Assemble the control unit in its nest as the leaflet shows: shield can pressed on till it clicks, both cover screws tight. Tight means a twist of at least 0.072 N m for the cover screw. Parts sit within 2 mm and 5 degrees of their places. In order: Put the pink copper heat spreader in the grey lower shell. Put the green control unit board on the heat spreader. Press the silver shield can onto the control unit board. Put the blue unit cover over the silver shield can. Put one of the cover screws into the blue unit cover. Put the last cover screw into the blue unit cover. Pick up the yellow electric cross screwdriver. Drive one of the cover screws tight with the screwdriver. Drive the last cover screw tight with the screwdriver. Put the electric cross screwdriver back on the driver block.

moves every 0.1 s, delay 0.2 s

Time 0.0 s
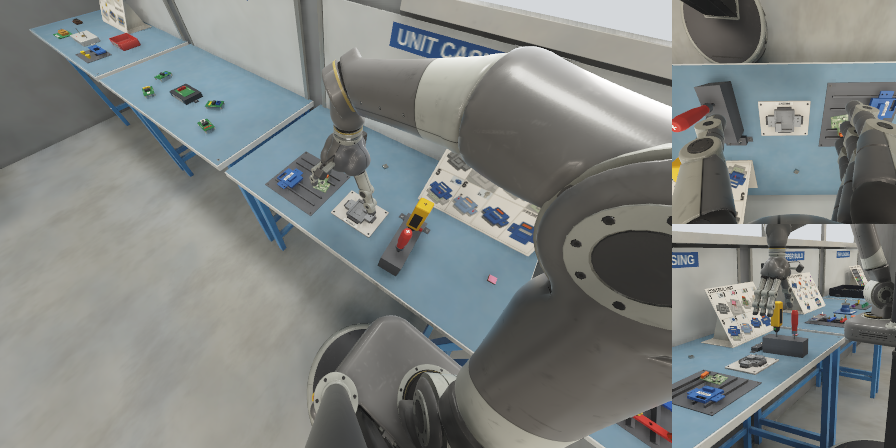C559 R508618350502600501425501566152t500408676i530590678m500590678r470590678e548524265 E542559

hold
Ri500503499r500503499
Ri500513494r500513494
Ri500520490r500520490
Ri500528483r500528483
Ri500522485r500522485
Ri500512491r500512491
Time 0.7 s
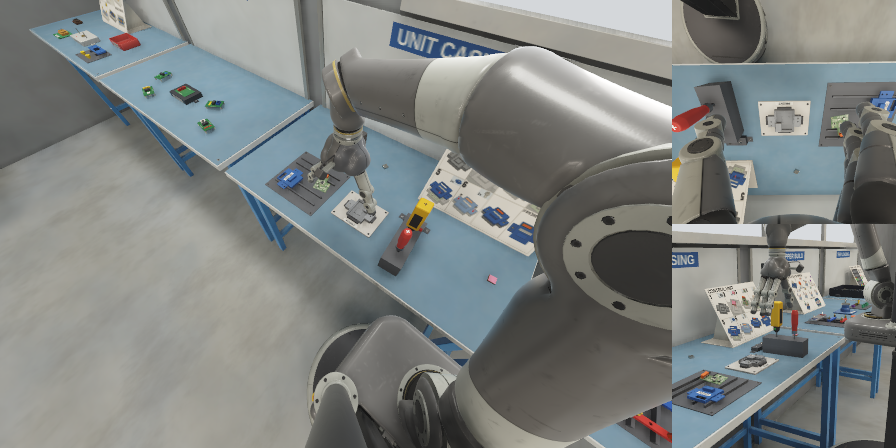C559 R508618350502600501425501566152t500408676i530606671m500590678r470606671e548524265 E542559

Ri500506495r500506495
Ri500503497r500503497
hold
R500493500i500502498r500502498
R500482500i500504496r500504496
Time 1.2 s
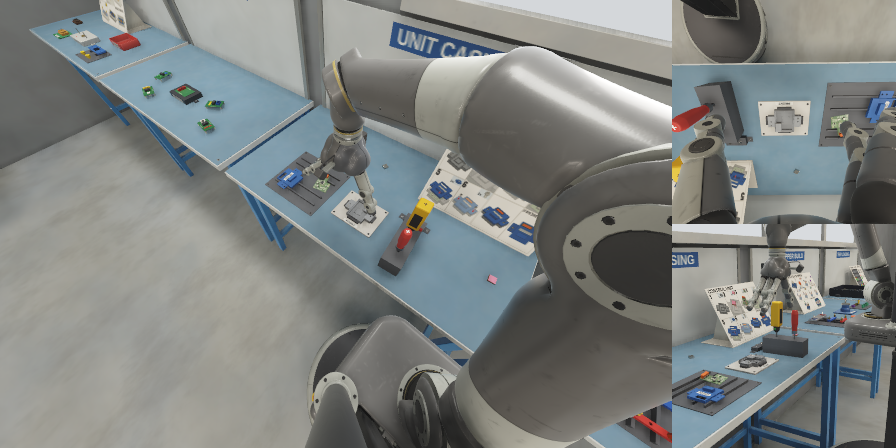C559 R508618350502600501425501566152t500407676i530623659m500590678r470623659e548524265 E542559

R500471500
R500465499i500504496r500504496
R499467500
R500474500i500504496r500504496
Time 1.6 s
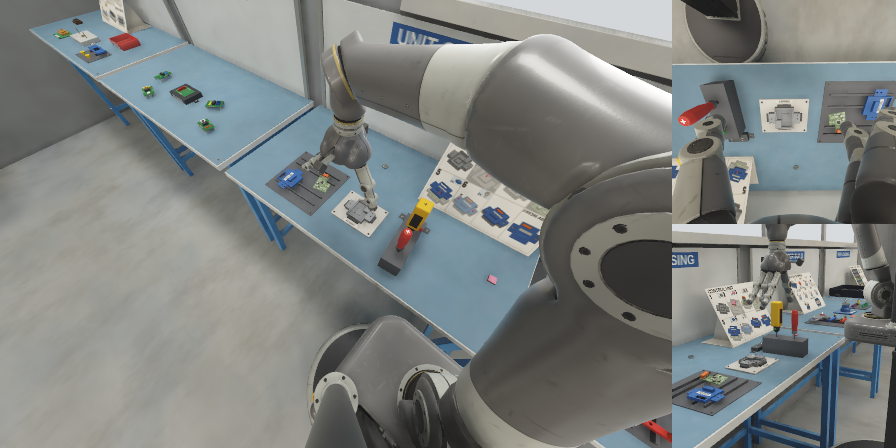C559 R508611350502600501425501566152t500407676i530622659m500590678r470622659e548523263 E542559

R500485500
hold
hold
hold
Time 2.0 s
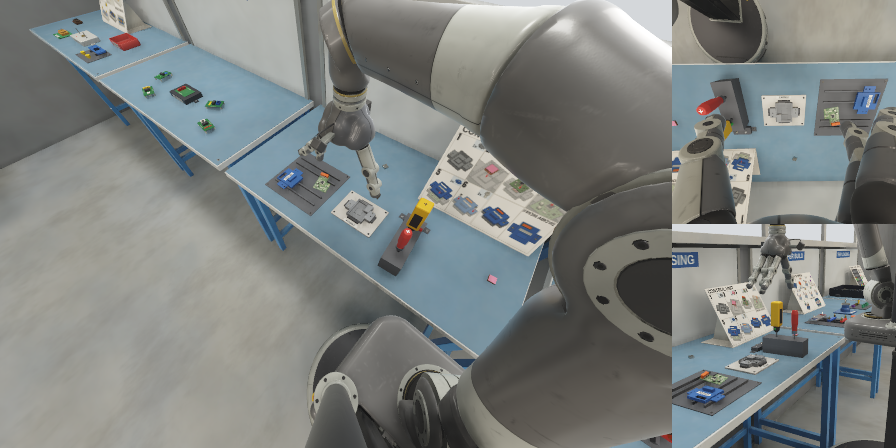C559 R507599350501600501425500566152t500407676i530622659m500590678r470622659e548523262 E542559

R500500500
B498500503
B494500512
B488500525
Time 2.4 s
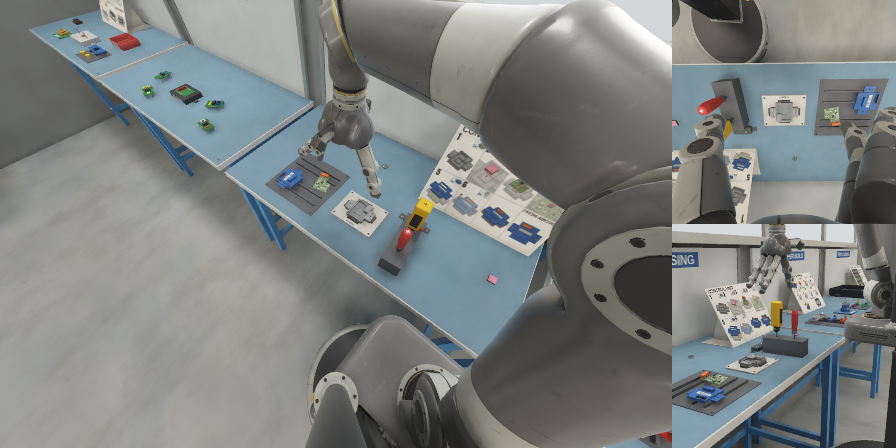C559 R507599350502600501425501566152t500407676i530622659m500590678r470622659e548523262 E542559

B482499537
R498499499 B476499548
R498499499 B472499555
R499500499 B468498563
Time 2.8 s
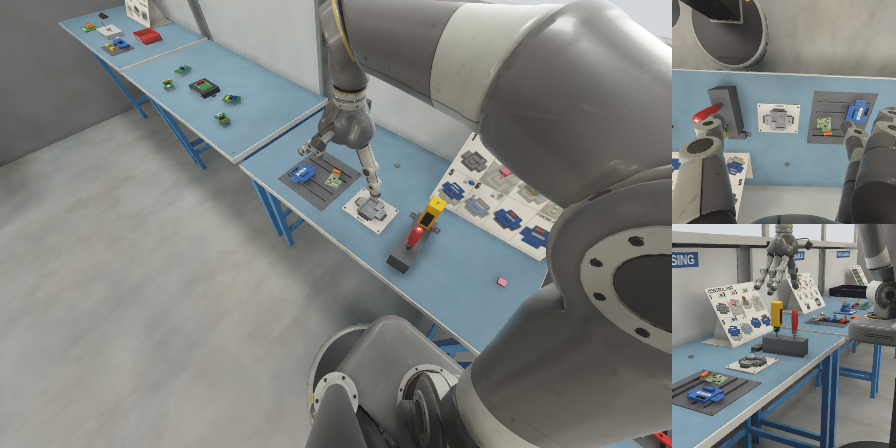C559 R507599350501600501425501566152t500407676i530622659m500590678r470622659e548523262 E542559

B465498570
B463498573
R500499499 B462497575
B462497575
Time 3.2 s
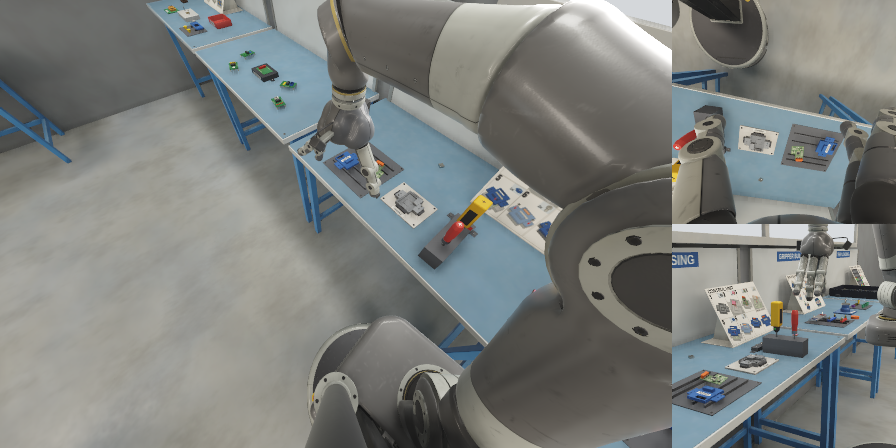C559 R507599350502600501425501566152t500407676i530622659m500590678r470622659e548523262 E542559

B464498570
B466498566
R502500500 B469498561
B473498553
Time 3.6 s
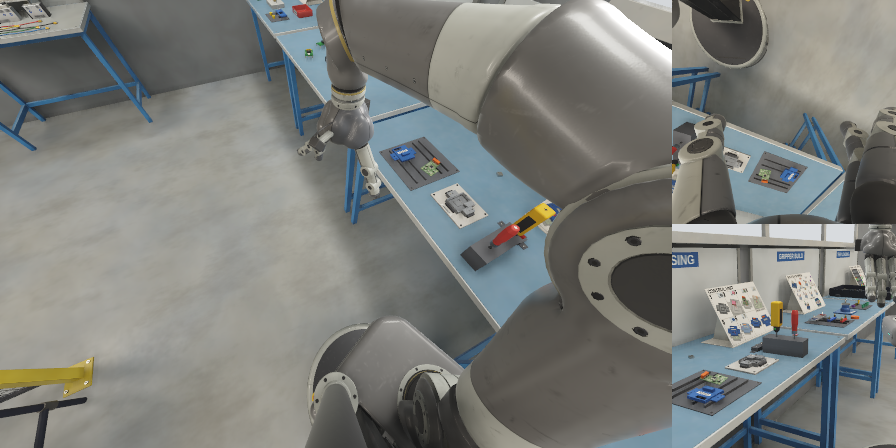C559 R507599350502600501425501566152t500407676i530622659m500590678r470622659e548523262 E542559

R501500500 B478499543
B484499531
R503500501 B490499520
B496499509
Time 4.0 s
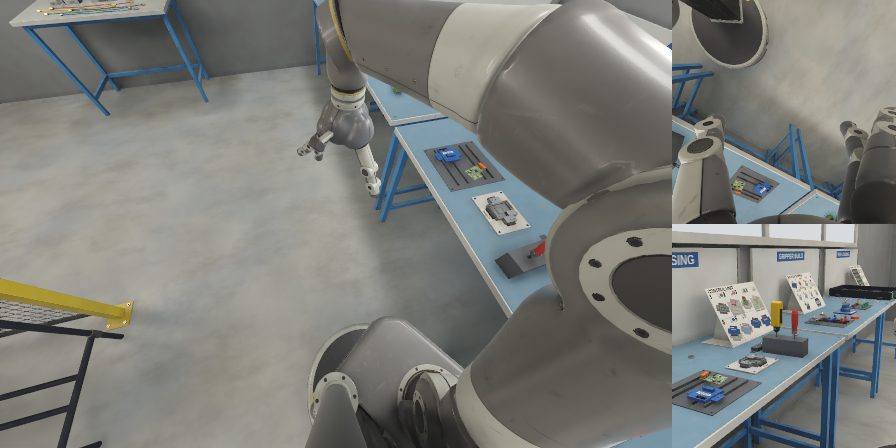C559 R507599350502600501425501566152t500407676i530622659m500590678r470622659e548523262 E542559

R502500501 B505499497
B517499487
B530499478
B542499471
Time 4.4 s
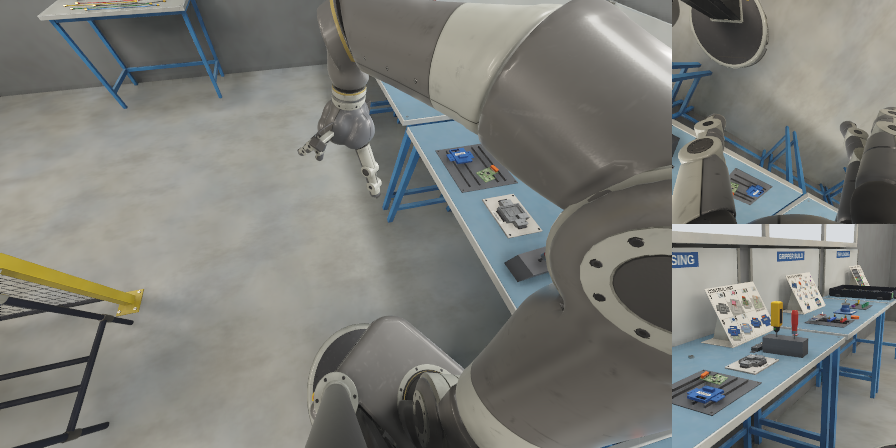C559 R507599350502600501425501566152t500407676i530622659m500590678r470622659e549523263 E542559

R502500501 B550498464
B556498458
R502500500 B560497455
B562497453
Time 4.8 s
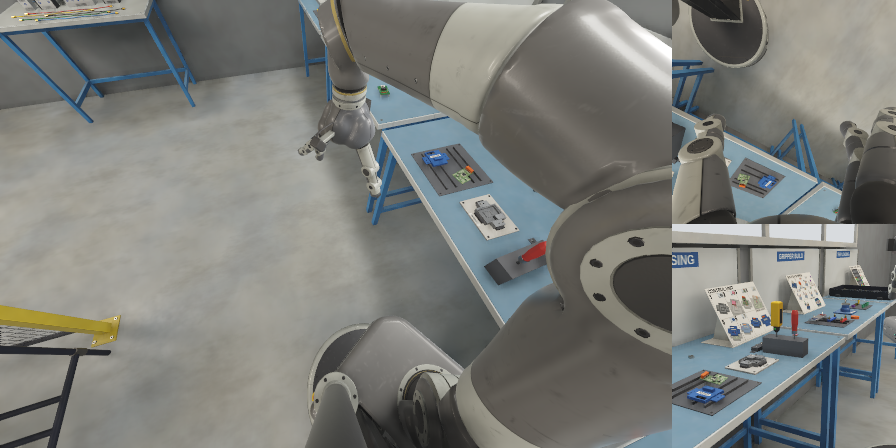C559 R508599350502600501425501566152t500407676i530622659m500590678r470622659e548523262 E542559

B559497455
B554498459
B546498465
B536499472
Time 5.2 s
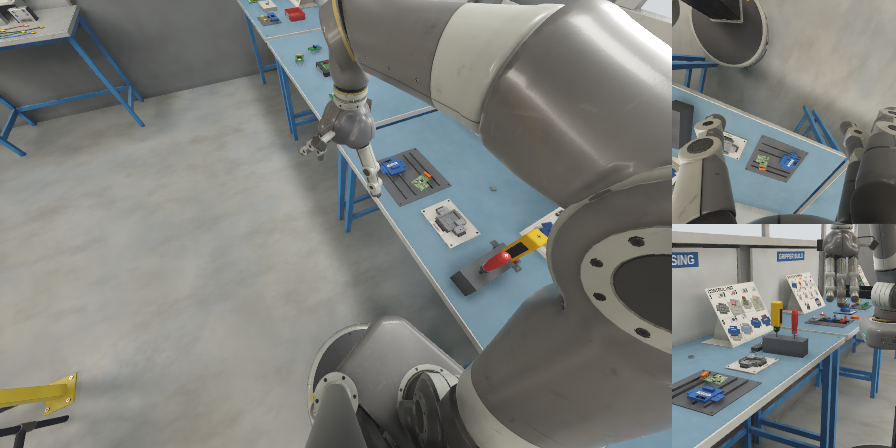C559 R508599350502600501425501566152t500407676i530622659m500590678r470622659e548523261 E542559

B525499481
B512499491
R497499498
hold
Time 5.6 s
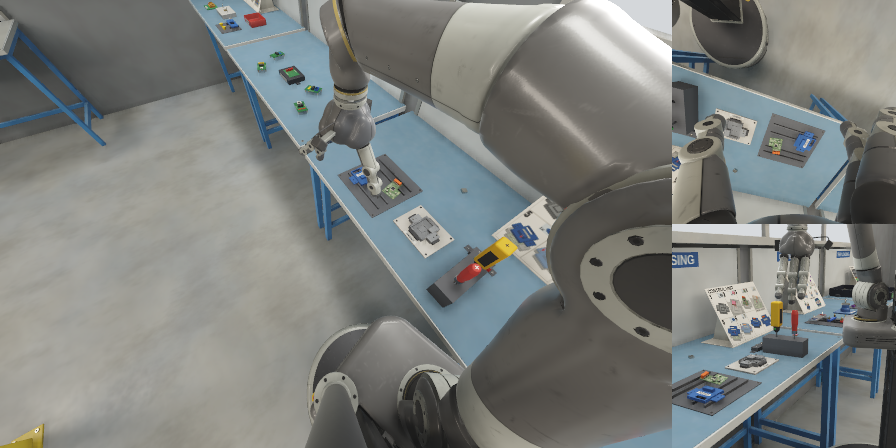C559 R507599350501600500425501566152t500407676i530622659m500590678r470622659e547523262 E542559

hold
hold
hold
hold
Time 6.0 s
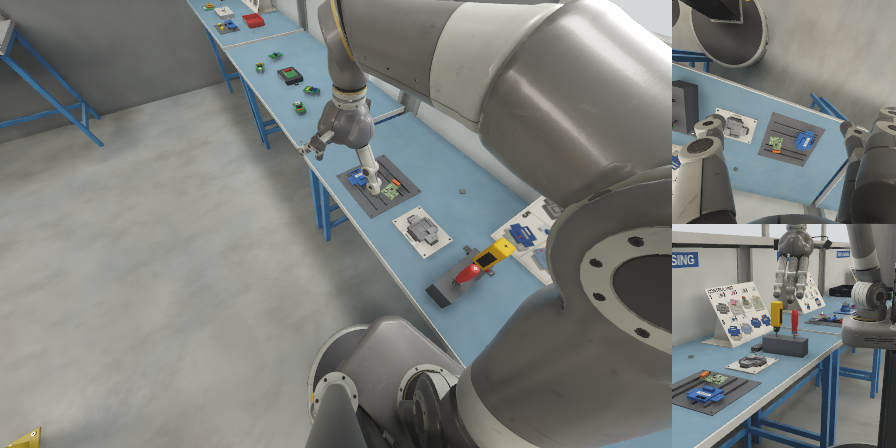C559 R507599350502600501425501566152t500407676i530622659m500590678r470622659e548523262 E542559

hold
hold
hold
B500500500
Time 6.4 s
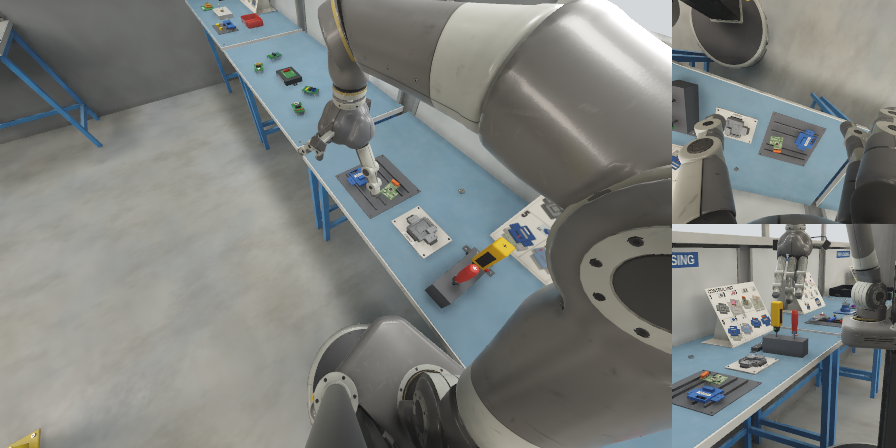C559 R507599350502600501425501566152t500407676i530622659m500590678r470622659e548523262 E542559

E488500
E461500
E428500
E403500
E395500
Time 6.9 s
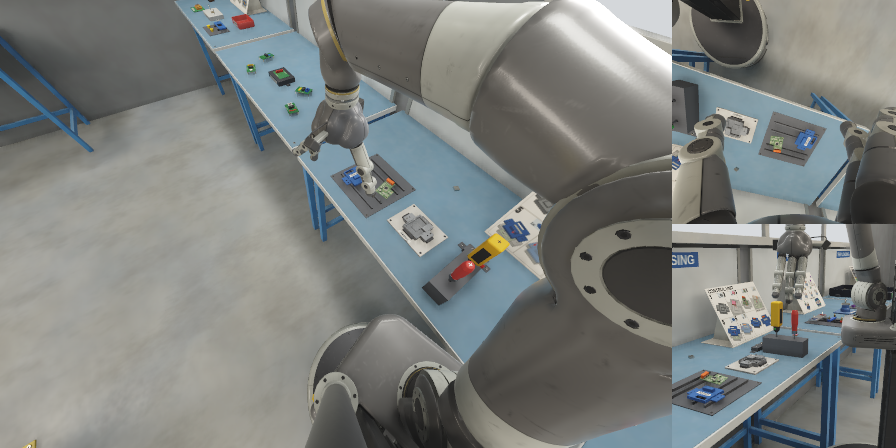C559 R501599350502600501421501562152t500407676i530622659m500590678r470622659e546523264 E539559

E407500
E438500
hold
hold
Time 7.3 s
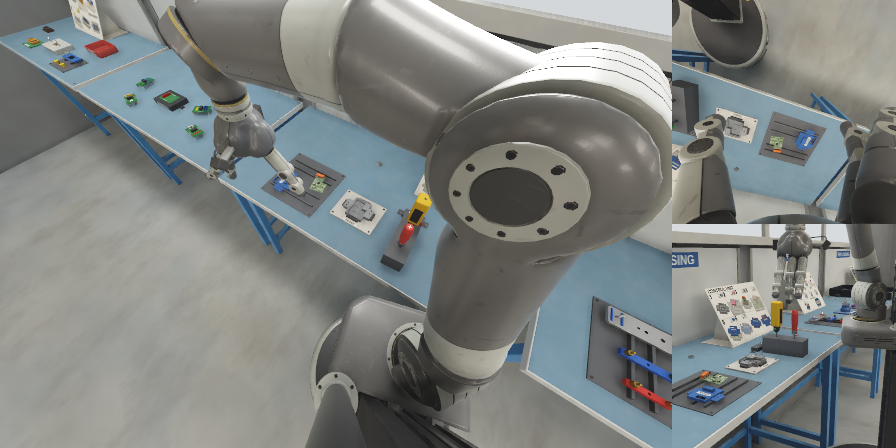C559 R453599340501600501403501524152t500407676i530622659m500590678r470622659e530523280 E514559

hold
hold
hold
hold
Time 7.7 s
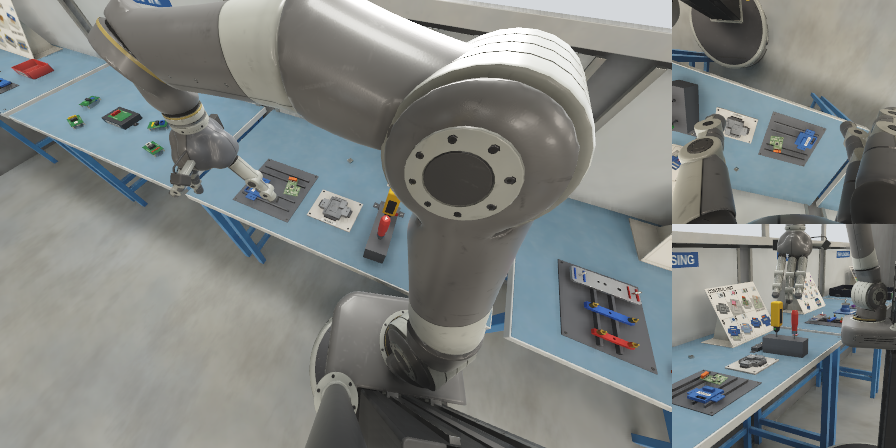C559 R442599334501600502401501513152t500407676i530622659m500590678r470622659e525523283 E508559

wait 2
Re504501506
Re506502510
Re506502510
Re505501509
Re505502510
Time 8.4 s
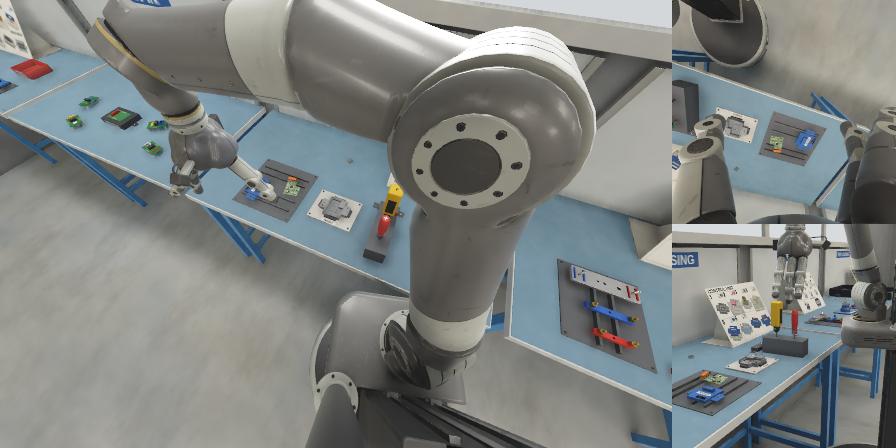C559 R442599334501600502401501513152t500407676i530622659m500590678r470622659e526523285 E508559

Re506503511
Re506503511
Re506503512
Re506504513
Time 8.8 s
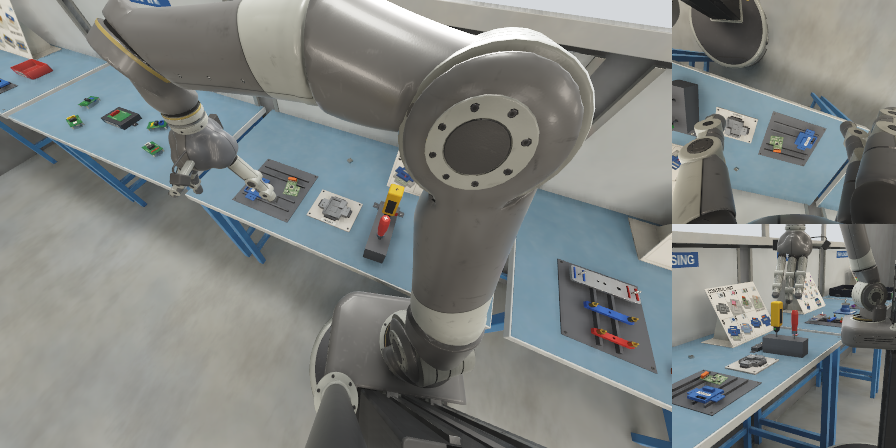C559 R442599334501600502401501513152t500407676i530622659m500590678r470622659e529524290 E508559

Re506505514
Re506505515
Re506506516
Re506507517
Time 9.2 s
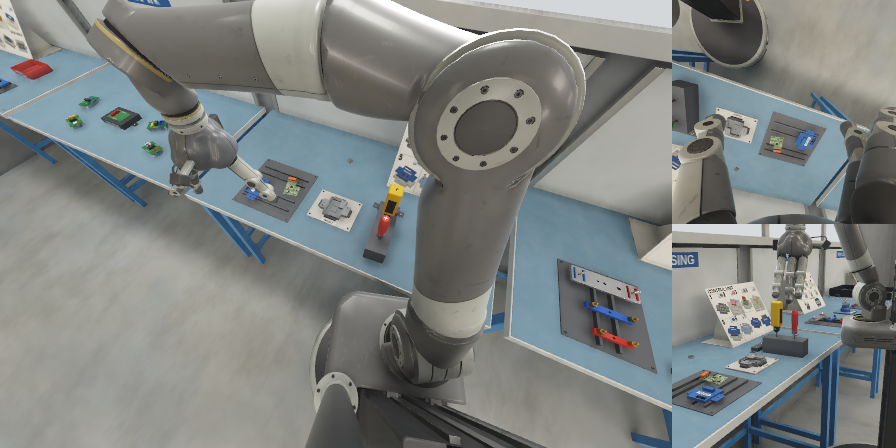C559 R442599334501600502401501513152t500407676i530622659m500590678r470622659e531526295 E508559

Re506508518
Re506509518
Re506510519
Re505511520
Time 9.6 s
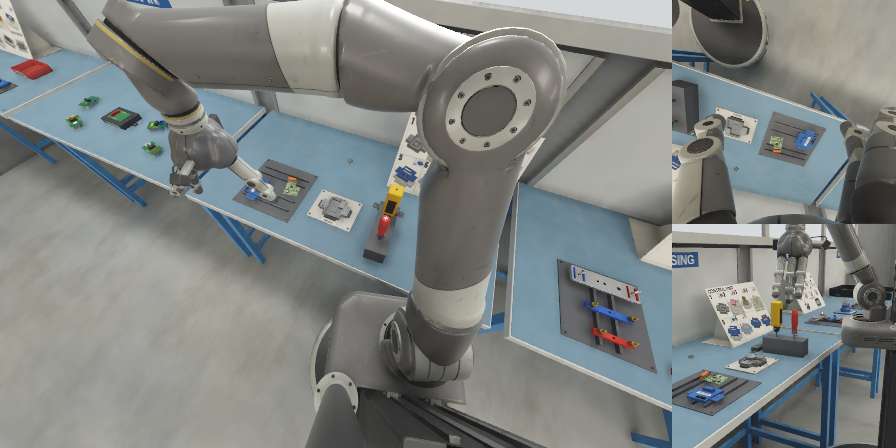C559 R442599334501600502401501513152t500407676i530622659m500590678r470622659e534529303 E508559

Re504511520
Re504512520
R508502498t500508500i500503497m500492500r500503497e510508513
R521504495500501500500t500512500m500488500e521500501
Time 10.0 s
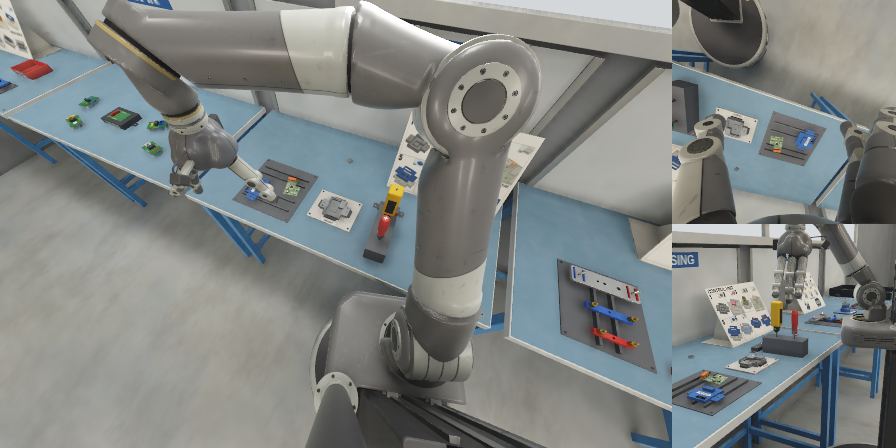C559 R442599334501600502401501513152t500407676i530622659m500590678r470622659e537534311 E508559

R533505491t500511500m500489500e532495493
R540507488500501500500t500509499i500503497m500490499r500503497e540501500
R543509488499502500500t500507499m500489499e545513513
R547509490499502499500t500507500m500489500e549520516
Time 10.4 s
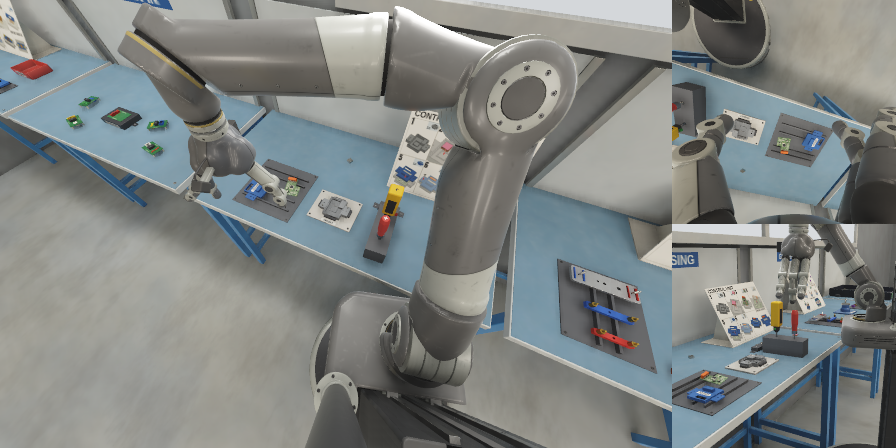C559 R452601331500600502401500514135t500419676i530621660m500578679r470621660e546534313 E508559

R551508490499502499500t500507500m500488500e550517505
R555509488499502499500t500507500m500487500e552512493
R558511488499502499500t500508500m500488500e554513487
R559511489499503499500t500508499m500488500e555517483
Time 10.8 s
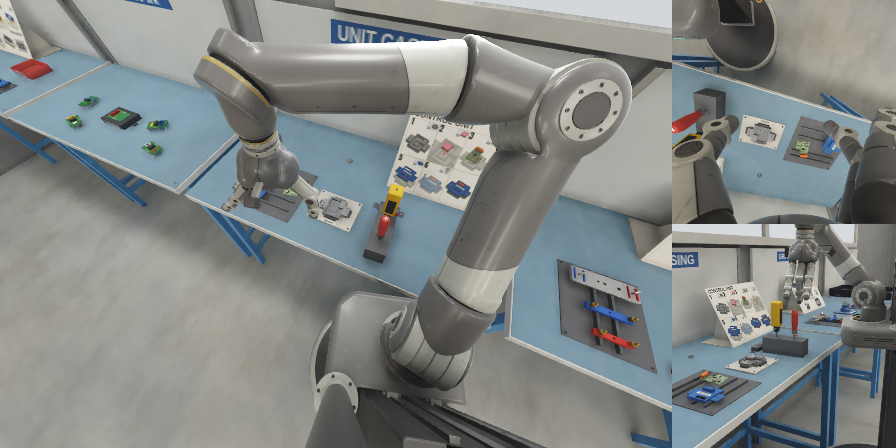C559 R474605326500600502401499517113t500427676i530621661m500564678r470621661e569541317 E508559

R561511490499503499500t500508499m500488498e555520479
R562511491499502498500t500509500m500488494e554522474
R562511493499502498500t500509500m500488488e552524469
R562511496499503499500t500510500m500487484e550526463
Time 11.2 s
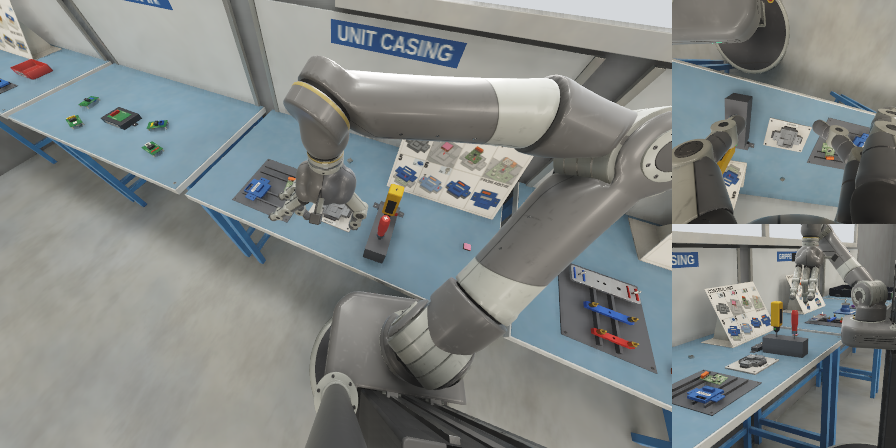C559 R500610322499600502402499521089t500436676i530620661m500548677r470620661e595549309 E508559

R563511498t500510500m500489488e546526456
R563511499499502498500t500510499m500490494e540525450
R562510502499502498500t500512492m500498499e533522445
R562509504499502498500t500512487m500496499e526519443
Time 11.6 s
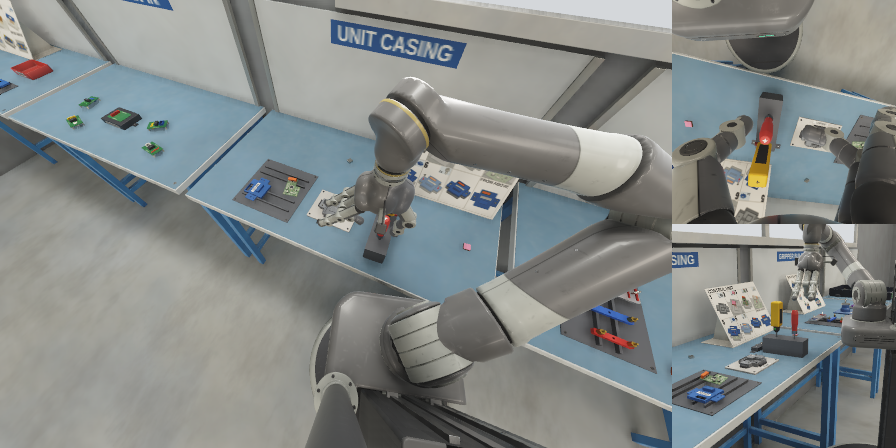C559 R528615320499600502403498524062t500447676i530620661m500532661r470620661e618562292 E508559

R562509505500503498500t500512484m500497500e518516443
R562508508t500511488e511512445
R562507511499502499500t500509493e505507450
R562507512499502499500t500507498e502507459
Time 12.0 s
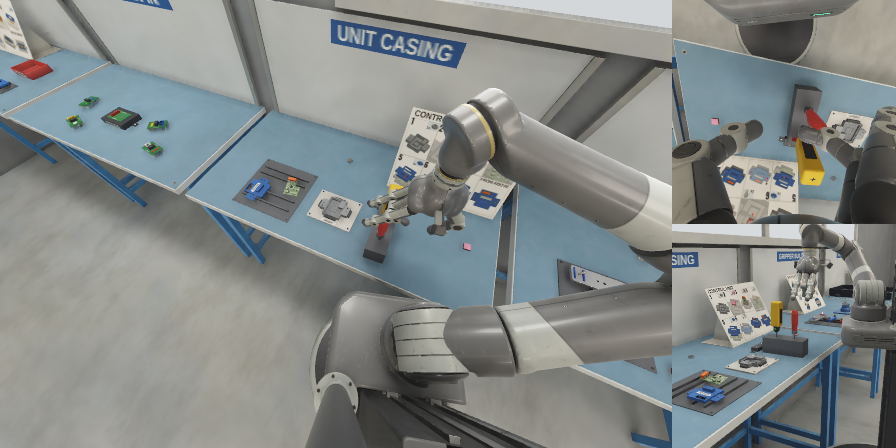C559 R555619322499600502404498528042t500463662i530620661m500527660r470620661e631572266 E508559

R563507512500502498500t500496505m500496499e500508467
R562510512500502498500t500500503i500501499m500488495r500501499e498505472
R559514513500502499500t500502500i500505496m500501500r500505496e498503478
R556522514500502499500e500506486
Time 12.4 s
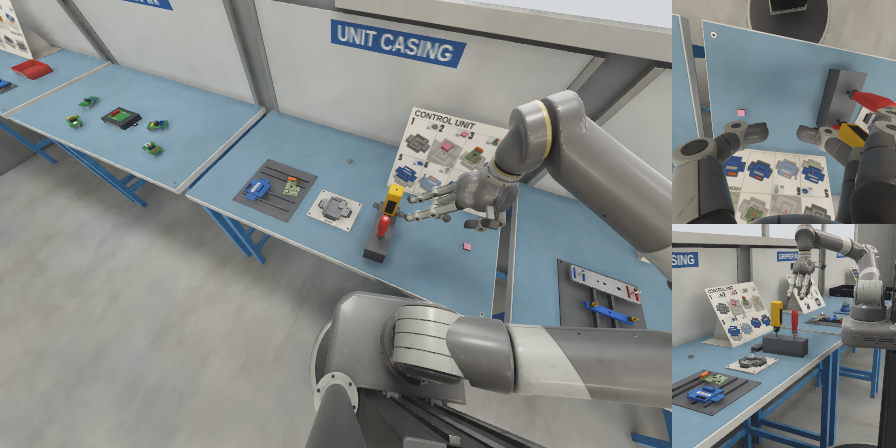C559 R583622327499600502405498530034t500467659i530620661m500525660r470620661e633577247 E508559

R552531514500502498500i500505496r500505496e503511492
R544537512t500502499i500504496r500504496e505516497
R534540510500501499500i500502498r500502498e507520499
R525542507e507521500
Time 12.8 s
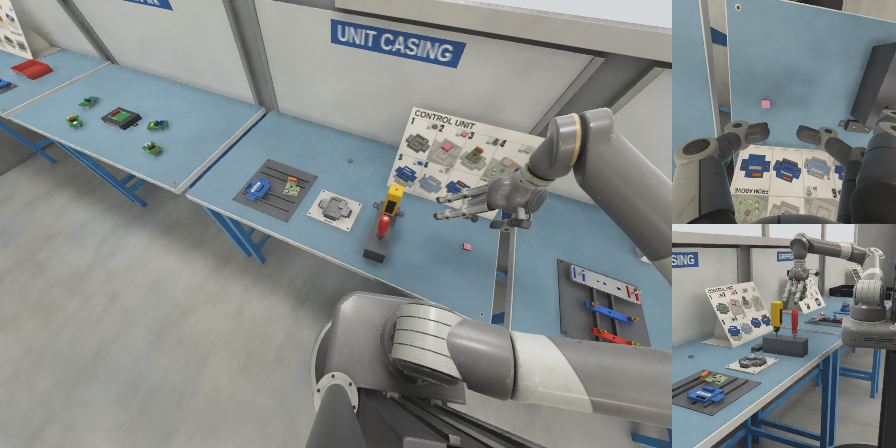C559 R607633332499600502406499533033t500470658i530623658m500526660r470623658e633581240 E508559

R518545505e506521501
R512546504e505518499
R507544502
R504538500501500499500
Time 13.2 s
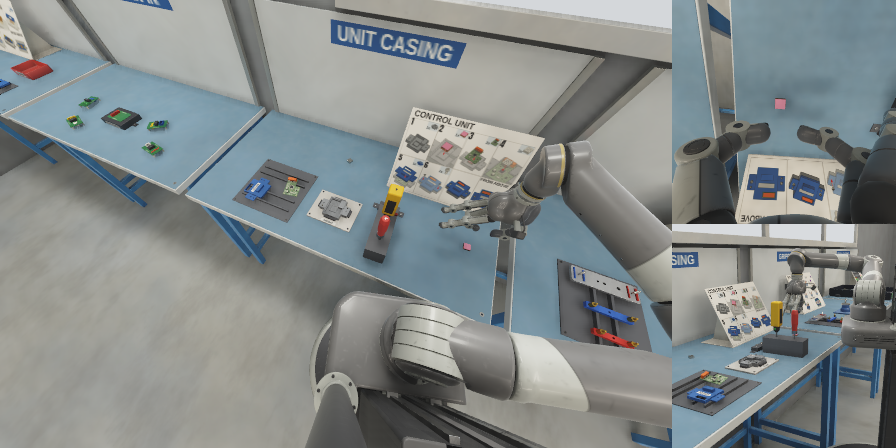C559 R617652335499600501406499534032t500471658i530625657m500527660r470625657e636590239 E508559

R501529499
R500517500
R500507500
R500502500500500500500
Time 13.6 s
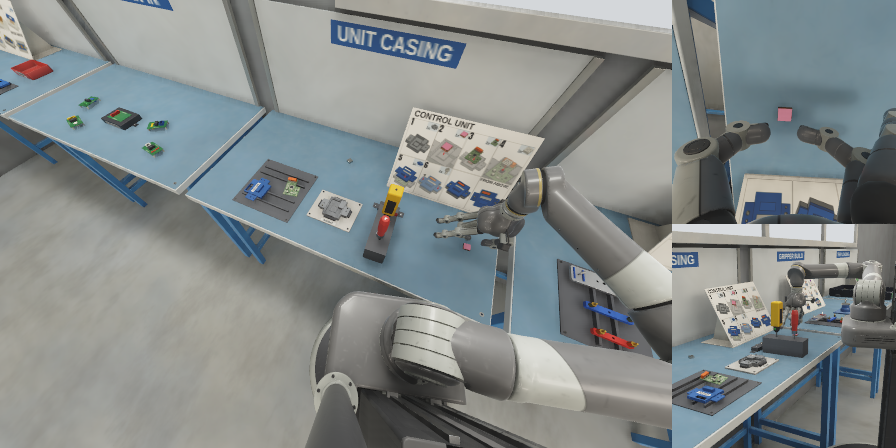C559 R619666335500600502406499534032t500471658i530625657m500527660r470625657e637597239 E508559

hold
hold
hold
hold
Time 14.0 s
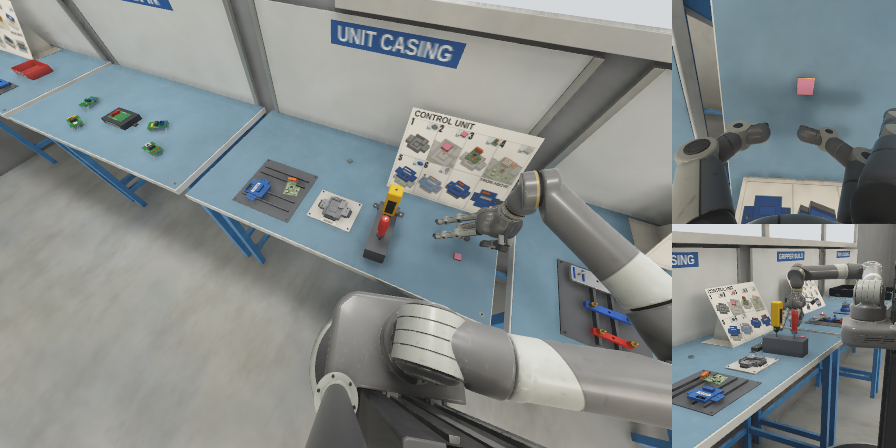C559 R619667335500600502406499534032t500471658i530625657m500527660r470625657e638598239 E508559

hold
R498489499e499497499
R494479496e498493496
R482484486500499500500e496493491
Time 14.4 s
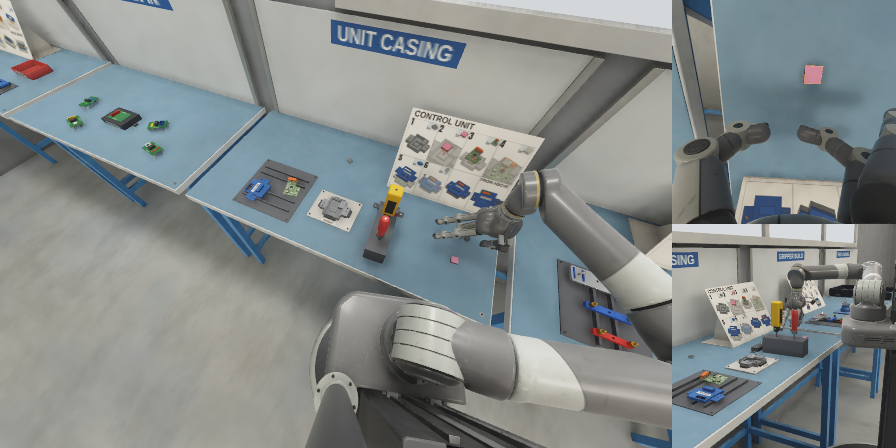C559 R619667335500600502406499534032t500471658i530625657m500527660r470625657e638598239 E508559

R472495478499498500500e496497487
R474503480500498500500e497504488
R481508487500499500500e499506492
R490512494e501508498
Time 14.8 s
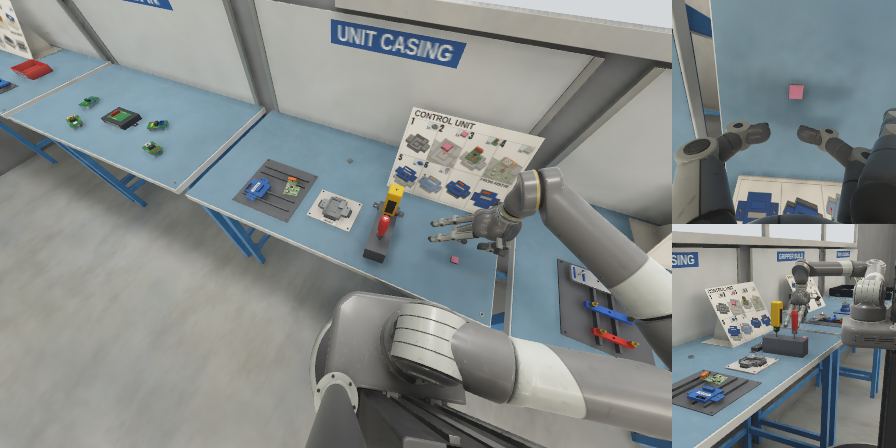C559 R610661328500600502405500532032t500471658i530625657m500527660r470625657e636595235 E508559

R496514498499499501500
R499510500
hold
hold
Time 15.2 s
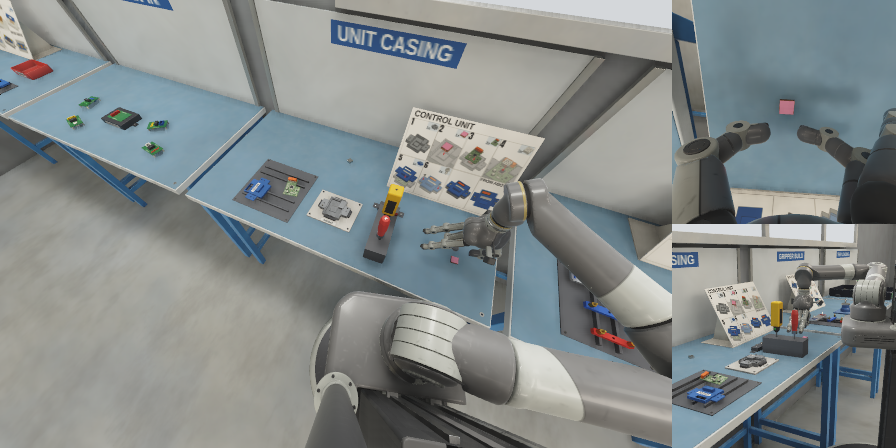C559 R606667326500600502405499531032t500471658i530625657m500527660r470625657e636599233 E508559

hold
R497507496500501500500
R494515494
R494516494
R495513496e501510495
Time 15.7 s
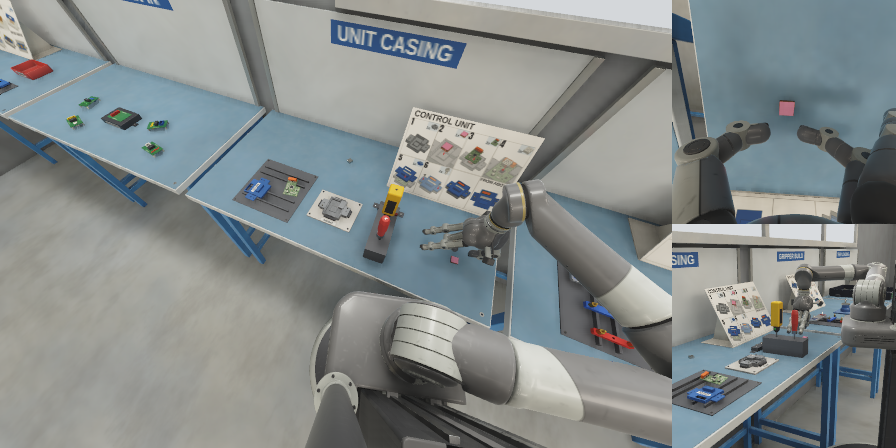C559 R606668325500600501405499532032t500471658i530625657m500527660r470625657e636599232 E508559

R497510497e501511497
R499509499e501507499
R500508500500501500500
R500508499
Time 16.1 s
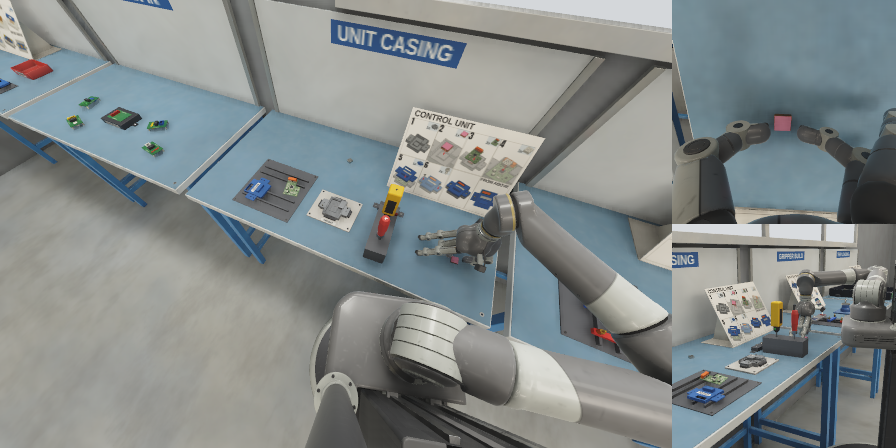C559 R603674323500600502405499532032t500471658i530625657m500527660r470625657e637604231 E508559

R500505499
hold
hold
Rt500505500m500495500
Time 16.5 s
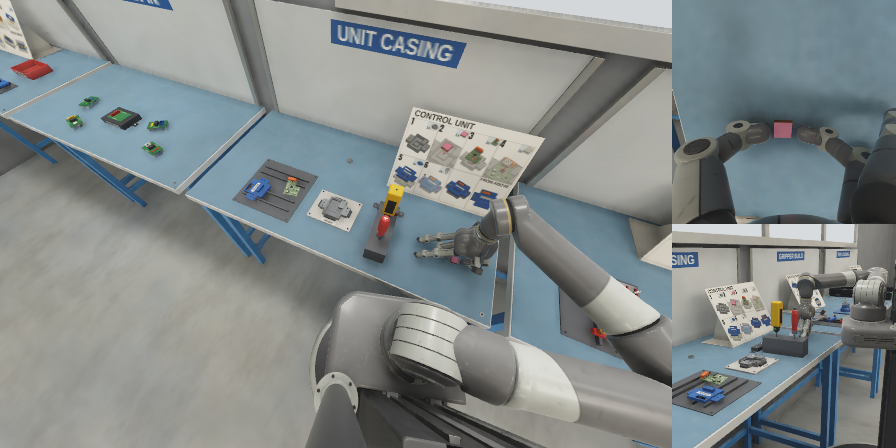C559 R603678323500600502406499533032t500471658i530625657m500527660r470625657e637605231 E508559

hold
Rm500495500
Rt500503500m500495500
Rt500503500m500495500
Rt500503500m500495500
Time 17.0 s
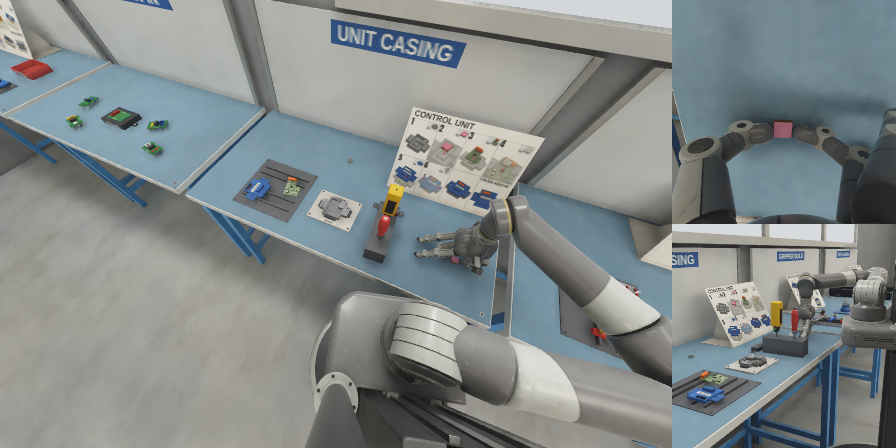C559 R604677323500600502406499533024t500475658i530625657m500522660r470625657e637605231 E508559

Rt500504500m500495500
Rt500504500m500499500
Rt500501498i500499501m500497498r500499501
Rt500502498i500494505m500495497r500494505
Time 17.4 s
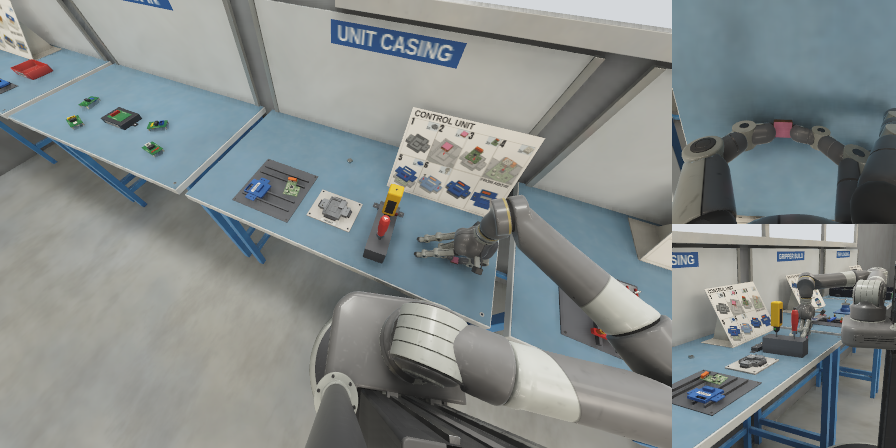C559 R604677323500600502406499533016t500478659i530625657m500517661r470625657e637605231 E508559

Rt500501498i500493506r500493506
Rt500504498i500493506m500493497r500493506
Ri500492506m500492497r500492506
Rt500505498i500492506r500492506
Ri500492505m500491496r500492505
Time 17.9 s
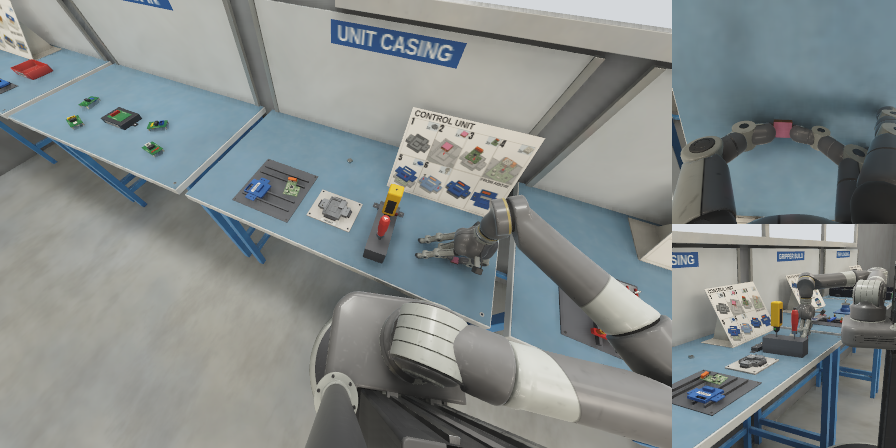C559 R604677323500600502406499533016t500478658i530619662m500517660r470619662e637605231 E508559

R500497500t500506497i500492505r500492505
R500490500t500507497i500492505m500489495r500492505
R499486500i500492505r500492505
R498484501i500492505r500492505
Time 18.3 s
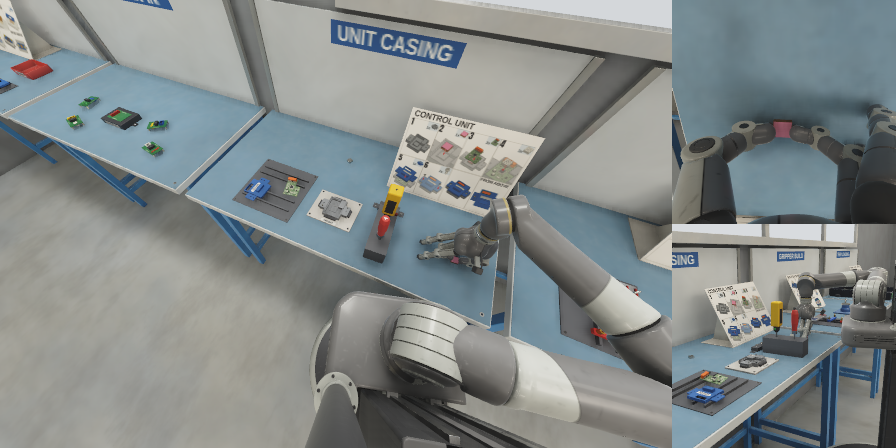C559 R603677323500600502406499533016t500477658i530610668m500517660r470610668e637605231 E508559

R495481503500503500500e501495504
R489477505500508500500
R486476506500510500500
R488479506500508500500
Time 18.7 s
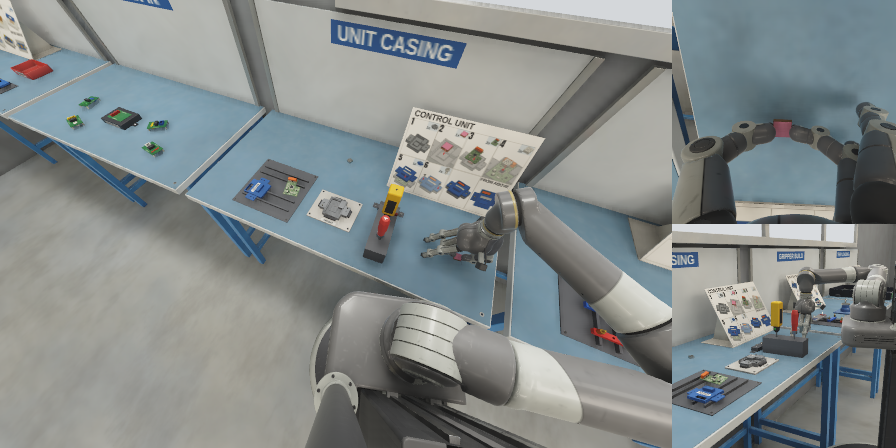C559 R602670323500600502406499535016t500477659i530601674m500517660r470601674e637601232 E508559

R492486505500505500500
R497494502
hold
R500500500
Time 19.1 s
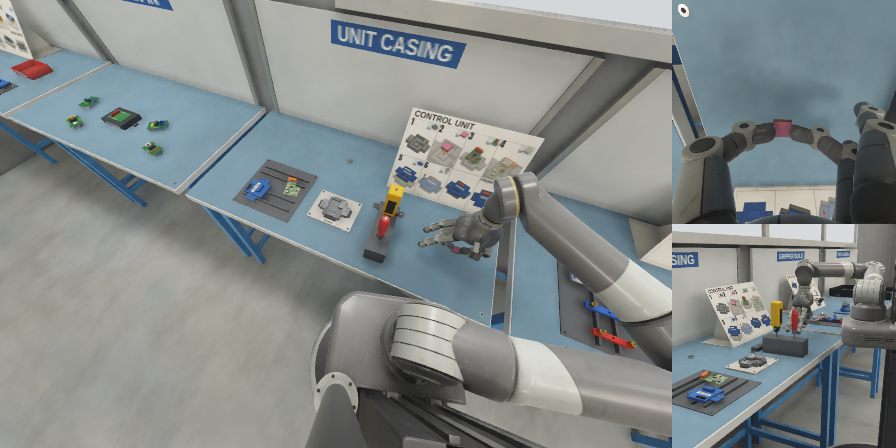C559 R597661326501600502411500546016t500477659i530599675m500517660r470599675e637598236 E508559

hold
R499493500500501500500e500500501
R499480500e499494501
R498465502500501500500e497483504
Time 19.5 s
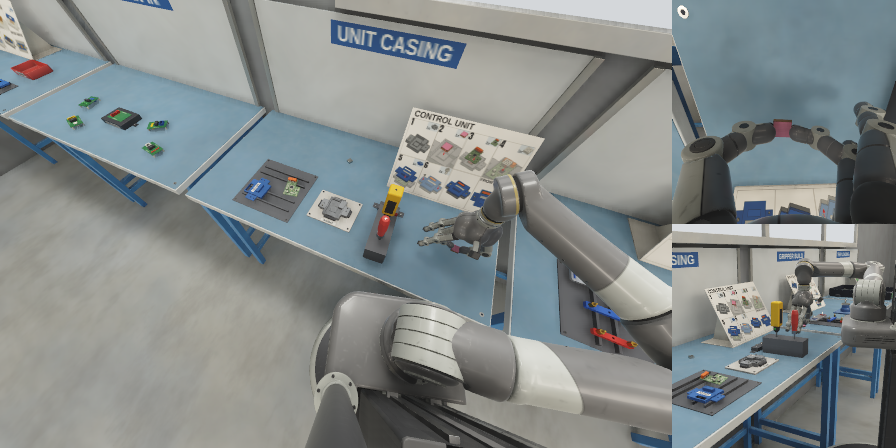C559 R597660326500600502411499546016t500477659i530599675m500517660r470599675e637598236 E508559

R495453504499502500500e496474508
R489448507499505500500e496471513
R483448509500507501500e495472519
R476451512500510501500e495473525
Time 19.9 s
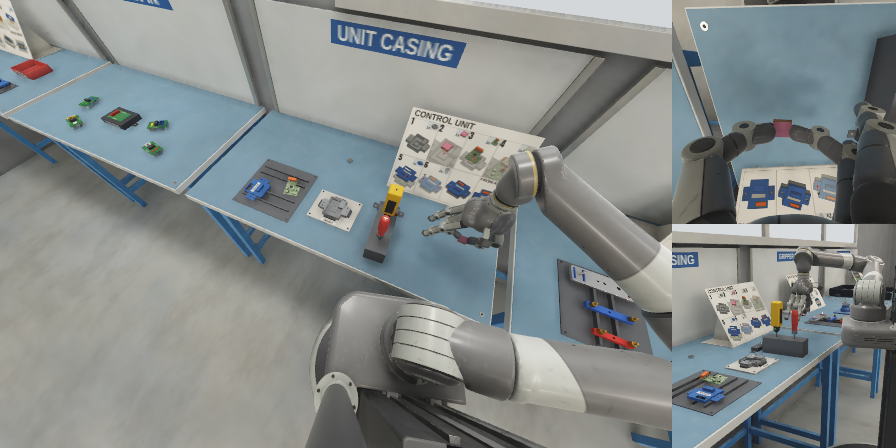C559 R595643327501600502413500549016t500477659i530599675m500517660r470599675e636591238 E508559

R470454515499513500500e495473533
R464460519499516500500e494475541
R457467521500518500500e492478547
R453475523500520501500e491484552
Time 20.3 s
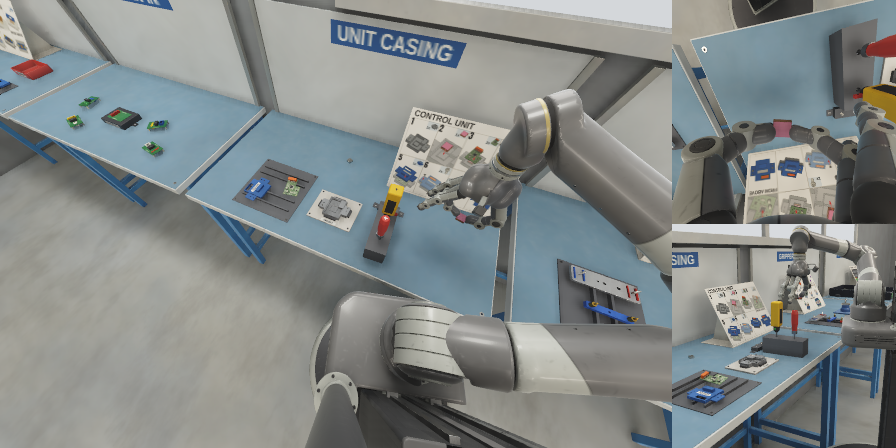C559 R584621333501600502422500563016t500477659i530599675m500517660r470599675e634578249 E508559

R449483524500522501500e488487556
R448490526500523501500e485490558
R447495526500523501500e481493558
R446499527501523501500e477495557
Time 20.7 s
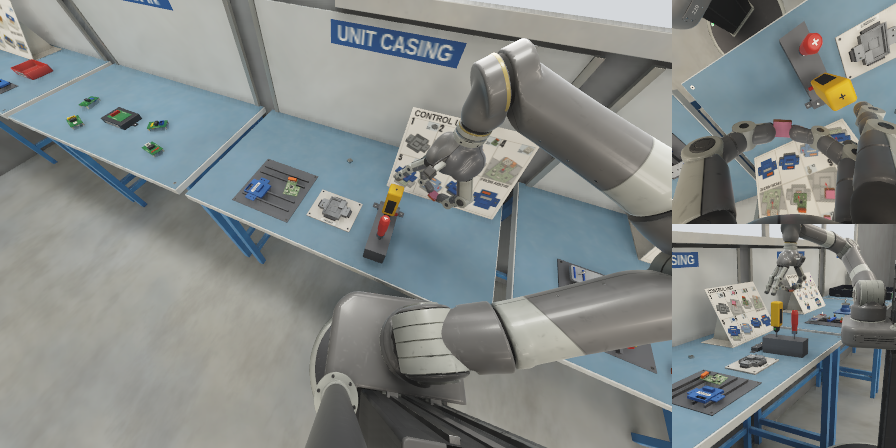C559 R562612343502600501447500585016t500477659i530599675m500517660r470599675e629570272 E508559

R446502527501523501500e474497556
R448506527501523501500e471500554
R449511528501523501500e469504551
R451517528501522501500e469508548
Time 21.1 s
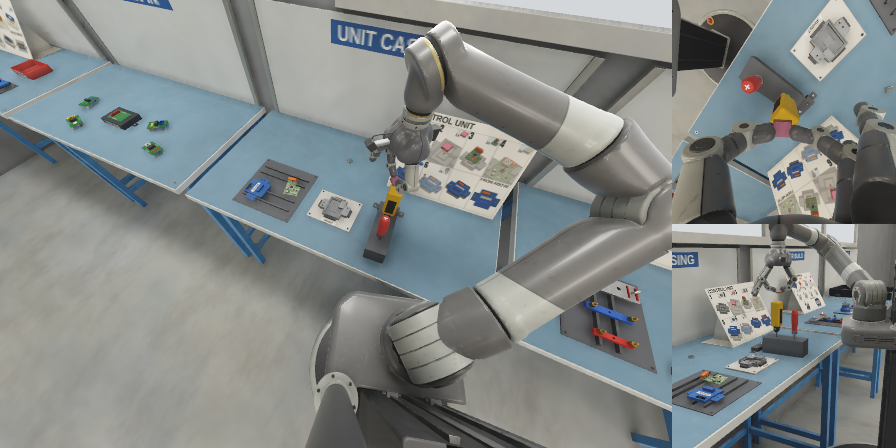C559 R538611355502600500480500598016t500477659i530599675m500517660r470599675e619566298 E508559

R452523527501521501500e469513546
R457529523501518501500e472518541
R464533518501515501500
R471536513501513501500
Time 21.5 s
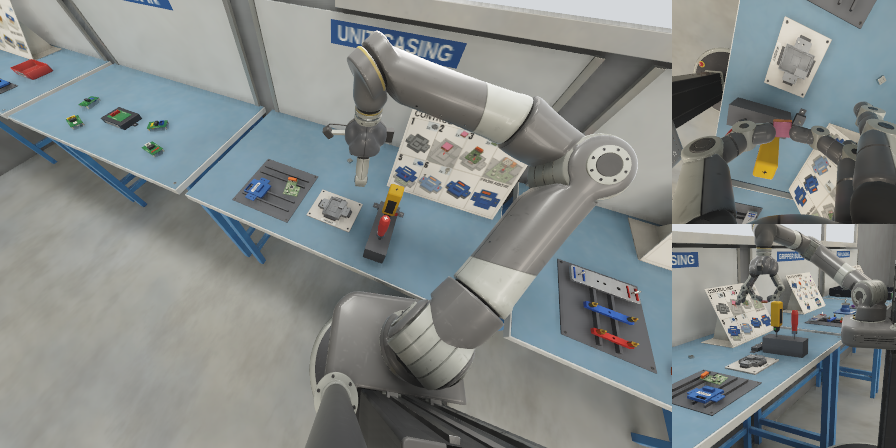C559 R516619367502600500513500599016t500477659i530599675m500517660r470599675e604568319 E508559

R478538510501510501500e489525522
R483540509501508501500e493528519
R486542508501506501500e494529517
R488543507501505501500
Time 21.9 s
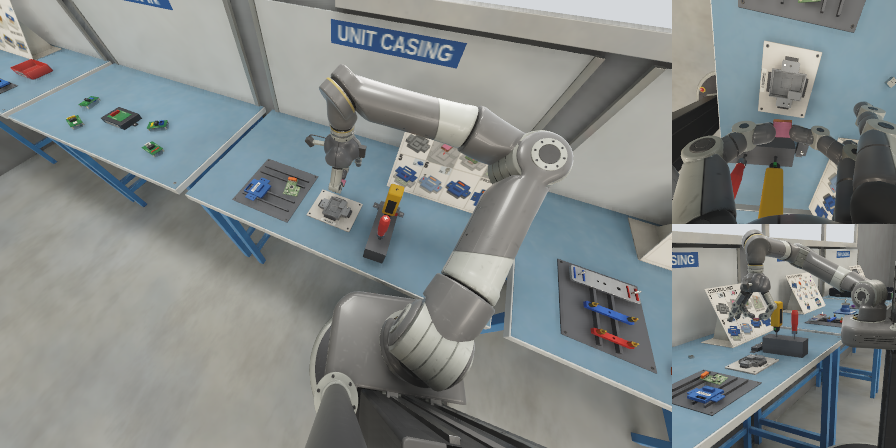C559 R504635373502600499531500595016t500477659i530599675m500517660r470599675e595577332 E508559

R491543505501504501500
R495542503501502500500e499526509
R498542501501501500500e501527507
R499536500501501501500e503523504
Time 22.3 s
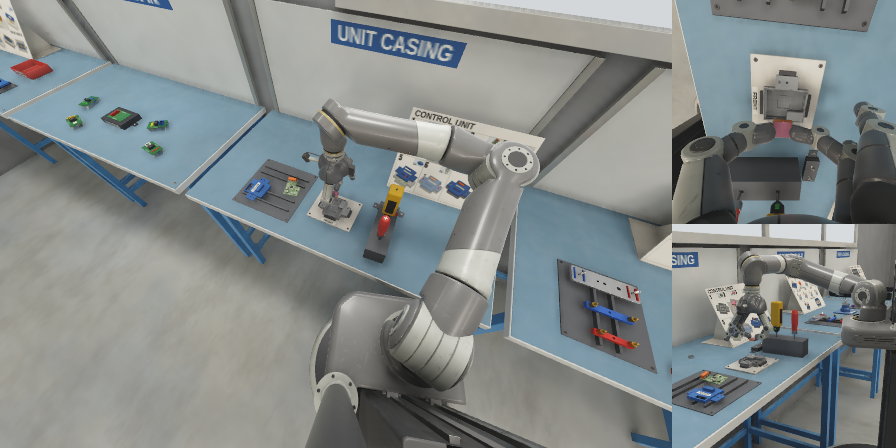C559 R499654376502600500538500592016t500477659i530599675m500517660r470599675e592588339 E508559

R500526499e503517502
R501519499
R500516500
R500511501500500500500
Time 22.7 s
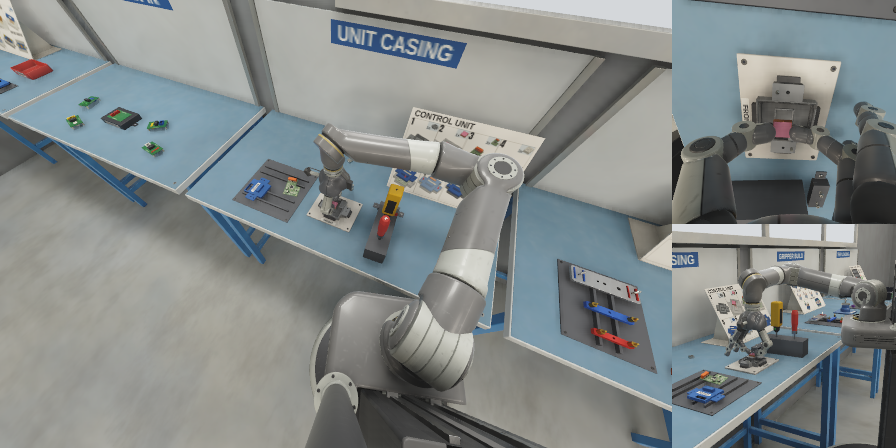C559 R498669376502600500539499592016t500477659i530599675m500517660r470599675e592598341 E508559

hold
hold
hold
R500501501500502500500
R500501503500503501500
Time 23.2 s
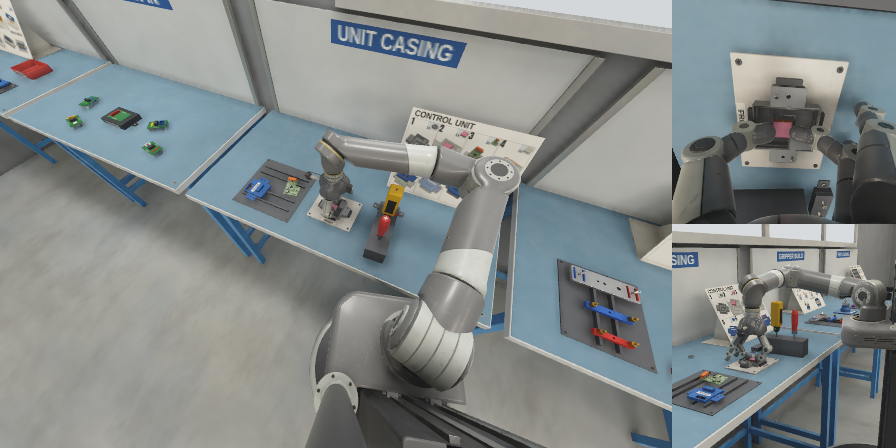C559 R498672376501600500539499592016t500477659i530599675m500517660r470599675e592600342 E508559

R500501502
hold
hold
hold
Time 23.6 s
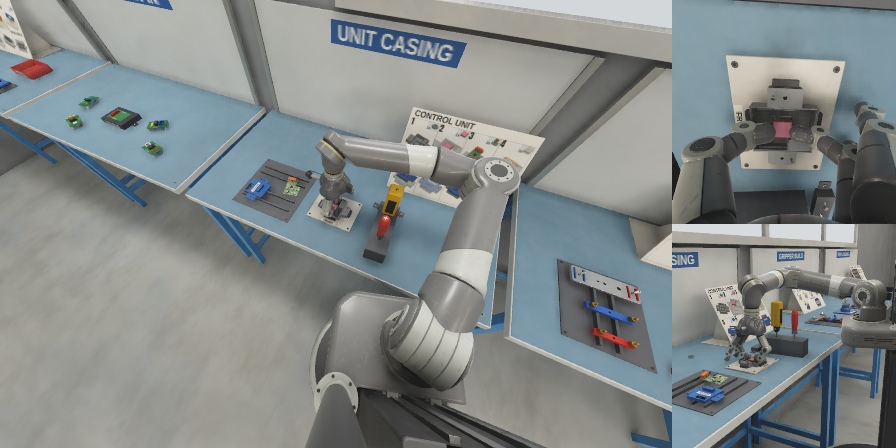C559 R498673377501600500542500591016t500477659i530599675m500517660r470599675e592601342 E508559

R500502500
R500505501
hold
R500503500
hold
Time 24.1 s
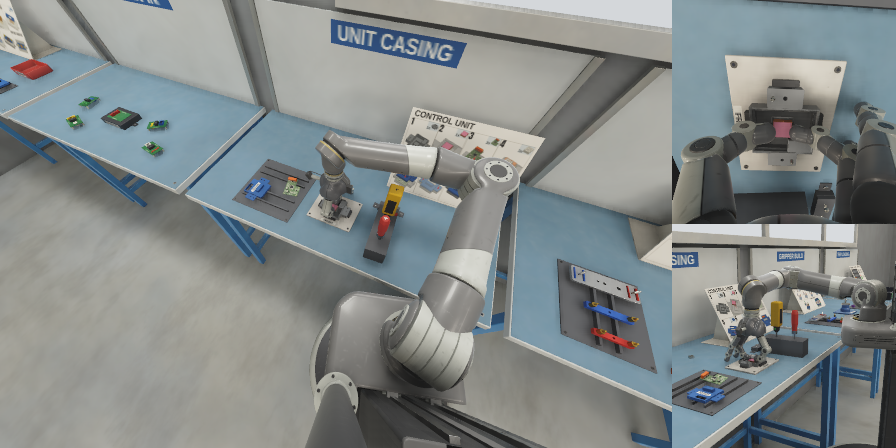C559 R498674377500600500542500591016t500478658i530599675m500517661r470599675e592602342 E508559

hold
Rt500503498m500494497
R500502500t500500501m500499500
Rt500498500m500501500
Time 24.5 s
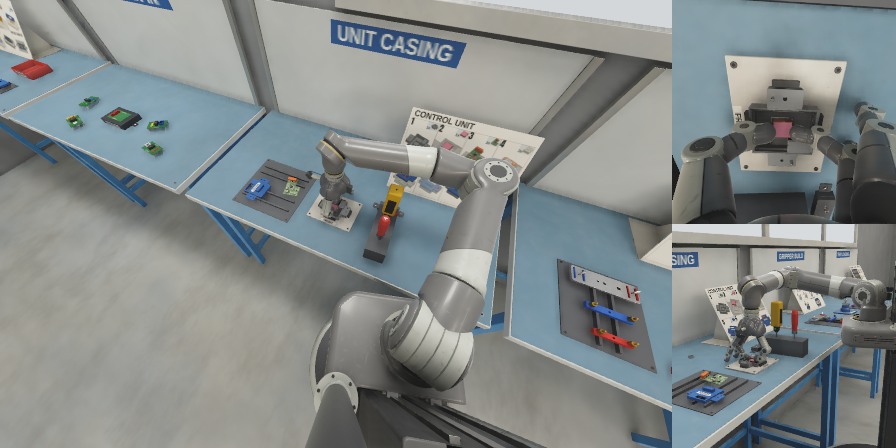C559 R498674377500600500542500591016t500478658i530599675m500517661r470599675e592602342 E508559

R500501500t500497500m500503500
Rt500495500m500505500
R500501500t500494500i500507496m500506499r500507496
Ri500515491r500515491
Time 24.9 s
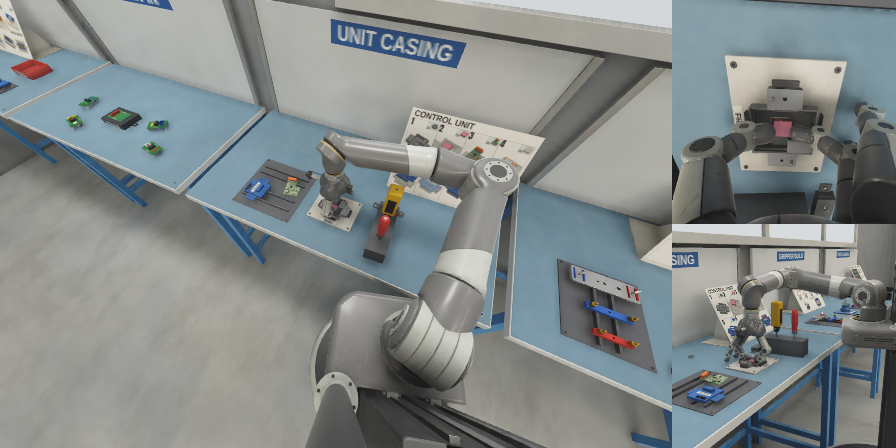C559 R498674377500600500542500591017t500477658i530599675m500518661r470599675e592602342 E508559

Ri500519487r500515490
Rt500497501i500516488r500513491
R500497499r500510492e500498500
R500490499t500497502i500507494r500509492e500491500
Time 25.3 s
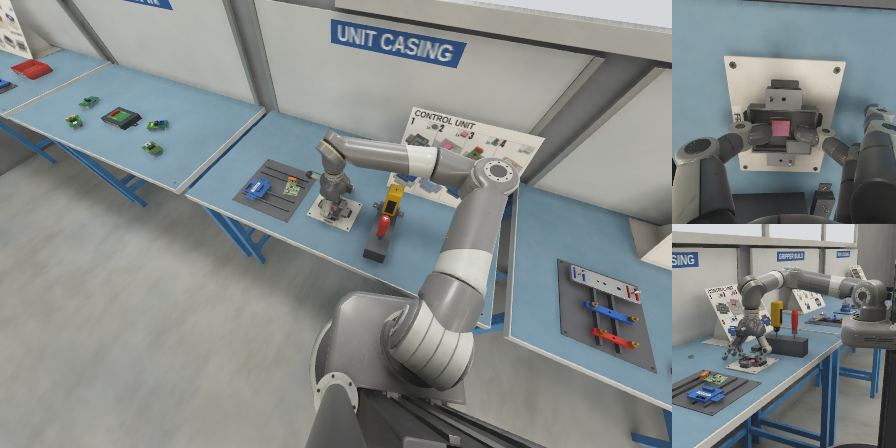C559 R498674377500600500542500591026t500474657i530612667m500523660r470612668e592602342 E508559

R500482500t500500501e500484500
R500476500t500502500i500503497r500505496e500478500
R500477500e500477500
R500479500t500503500e500478500
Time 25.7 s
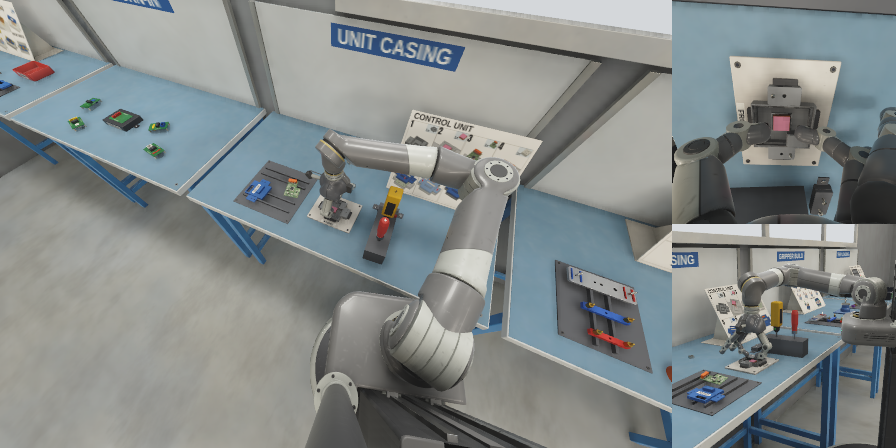C559 R498673377501600500542500591029t500471658i530623658m500524660r470619662e592601342 E508559

R500479500t500502500r500504496e500479500
R500480500t500501500e500480500
R500480500r500503497e500481500
R500481500r500505496e500481500
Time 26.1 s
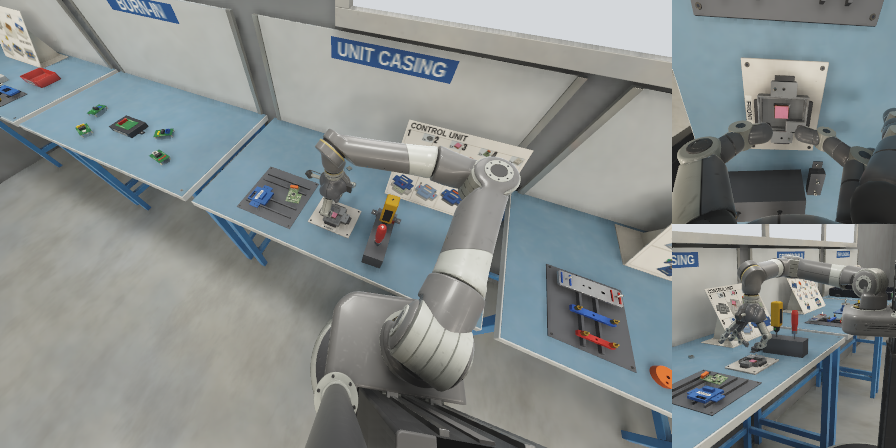C559 R498672377501600500542499591026t500474658i530624657m500524660r470622659e592601342 E508559

R500481500e500481500
R500482500r500503497e500482500
R500486500e501484500
R500493500e500490501
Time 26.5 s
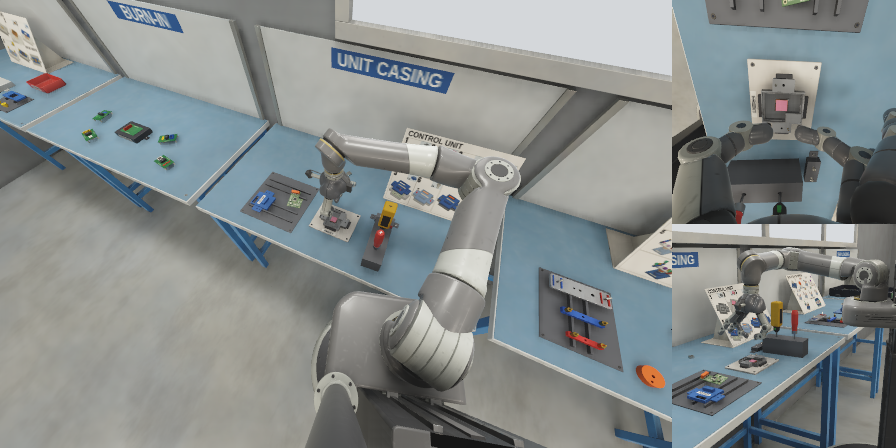C559 R498672377501600500542499591026t500474658i530624657m500524660r470624657e592601342 E508559

Re499497501
hold
hold
hold
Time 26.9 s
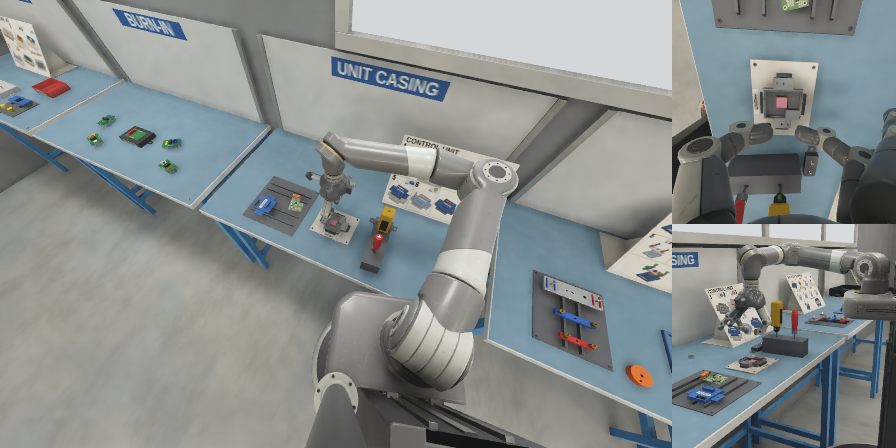C559 R498674377501600500542499591026t500474658i530624657m500524660r470625657e592603342 E508559

R491502507501509501500t500498500m500502500
R479505516503520502500t500490500m500509500
R467508524504530503500m500509500e472519516
R459510529505537504500e465524518
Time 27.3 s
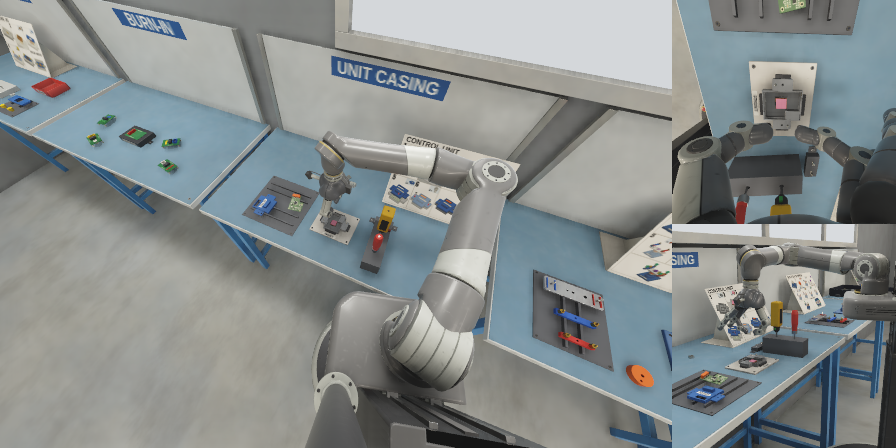C559 R496674379500600501547499588027t500474658i530624657m500524660r470625657e591603343 E508559

R455512532507541503500e454519519
R453512532508543502500t500499500
R452511532509543501500e442514515
R453510533509542500500e435510512
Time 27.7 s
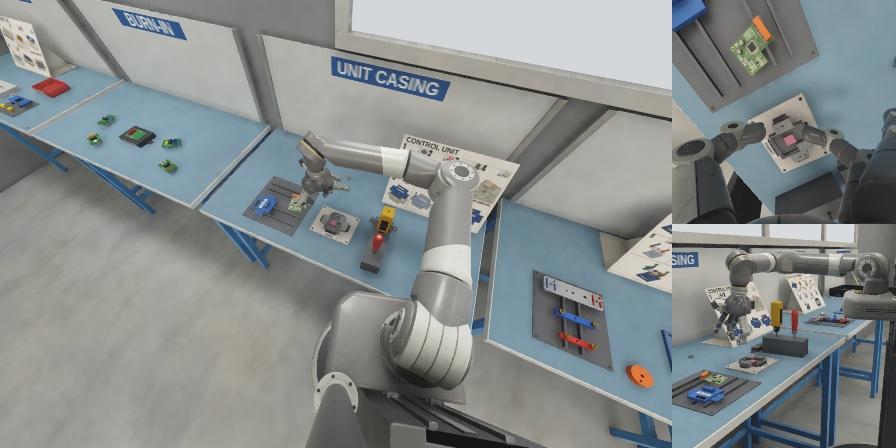C559 R480679392498600508586497551044t500465658i530624657m500533660r470625657e575611351 E508559

R459510529508537499500
R466509523507530498500
R479510515505518499500
R492512507503508500500e485512499
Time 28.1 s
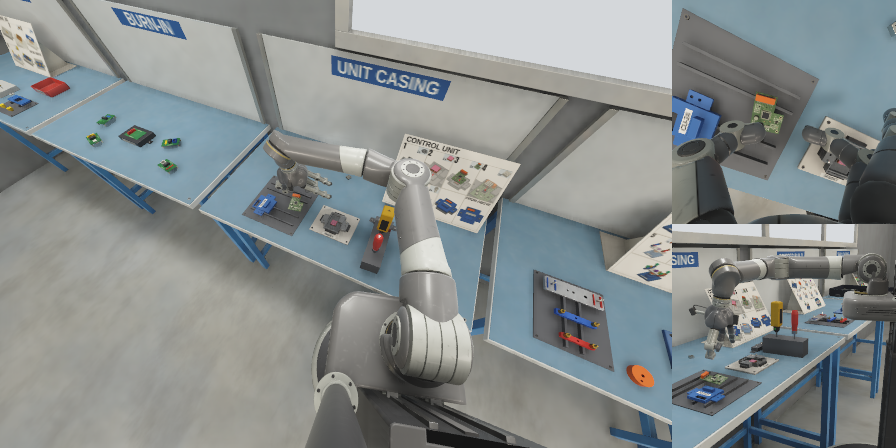C559 R461683407508598517599494490045t500465658i530624657m500533660r470625657e547615355 E508559

R500508503e497509500
R500502501
hold
hold
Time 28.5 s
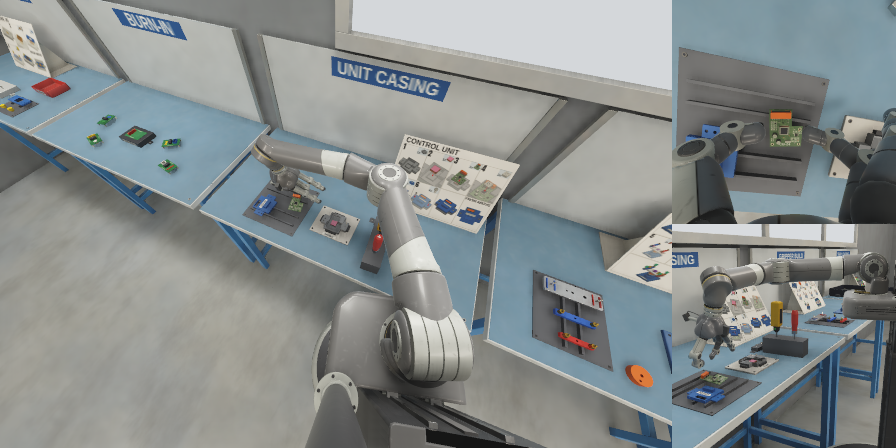C559 R455689411512597519596493472045t500465658i530624657m500533660r470625657e537619355 E508559

hold
hold
R501508501498499502500
R502516503497498504500
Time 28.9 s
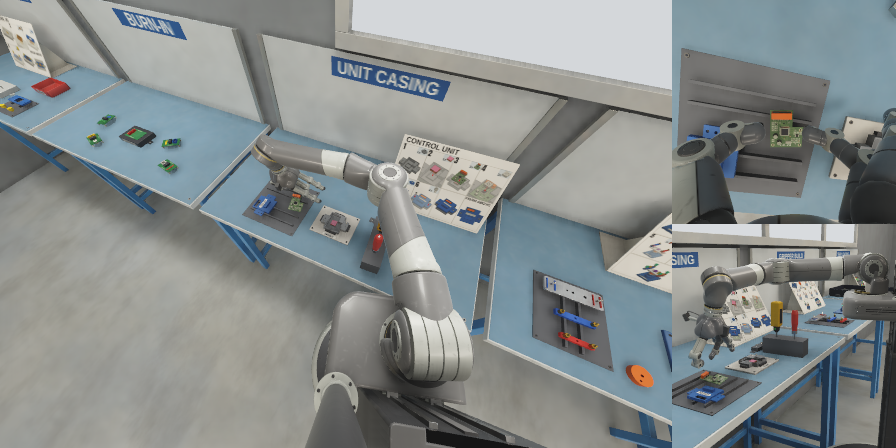C559 R455688411512597520596494472045t500465658i530624657m500533660r470625657e537618355 E508559

R503517504498498504500
R502513502498499503500
R501511501499499502500
R501509502
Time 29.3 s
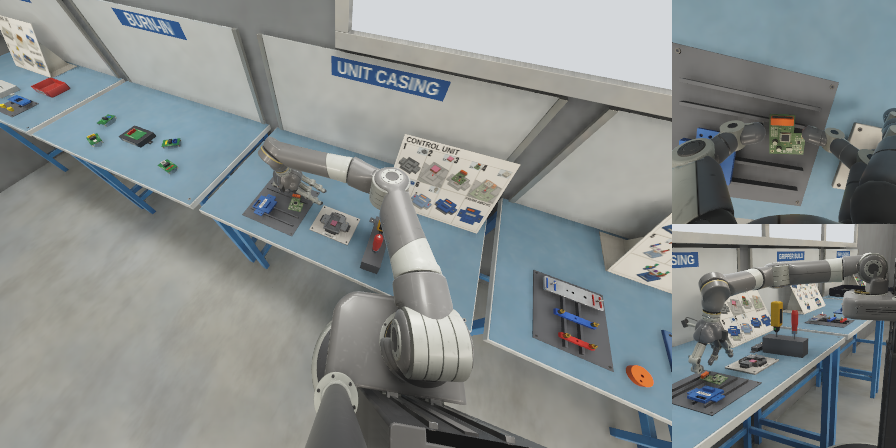C559 R456694412507598517597497475045t500465658i530624657m500533660r470625657e539622355 E508559

R500508502
R500508501
R500505500
hold
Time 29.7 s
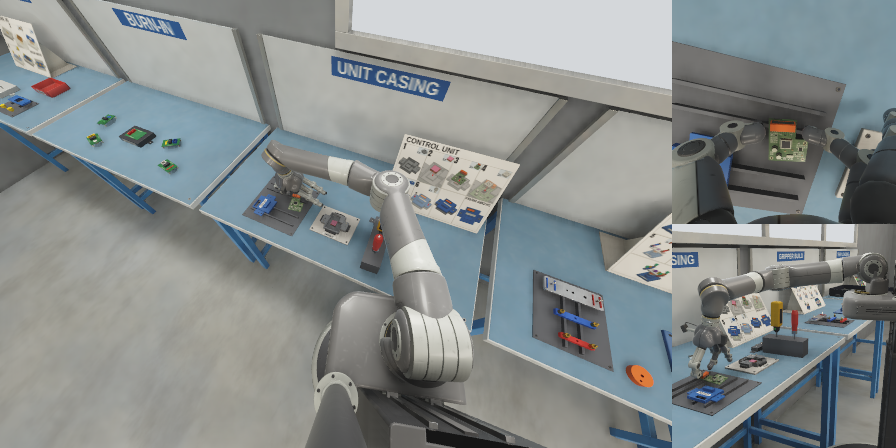C559 R456698413506598516597498475045t500465658i530624657m500533660r470625657e540625355 E508559

hold
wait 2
Rt500503500m500495500
hold
Rt500507500m500495500
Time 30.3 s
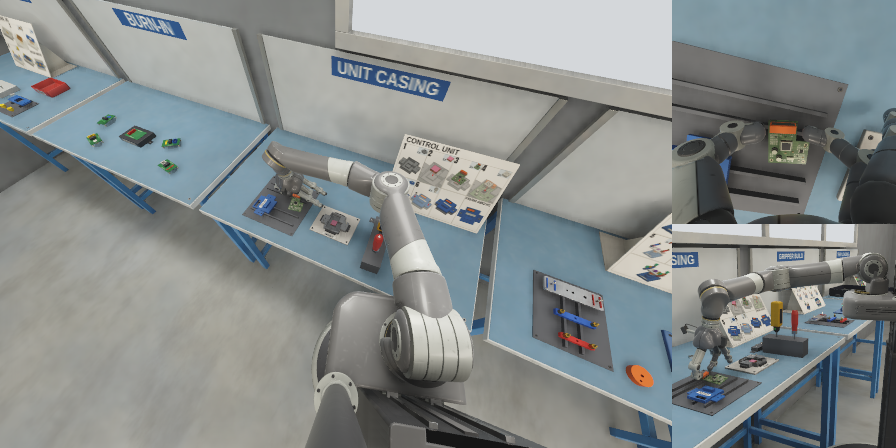C559 R456699413506598516597498475045t500465658i530624657m500533660r470625657e540626355 E508559

Rm500495500
Rm500495500
Rt500503500m500495500
Rt500503500m500495500
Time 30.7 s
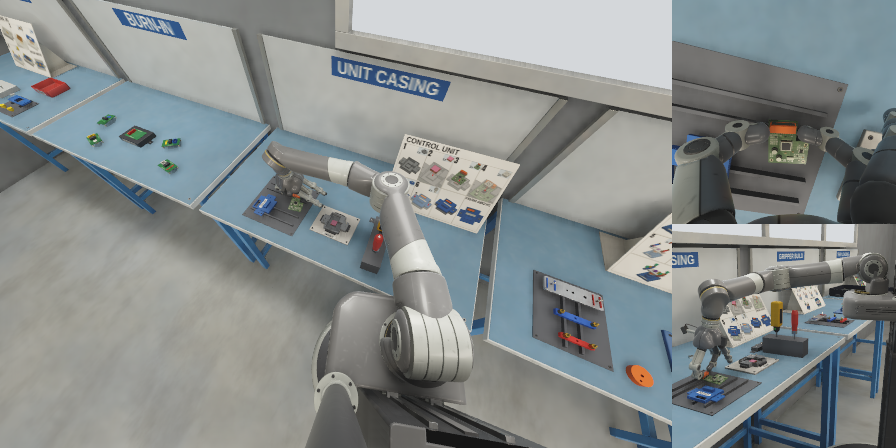C559 R456699413506598516597498475032t500471658i530624657m500526660r470625657e540626355 E508559

Rt500503500m500495500
Rt500499500m500499500
Rt500502498i500498502m500495497r500497502
Rt500504497i500495504m500491495r500493506
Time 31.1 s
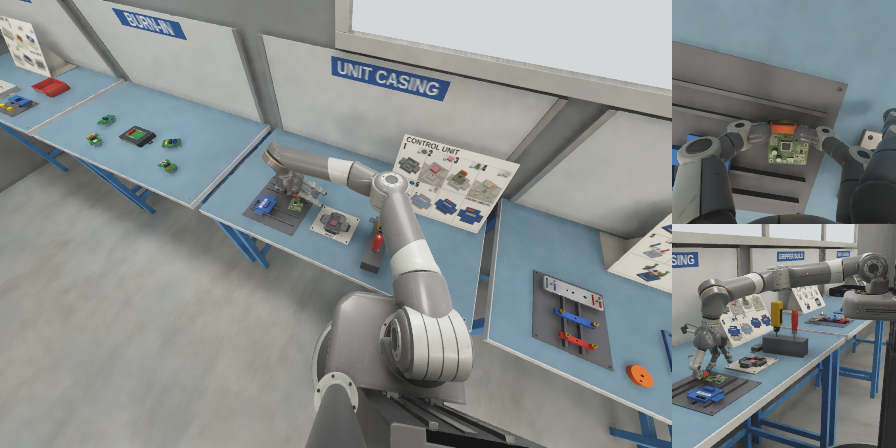C559 R456699413506598516597498475027t500473659i530624657m500523661r470625657e540626355 E508559

Rt500507496i500493506m500489494r500493506
Ri500492506m500489495r500492506
Rt500509496i500492506m500488495r500492506
Ri500492506r500492506
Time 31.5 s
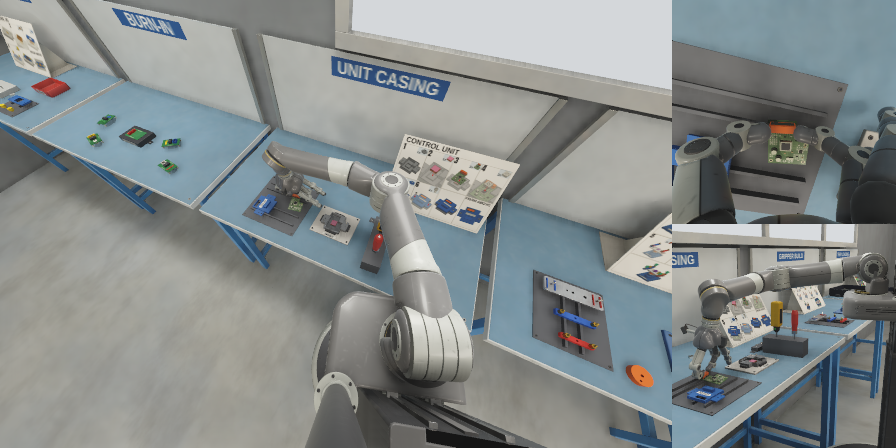C559 R456699413506598516597498475027t500472658i530619661m500522660r470619662e540626355 E508559

Ri500492505r500492505
Rt500508496i500492505r500492505
R500497500i500492505r500492505
R500492500i500492504r500492505e501499500
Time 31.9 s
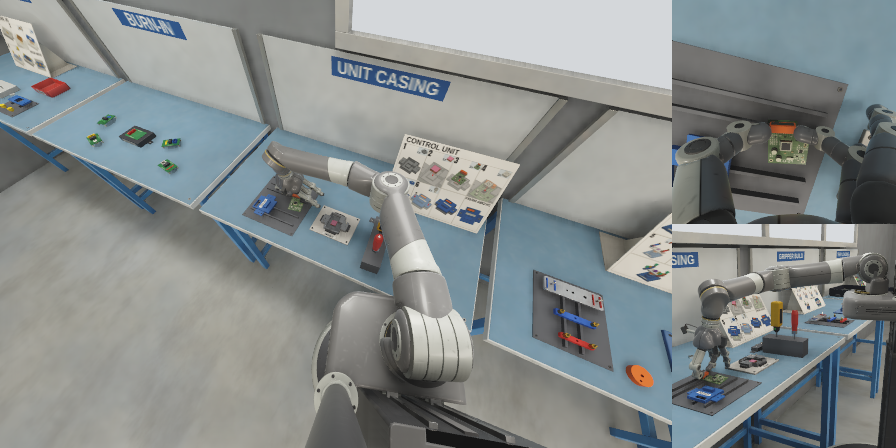C559 R456699413506598516597498475027t500472658i530609668m500522660r470609669e540626355 E508559

R501488499i500492504r500492504
R502487498i500493504r500494503
R505485497500501500500
R510482495499502500500i500496502m500487494r500496502
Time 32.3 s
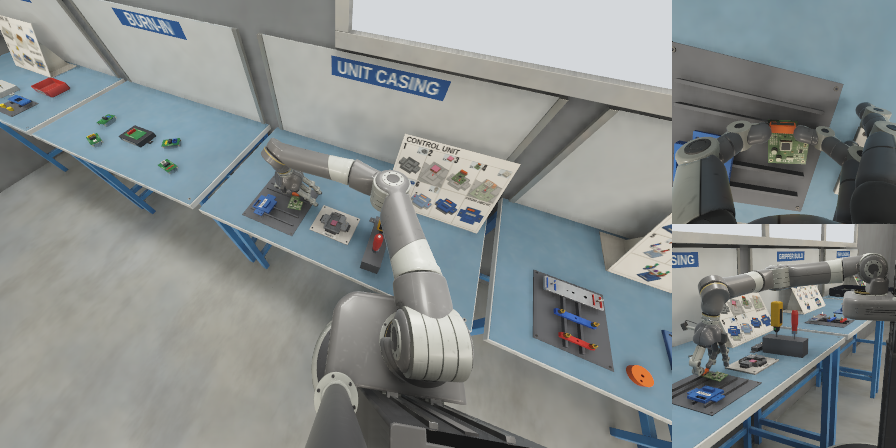C559 R456695413506598517597499475027t500472658i530600673m500522660r470599674e540625355 E508559

R513481493499502500500
R512484493500502500500
R509489495
hold
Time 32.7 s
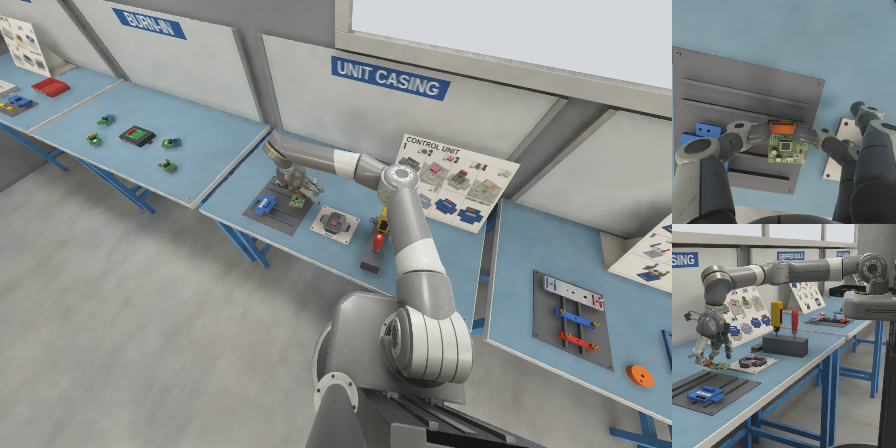C559 R460688410506599516596499473027t500472658i530595676m500522660r470595676e545620356 E508559

R501499500
hold
hold
R511501493498501500500e512504499
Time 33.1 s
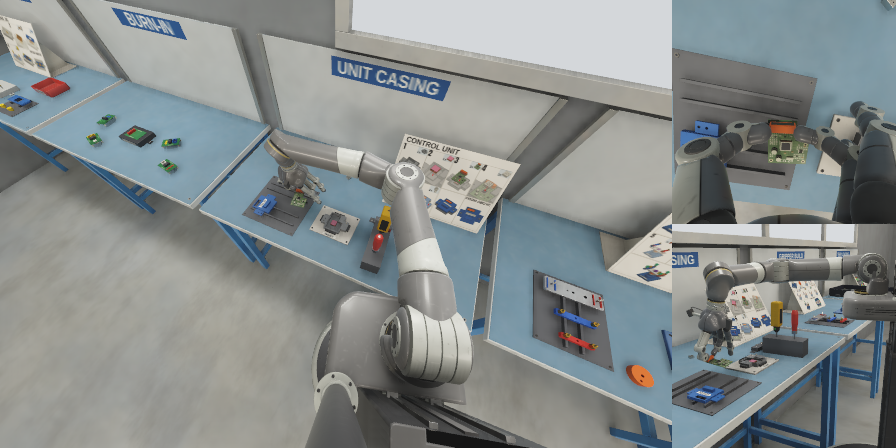C559 R462686410506599516596499472027t500472658i530595676m500522660r470595677e548618355 E508559

R524501485497503501500e527506498
R537500479496504502500e542507495
R545500475495504503500
R549502472494505503500
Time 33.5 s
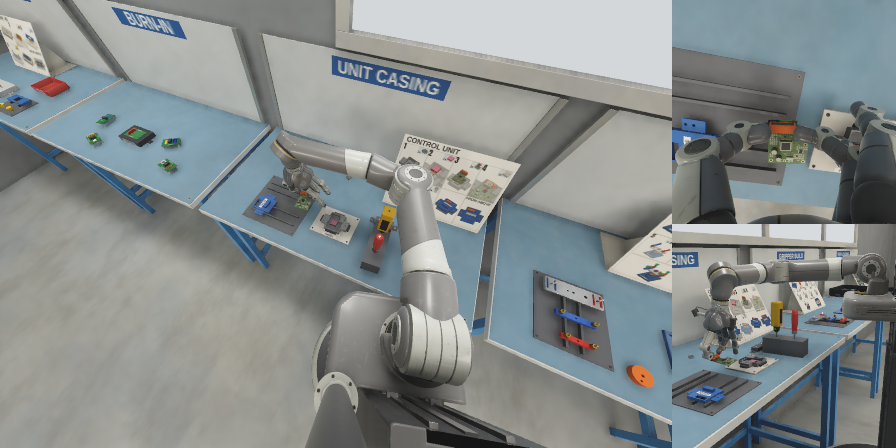C559 R469686405505599513595499470027t500472658i530595676m500522660r470595677e554620355 E508559

R550502471494505502500e552509484
R547502473494505502500
R541502477495504502500
R528506484496503501500
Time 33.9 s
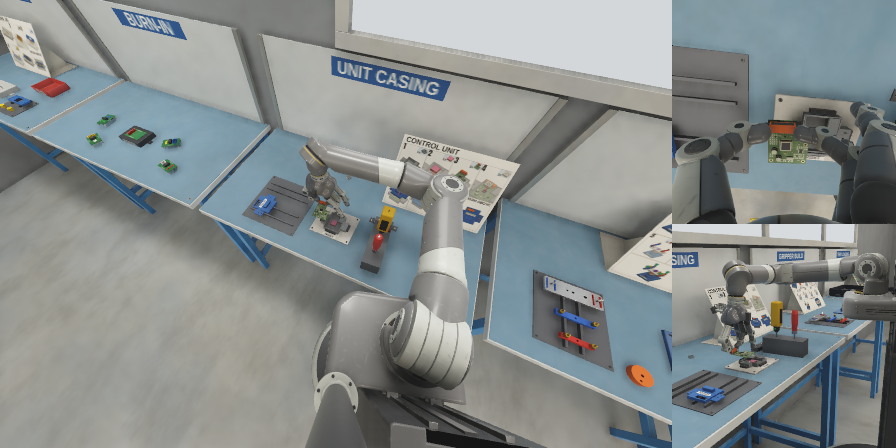C559 R490687393501600506593501463027t500472658i530595676m500522660r470595677e577623349 E508559

R516511491497502500500
R507513496
R503513498
R501514498
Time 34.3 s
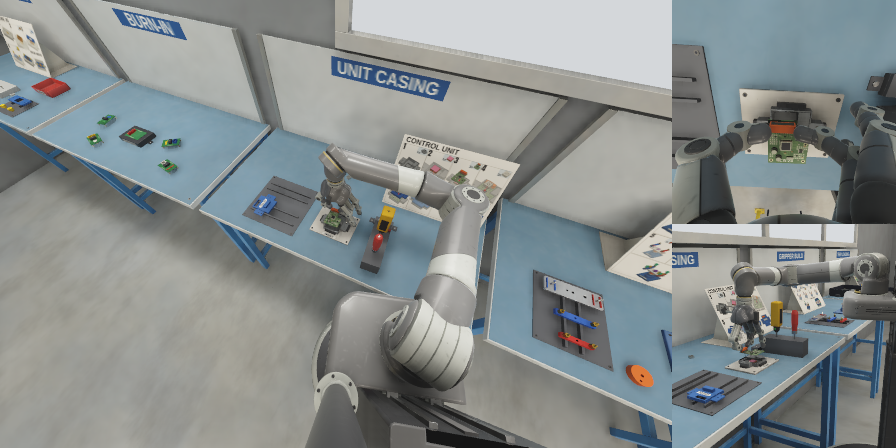C559 R501690387499600502591501459027t500472658i530595676m500522660r470595677e591627343 E508559

R500513499
R500508499e499509499
Re500506499
R500500500
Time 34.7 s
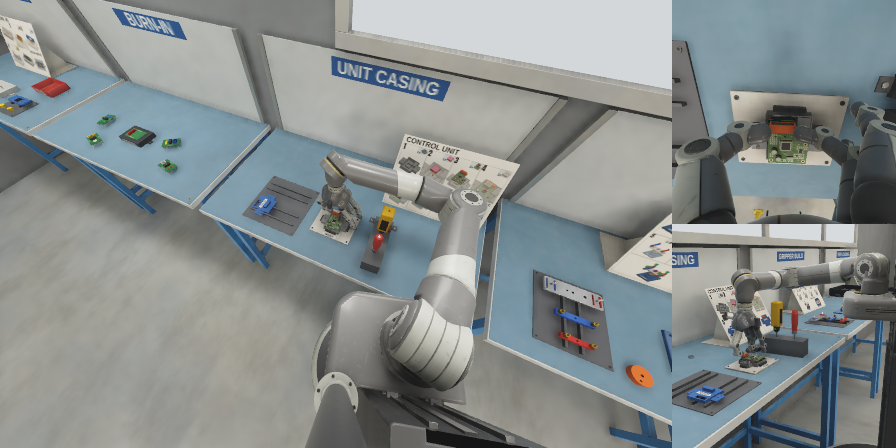C559 R502696386500600501591500459027t500472658i530595676m500522660r470595677e591630342 E508559

hold
hold
R500500501
R500501502499500500500
hold
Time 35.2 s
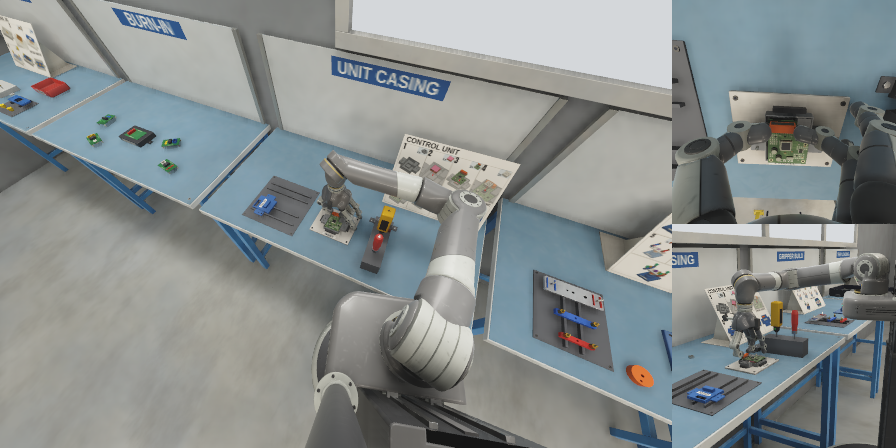C559 R502696386500600501591500459027t500472658i530595676m500522660r470595677e591631342 E508559

hold
hold
R501502501500500501500
R501504501
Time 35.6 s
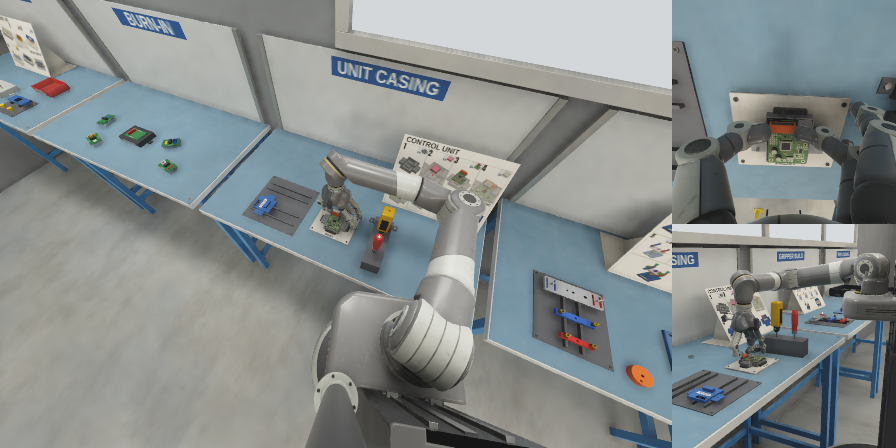C559 R502696387500600500591500459027t500472658i530595676m500522660r470595677e591631342 E508559

R500505500
R500505500501500500500
hold
hold
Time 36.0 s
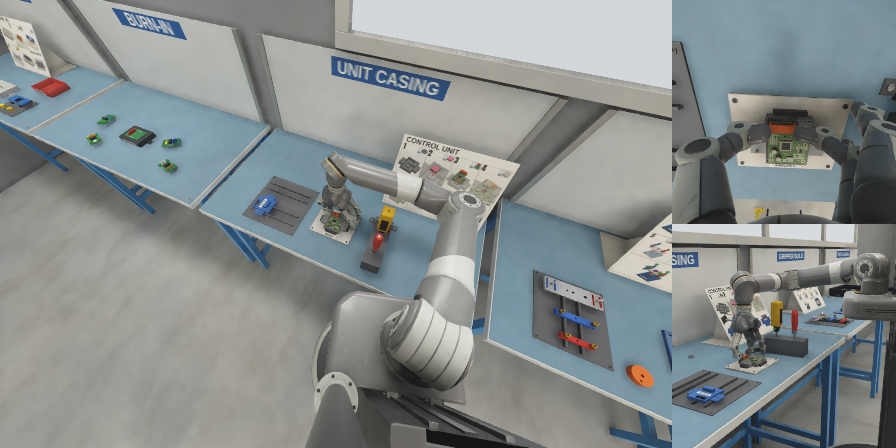C559 R502698387499600500591501459027t500472658i530595676m500522660r470595677e591632342 E508559

hold
R500499501
R500496501
R500494500
R501493500
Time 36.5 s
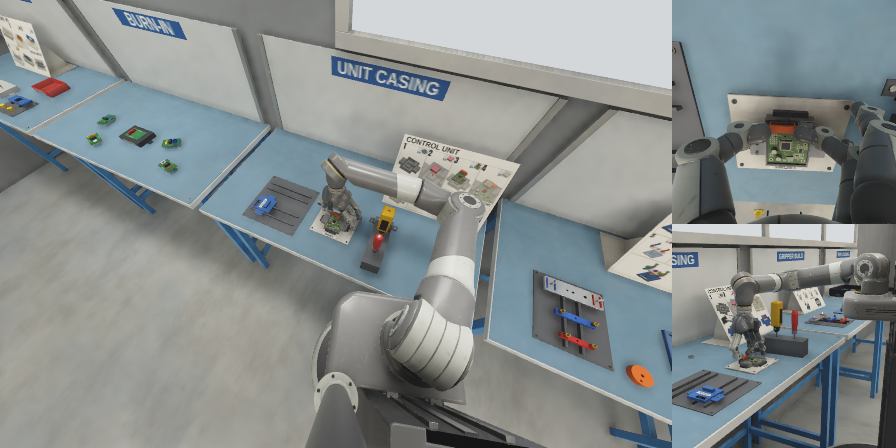C559 R502698387499600501591501459027t500472658i530595676m500522660r470595677e591632342 E508559

hold
hold
hold
R498502498498499500500
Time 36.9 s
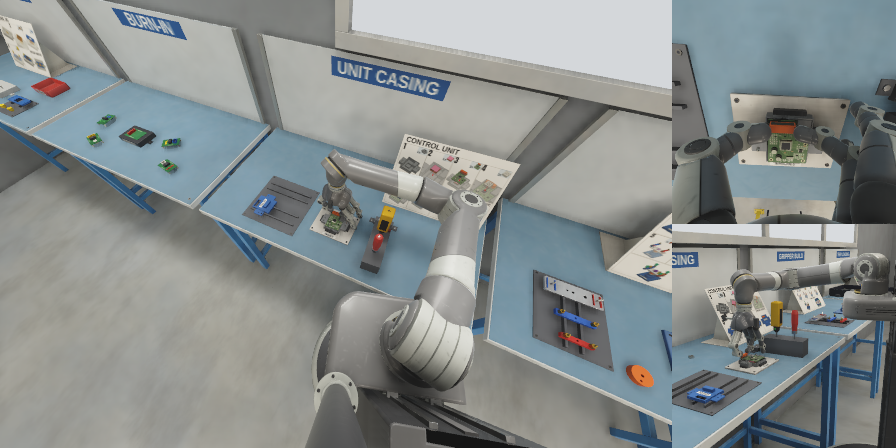C559 R502696387499600501591501459027t500472658i530595676m500522660r470595677e591631342 E508559

R497504498496498499500
R497505498496498499500
R497504497497498499500
hold
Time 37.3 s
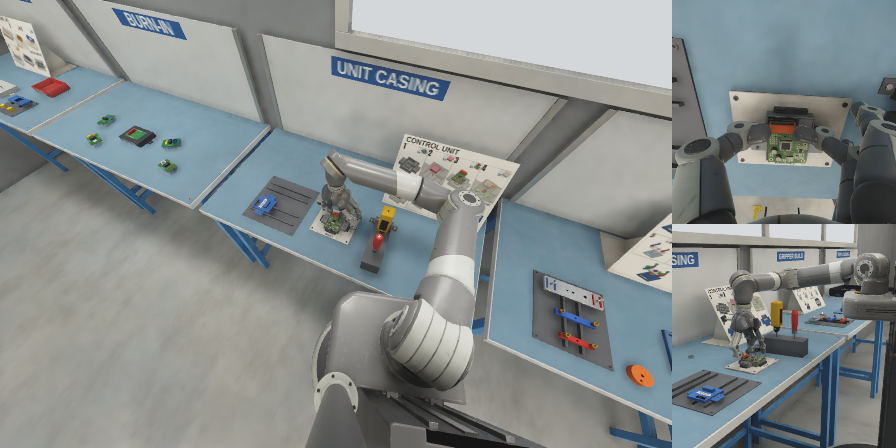C559 R501697387500600498592499461027t500472658i530595676m500522660r470595677e590631343 E508559

hold
R499500500
hold
hold
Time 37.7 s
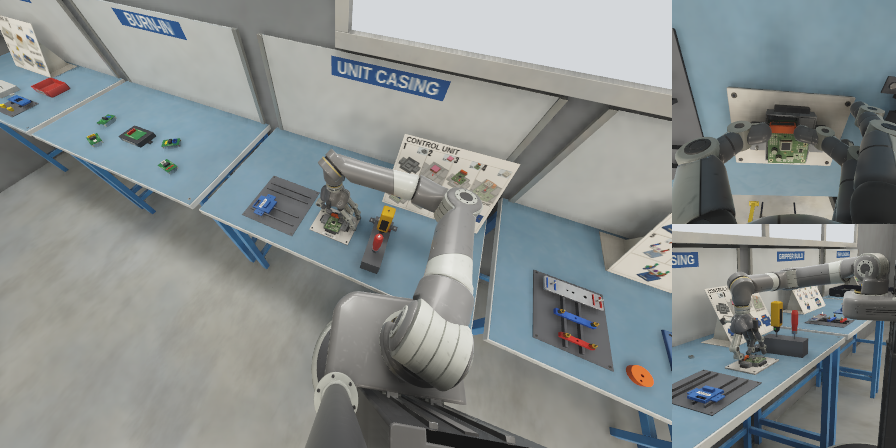C559 R501698386501600495593498462027t500472658i530595676m500522661r470595677e588631344 E508559

R499502500499501499500
R499503501498501498500
R499503501
R500504501500501499500
R500506501500501499500t500506498m500485492
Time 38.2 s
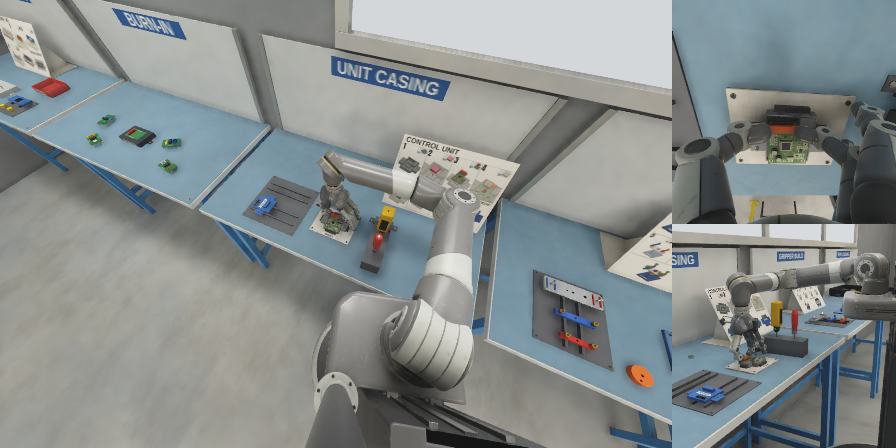C559 R500698386502600494592496462027t500473658i530595676m500523661r470595677e587630344 E508559

R500507501
hold
R499505500
hold
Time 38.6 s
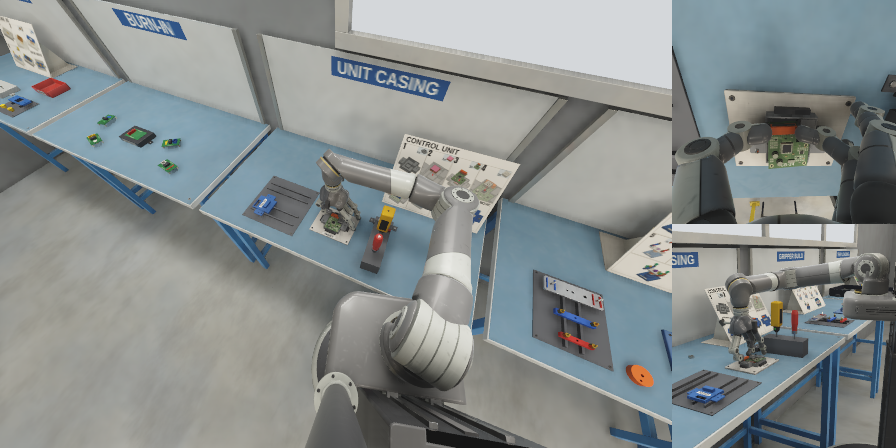C559 R500699386503600494592495461027t500473657i530595676m500524660r470595677e586630345 E508559

hold
R499501500
R499498499
R499496499
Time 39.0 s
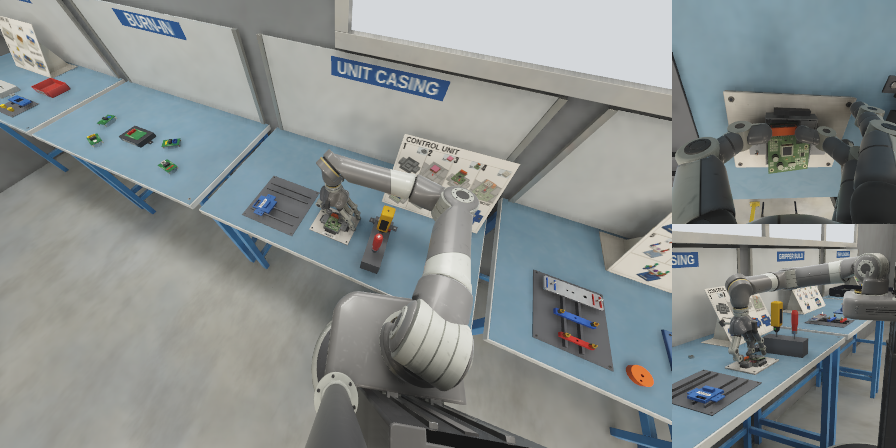C559 R500700386503600494592495461027t500473657i530595676m500524660r470595677e586630345 E508559

R499494499
hold
R500498500
hold
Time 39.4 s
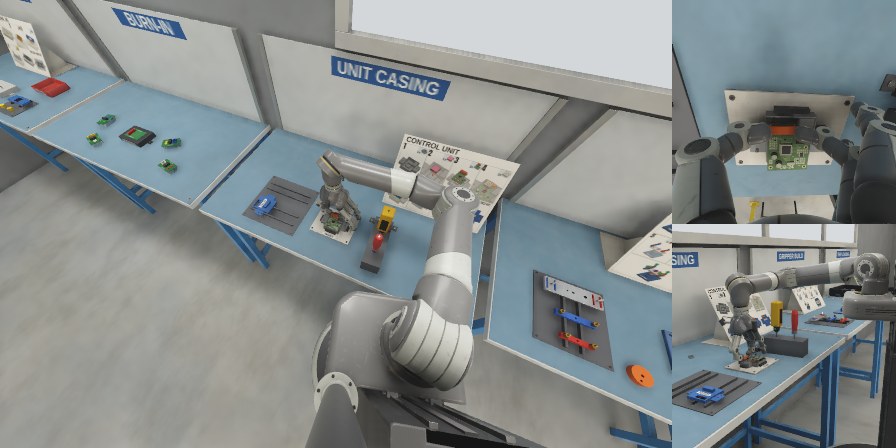C559 R501698386503600494592495461027t500472658i530595676m500522660r470595677e587629345 E508559

hold
R500500500501500500500
R500499501
R500499501502500500500
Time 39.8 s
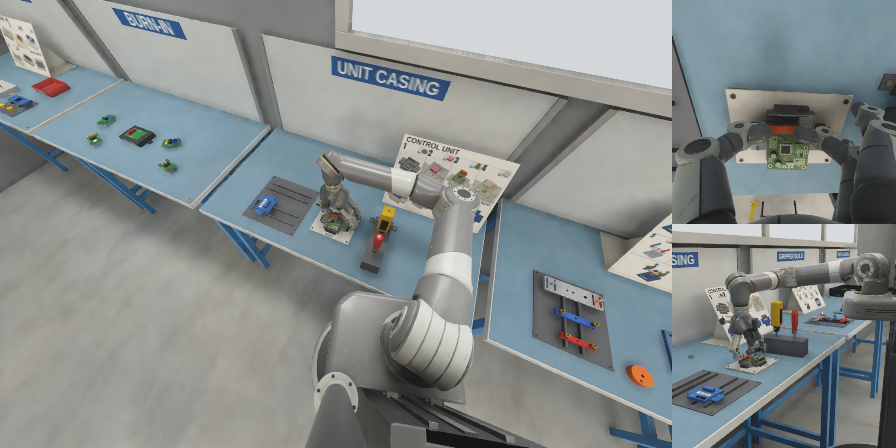C559 R501698386503600493592494461027t500472659i530595676m500522660r470595677e587629345 E508559

R500499500
R500499500502500499500
R500499500502501499500
R500499500502501500500
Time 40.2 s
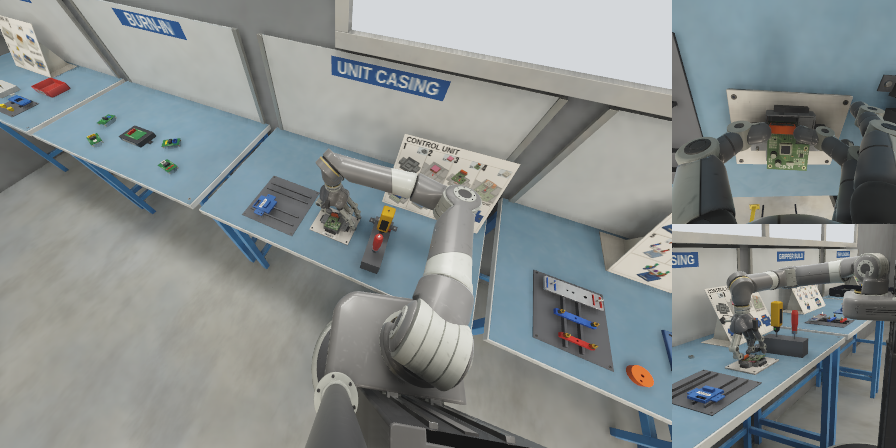C559 R501697386503600496592495461027t500472659i530595676m500522660r470595677e587629344 E508559

R500499500502500500500
R500499500502500500500e501503499
R500499500502500500500
R500499500502500499500
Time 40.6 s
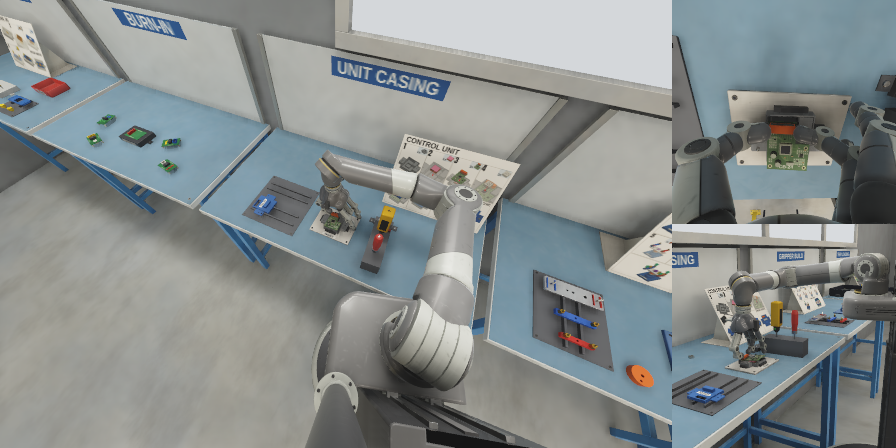C559 R501697386504600499591496460027t500472659i530595676m500522660r470595677e588628344 E508559

R501499500502501499500
R500499500502501500500t500508496m500487494
R501499500502500500500
R501499500502500499500
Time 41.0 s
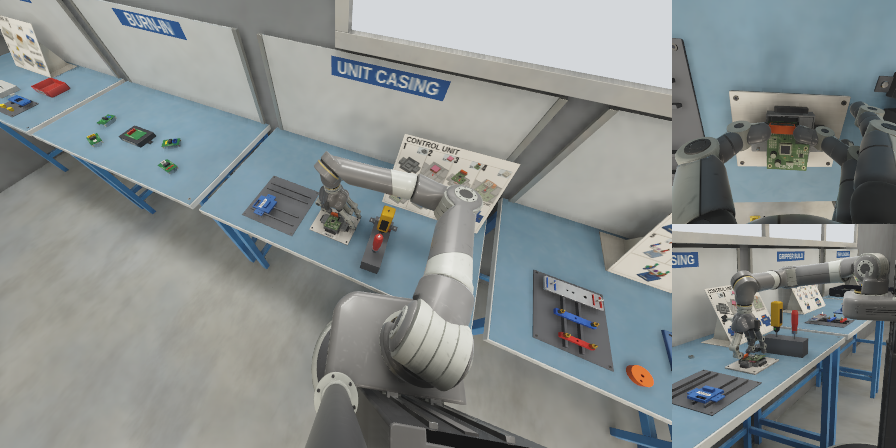C559 R501697386505600502591496459027t500472659i530595676m500522660r470595677e588628344 E508559

R500499500502500499500
R500498500502500500500
R501498500502500500500
R501499500502500500500
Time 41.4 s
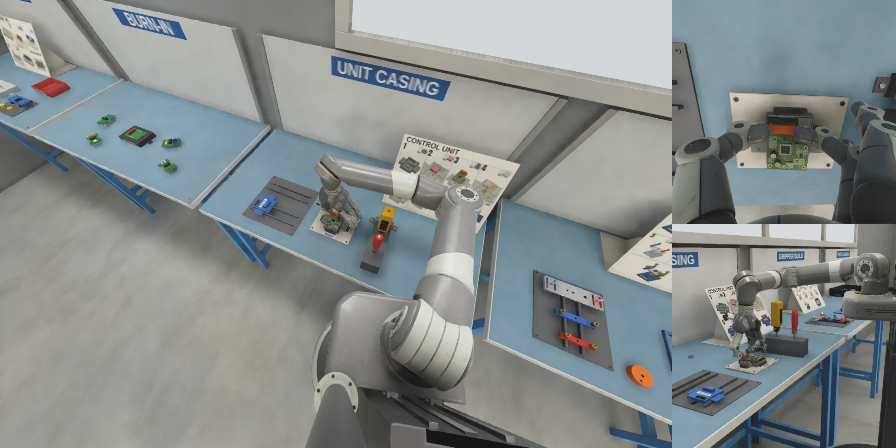C559 R501696386506600505591497459027t500472659i530595676m500522660r470595677e588628344 E508559

R500500500502500499500
R500499500502501499500
R500499500502501500500
R501499500502500500500
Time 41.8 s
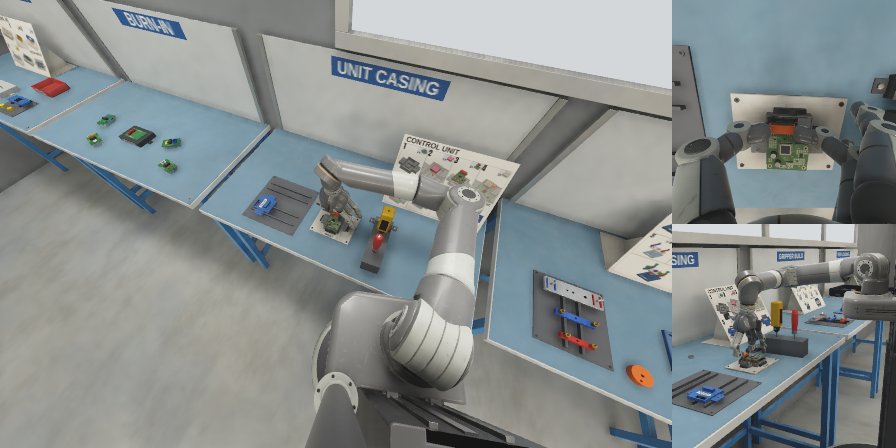C559 R501696386506599508591498459027t500472659i530595676m500522660r470595677e589627344 E508559

R501499500
R500498501502500499500
hold
R501499500502500500500
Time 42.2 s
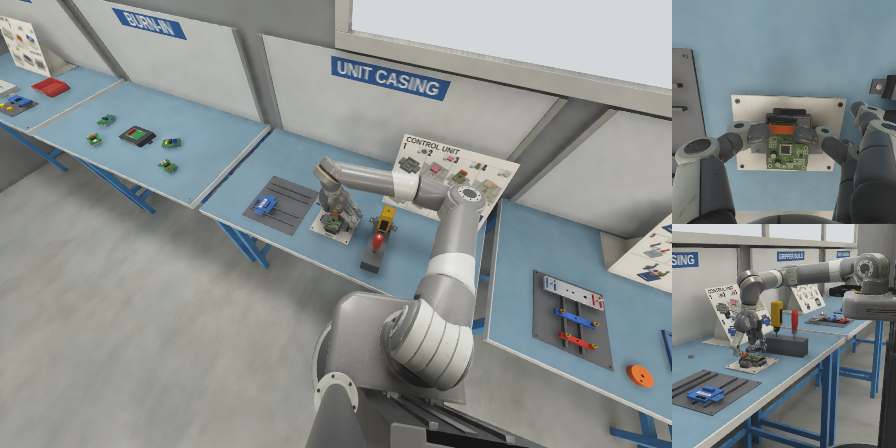C559 R501695386506599511591499458027t500472659i530595676m500522660r470595677e590627344 E508559

R501499500502500500500
hold
hold
hold
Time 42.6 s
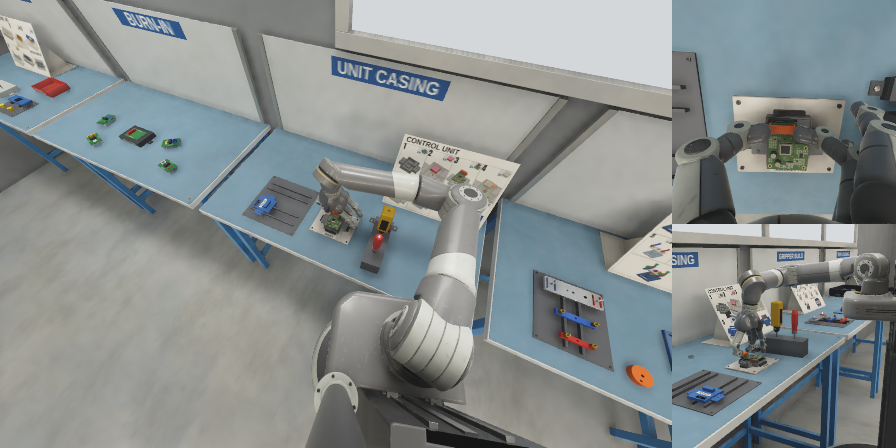C559 R502695387507599514591499458027t500472659i530595676m500522660r470595677e590626343 E508559

hold
Re499486502
Re499473503
Re500471502
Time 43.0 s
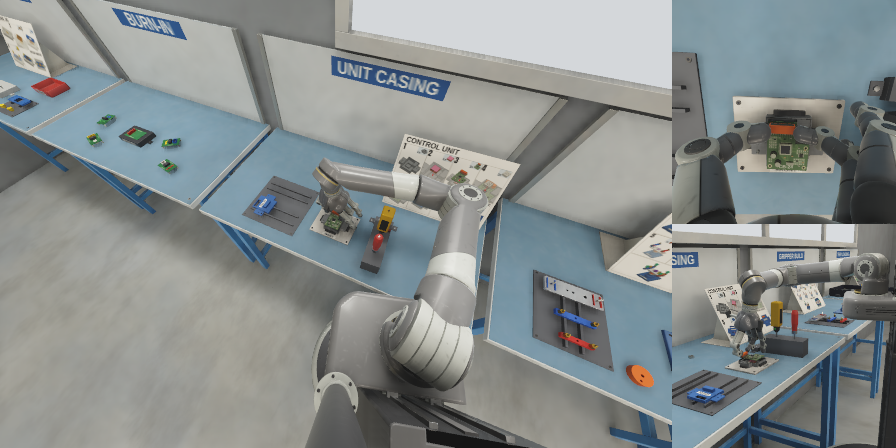C559 R502695387507599514591499458027t500472659i530595676m500522660r470595677e590626344 E508559

hold
hold
hold
Rt500509496m500488495
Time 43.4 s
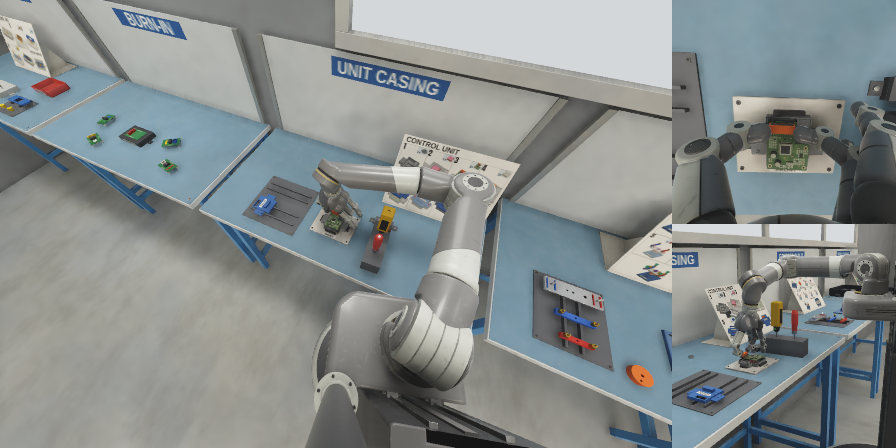C559 R502695387507599514591499458027t500472659i530595676m500522660r470595677e589616345 E508559

hold
hold
hold
hold
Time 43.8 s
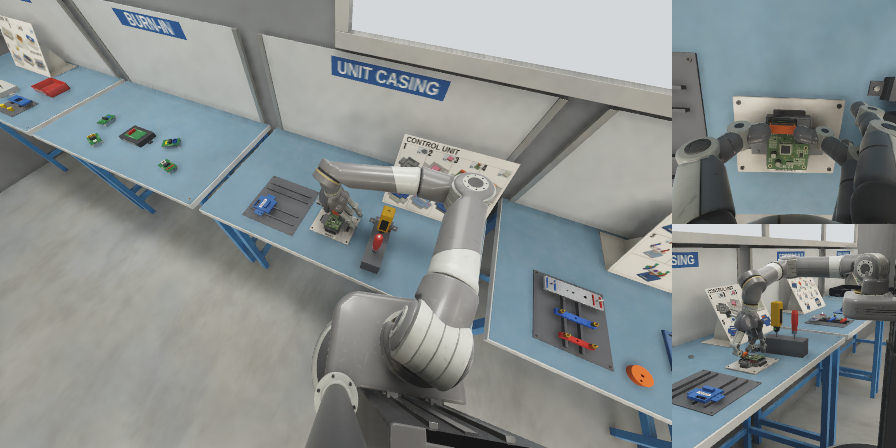C559 R502695387507599514591499458027t500472659i530595676m500522660r470595677e590617344 E508559

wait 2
R500502499500501500500
R500505498
R500506499
R500506500501500501500
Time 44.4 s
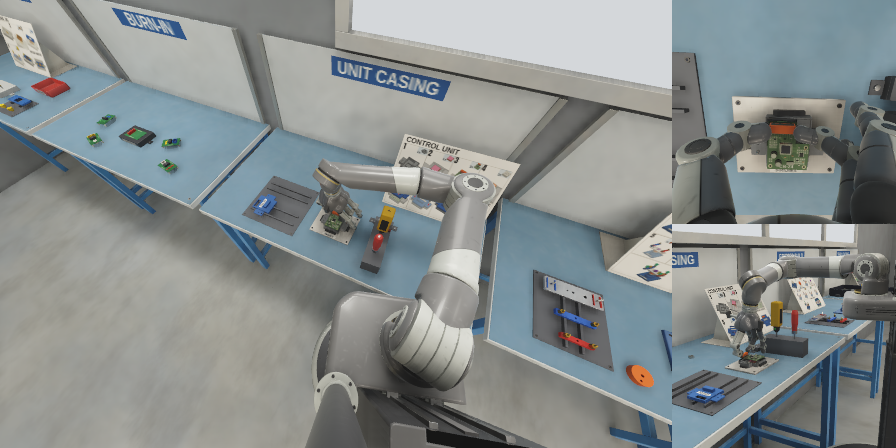C559 R502695386507599514590499457027t500472659i530595676m500522660r470595677e590617344 E508559

R500506500
R500505500500500500500
R500503500
hold
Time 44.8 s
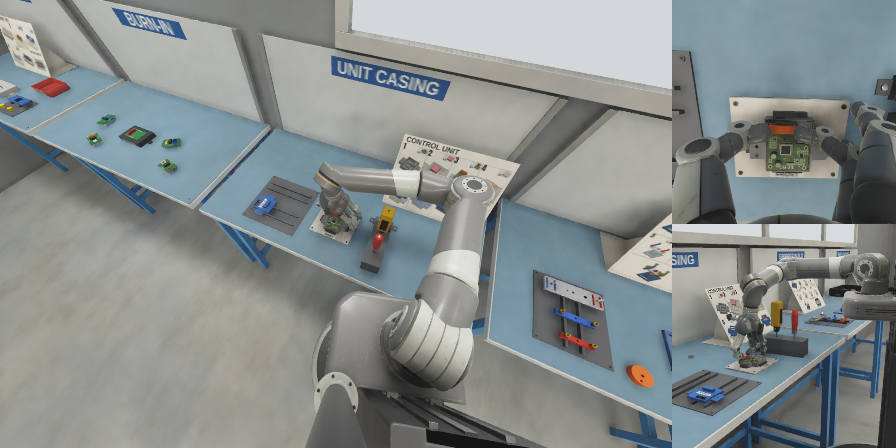C559 R502698386507599515590500457027t500472659i530595676m500522660r470595677e590619344 E508559

hold
R501501500
R501501500500499500500
R501502499501499499500
hold
R501502500501500500500
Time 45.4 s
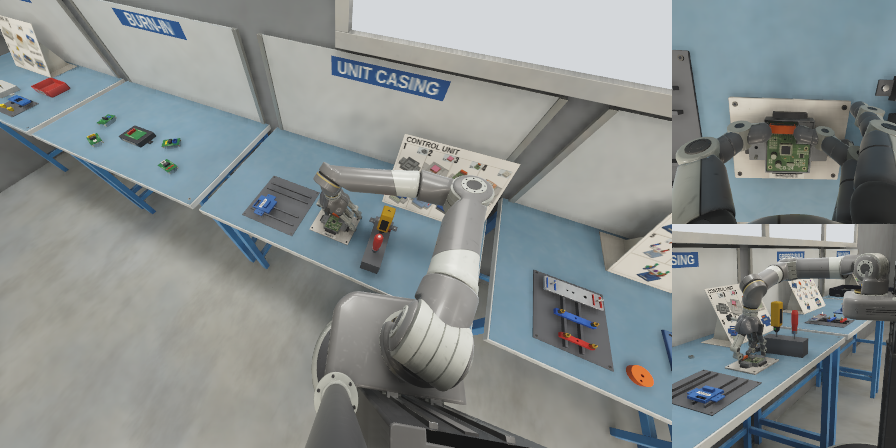C559 R502698387506599515591500458027t500472659i530595676m500522660r470595677e590619344 E508559

R501502500
hold
hold
Rt500504498m500493497
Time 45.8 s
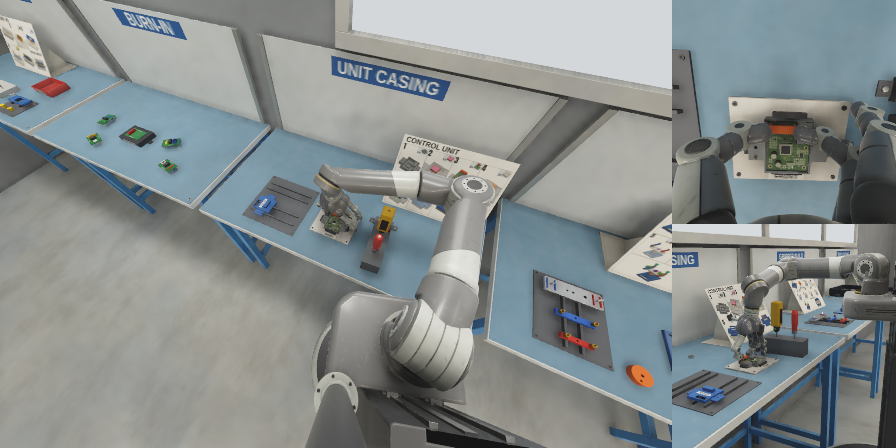C559 R502698387507598516591501458027t500472659i530595676m500522660r470595677e590619344 E508559

R500501500t500499500m500499500
Rt500498500m500501500
Rt500497500m500503500
Rt500496500m500505500
Rt500492500i500509496m500510500r500506497
Rt500494500i500519490r500521488
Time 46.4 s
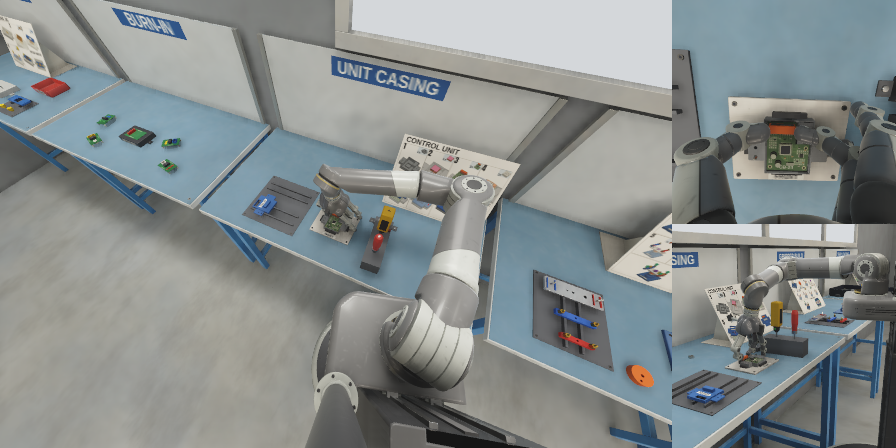C559 R502698386507598516591500458030t500470658i530595676m500524660r470595677e590619344 E508559

Rt500497500i500520488r500521487
R500497500i500516489r500519488
R500487501500499500500i500512491r500513490
R501477504500496500500i500509493
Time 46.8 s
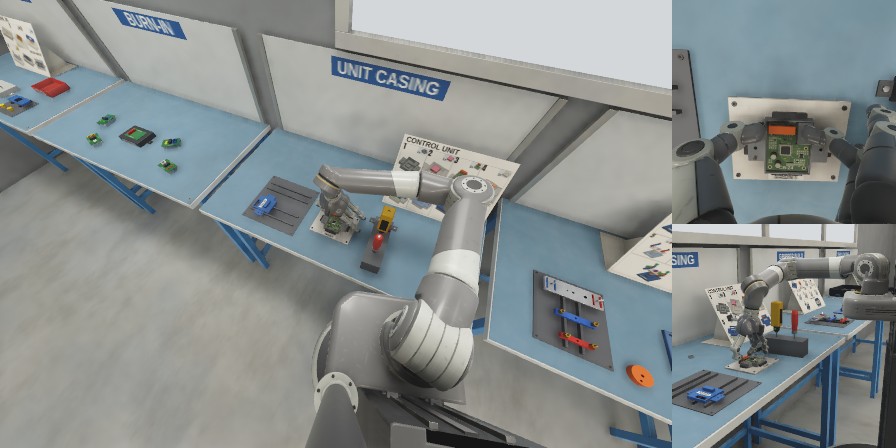C559 R502698386507598516591500458044t500465658i530613666m500532660r470613666e590619344 E508559

R505477513499484500500r500505496
R508483523498471500500
R509492529497463500500i500501499r500501499e506475495
R509498532496460500500i500501499e500462496
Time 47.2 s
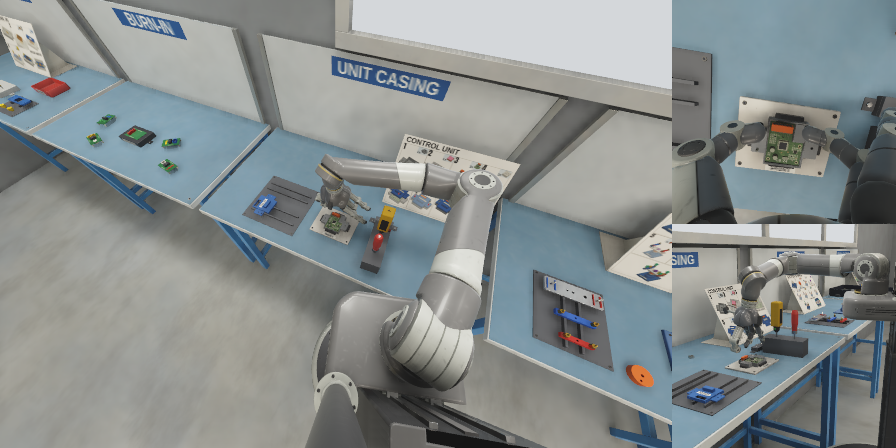C559 R503690391504599516597500475045t500465658i530623658m500533660r470624657e591613344 E508559

R508499532497461501500e493459498
R507498529497464500500r500502498e487464500
R507499527498466500500e483471502
R506499527498467500500e485486504
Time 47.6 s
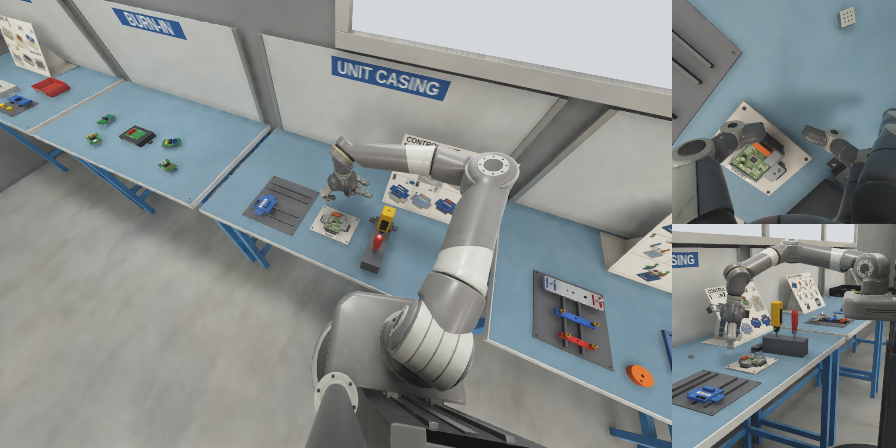C559 R506689403496599511594500534045t500465658i530624657m500533660r470623659e591598342 E508559

R506499527498467499500e486501507
R507500527499467499500e487507508
R507501527499468498500e485510509
R506500526499467498500
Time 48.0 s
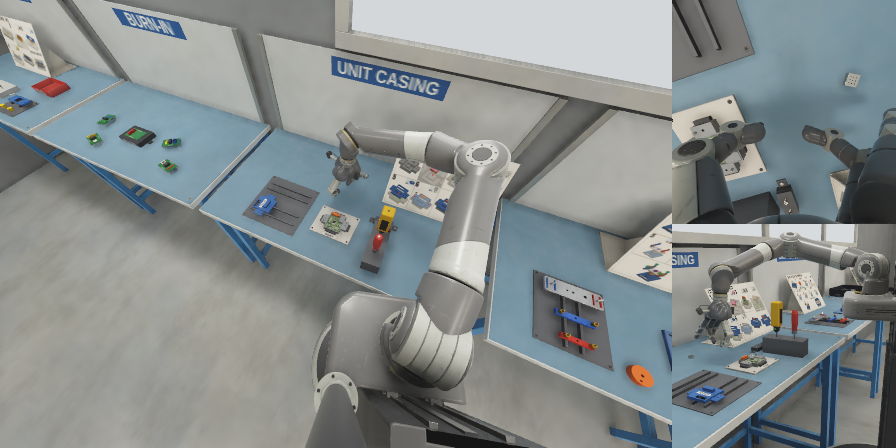C559 R508688415493600505565501576045t500465658i530625657m500533660r470623659e584591344 E508559

R506501526500467498500
R507500527500467497500
R508501526500466497500e475510510
R506501526501466497500e475511509
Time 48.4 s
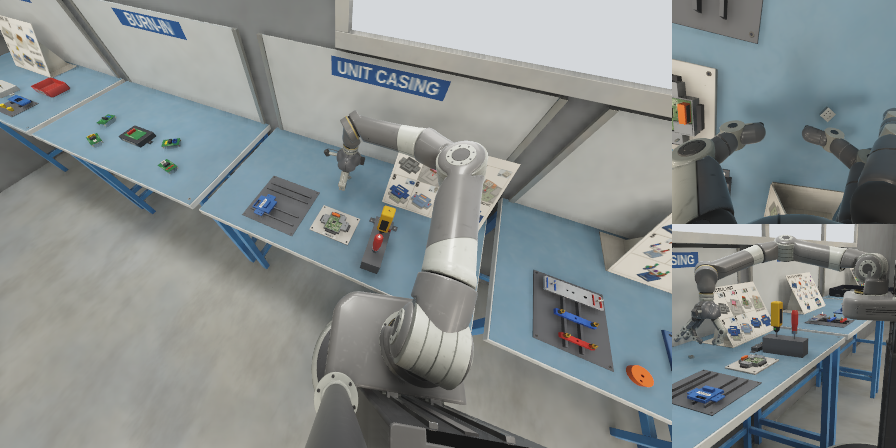C559 R512689426495600500519501598045t500465658i530625657m500533660r470623659e576595348 E508559

R507500526501466497500e473511508
R506498525501467497500e472511507
R505502523502470498500
R505506520502475498500
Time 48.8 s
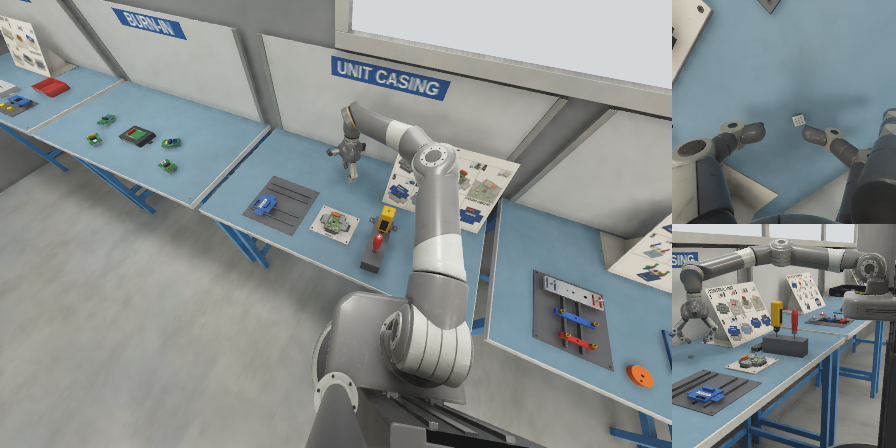C559 R515689437499600498467501594045t500465658i530625657m500533660r470623659e564600353 E508559

R503511513501484498500
R500515506501493499500
R500513501
hold
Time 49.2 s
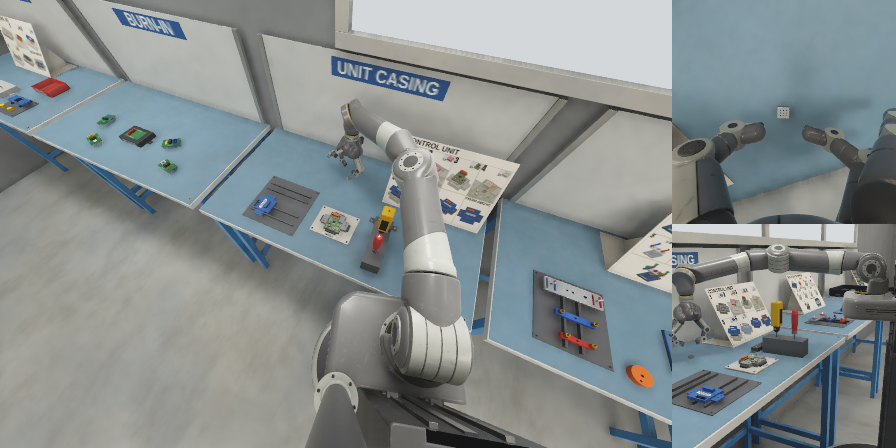C559 R517692444501600500439501579045t500465658i530625657m500533660r470623659e553606355 E508559

R500500500
hold
Rt500499500m500499500r500502498
R500506500t500503500m500495500
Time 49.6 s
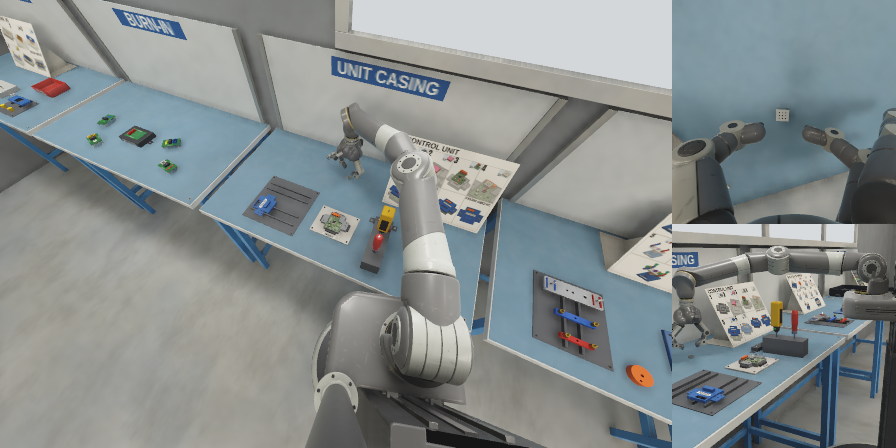C559 R517695444501600500439501579045t500465658i530625657m500533660r470623659e553608355 E508559

R500515499
R499519499t500504500m500495500
R499515500t500503499m500499499
R500511500t500505498i500496503m500495498r500501499
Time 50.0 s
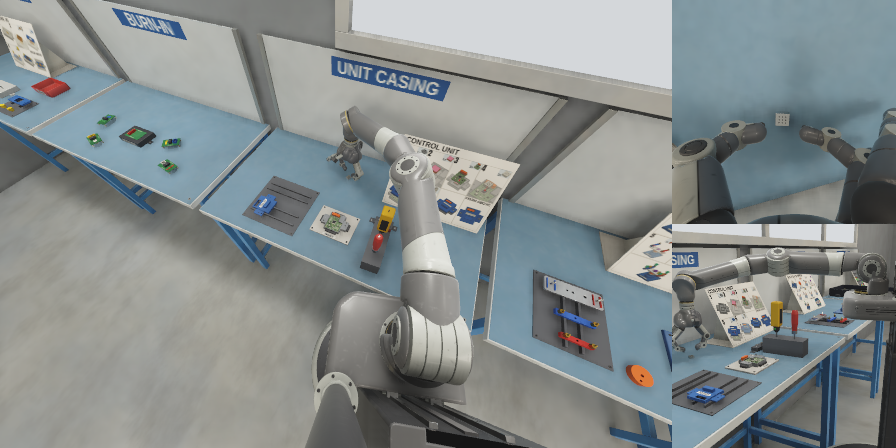C559 R517699444502600500439501579039t500467658i530625657m500529660r470622660e552610355 E508559

R500510500t500501499i500499500m500498499r500503497
R500508500t500502499i500497502m500495499r500501499
Rt500501501i500503498m500501502r500504496
Rt500502500i500501500m500497500r500503497
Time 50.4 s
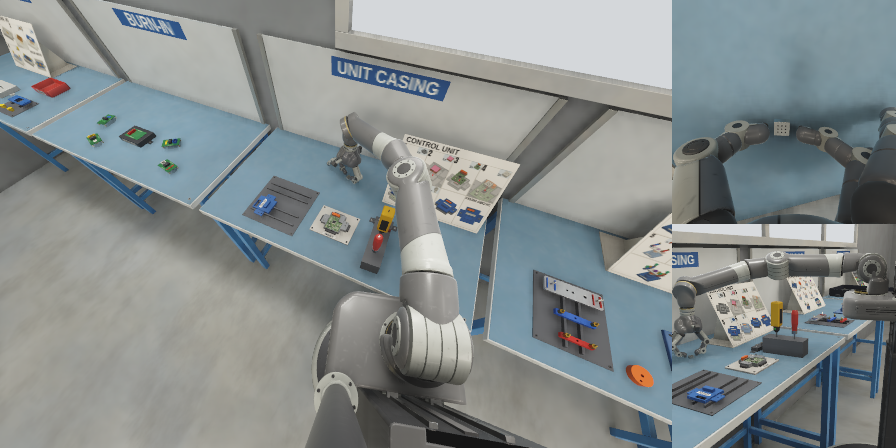C559 R517705444501600500439501579032t500470657i530622659m500525659r470621660e551613355 E508559

R500499500t500501501i500502498m500503501r500505496
Rm500500501r500504496
Rt500505500i500501499m500496500
Rm500495500
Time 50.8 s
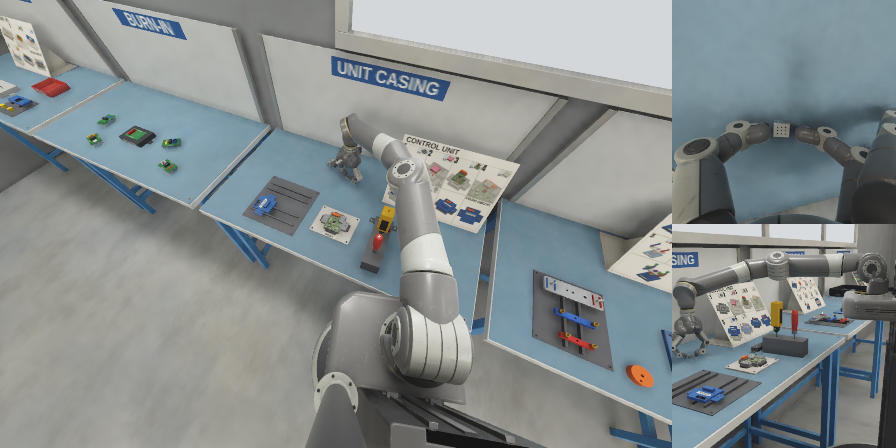C559 R517705444501600500439501579030t500471658i530623658m500525660r470622659e551614355 E508559

Rt500505500m500495500
Rt500504500m500495500
Rt500503500m500495500
Rt500503500m500495500
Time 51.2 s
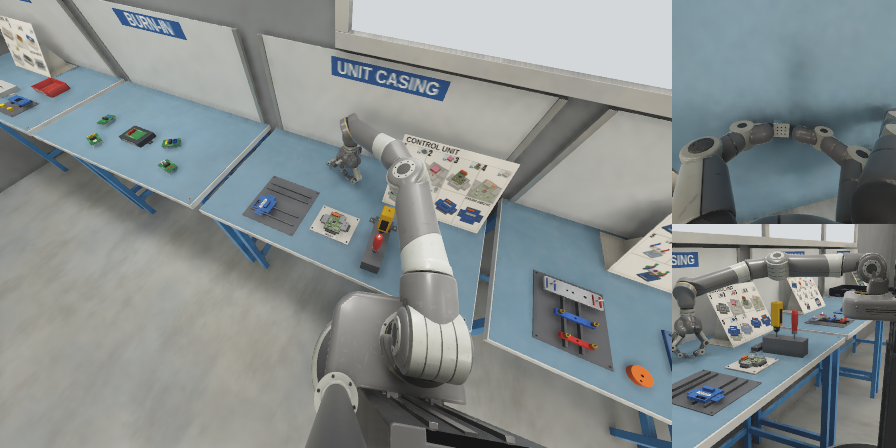C559 R517705444501600500439501579021t500476658i530625657m500520660r470624657e551614355 E508559

Rt500504500m500495500
Rt500504500m500500501
Rt500501498i500499501m500497498r500499501
Rt500502498i500495504m500495497r500496504
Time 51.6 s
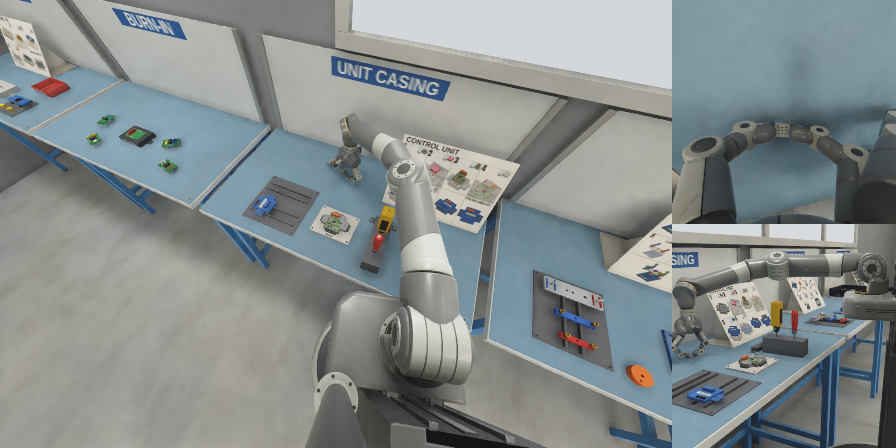C559 R517705444501600500439501579014t500479659i530625657m500516660r470624657e551614355 E508559

Rt500503498i500494505m500493497r500494505
Ri500493506r500493506
Ri500492506r500493506
R500497500t500504498i500492506m500493497r500492506
R501491500t500505498m500492497r500494504
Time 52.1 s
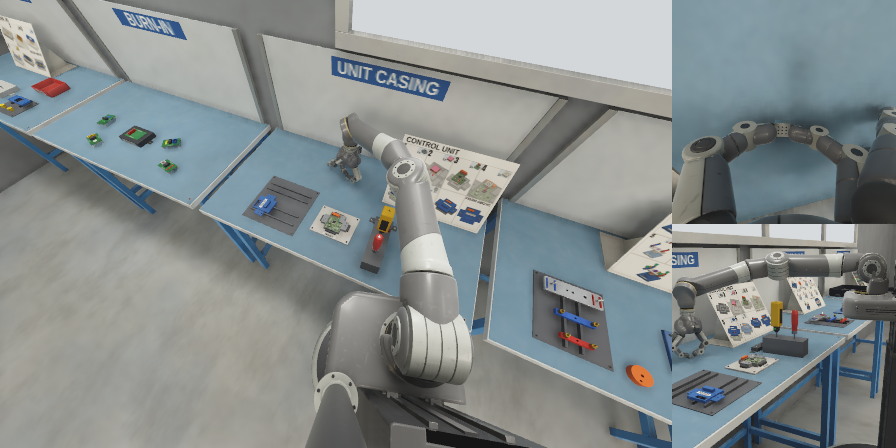C559 R517705444501600500439501579013t500479658i530619662m500515660r470619662e551614355 E508559

R501485499i500493504m500491496r500497502
R500484498t500506497i500494504m500490495r500495503e507490498
R499481494500498500500t500507496i500493504m500489494r500493504e511486498
R497476487500496500500t500508496i500492504r500493504e518479497
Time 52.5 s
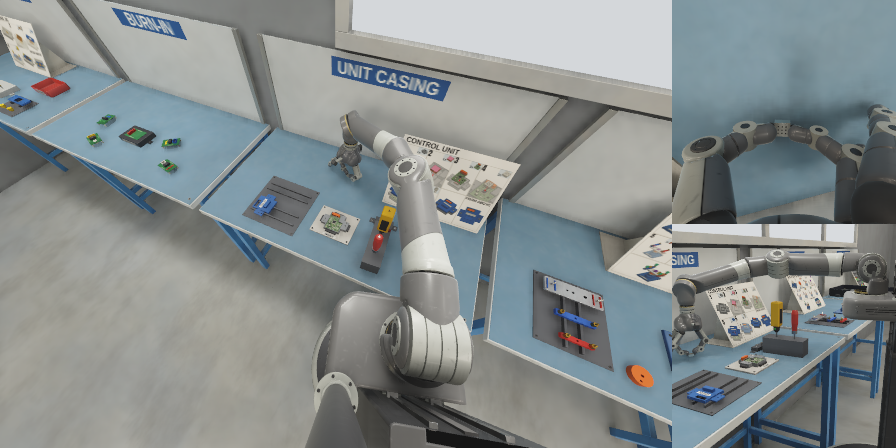C559 R517701444501600500439501579013t500479658i530611668m500515660r470612667e552611355 E508559

R497475484500496500500i500493504m500488494r500493504e519476495
R497478486500496500500i500493504m500487493r500492504e514481496
R498486491
R499495497499499500500i500495502r500494503
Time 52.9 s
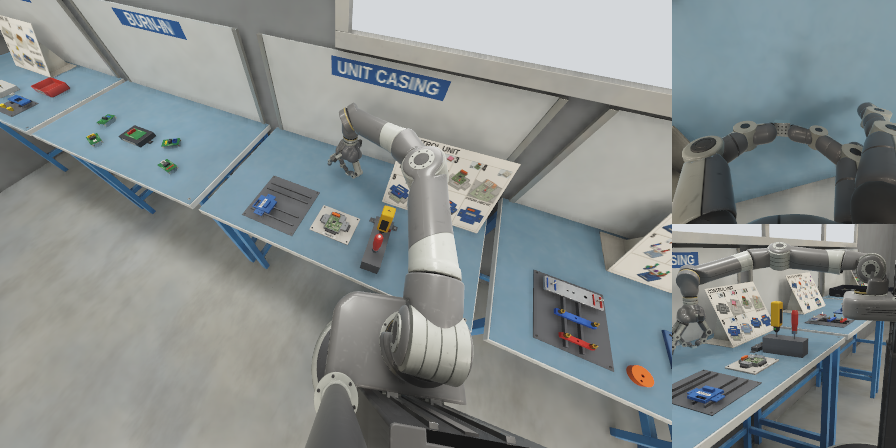C559 R516691439502600501435500576013t500479658i530602673m500515660r470604671e559602354 E508559

hold
hold
R500500498
R497500488500498500500r500498501
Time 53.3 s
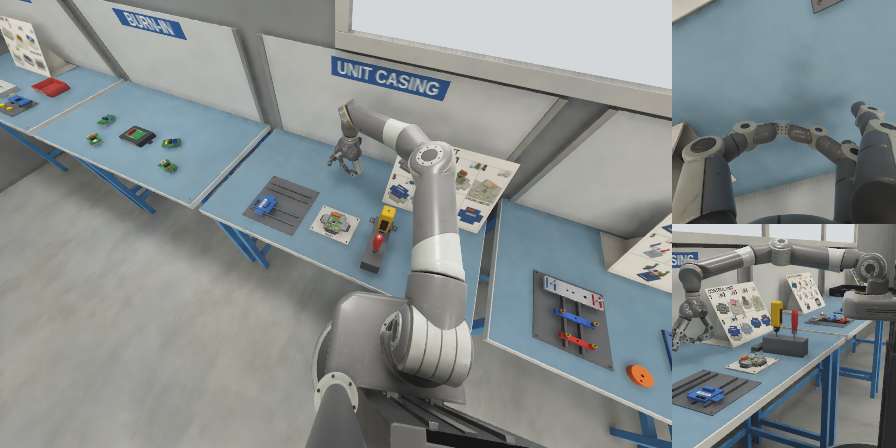C559 R515688437502600501433500575013t500479658i530595676m500515660r470597675e561599353 E508559

R493499476500495500500
R490498462500493500500
R488498452500491500500e529482488
R487500446500490500500e528485488
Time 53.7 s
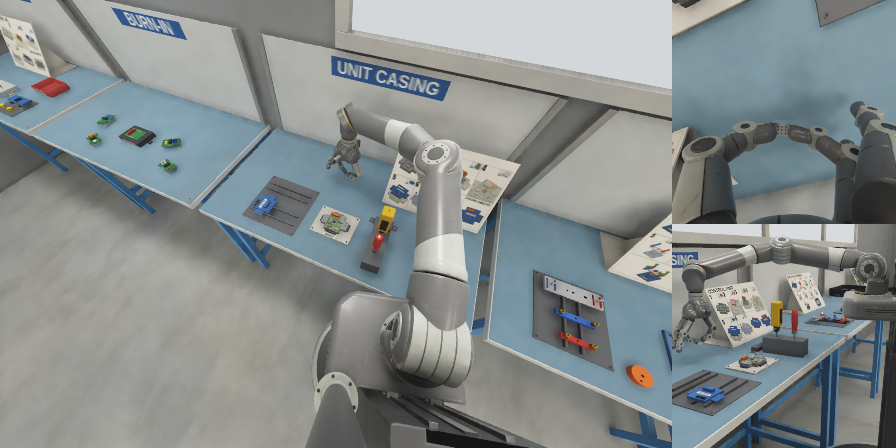C559 R514688431502600501431501572013t500479658i530595676m500515660r470595676e565596351 E508559

R487501445499490501500e524486488
R487500445499490501500e519486489
R487500445499490500500e514487490
R486500446499490500500e511488491
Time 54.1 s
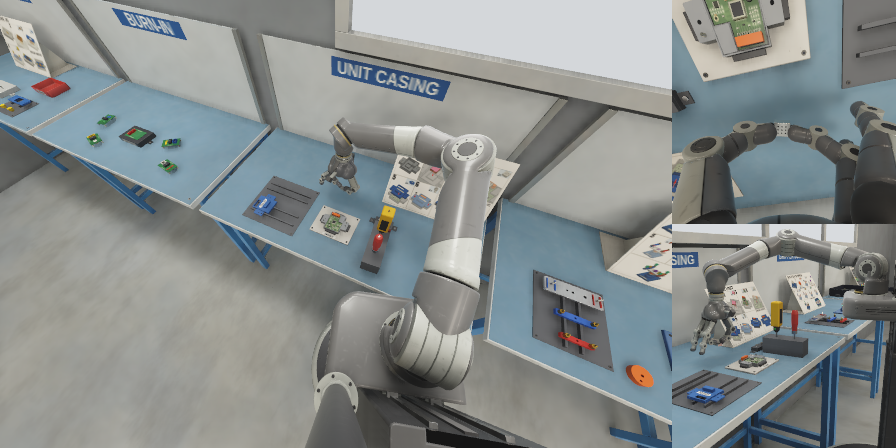C559 R508688409501600502421500561013t500479658i530595676m500515660r470595676e577589346 E508559

R486501448499490500500e508491493
R489506456498492500500e506496496
R492512467498494500500e502502500
R495515482499497500500e500507503
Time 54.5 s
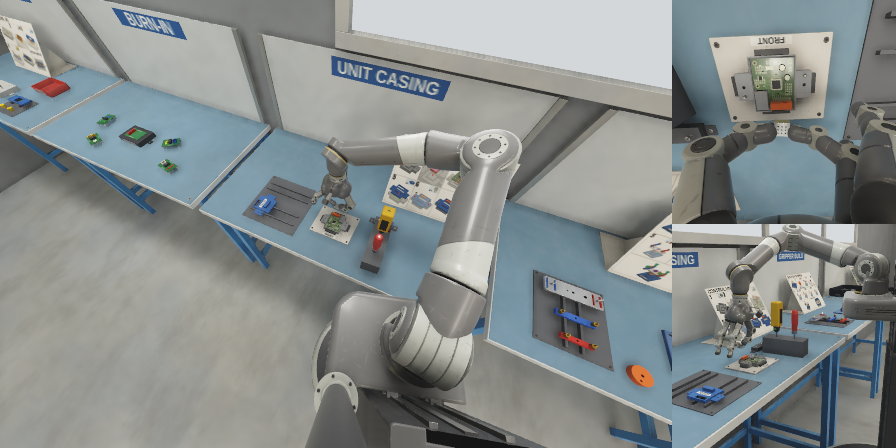C559 R502688385501600503412500548013t500479658i530595676m500515660r470595676e583583342 E508559

R497516494
R499515500
R499513501
R499507500
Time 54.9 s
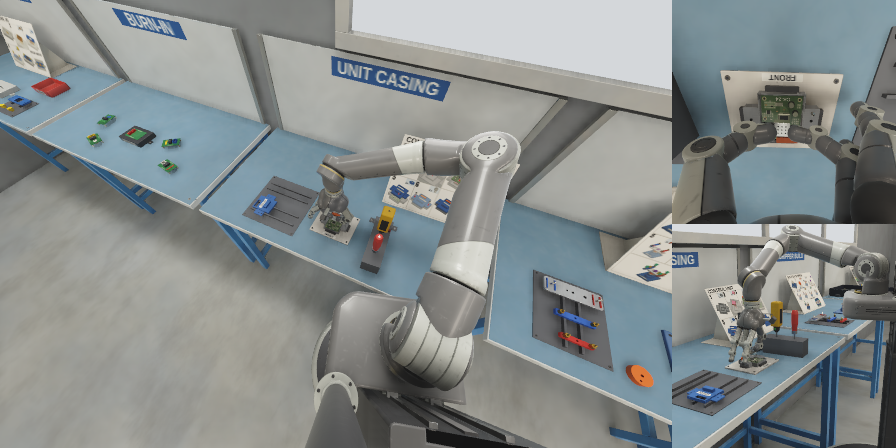C559 R500694375501600502410500543013t500479658i530595676m500515660r470595676e583585343 E508559

hold
hold
hold
R500502501500499501500
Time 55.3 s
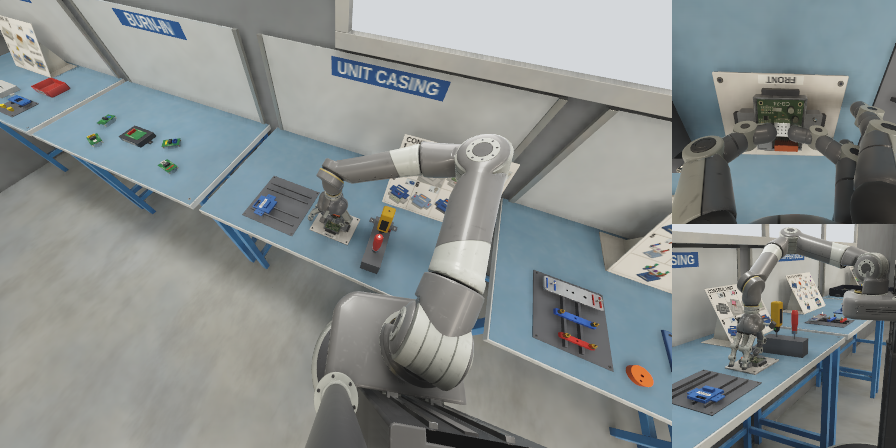C559 R499698375501600501410500543013t500479658i530595676m500515660r470595676e582587344 E508559

R499504501499498501500
R499504501
R499504501500499500500
R500505500
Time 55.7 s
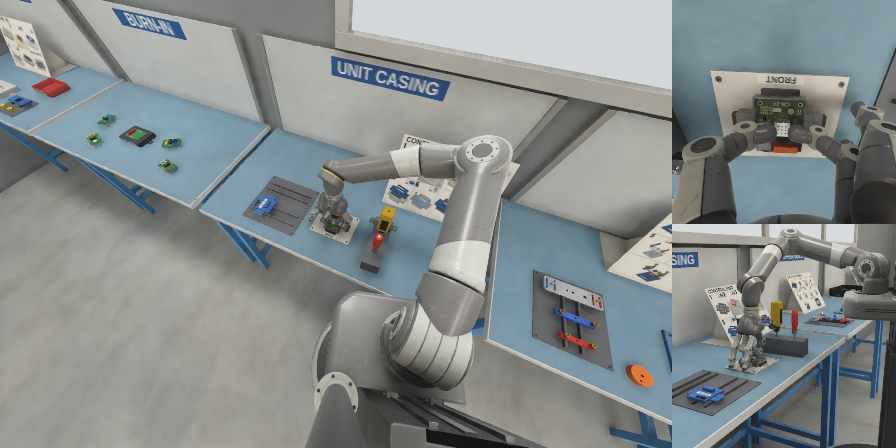C559 R499699376500600501409500542013t500479658i530595676m500515660r470595676e582588344 E508559

R500505500
R500505500
hold
hold
R500501500
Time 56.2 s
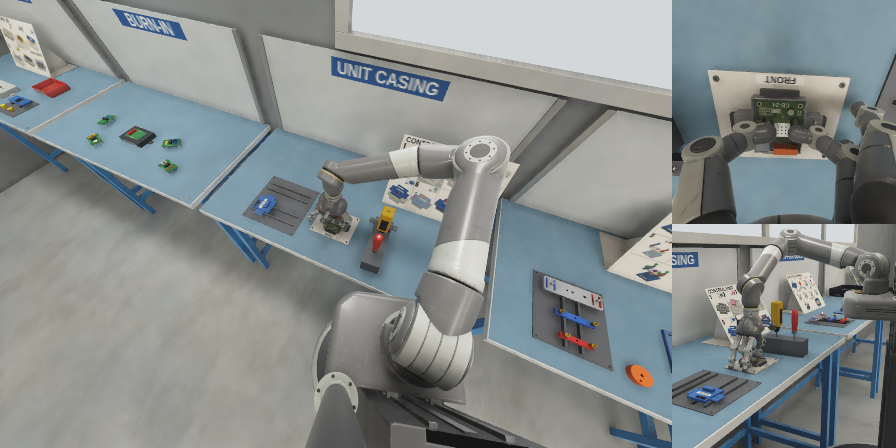C559 R499700376500600501409500541013t500478658i530595676m500515660r470595676e582589344 E508559

R500498500
R500497500
hold
hold
hold
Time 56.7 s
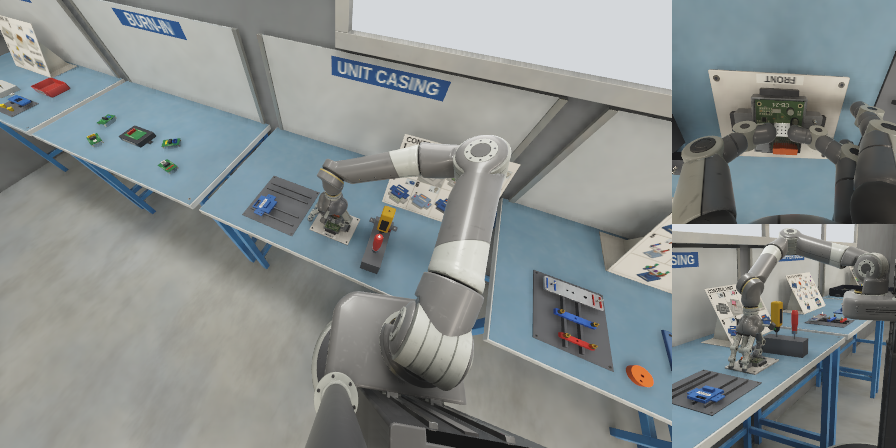C559 R499699376500600501409500541013t500478658i530595676m500514660r470595676e582588344 E508559

R500503500
R500505499
hold
R500503500
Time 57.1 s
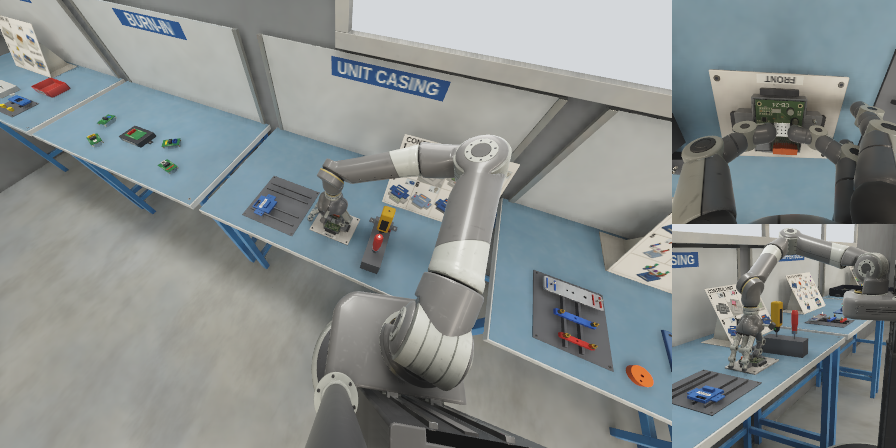C559 R499699376500600501409500541013t500479658i530595676m500514660r470595676e582588344 E508559

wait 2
R500502500t500504499m500493497
R500501500t500500501m500499500
Rt500498500m500501500
Rt500497500m500503500
Rt500495500m500505500
R500500500t500492500i500508496m500511500r500509496
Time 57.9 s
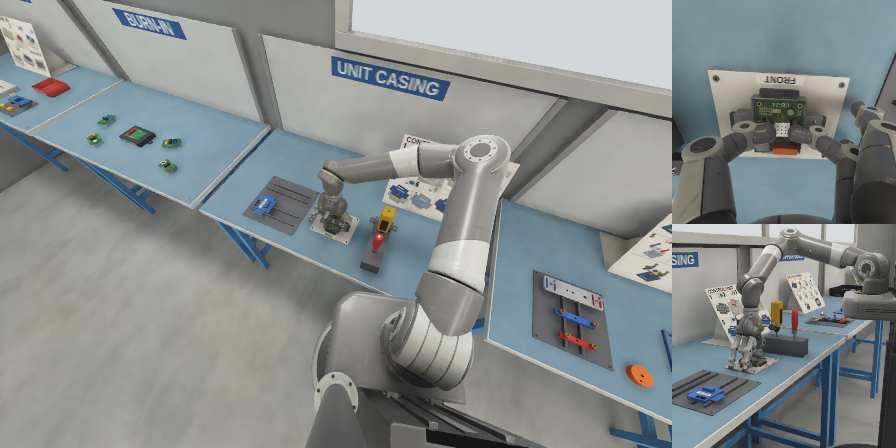C559 R499699376500600501409500541014t500478658i530595676m500515660r470595676e582588344 E508559

Rt500496499i500516491m500512500r500517491
Ri500517491m500511500r500519489
Rt500501500i500516490r500515490
R501498500i500513490m500500501r500512491
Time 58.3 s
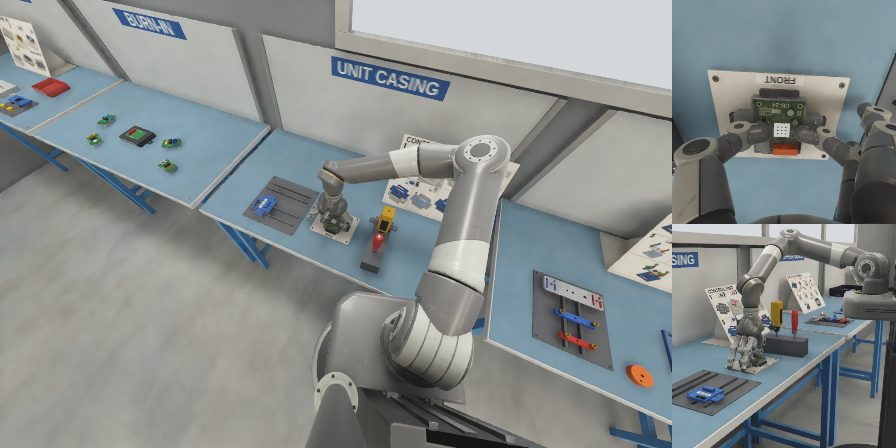C559 R499700376500600501409500541030t500472658i530605671m500525660r470606671e582588344 E508559

R500487500i500511491m500497500r500510492e502495497
R497477500500499500500r500507494e500489496
R488475503500493500500r500504496e491489500
R476478508499486500500r500502498e480493506
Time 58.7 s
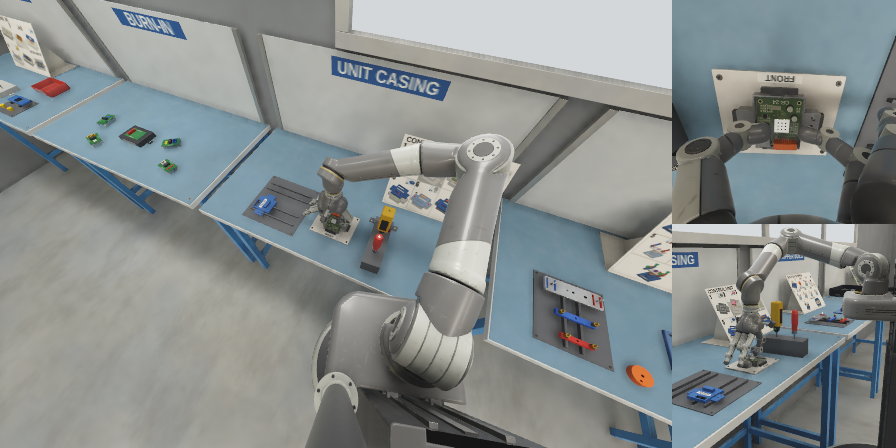C559 R499695376500600501409500541031t500473658i530622659m500527660r470622660e582587343 E508559

R461487513498478500500i500501499m500499500e466500513
R450494516498471500500e454507517
R446498517499469500500e448511517
R446498517499468500500e446510513
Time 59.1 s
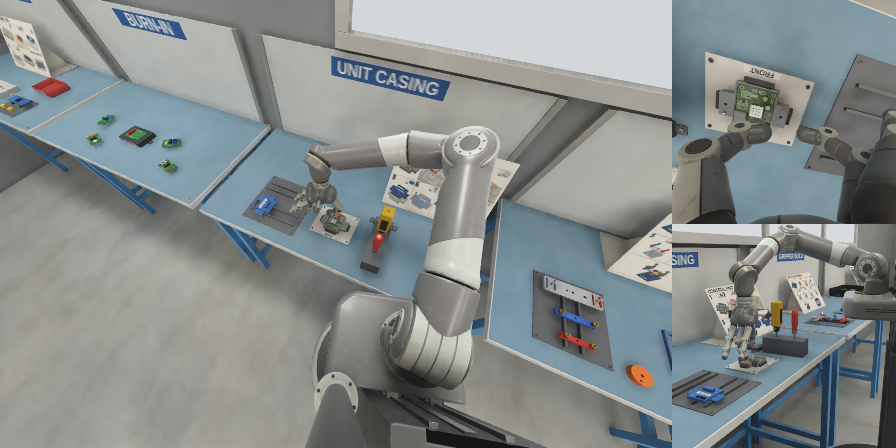C559 R486688380500600499401500515030t500473658i530624657m500525660r470624657e574584346 E508559

R446498516499468500500e443511510
R446498517499468500500e441513506
R446497517499468500500e439512501
R447497516499469500500e437515497
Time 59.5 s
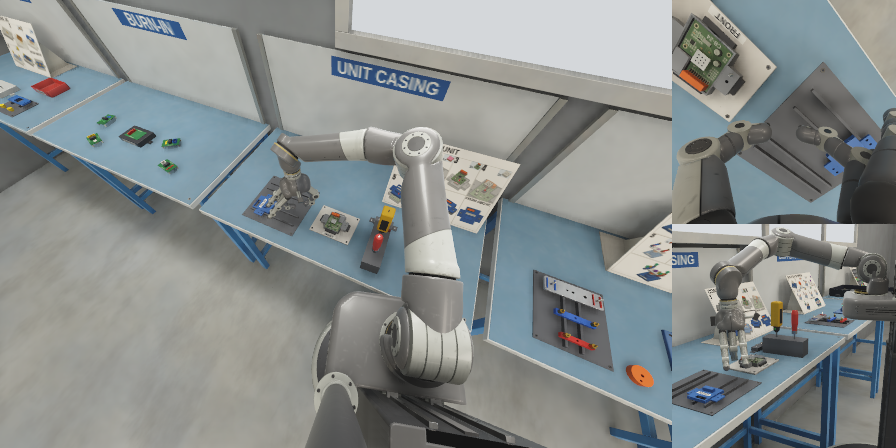C559 R462687388501600496406500466029t500473658i530624657m500525660r470624657e549589352 E508559

R451496515500471500500
R457499513500474500500
R462499512500477499500
R468499510501482499500
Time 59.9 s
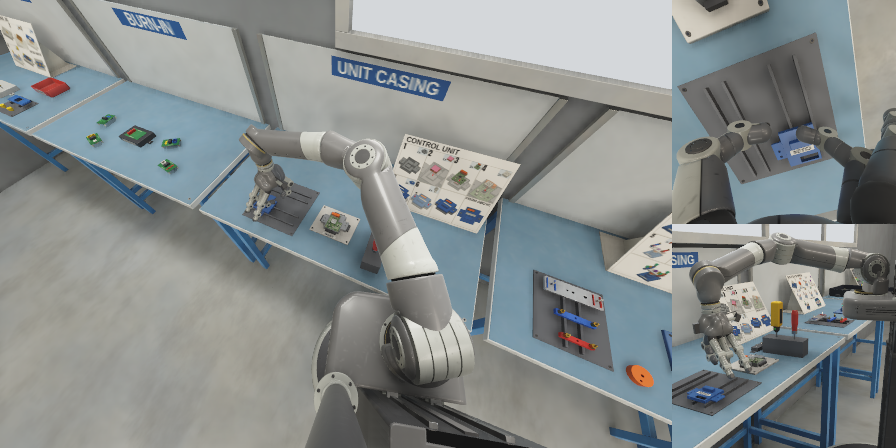C559 R440685396504600494431498427029t500473658i530624657m500525660r470624657e521596351 E508559

R472499509501485500500
R480502507501488500500
R488508504501493500500
R494508502501497500500
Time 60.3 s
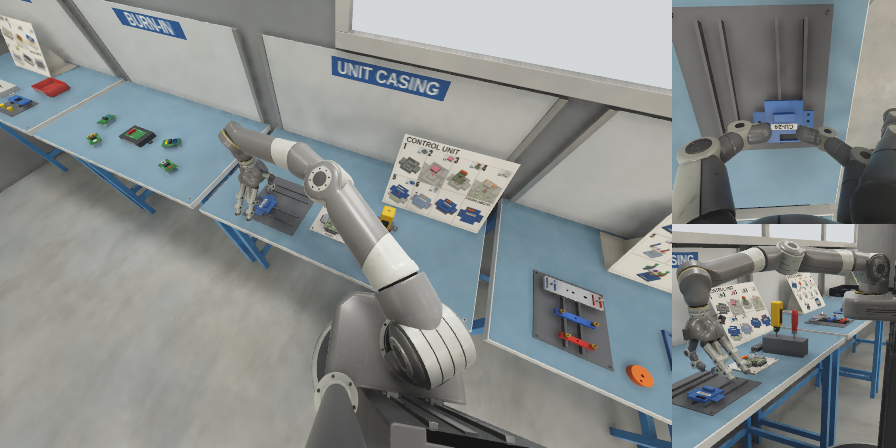C559 R426685400506600495454498411029t500473658i530624657m500525660r470624657e498604343 E508559

R499504501
hold
hold
R500500501
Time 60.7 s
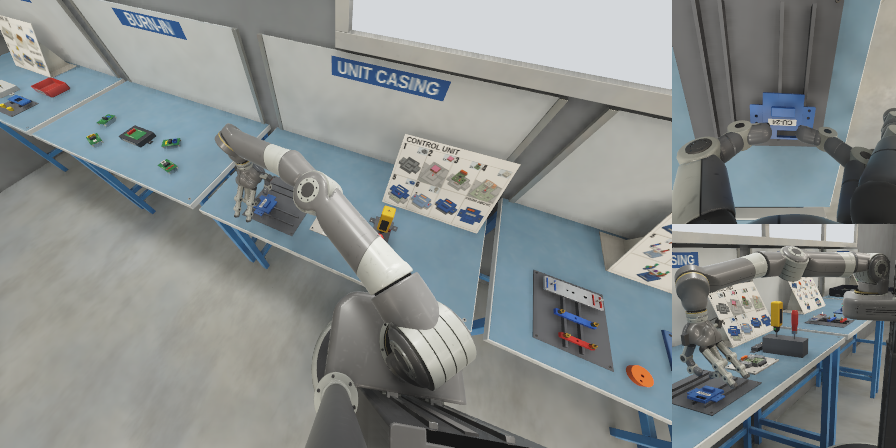C559 R424688401507600496458499409029t500473658i530624657m500525660r470624657e491609339 E508559

hold
hold
R502508499502500502500t500491499m500509500
R504515497504500505500t500490501m500510502
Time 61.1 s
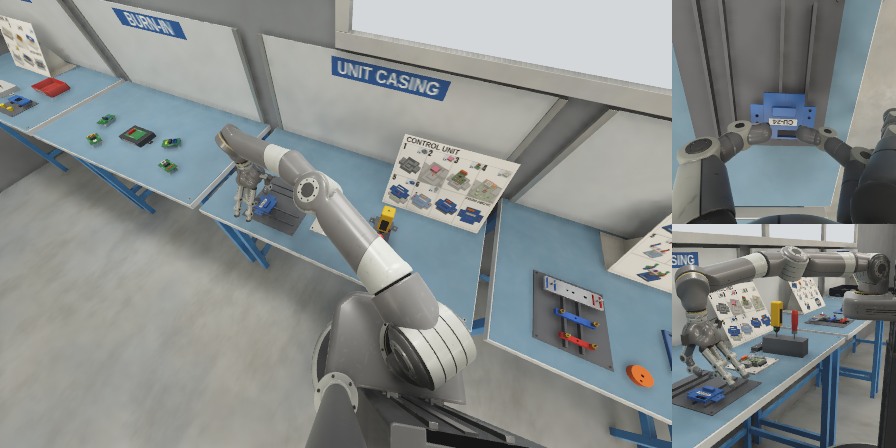C559 R424688401506600496458499409029t500473658i530624657m500525660r470624657e491609339 E508559

R504515497504500506500e538493519
R502512498502500505500m500504501
R500512499501500503500
R500511500
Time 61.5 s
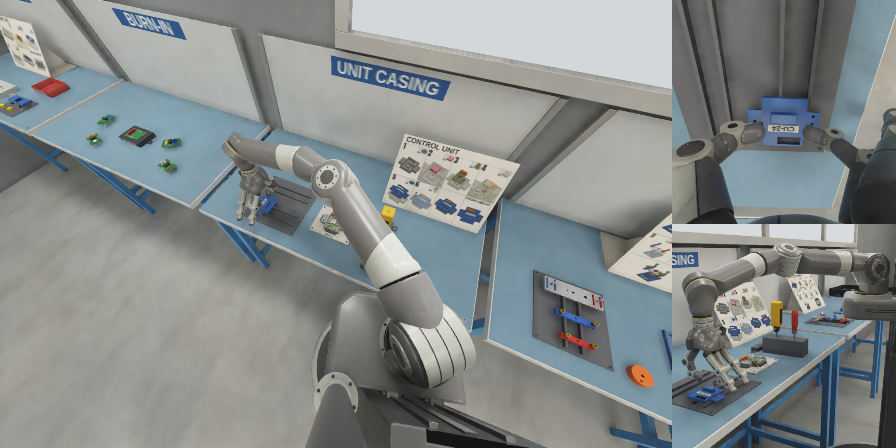C559 R425693400501600501458501409047t500464659i530624657m500534661r470624657e501606345 E508559

R501509500
R501505500
hold
R500500500
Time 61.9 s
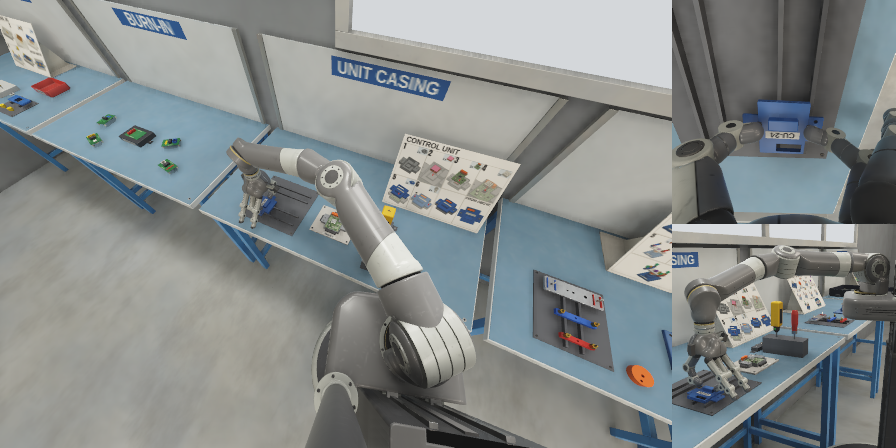C559 R425698400499600501457501410049t500463659i530624657m500535661r470624657e504608347 E508559

hold
Rt500505499m500495499
hold
Rm500496499
Rm500494499
Rt500507499
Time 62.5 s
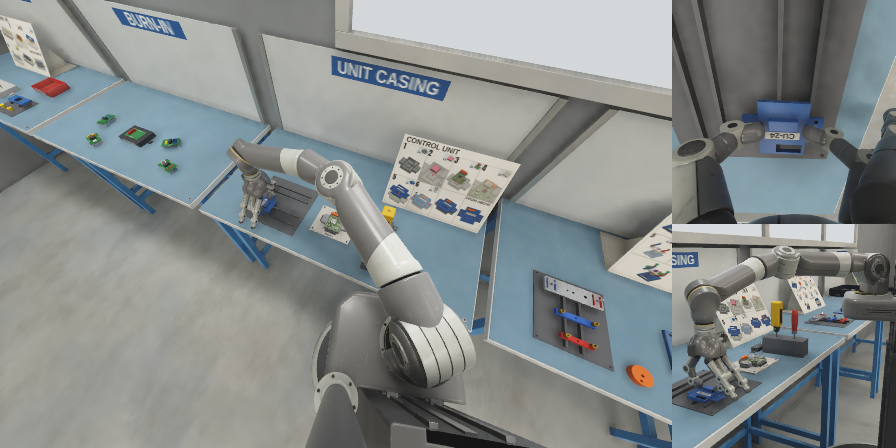C559 R425698400499600501457501410043t500465659i530624657m500532661r470624657e504608347 E508559

Rm500495500
Rt500505500m500495500
Rt500499499m500498499
Rt500501498i500496503m500494497r500496503
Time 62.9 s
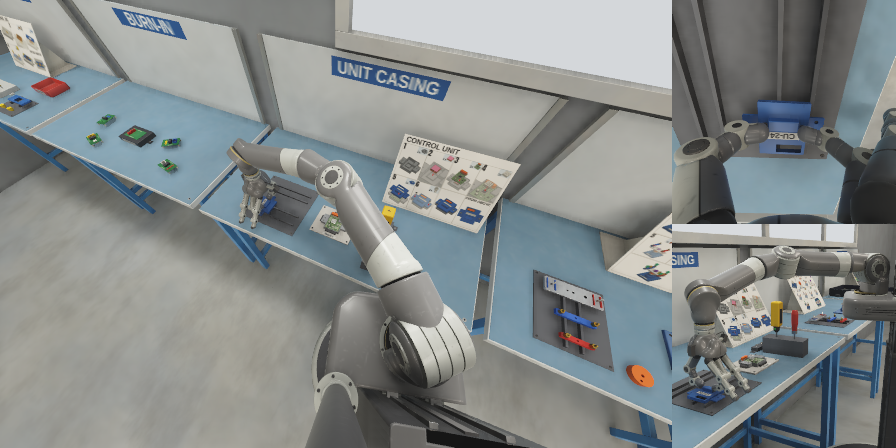C559 R425698400499600501457501410033t500470658i530624657m500527660r470624657e504608347 E508559

Ri500495505r500493506
Rt500503499i500494505r500492506
Ri500493505r500493505
Rt500504499i500494505m500495499r500493505
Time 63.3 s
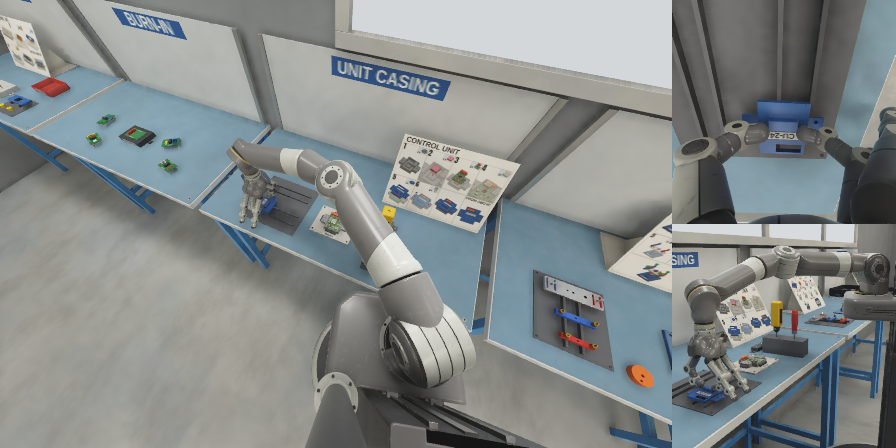C559 R425698400499600501457501410032t500470657i530622660m500525659r470620661e504608347 E508559

Ri500492506m500494499r500494504
Rt500505498i500492505m500493498r500494504
R500498500i500494504m500492497r500493504
R501493500t500506498i500494504m500491497r500494504
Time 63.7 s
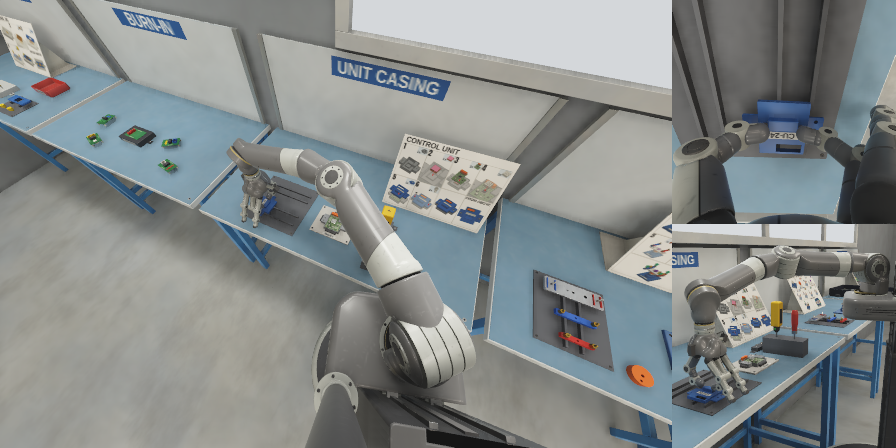C559 R425698400499600501457501410032t500470658i530613667m500525659r470612667e504608347 E508559

R501488500t500507497i500492504m500490496r500494504
R502485500i500493504m500489496r500494504
R504484499500503500500t500508497i500494503r500492504
R510482497500508500500i500494503r500493504
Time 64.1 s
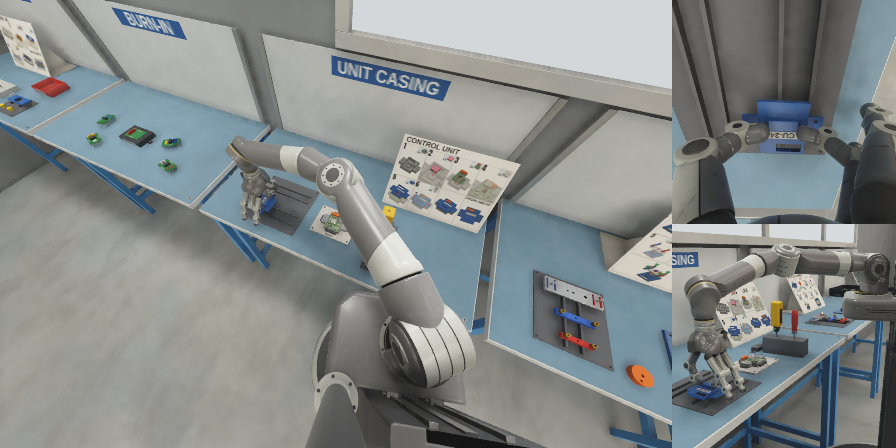C559 R425694400499600501457501410032t500470658i530603672m500525660r470604671e504606347 E508559

R514480495500510500500
R514482495500510500500i500495502r500496502
R510487496499508500500
R504493498499504500500
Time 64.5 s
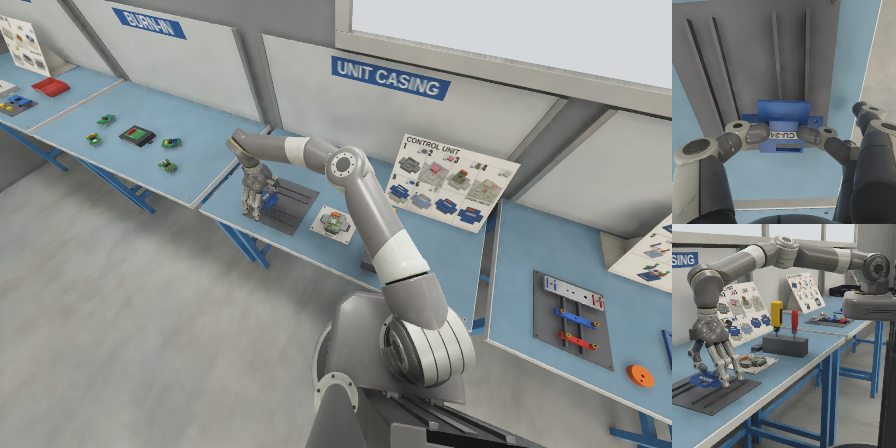C559 R430686399499600502447501415032t500471658i530597675m500525660r470597676e510599348 E508559

hold
R500500499
hold
hold
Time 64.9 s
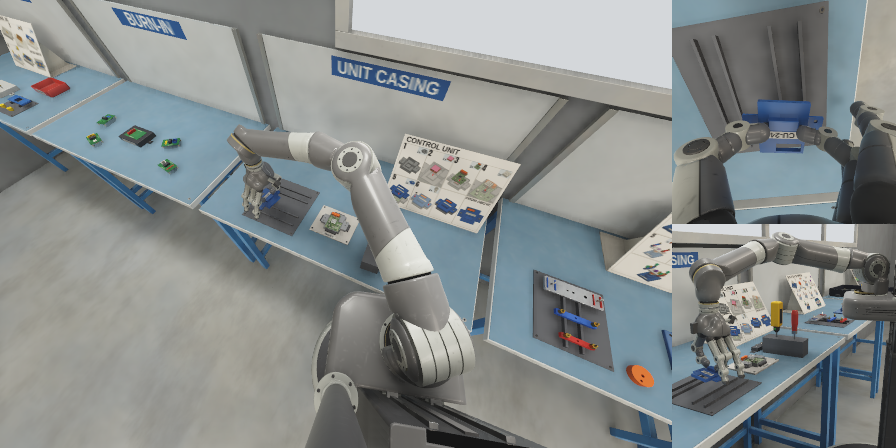C559 R432684398499600502442501418032t500471658i530595676m500525660r470595676e514595349 E508559

R513500496500507500500e517498505
R528501491500516500500e535491508
R543500486500523500500e550486508
R551500481499528501500
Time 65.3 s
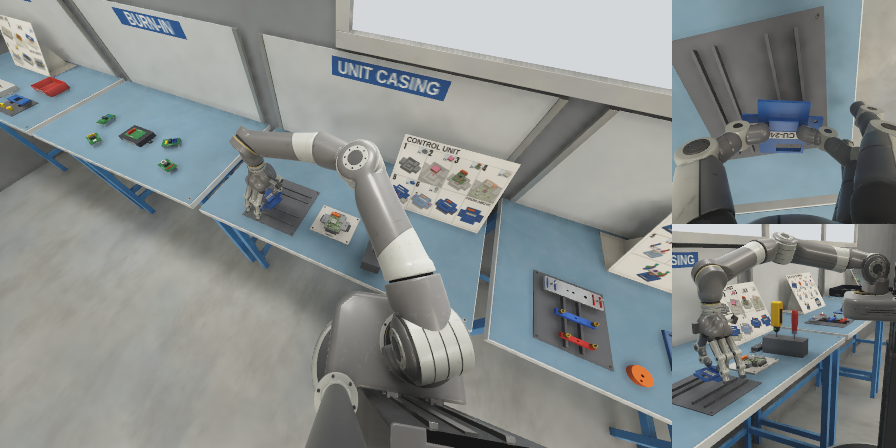C559 R436684396499600502436501423032t500471658i530595676m500525660r470595676e517595350 E508559

R555502480499531501500
R557503482499533501500e558486498
R557503483499533500500e557489494
R557502484499532500500e554490491
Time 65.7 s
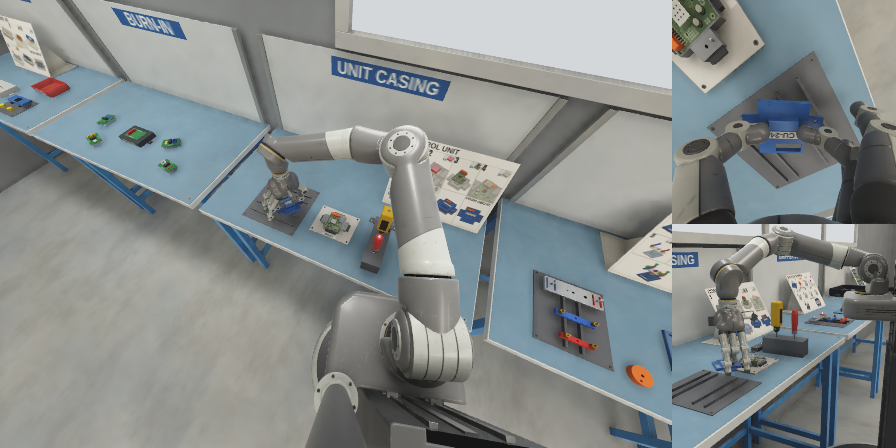C559 R458685388499600503409500458032t500471658i530595676m500525660r470595676e541588352 E508559

R557501482499532500500e553489487
R556502481499532501500e552489483
R551503482499530501500e546492482
R543502486499525500500e537493483
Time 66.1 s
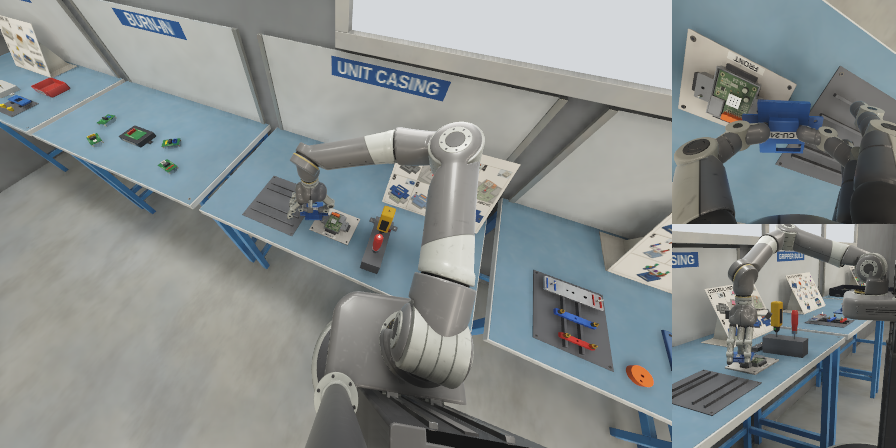C559 R483686379499600503400499507032t500471658i530595676m500525660r470595676e566583348 E508559

R529504490499517499500e523497489
R516507494499509499500
R507510498
R502512499
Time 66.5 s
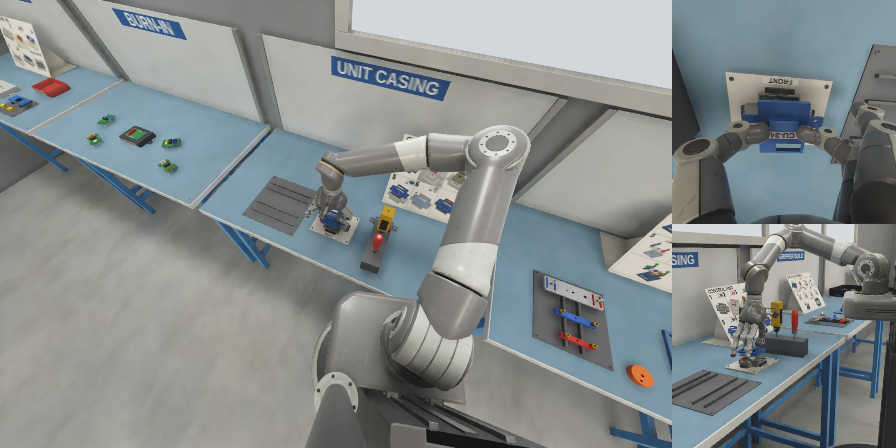C559 R498688373499600503408498539032t500471658i530595676m500525660r470595676e583580340 E508559

R499508500500500500500
hold
hold
hold
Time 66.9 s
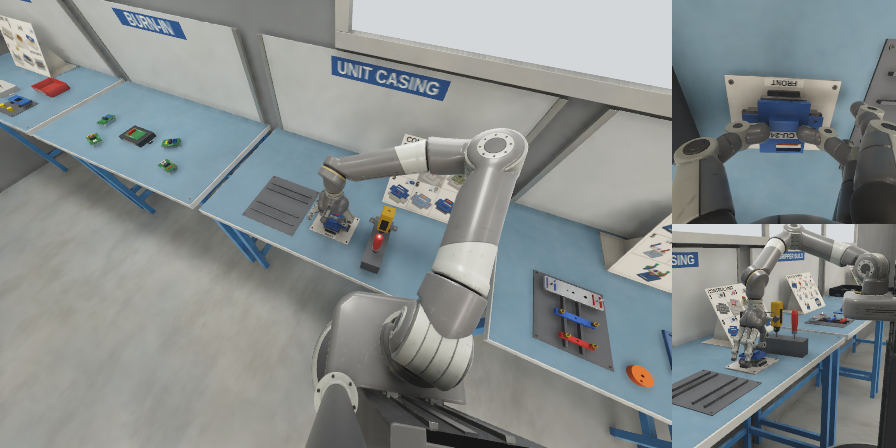C559 R499692373499600503409498541032t500471658i530595676m500526660r470595676e584582341 E508559

R501502501
R501504501
R501505501
R500505500
R500506500
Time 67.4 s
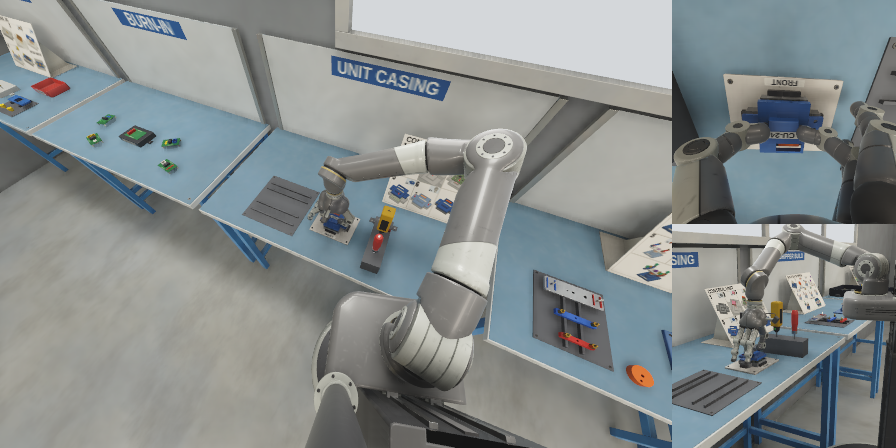C559 R500693373499600503409498541032t500471658i530595676m500526660r470595676e584582341 E508559

R500506500
hold
hold
hold
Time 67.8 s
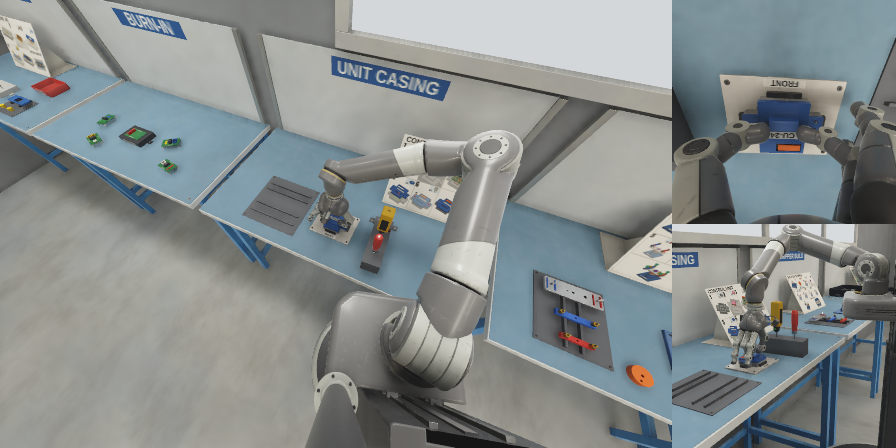C559 R500695373499600503409498541032t500471658i530595676m500526660r470595676e584584342 E508559

Rt500504499m500494498
R500500500t500500501m500499500
Rt500498500m500502500
R500500500t500497500m500503500
Rt500495500m500505500
R500499500t500492501i500512494m500509501r500512494
Rt500494501i500517491r500519489
Ri500517490r500523486
R500498500i500516489m500502500r500516489
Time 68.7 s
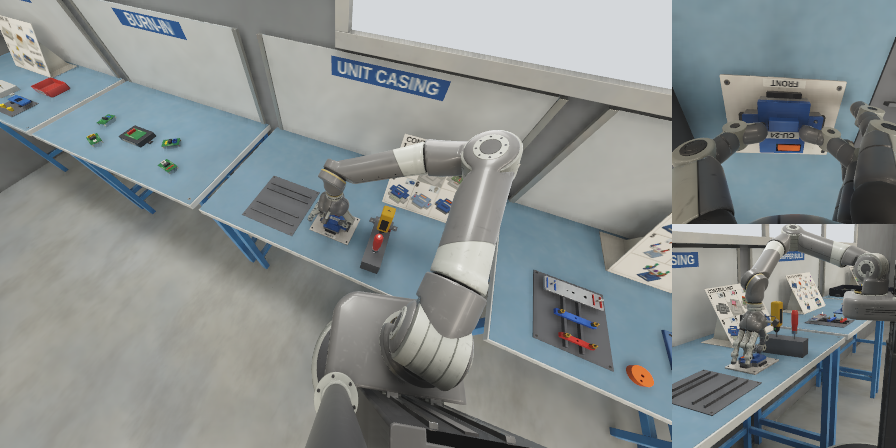C559 R500695373499600503409498541041t500466659i530597675m500530661r470597675e584583342 E508559

R501486501i500513490r500511491
R502471501500502500500i500510492r500505495e506484491
R505459500500506500500i500506495r500505496e508479487
R509455499500512500500r500508492e510476483
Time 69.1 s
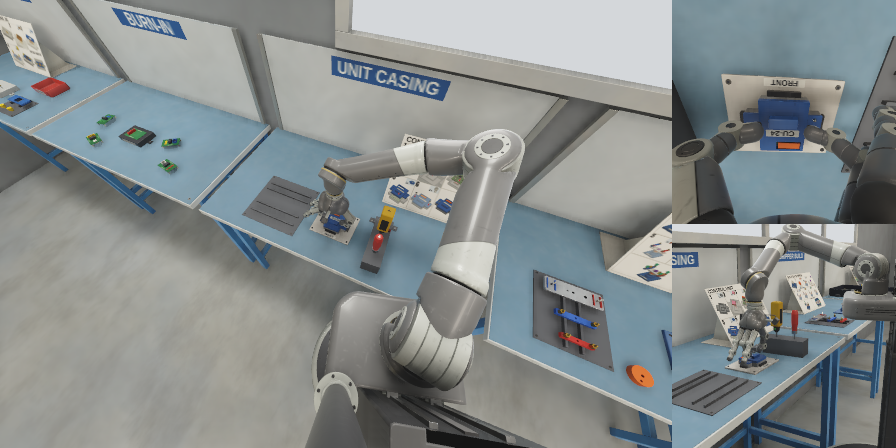C559 R500693374499600503409498541050t500463659i530618662m500535661r470619662e584582341 E508559

R516458499500524500500r500508493e513476480
R524465499499536499500r500505496e516479479
R529479500499543500500r500504496e517486480
R530493501499546500500r500501499e517493483
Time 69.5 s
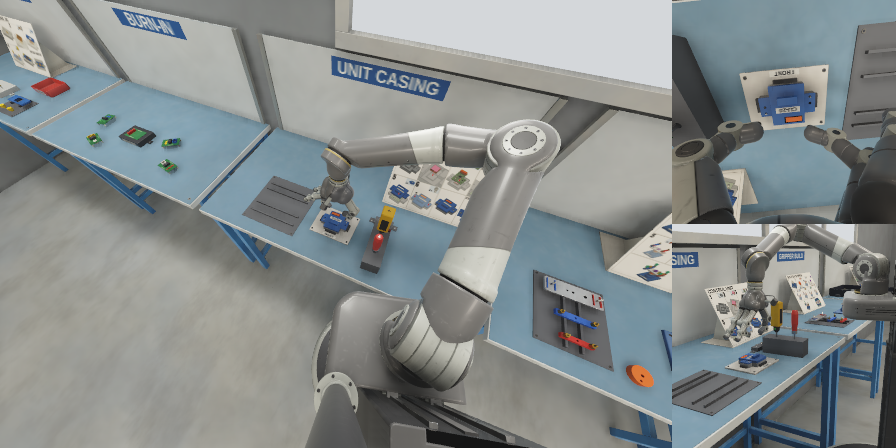C559 R504674373500600504419497559050t500462659i530624657m500535661r470622660e589572333 E508559

R530499501498546500500e515497486
R529500501499546500500e515497486
R530500500499547500500e515497486
R531500500499547500500e515497485
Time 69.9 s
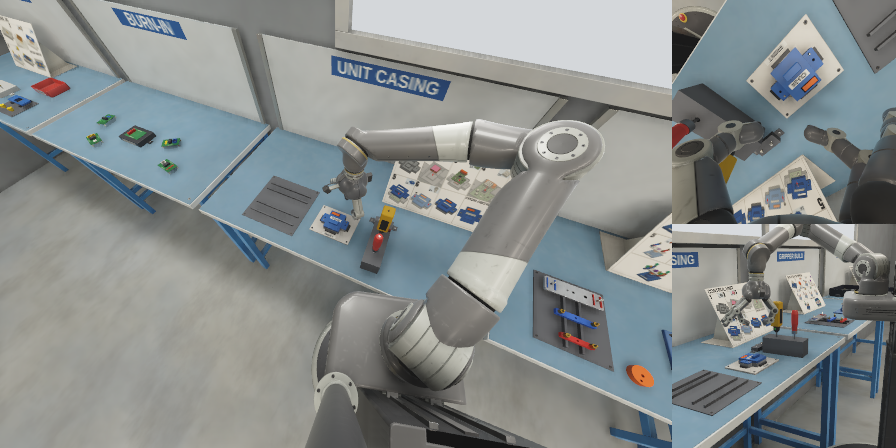C559 R516668374502600502476499597050t500462659i530624657m500535661r470625656e597567325 E508559

R532501500499546500500e515498484
R532501500500546500500e516498482
R532500500500546500500e515498482
R532499500499546500500e514498482
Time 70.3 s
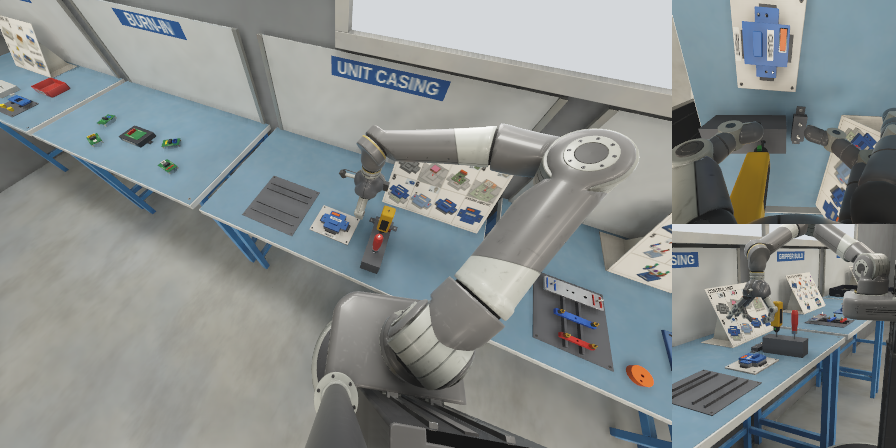C559 R529669375502600499547500588050t500462659i530624657m500535661r470625657e604566318 E508559

R532500500499546500500e513499483
R531503500500546500500e513500484
R529512500500545500500e513504487
R527521500500542500500e512509492
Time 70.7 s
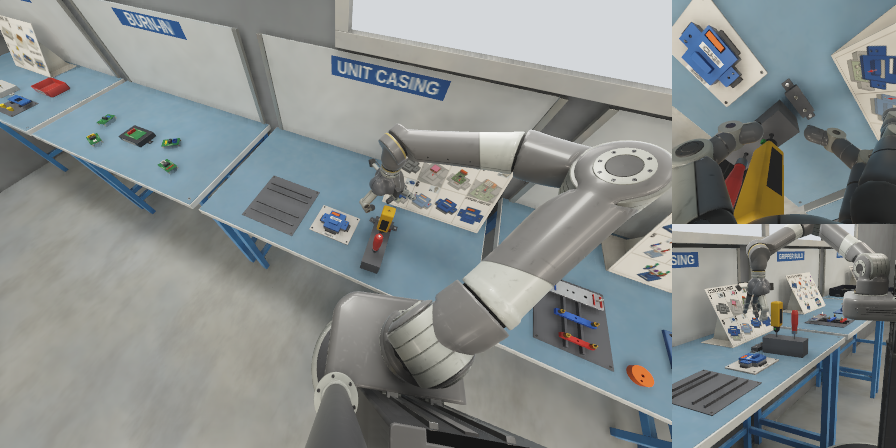C559 R544668376500600498594501535050t500462659i530624657m500535661r470625657e610565310 E508559

R520532500500531500500e511515499
R513539500500519500500e508519506
R507537500501510499500e505519509
R503530500
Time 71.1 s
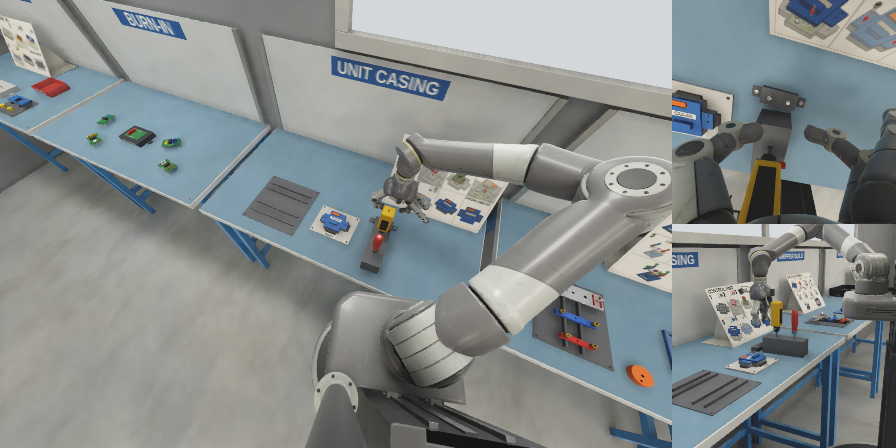C559 R556678376498600498597501475050t500462659i530624657m500535661r470625657e616570307 E508559

R501523500
R500517501500500500500
R500509501
hold
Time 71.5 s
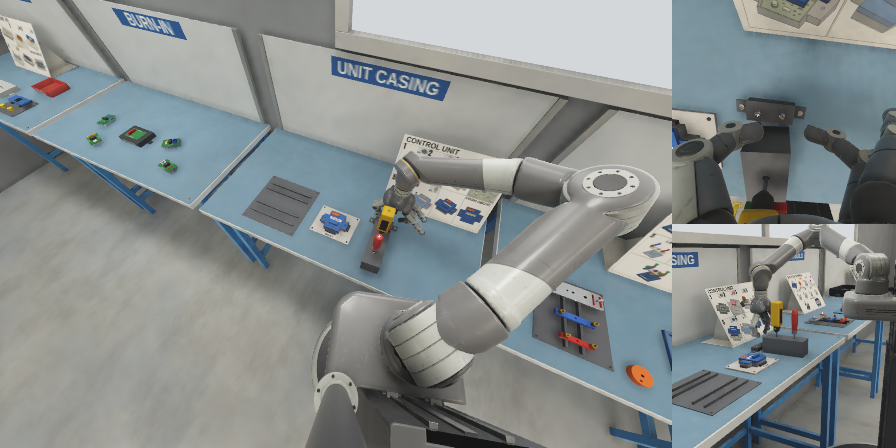C559 R558692376499600498594501466050t500462659i530624657m500535661r470625657e617577310 E508559

hold
hold
hold
R499504499t500508499m500491499
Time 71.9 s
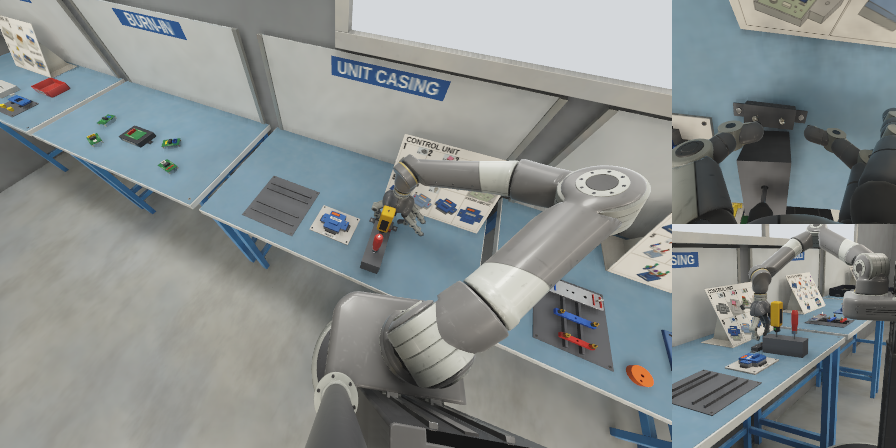C559 R558694377498600498594501466050t500462659i530624657m500535661r470625657e617579311 E508559

R499509498501500500500t500512499m500488499
R499509498
R500507499t500507499
R501507499t500504499m500495500
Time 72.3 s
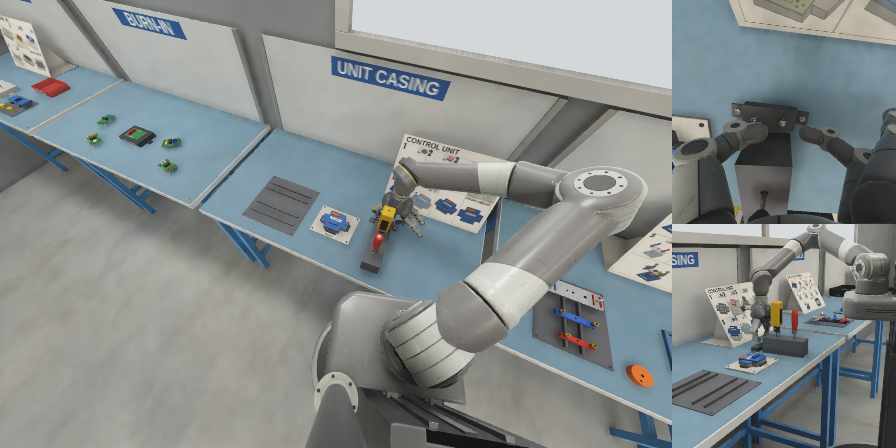C559 R558697376498600499594501466034t500470659i530624657m500527661r470625657e617579312 E508559

R501506500m500496500
R500503500t500502500
R500501500t500503500
Rt500500499m500497499r500499501
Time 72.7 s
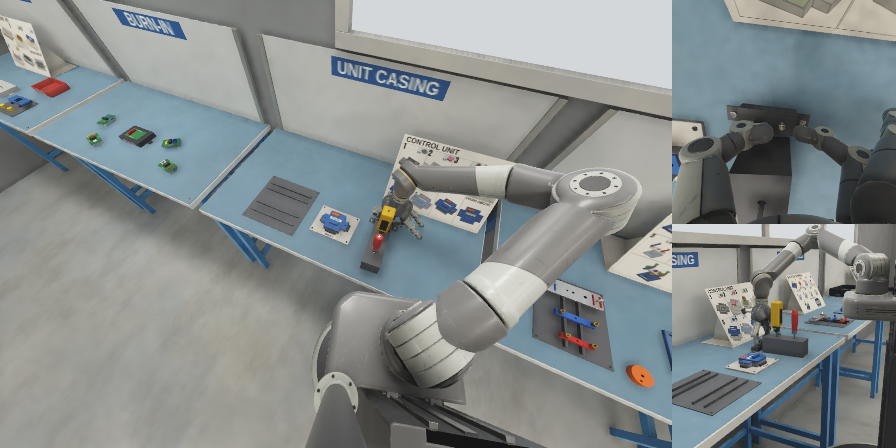C559 R558699376498600499594501466023t500475658i530624657m500521660r470625657e617581312 E508559

Rt500502500m500499500
Rt500501499i500499501m500497499r500498501
Rt500505500i500501500m500495500r500500499
Rt500505500r500501499
Rm500496500
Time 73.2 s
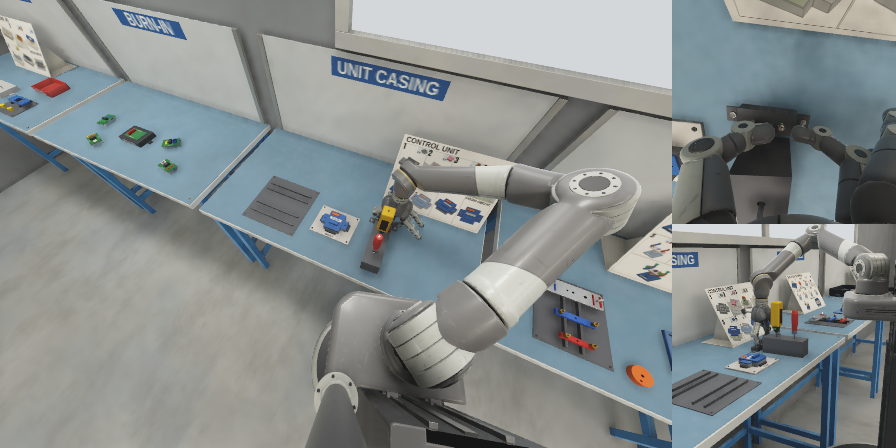C559 R558699376498600499594501466019t500477658i530624657m500518660r470623658e618581313 E508559

Rt500504500m500495500
Rt500504500
Rt500504500m500496501
Rt500505499m500495500
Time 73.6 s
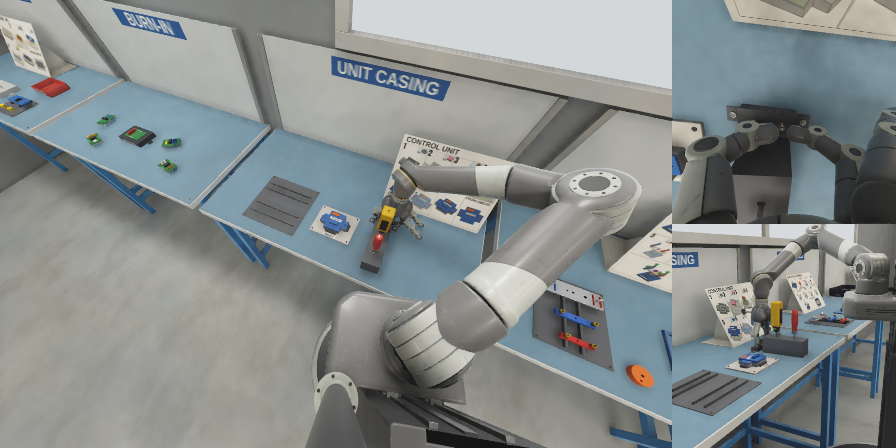C559 R558699376498600499594501466008t500482658i530623659m500513660r470625657e618581313 E508559

Rt500505500
Rt500505500
Rt500501499i500501499m500497498r500499501
Rt500502497i500498501m500493496r500494505
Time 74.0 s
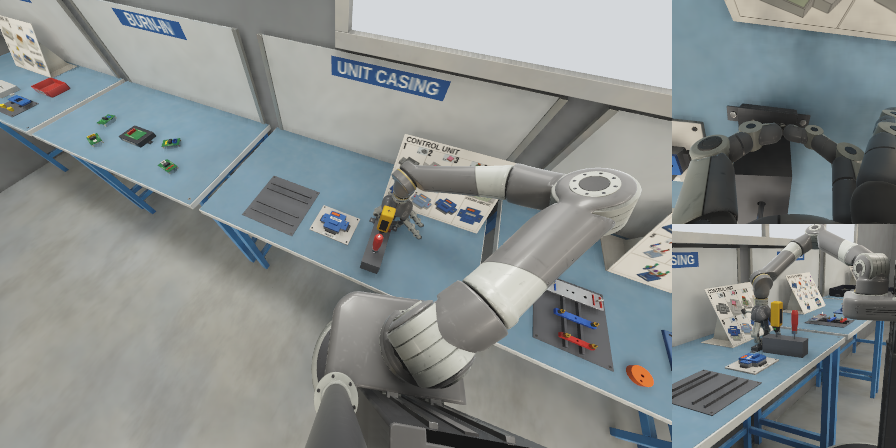C559 R558699376498600499594501466001t500485659i530623659m500510661r470625657e618581313 E508559

Rt500503496i500494505m500491494r500493506
Ri500492507r500493506
Rt500506497i500493505m500491495r500492506
Ri500495504r500492506
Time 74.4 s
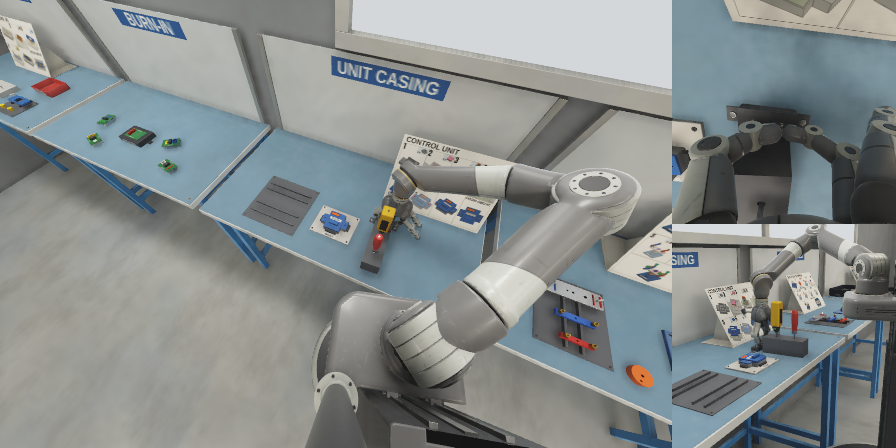C559 R558699376498600499594501466001t500485658i530616664m500509660r470619661e617581313 E508559

Ri500495503r500492506
R500499500i500494504r500492505
R500495500r500492505e501500498
R500490500i500495503r500494504e501497497
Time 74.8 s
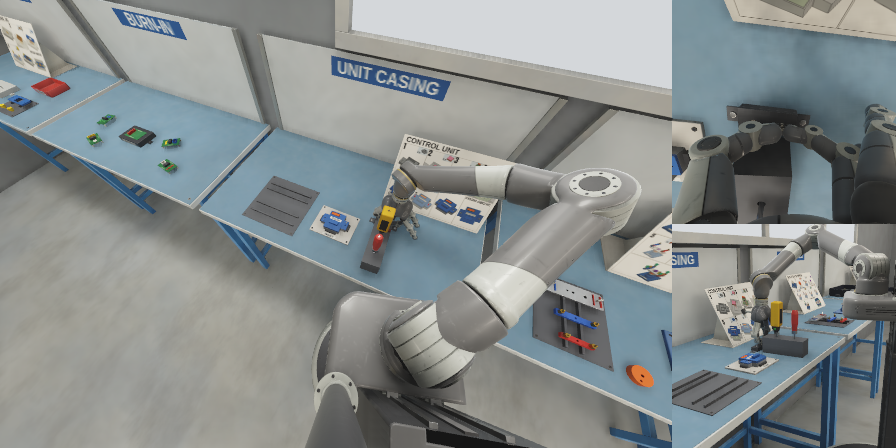C559 R558699376498600499594501466001t500485658i530609669m500509660r470611668e618581313 E508559

R500488500r500493504e499494497
R500488500r500496502e499493496
R500486500i500498501r500498501e499492495
R500483500i500498501r500498501e499490495
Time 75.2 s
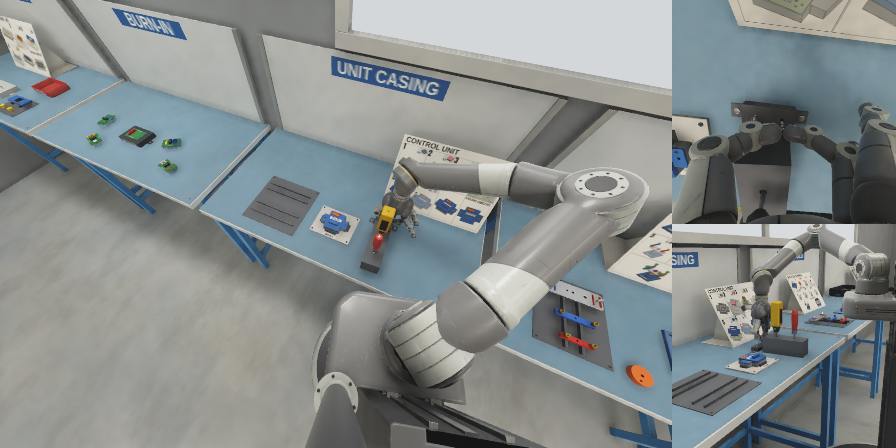C559 R558695376499600499594501466001t500485659i530604673m500509660r470602674e618580311 E508559

R500482500e499490495
R500483500i500498501e498491495
R500490499e499494496
Re500498499
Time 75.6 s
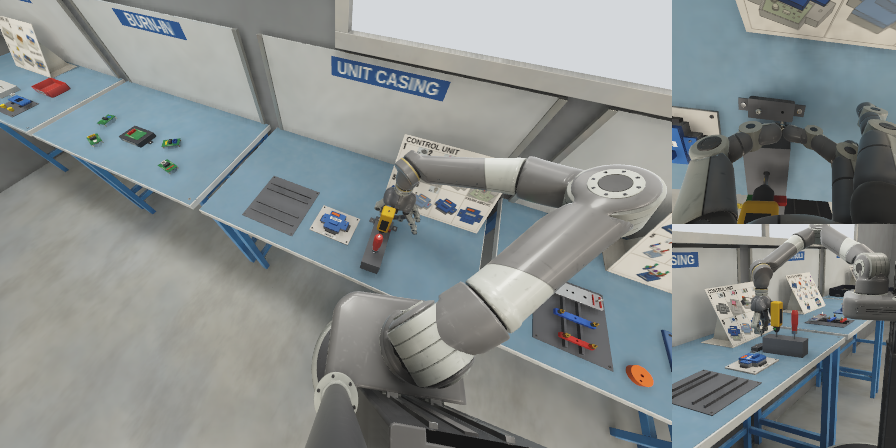C559 R558688376499600499594501466001t500485659i530602674m500509660r470599675e617576309 E508559

R500499500i500498501r500499500
hold
R500498500
R498487500500499500500i500498500r500497501
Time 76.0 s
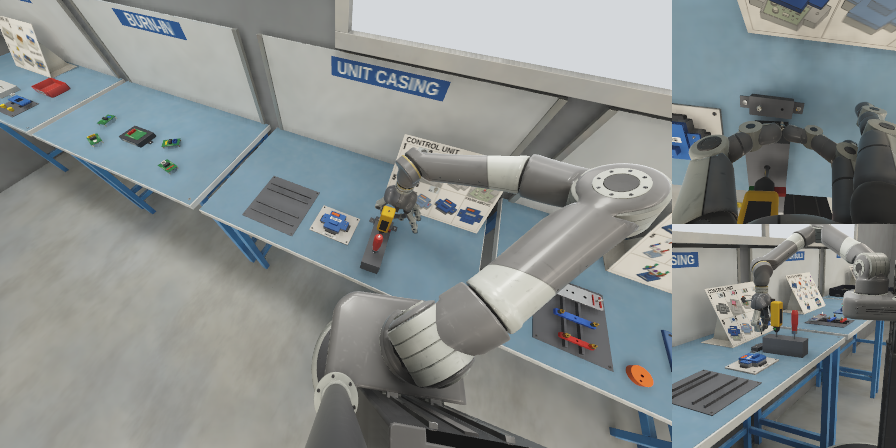C559 R558686376498600499594501466001t500485659i530600674m500509660r470598675e617574308 E508559

R496475500500497500500
R491468499500491500500i500498501r500497501e493484494
R483466498500484500500i500497501e492485496
R470473498499473500500e488489506
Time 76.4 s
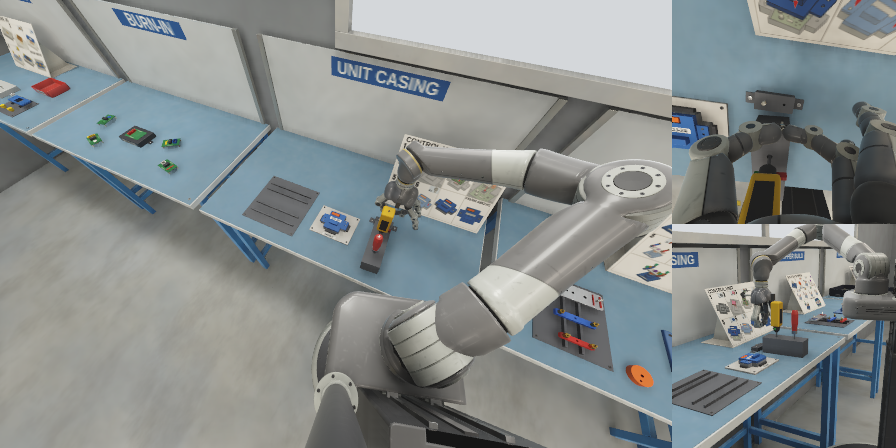C559 R556679376499600499595501470001t500485659i530597675m500509660r470596676e616570306 E508559

R459481497499463500500e483493516
R453491496500458500500e481498523
R452498496500456500500e480502526
R452503496500456500500e478505529
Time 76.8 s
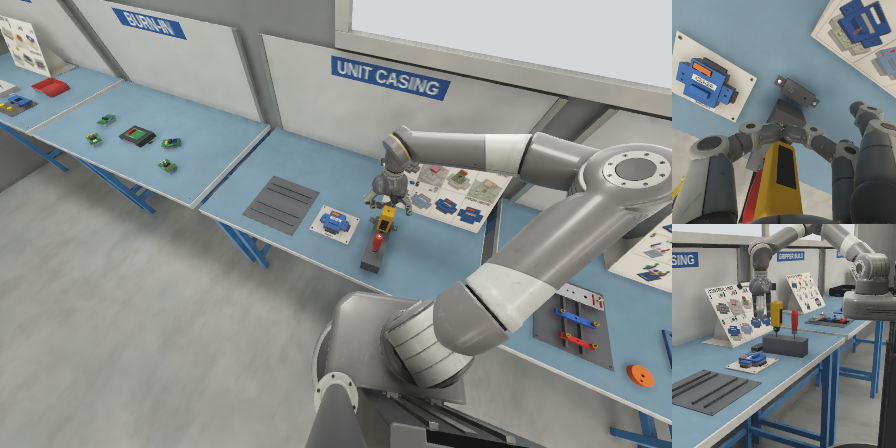C559 R541667374499600499599501516001t500485659i530594676m500509660r470594676e611565308 E508559

R453507497500457500500e477507529
R457516496500461501500e477512529
R463527496500467501500e479517529
R475535498500478500500e483521526
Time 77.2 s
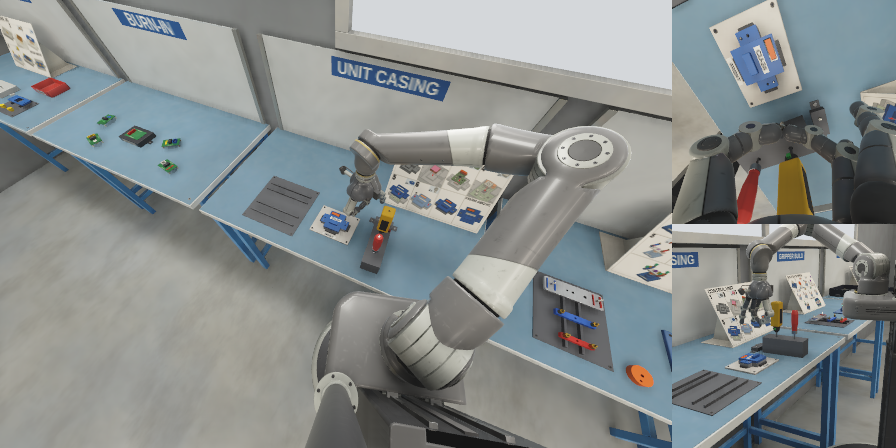C559 R520670372501600499567500574001t500485659i530594676m500509660r470594676e601566321 E508559

R484538500500487500500e489523521
R493533500500494501500
R498525500
R501518500501500501500
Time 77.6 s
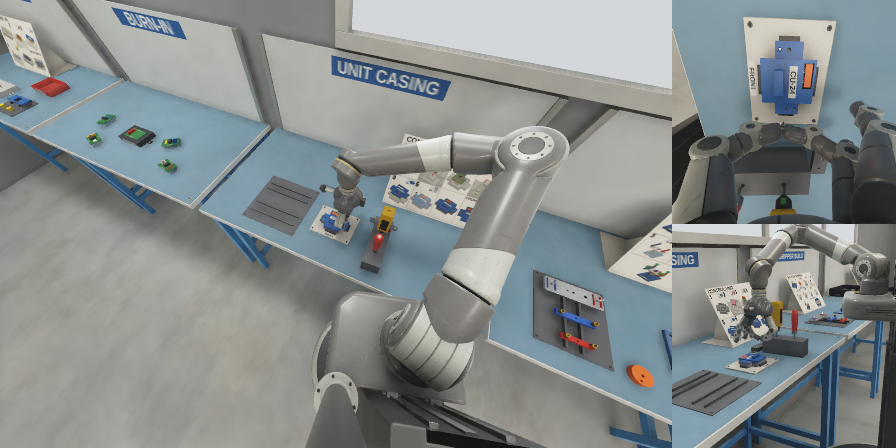C559 R510685370502600498541501591001t500485659i530594676m500509660r470594676e593575332 E508559

R501513501
R501508501500500500500
hold
R500501500
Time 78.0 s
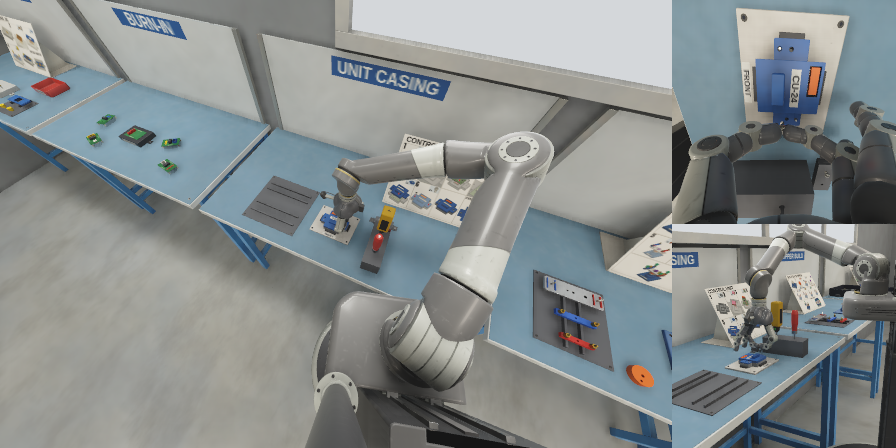C559 R510693371501600498541501591001t500485659i530594676m500509660r470594676e592580335 E508559

hold
hold
hold
R501501502
R502502504
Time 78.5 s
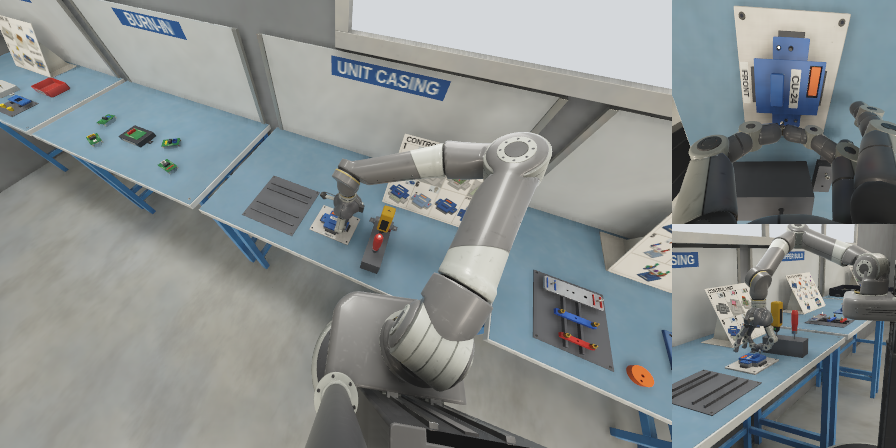C559 R510693371501600498541501591001t500485659i530594676m500509660r470594676e592580336 E508559

R502503504
R501504502
R500505501
R500505500
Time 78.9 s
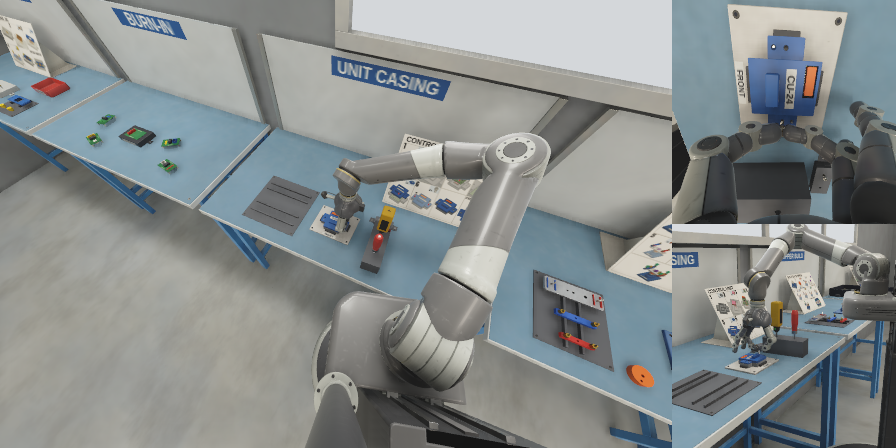C559 R510694372501600498541501591001t500485659i530594676m500509660r470594676e592581336 E508559

Rt500506496m500492496
hold
hold
R499501501
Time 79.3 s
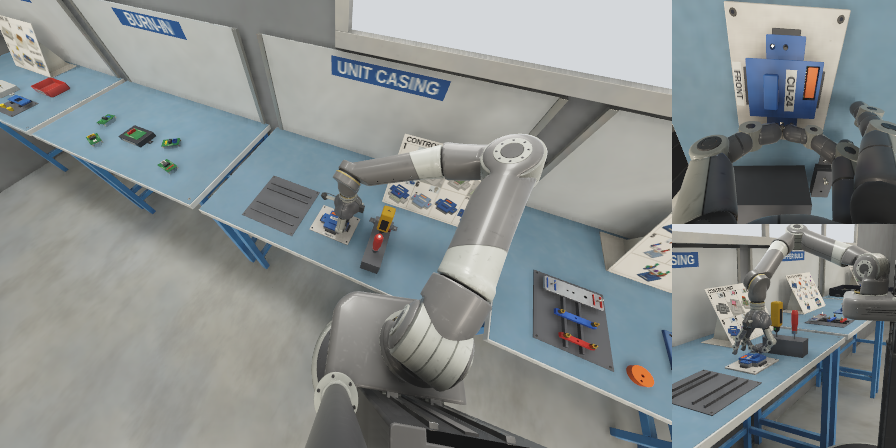C559 R510696372501600498541501591001t500485659i530594676m500509660r470594676e592582337 E508559

R499503501
R499504500
R500504499501501500500
hold
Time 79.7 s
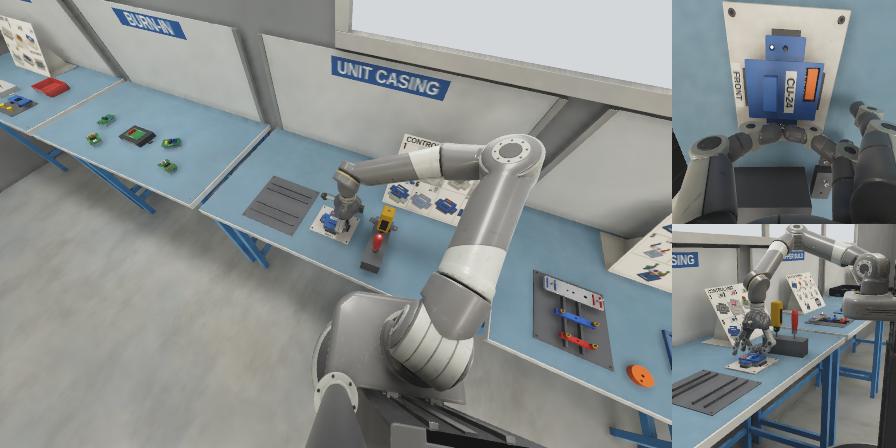C559 R510697372501600498541501591001t500485658i530594676m500509661r470594676e591582337 E508559

hold
Rt500505497m500494497
R500500500t500502499m500498499
Rt500499500m500501500
R500499500t500497500m500502500
Rt500496500m500504500
Rt500492500i500510495m500510500r500510495
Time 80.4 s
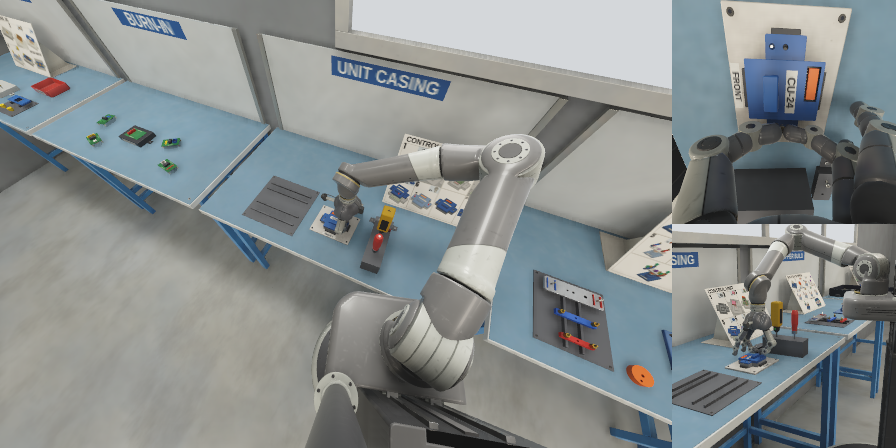C559 R510697372501600499542500591002t500485658i530594676m500509661r470594676e591582337 E508559

Rt500494500i500517491m500510500r500519489
Rt500496500i500517491m500507500r500520488
Ri500516490r500519487
R500498500i500514490r500513491
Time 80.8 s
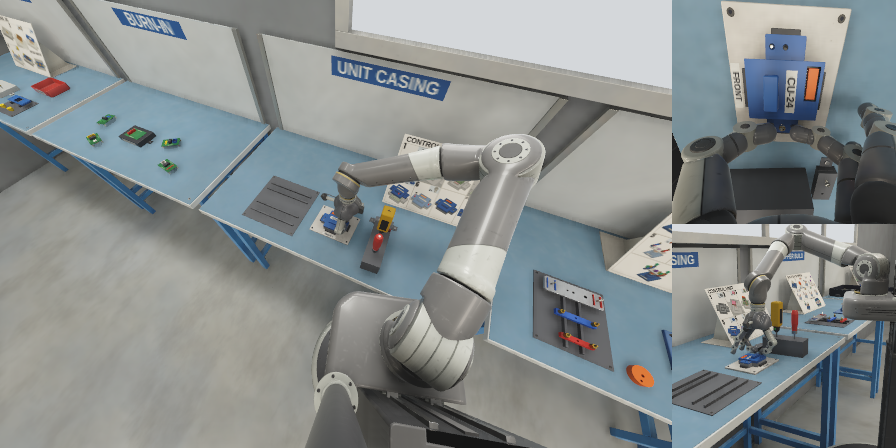C559 R510697372501600499542500591017t500478658i530606670m500519661r470607670e591582337 E508559

R500487500i500511491r500508494e502496497
R500475499r500504497e503488493
R503463500499503500500t500501500e504480488
R508456501499508500500i500504496r500502498e507476483
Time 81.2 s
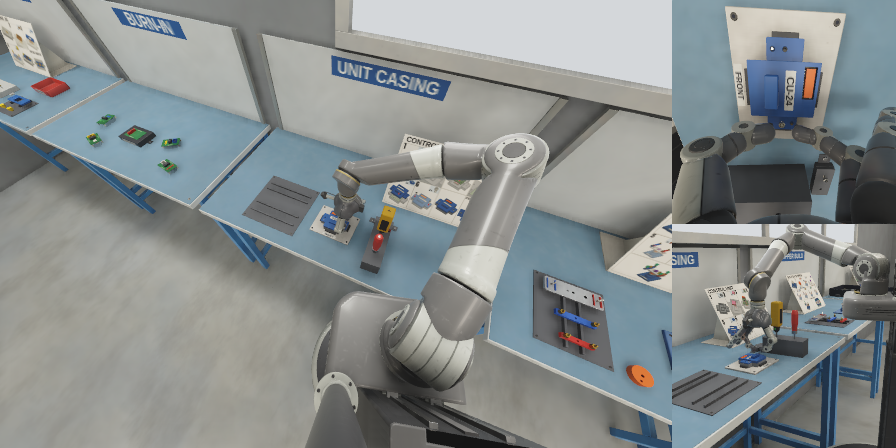C559 R510693372501600499542500591020t500477658i530622659m500520661r470623658e592582336 E508559

R516457503500516500500e512477479
R525462505500525500500e515479476
R536473506499534500500r500503498e519484474
R543484507499541500500e521490474
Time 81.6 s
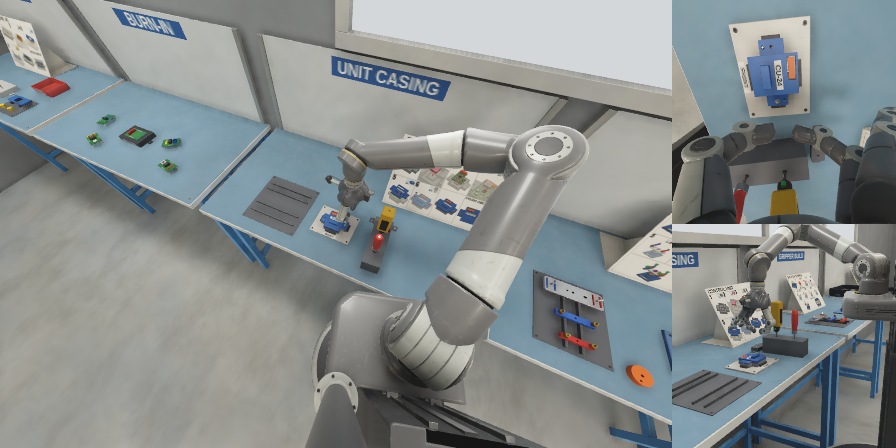C559 R515675374501600499558500582019t500478658i530621660m500520661r470623659e596572329 E508559

R545494508499543500500r500502498e521496477
R544503508499542500500e518500481
R539515507500539500500e516506488
R533526506500533499500e514512494
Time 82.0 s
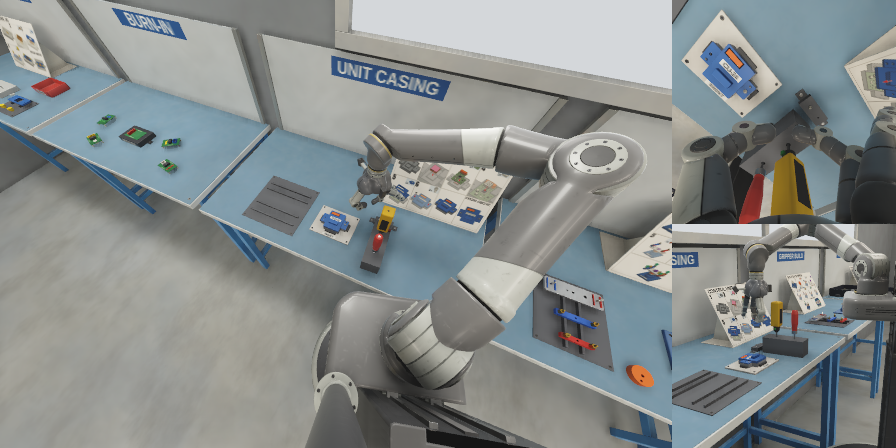C559 R534669378499600498594501533019t500478658i530621660m500520661r470625656e605567317 E508559

R523535504500522499500e510517502
R514538503500513499500e507520507
R506532502500506500500
R502525500501502500500
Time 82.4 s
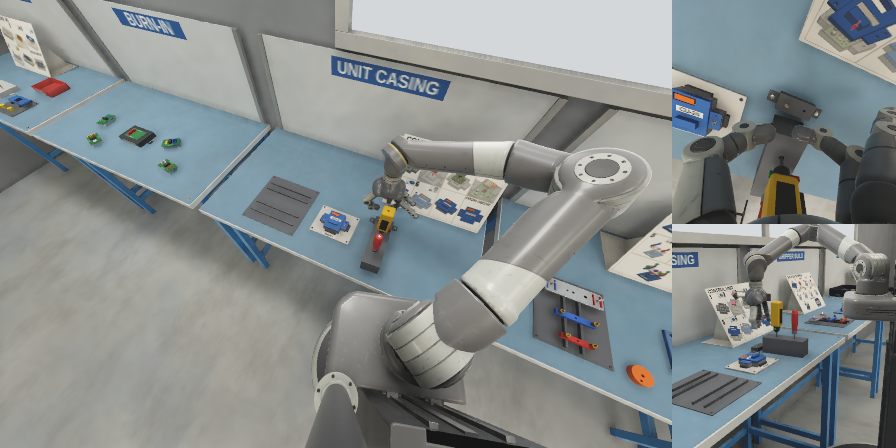C559 R547682380499600498599501489019t500478658i530621660m500520661r470625656e611572314 E508559

R501519499
R500515498
R499509499
hold
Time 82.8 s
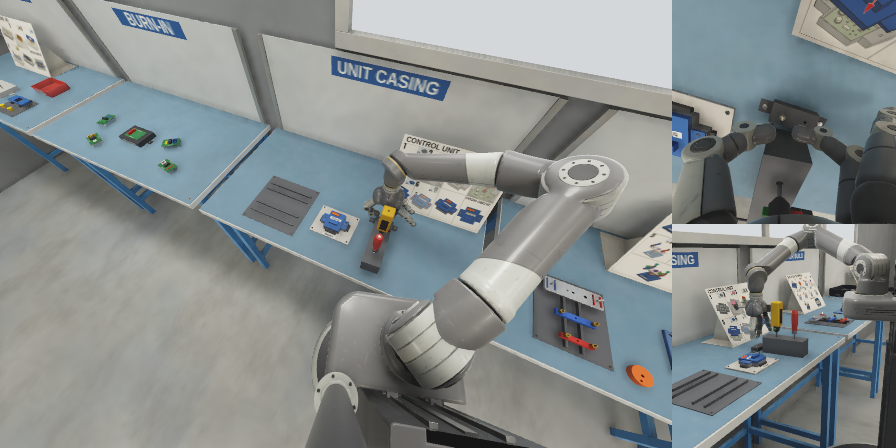C559 R548692381499600499599501486019t500478658i530621660m500520661r470625656e612578318 E508559

R500499500
hold
hold
hold
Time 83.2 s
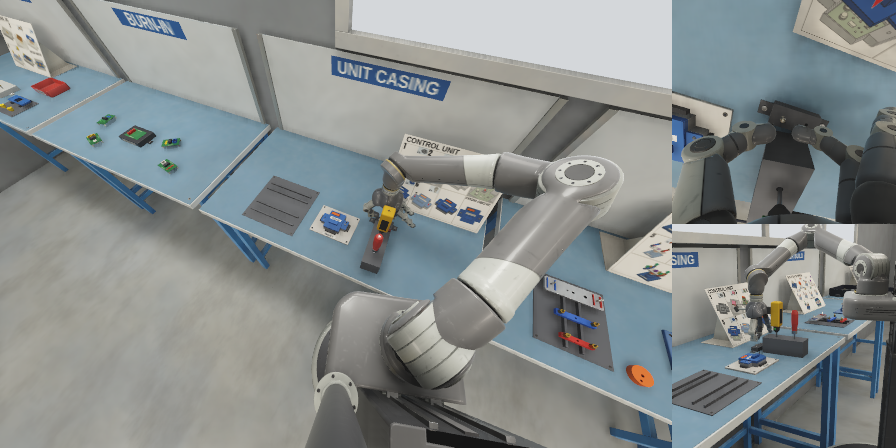C559 R548694380499600499599501486019t500478658i530621660m500520661r470625656e612579318 E508559

R501505500
R502510500
R501510500
R501507500
R500507500
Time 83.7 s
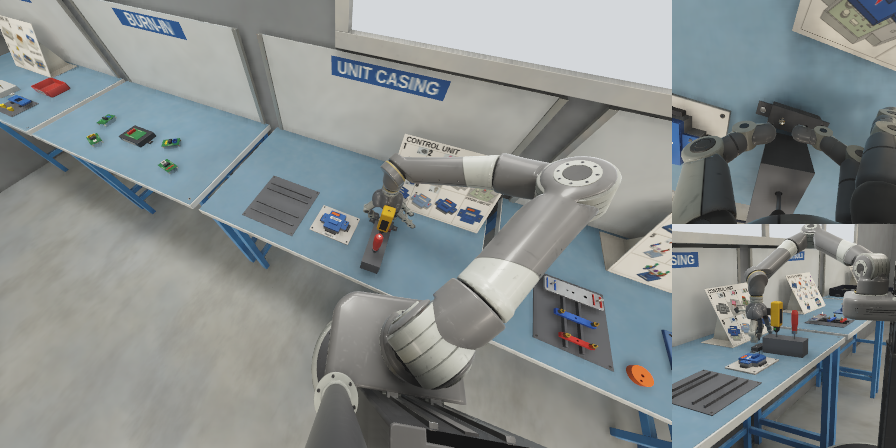C559 R549696380499600499599501486019t500478658i530621660m500520661r470625656e612580319 E508559

R500507500e501507503
Re501504501
hold
hold
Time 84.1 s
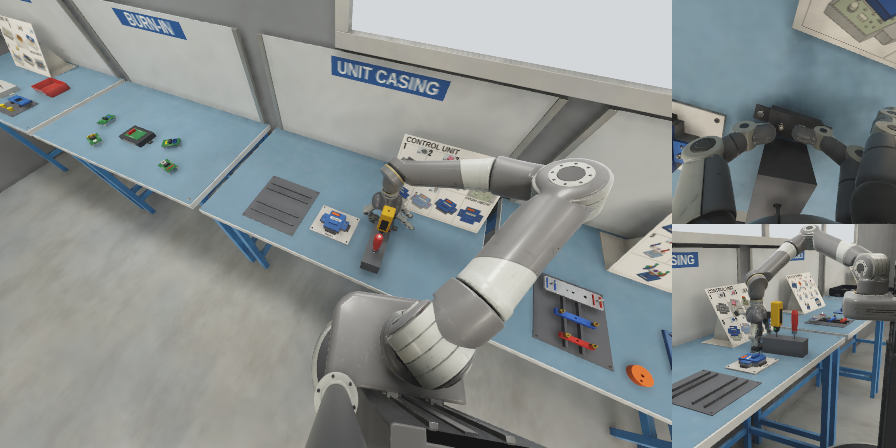C559 R549700380499600499599501486019t500478658i530621660m500520661r470625656e612583320 E508559

hold
R500500500t500504500i500503497m500495500
Rt500505500m500494500
hold
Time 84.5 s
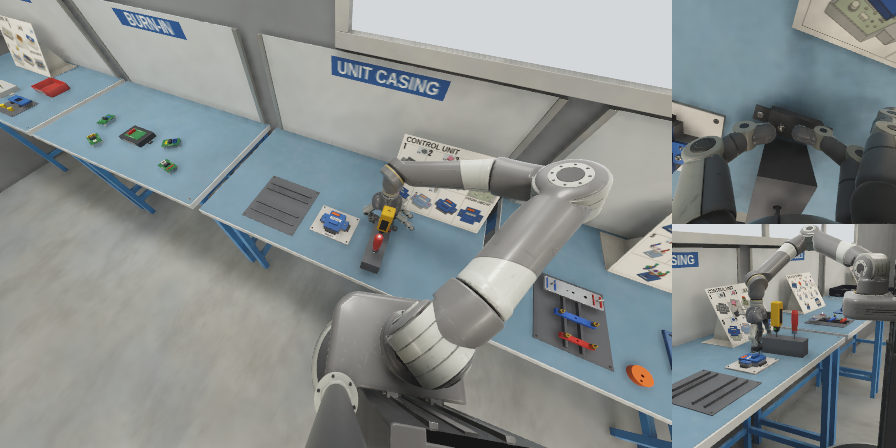C559 R549700380499600499599501486019t500478658i530621660m500520661r470625656e612583320 E508559

Rt500504500m500494500
Rt500504500m500494500
Rm500494500
Rt500504499m500495499
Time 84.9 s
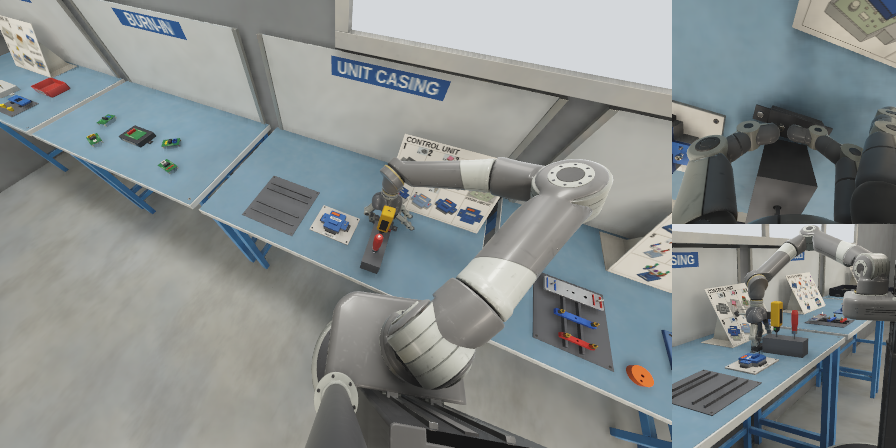C559 R549700380499600499599501486007t500483658i530620661m500513661r470625656e612583320 E508559

Rt500504499
Rt500501499m500497498r500499501
Rt500502497i500501499m500494496r500495505
Rt500503497i500497502m500492495r500493506
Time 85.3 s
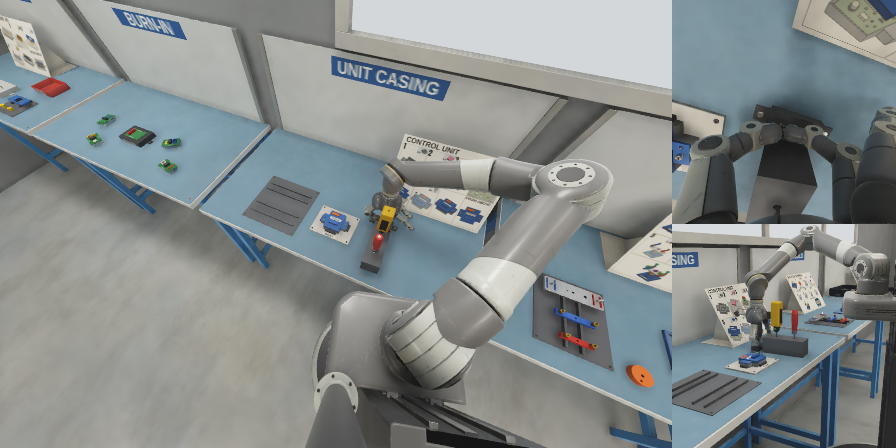C559 R549699380499600499599501486001t500485659i530620661m500510661r470625656e612583320 E508559

Rt500505497i500494505m500491495r500493506
Ri500494505r500492506
Ri500496503r500492506
Ri500496503r500492506
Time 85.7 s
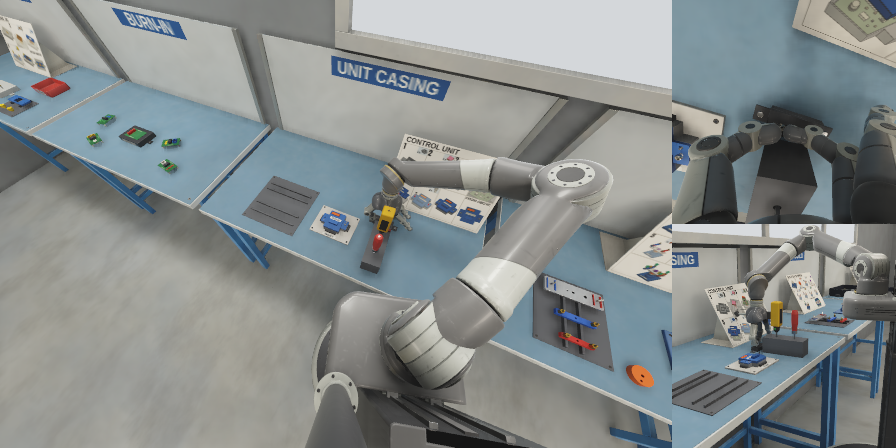C559 R549700380499600499599501486001t500484658i530614666m500509660r470618663e612583320 E508559

R500499500r500492505
R500495500i500497502r500492505
R500490500
R500488500r500493504
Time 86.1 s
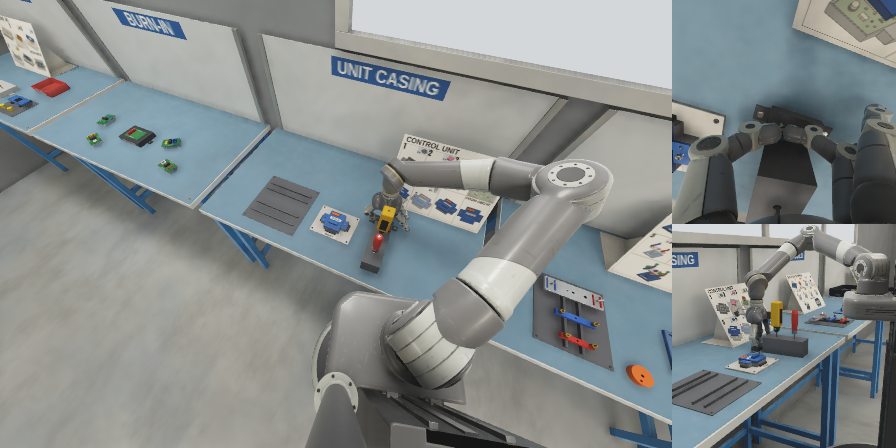C559 R549699380499600499599501486001t500484658i530610669m500509660r470608670e612583320 E508559

R500488500499500500500
R500486500e500493496
R500483500i500499500m500492496r500497501e501493495
R500481499e500491494
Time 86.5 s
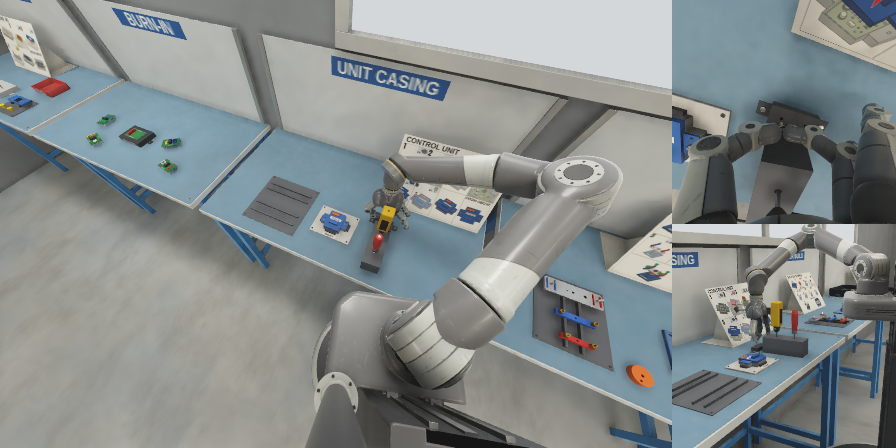C559 R549694380499600498599501486001t500484658i530608670m500509660r470601674e612580318 E508559

R499482499i500498501r500497501e499491495
R499489500i500495503r500496502
hold
R500500500
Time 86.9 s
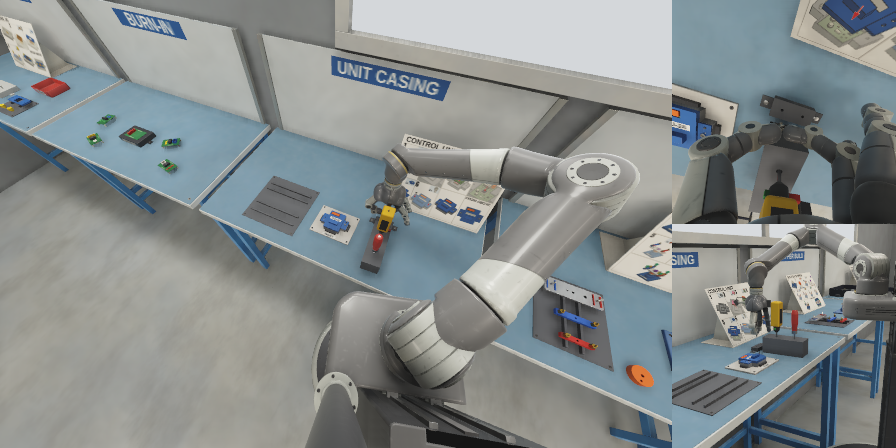C559 R549686380499600498599501486001t500484658i530606671m500509660r470598675e612576316 E508559

hold
R499498500500499500500
R497489501500498500500
R492479501500495500500
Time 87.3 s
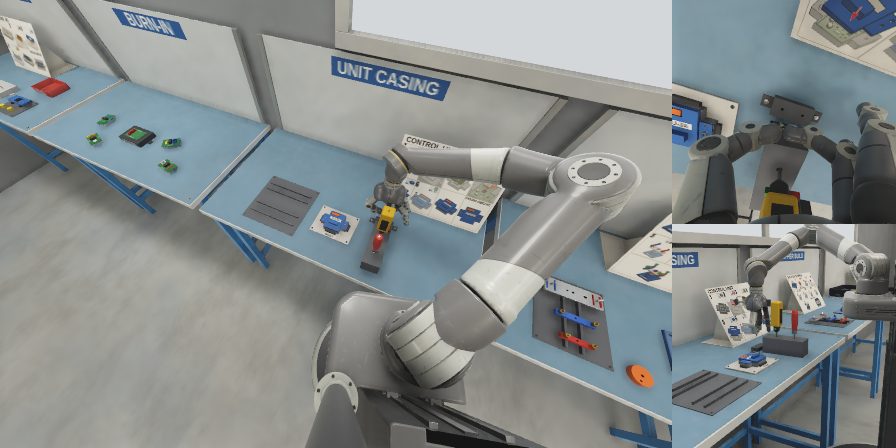C559 R549686380499600498599501486001t500484658i530602674m500509660r470595677e612575316 E508559

R478478502500487500500
R464482504500477500500e481494516
R451491506500469499500e475501526
R443498506500464500500e468505532
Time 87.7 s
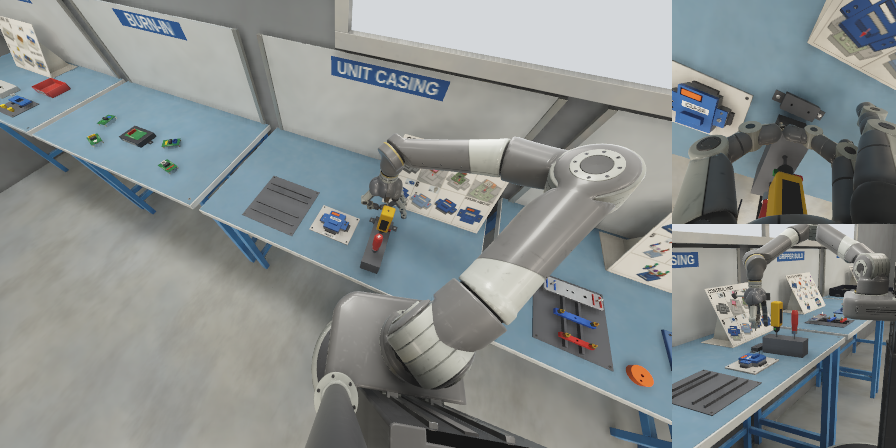C559 R541678381499600498600501501001t500484658i530602674m500509660r470595677e609571316 E508559

R440500505500462500500e464505533
R439499504500462500500e462506531
R439501504500463500500e459508530
R441505505500464501500e459511528
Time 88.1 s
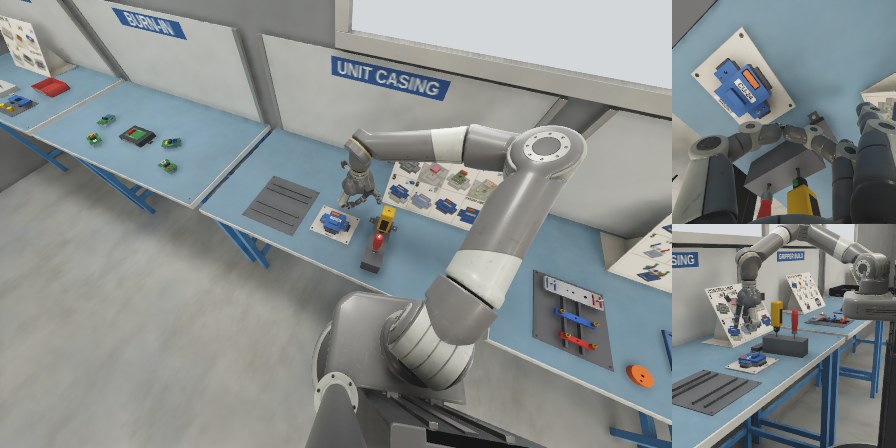C559 R516676383501600498584500554001t500484658i530602674m500509661r470595677e596572329 E508559

R453516504500470501500e465516524
R467528502500479501500e474520519
R483530502501488501500e486519513
R494525502e495516508
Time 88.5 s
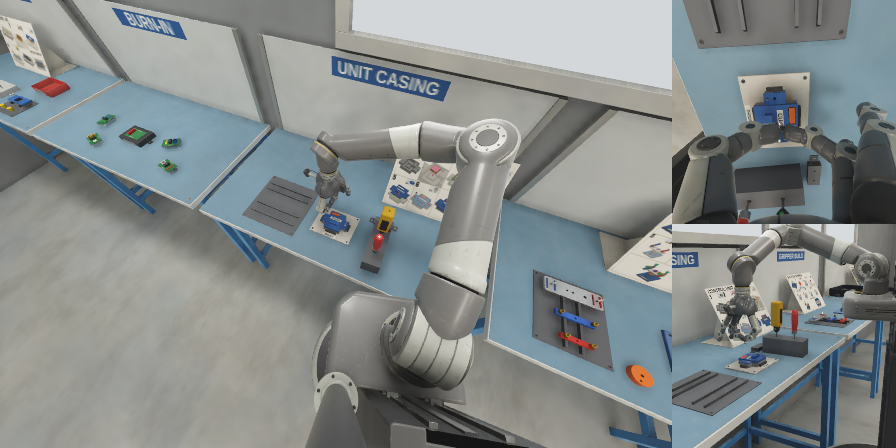C559 R493681384502600498547501588001t500484658i530602674m500509661r470595677e578577342 E508559

R500519500
R501514500
R502509500500500500500
R502504500
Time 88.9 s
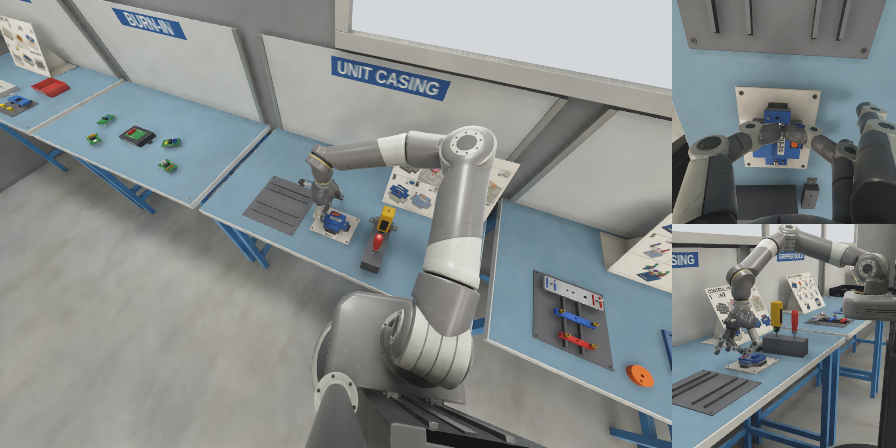C559 R489692384501600499541501591001t500484658i530602674m500509661r470595677e573584346 E508559

hold
hold
hold
R499501498
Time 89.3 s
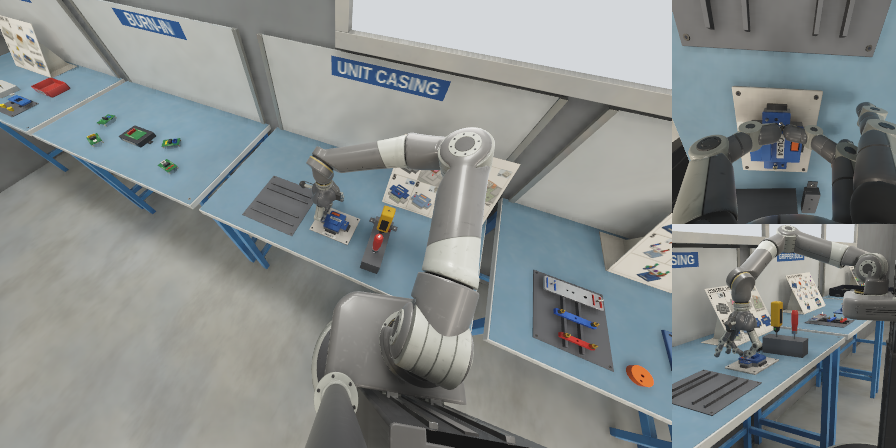C559 R490693384502600498541501591001t500484658i530602674m500509661r470595677e573585347 E508559

R498502496
R498503496
R498503497
R499503498
R500504499
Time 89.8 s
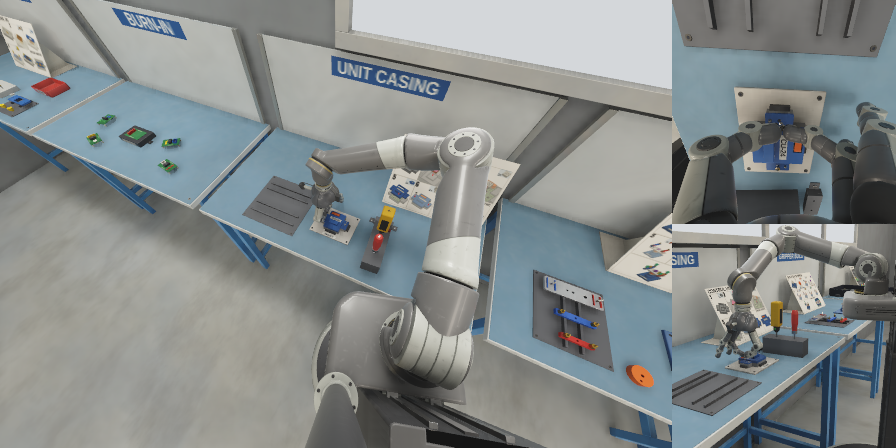C559 R489694383502600499541501591001t500484658i530602674m500509661r470595677e573586347 E508559

R500504499
R500503500
hold
hold
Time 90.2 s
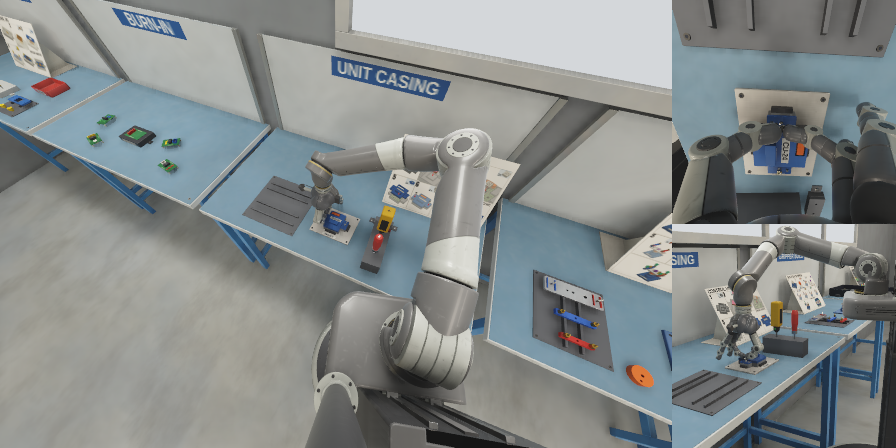C559 R489696382501600499541501591001t500484658i530602674m500509661r470595677e572586347 E508559

hold
R501502500
R501504500500500501500
R500504500
R500503499
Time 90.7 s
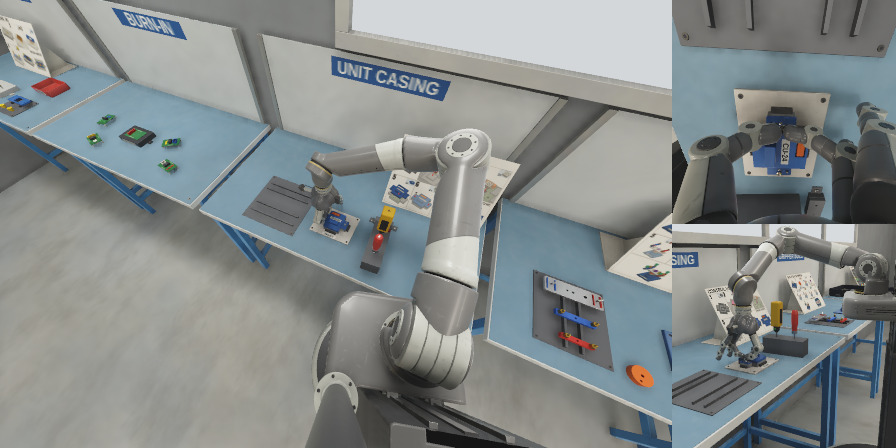C559 R489697383502600499541501591001t500485658i530602674m500509661r470595677e572587347 E508559

R500502500
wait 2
Rt500503499m500496498
R500501500t500501500m500499500
Rt500498500m500501500
Rt500497500m500503500
Rt500495500m500505500
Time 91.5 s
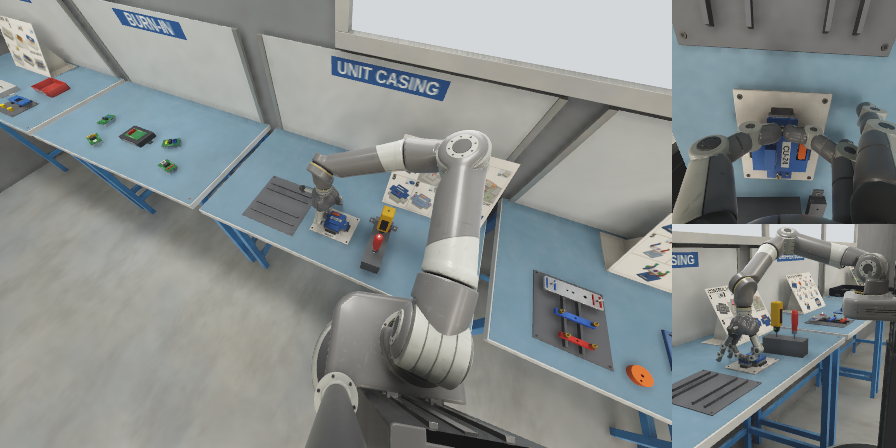C559 R489698382501600499541501591001t500484658i530602674m500509660r470595677e573588347 E508559

R500500501t500492500i500506496m500511500r500509496
Rt500492501i500513491r500517491
Rt500496500i500518488r500521487
Rt500500499i500515489r500518488
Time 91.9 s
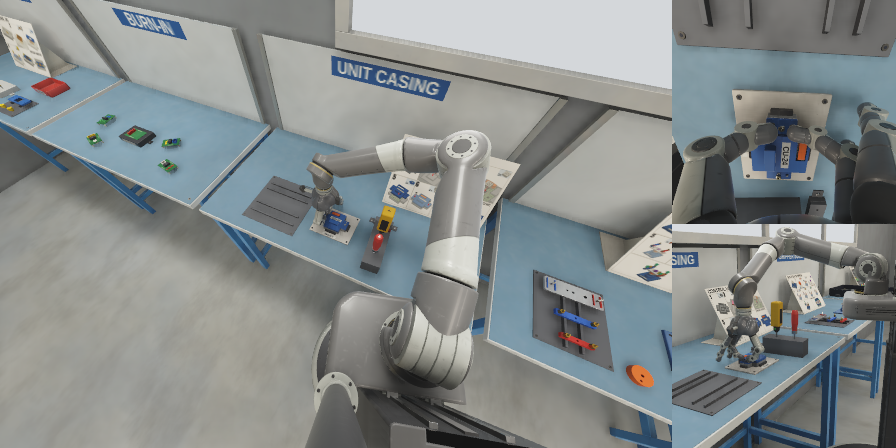C559 R489698383501600499541501591014t500479658i530604672m500516660r470599675e573588347 E508559

R500497499t500499499i500510492m500503500
R500486499t500490501i500506495m500511500r500509493e502493497
R501472499t500484505m500519507e504486494
R502458499t500482510i500502498m500518509r500504497e505477490
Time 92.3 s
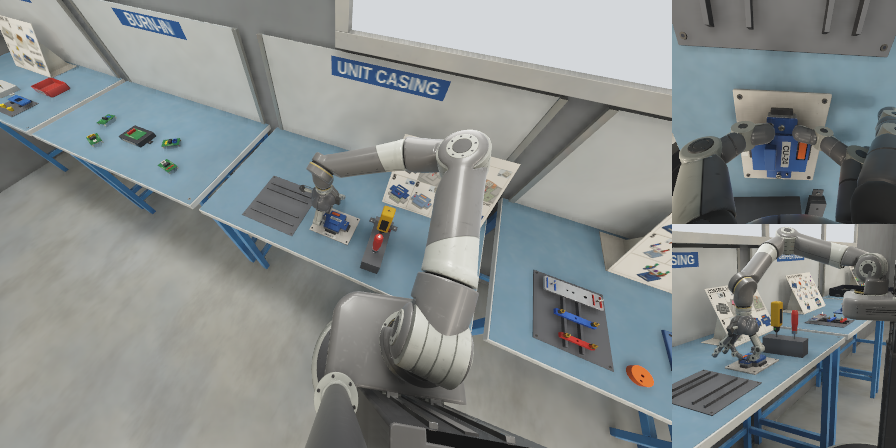C559 R489697382501600498541501591022t500476657i530622660m500521660r470620662e573587347 E508559

R504448498e506470486
R509445495e510468482
R515446493i500504497m500501501e514468478
R525451489e521471474
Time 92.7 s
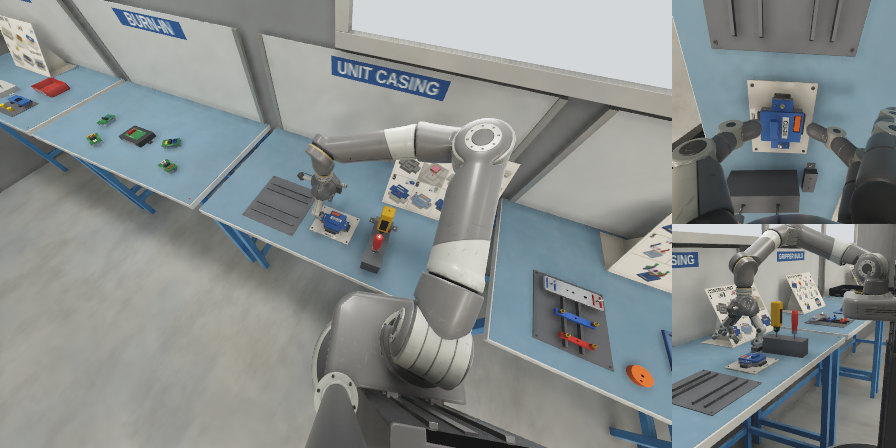C559 R490677382501600499541501591059t500458666i530622660m500540669r470624658e576578342 E508559

R535458484499499499500i500503497e529473468
R544470479499493499500e535478464
R549480476499486500500e539484461
R548485476499474500500e537489461
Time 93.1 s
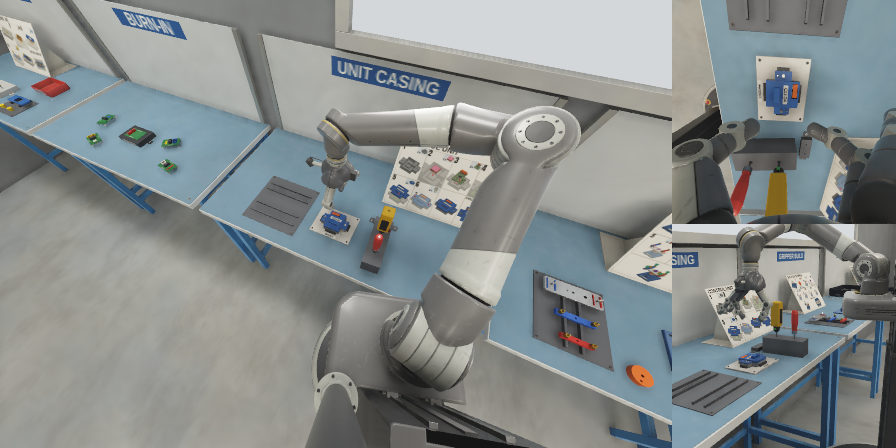C559 R503657376501600500539500592062t500456669i530625656m500541670r470624657e586564330 E508559

R544487478499464499500e532493463
R536490482499460499500e526496469
R530492485499459499500e520498474
R527493487499458499500e517499477
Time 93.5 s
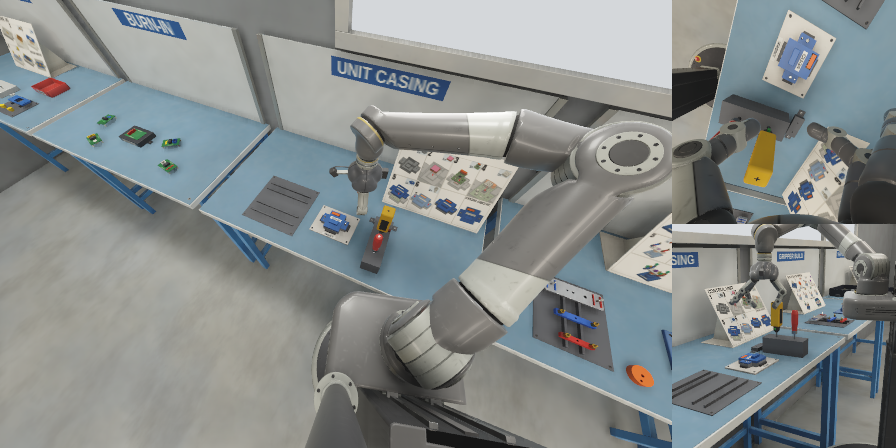C559 R523650365501600500496500600061t500457668i530625657m500541670r470624657e602558313 E508559

R525493488499459499500e515500478
R524493488499459499500e514500478
R524493489499459499500e513501478
R521494490499463499500e511501480
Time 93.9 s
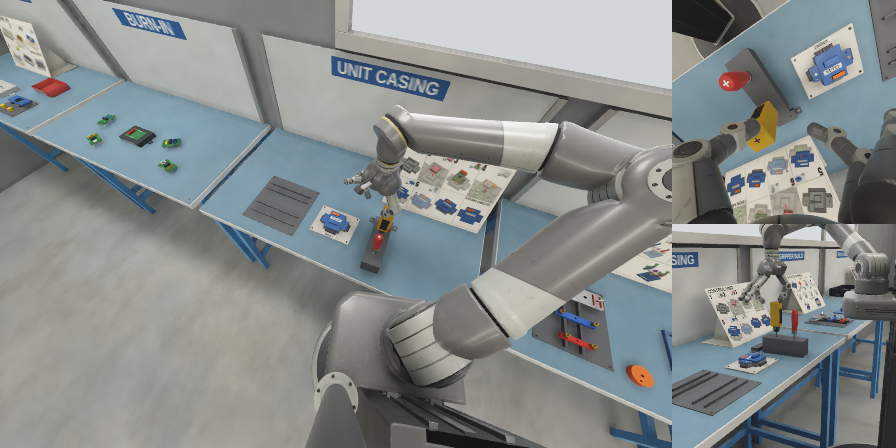C559 R536647359501600501437500578061t500457668i530625657m500541670r470624657e611558301 E508559

R515495493499472500500
R509497496499483499500
R504499499500493499500
hold
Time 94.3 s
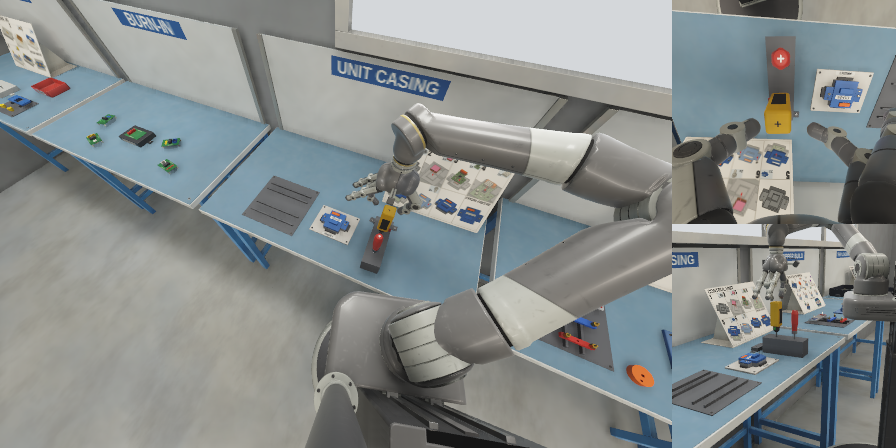C559 R544644355500600501407500538061t500457668i530625657m500541670r470624657e616559292 E508559

hold
R501508501
R502517503
R501525502
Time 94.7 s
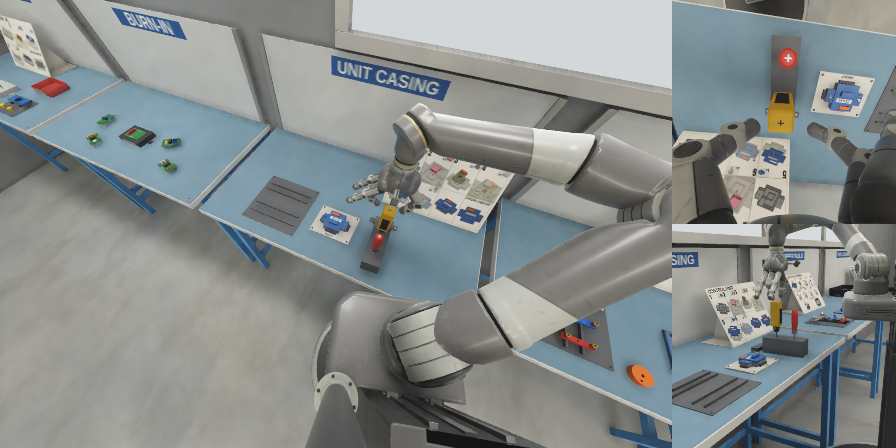C559 R545644355501600501406501534061t500457668i530625657m500541670r470624657e616558291 E508559

R500530500e505513511
R500528500e505514511
R501524500e504511508
R500518500e502508506
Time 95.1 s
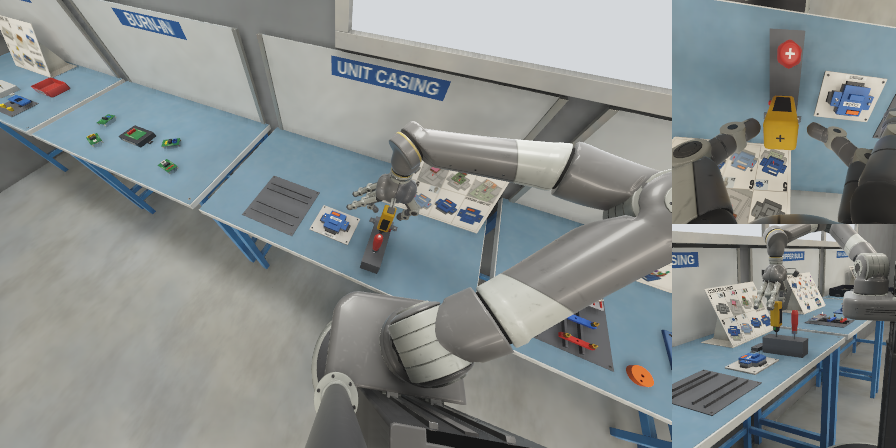C559 R546656356501600501406501535061t500457668i530625657m500541670r470624657e618563295 E508559

R500513500e501506504
R500507500
hold
hold
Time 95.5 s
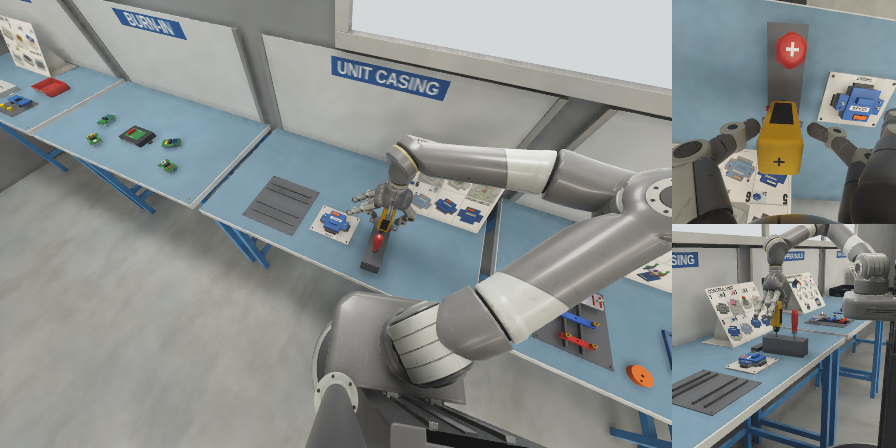C559 R546663356501600501406501535061t500457668i530625657m500541670r470624657e619566298 E508559

hold
Rt500502497m500496494
Rt500505492m500495492
Rm500495493
Rm500496496
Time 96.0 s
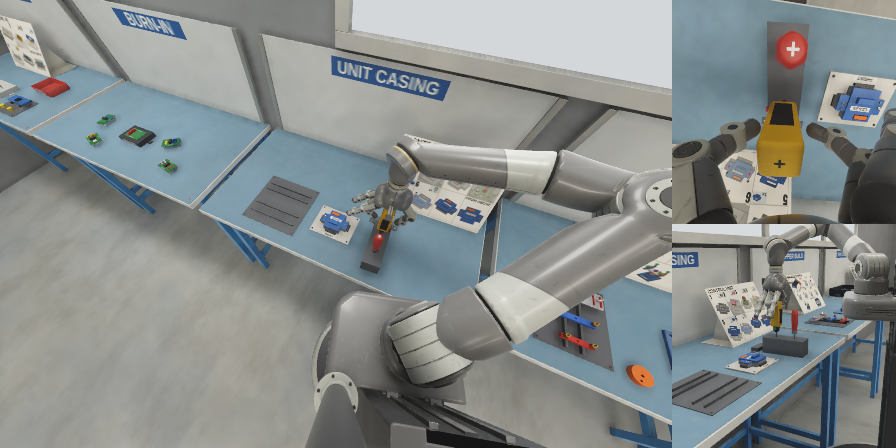C559 R546663356501600501406501535057t500458666i530625657m500538666r470624657e619567298 E508559

Rm500495498
Rt500501498
Rt500502499m500497499
Rt500503500m500494500
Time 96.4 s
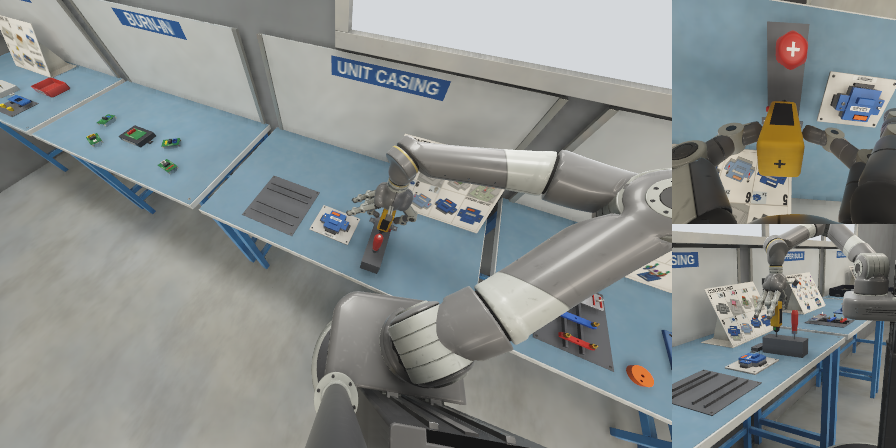C559 R546663356501600501406501535047t500462659i530625657m500533661r470624657e619567298 E508559

Rt500504500m500495500
Rm500495500
Rt500501500i500499501m500495498
Rt500507498i500494505m500485493r500495505
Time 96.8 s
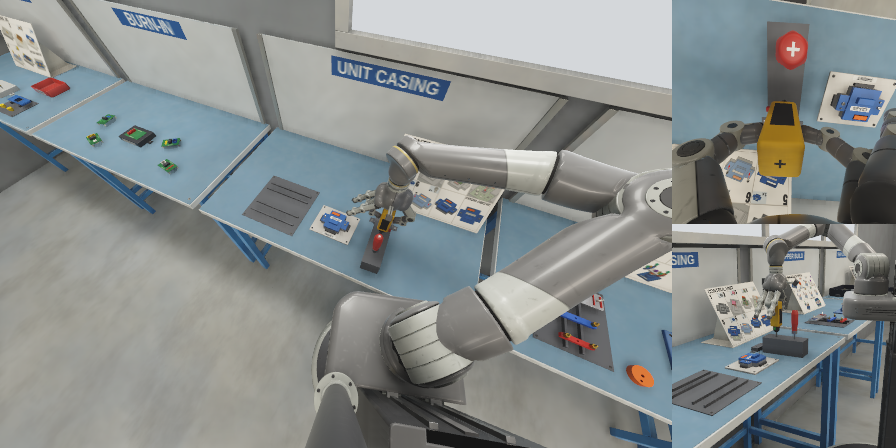C559 R546663356501600501406501535039t500465658i530625657m500528661r470624657e619567298 E508559

Rt500514495i500493506m500476487r500493506
Rt500517493i500493506m500474485r500493506
Rt500519492i500492506m500472485r500492506
Ri500492506r500492506
Ri500492506r500492506
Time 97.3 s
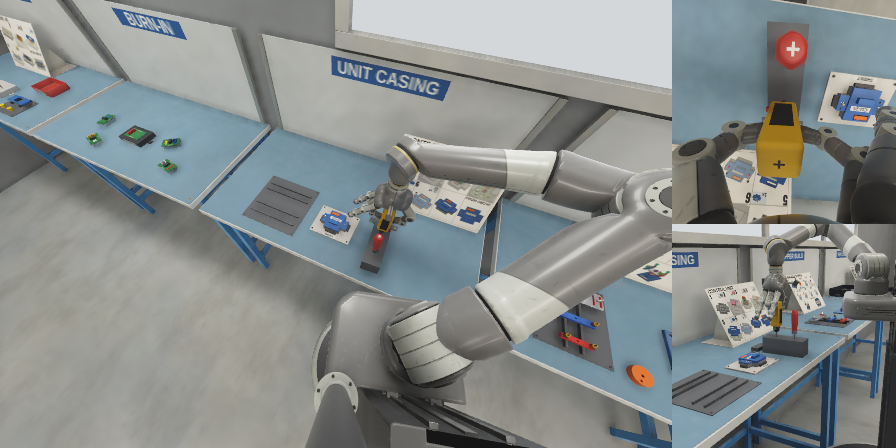C559 R546663356501600501406501535035t500467658i530618663m500525659r470618663e619567298 E508559

Ri500492505r500492505
Ri500492505r500492505
Ri500492505
R500497500i500492504r500494503
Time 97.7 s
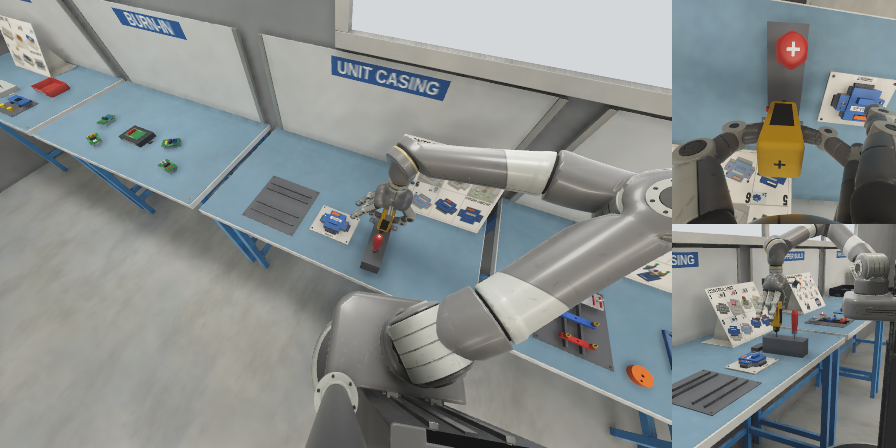C559 R546663356501600501406501535035t500467658i530608670m500525659r470608670e619567298 E508559

R500487500
R501475500r500496502
R501468500i500496502r500496502e497487489
R501466500e497488490
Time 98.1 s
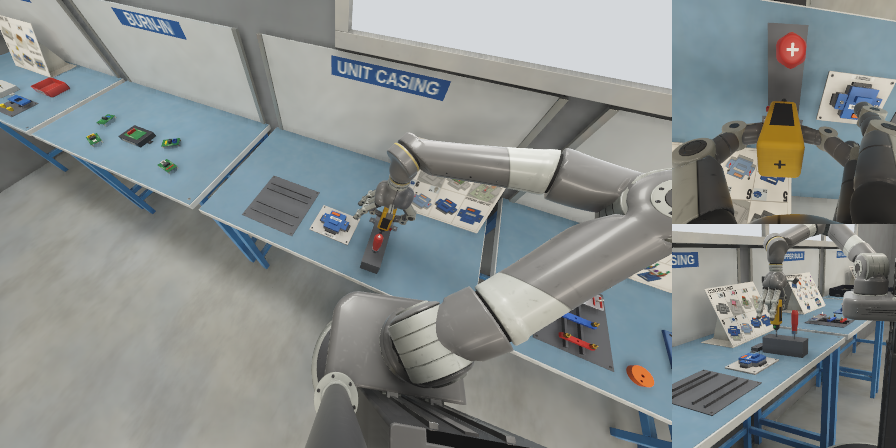C559 R546660356501600501406501535035t500467658i530599675m500525660r470601674e619566297 E508559

R502470501
R501476501i500498501r500497501
R500486500
R500495500
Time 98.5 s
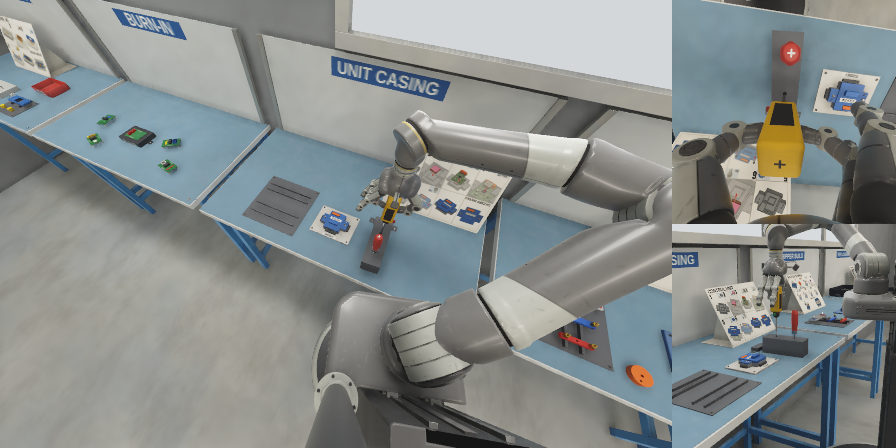C559 R547647356501600501406501535035t500467658i530595676m500525660r470597675e617560292 E508559

R500499500
R500499500
R498499501
R487500506
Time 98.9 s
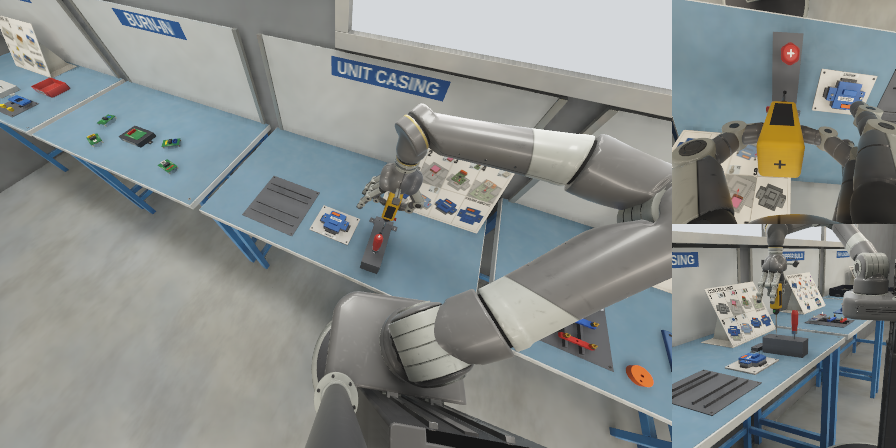C559 R546644356501600501406501535035t500467658i530595677m500525660r470595676e617559290 E508559

R473501513
R459502519e477502540
R450503522e471505547
R447504523e466505548
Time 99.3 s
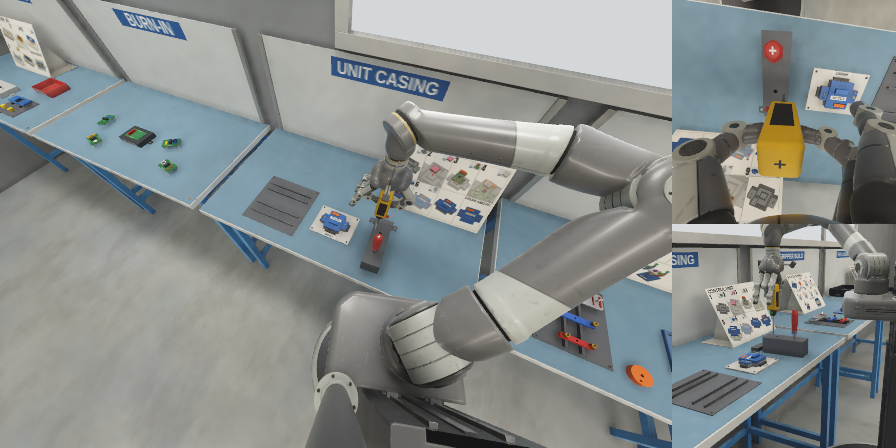C559 R538645360501600501406501535035t500467658i530595677m500525660r470595676e613558297 E508559

R446504523e462505545
R446504523e460506541
R448503523e460508537
R451502523e460509532
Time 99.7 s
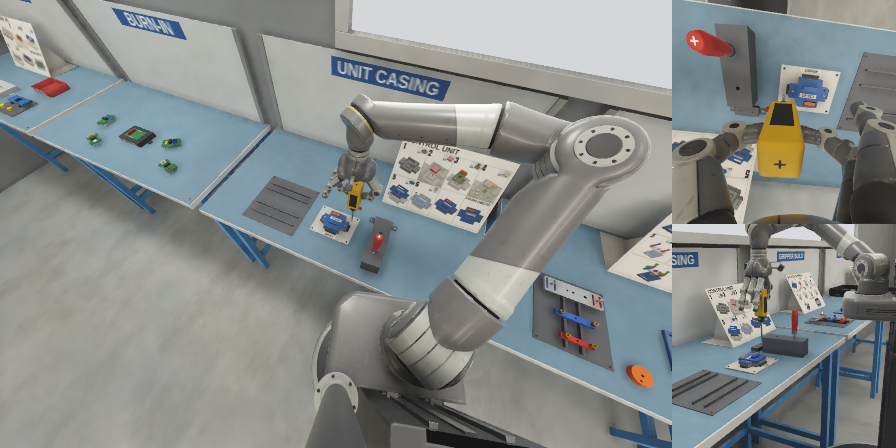C559 R515647370502600500406502535035t500467658i530595677m500525660r470595676e598560318 E508559

R455503521e462509527
R467506515e472509520
R480508509
R493511504
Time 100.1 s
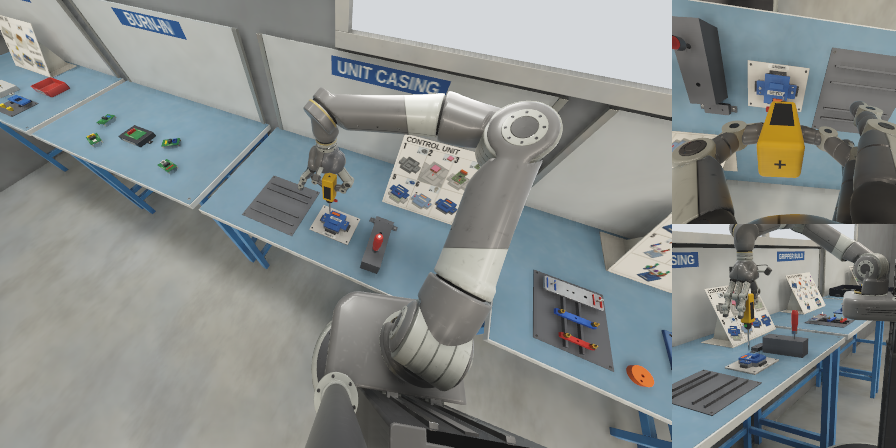C559 R494649380502600500406502535035t500467658i530595677m500525660r470595676e580564333 E508559

R499512501
R501507500
hold
hold
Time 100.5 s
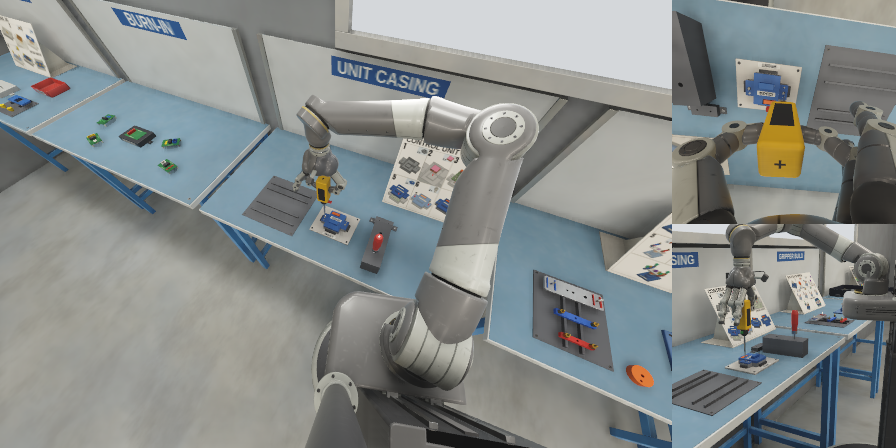C559 R490654382502600501406501535035t500467658i530595677m500525660r470595676e575567337 E508559

hold
R500501499
R501503499
R501504499
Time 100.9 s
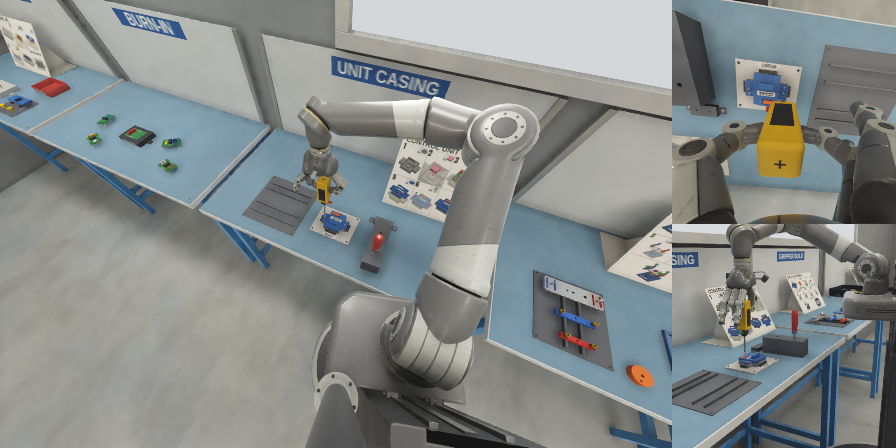C559 R490654382501600501406501535035t500467658i530595677m500525660r470595676e575567337 E508559

R500504500
R500504500
R500503499
R501503499
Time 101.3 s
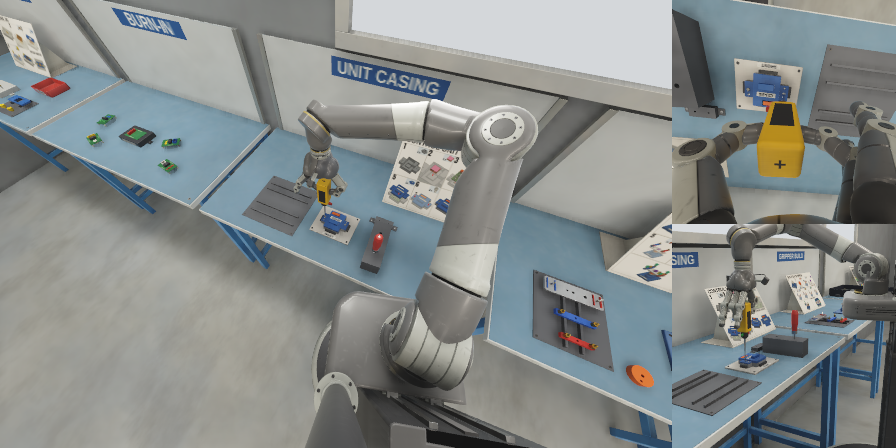C559 R491657382501600501406501535035t500467658i530595677m500525660r470595676e576568338 E508559

R501505500
R501506500
R501506500
R501507500
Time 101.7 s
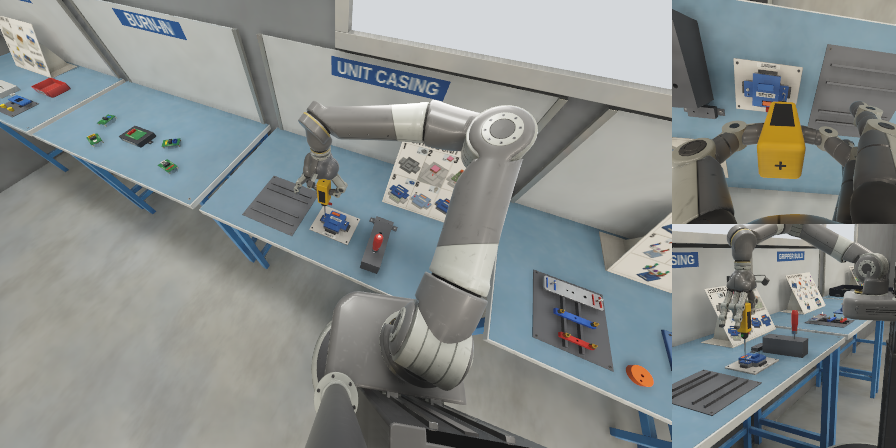C559 R490657382501600502406500535035t500467657i530595677m500526659r470595676e576568338 E508559

hold
hold
hold
R501507499
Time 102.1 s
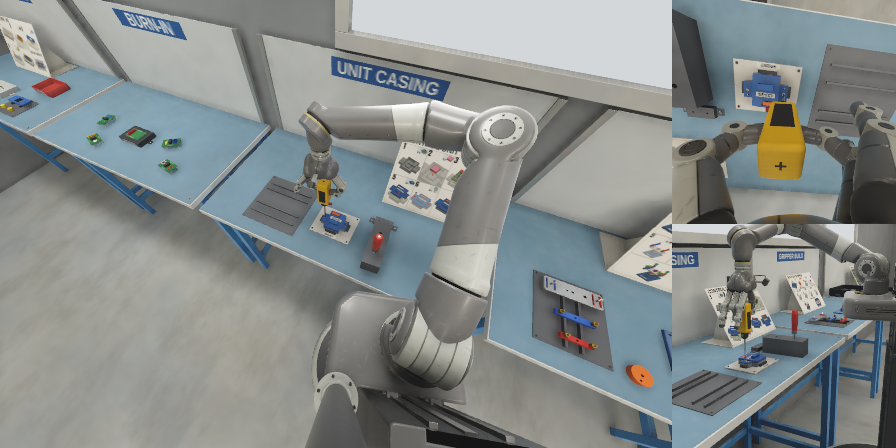C559 R491657382501600502406500535035t500467657i530595677m500526659r470595676e576568338 E508559

hold
hold
hold
R501507500
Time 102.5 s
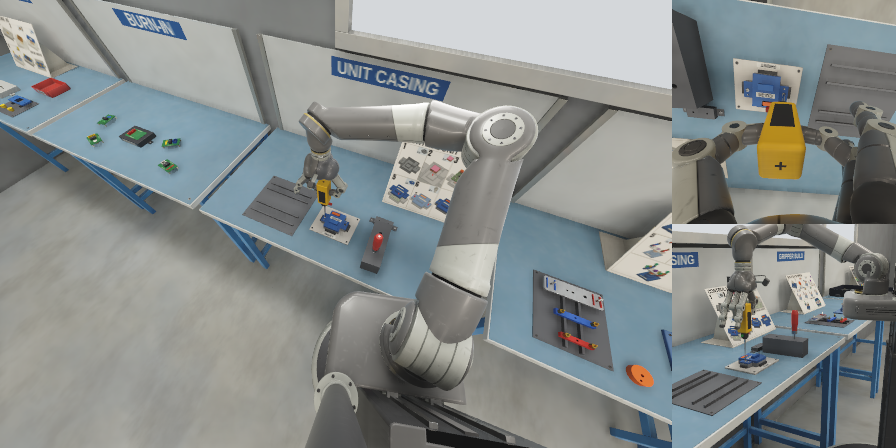C559 R491658382501600502406500535035t500467657i530595677m500526659r470595676e576568338 E508559

hold
R500507500
hold
R501506500
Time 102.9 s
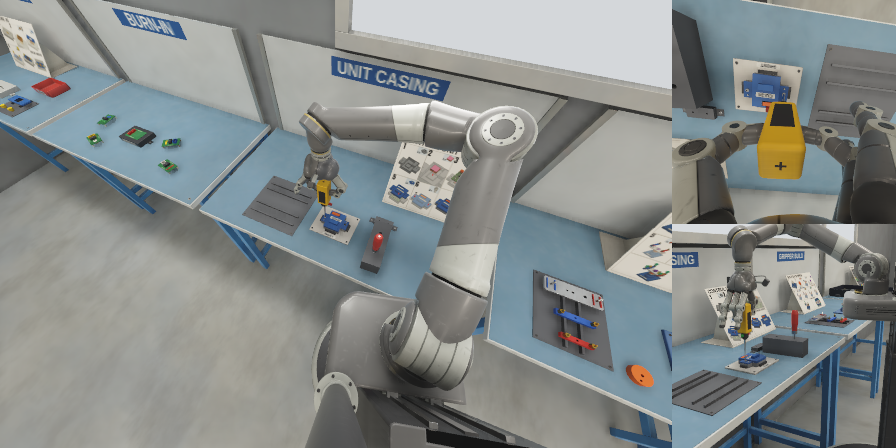C559 R491658382501600502406500535035t500467657i530595677m500526659r470595676e576569338 E508559

hold
hold
hold
hold
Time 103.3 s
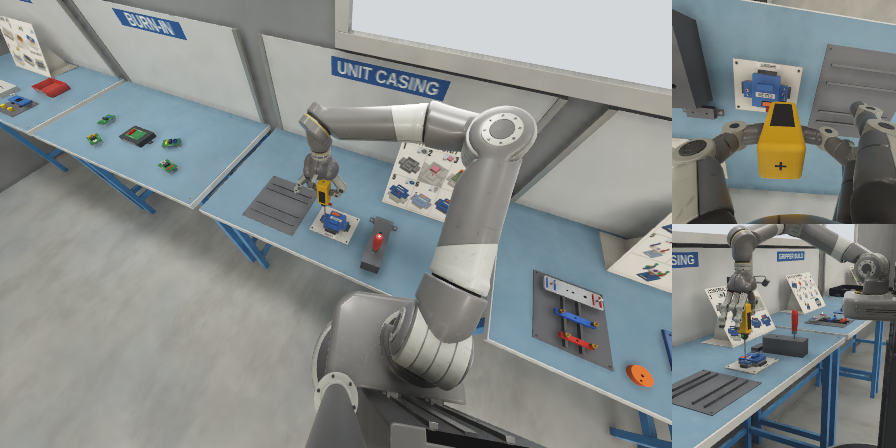C559 R491658382501600502406500535035t500467657i530595677m500526659r470595676e576569338 E508559

hold
hold
hold
hold
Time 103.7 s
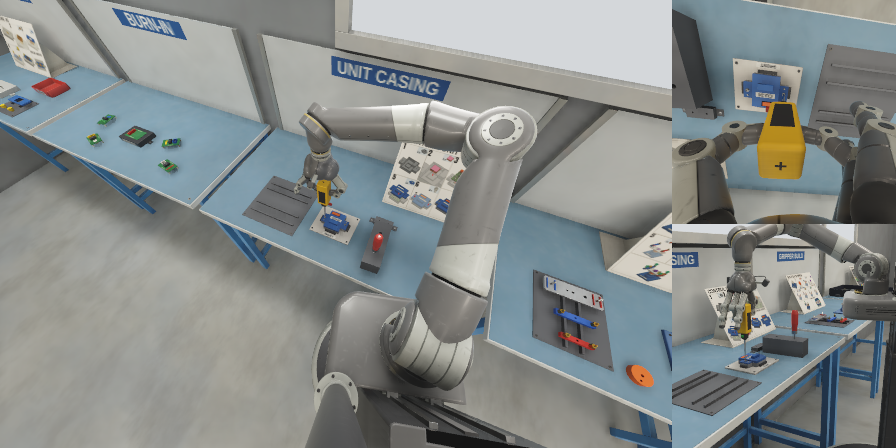C559 R491658382501600502406500535035t500467657i530595677m500526659r470595676e576569338 E508559

hold
hold
hold
hold
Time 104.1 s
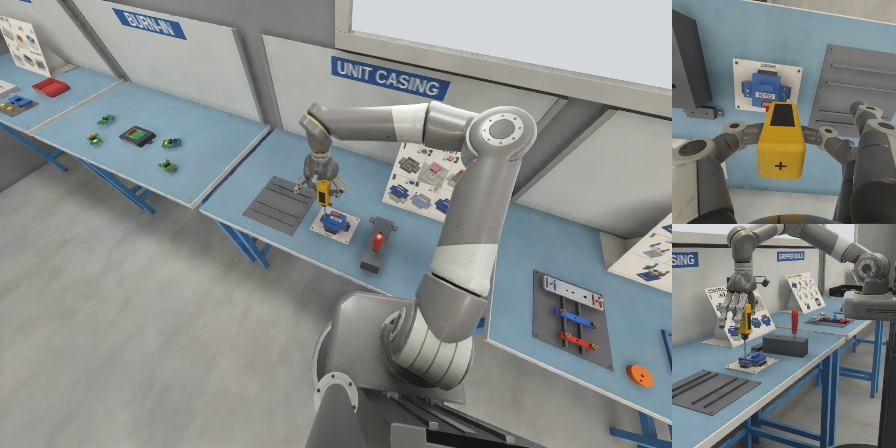C559 R491658382501600502406500535035t500467657i530595677m500526659r470595676e576569338 E508559

hold
hold
hold
hold
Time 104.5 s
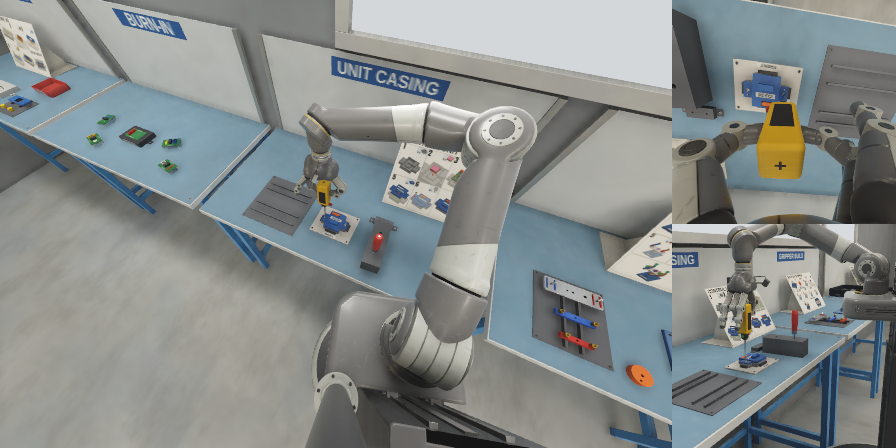C559 R491658382501600502406500534035t500467657i530595677m500526659r470595676e576569338 E508559

hold
hold
R501503501
R501501501499501499500
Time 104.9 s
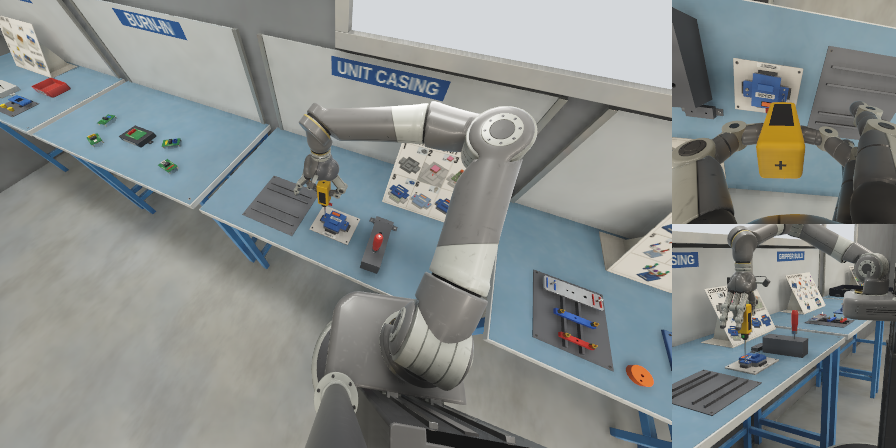C559 R490658381501600502406500533035t500467657i530595677m500526659r470595676e576569338 E508559

R501501501499495499500e500504502
R500500501500491500500
R501498500500493500500
R501496500
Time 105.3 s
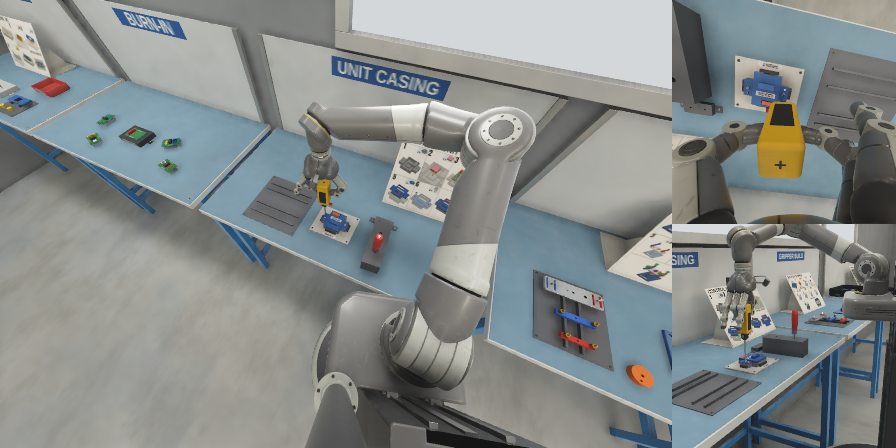C559 R491658381501600501404501527035t500467657i530595677m500526659r470595676e576569338 E508559

R500493500500499500500
R500492500
R500494499500500499500
hold
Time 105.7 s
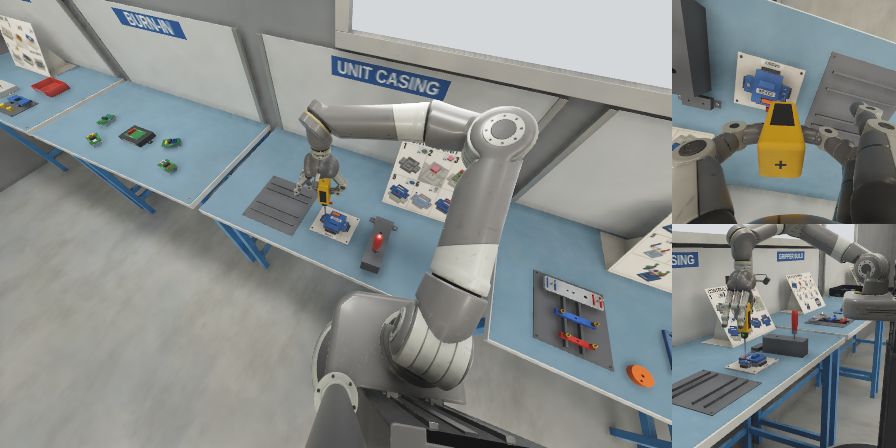C559 R491656382501600501402500522035t500467657i530595677m500526660r470595676e576569338 E508559

R500499500
hold
R501498499
R506492497
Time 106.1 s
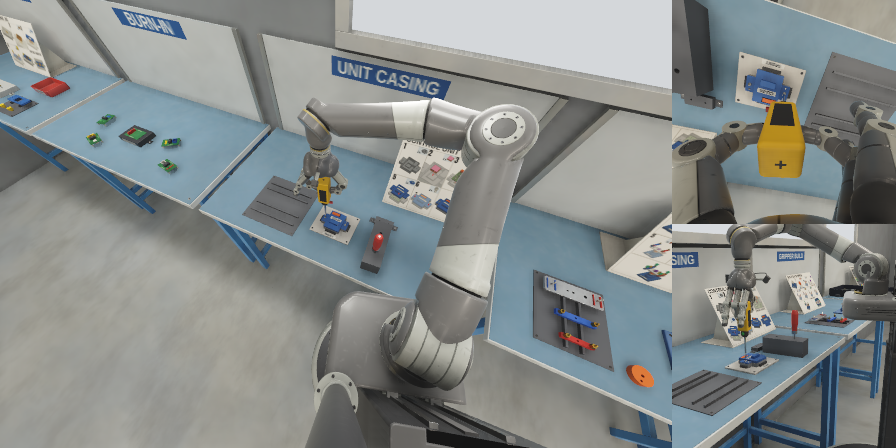C559 R491655381502600501402501522035t500467657i530595677m500526660r470595676e576568337 E508559

R512486494
R521488490
R527495487e525496485
R530499485
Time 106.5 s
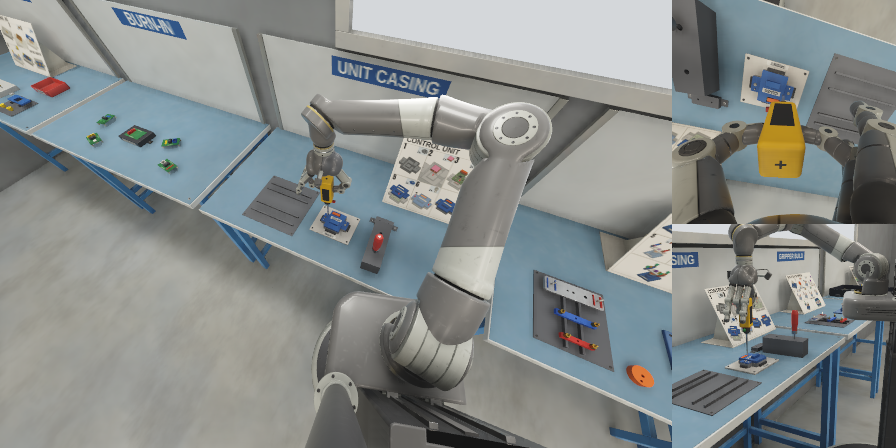C559 R495652380502600501402501522035t500467657i530595677m500526660r470595676e578565335 E508559

R529500485
R525500487
R520502490
R512506494
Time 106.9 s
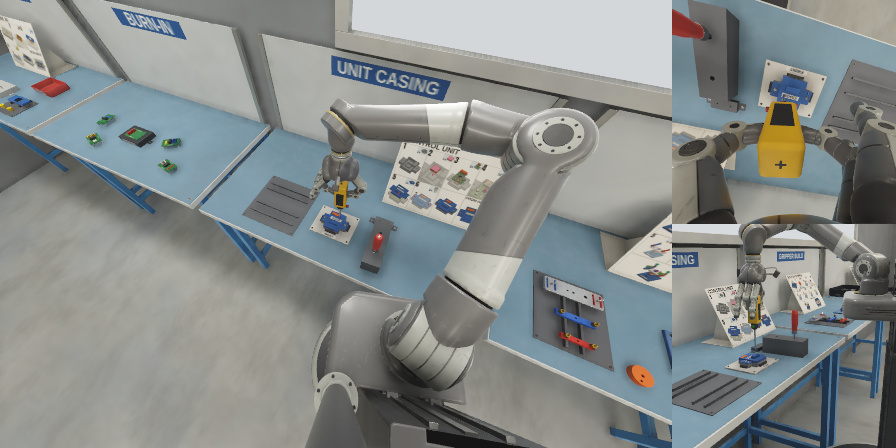C559 R507651373501600502402501522035t500467657i530595677m500526660r470595676e589563327 E508559

R504508498
R500506499
hold
hold
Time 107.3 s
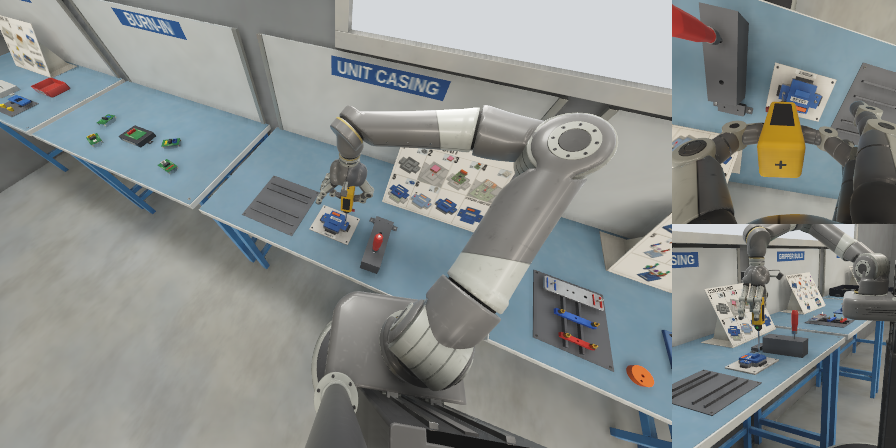C559 R512654371501600501402501522035t500467657i530595677m500526660r470595676e594563324 E508559

hold
R500500501
R499502501
R499503500e502505503
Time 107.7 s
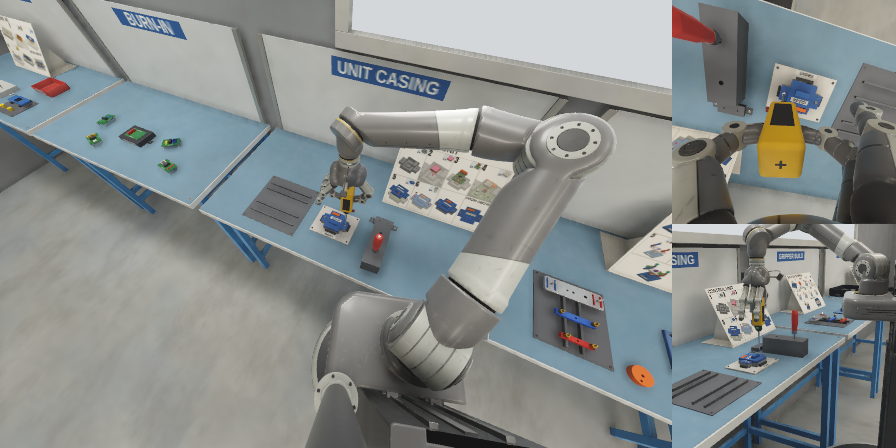C559 R512655371502600501402501522035t500467657i530595677m500526660r470595676e594563324 E508559

R500503500
R501503500
R500503499
R500503499
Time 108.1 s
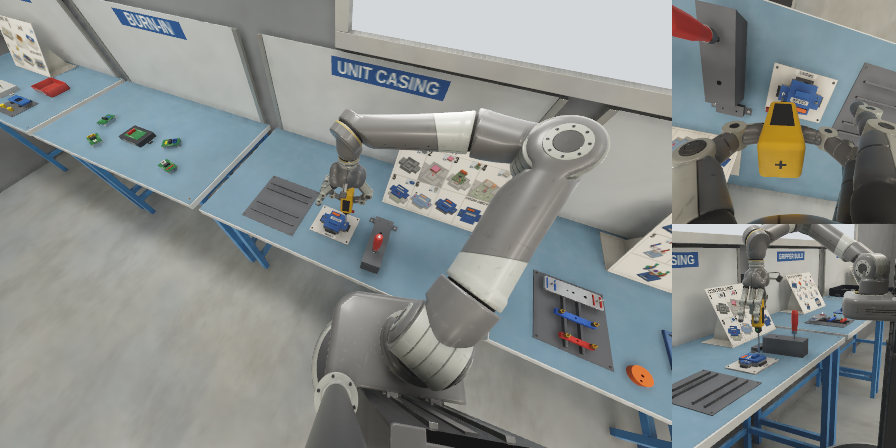C559 R512657371502600501402501522035t500467657i530595677m500526660r470595676e594565325 E508559

R501504500t500518491m500472486r500499500
R501505500
R501505500
R501505500
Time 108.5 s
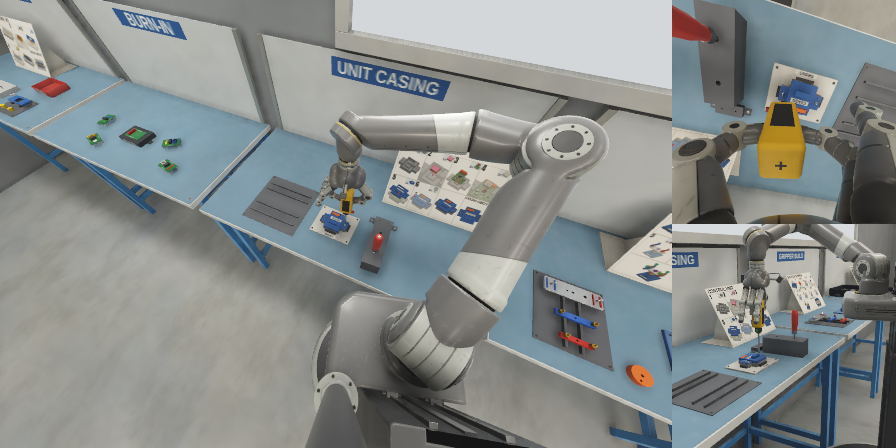C559 R511657371501600501402501522035t500468657i530595677m500526659r470594676e594565326 E508559

hold
R501505500
hold
R501506500
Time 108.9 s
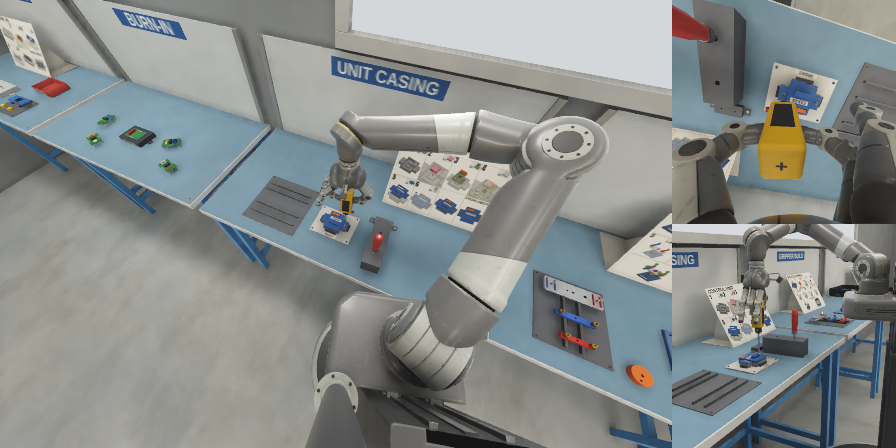C559 R511657372501600502402501522035t500468656i530595677m500526659r470594676e594565326 E508559

hold
hold
R501506500
R501506499
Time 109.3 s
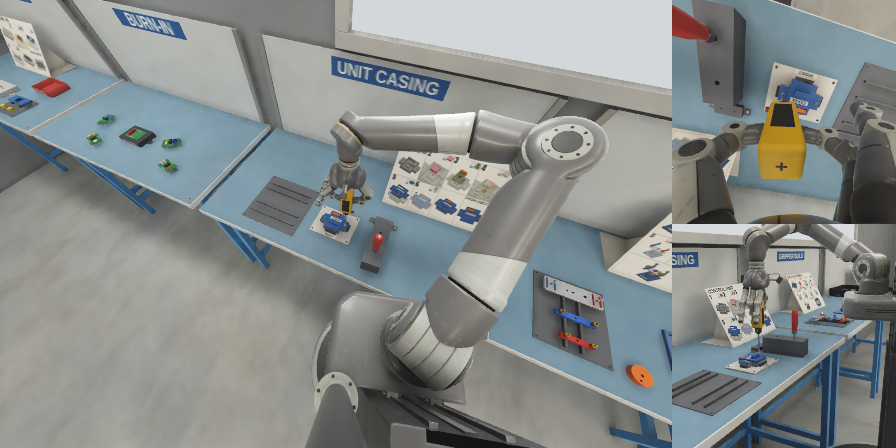C559 R511658372501600502402501522035t500468656i530595677m500526659r470594676e594565326 E508559

R501506499
hold
R501506500
hold
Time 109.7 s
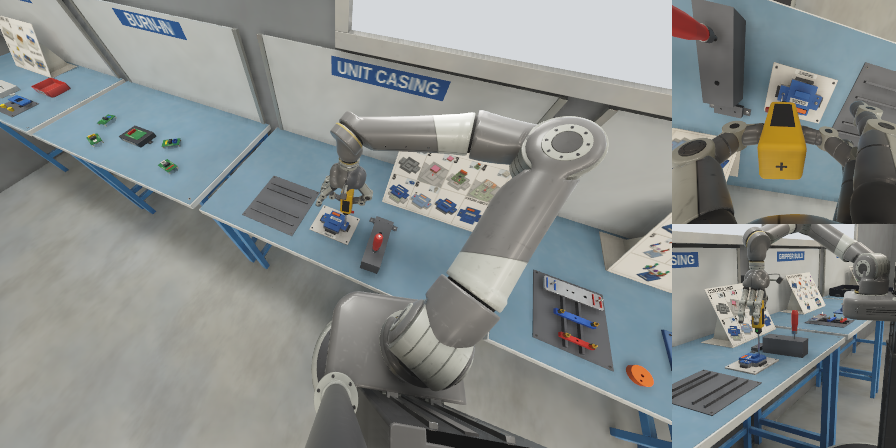C559 R511658372501600502402501522035t500468656i530595677m500526659r470594676e594565326 E508559

R501506500
hold
hold
hold
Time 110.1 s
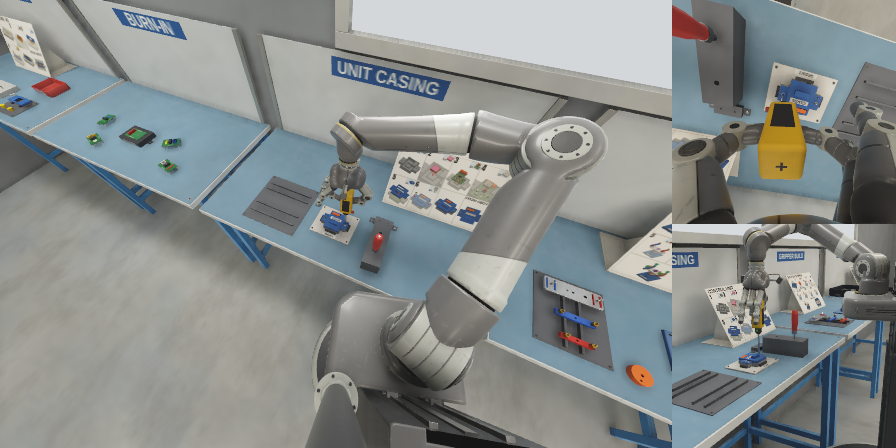C559 R511658372501600502402501522035t500468656i530595677m500526659r470594676e594566326 E508559

hold
hold
hold
hold
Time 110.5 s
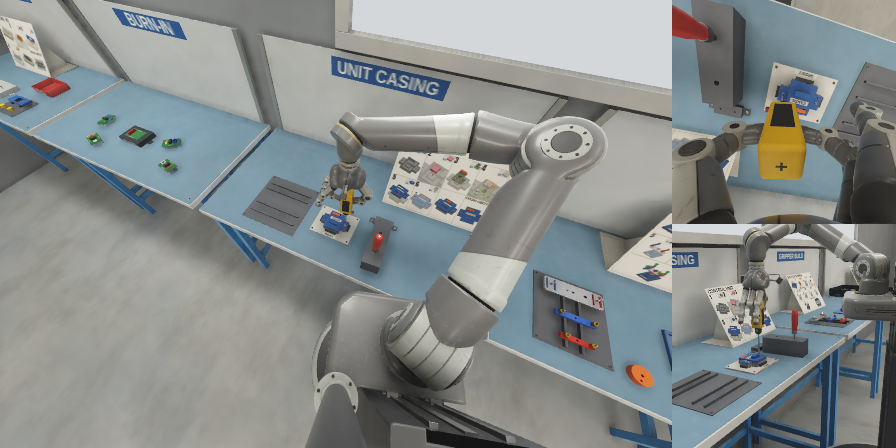C559 R511658372501600502402501522035t500468656i530595677m500526659r470594676e594566326 E508559

hold
hold
hold
hold
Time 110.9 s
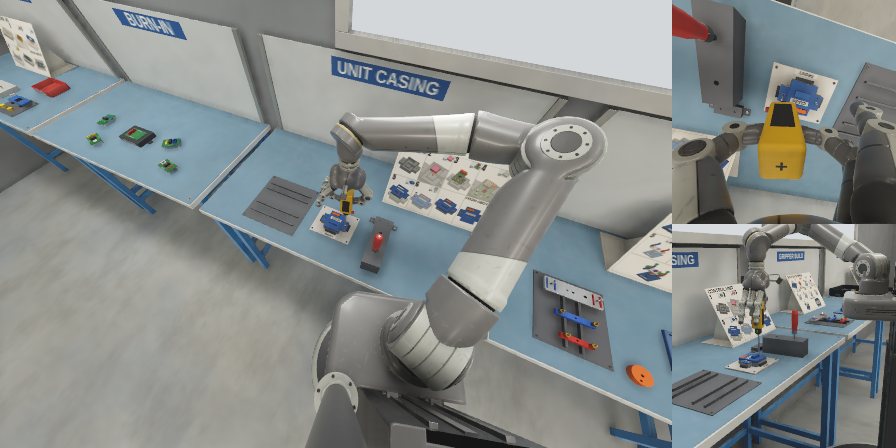C559 R511658372501600502402501521035t500468656i530595677m500526659r470594676e594566326 E508559

R500505500
hold
hold
hold
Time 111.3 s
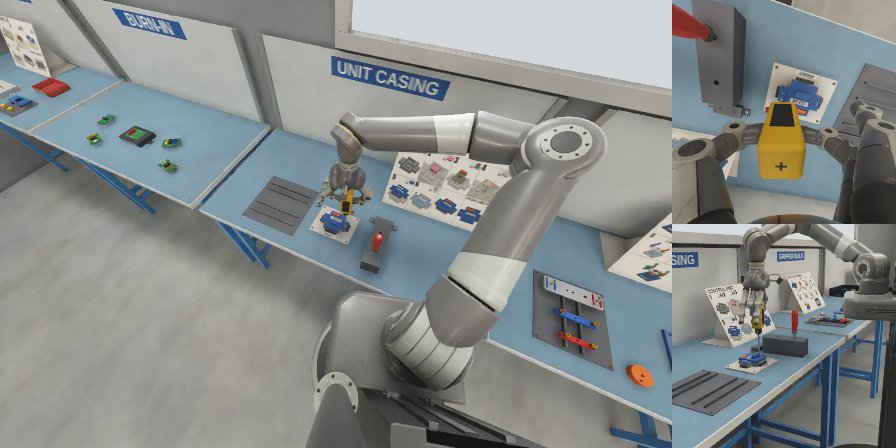C559 R511658372501600502402501521035t500467656i530595677m500526659r470594676e594566326 E508559

hold
R500503500
R500501500500501500500
R500501500500496500500
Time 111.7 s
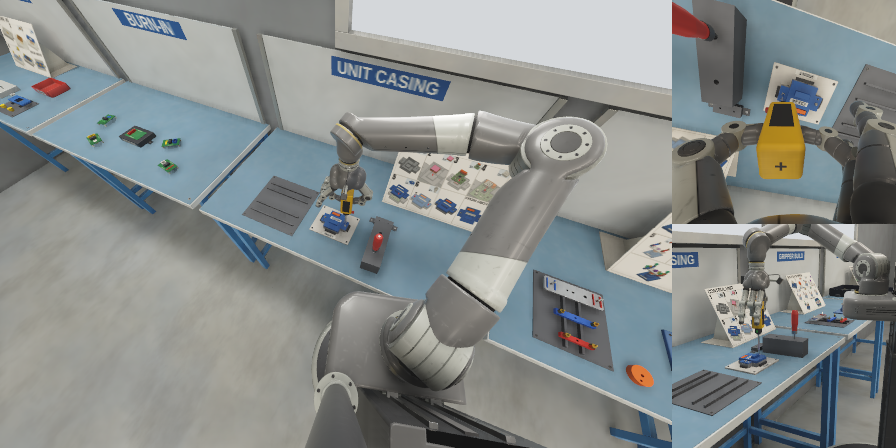C559 R511658372501600501402501520035t500467656i530595677m500526659r470594676e594566326 E508559

R501500500500490499500
R501498500500492499500
R500496499500497499500
R500493499500499500500
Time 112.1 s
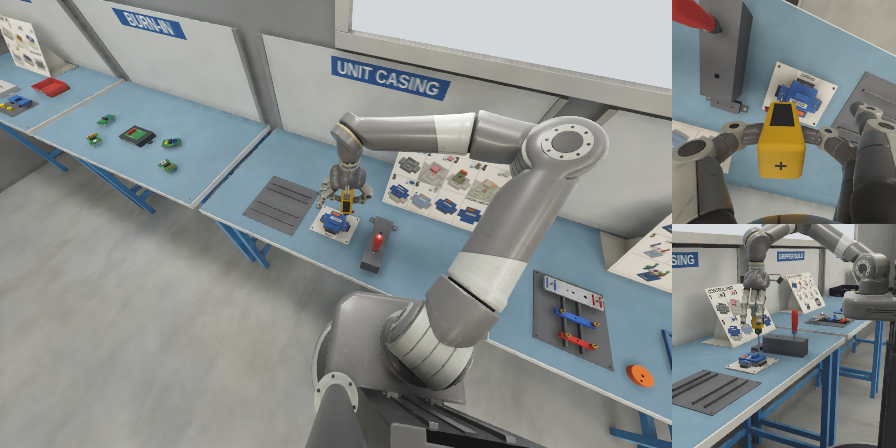C559 R512658371501600502401501510035t500467657i530595677m500526659r470594676e594565325 E508559

R500492500500500500500
hold
R500498500
hold
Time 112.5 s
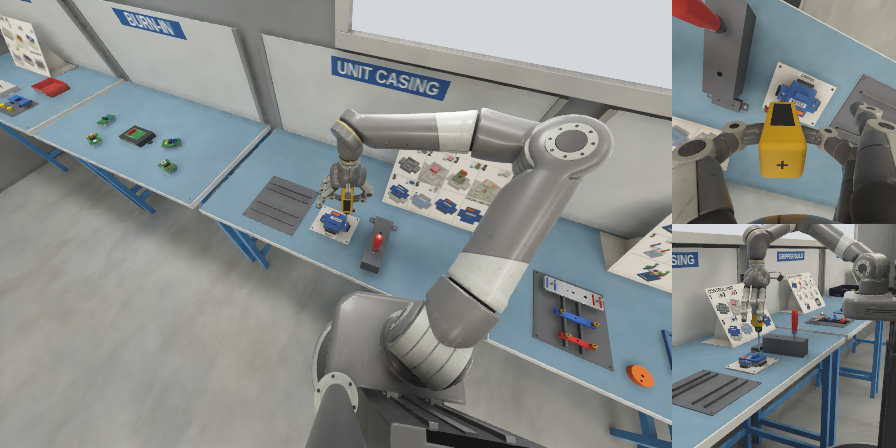C559 R512656371501600502400501509035t500467657i530595677m500526660r470594676e594564325 E508559

hold
R501488500e501498498
R503477499
R509473496500502500500
R516474491500505500500t500518493m500471485
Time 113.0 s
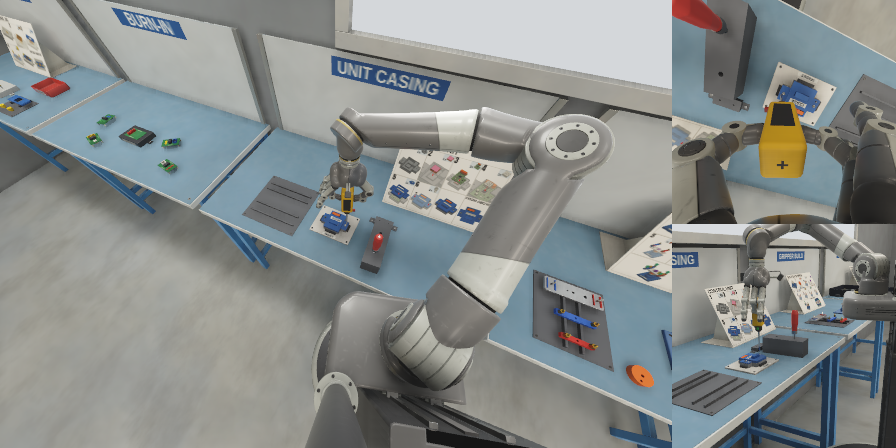C559 R512654371501600502400501509035t500467657i530595677m500526660r470594676e594564324 E508559

R529482487500507500500e520491473
R541491483499509500500e528495467
R547497481499511500500e529497463
R545499482499511499500e527498462
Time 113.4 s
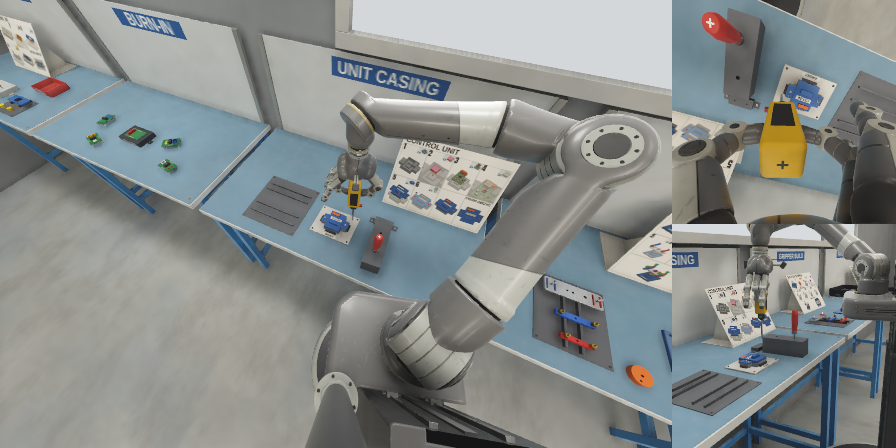C559 R520644368501600502401501515035t500468657i530595677m500526660r470594676e600558315 E508559

R539500483499509499500
R532500486499508499500
R521503491500505499500
R510506496500502500500
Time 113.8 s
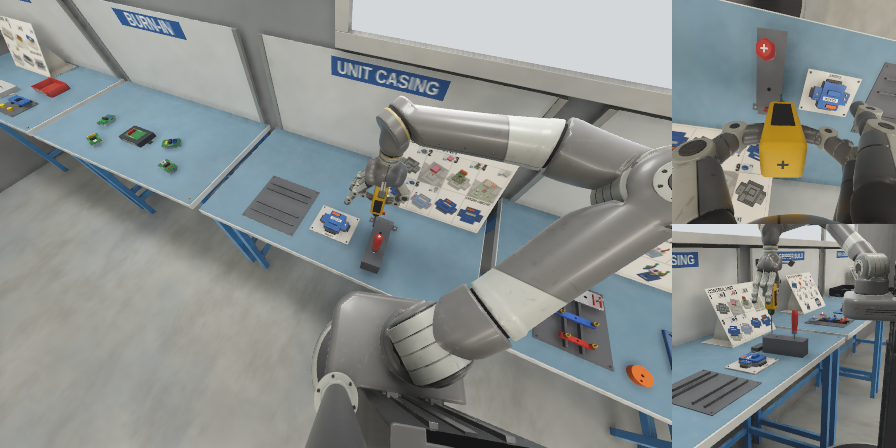C559 R538643360501600501405500530035t500468657i530595677m500526660r470594676e612557298 E508559

R503504499499501500500
R500501500
hold
hold
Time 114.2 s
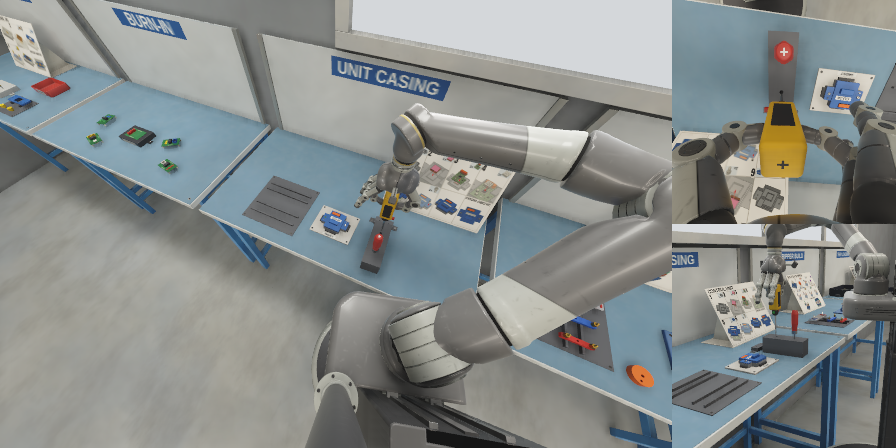C559 R545645357501600501406500535035t500468657i530595677m500526660r470594676e615558292 E508559

R499502498
R498506497500499500500t500517493m500470483
R499508497
R500507499
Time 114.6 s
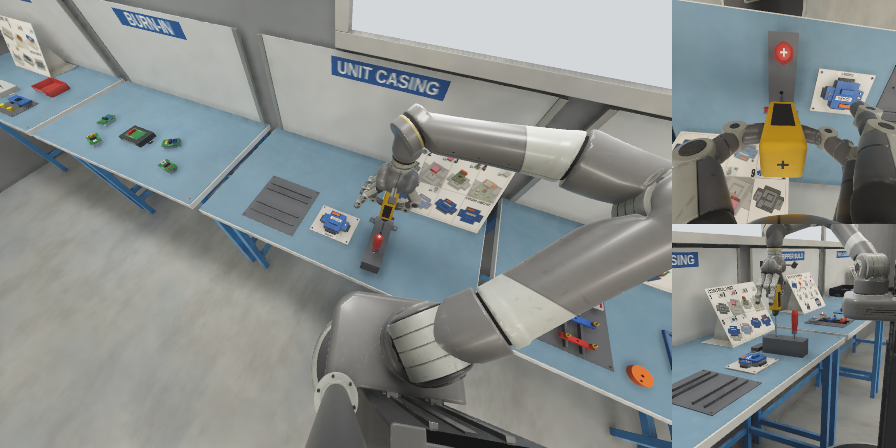C559 R544646357501600501407501535035t500468657i530595677m500526660r470594676e615558293 E508559

R500504500
hold
R500499499
hold
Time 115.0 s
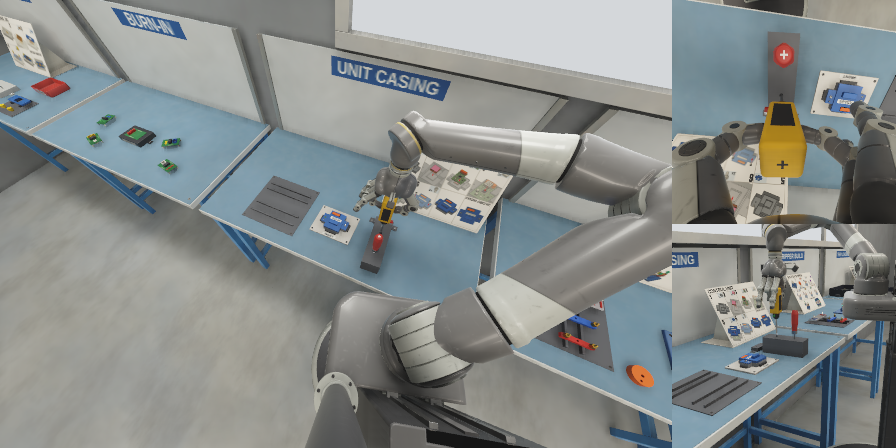C559 R544649356501600501406501535035t500468657i530595677m500526660r470594676e615559294 E508559

R500500500
R500507501e502506505
R500515501
R500520500
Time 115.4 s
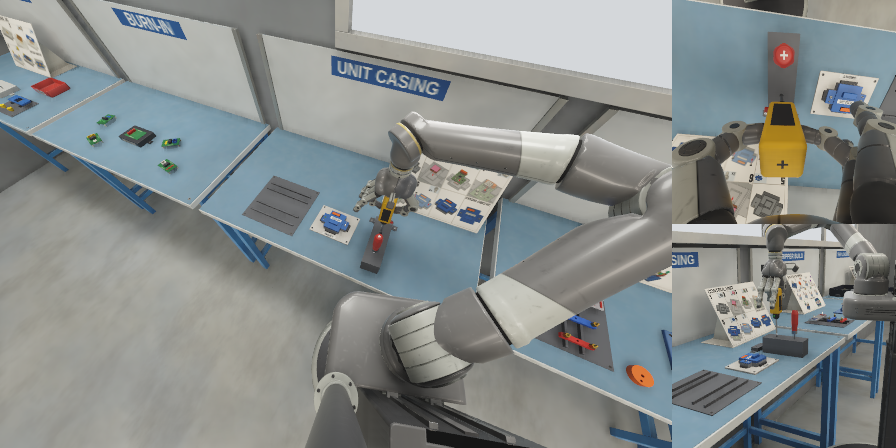C559 R544649356501600501406501535035t500468657i530595677m500526660r470594676e615559294 E508559

R500527500
R499519501
R500512499
R500509499
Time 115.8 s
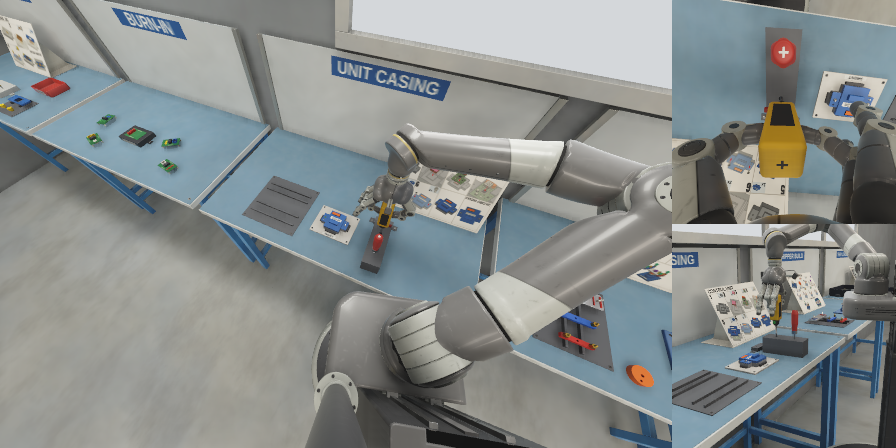C559 R544658356501600500406501535035t500467657i530595677m500525660r470594676e616563297 E508559

R500508500
R500505500
hold
hold
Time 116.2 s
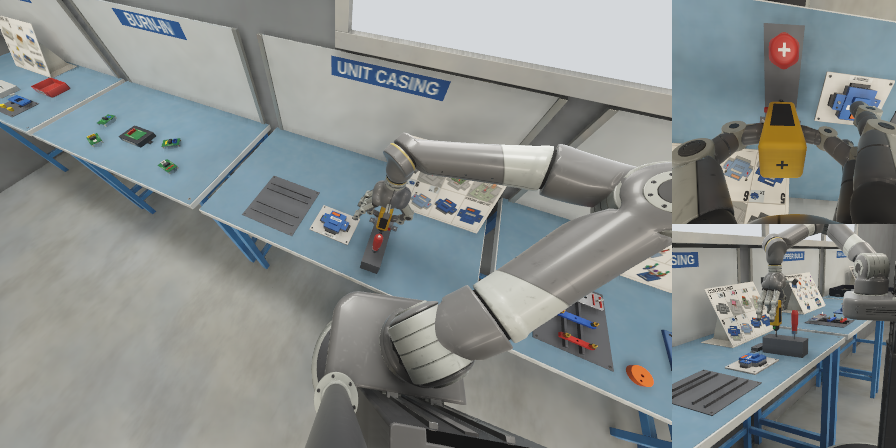C559 R544663356501600501406501535035t500467657i530595677m500525660r470594676e617564299 E508559

hold
Rt500509497m500484493
Rt500500501m500499500
Rt500498500m500501500
Rt500498500m500502500
R500499500t500497499m500503499
R500497500t500495504i500509496m500510502r500509496e502501499
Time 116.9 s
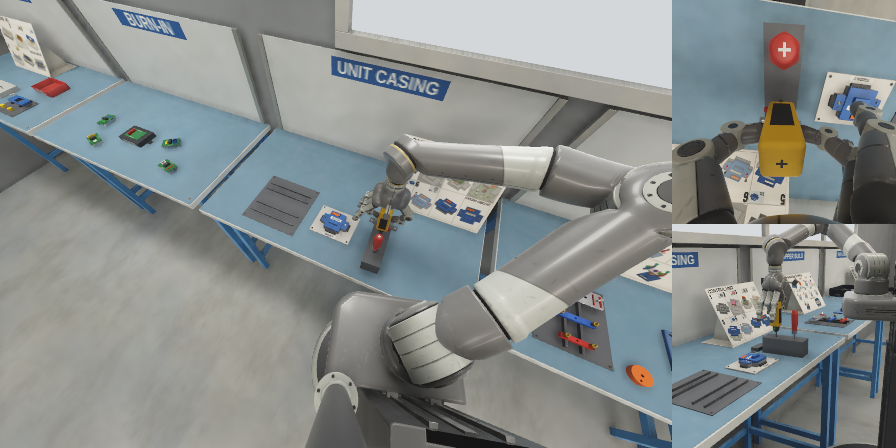C559 R544663356501600501406501535038t500465658i530595677m500527661r470594676e617565299 E508559

R500486500t500490512i500517491m500514509r500516491e500497496
R500475500t500492512i500517490m500511509r500517491e498490491
R500468499t500498505i500514491r500516490e496486488
R500464498i500512491r500513491e495485487
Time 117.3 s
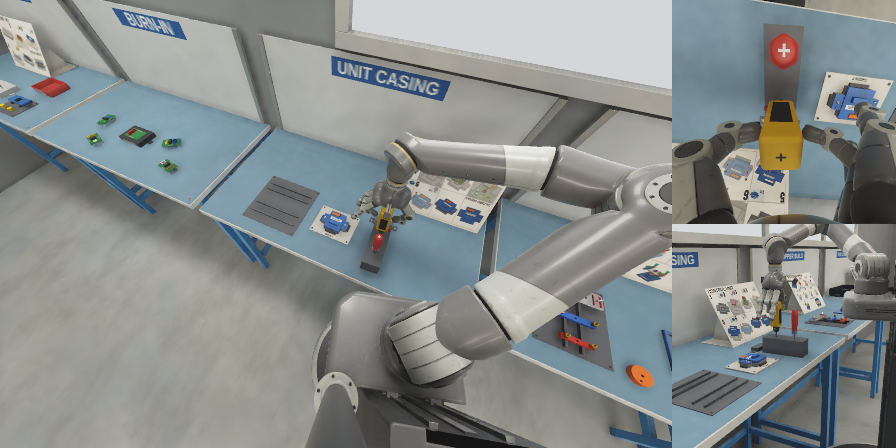C559 R544660356501600501406501535053t500459662i530603673m500536664r470602673e617564298 E508559

R497464495500500500500t500500499i500511491r500511491e495485486
R494466489t500501499i500506495r500508493e496486486
R489476476t500502498i500505496e499490485
R486488467t500501499i500505496e501494486
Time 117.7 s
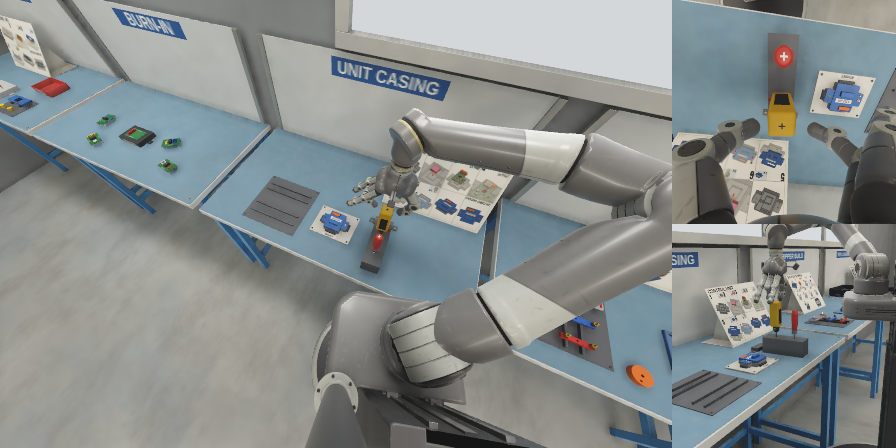C559 R543645355501600502406500535062t500456668i530619662m500541670r470619661e615558292 E508559

R487494469e502497489
R491496477r500501500e501499493
R495499488e501500497
R498500496e500500501
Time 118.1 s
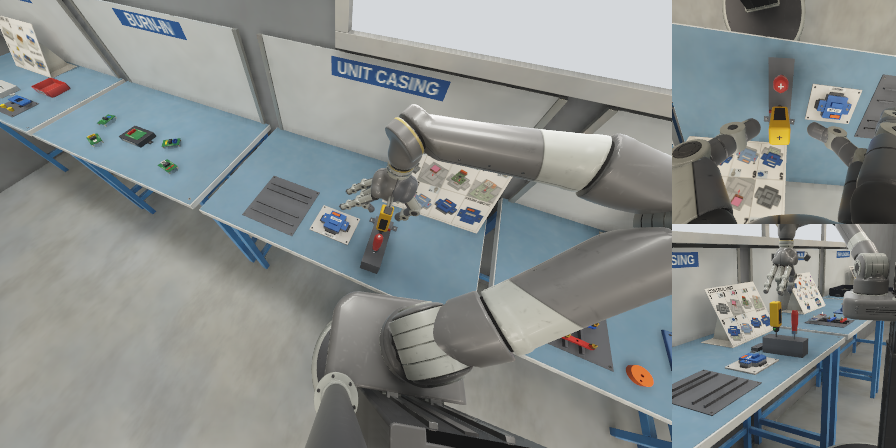C559 R538637344501600502406500535061t500457667i530624658m500541670r470624657e616555286 E508559

Re500500501
hold
hold
hold
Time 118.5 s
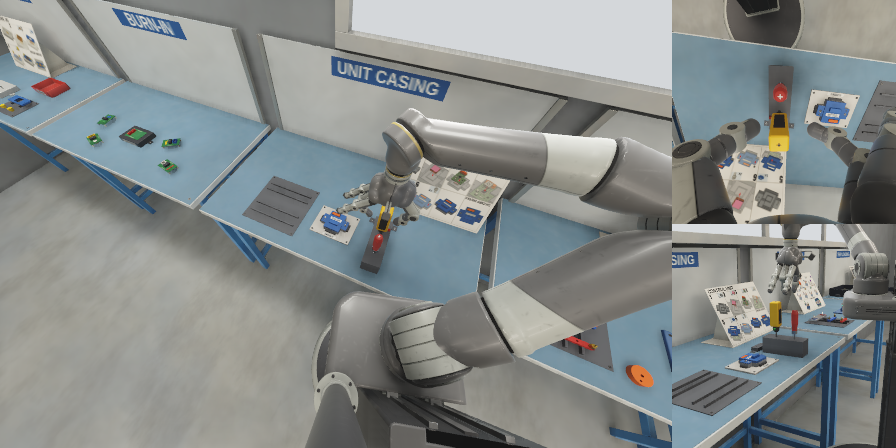C559 R537637340501600501406501535061t500457667i530625657m500541670r470625657e616555284 E508559

hold
hold
hold
hold
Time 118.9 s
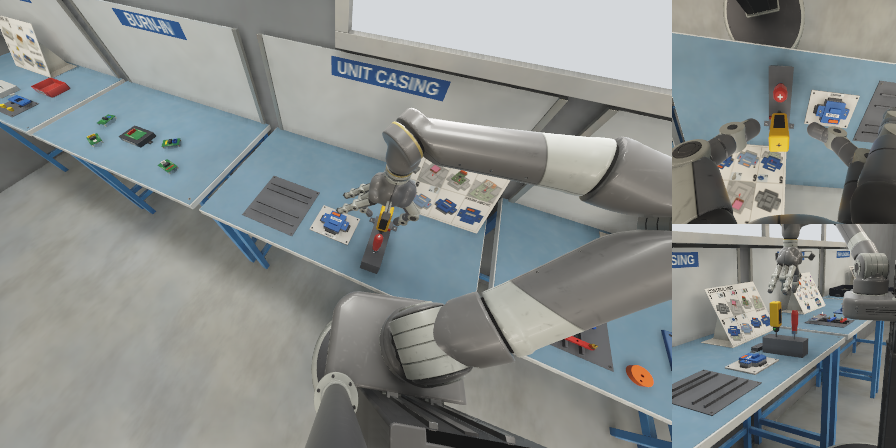C559 R537637340501600501406501535061t500457667i530625657m500541670r470625657e616555285 E508559

hold
hold
hold
hold
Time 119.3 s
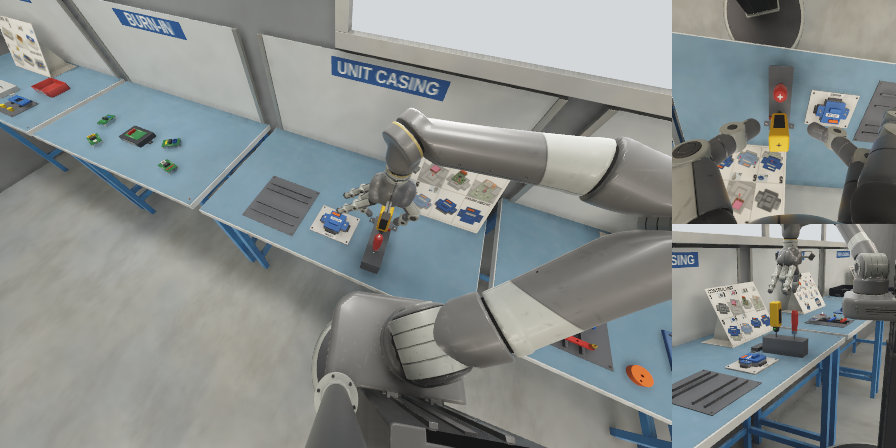C559 R537637340501600501406501535061t500457667i530625657m500541670r470625657e616555285 E508559

done
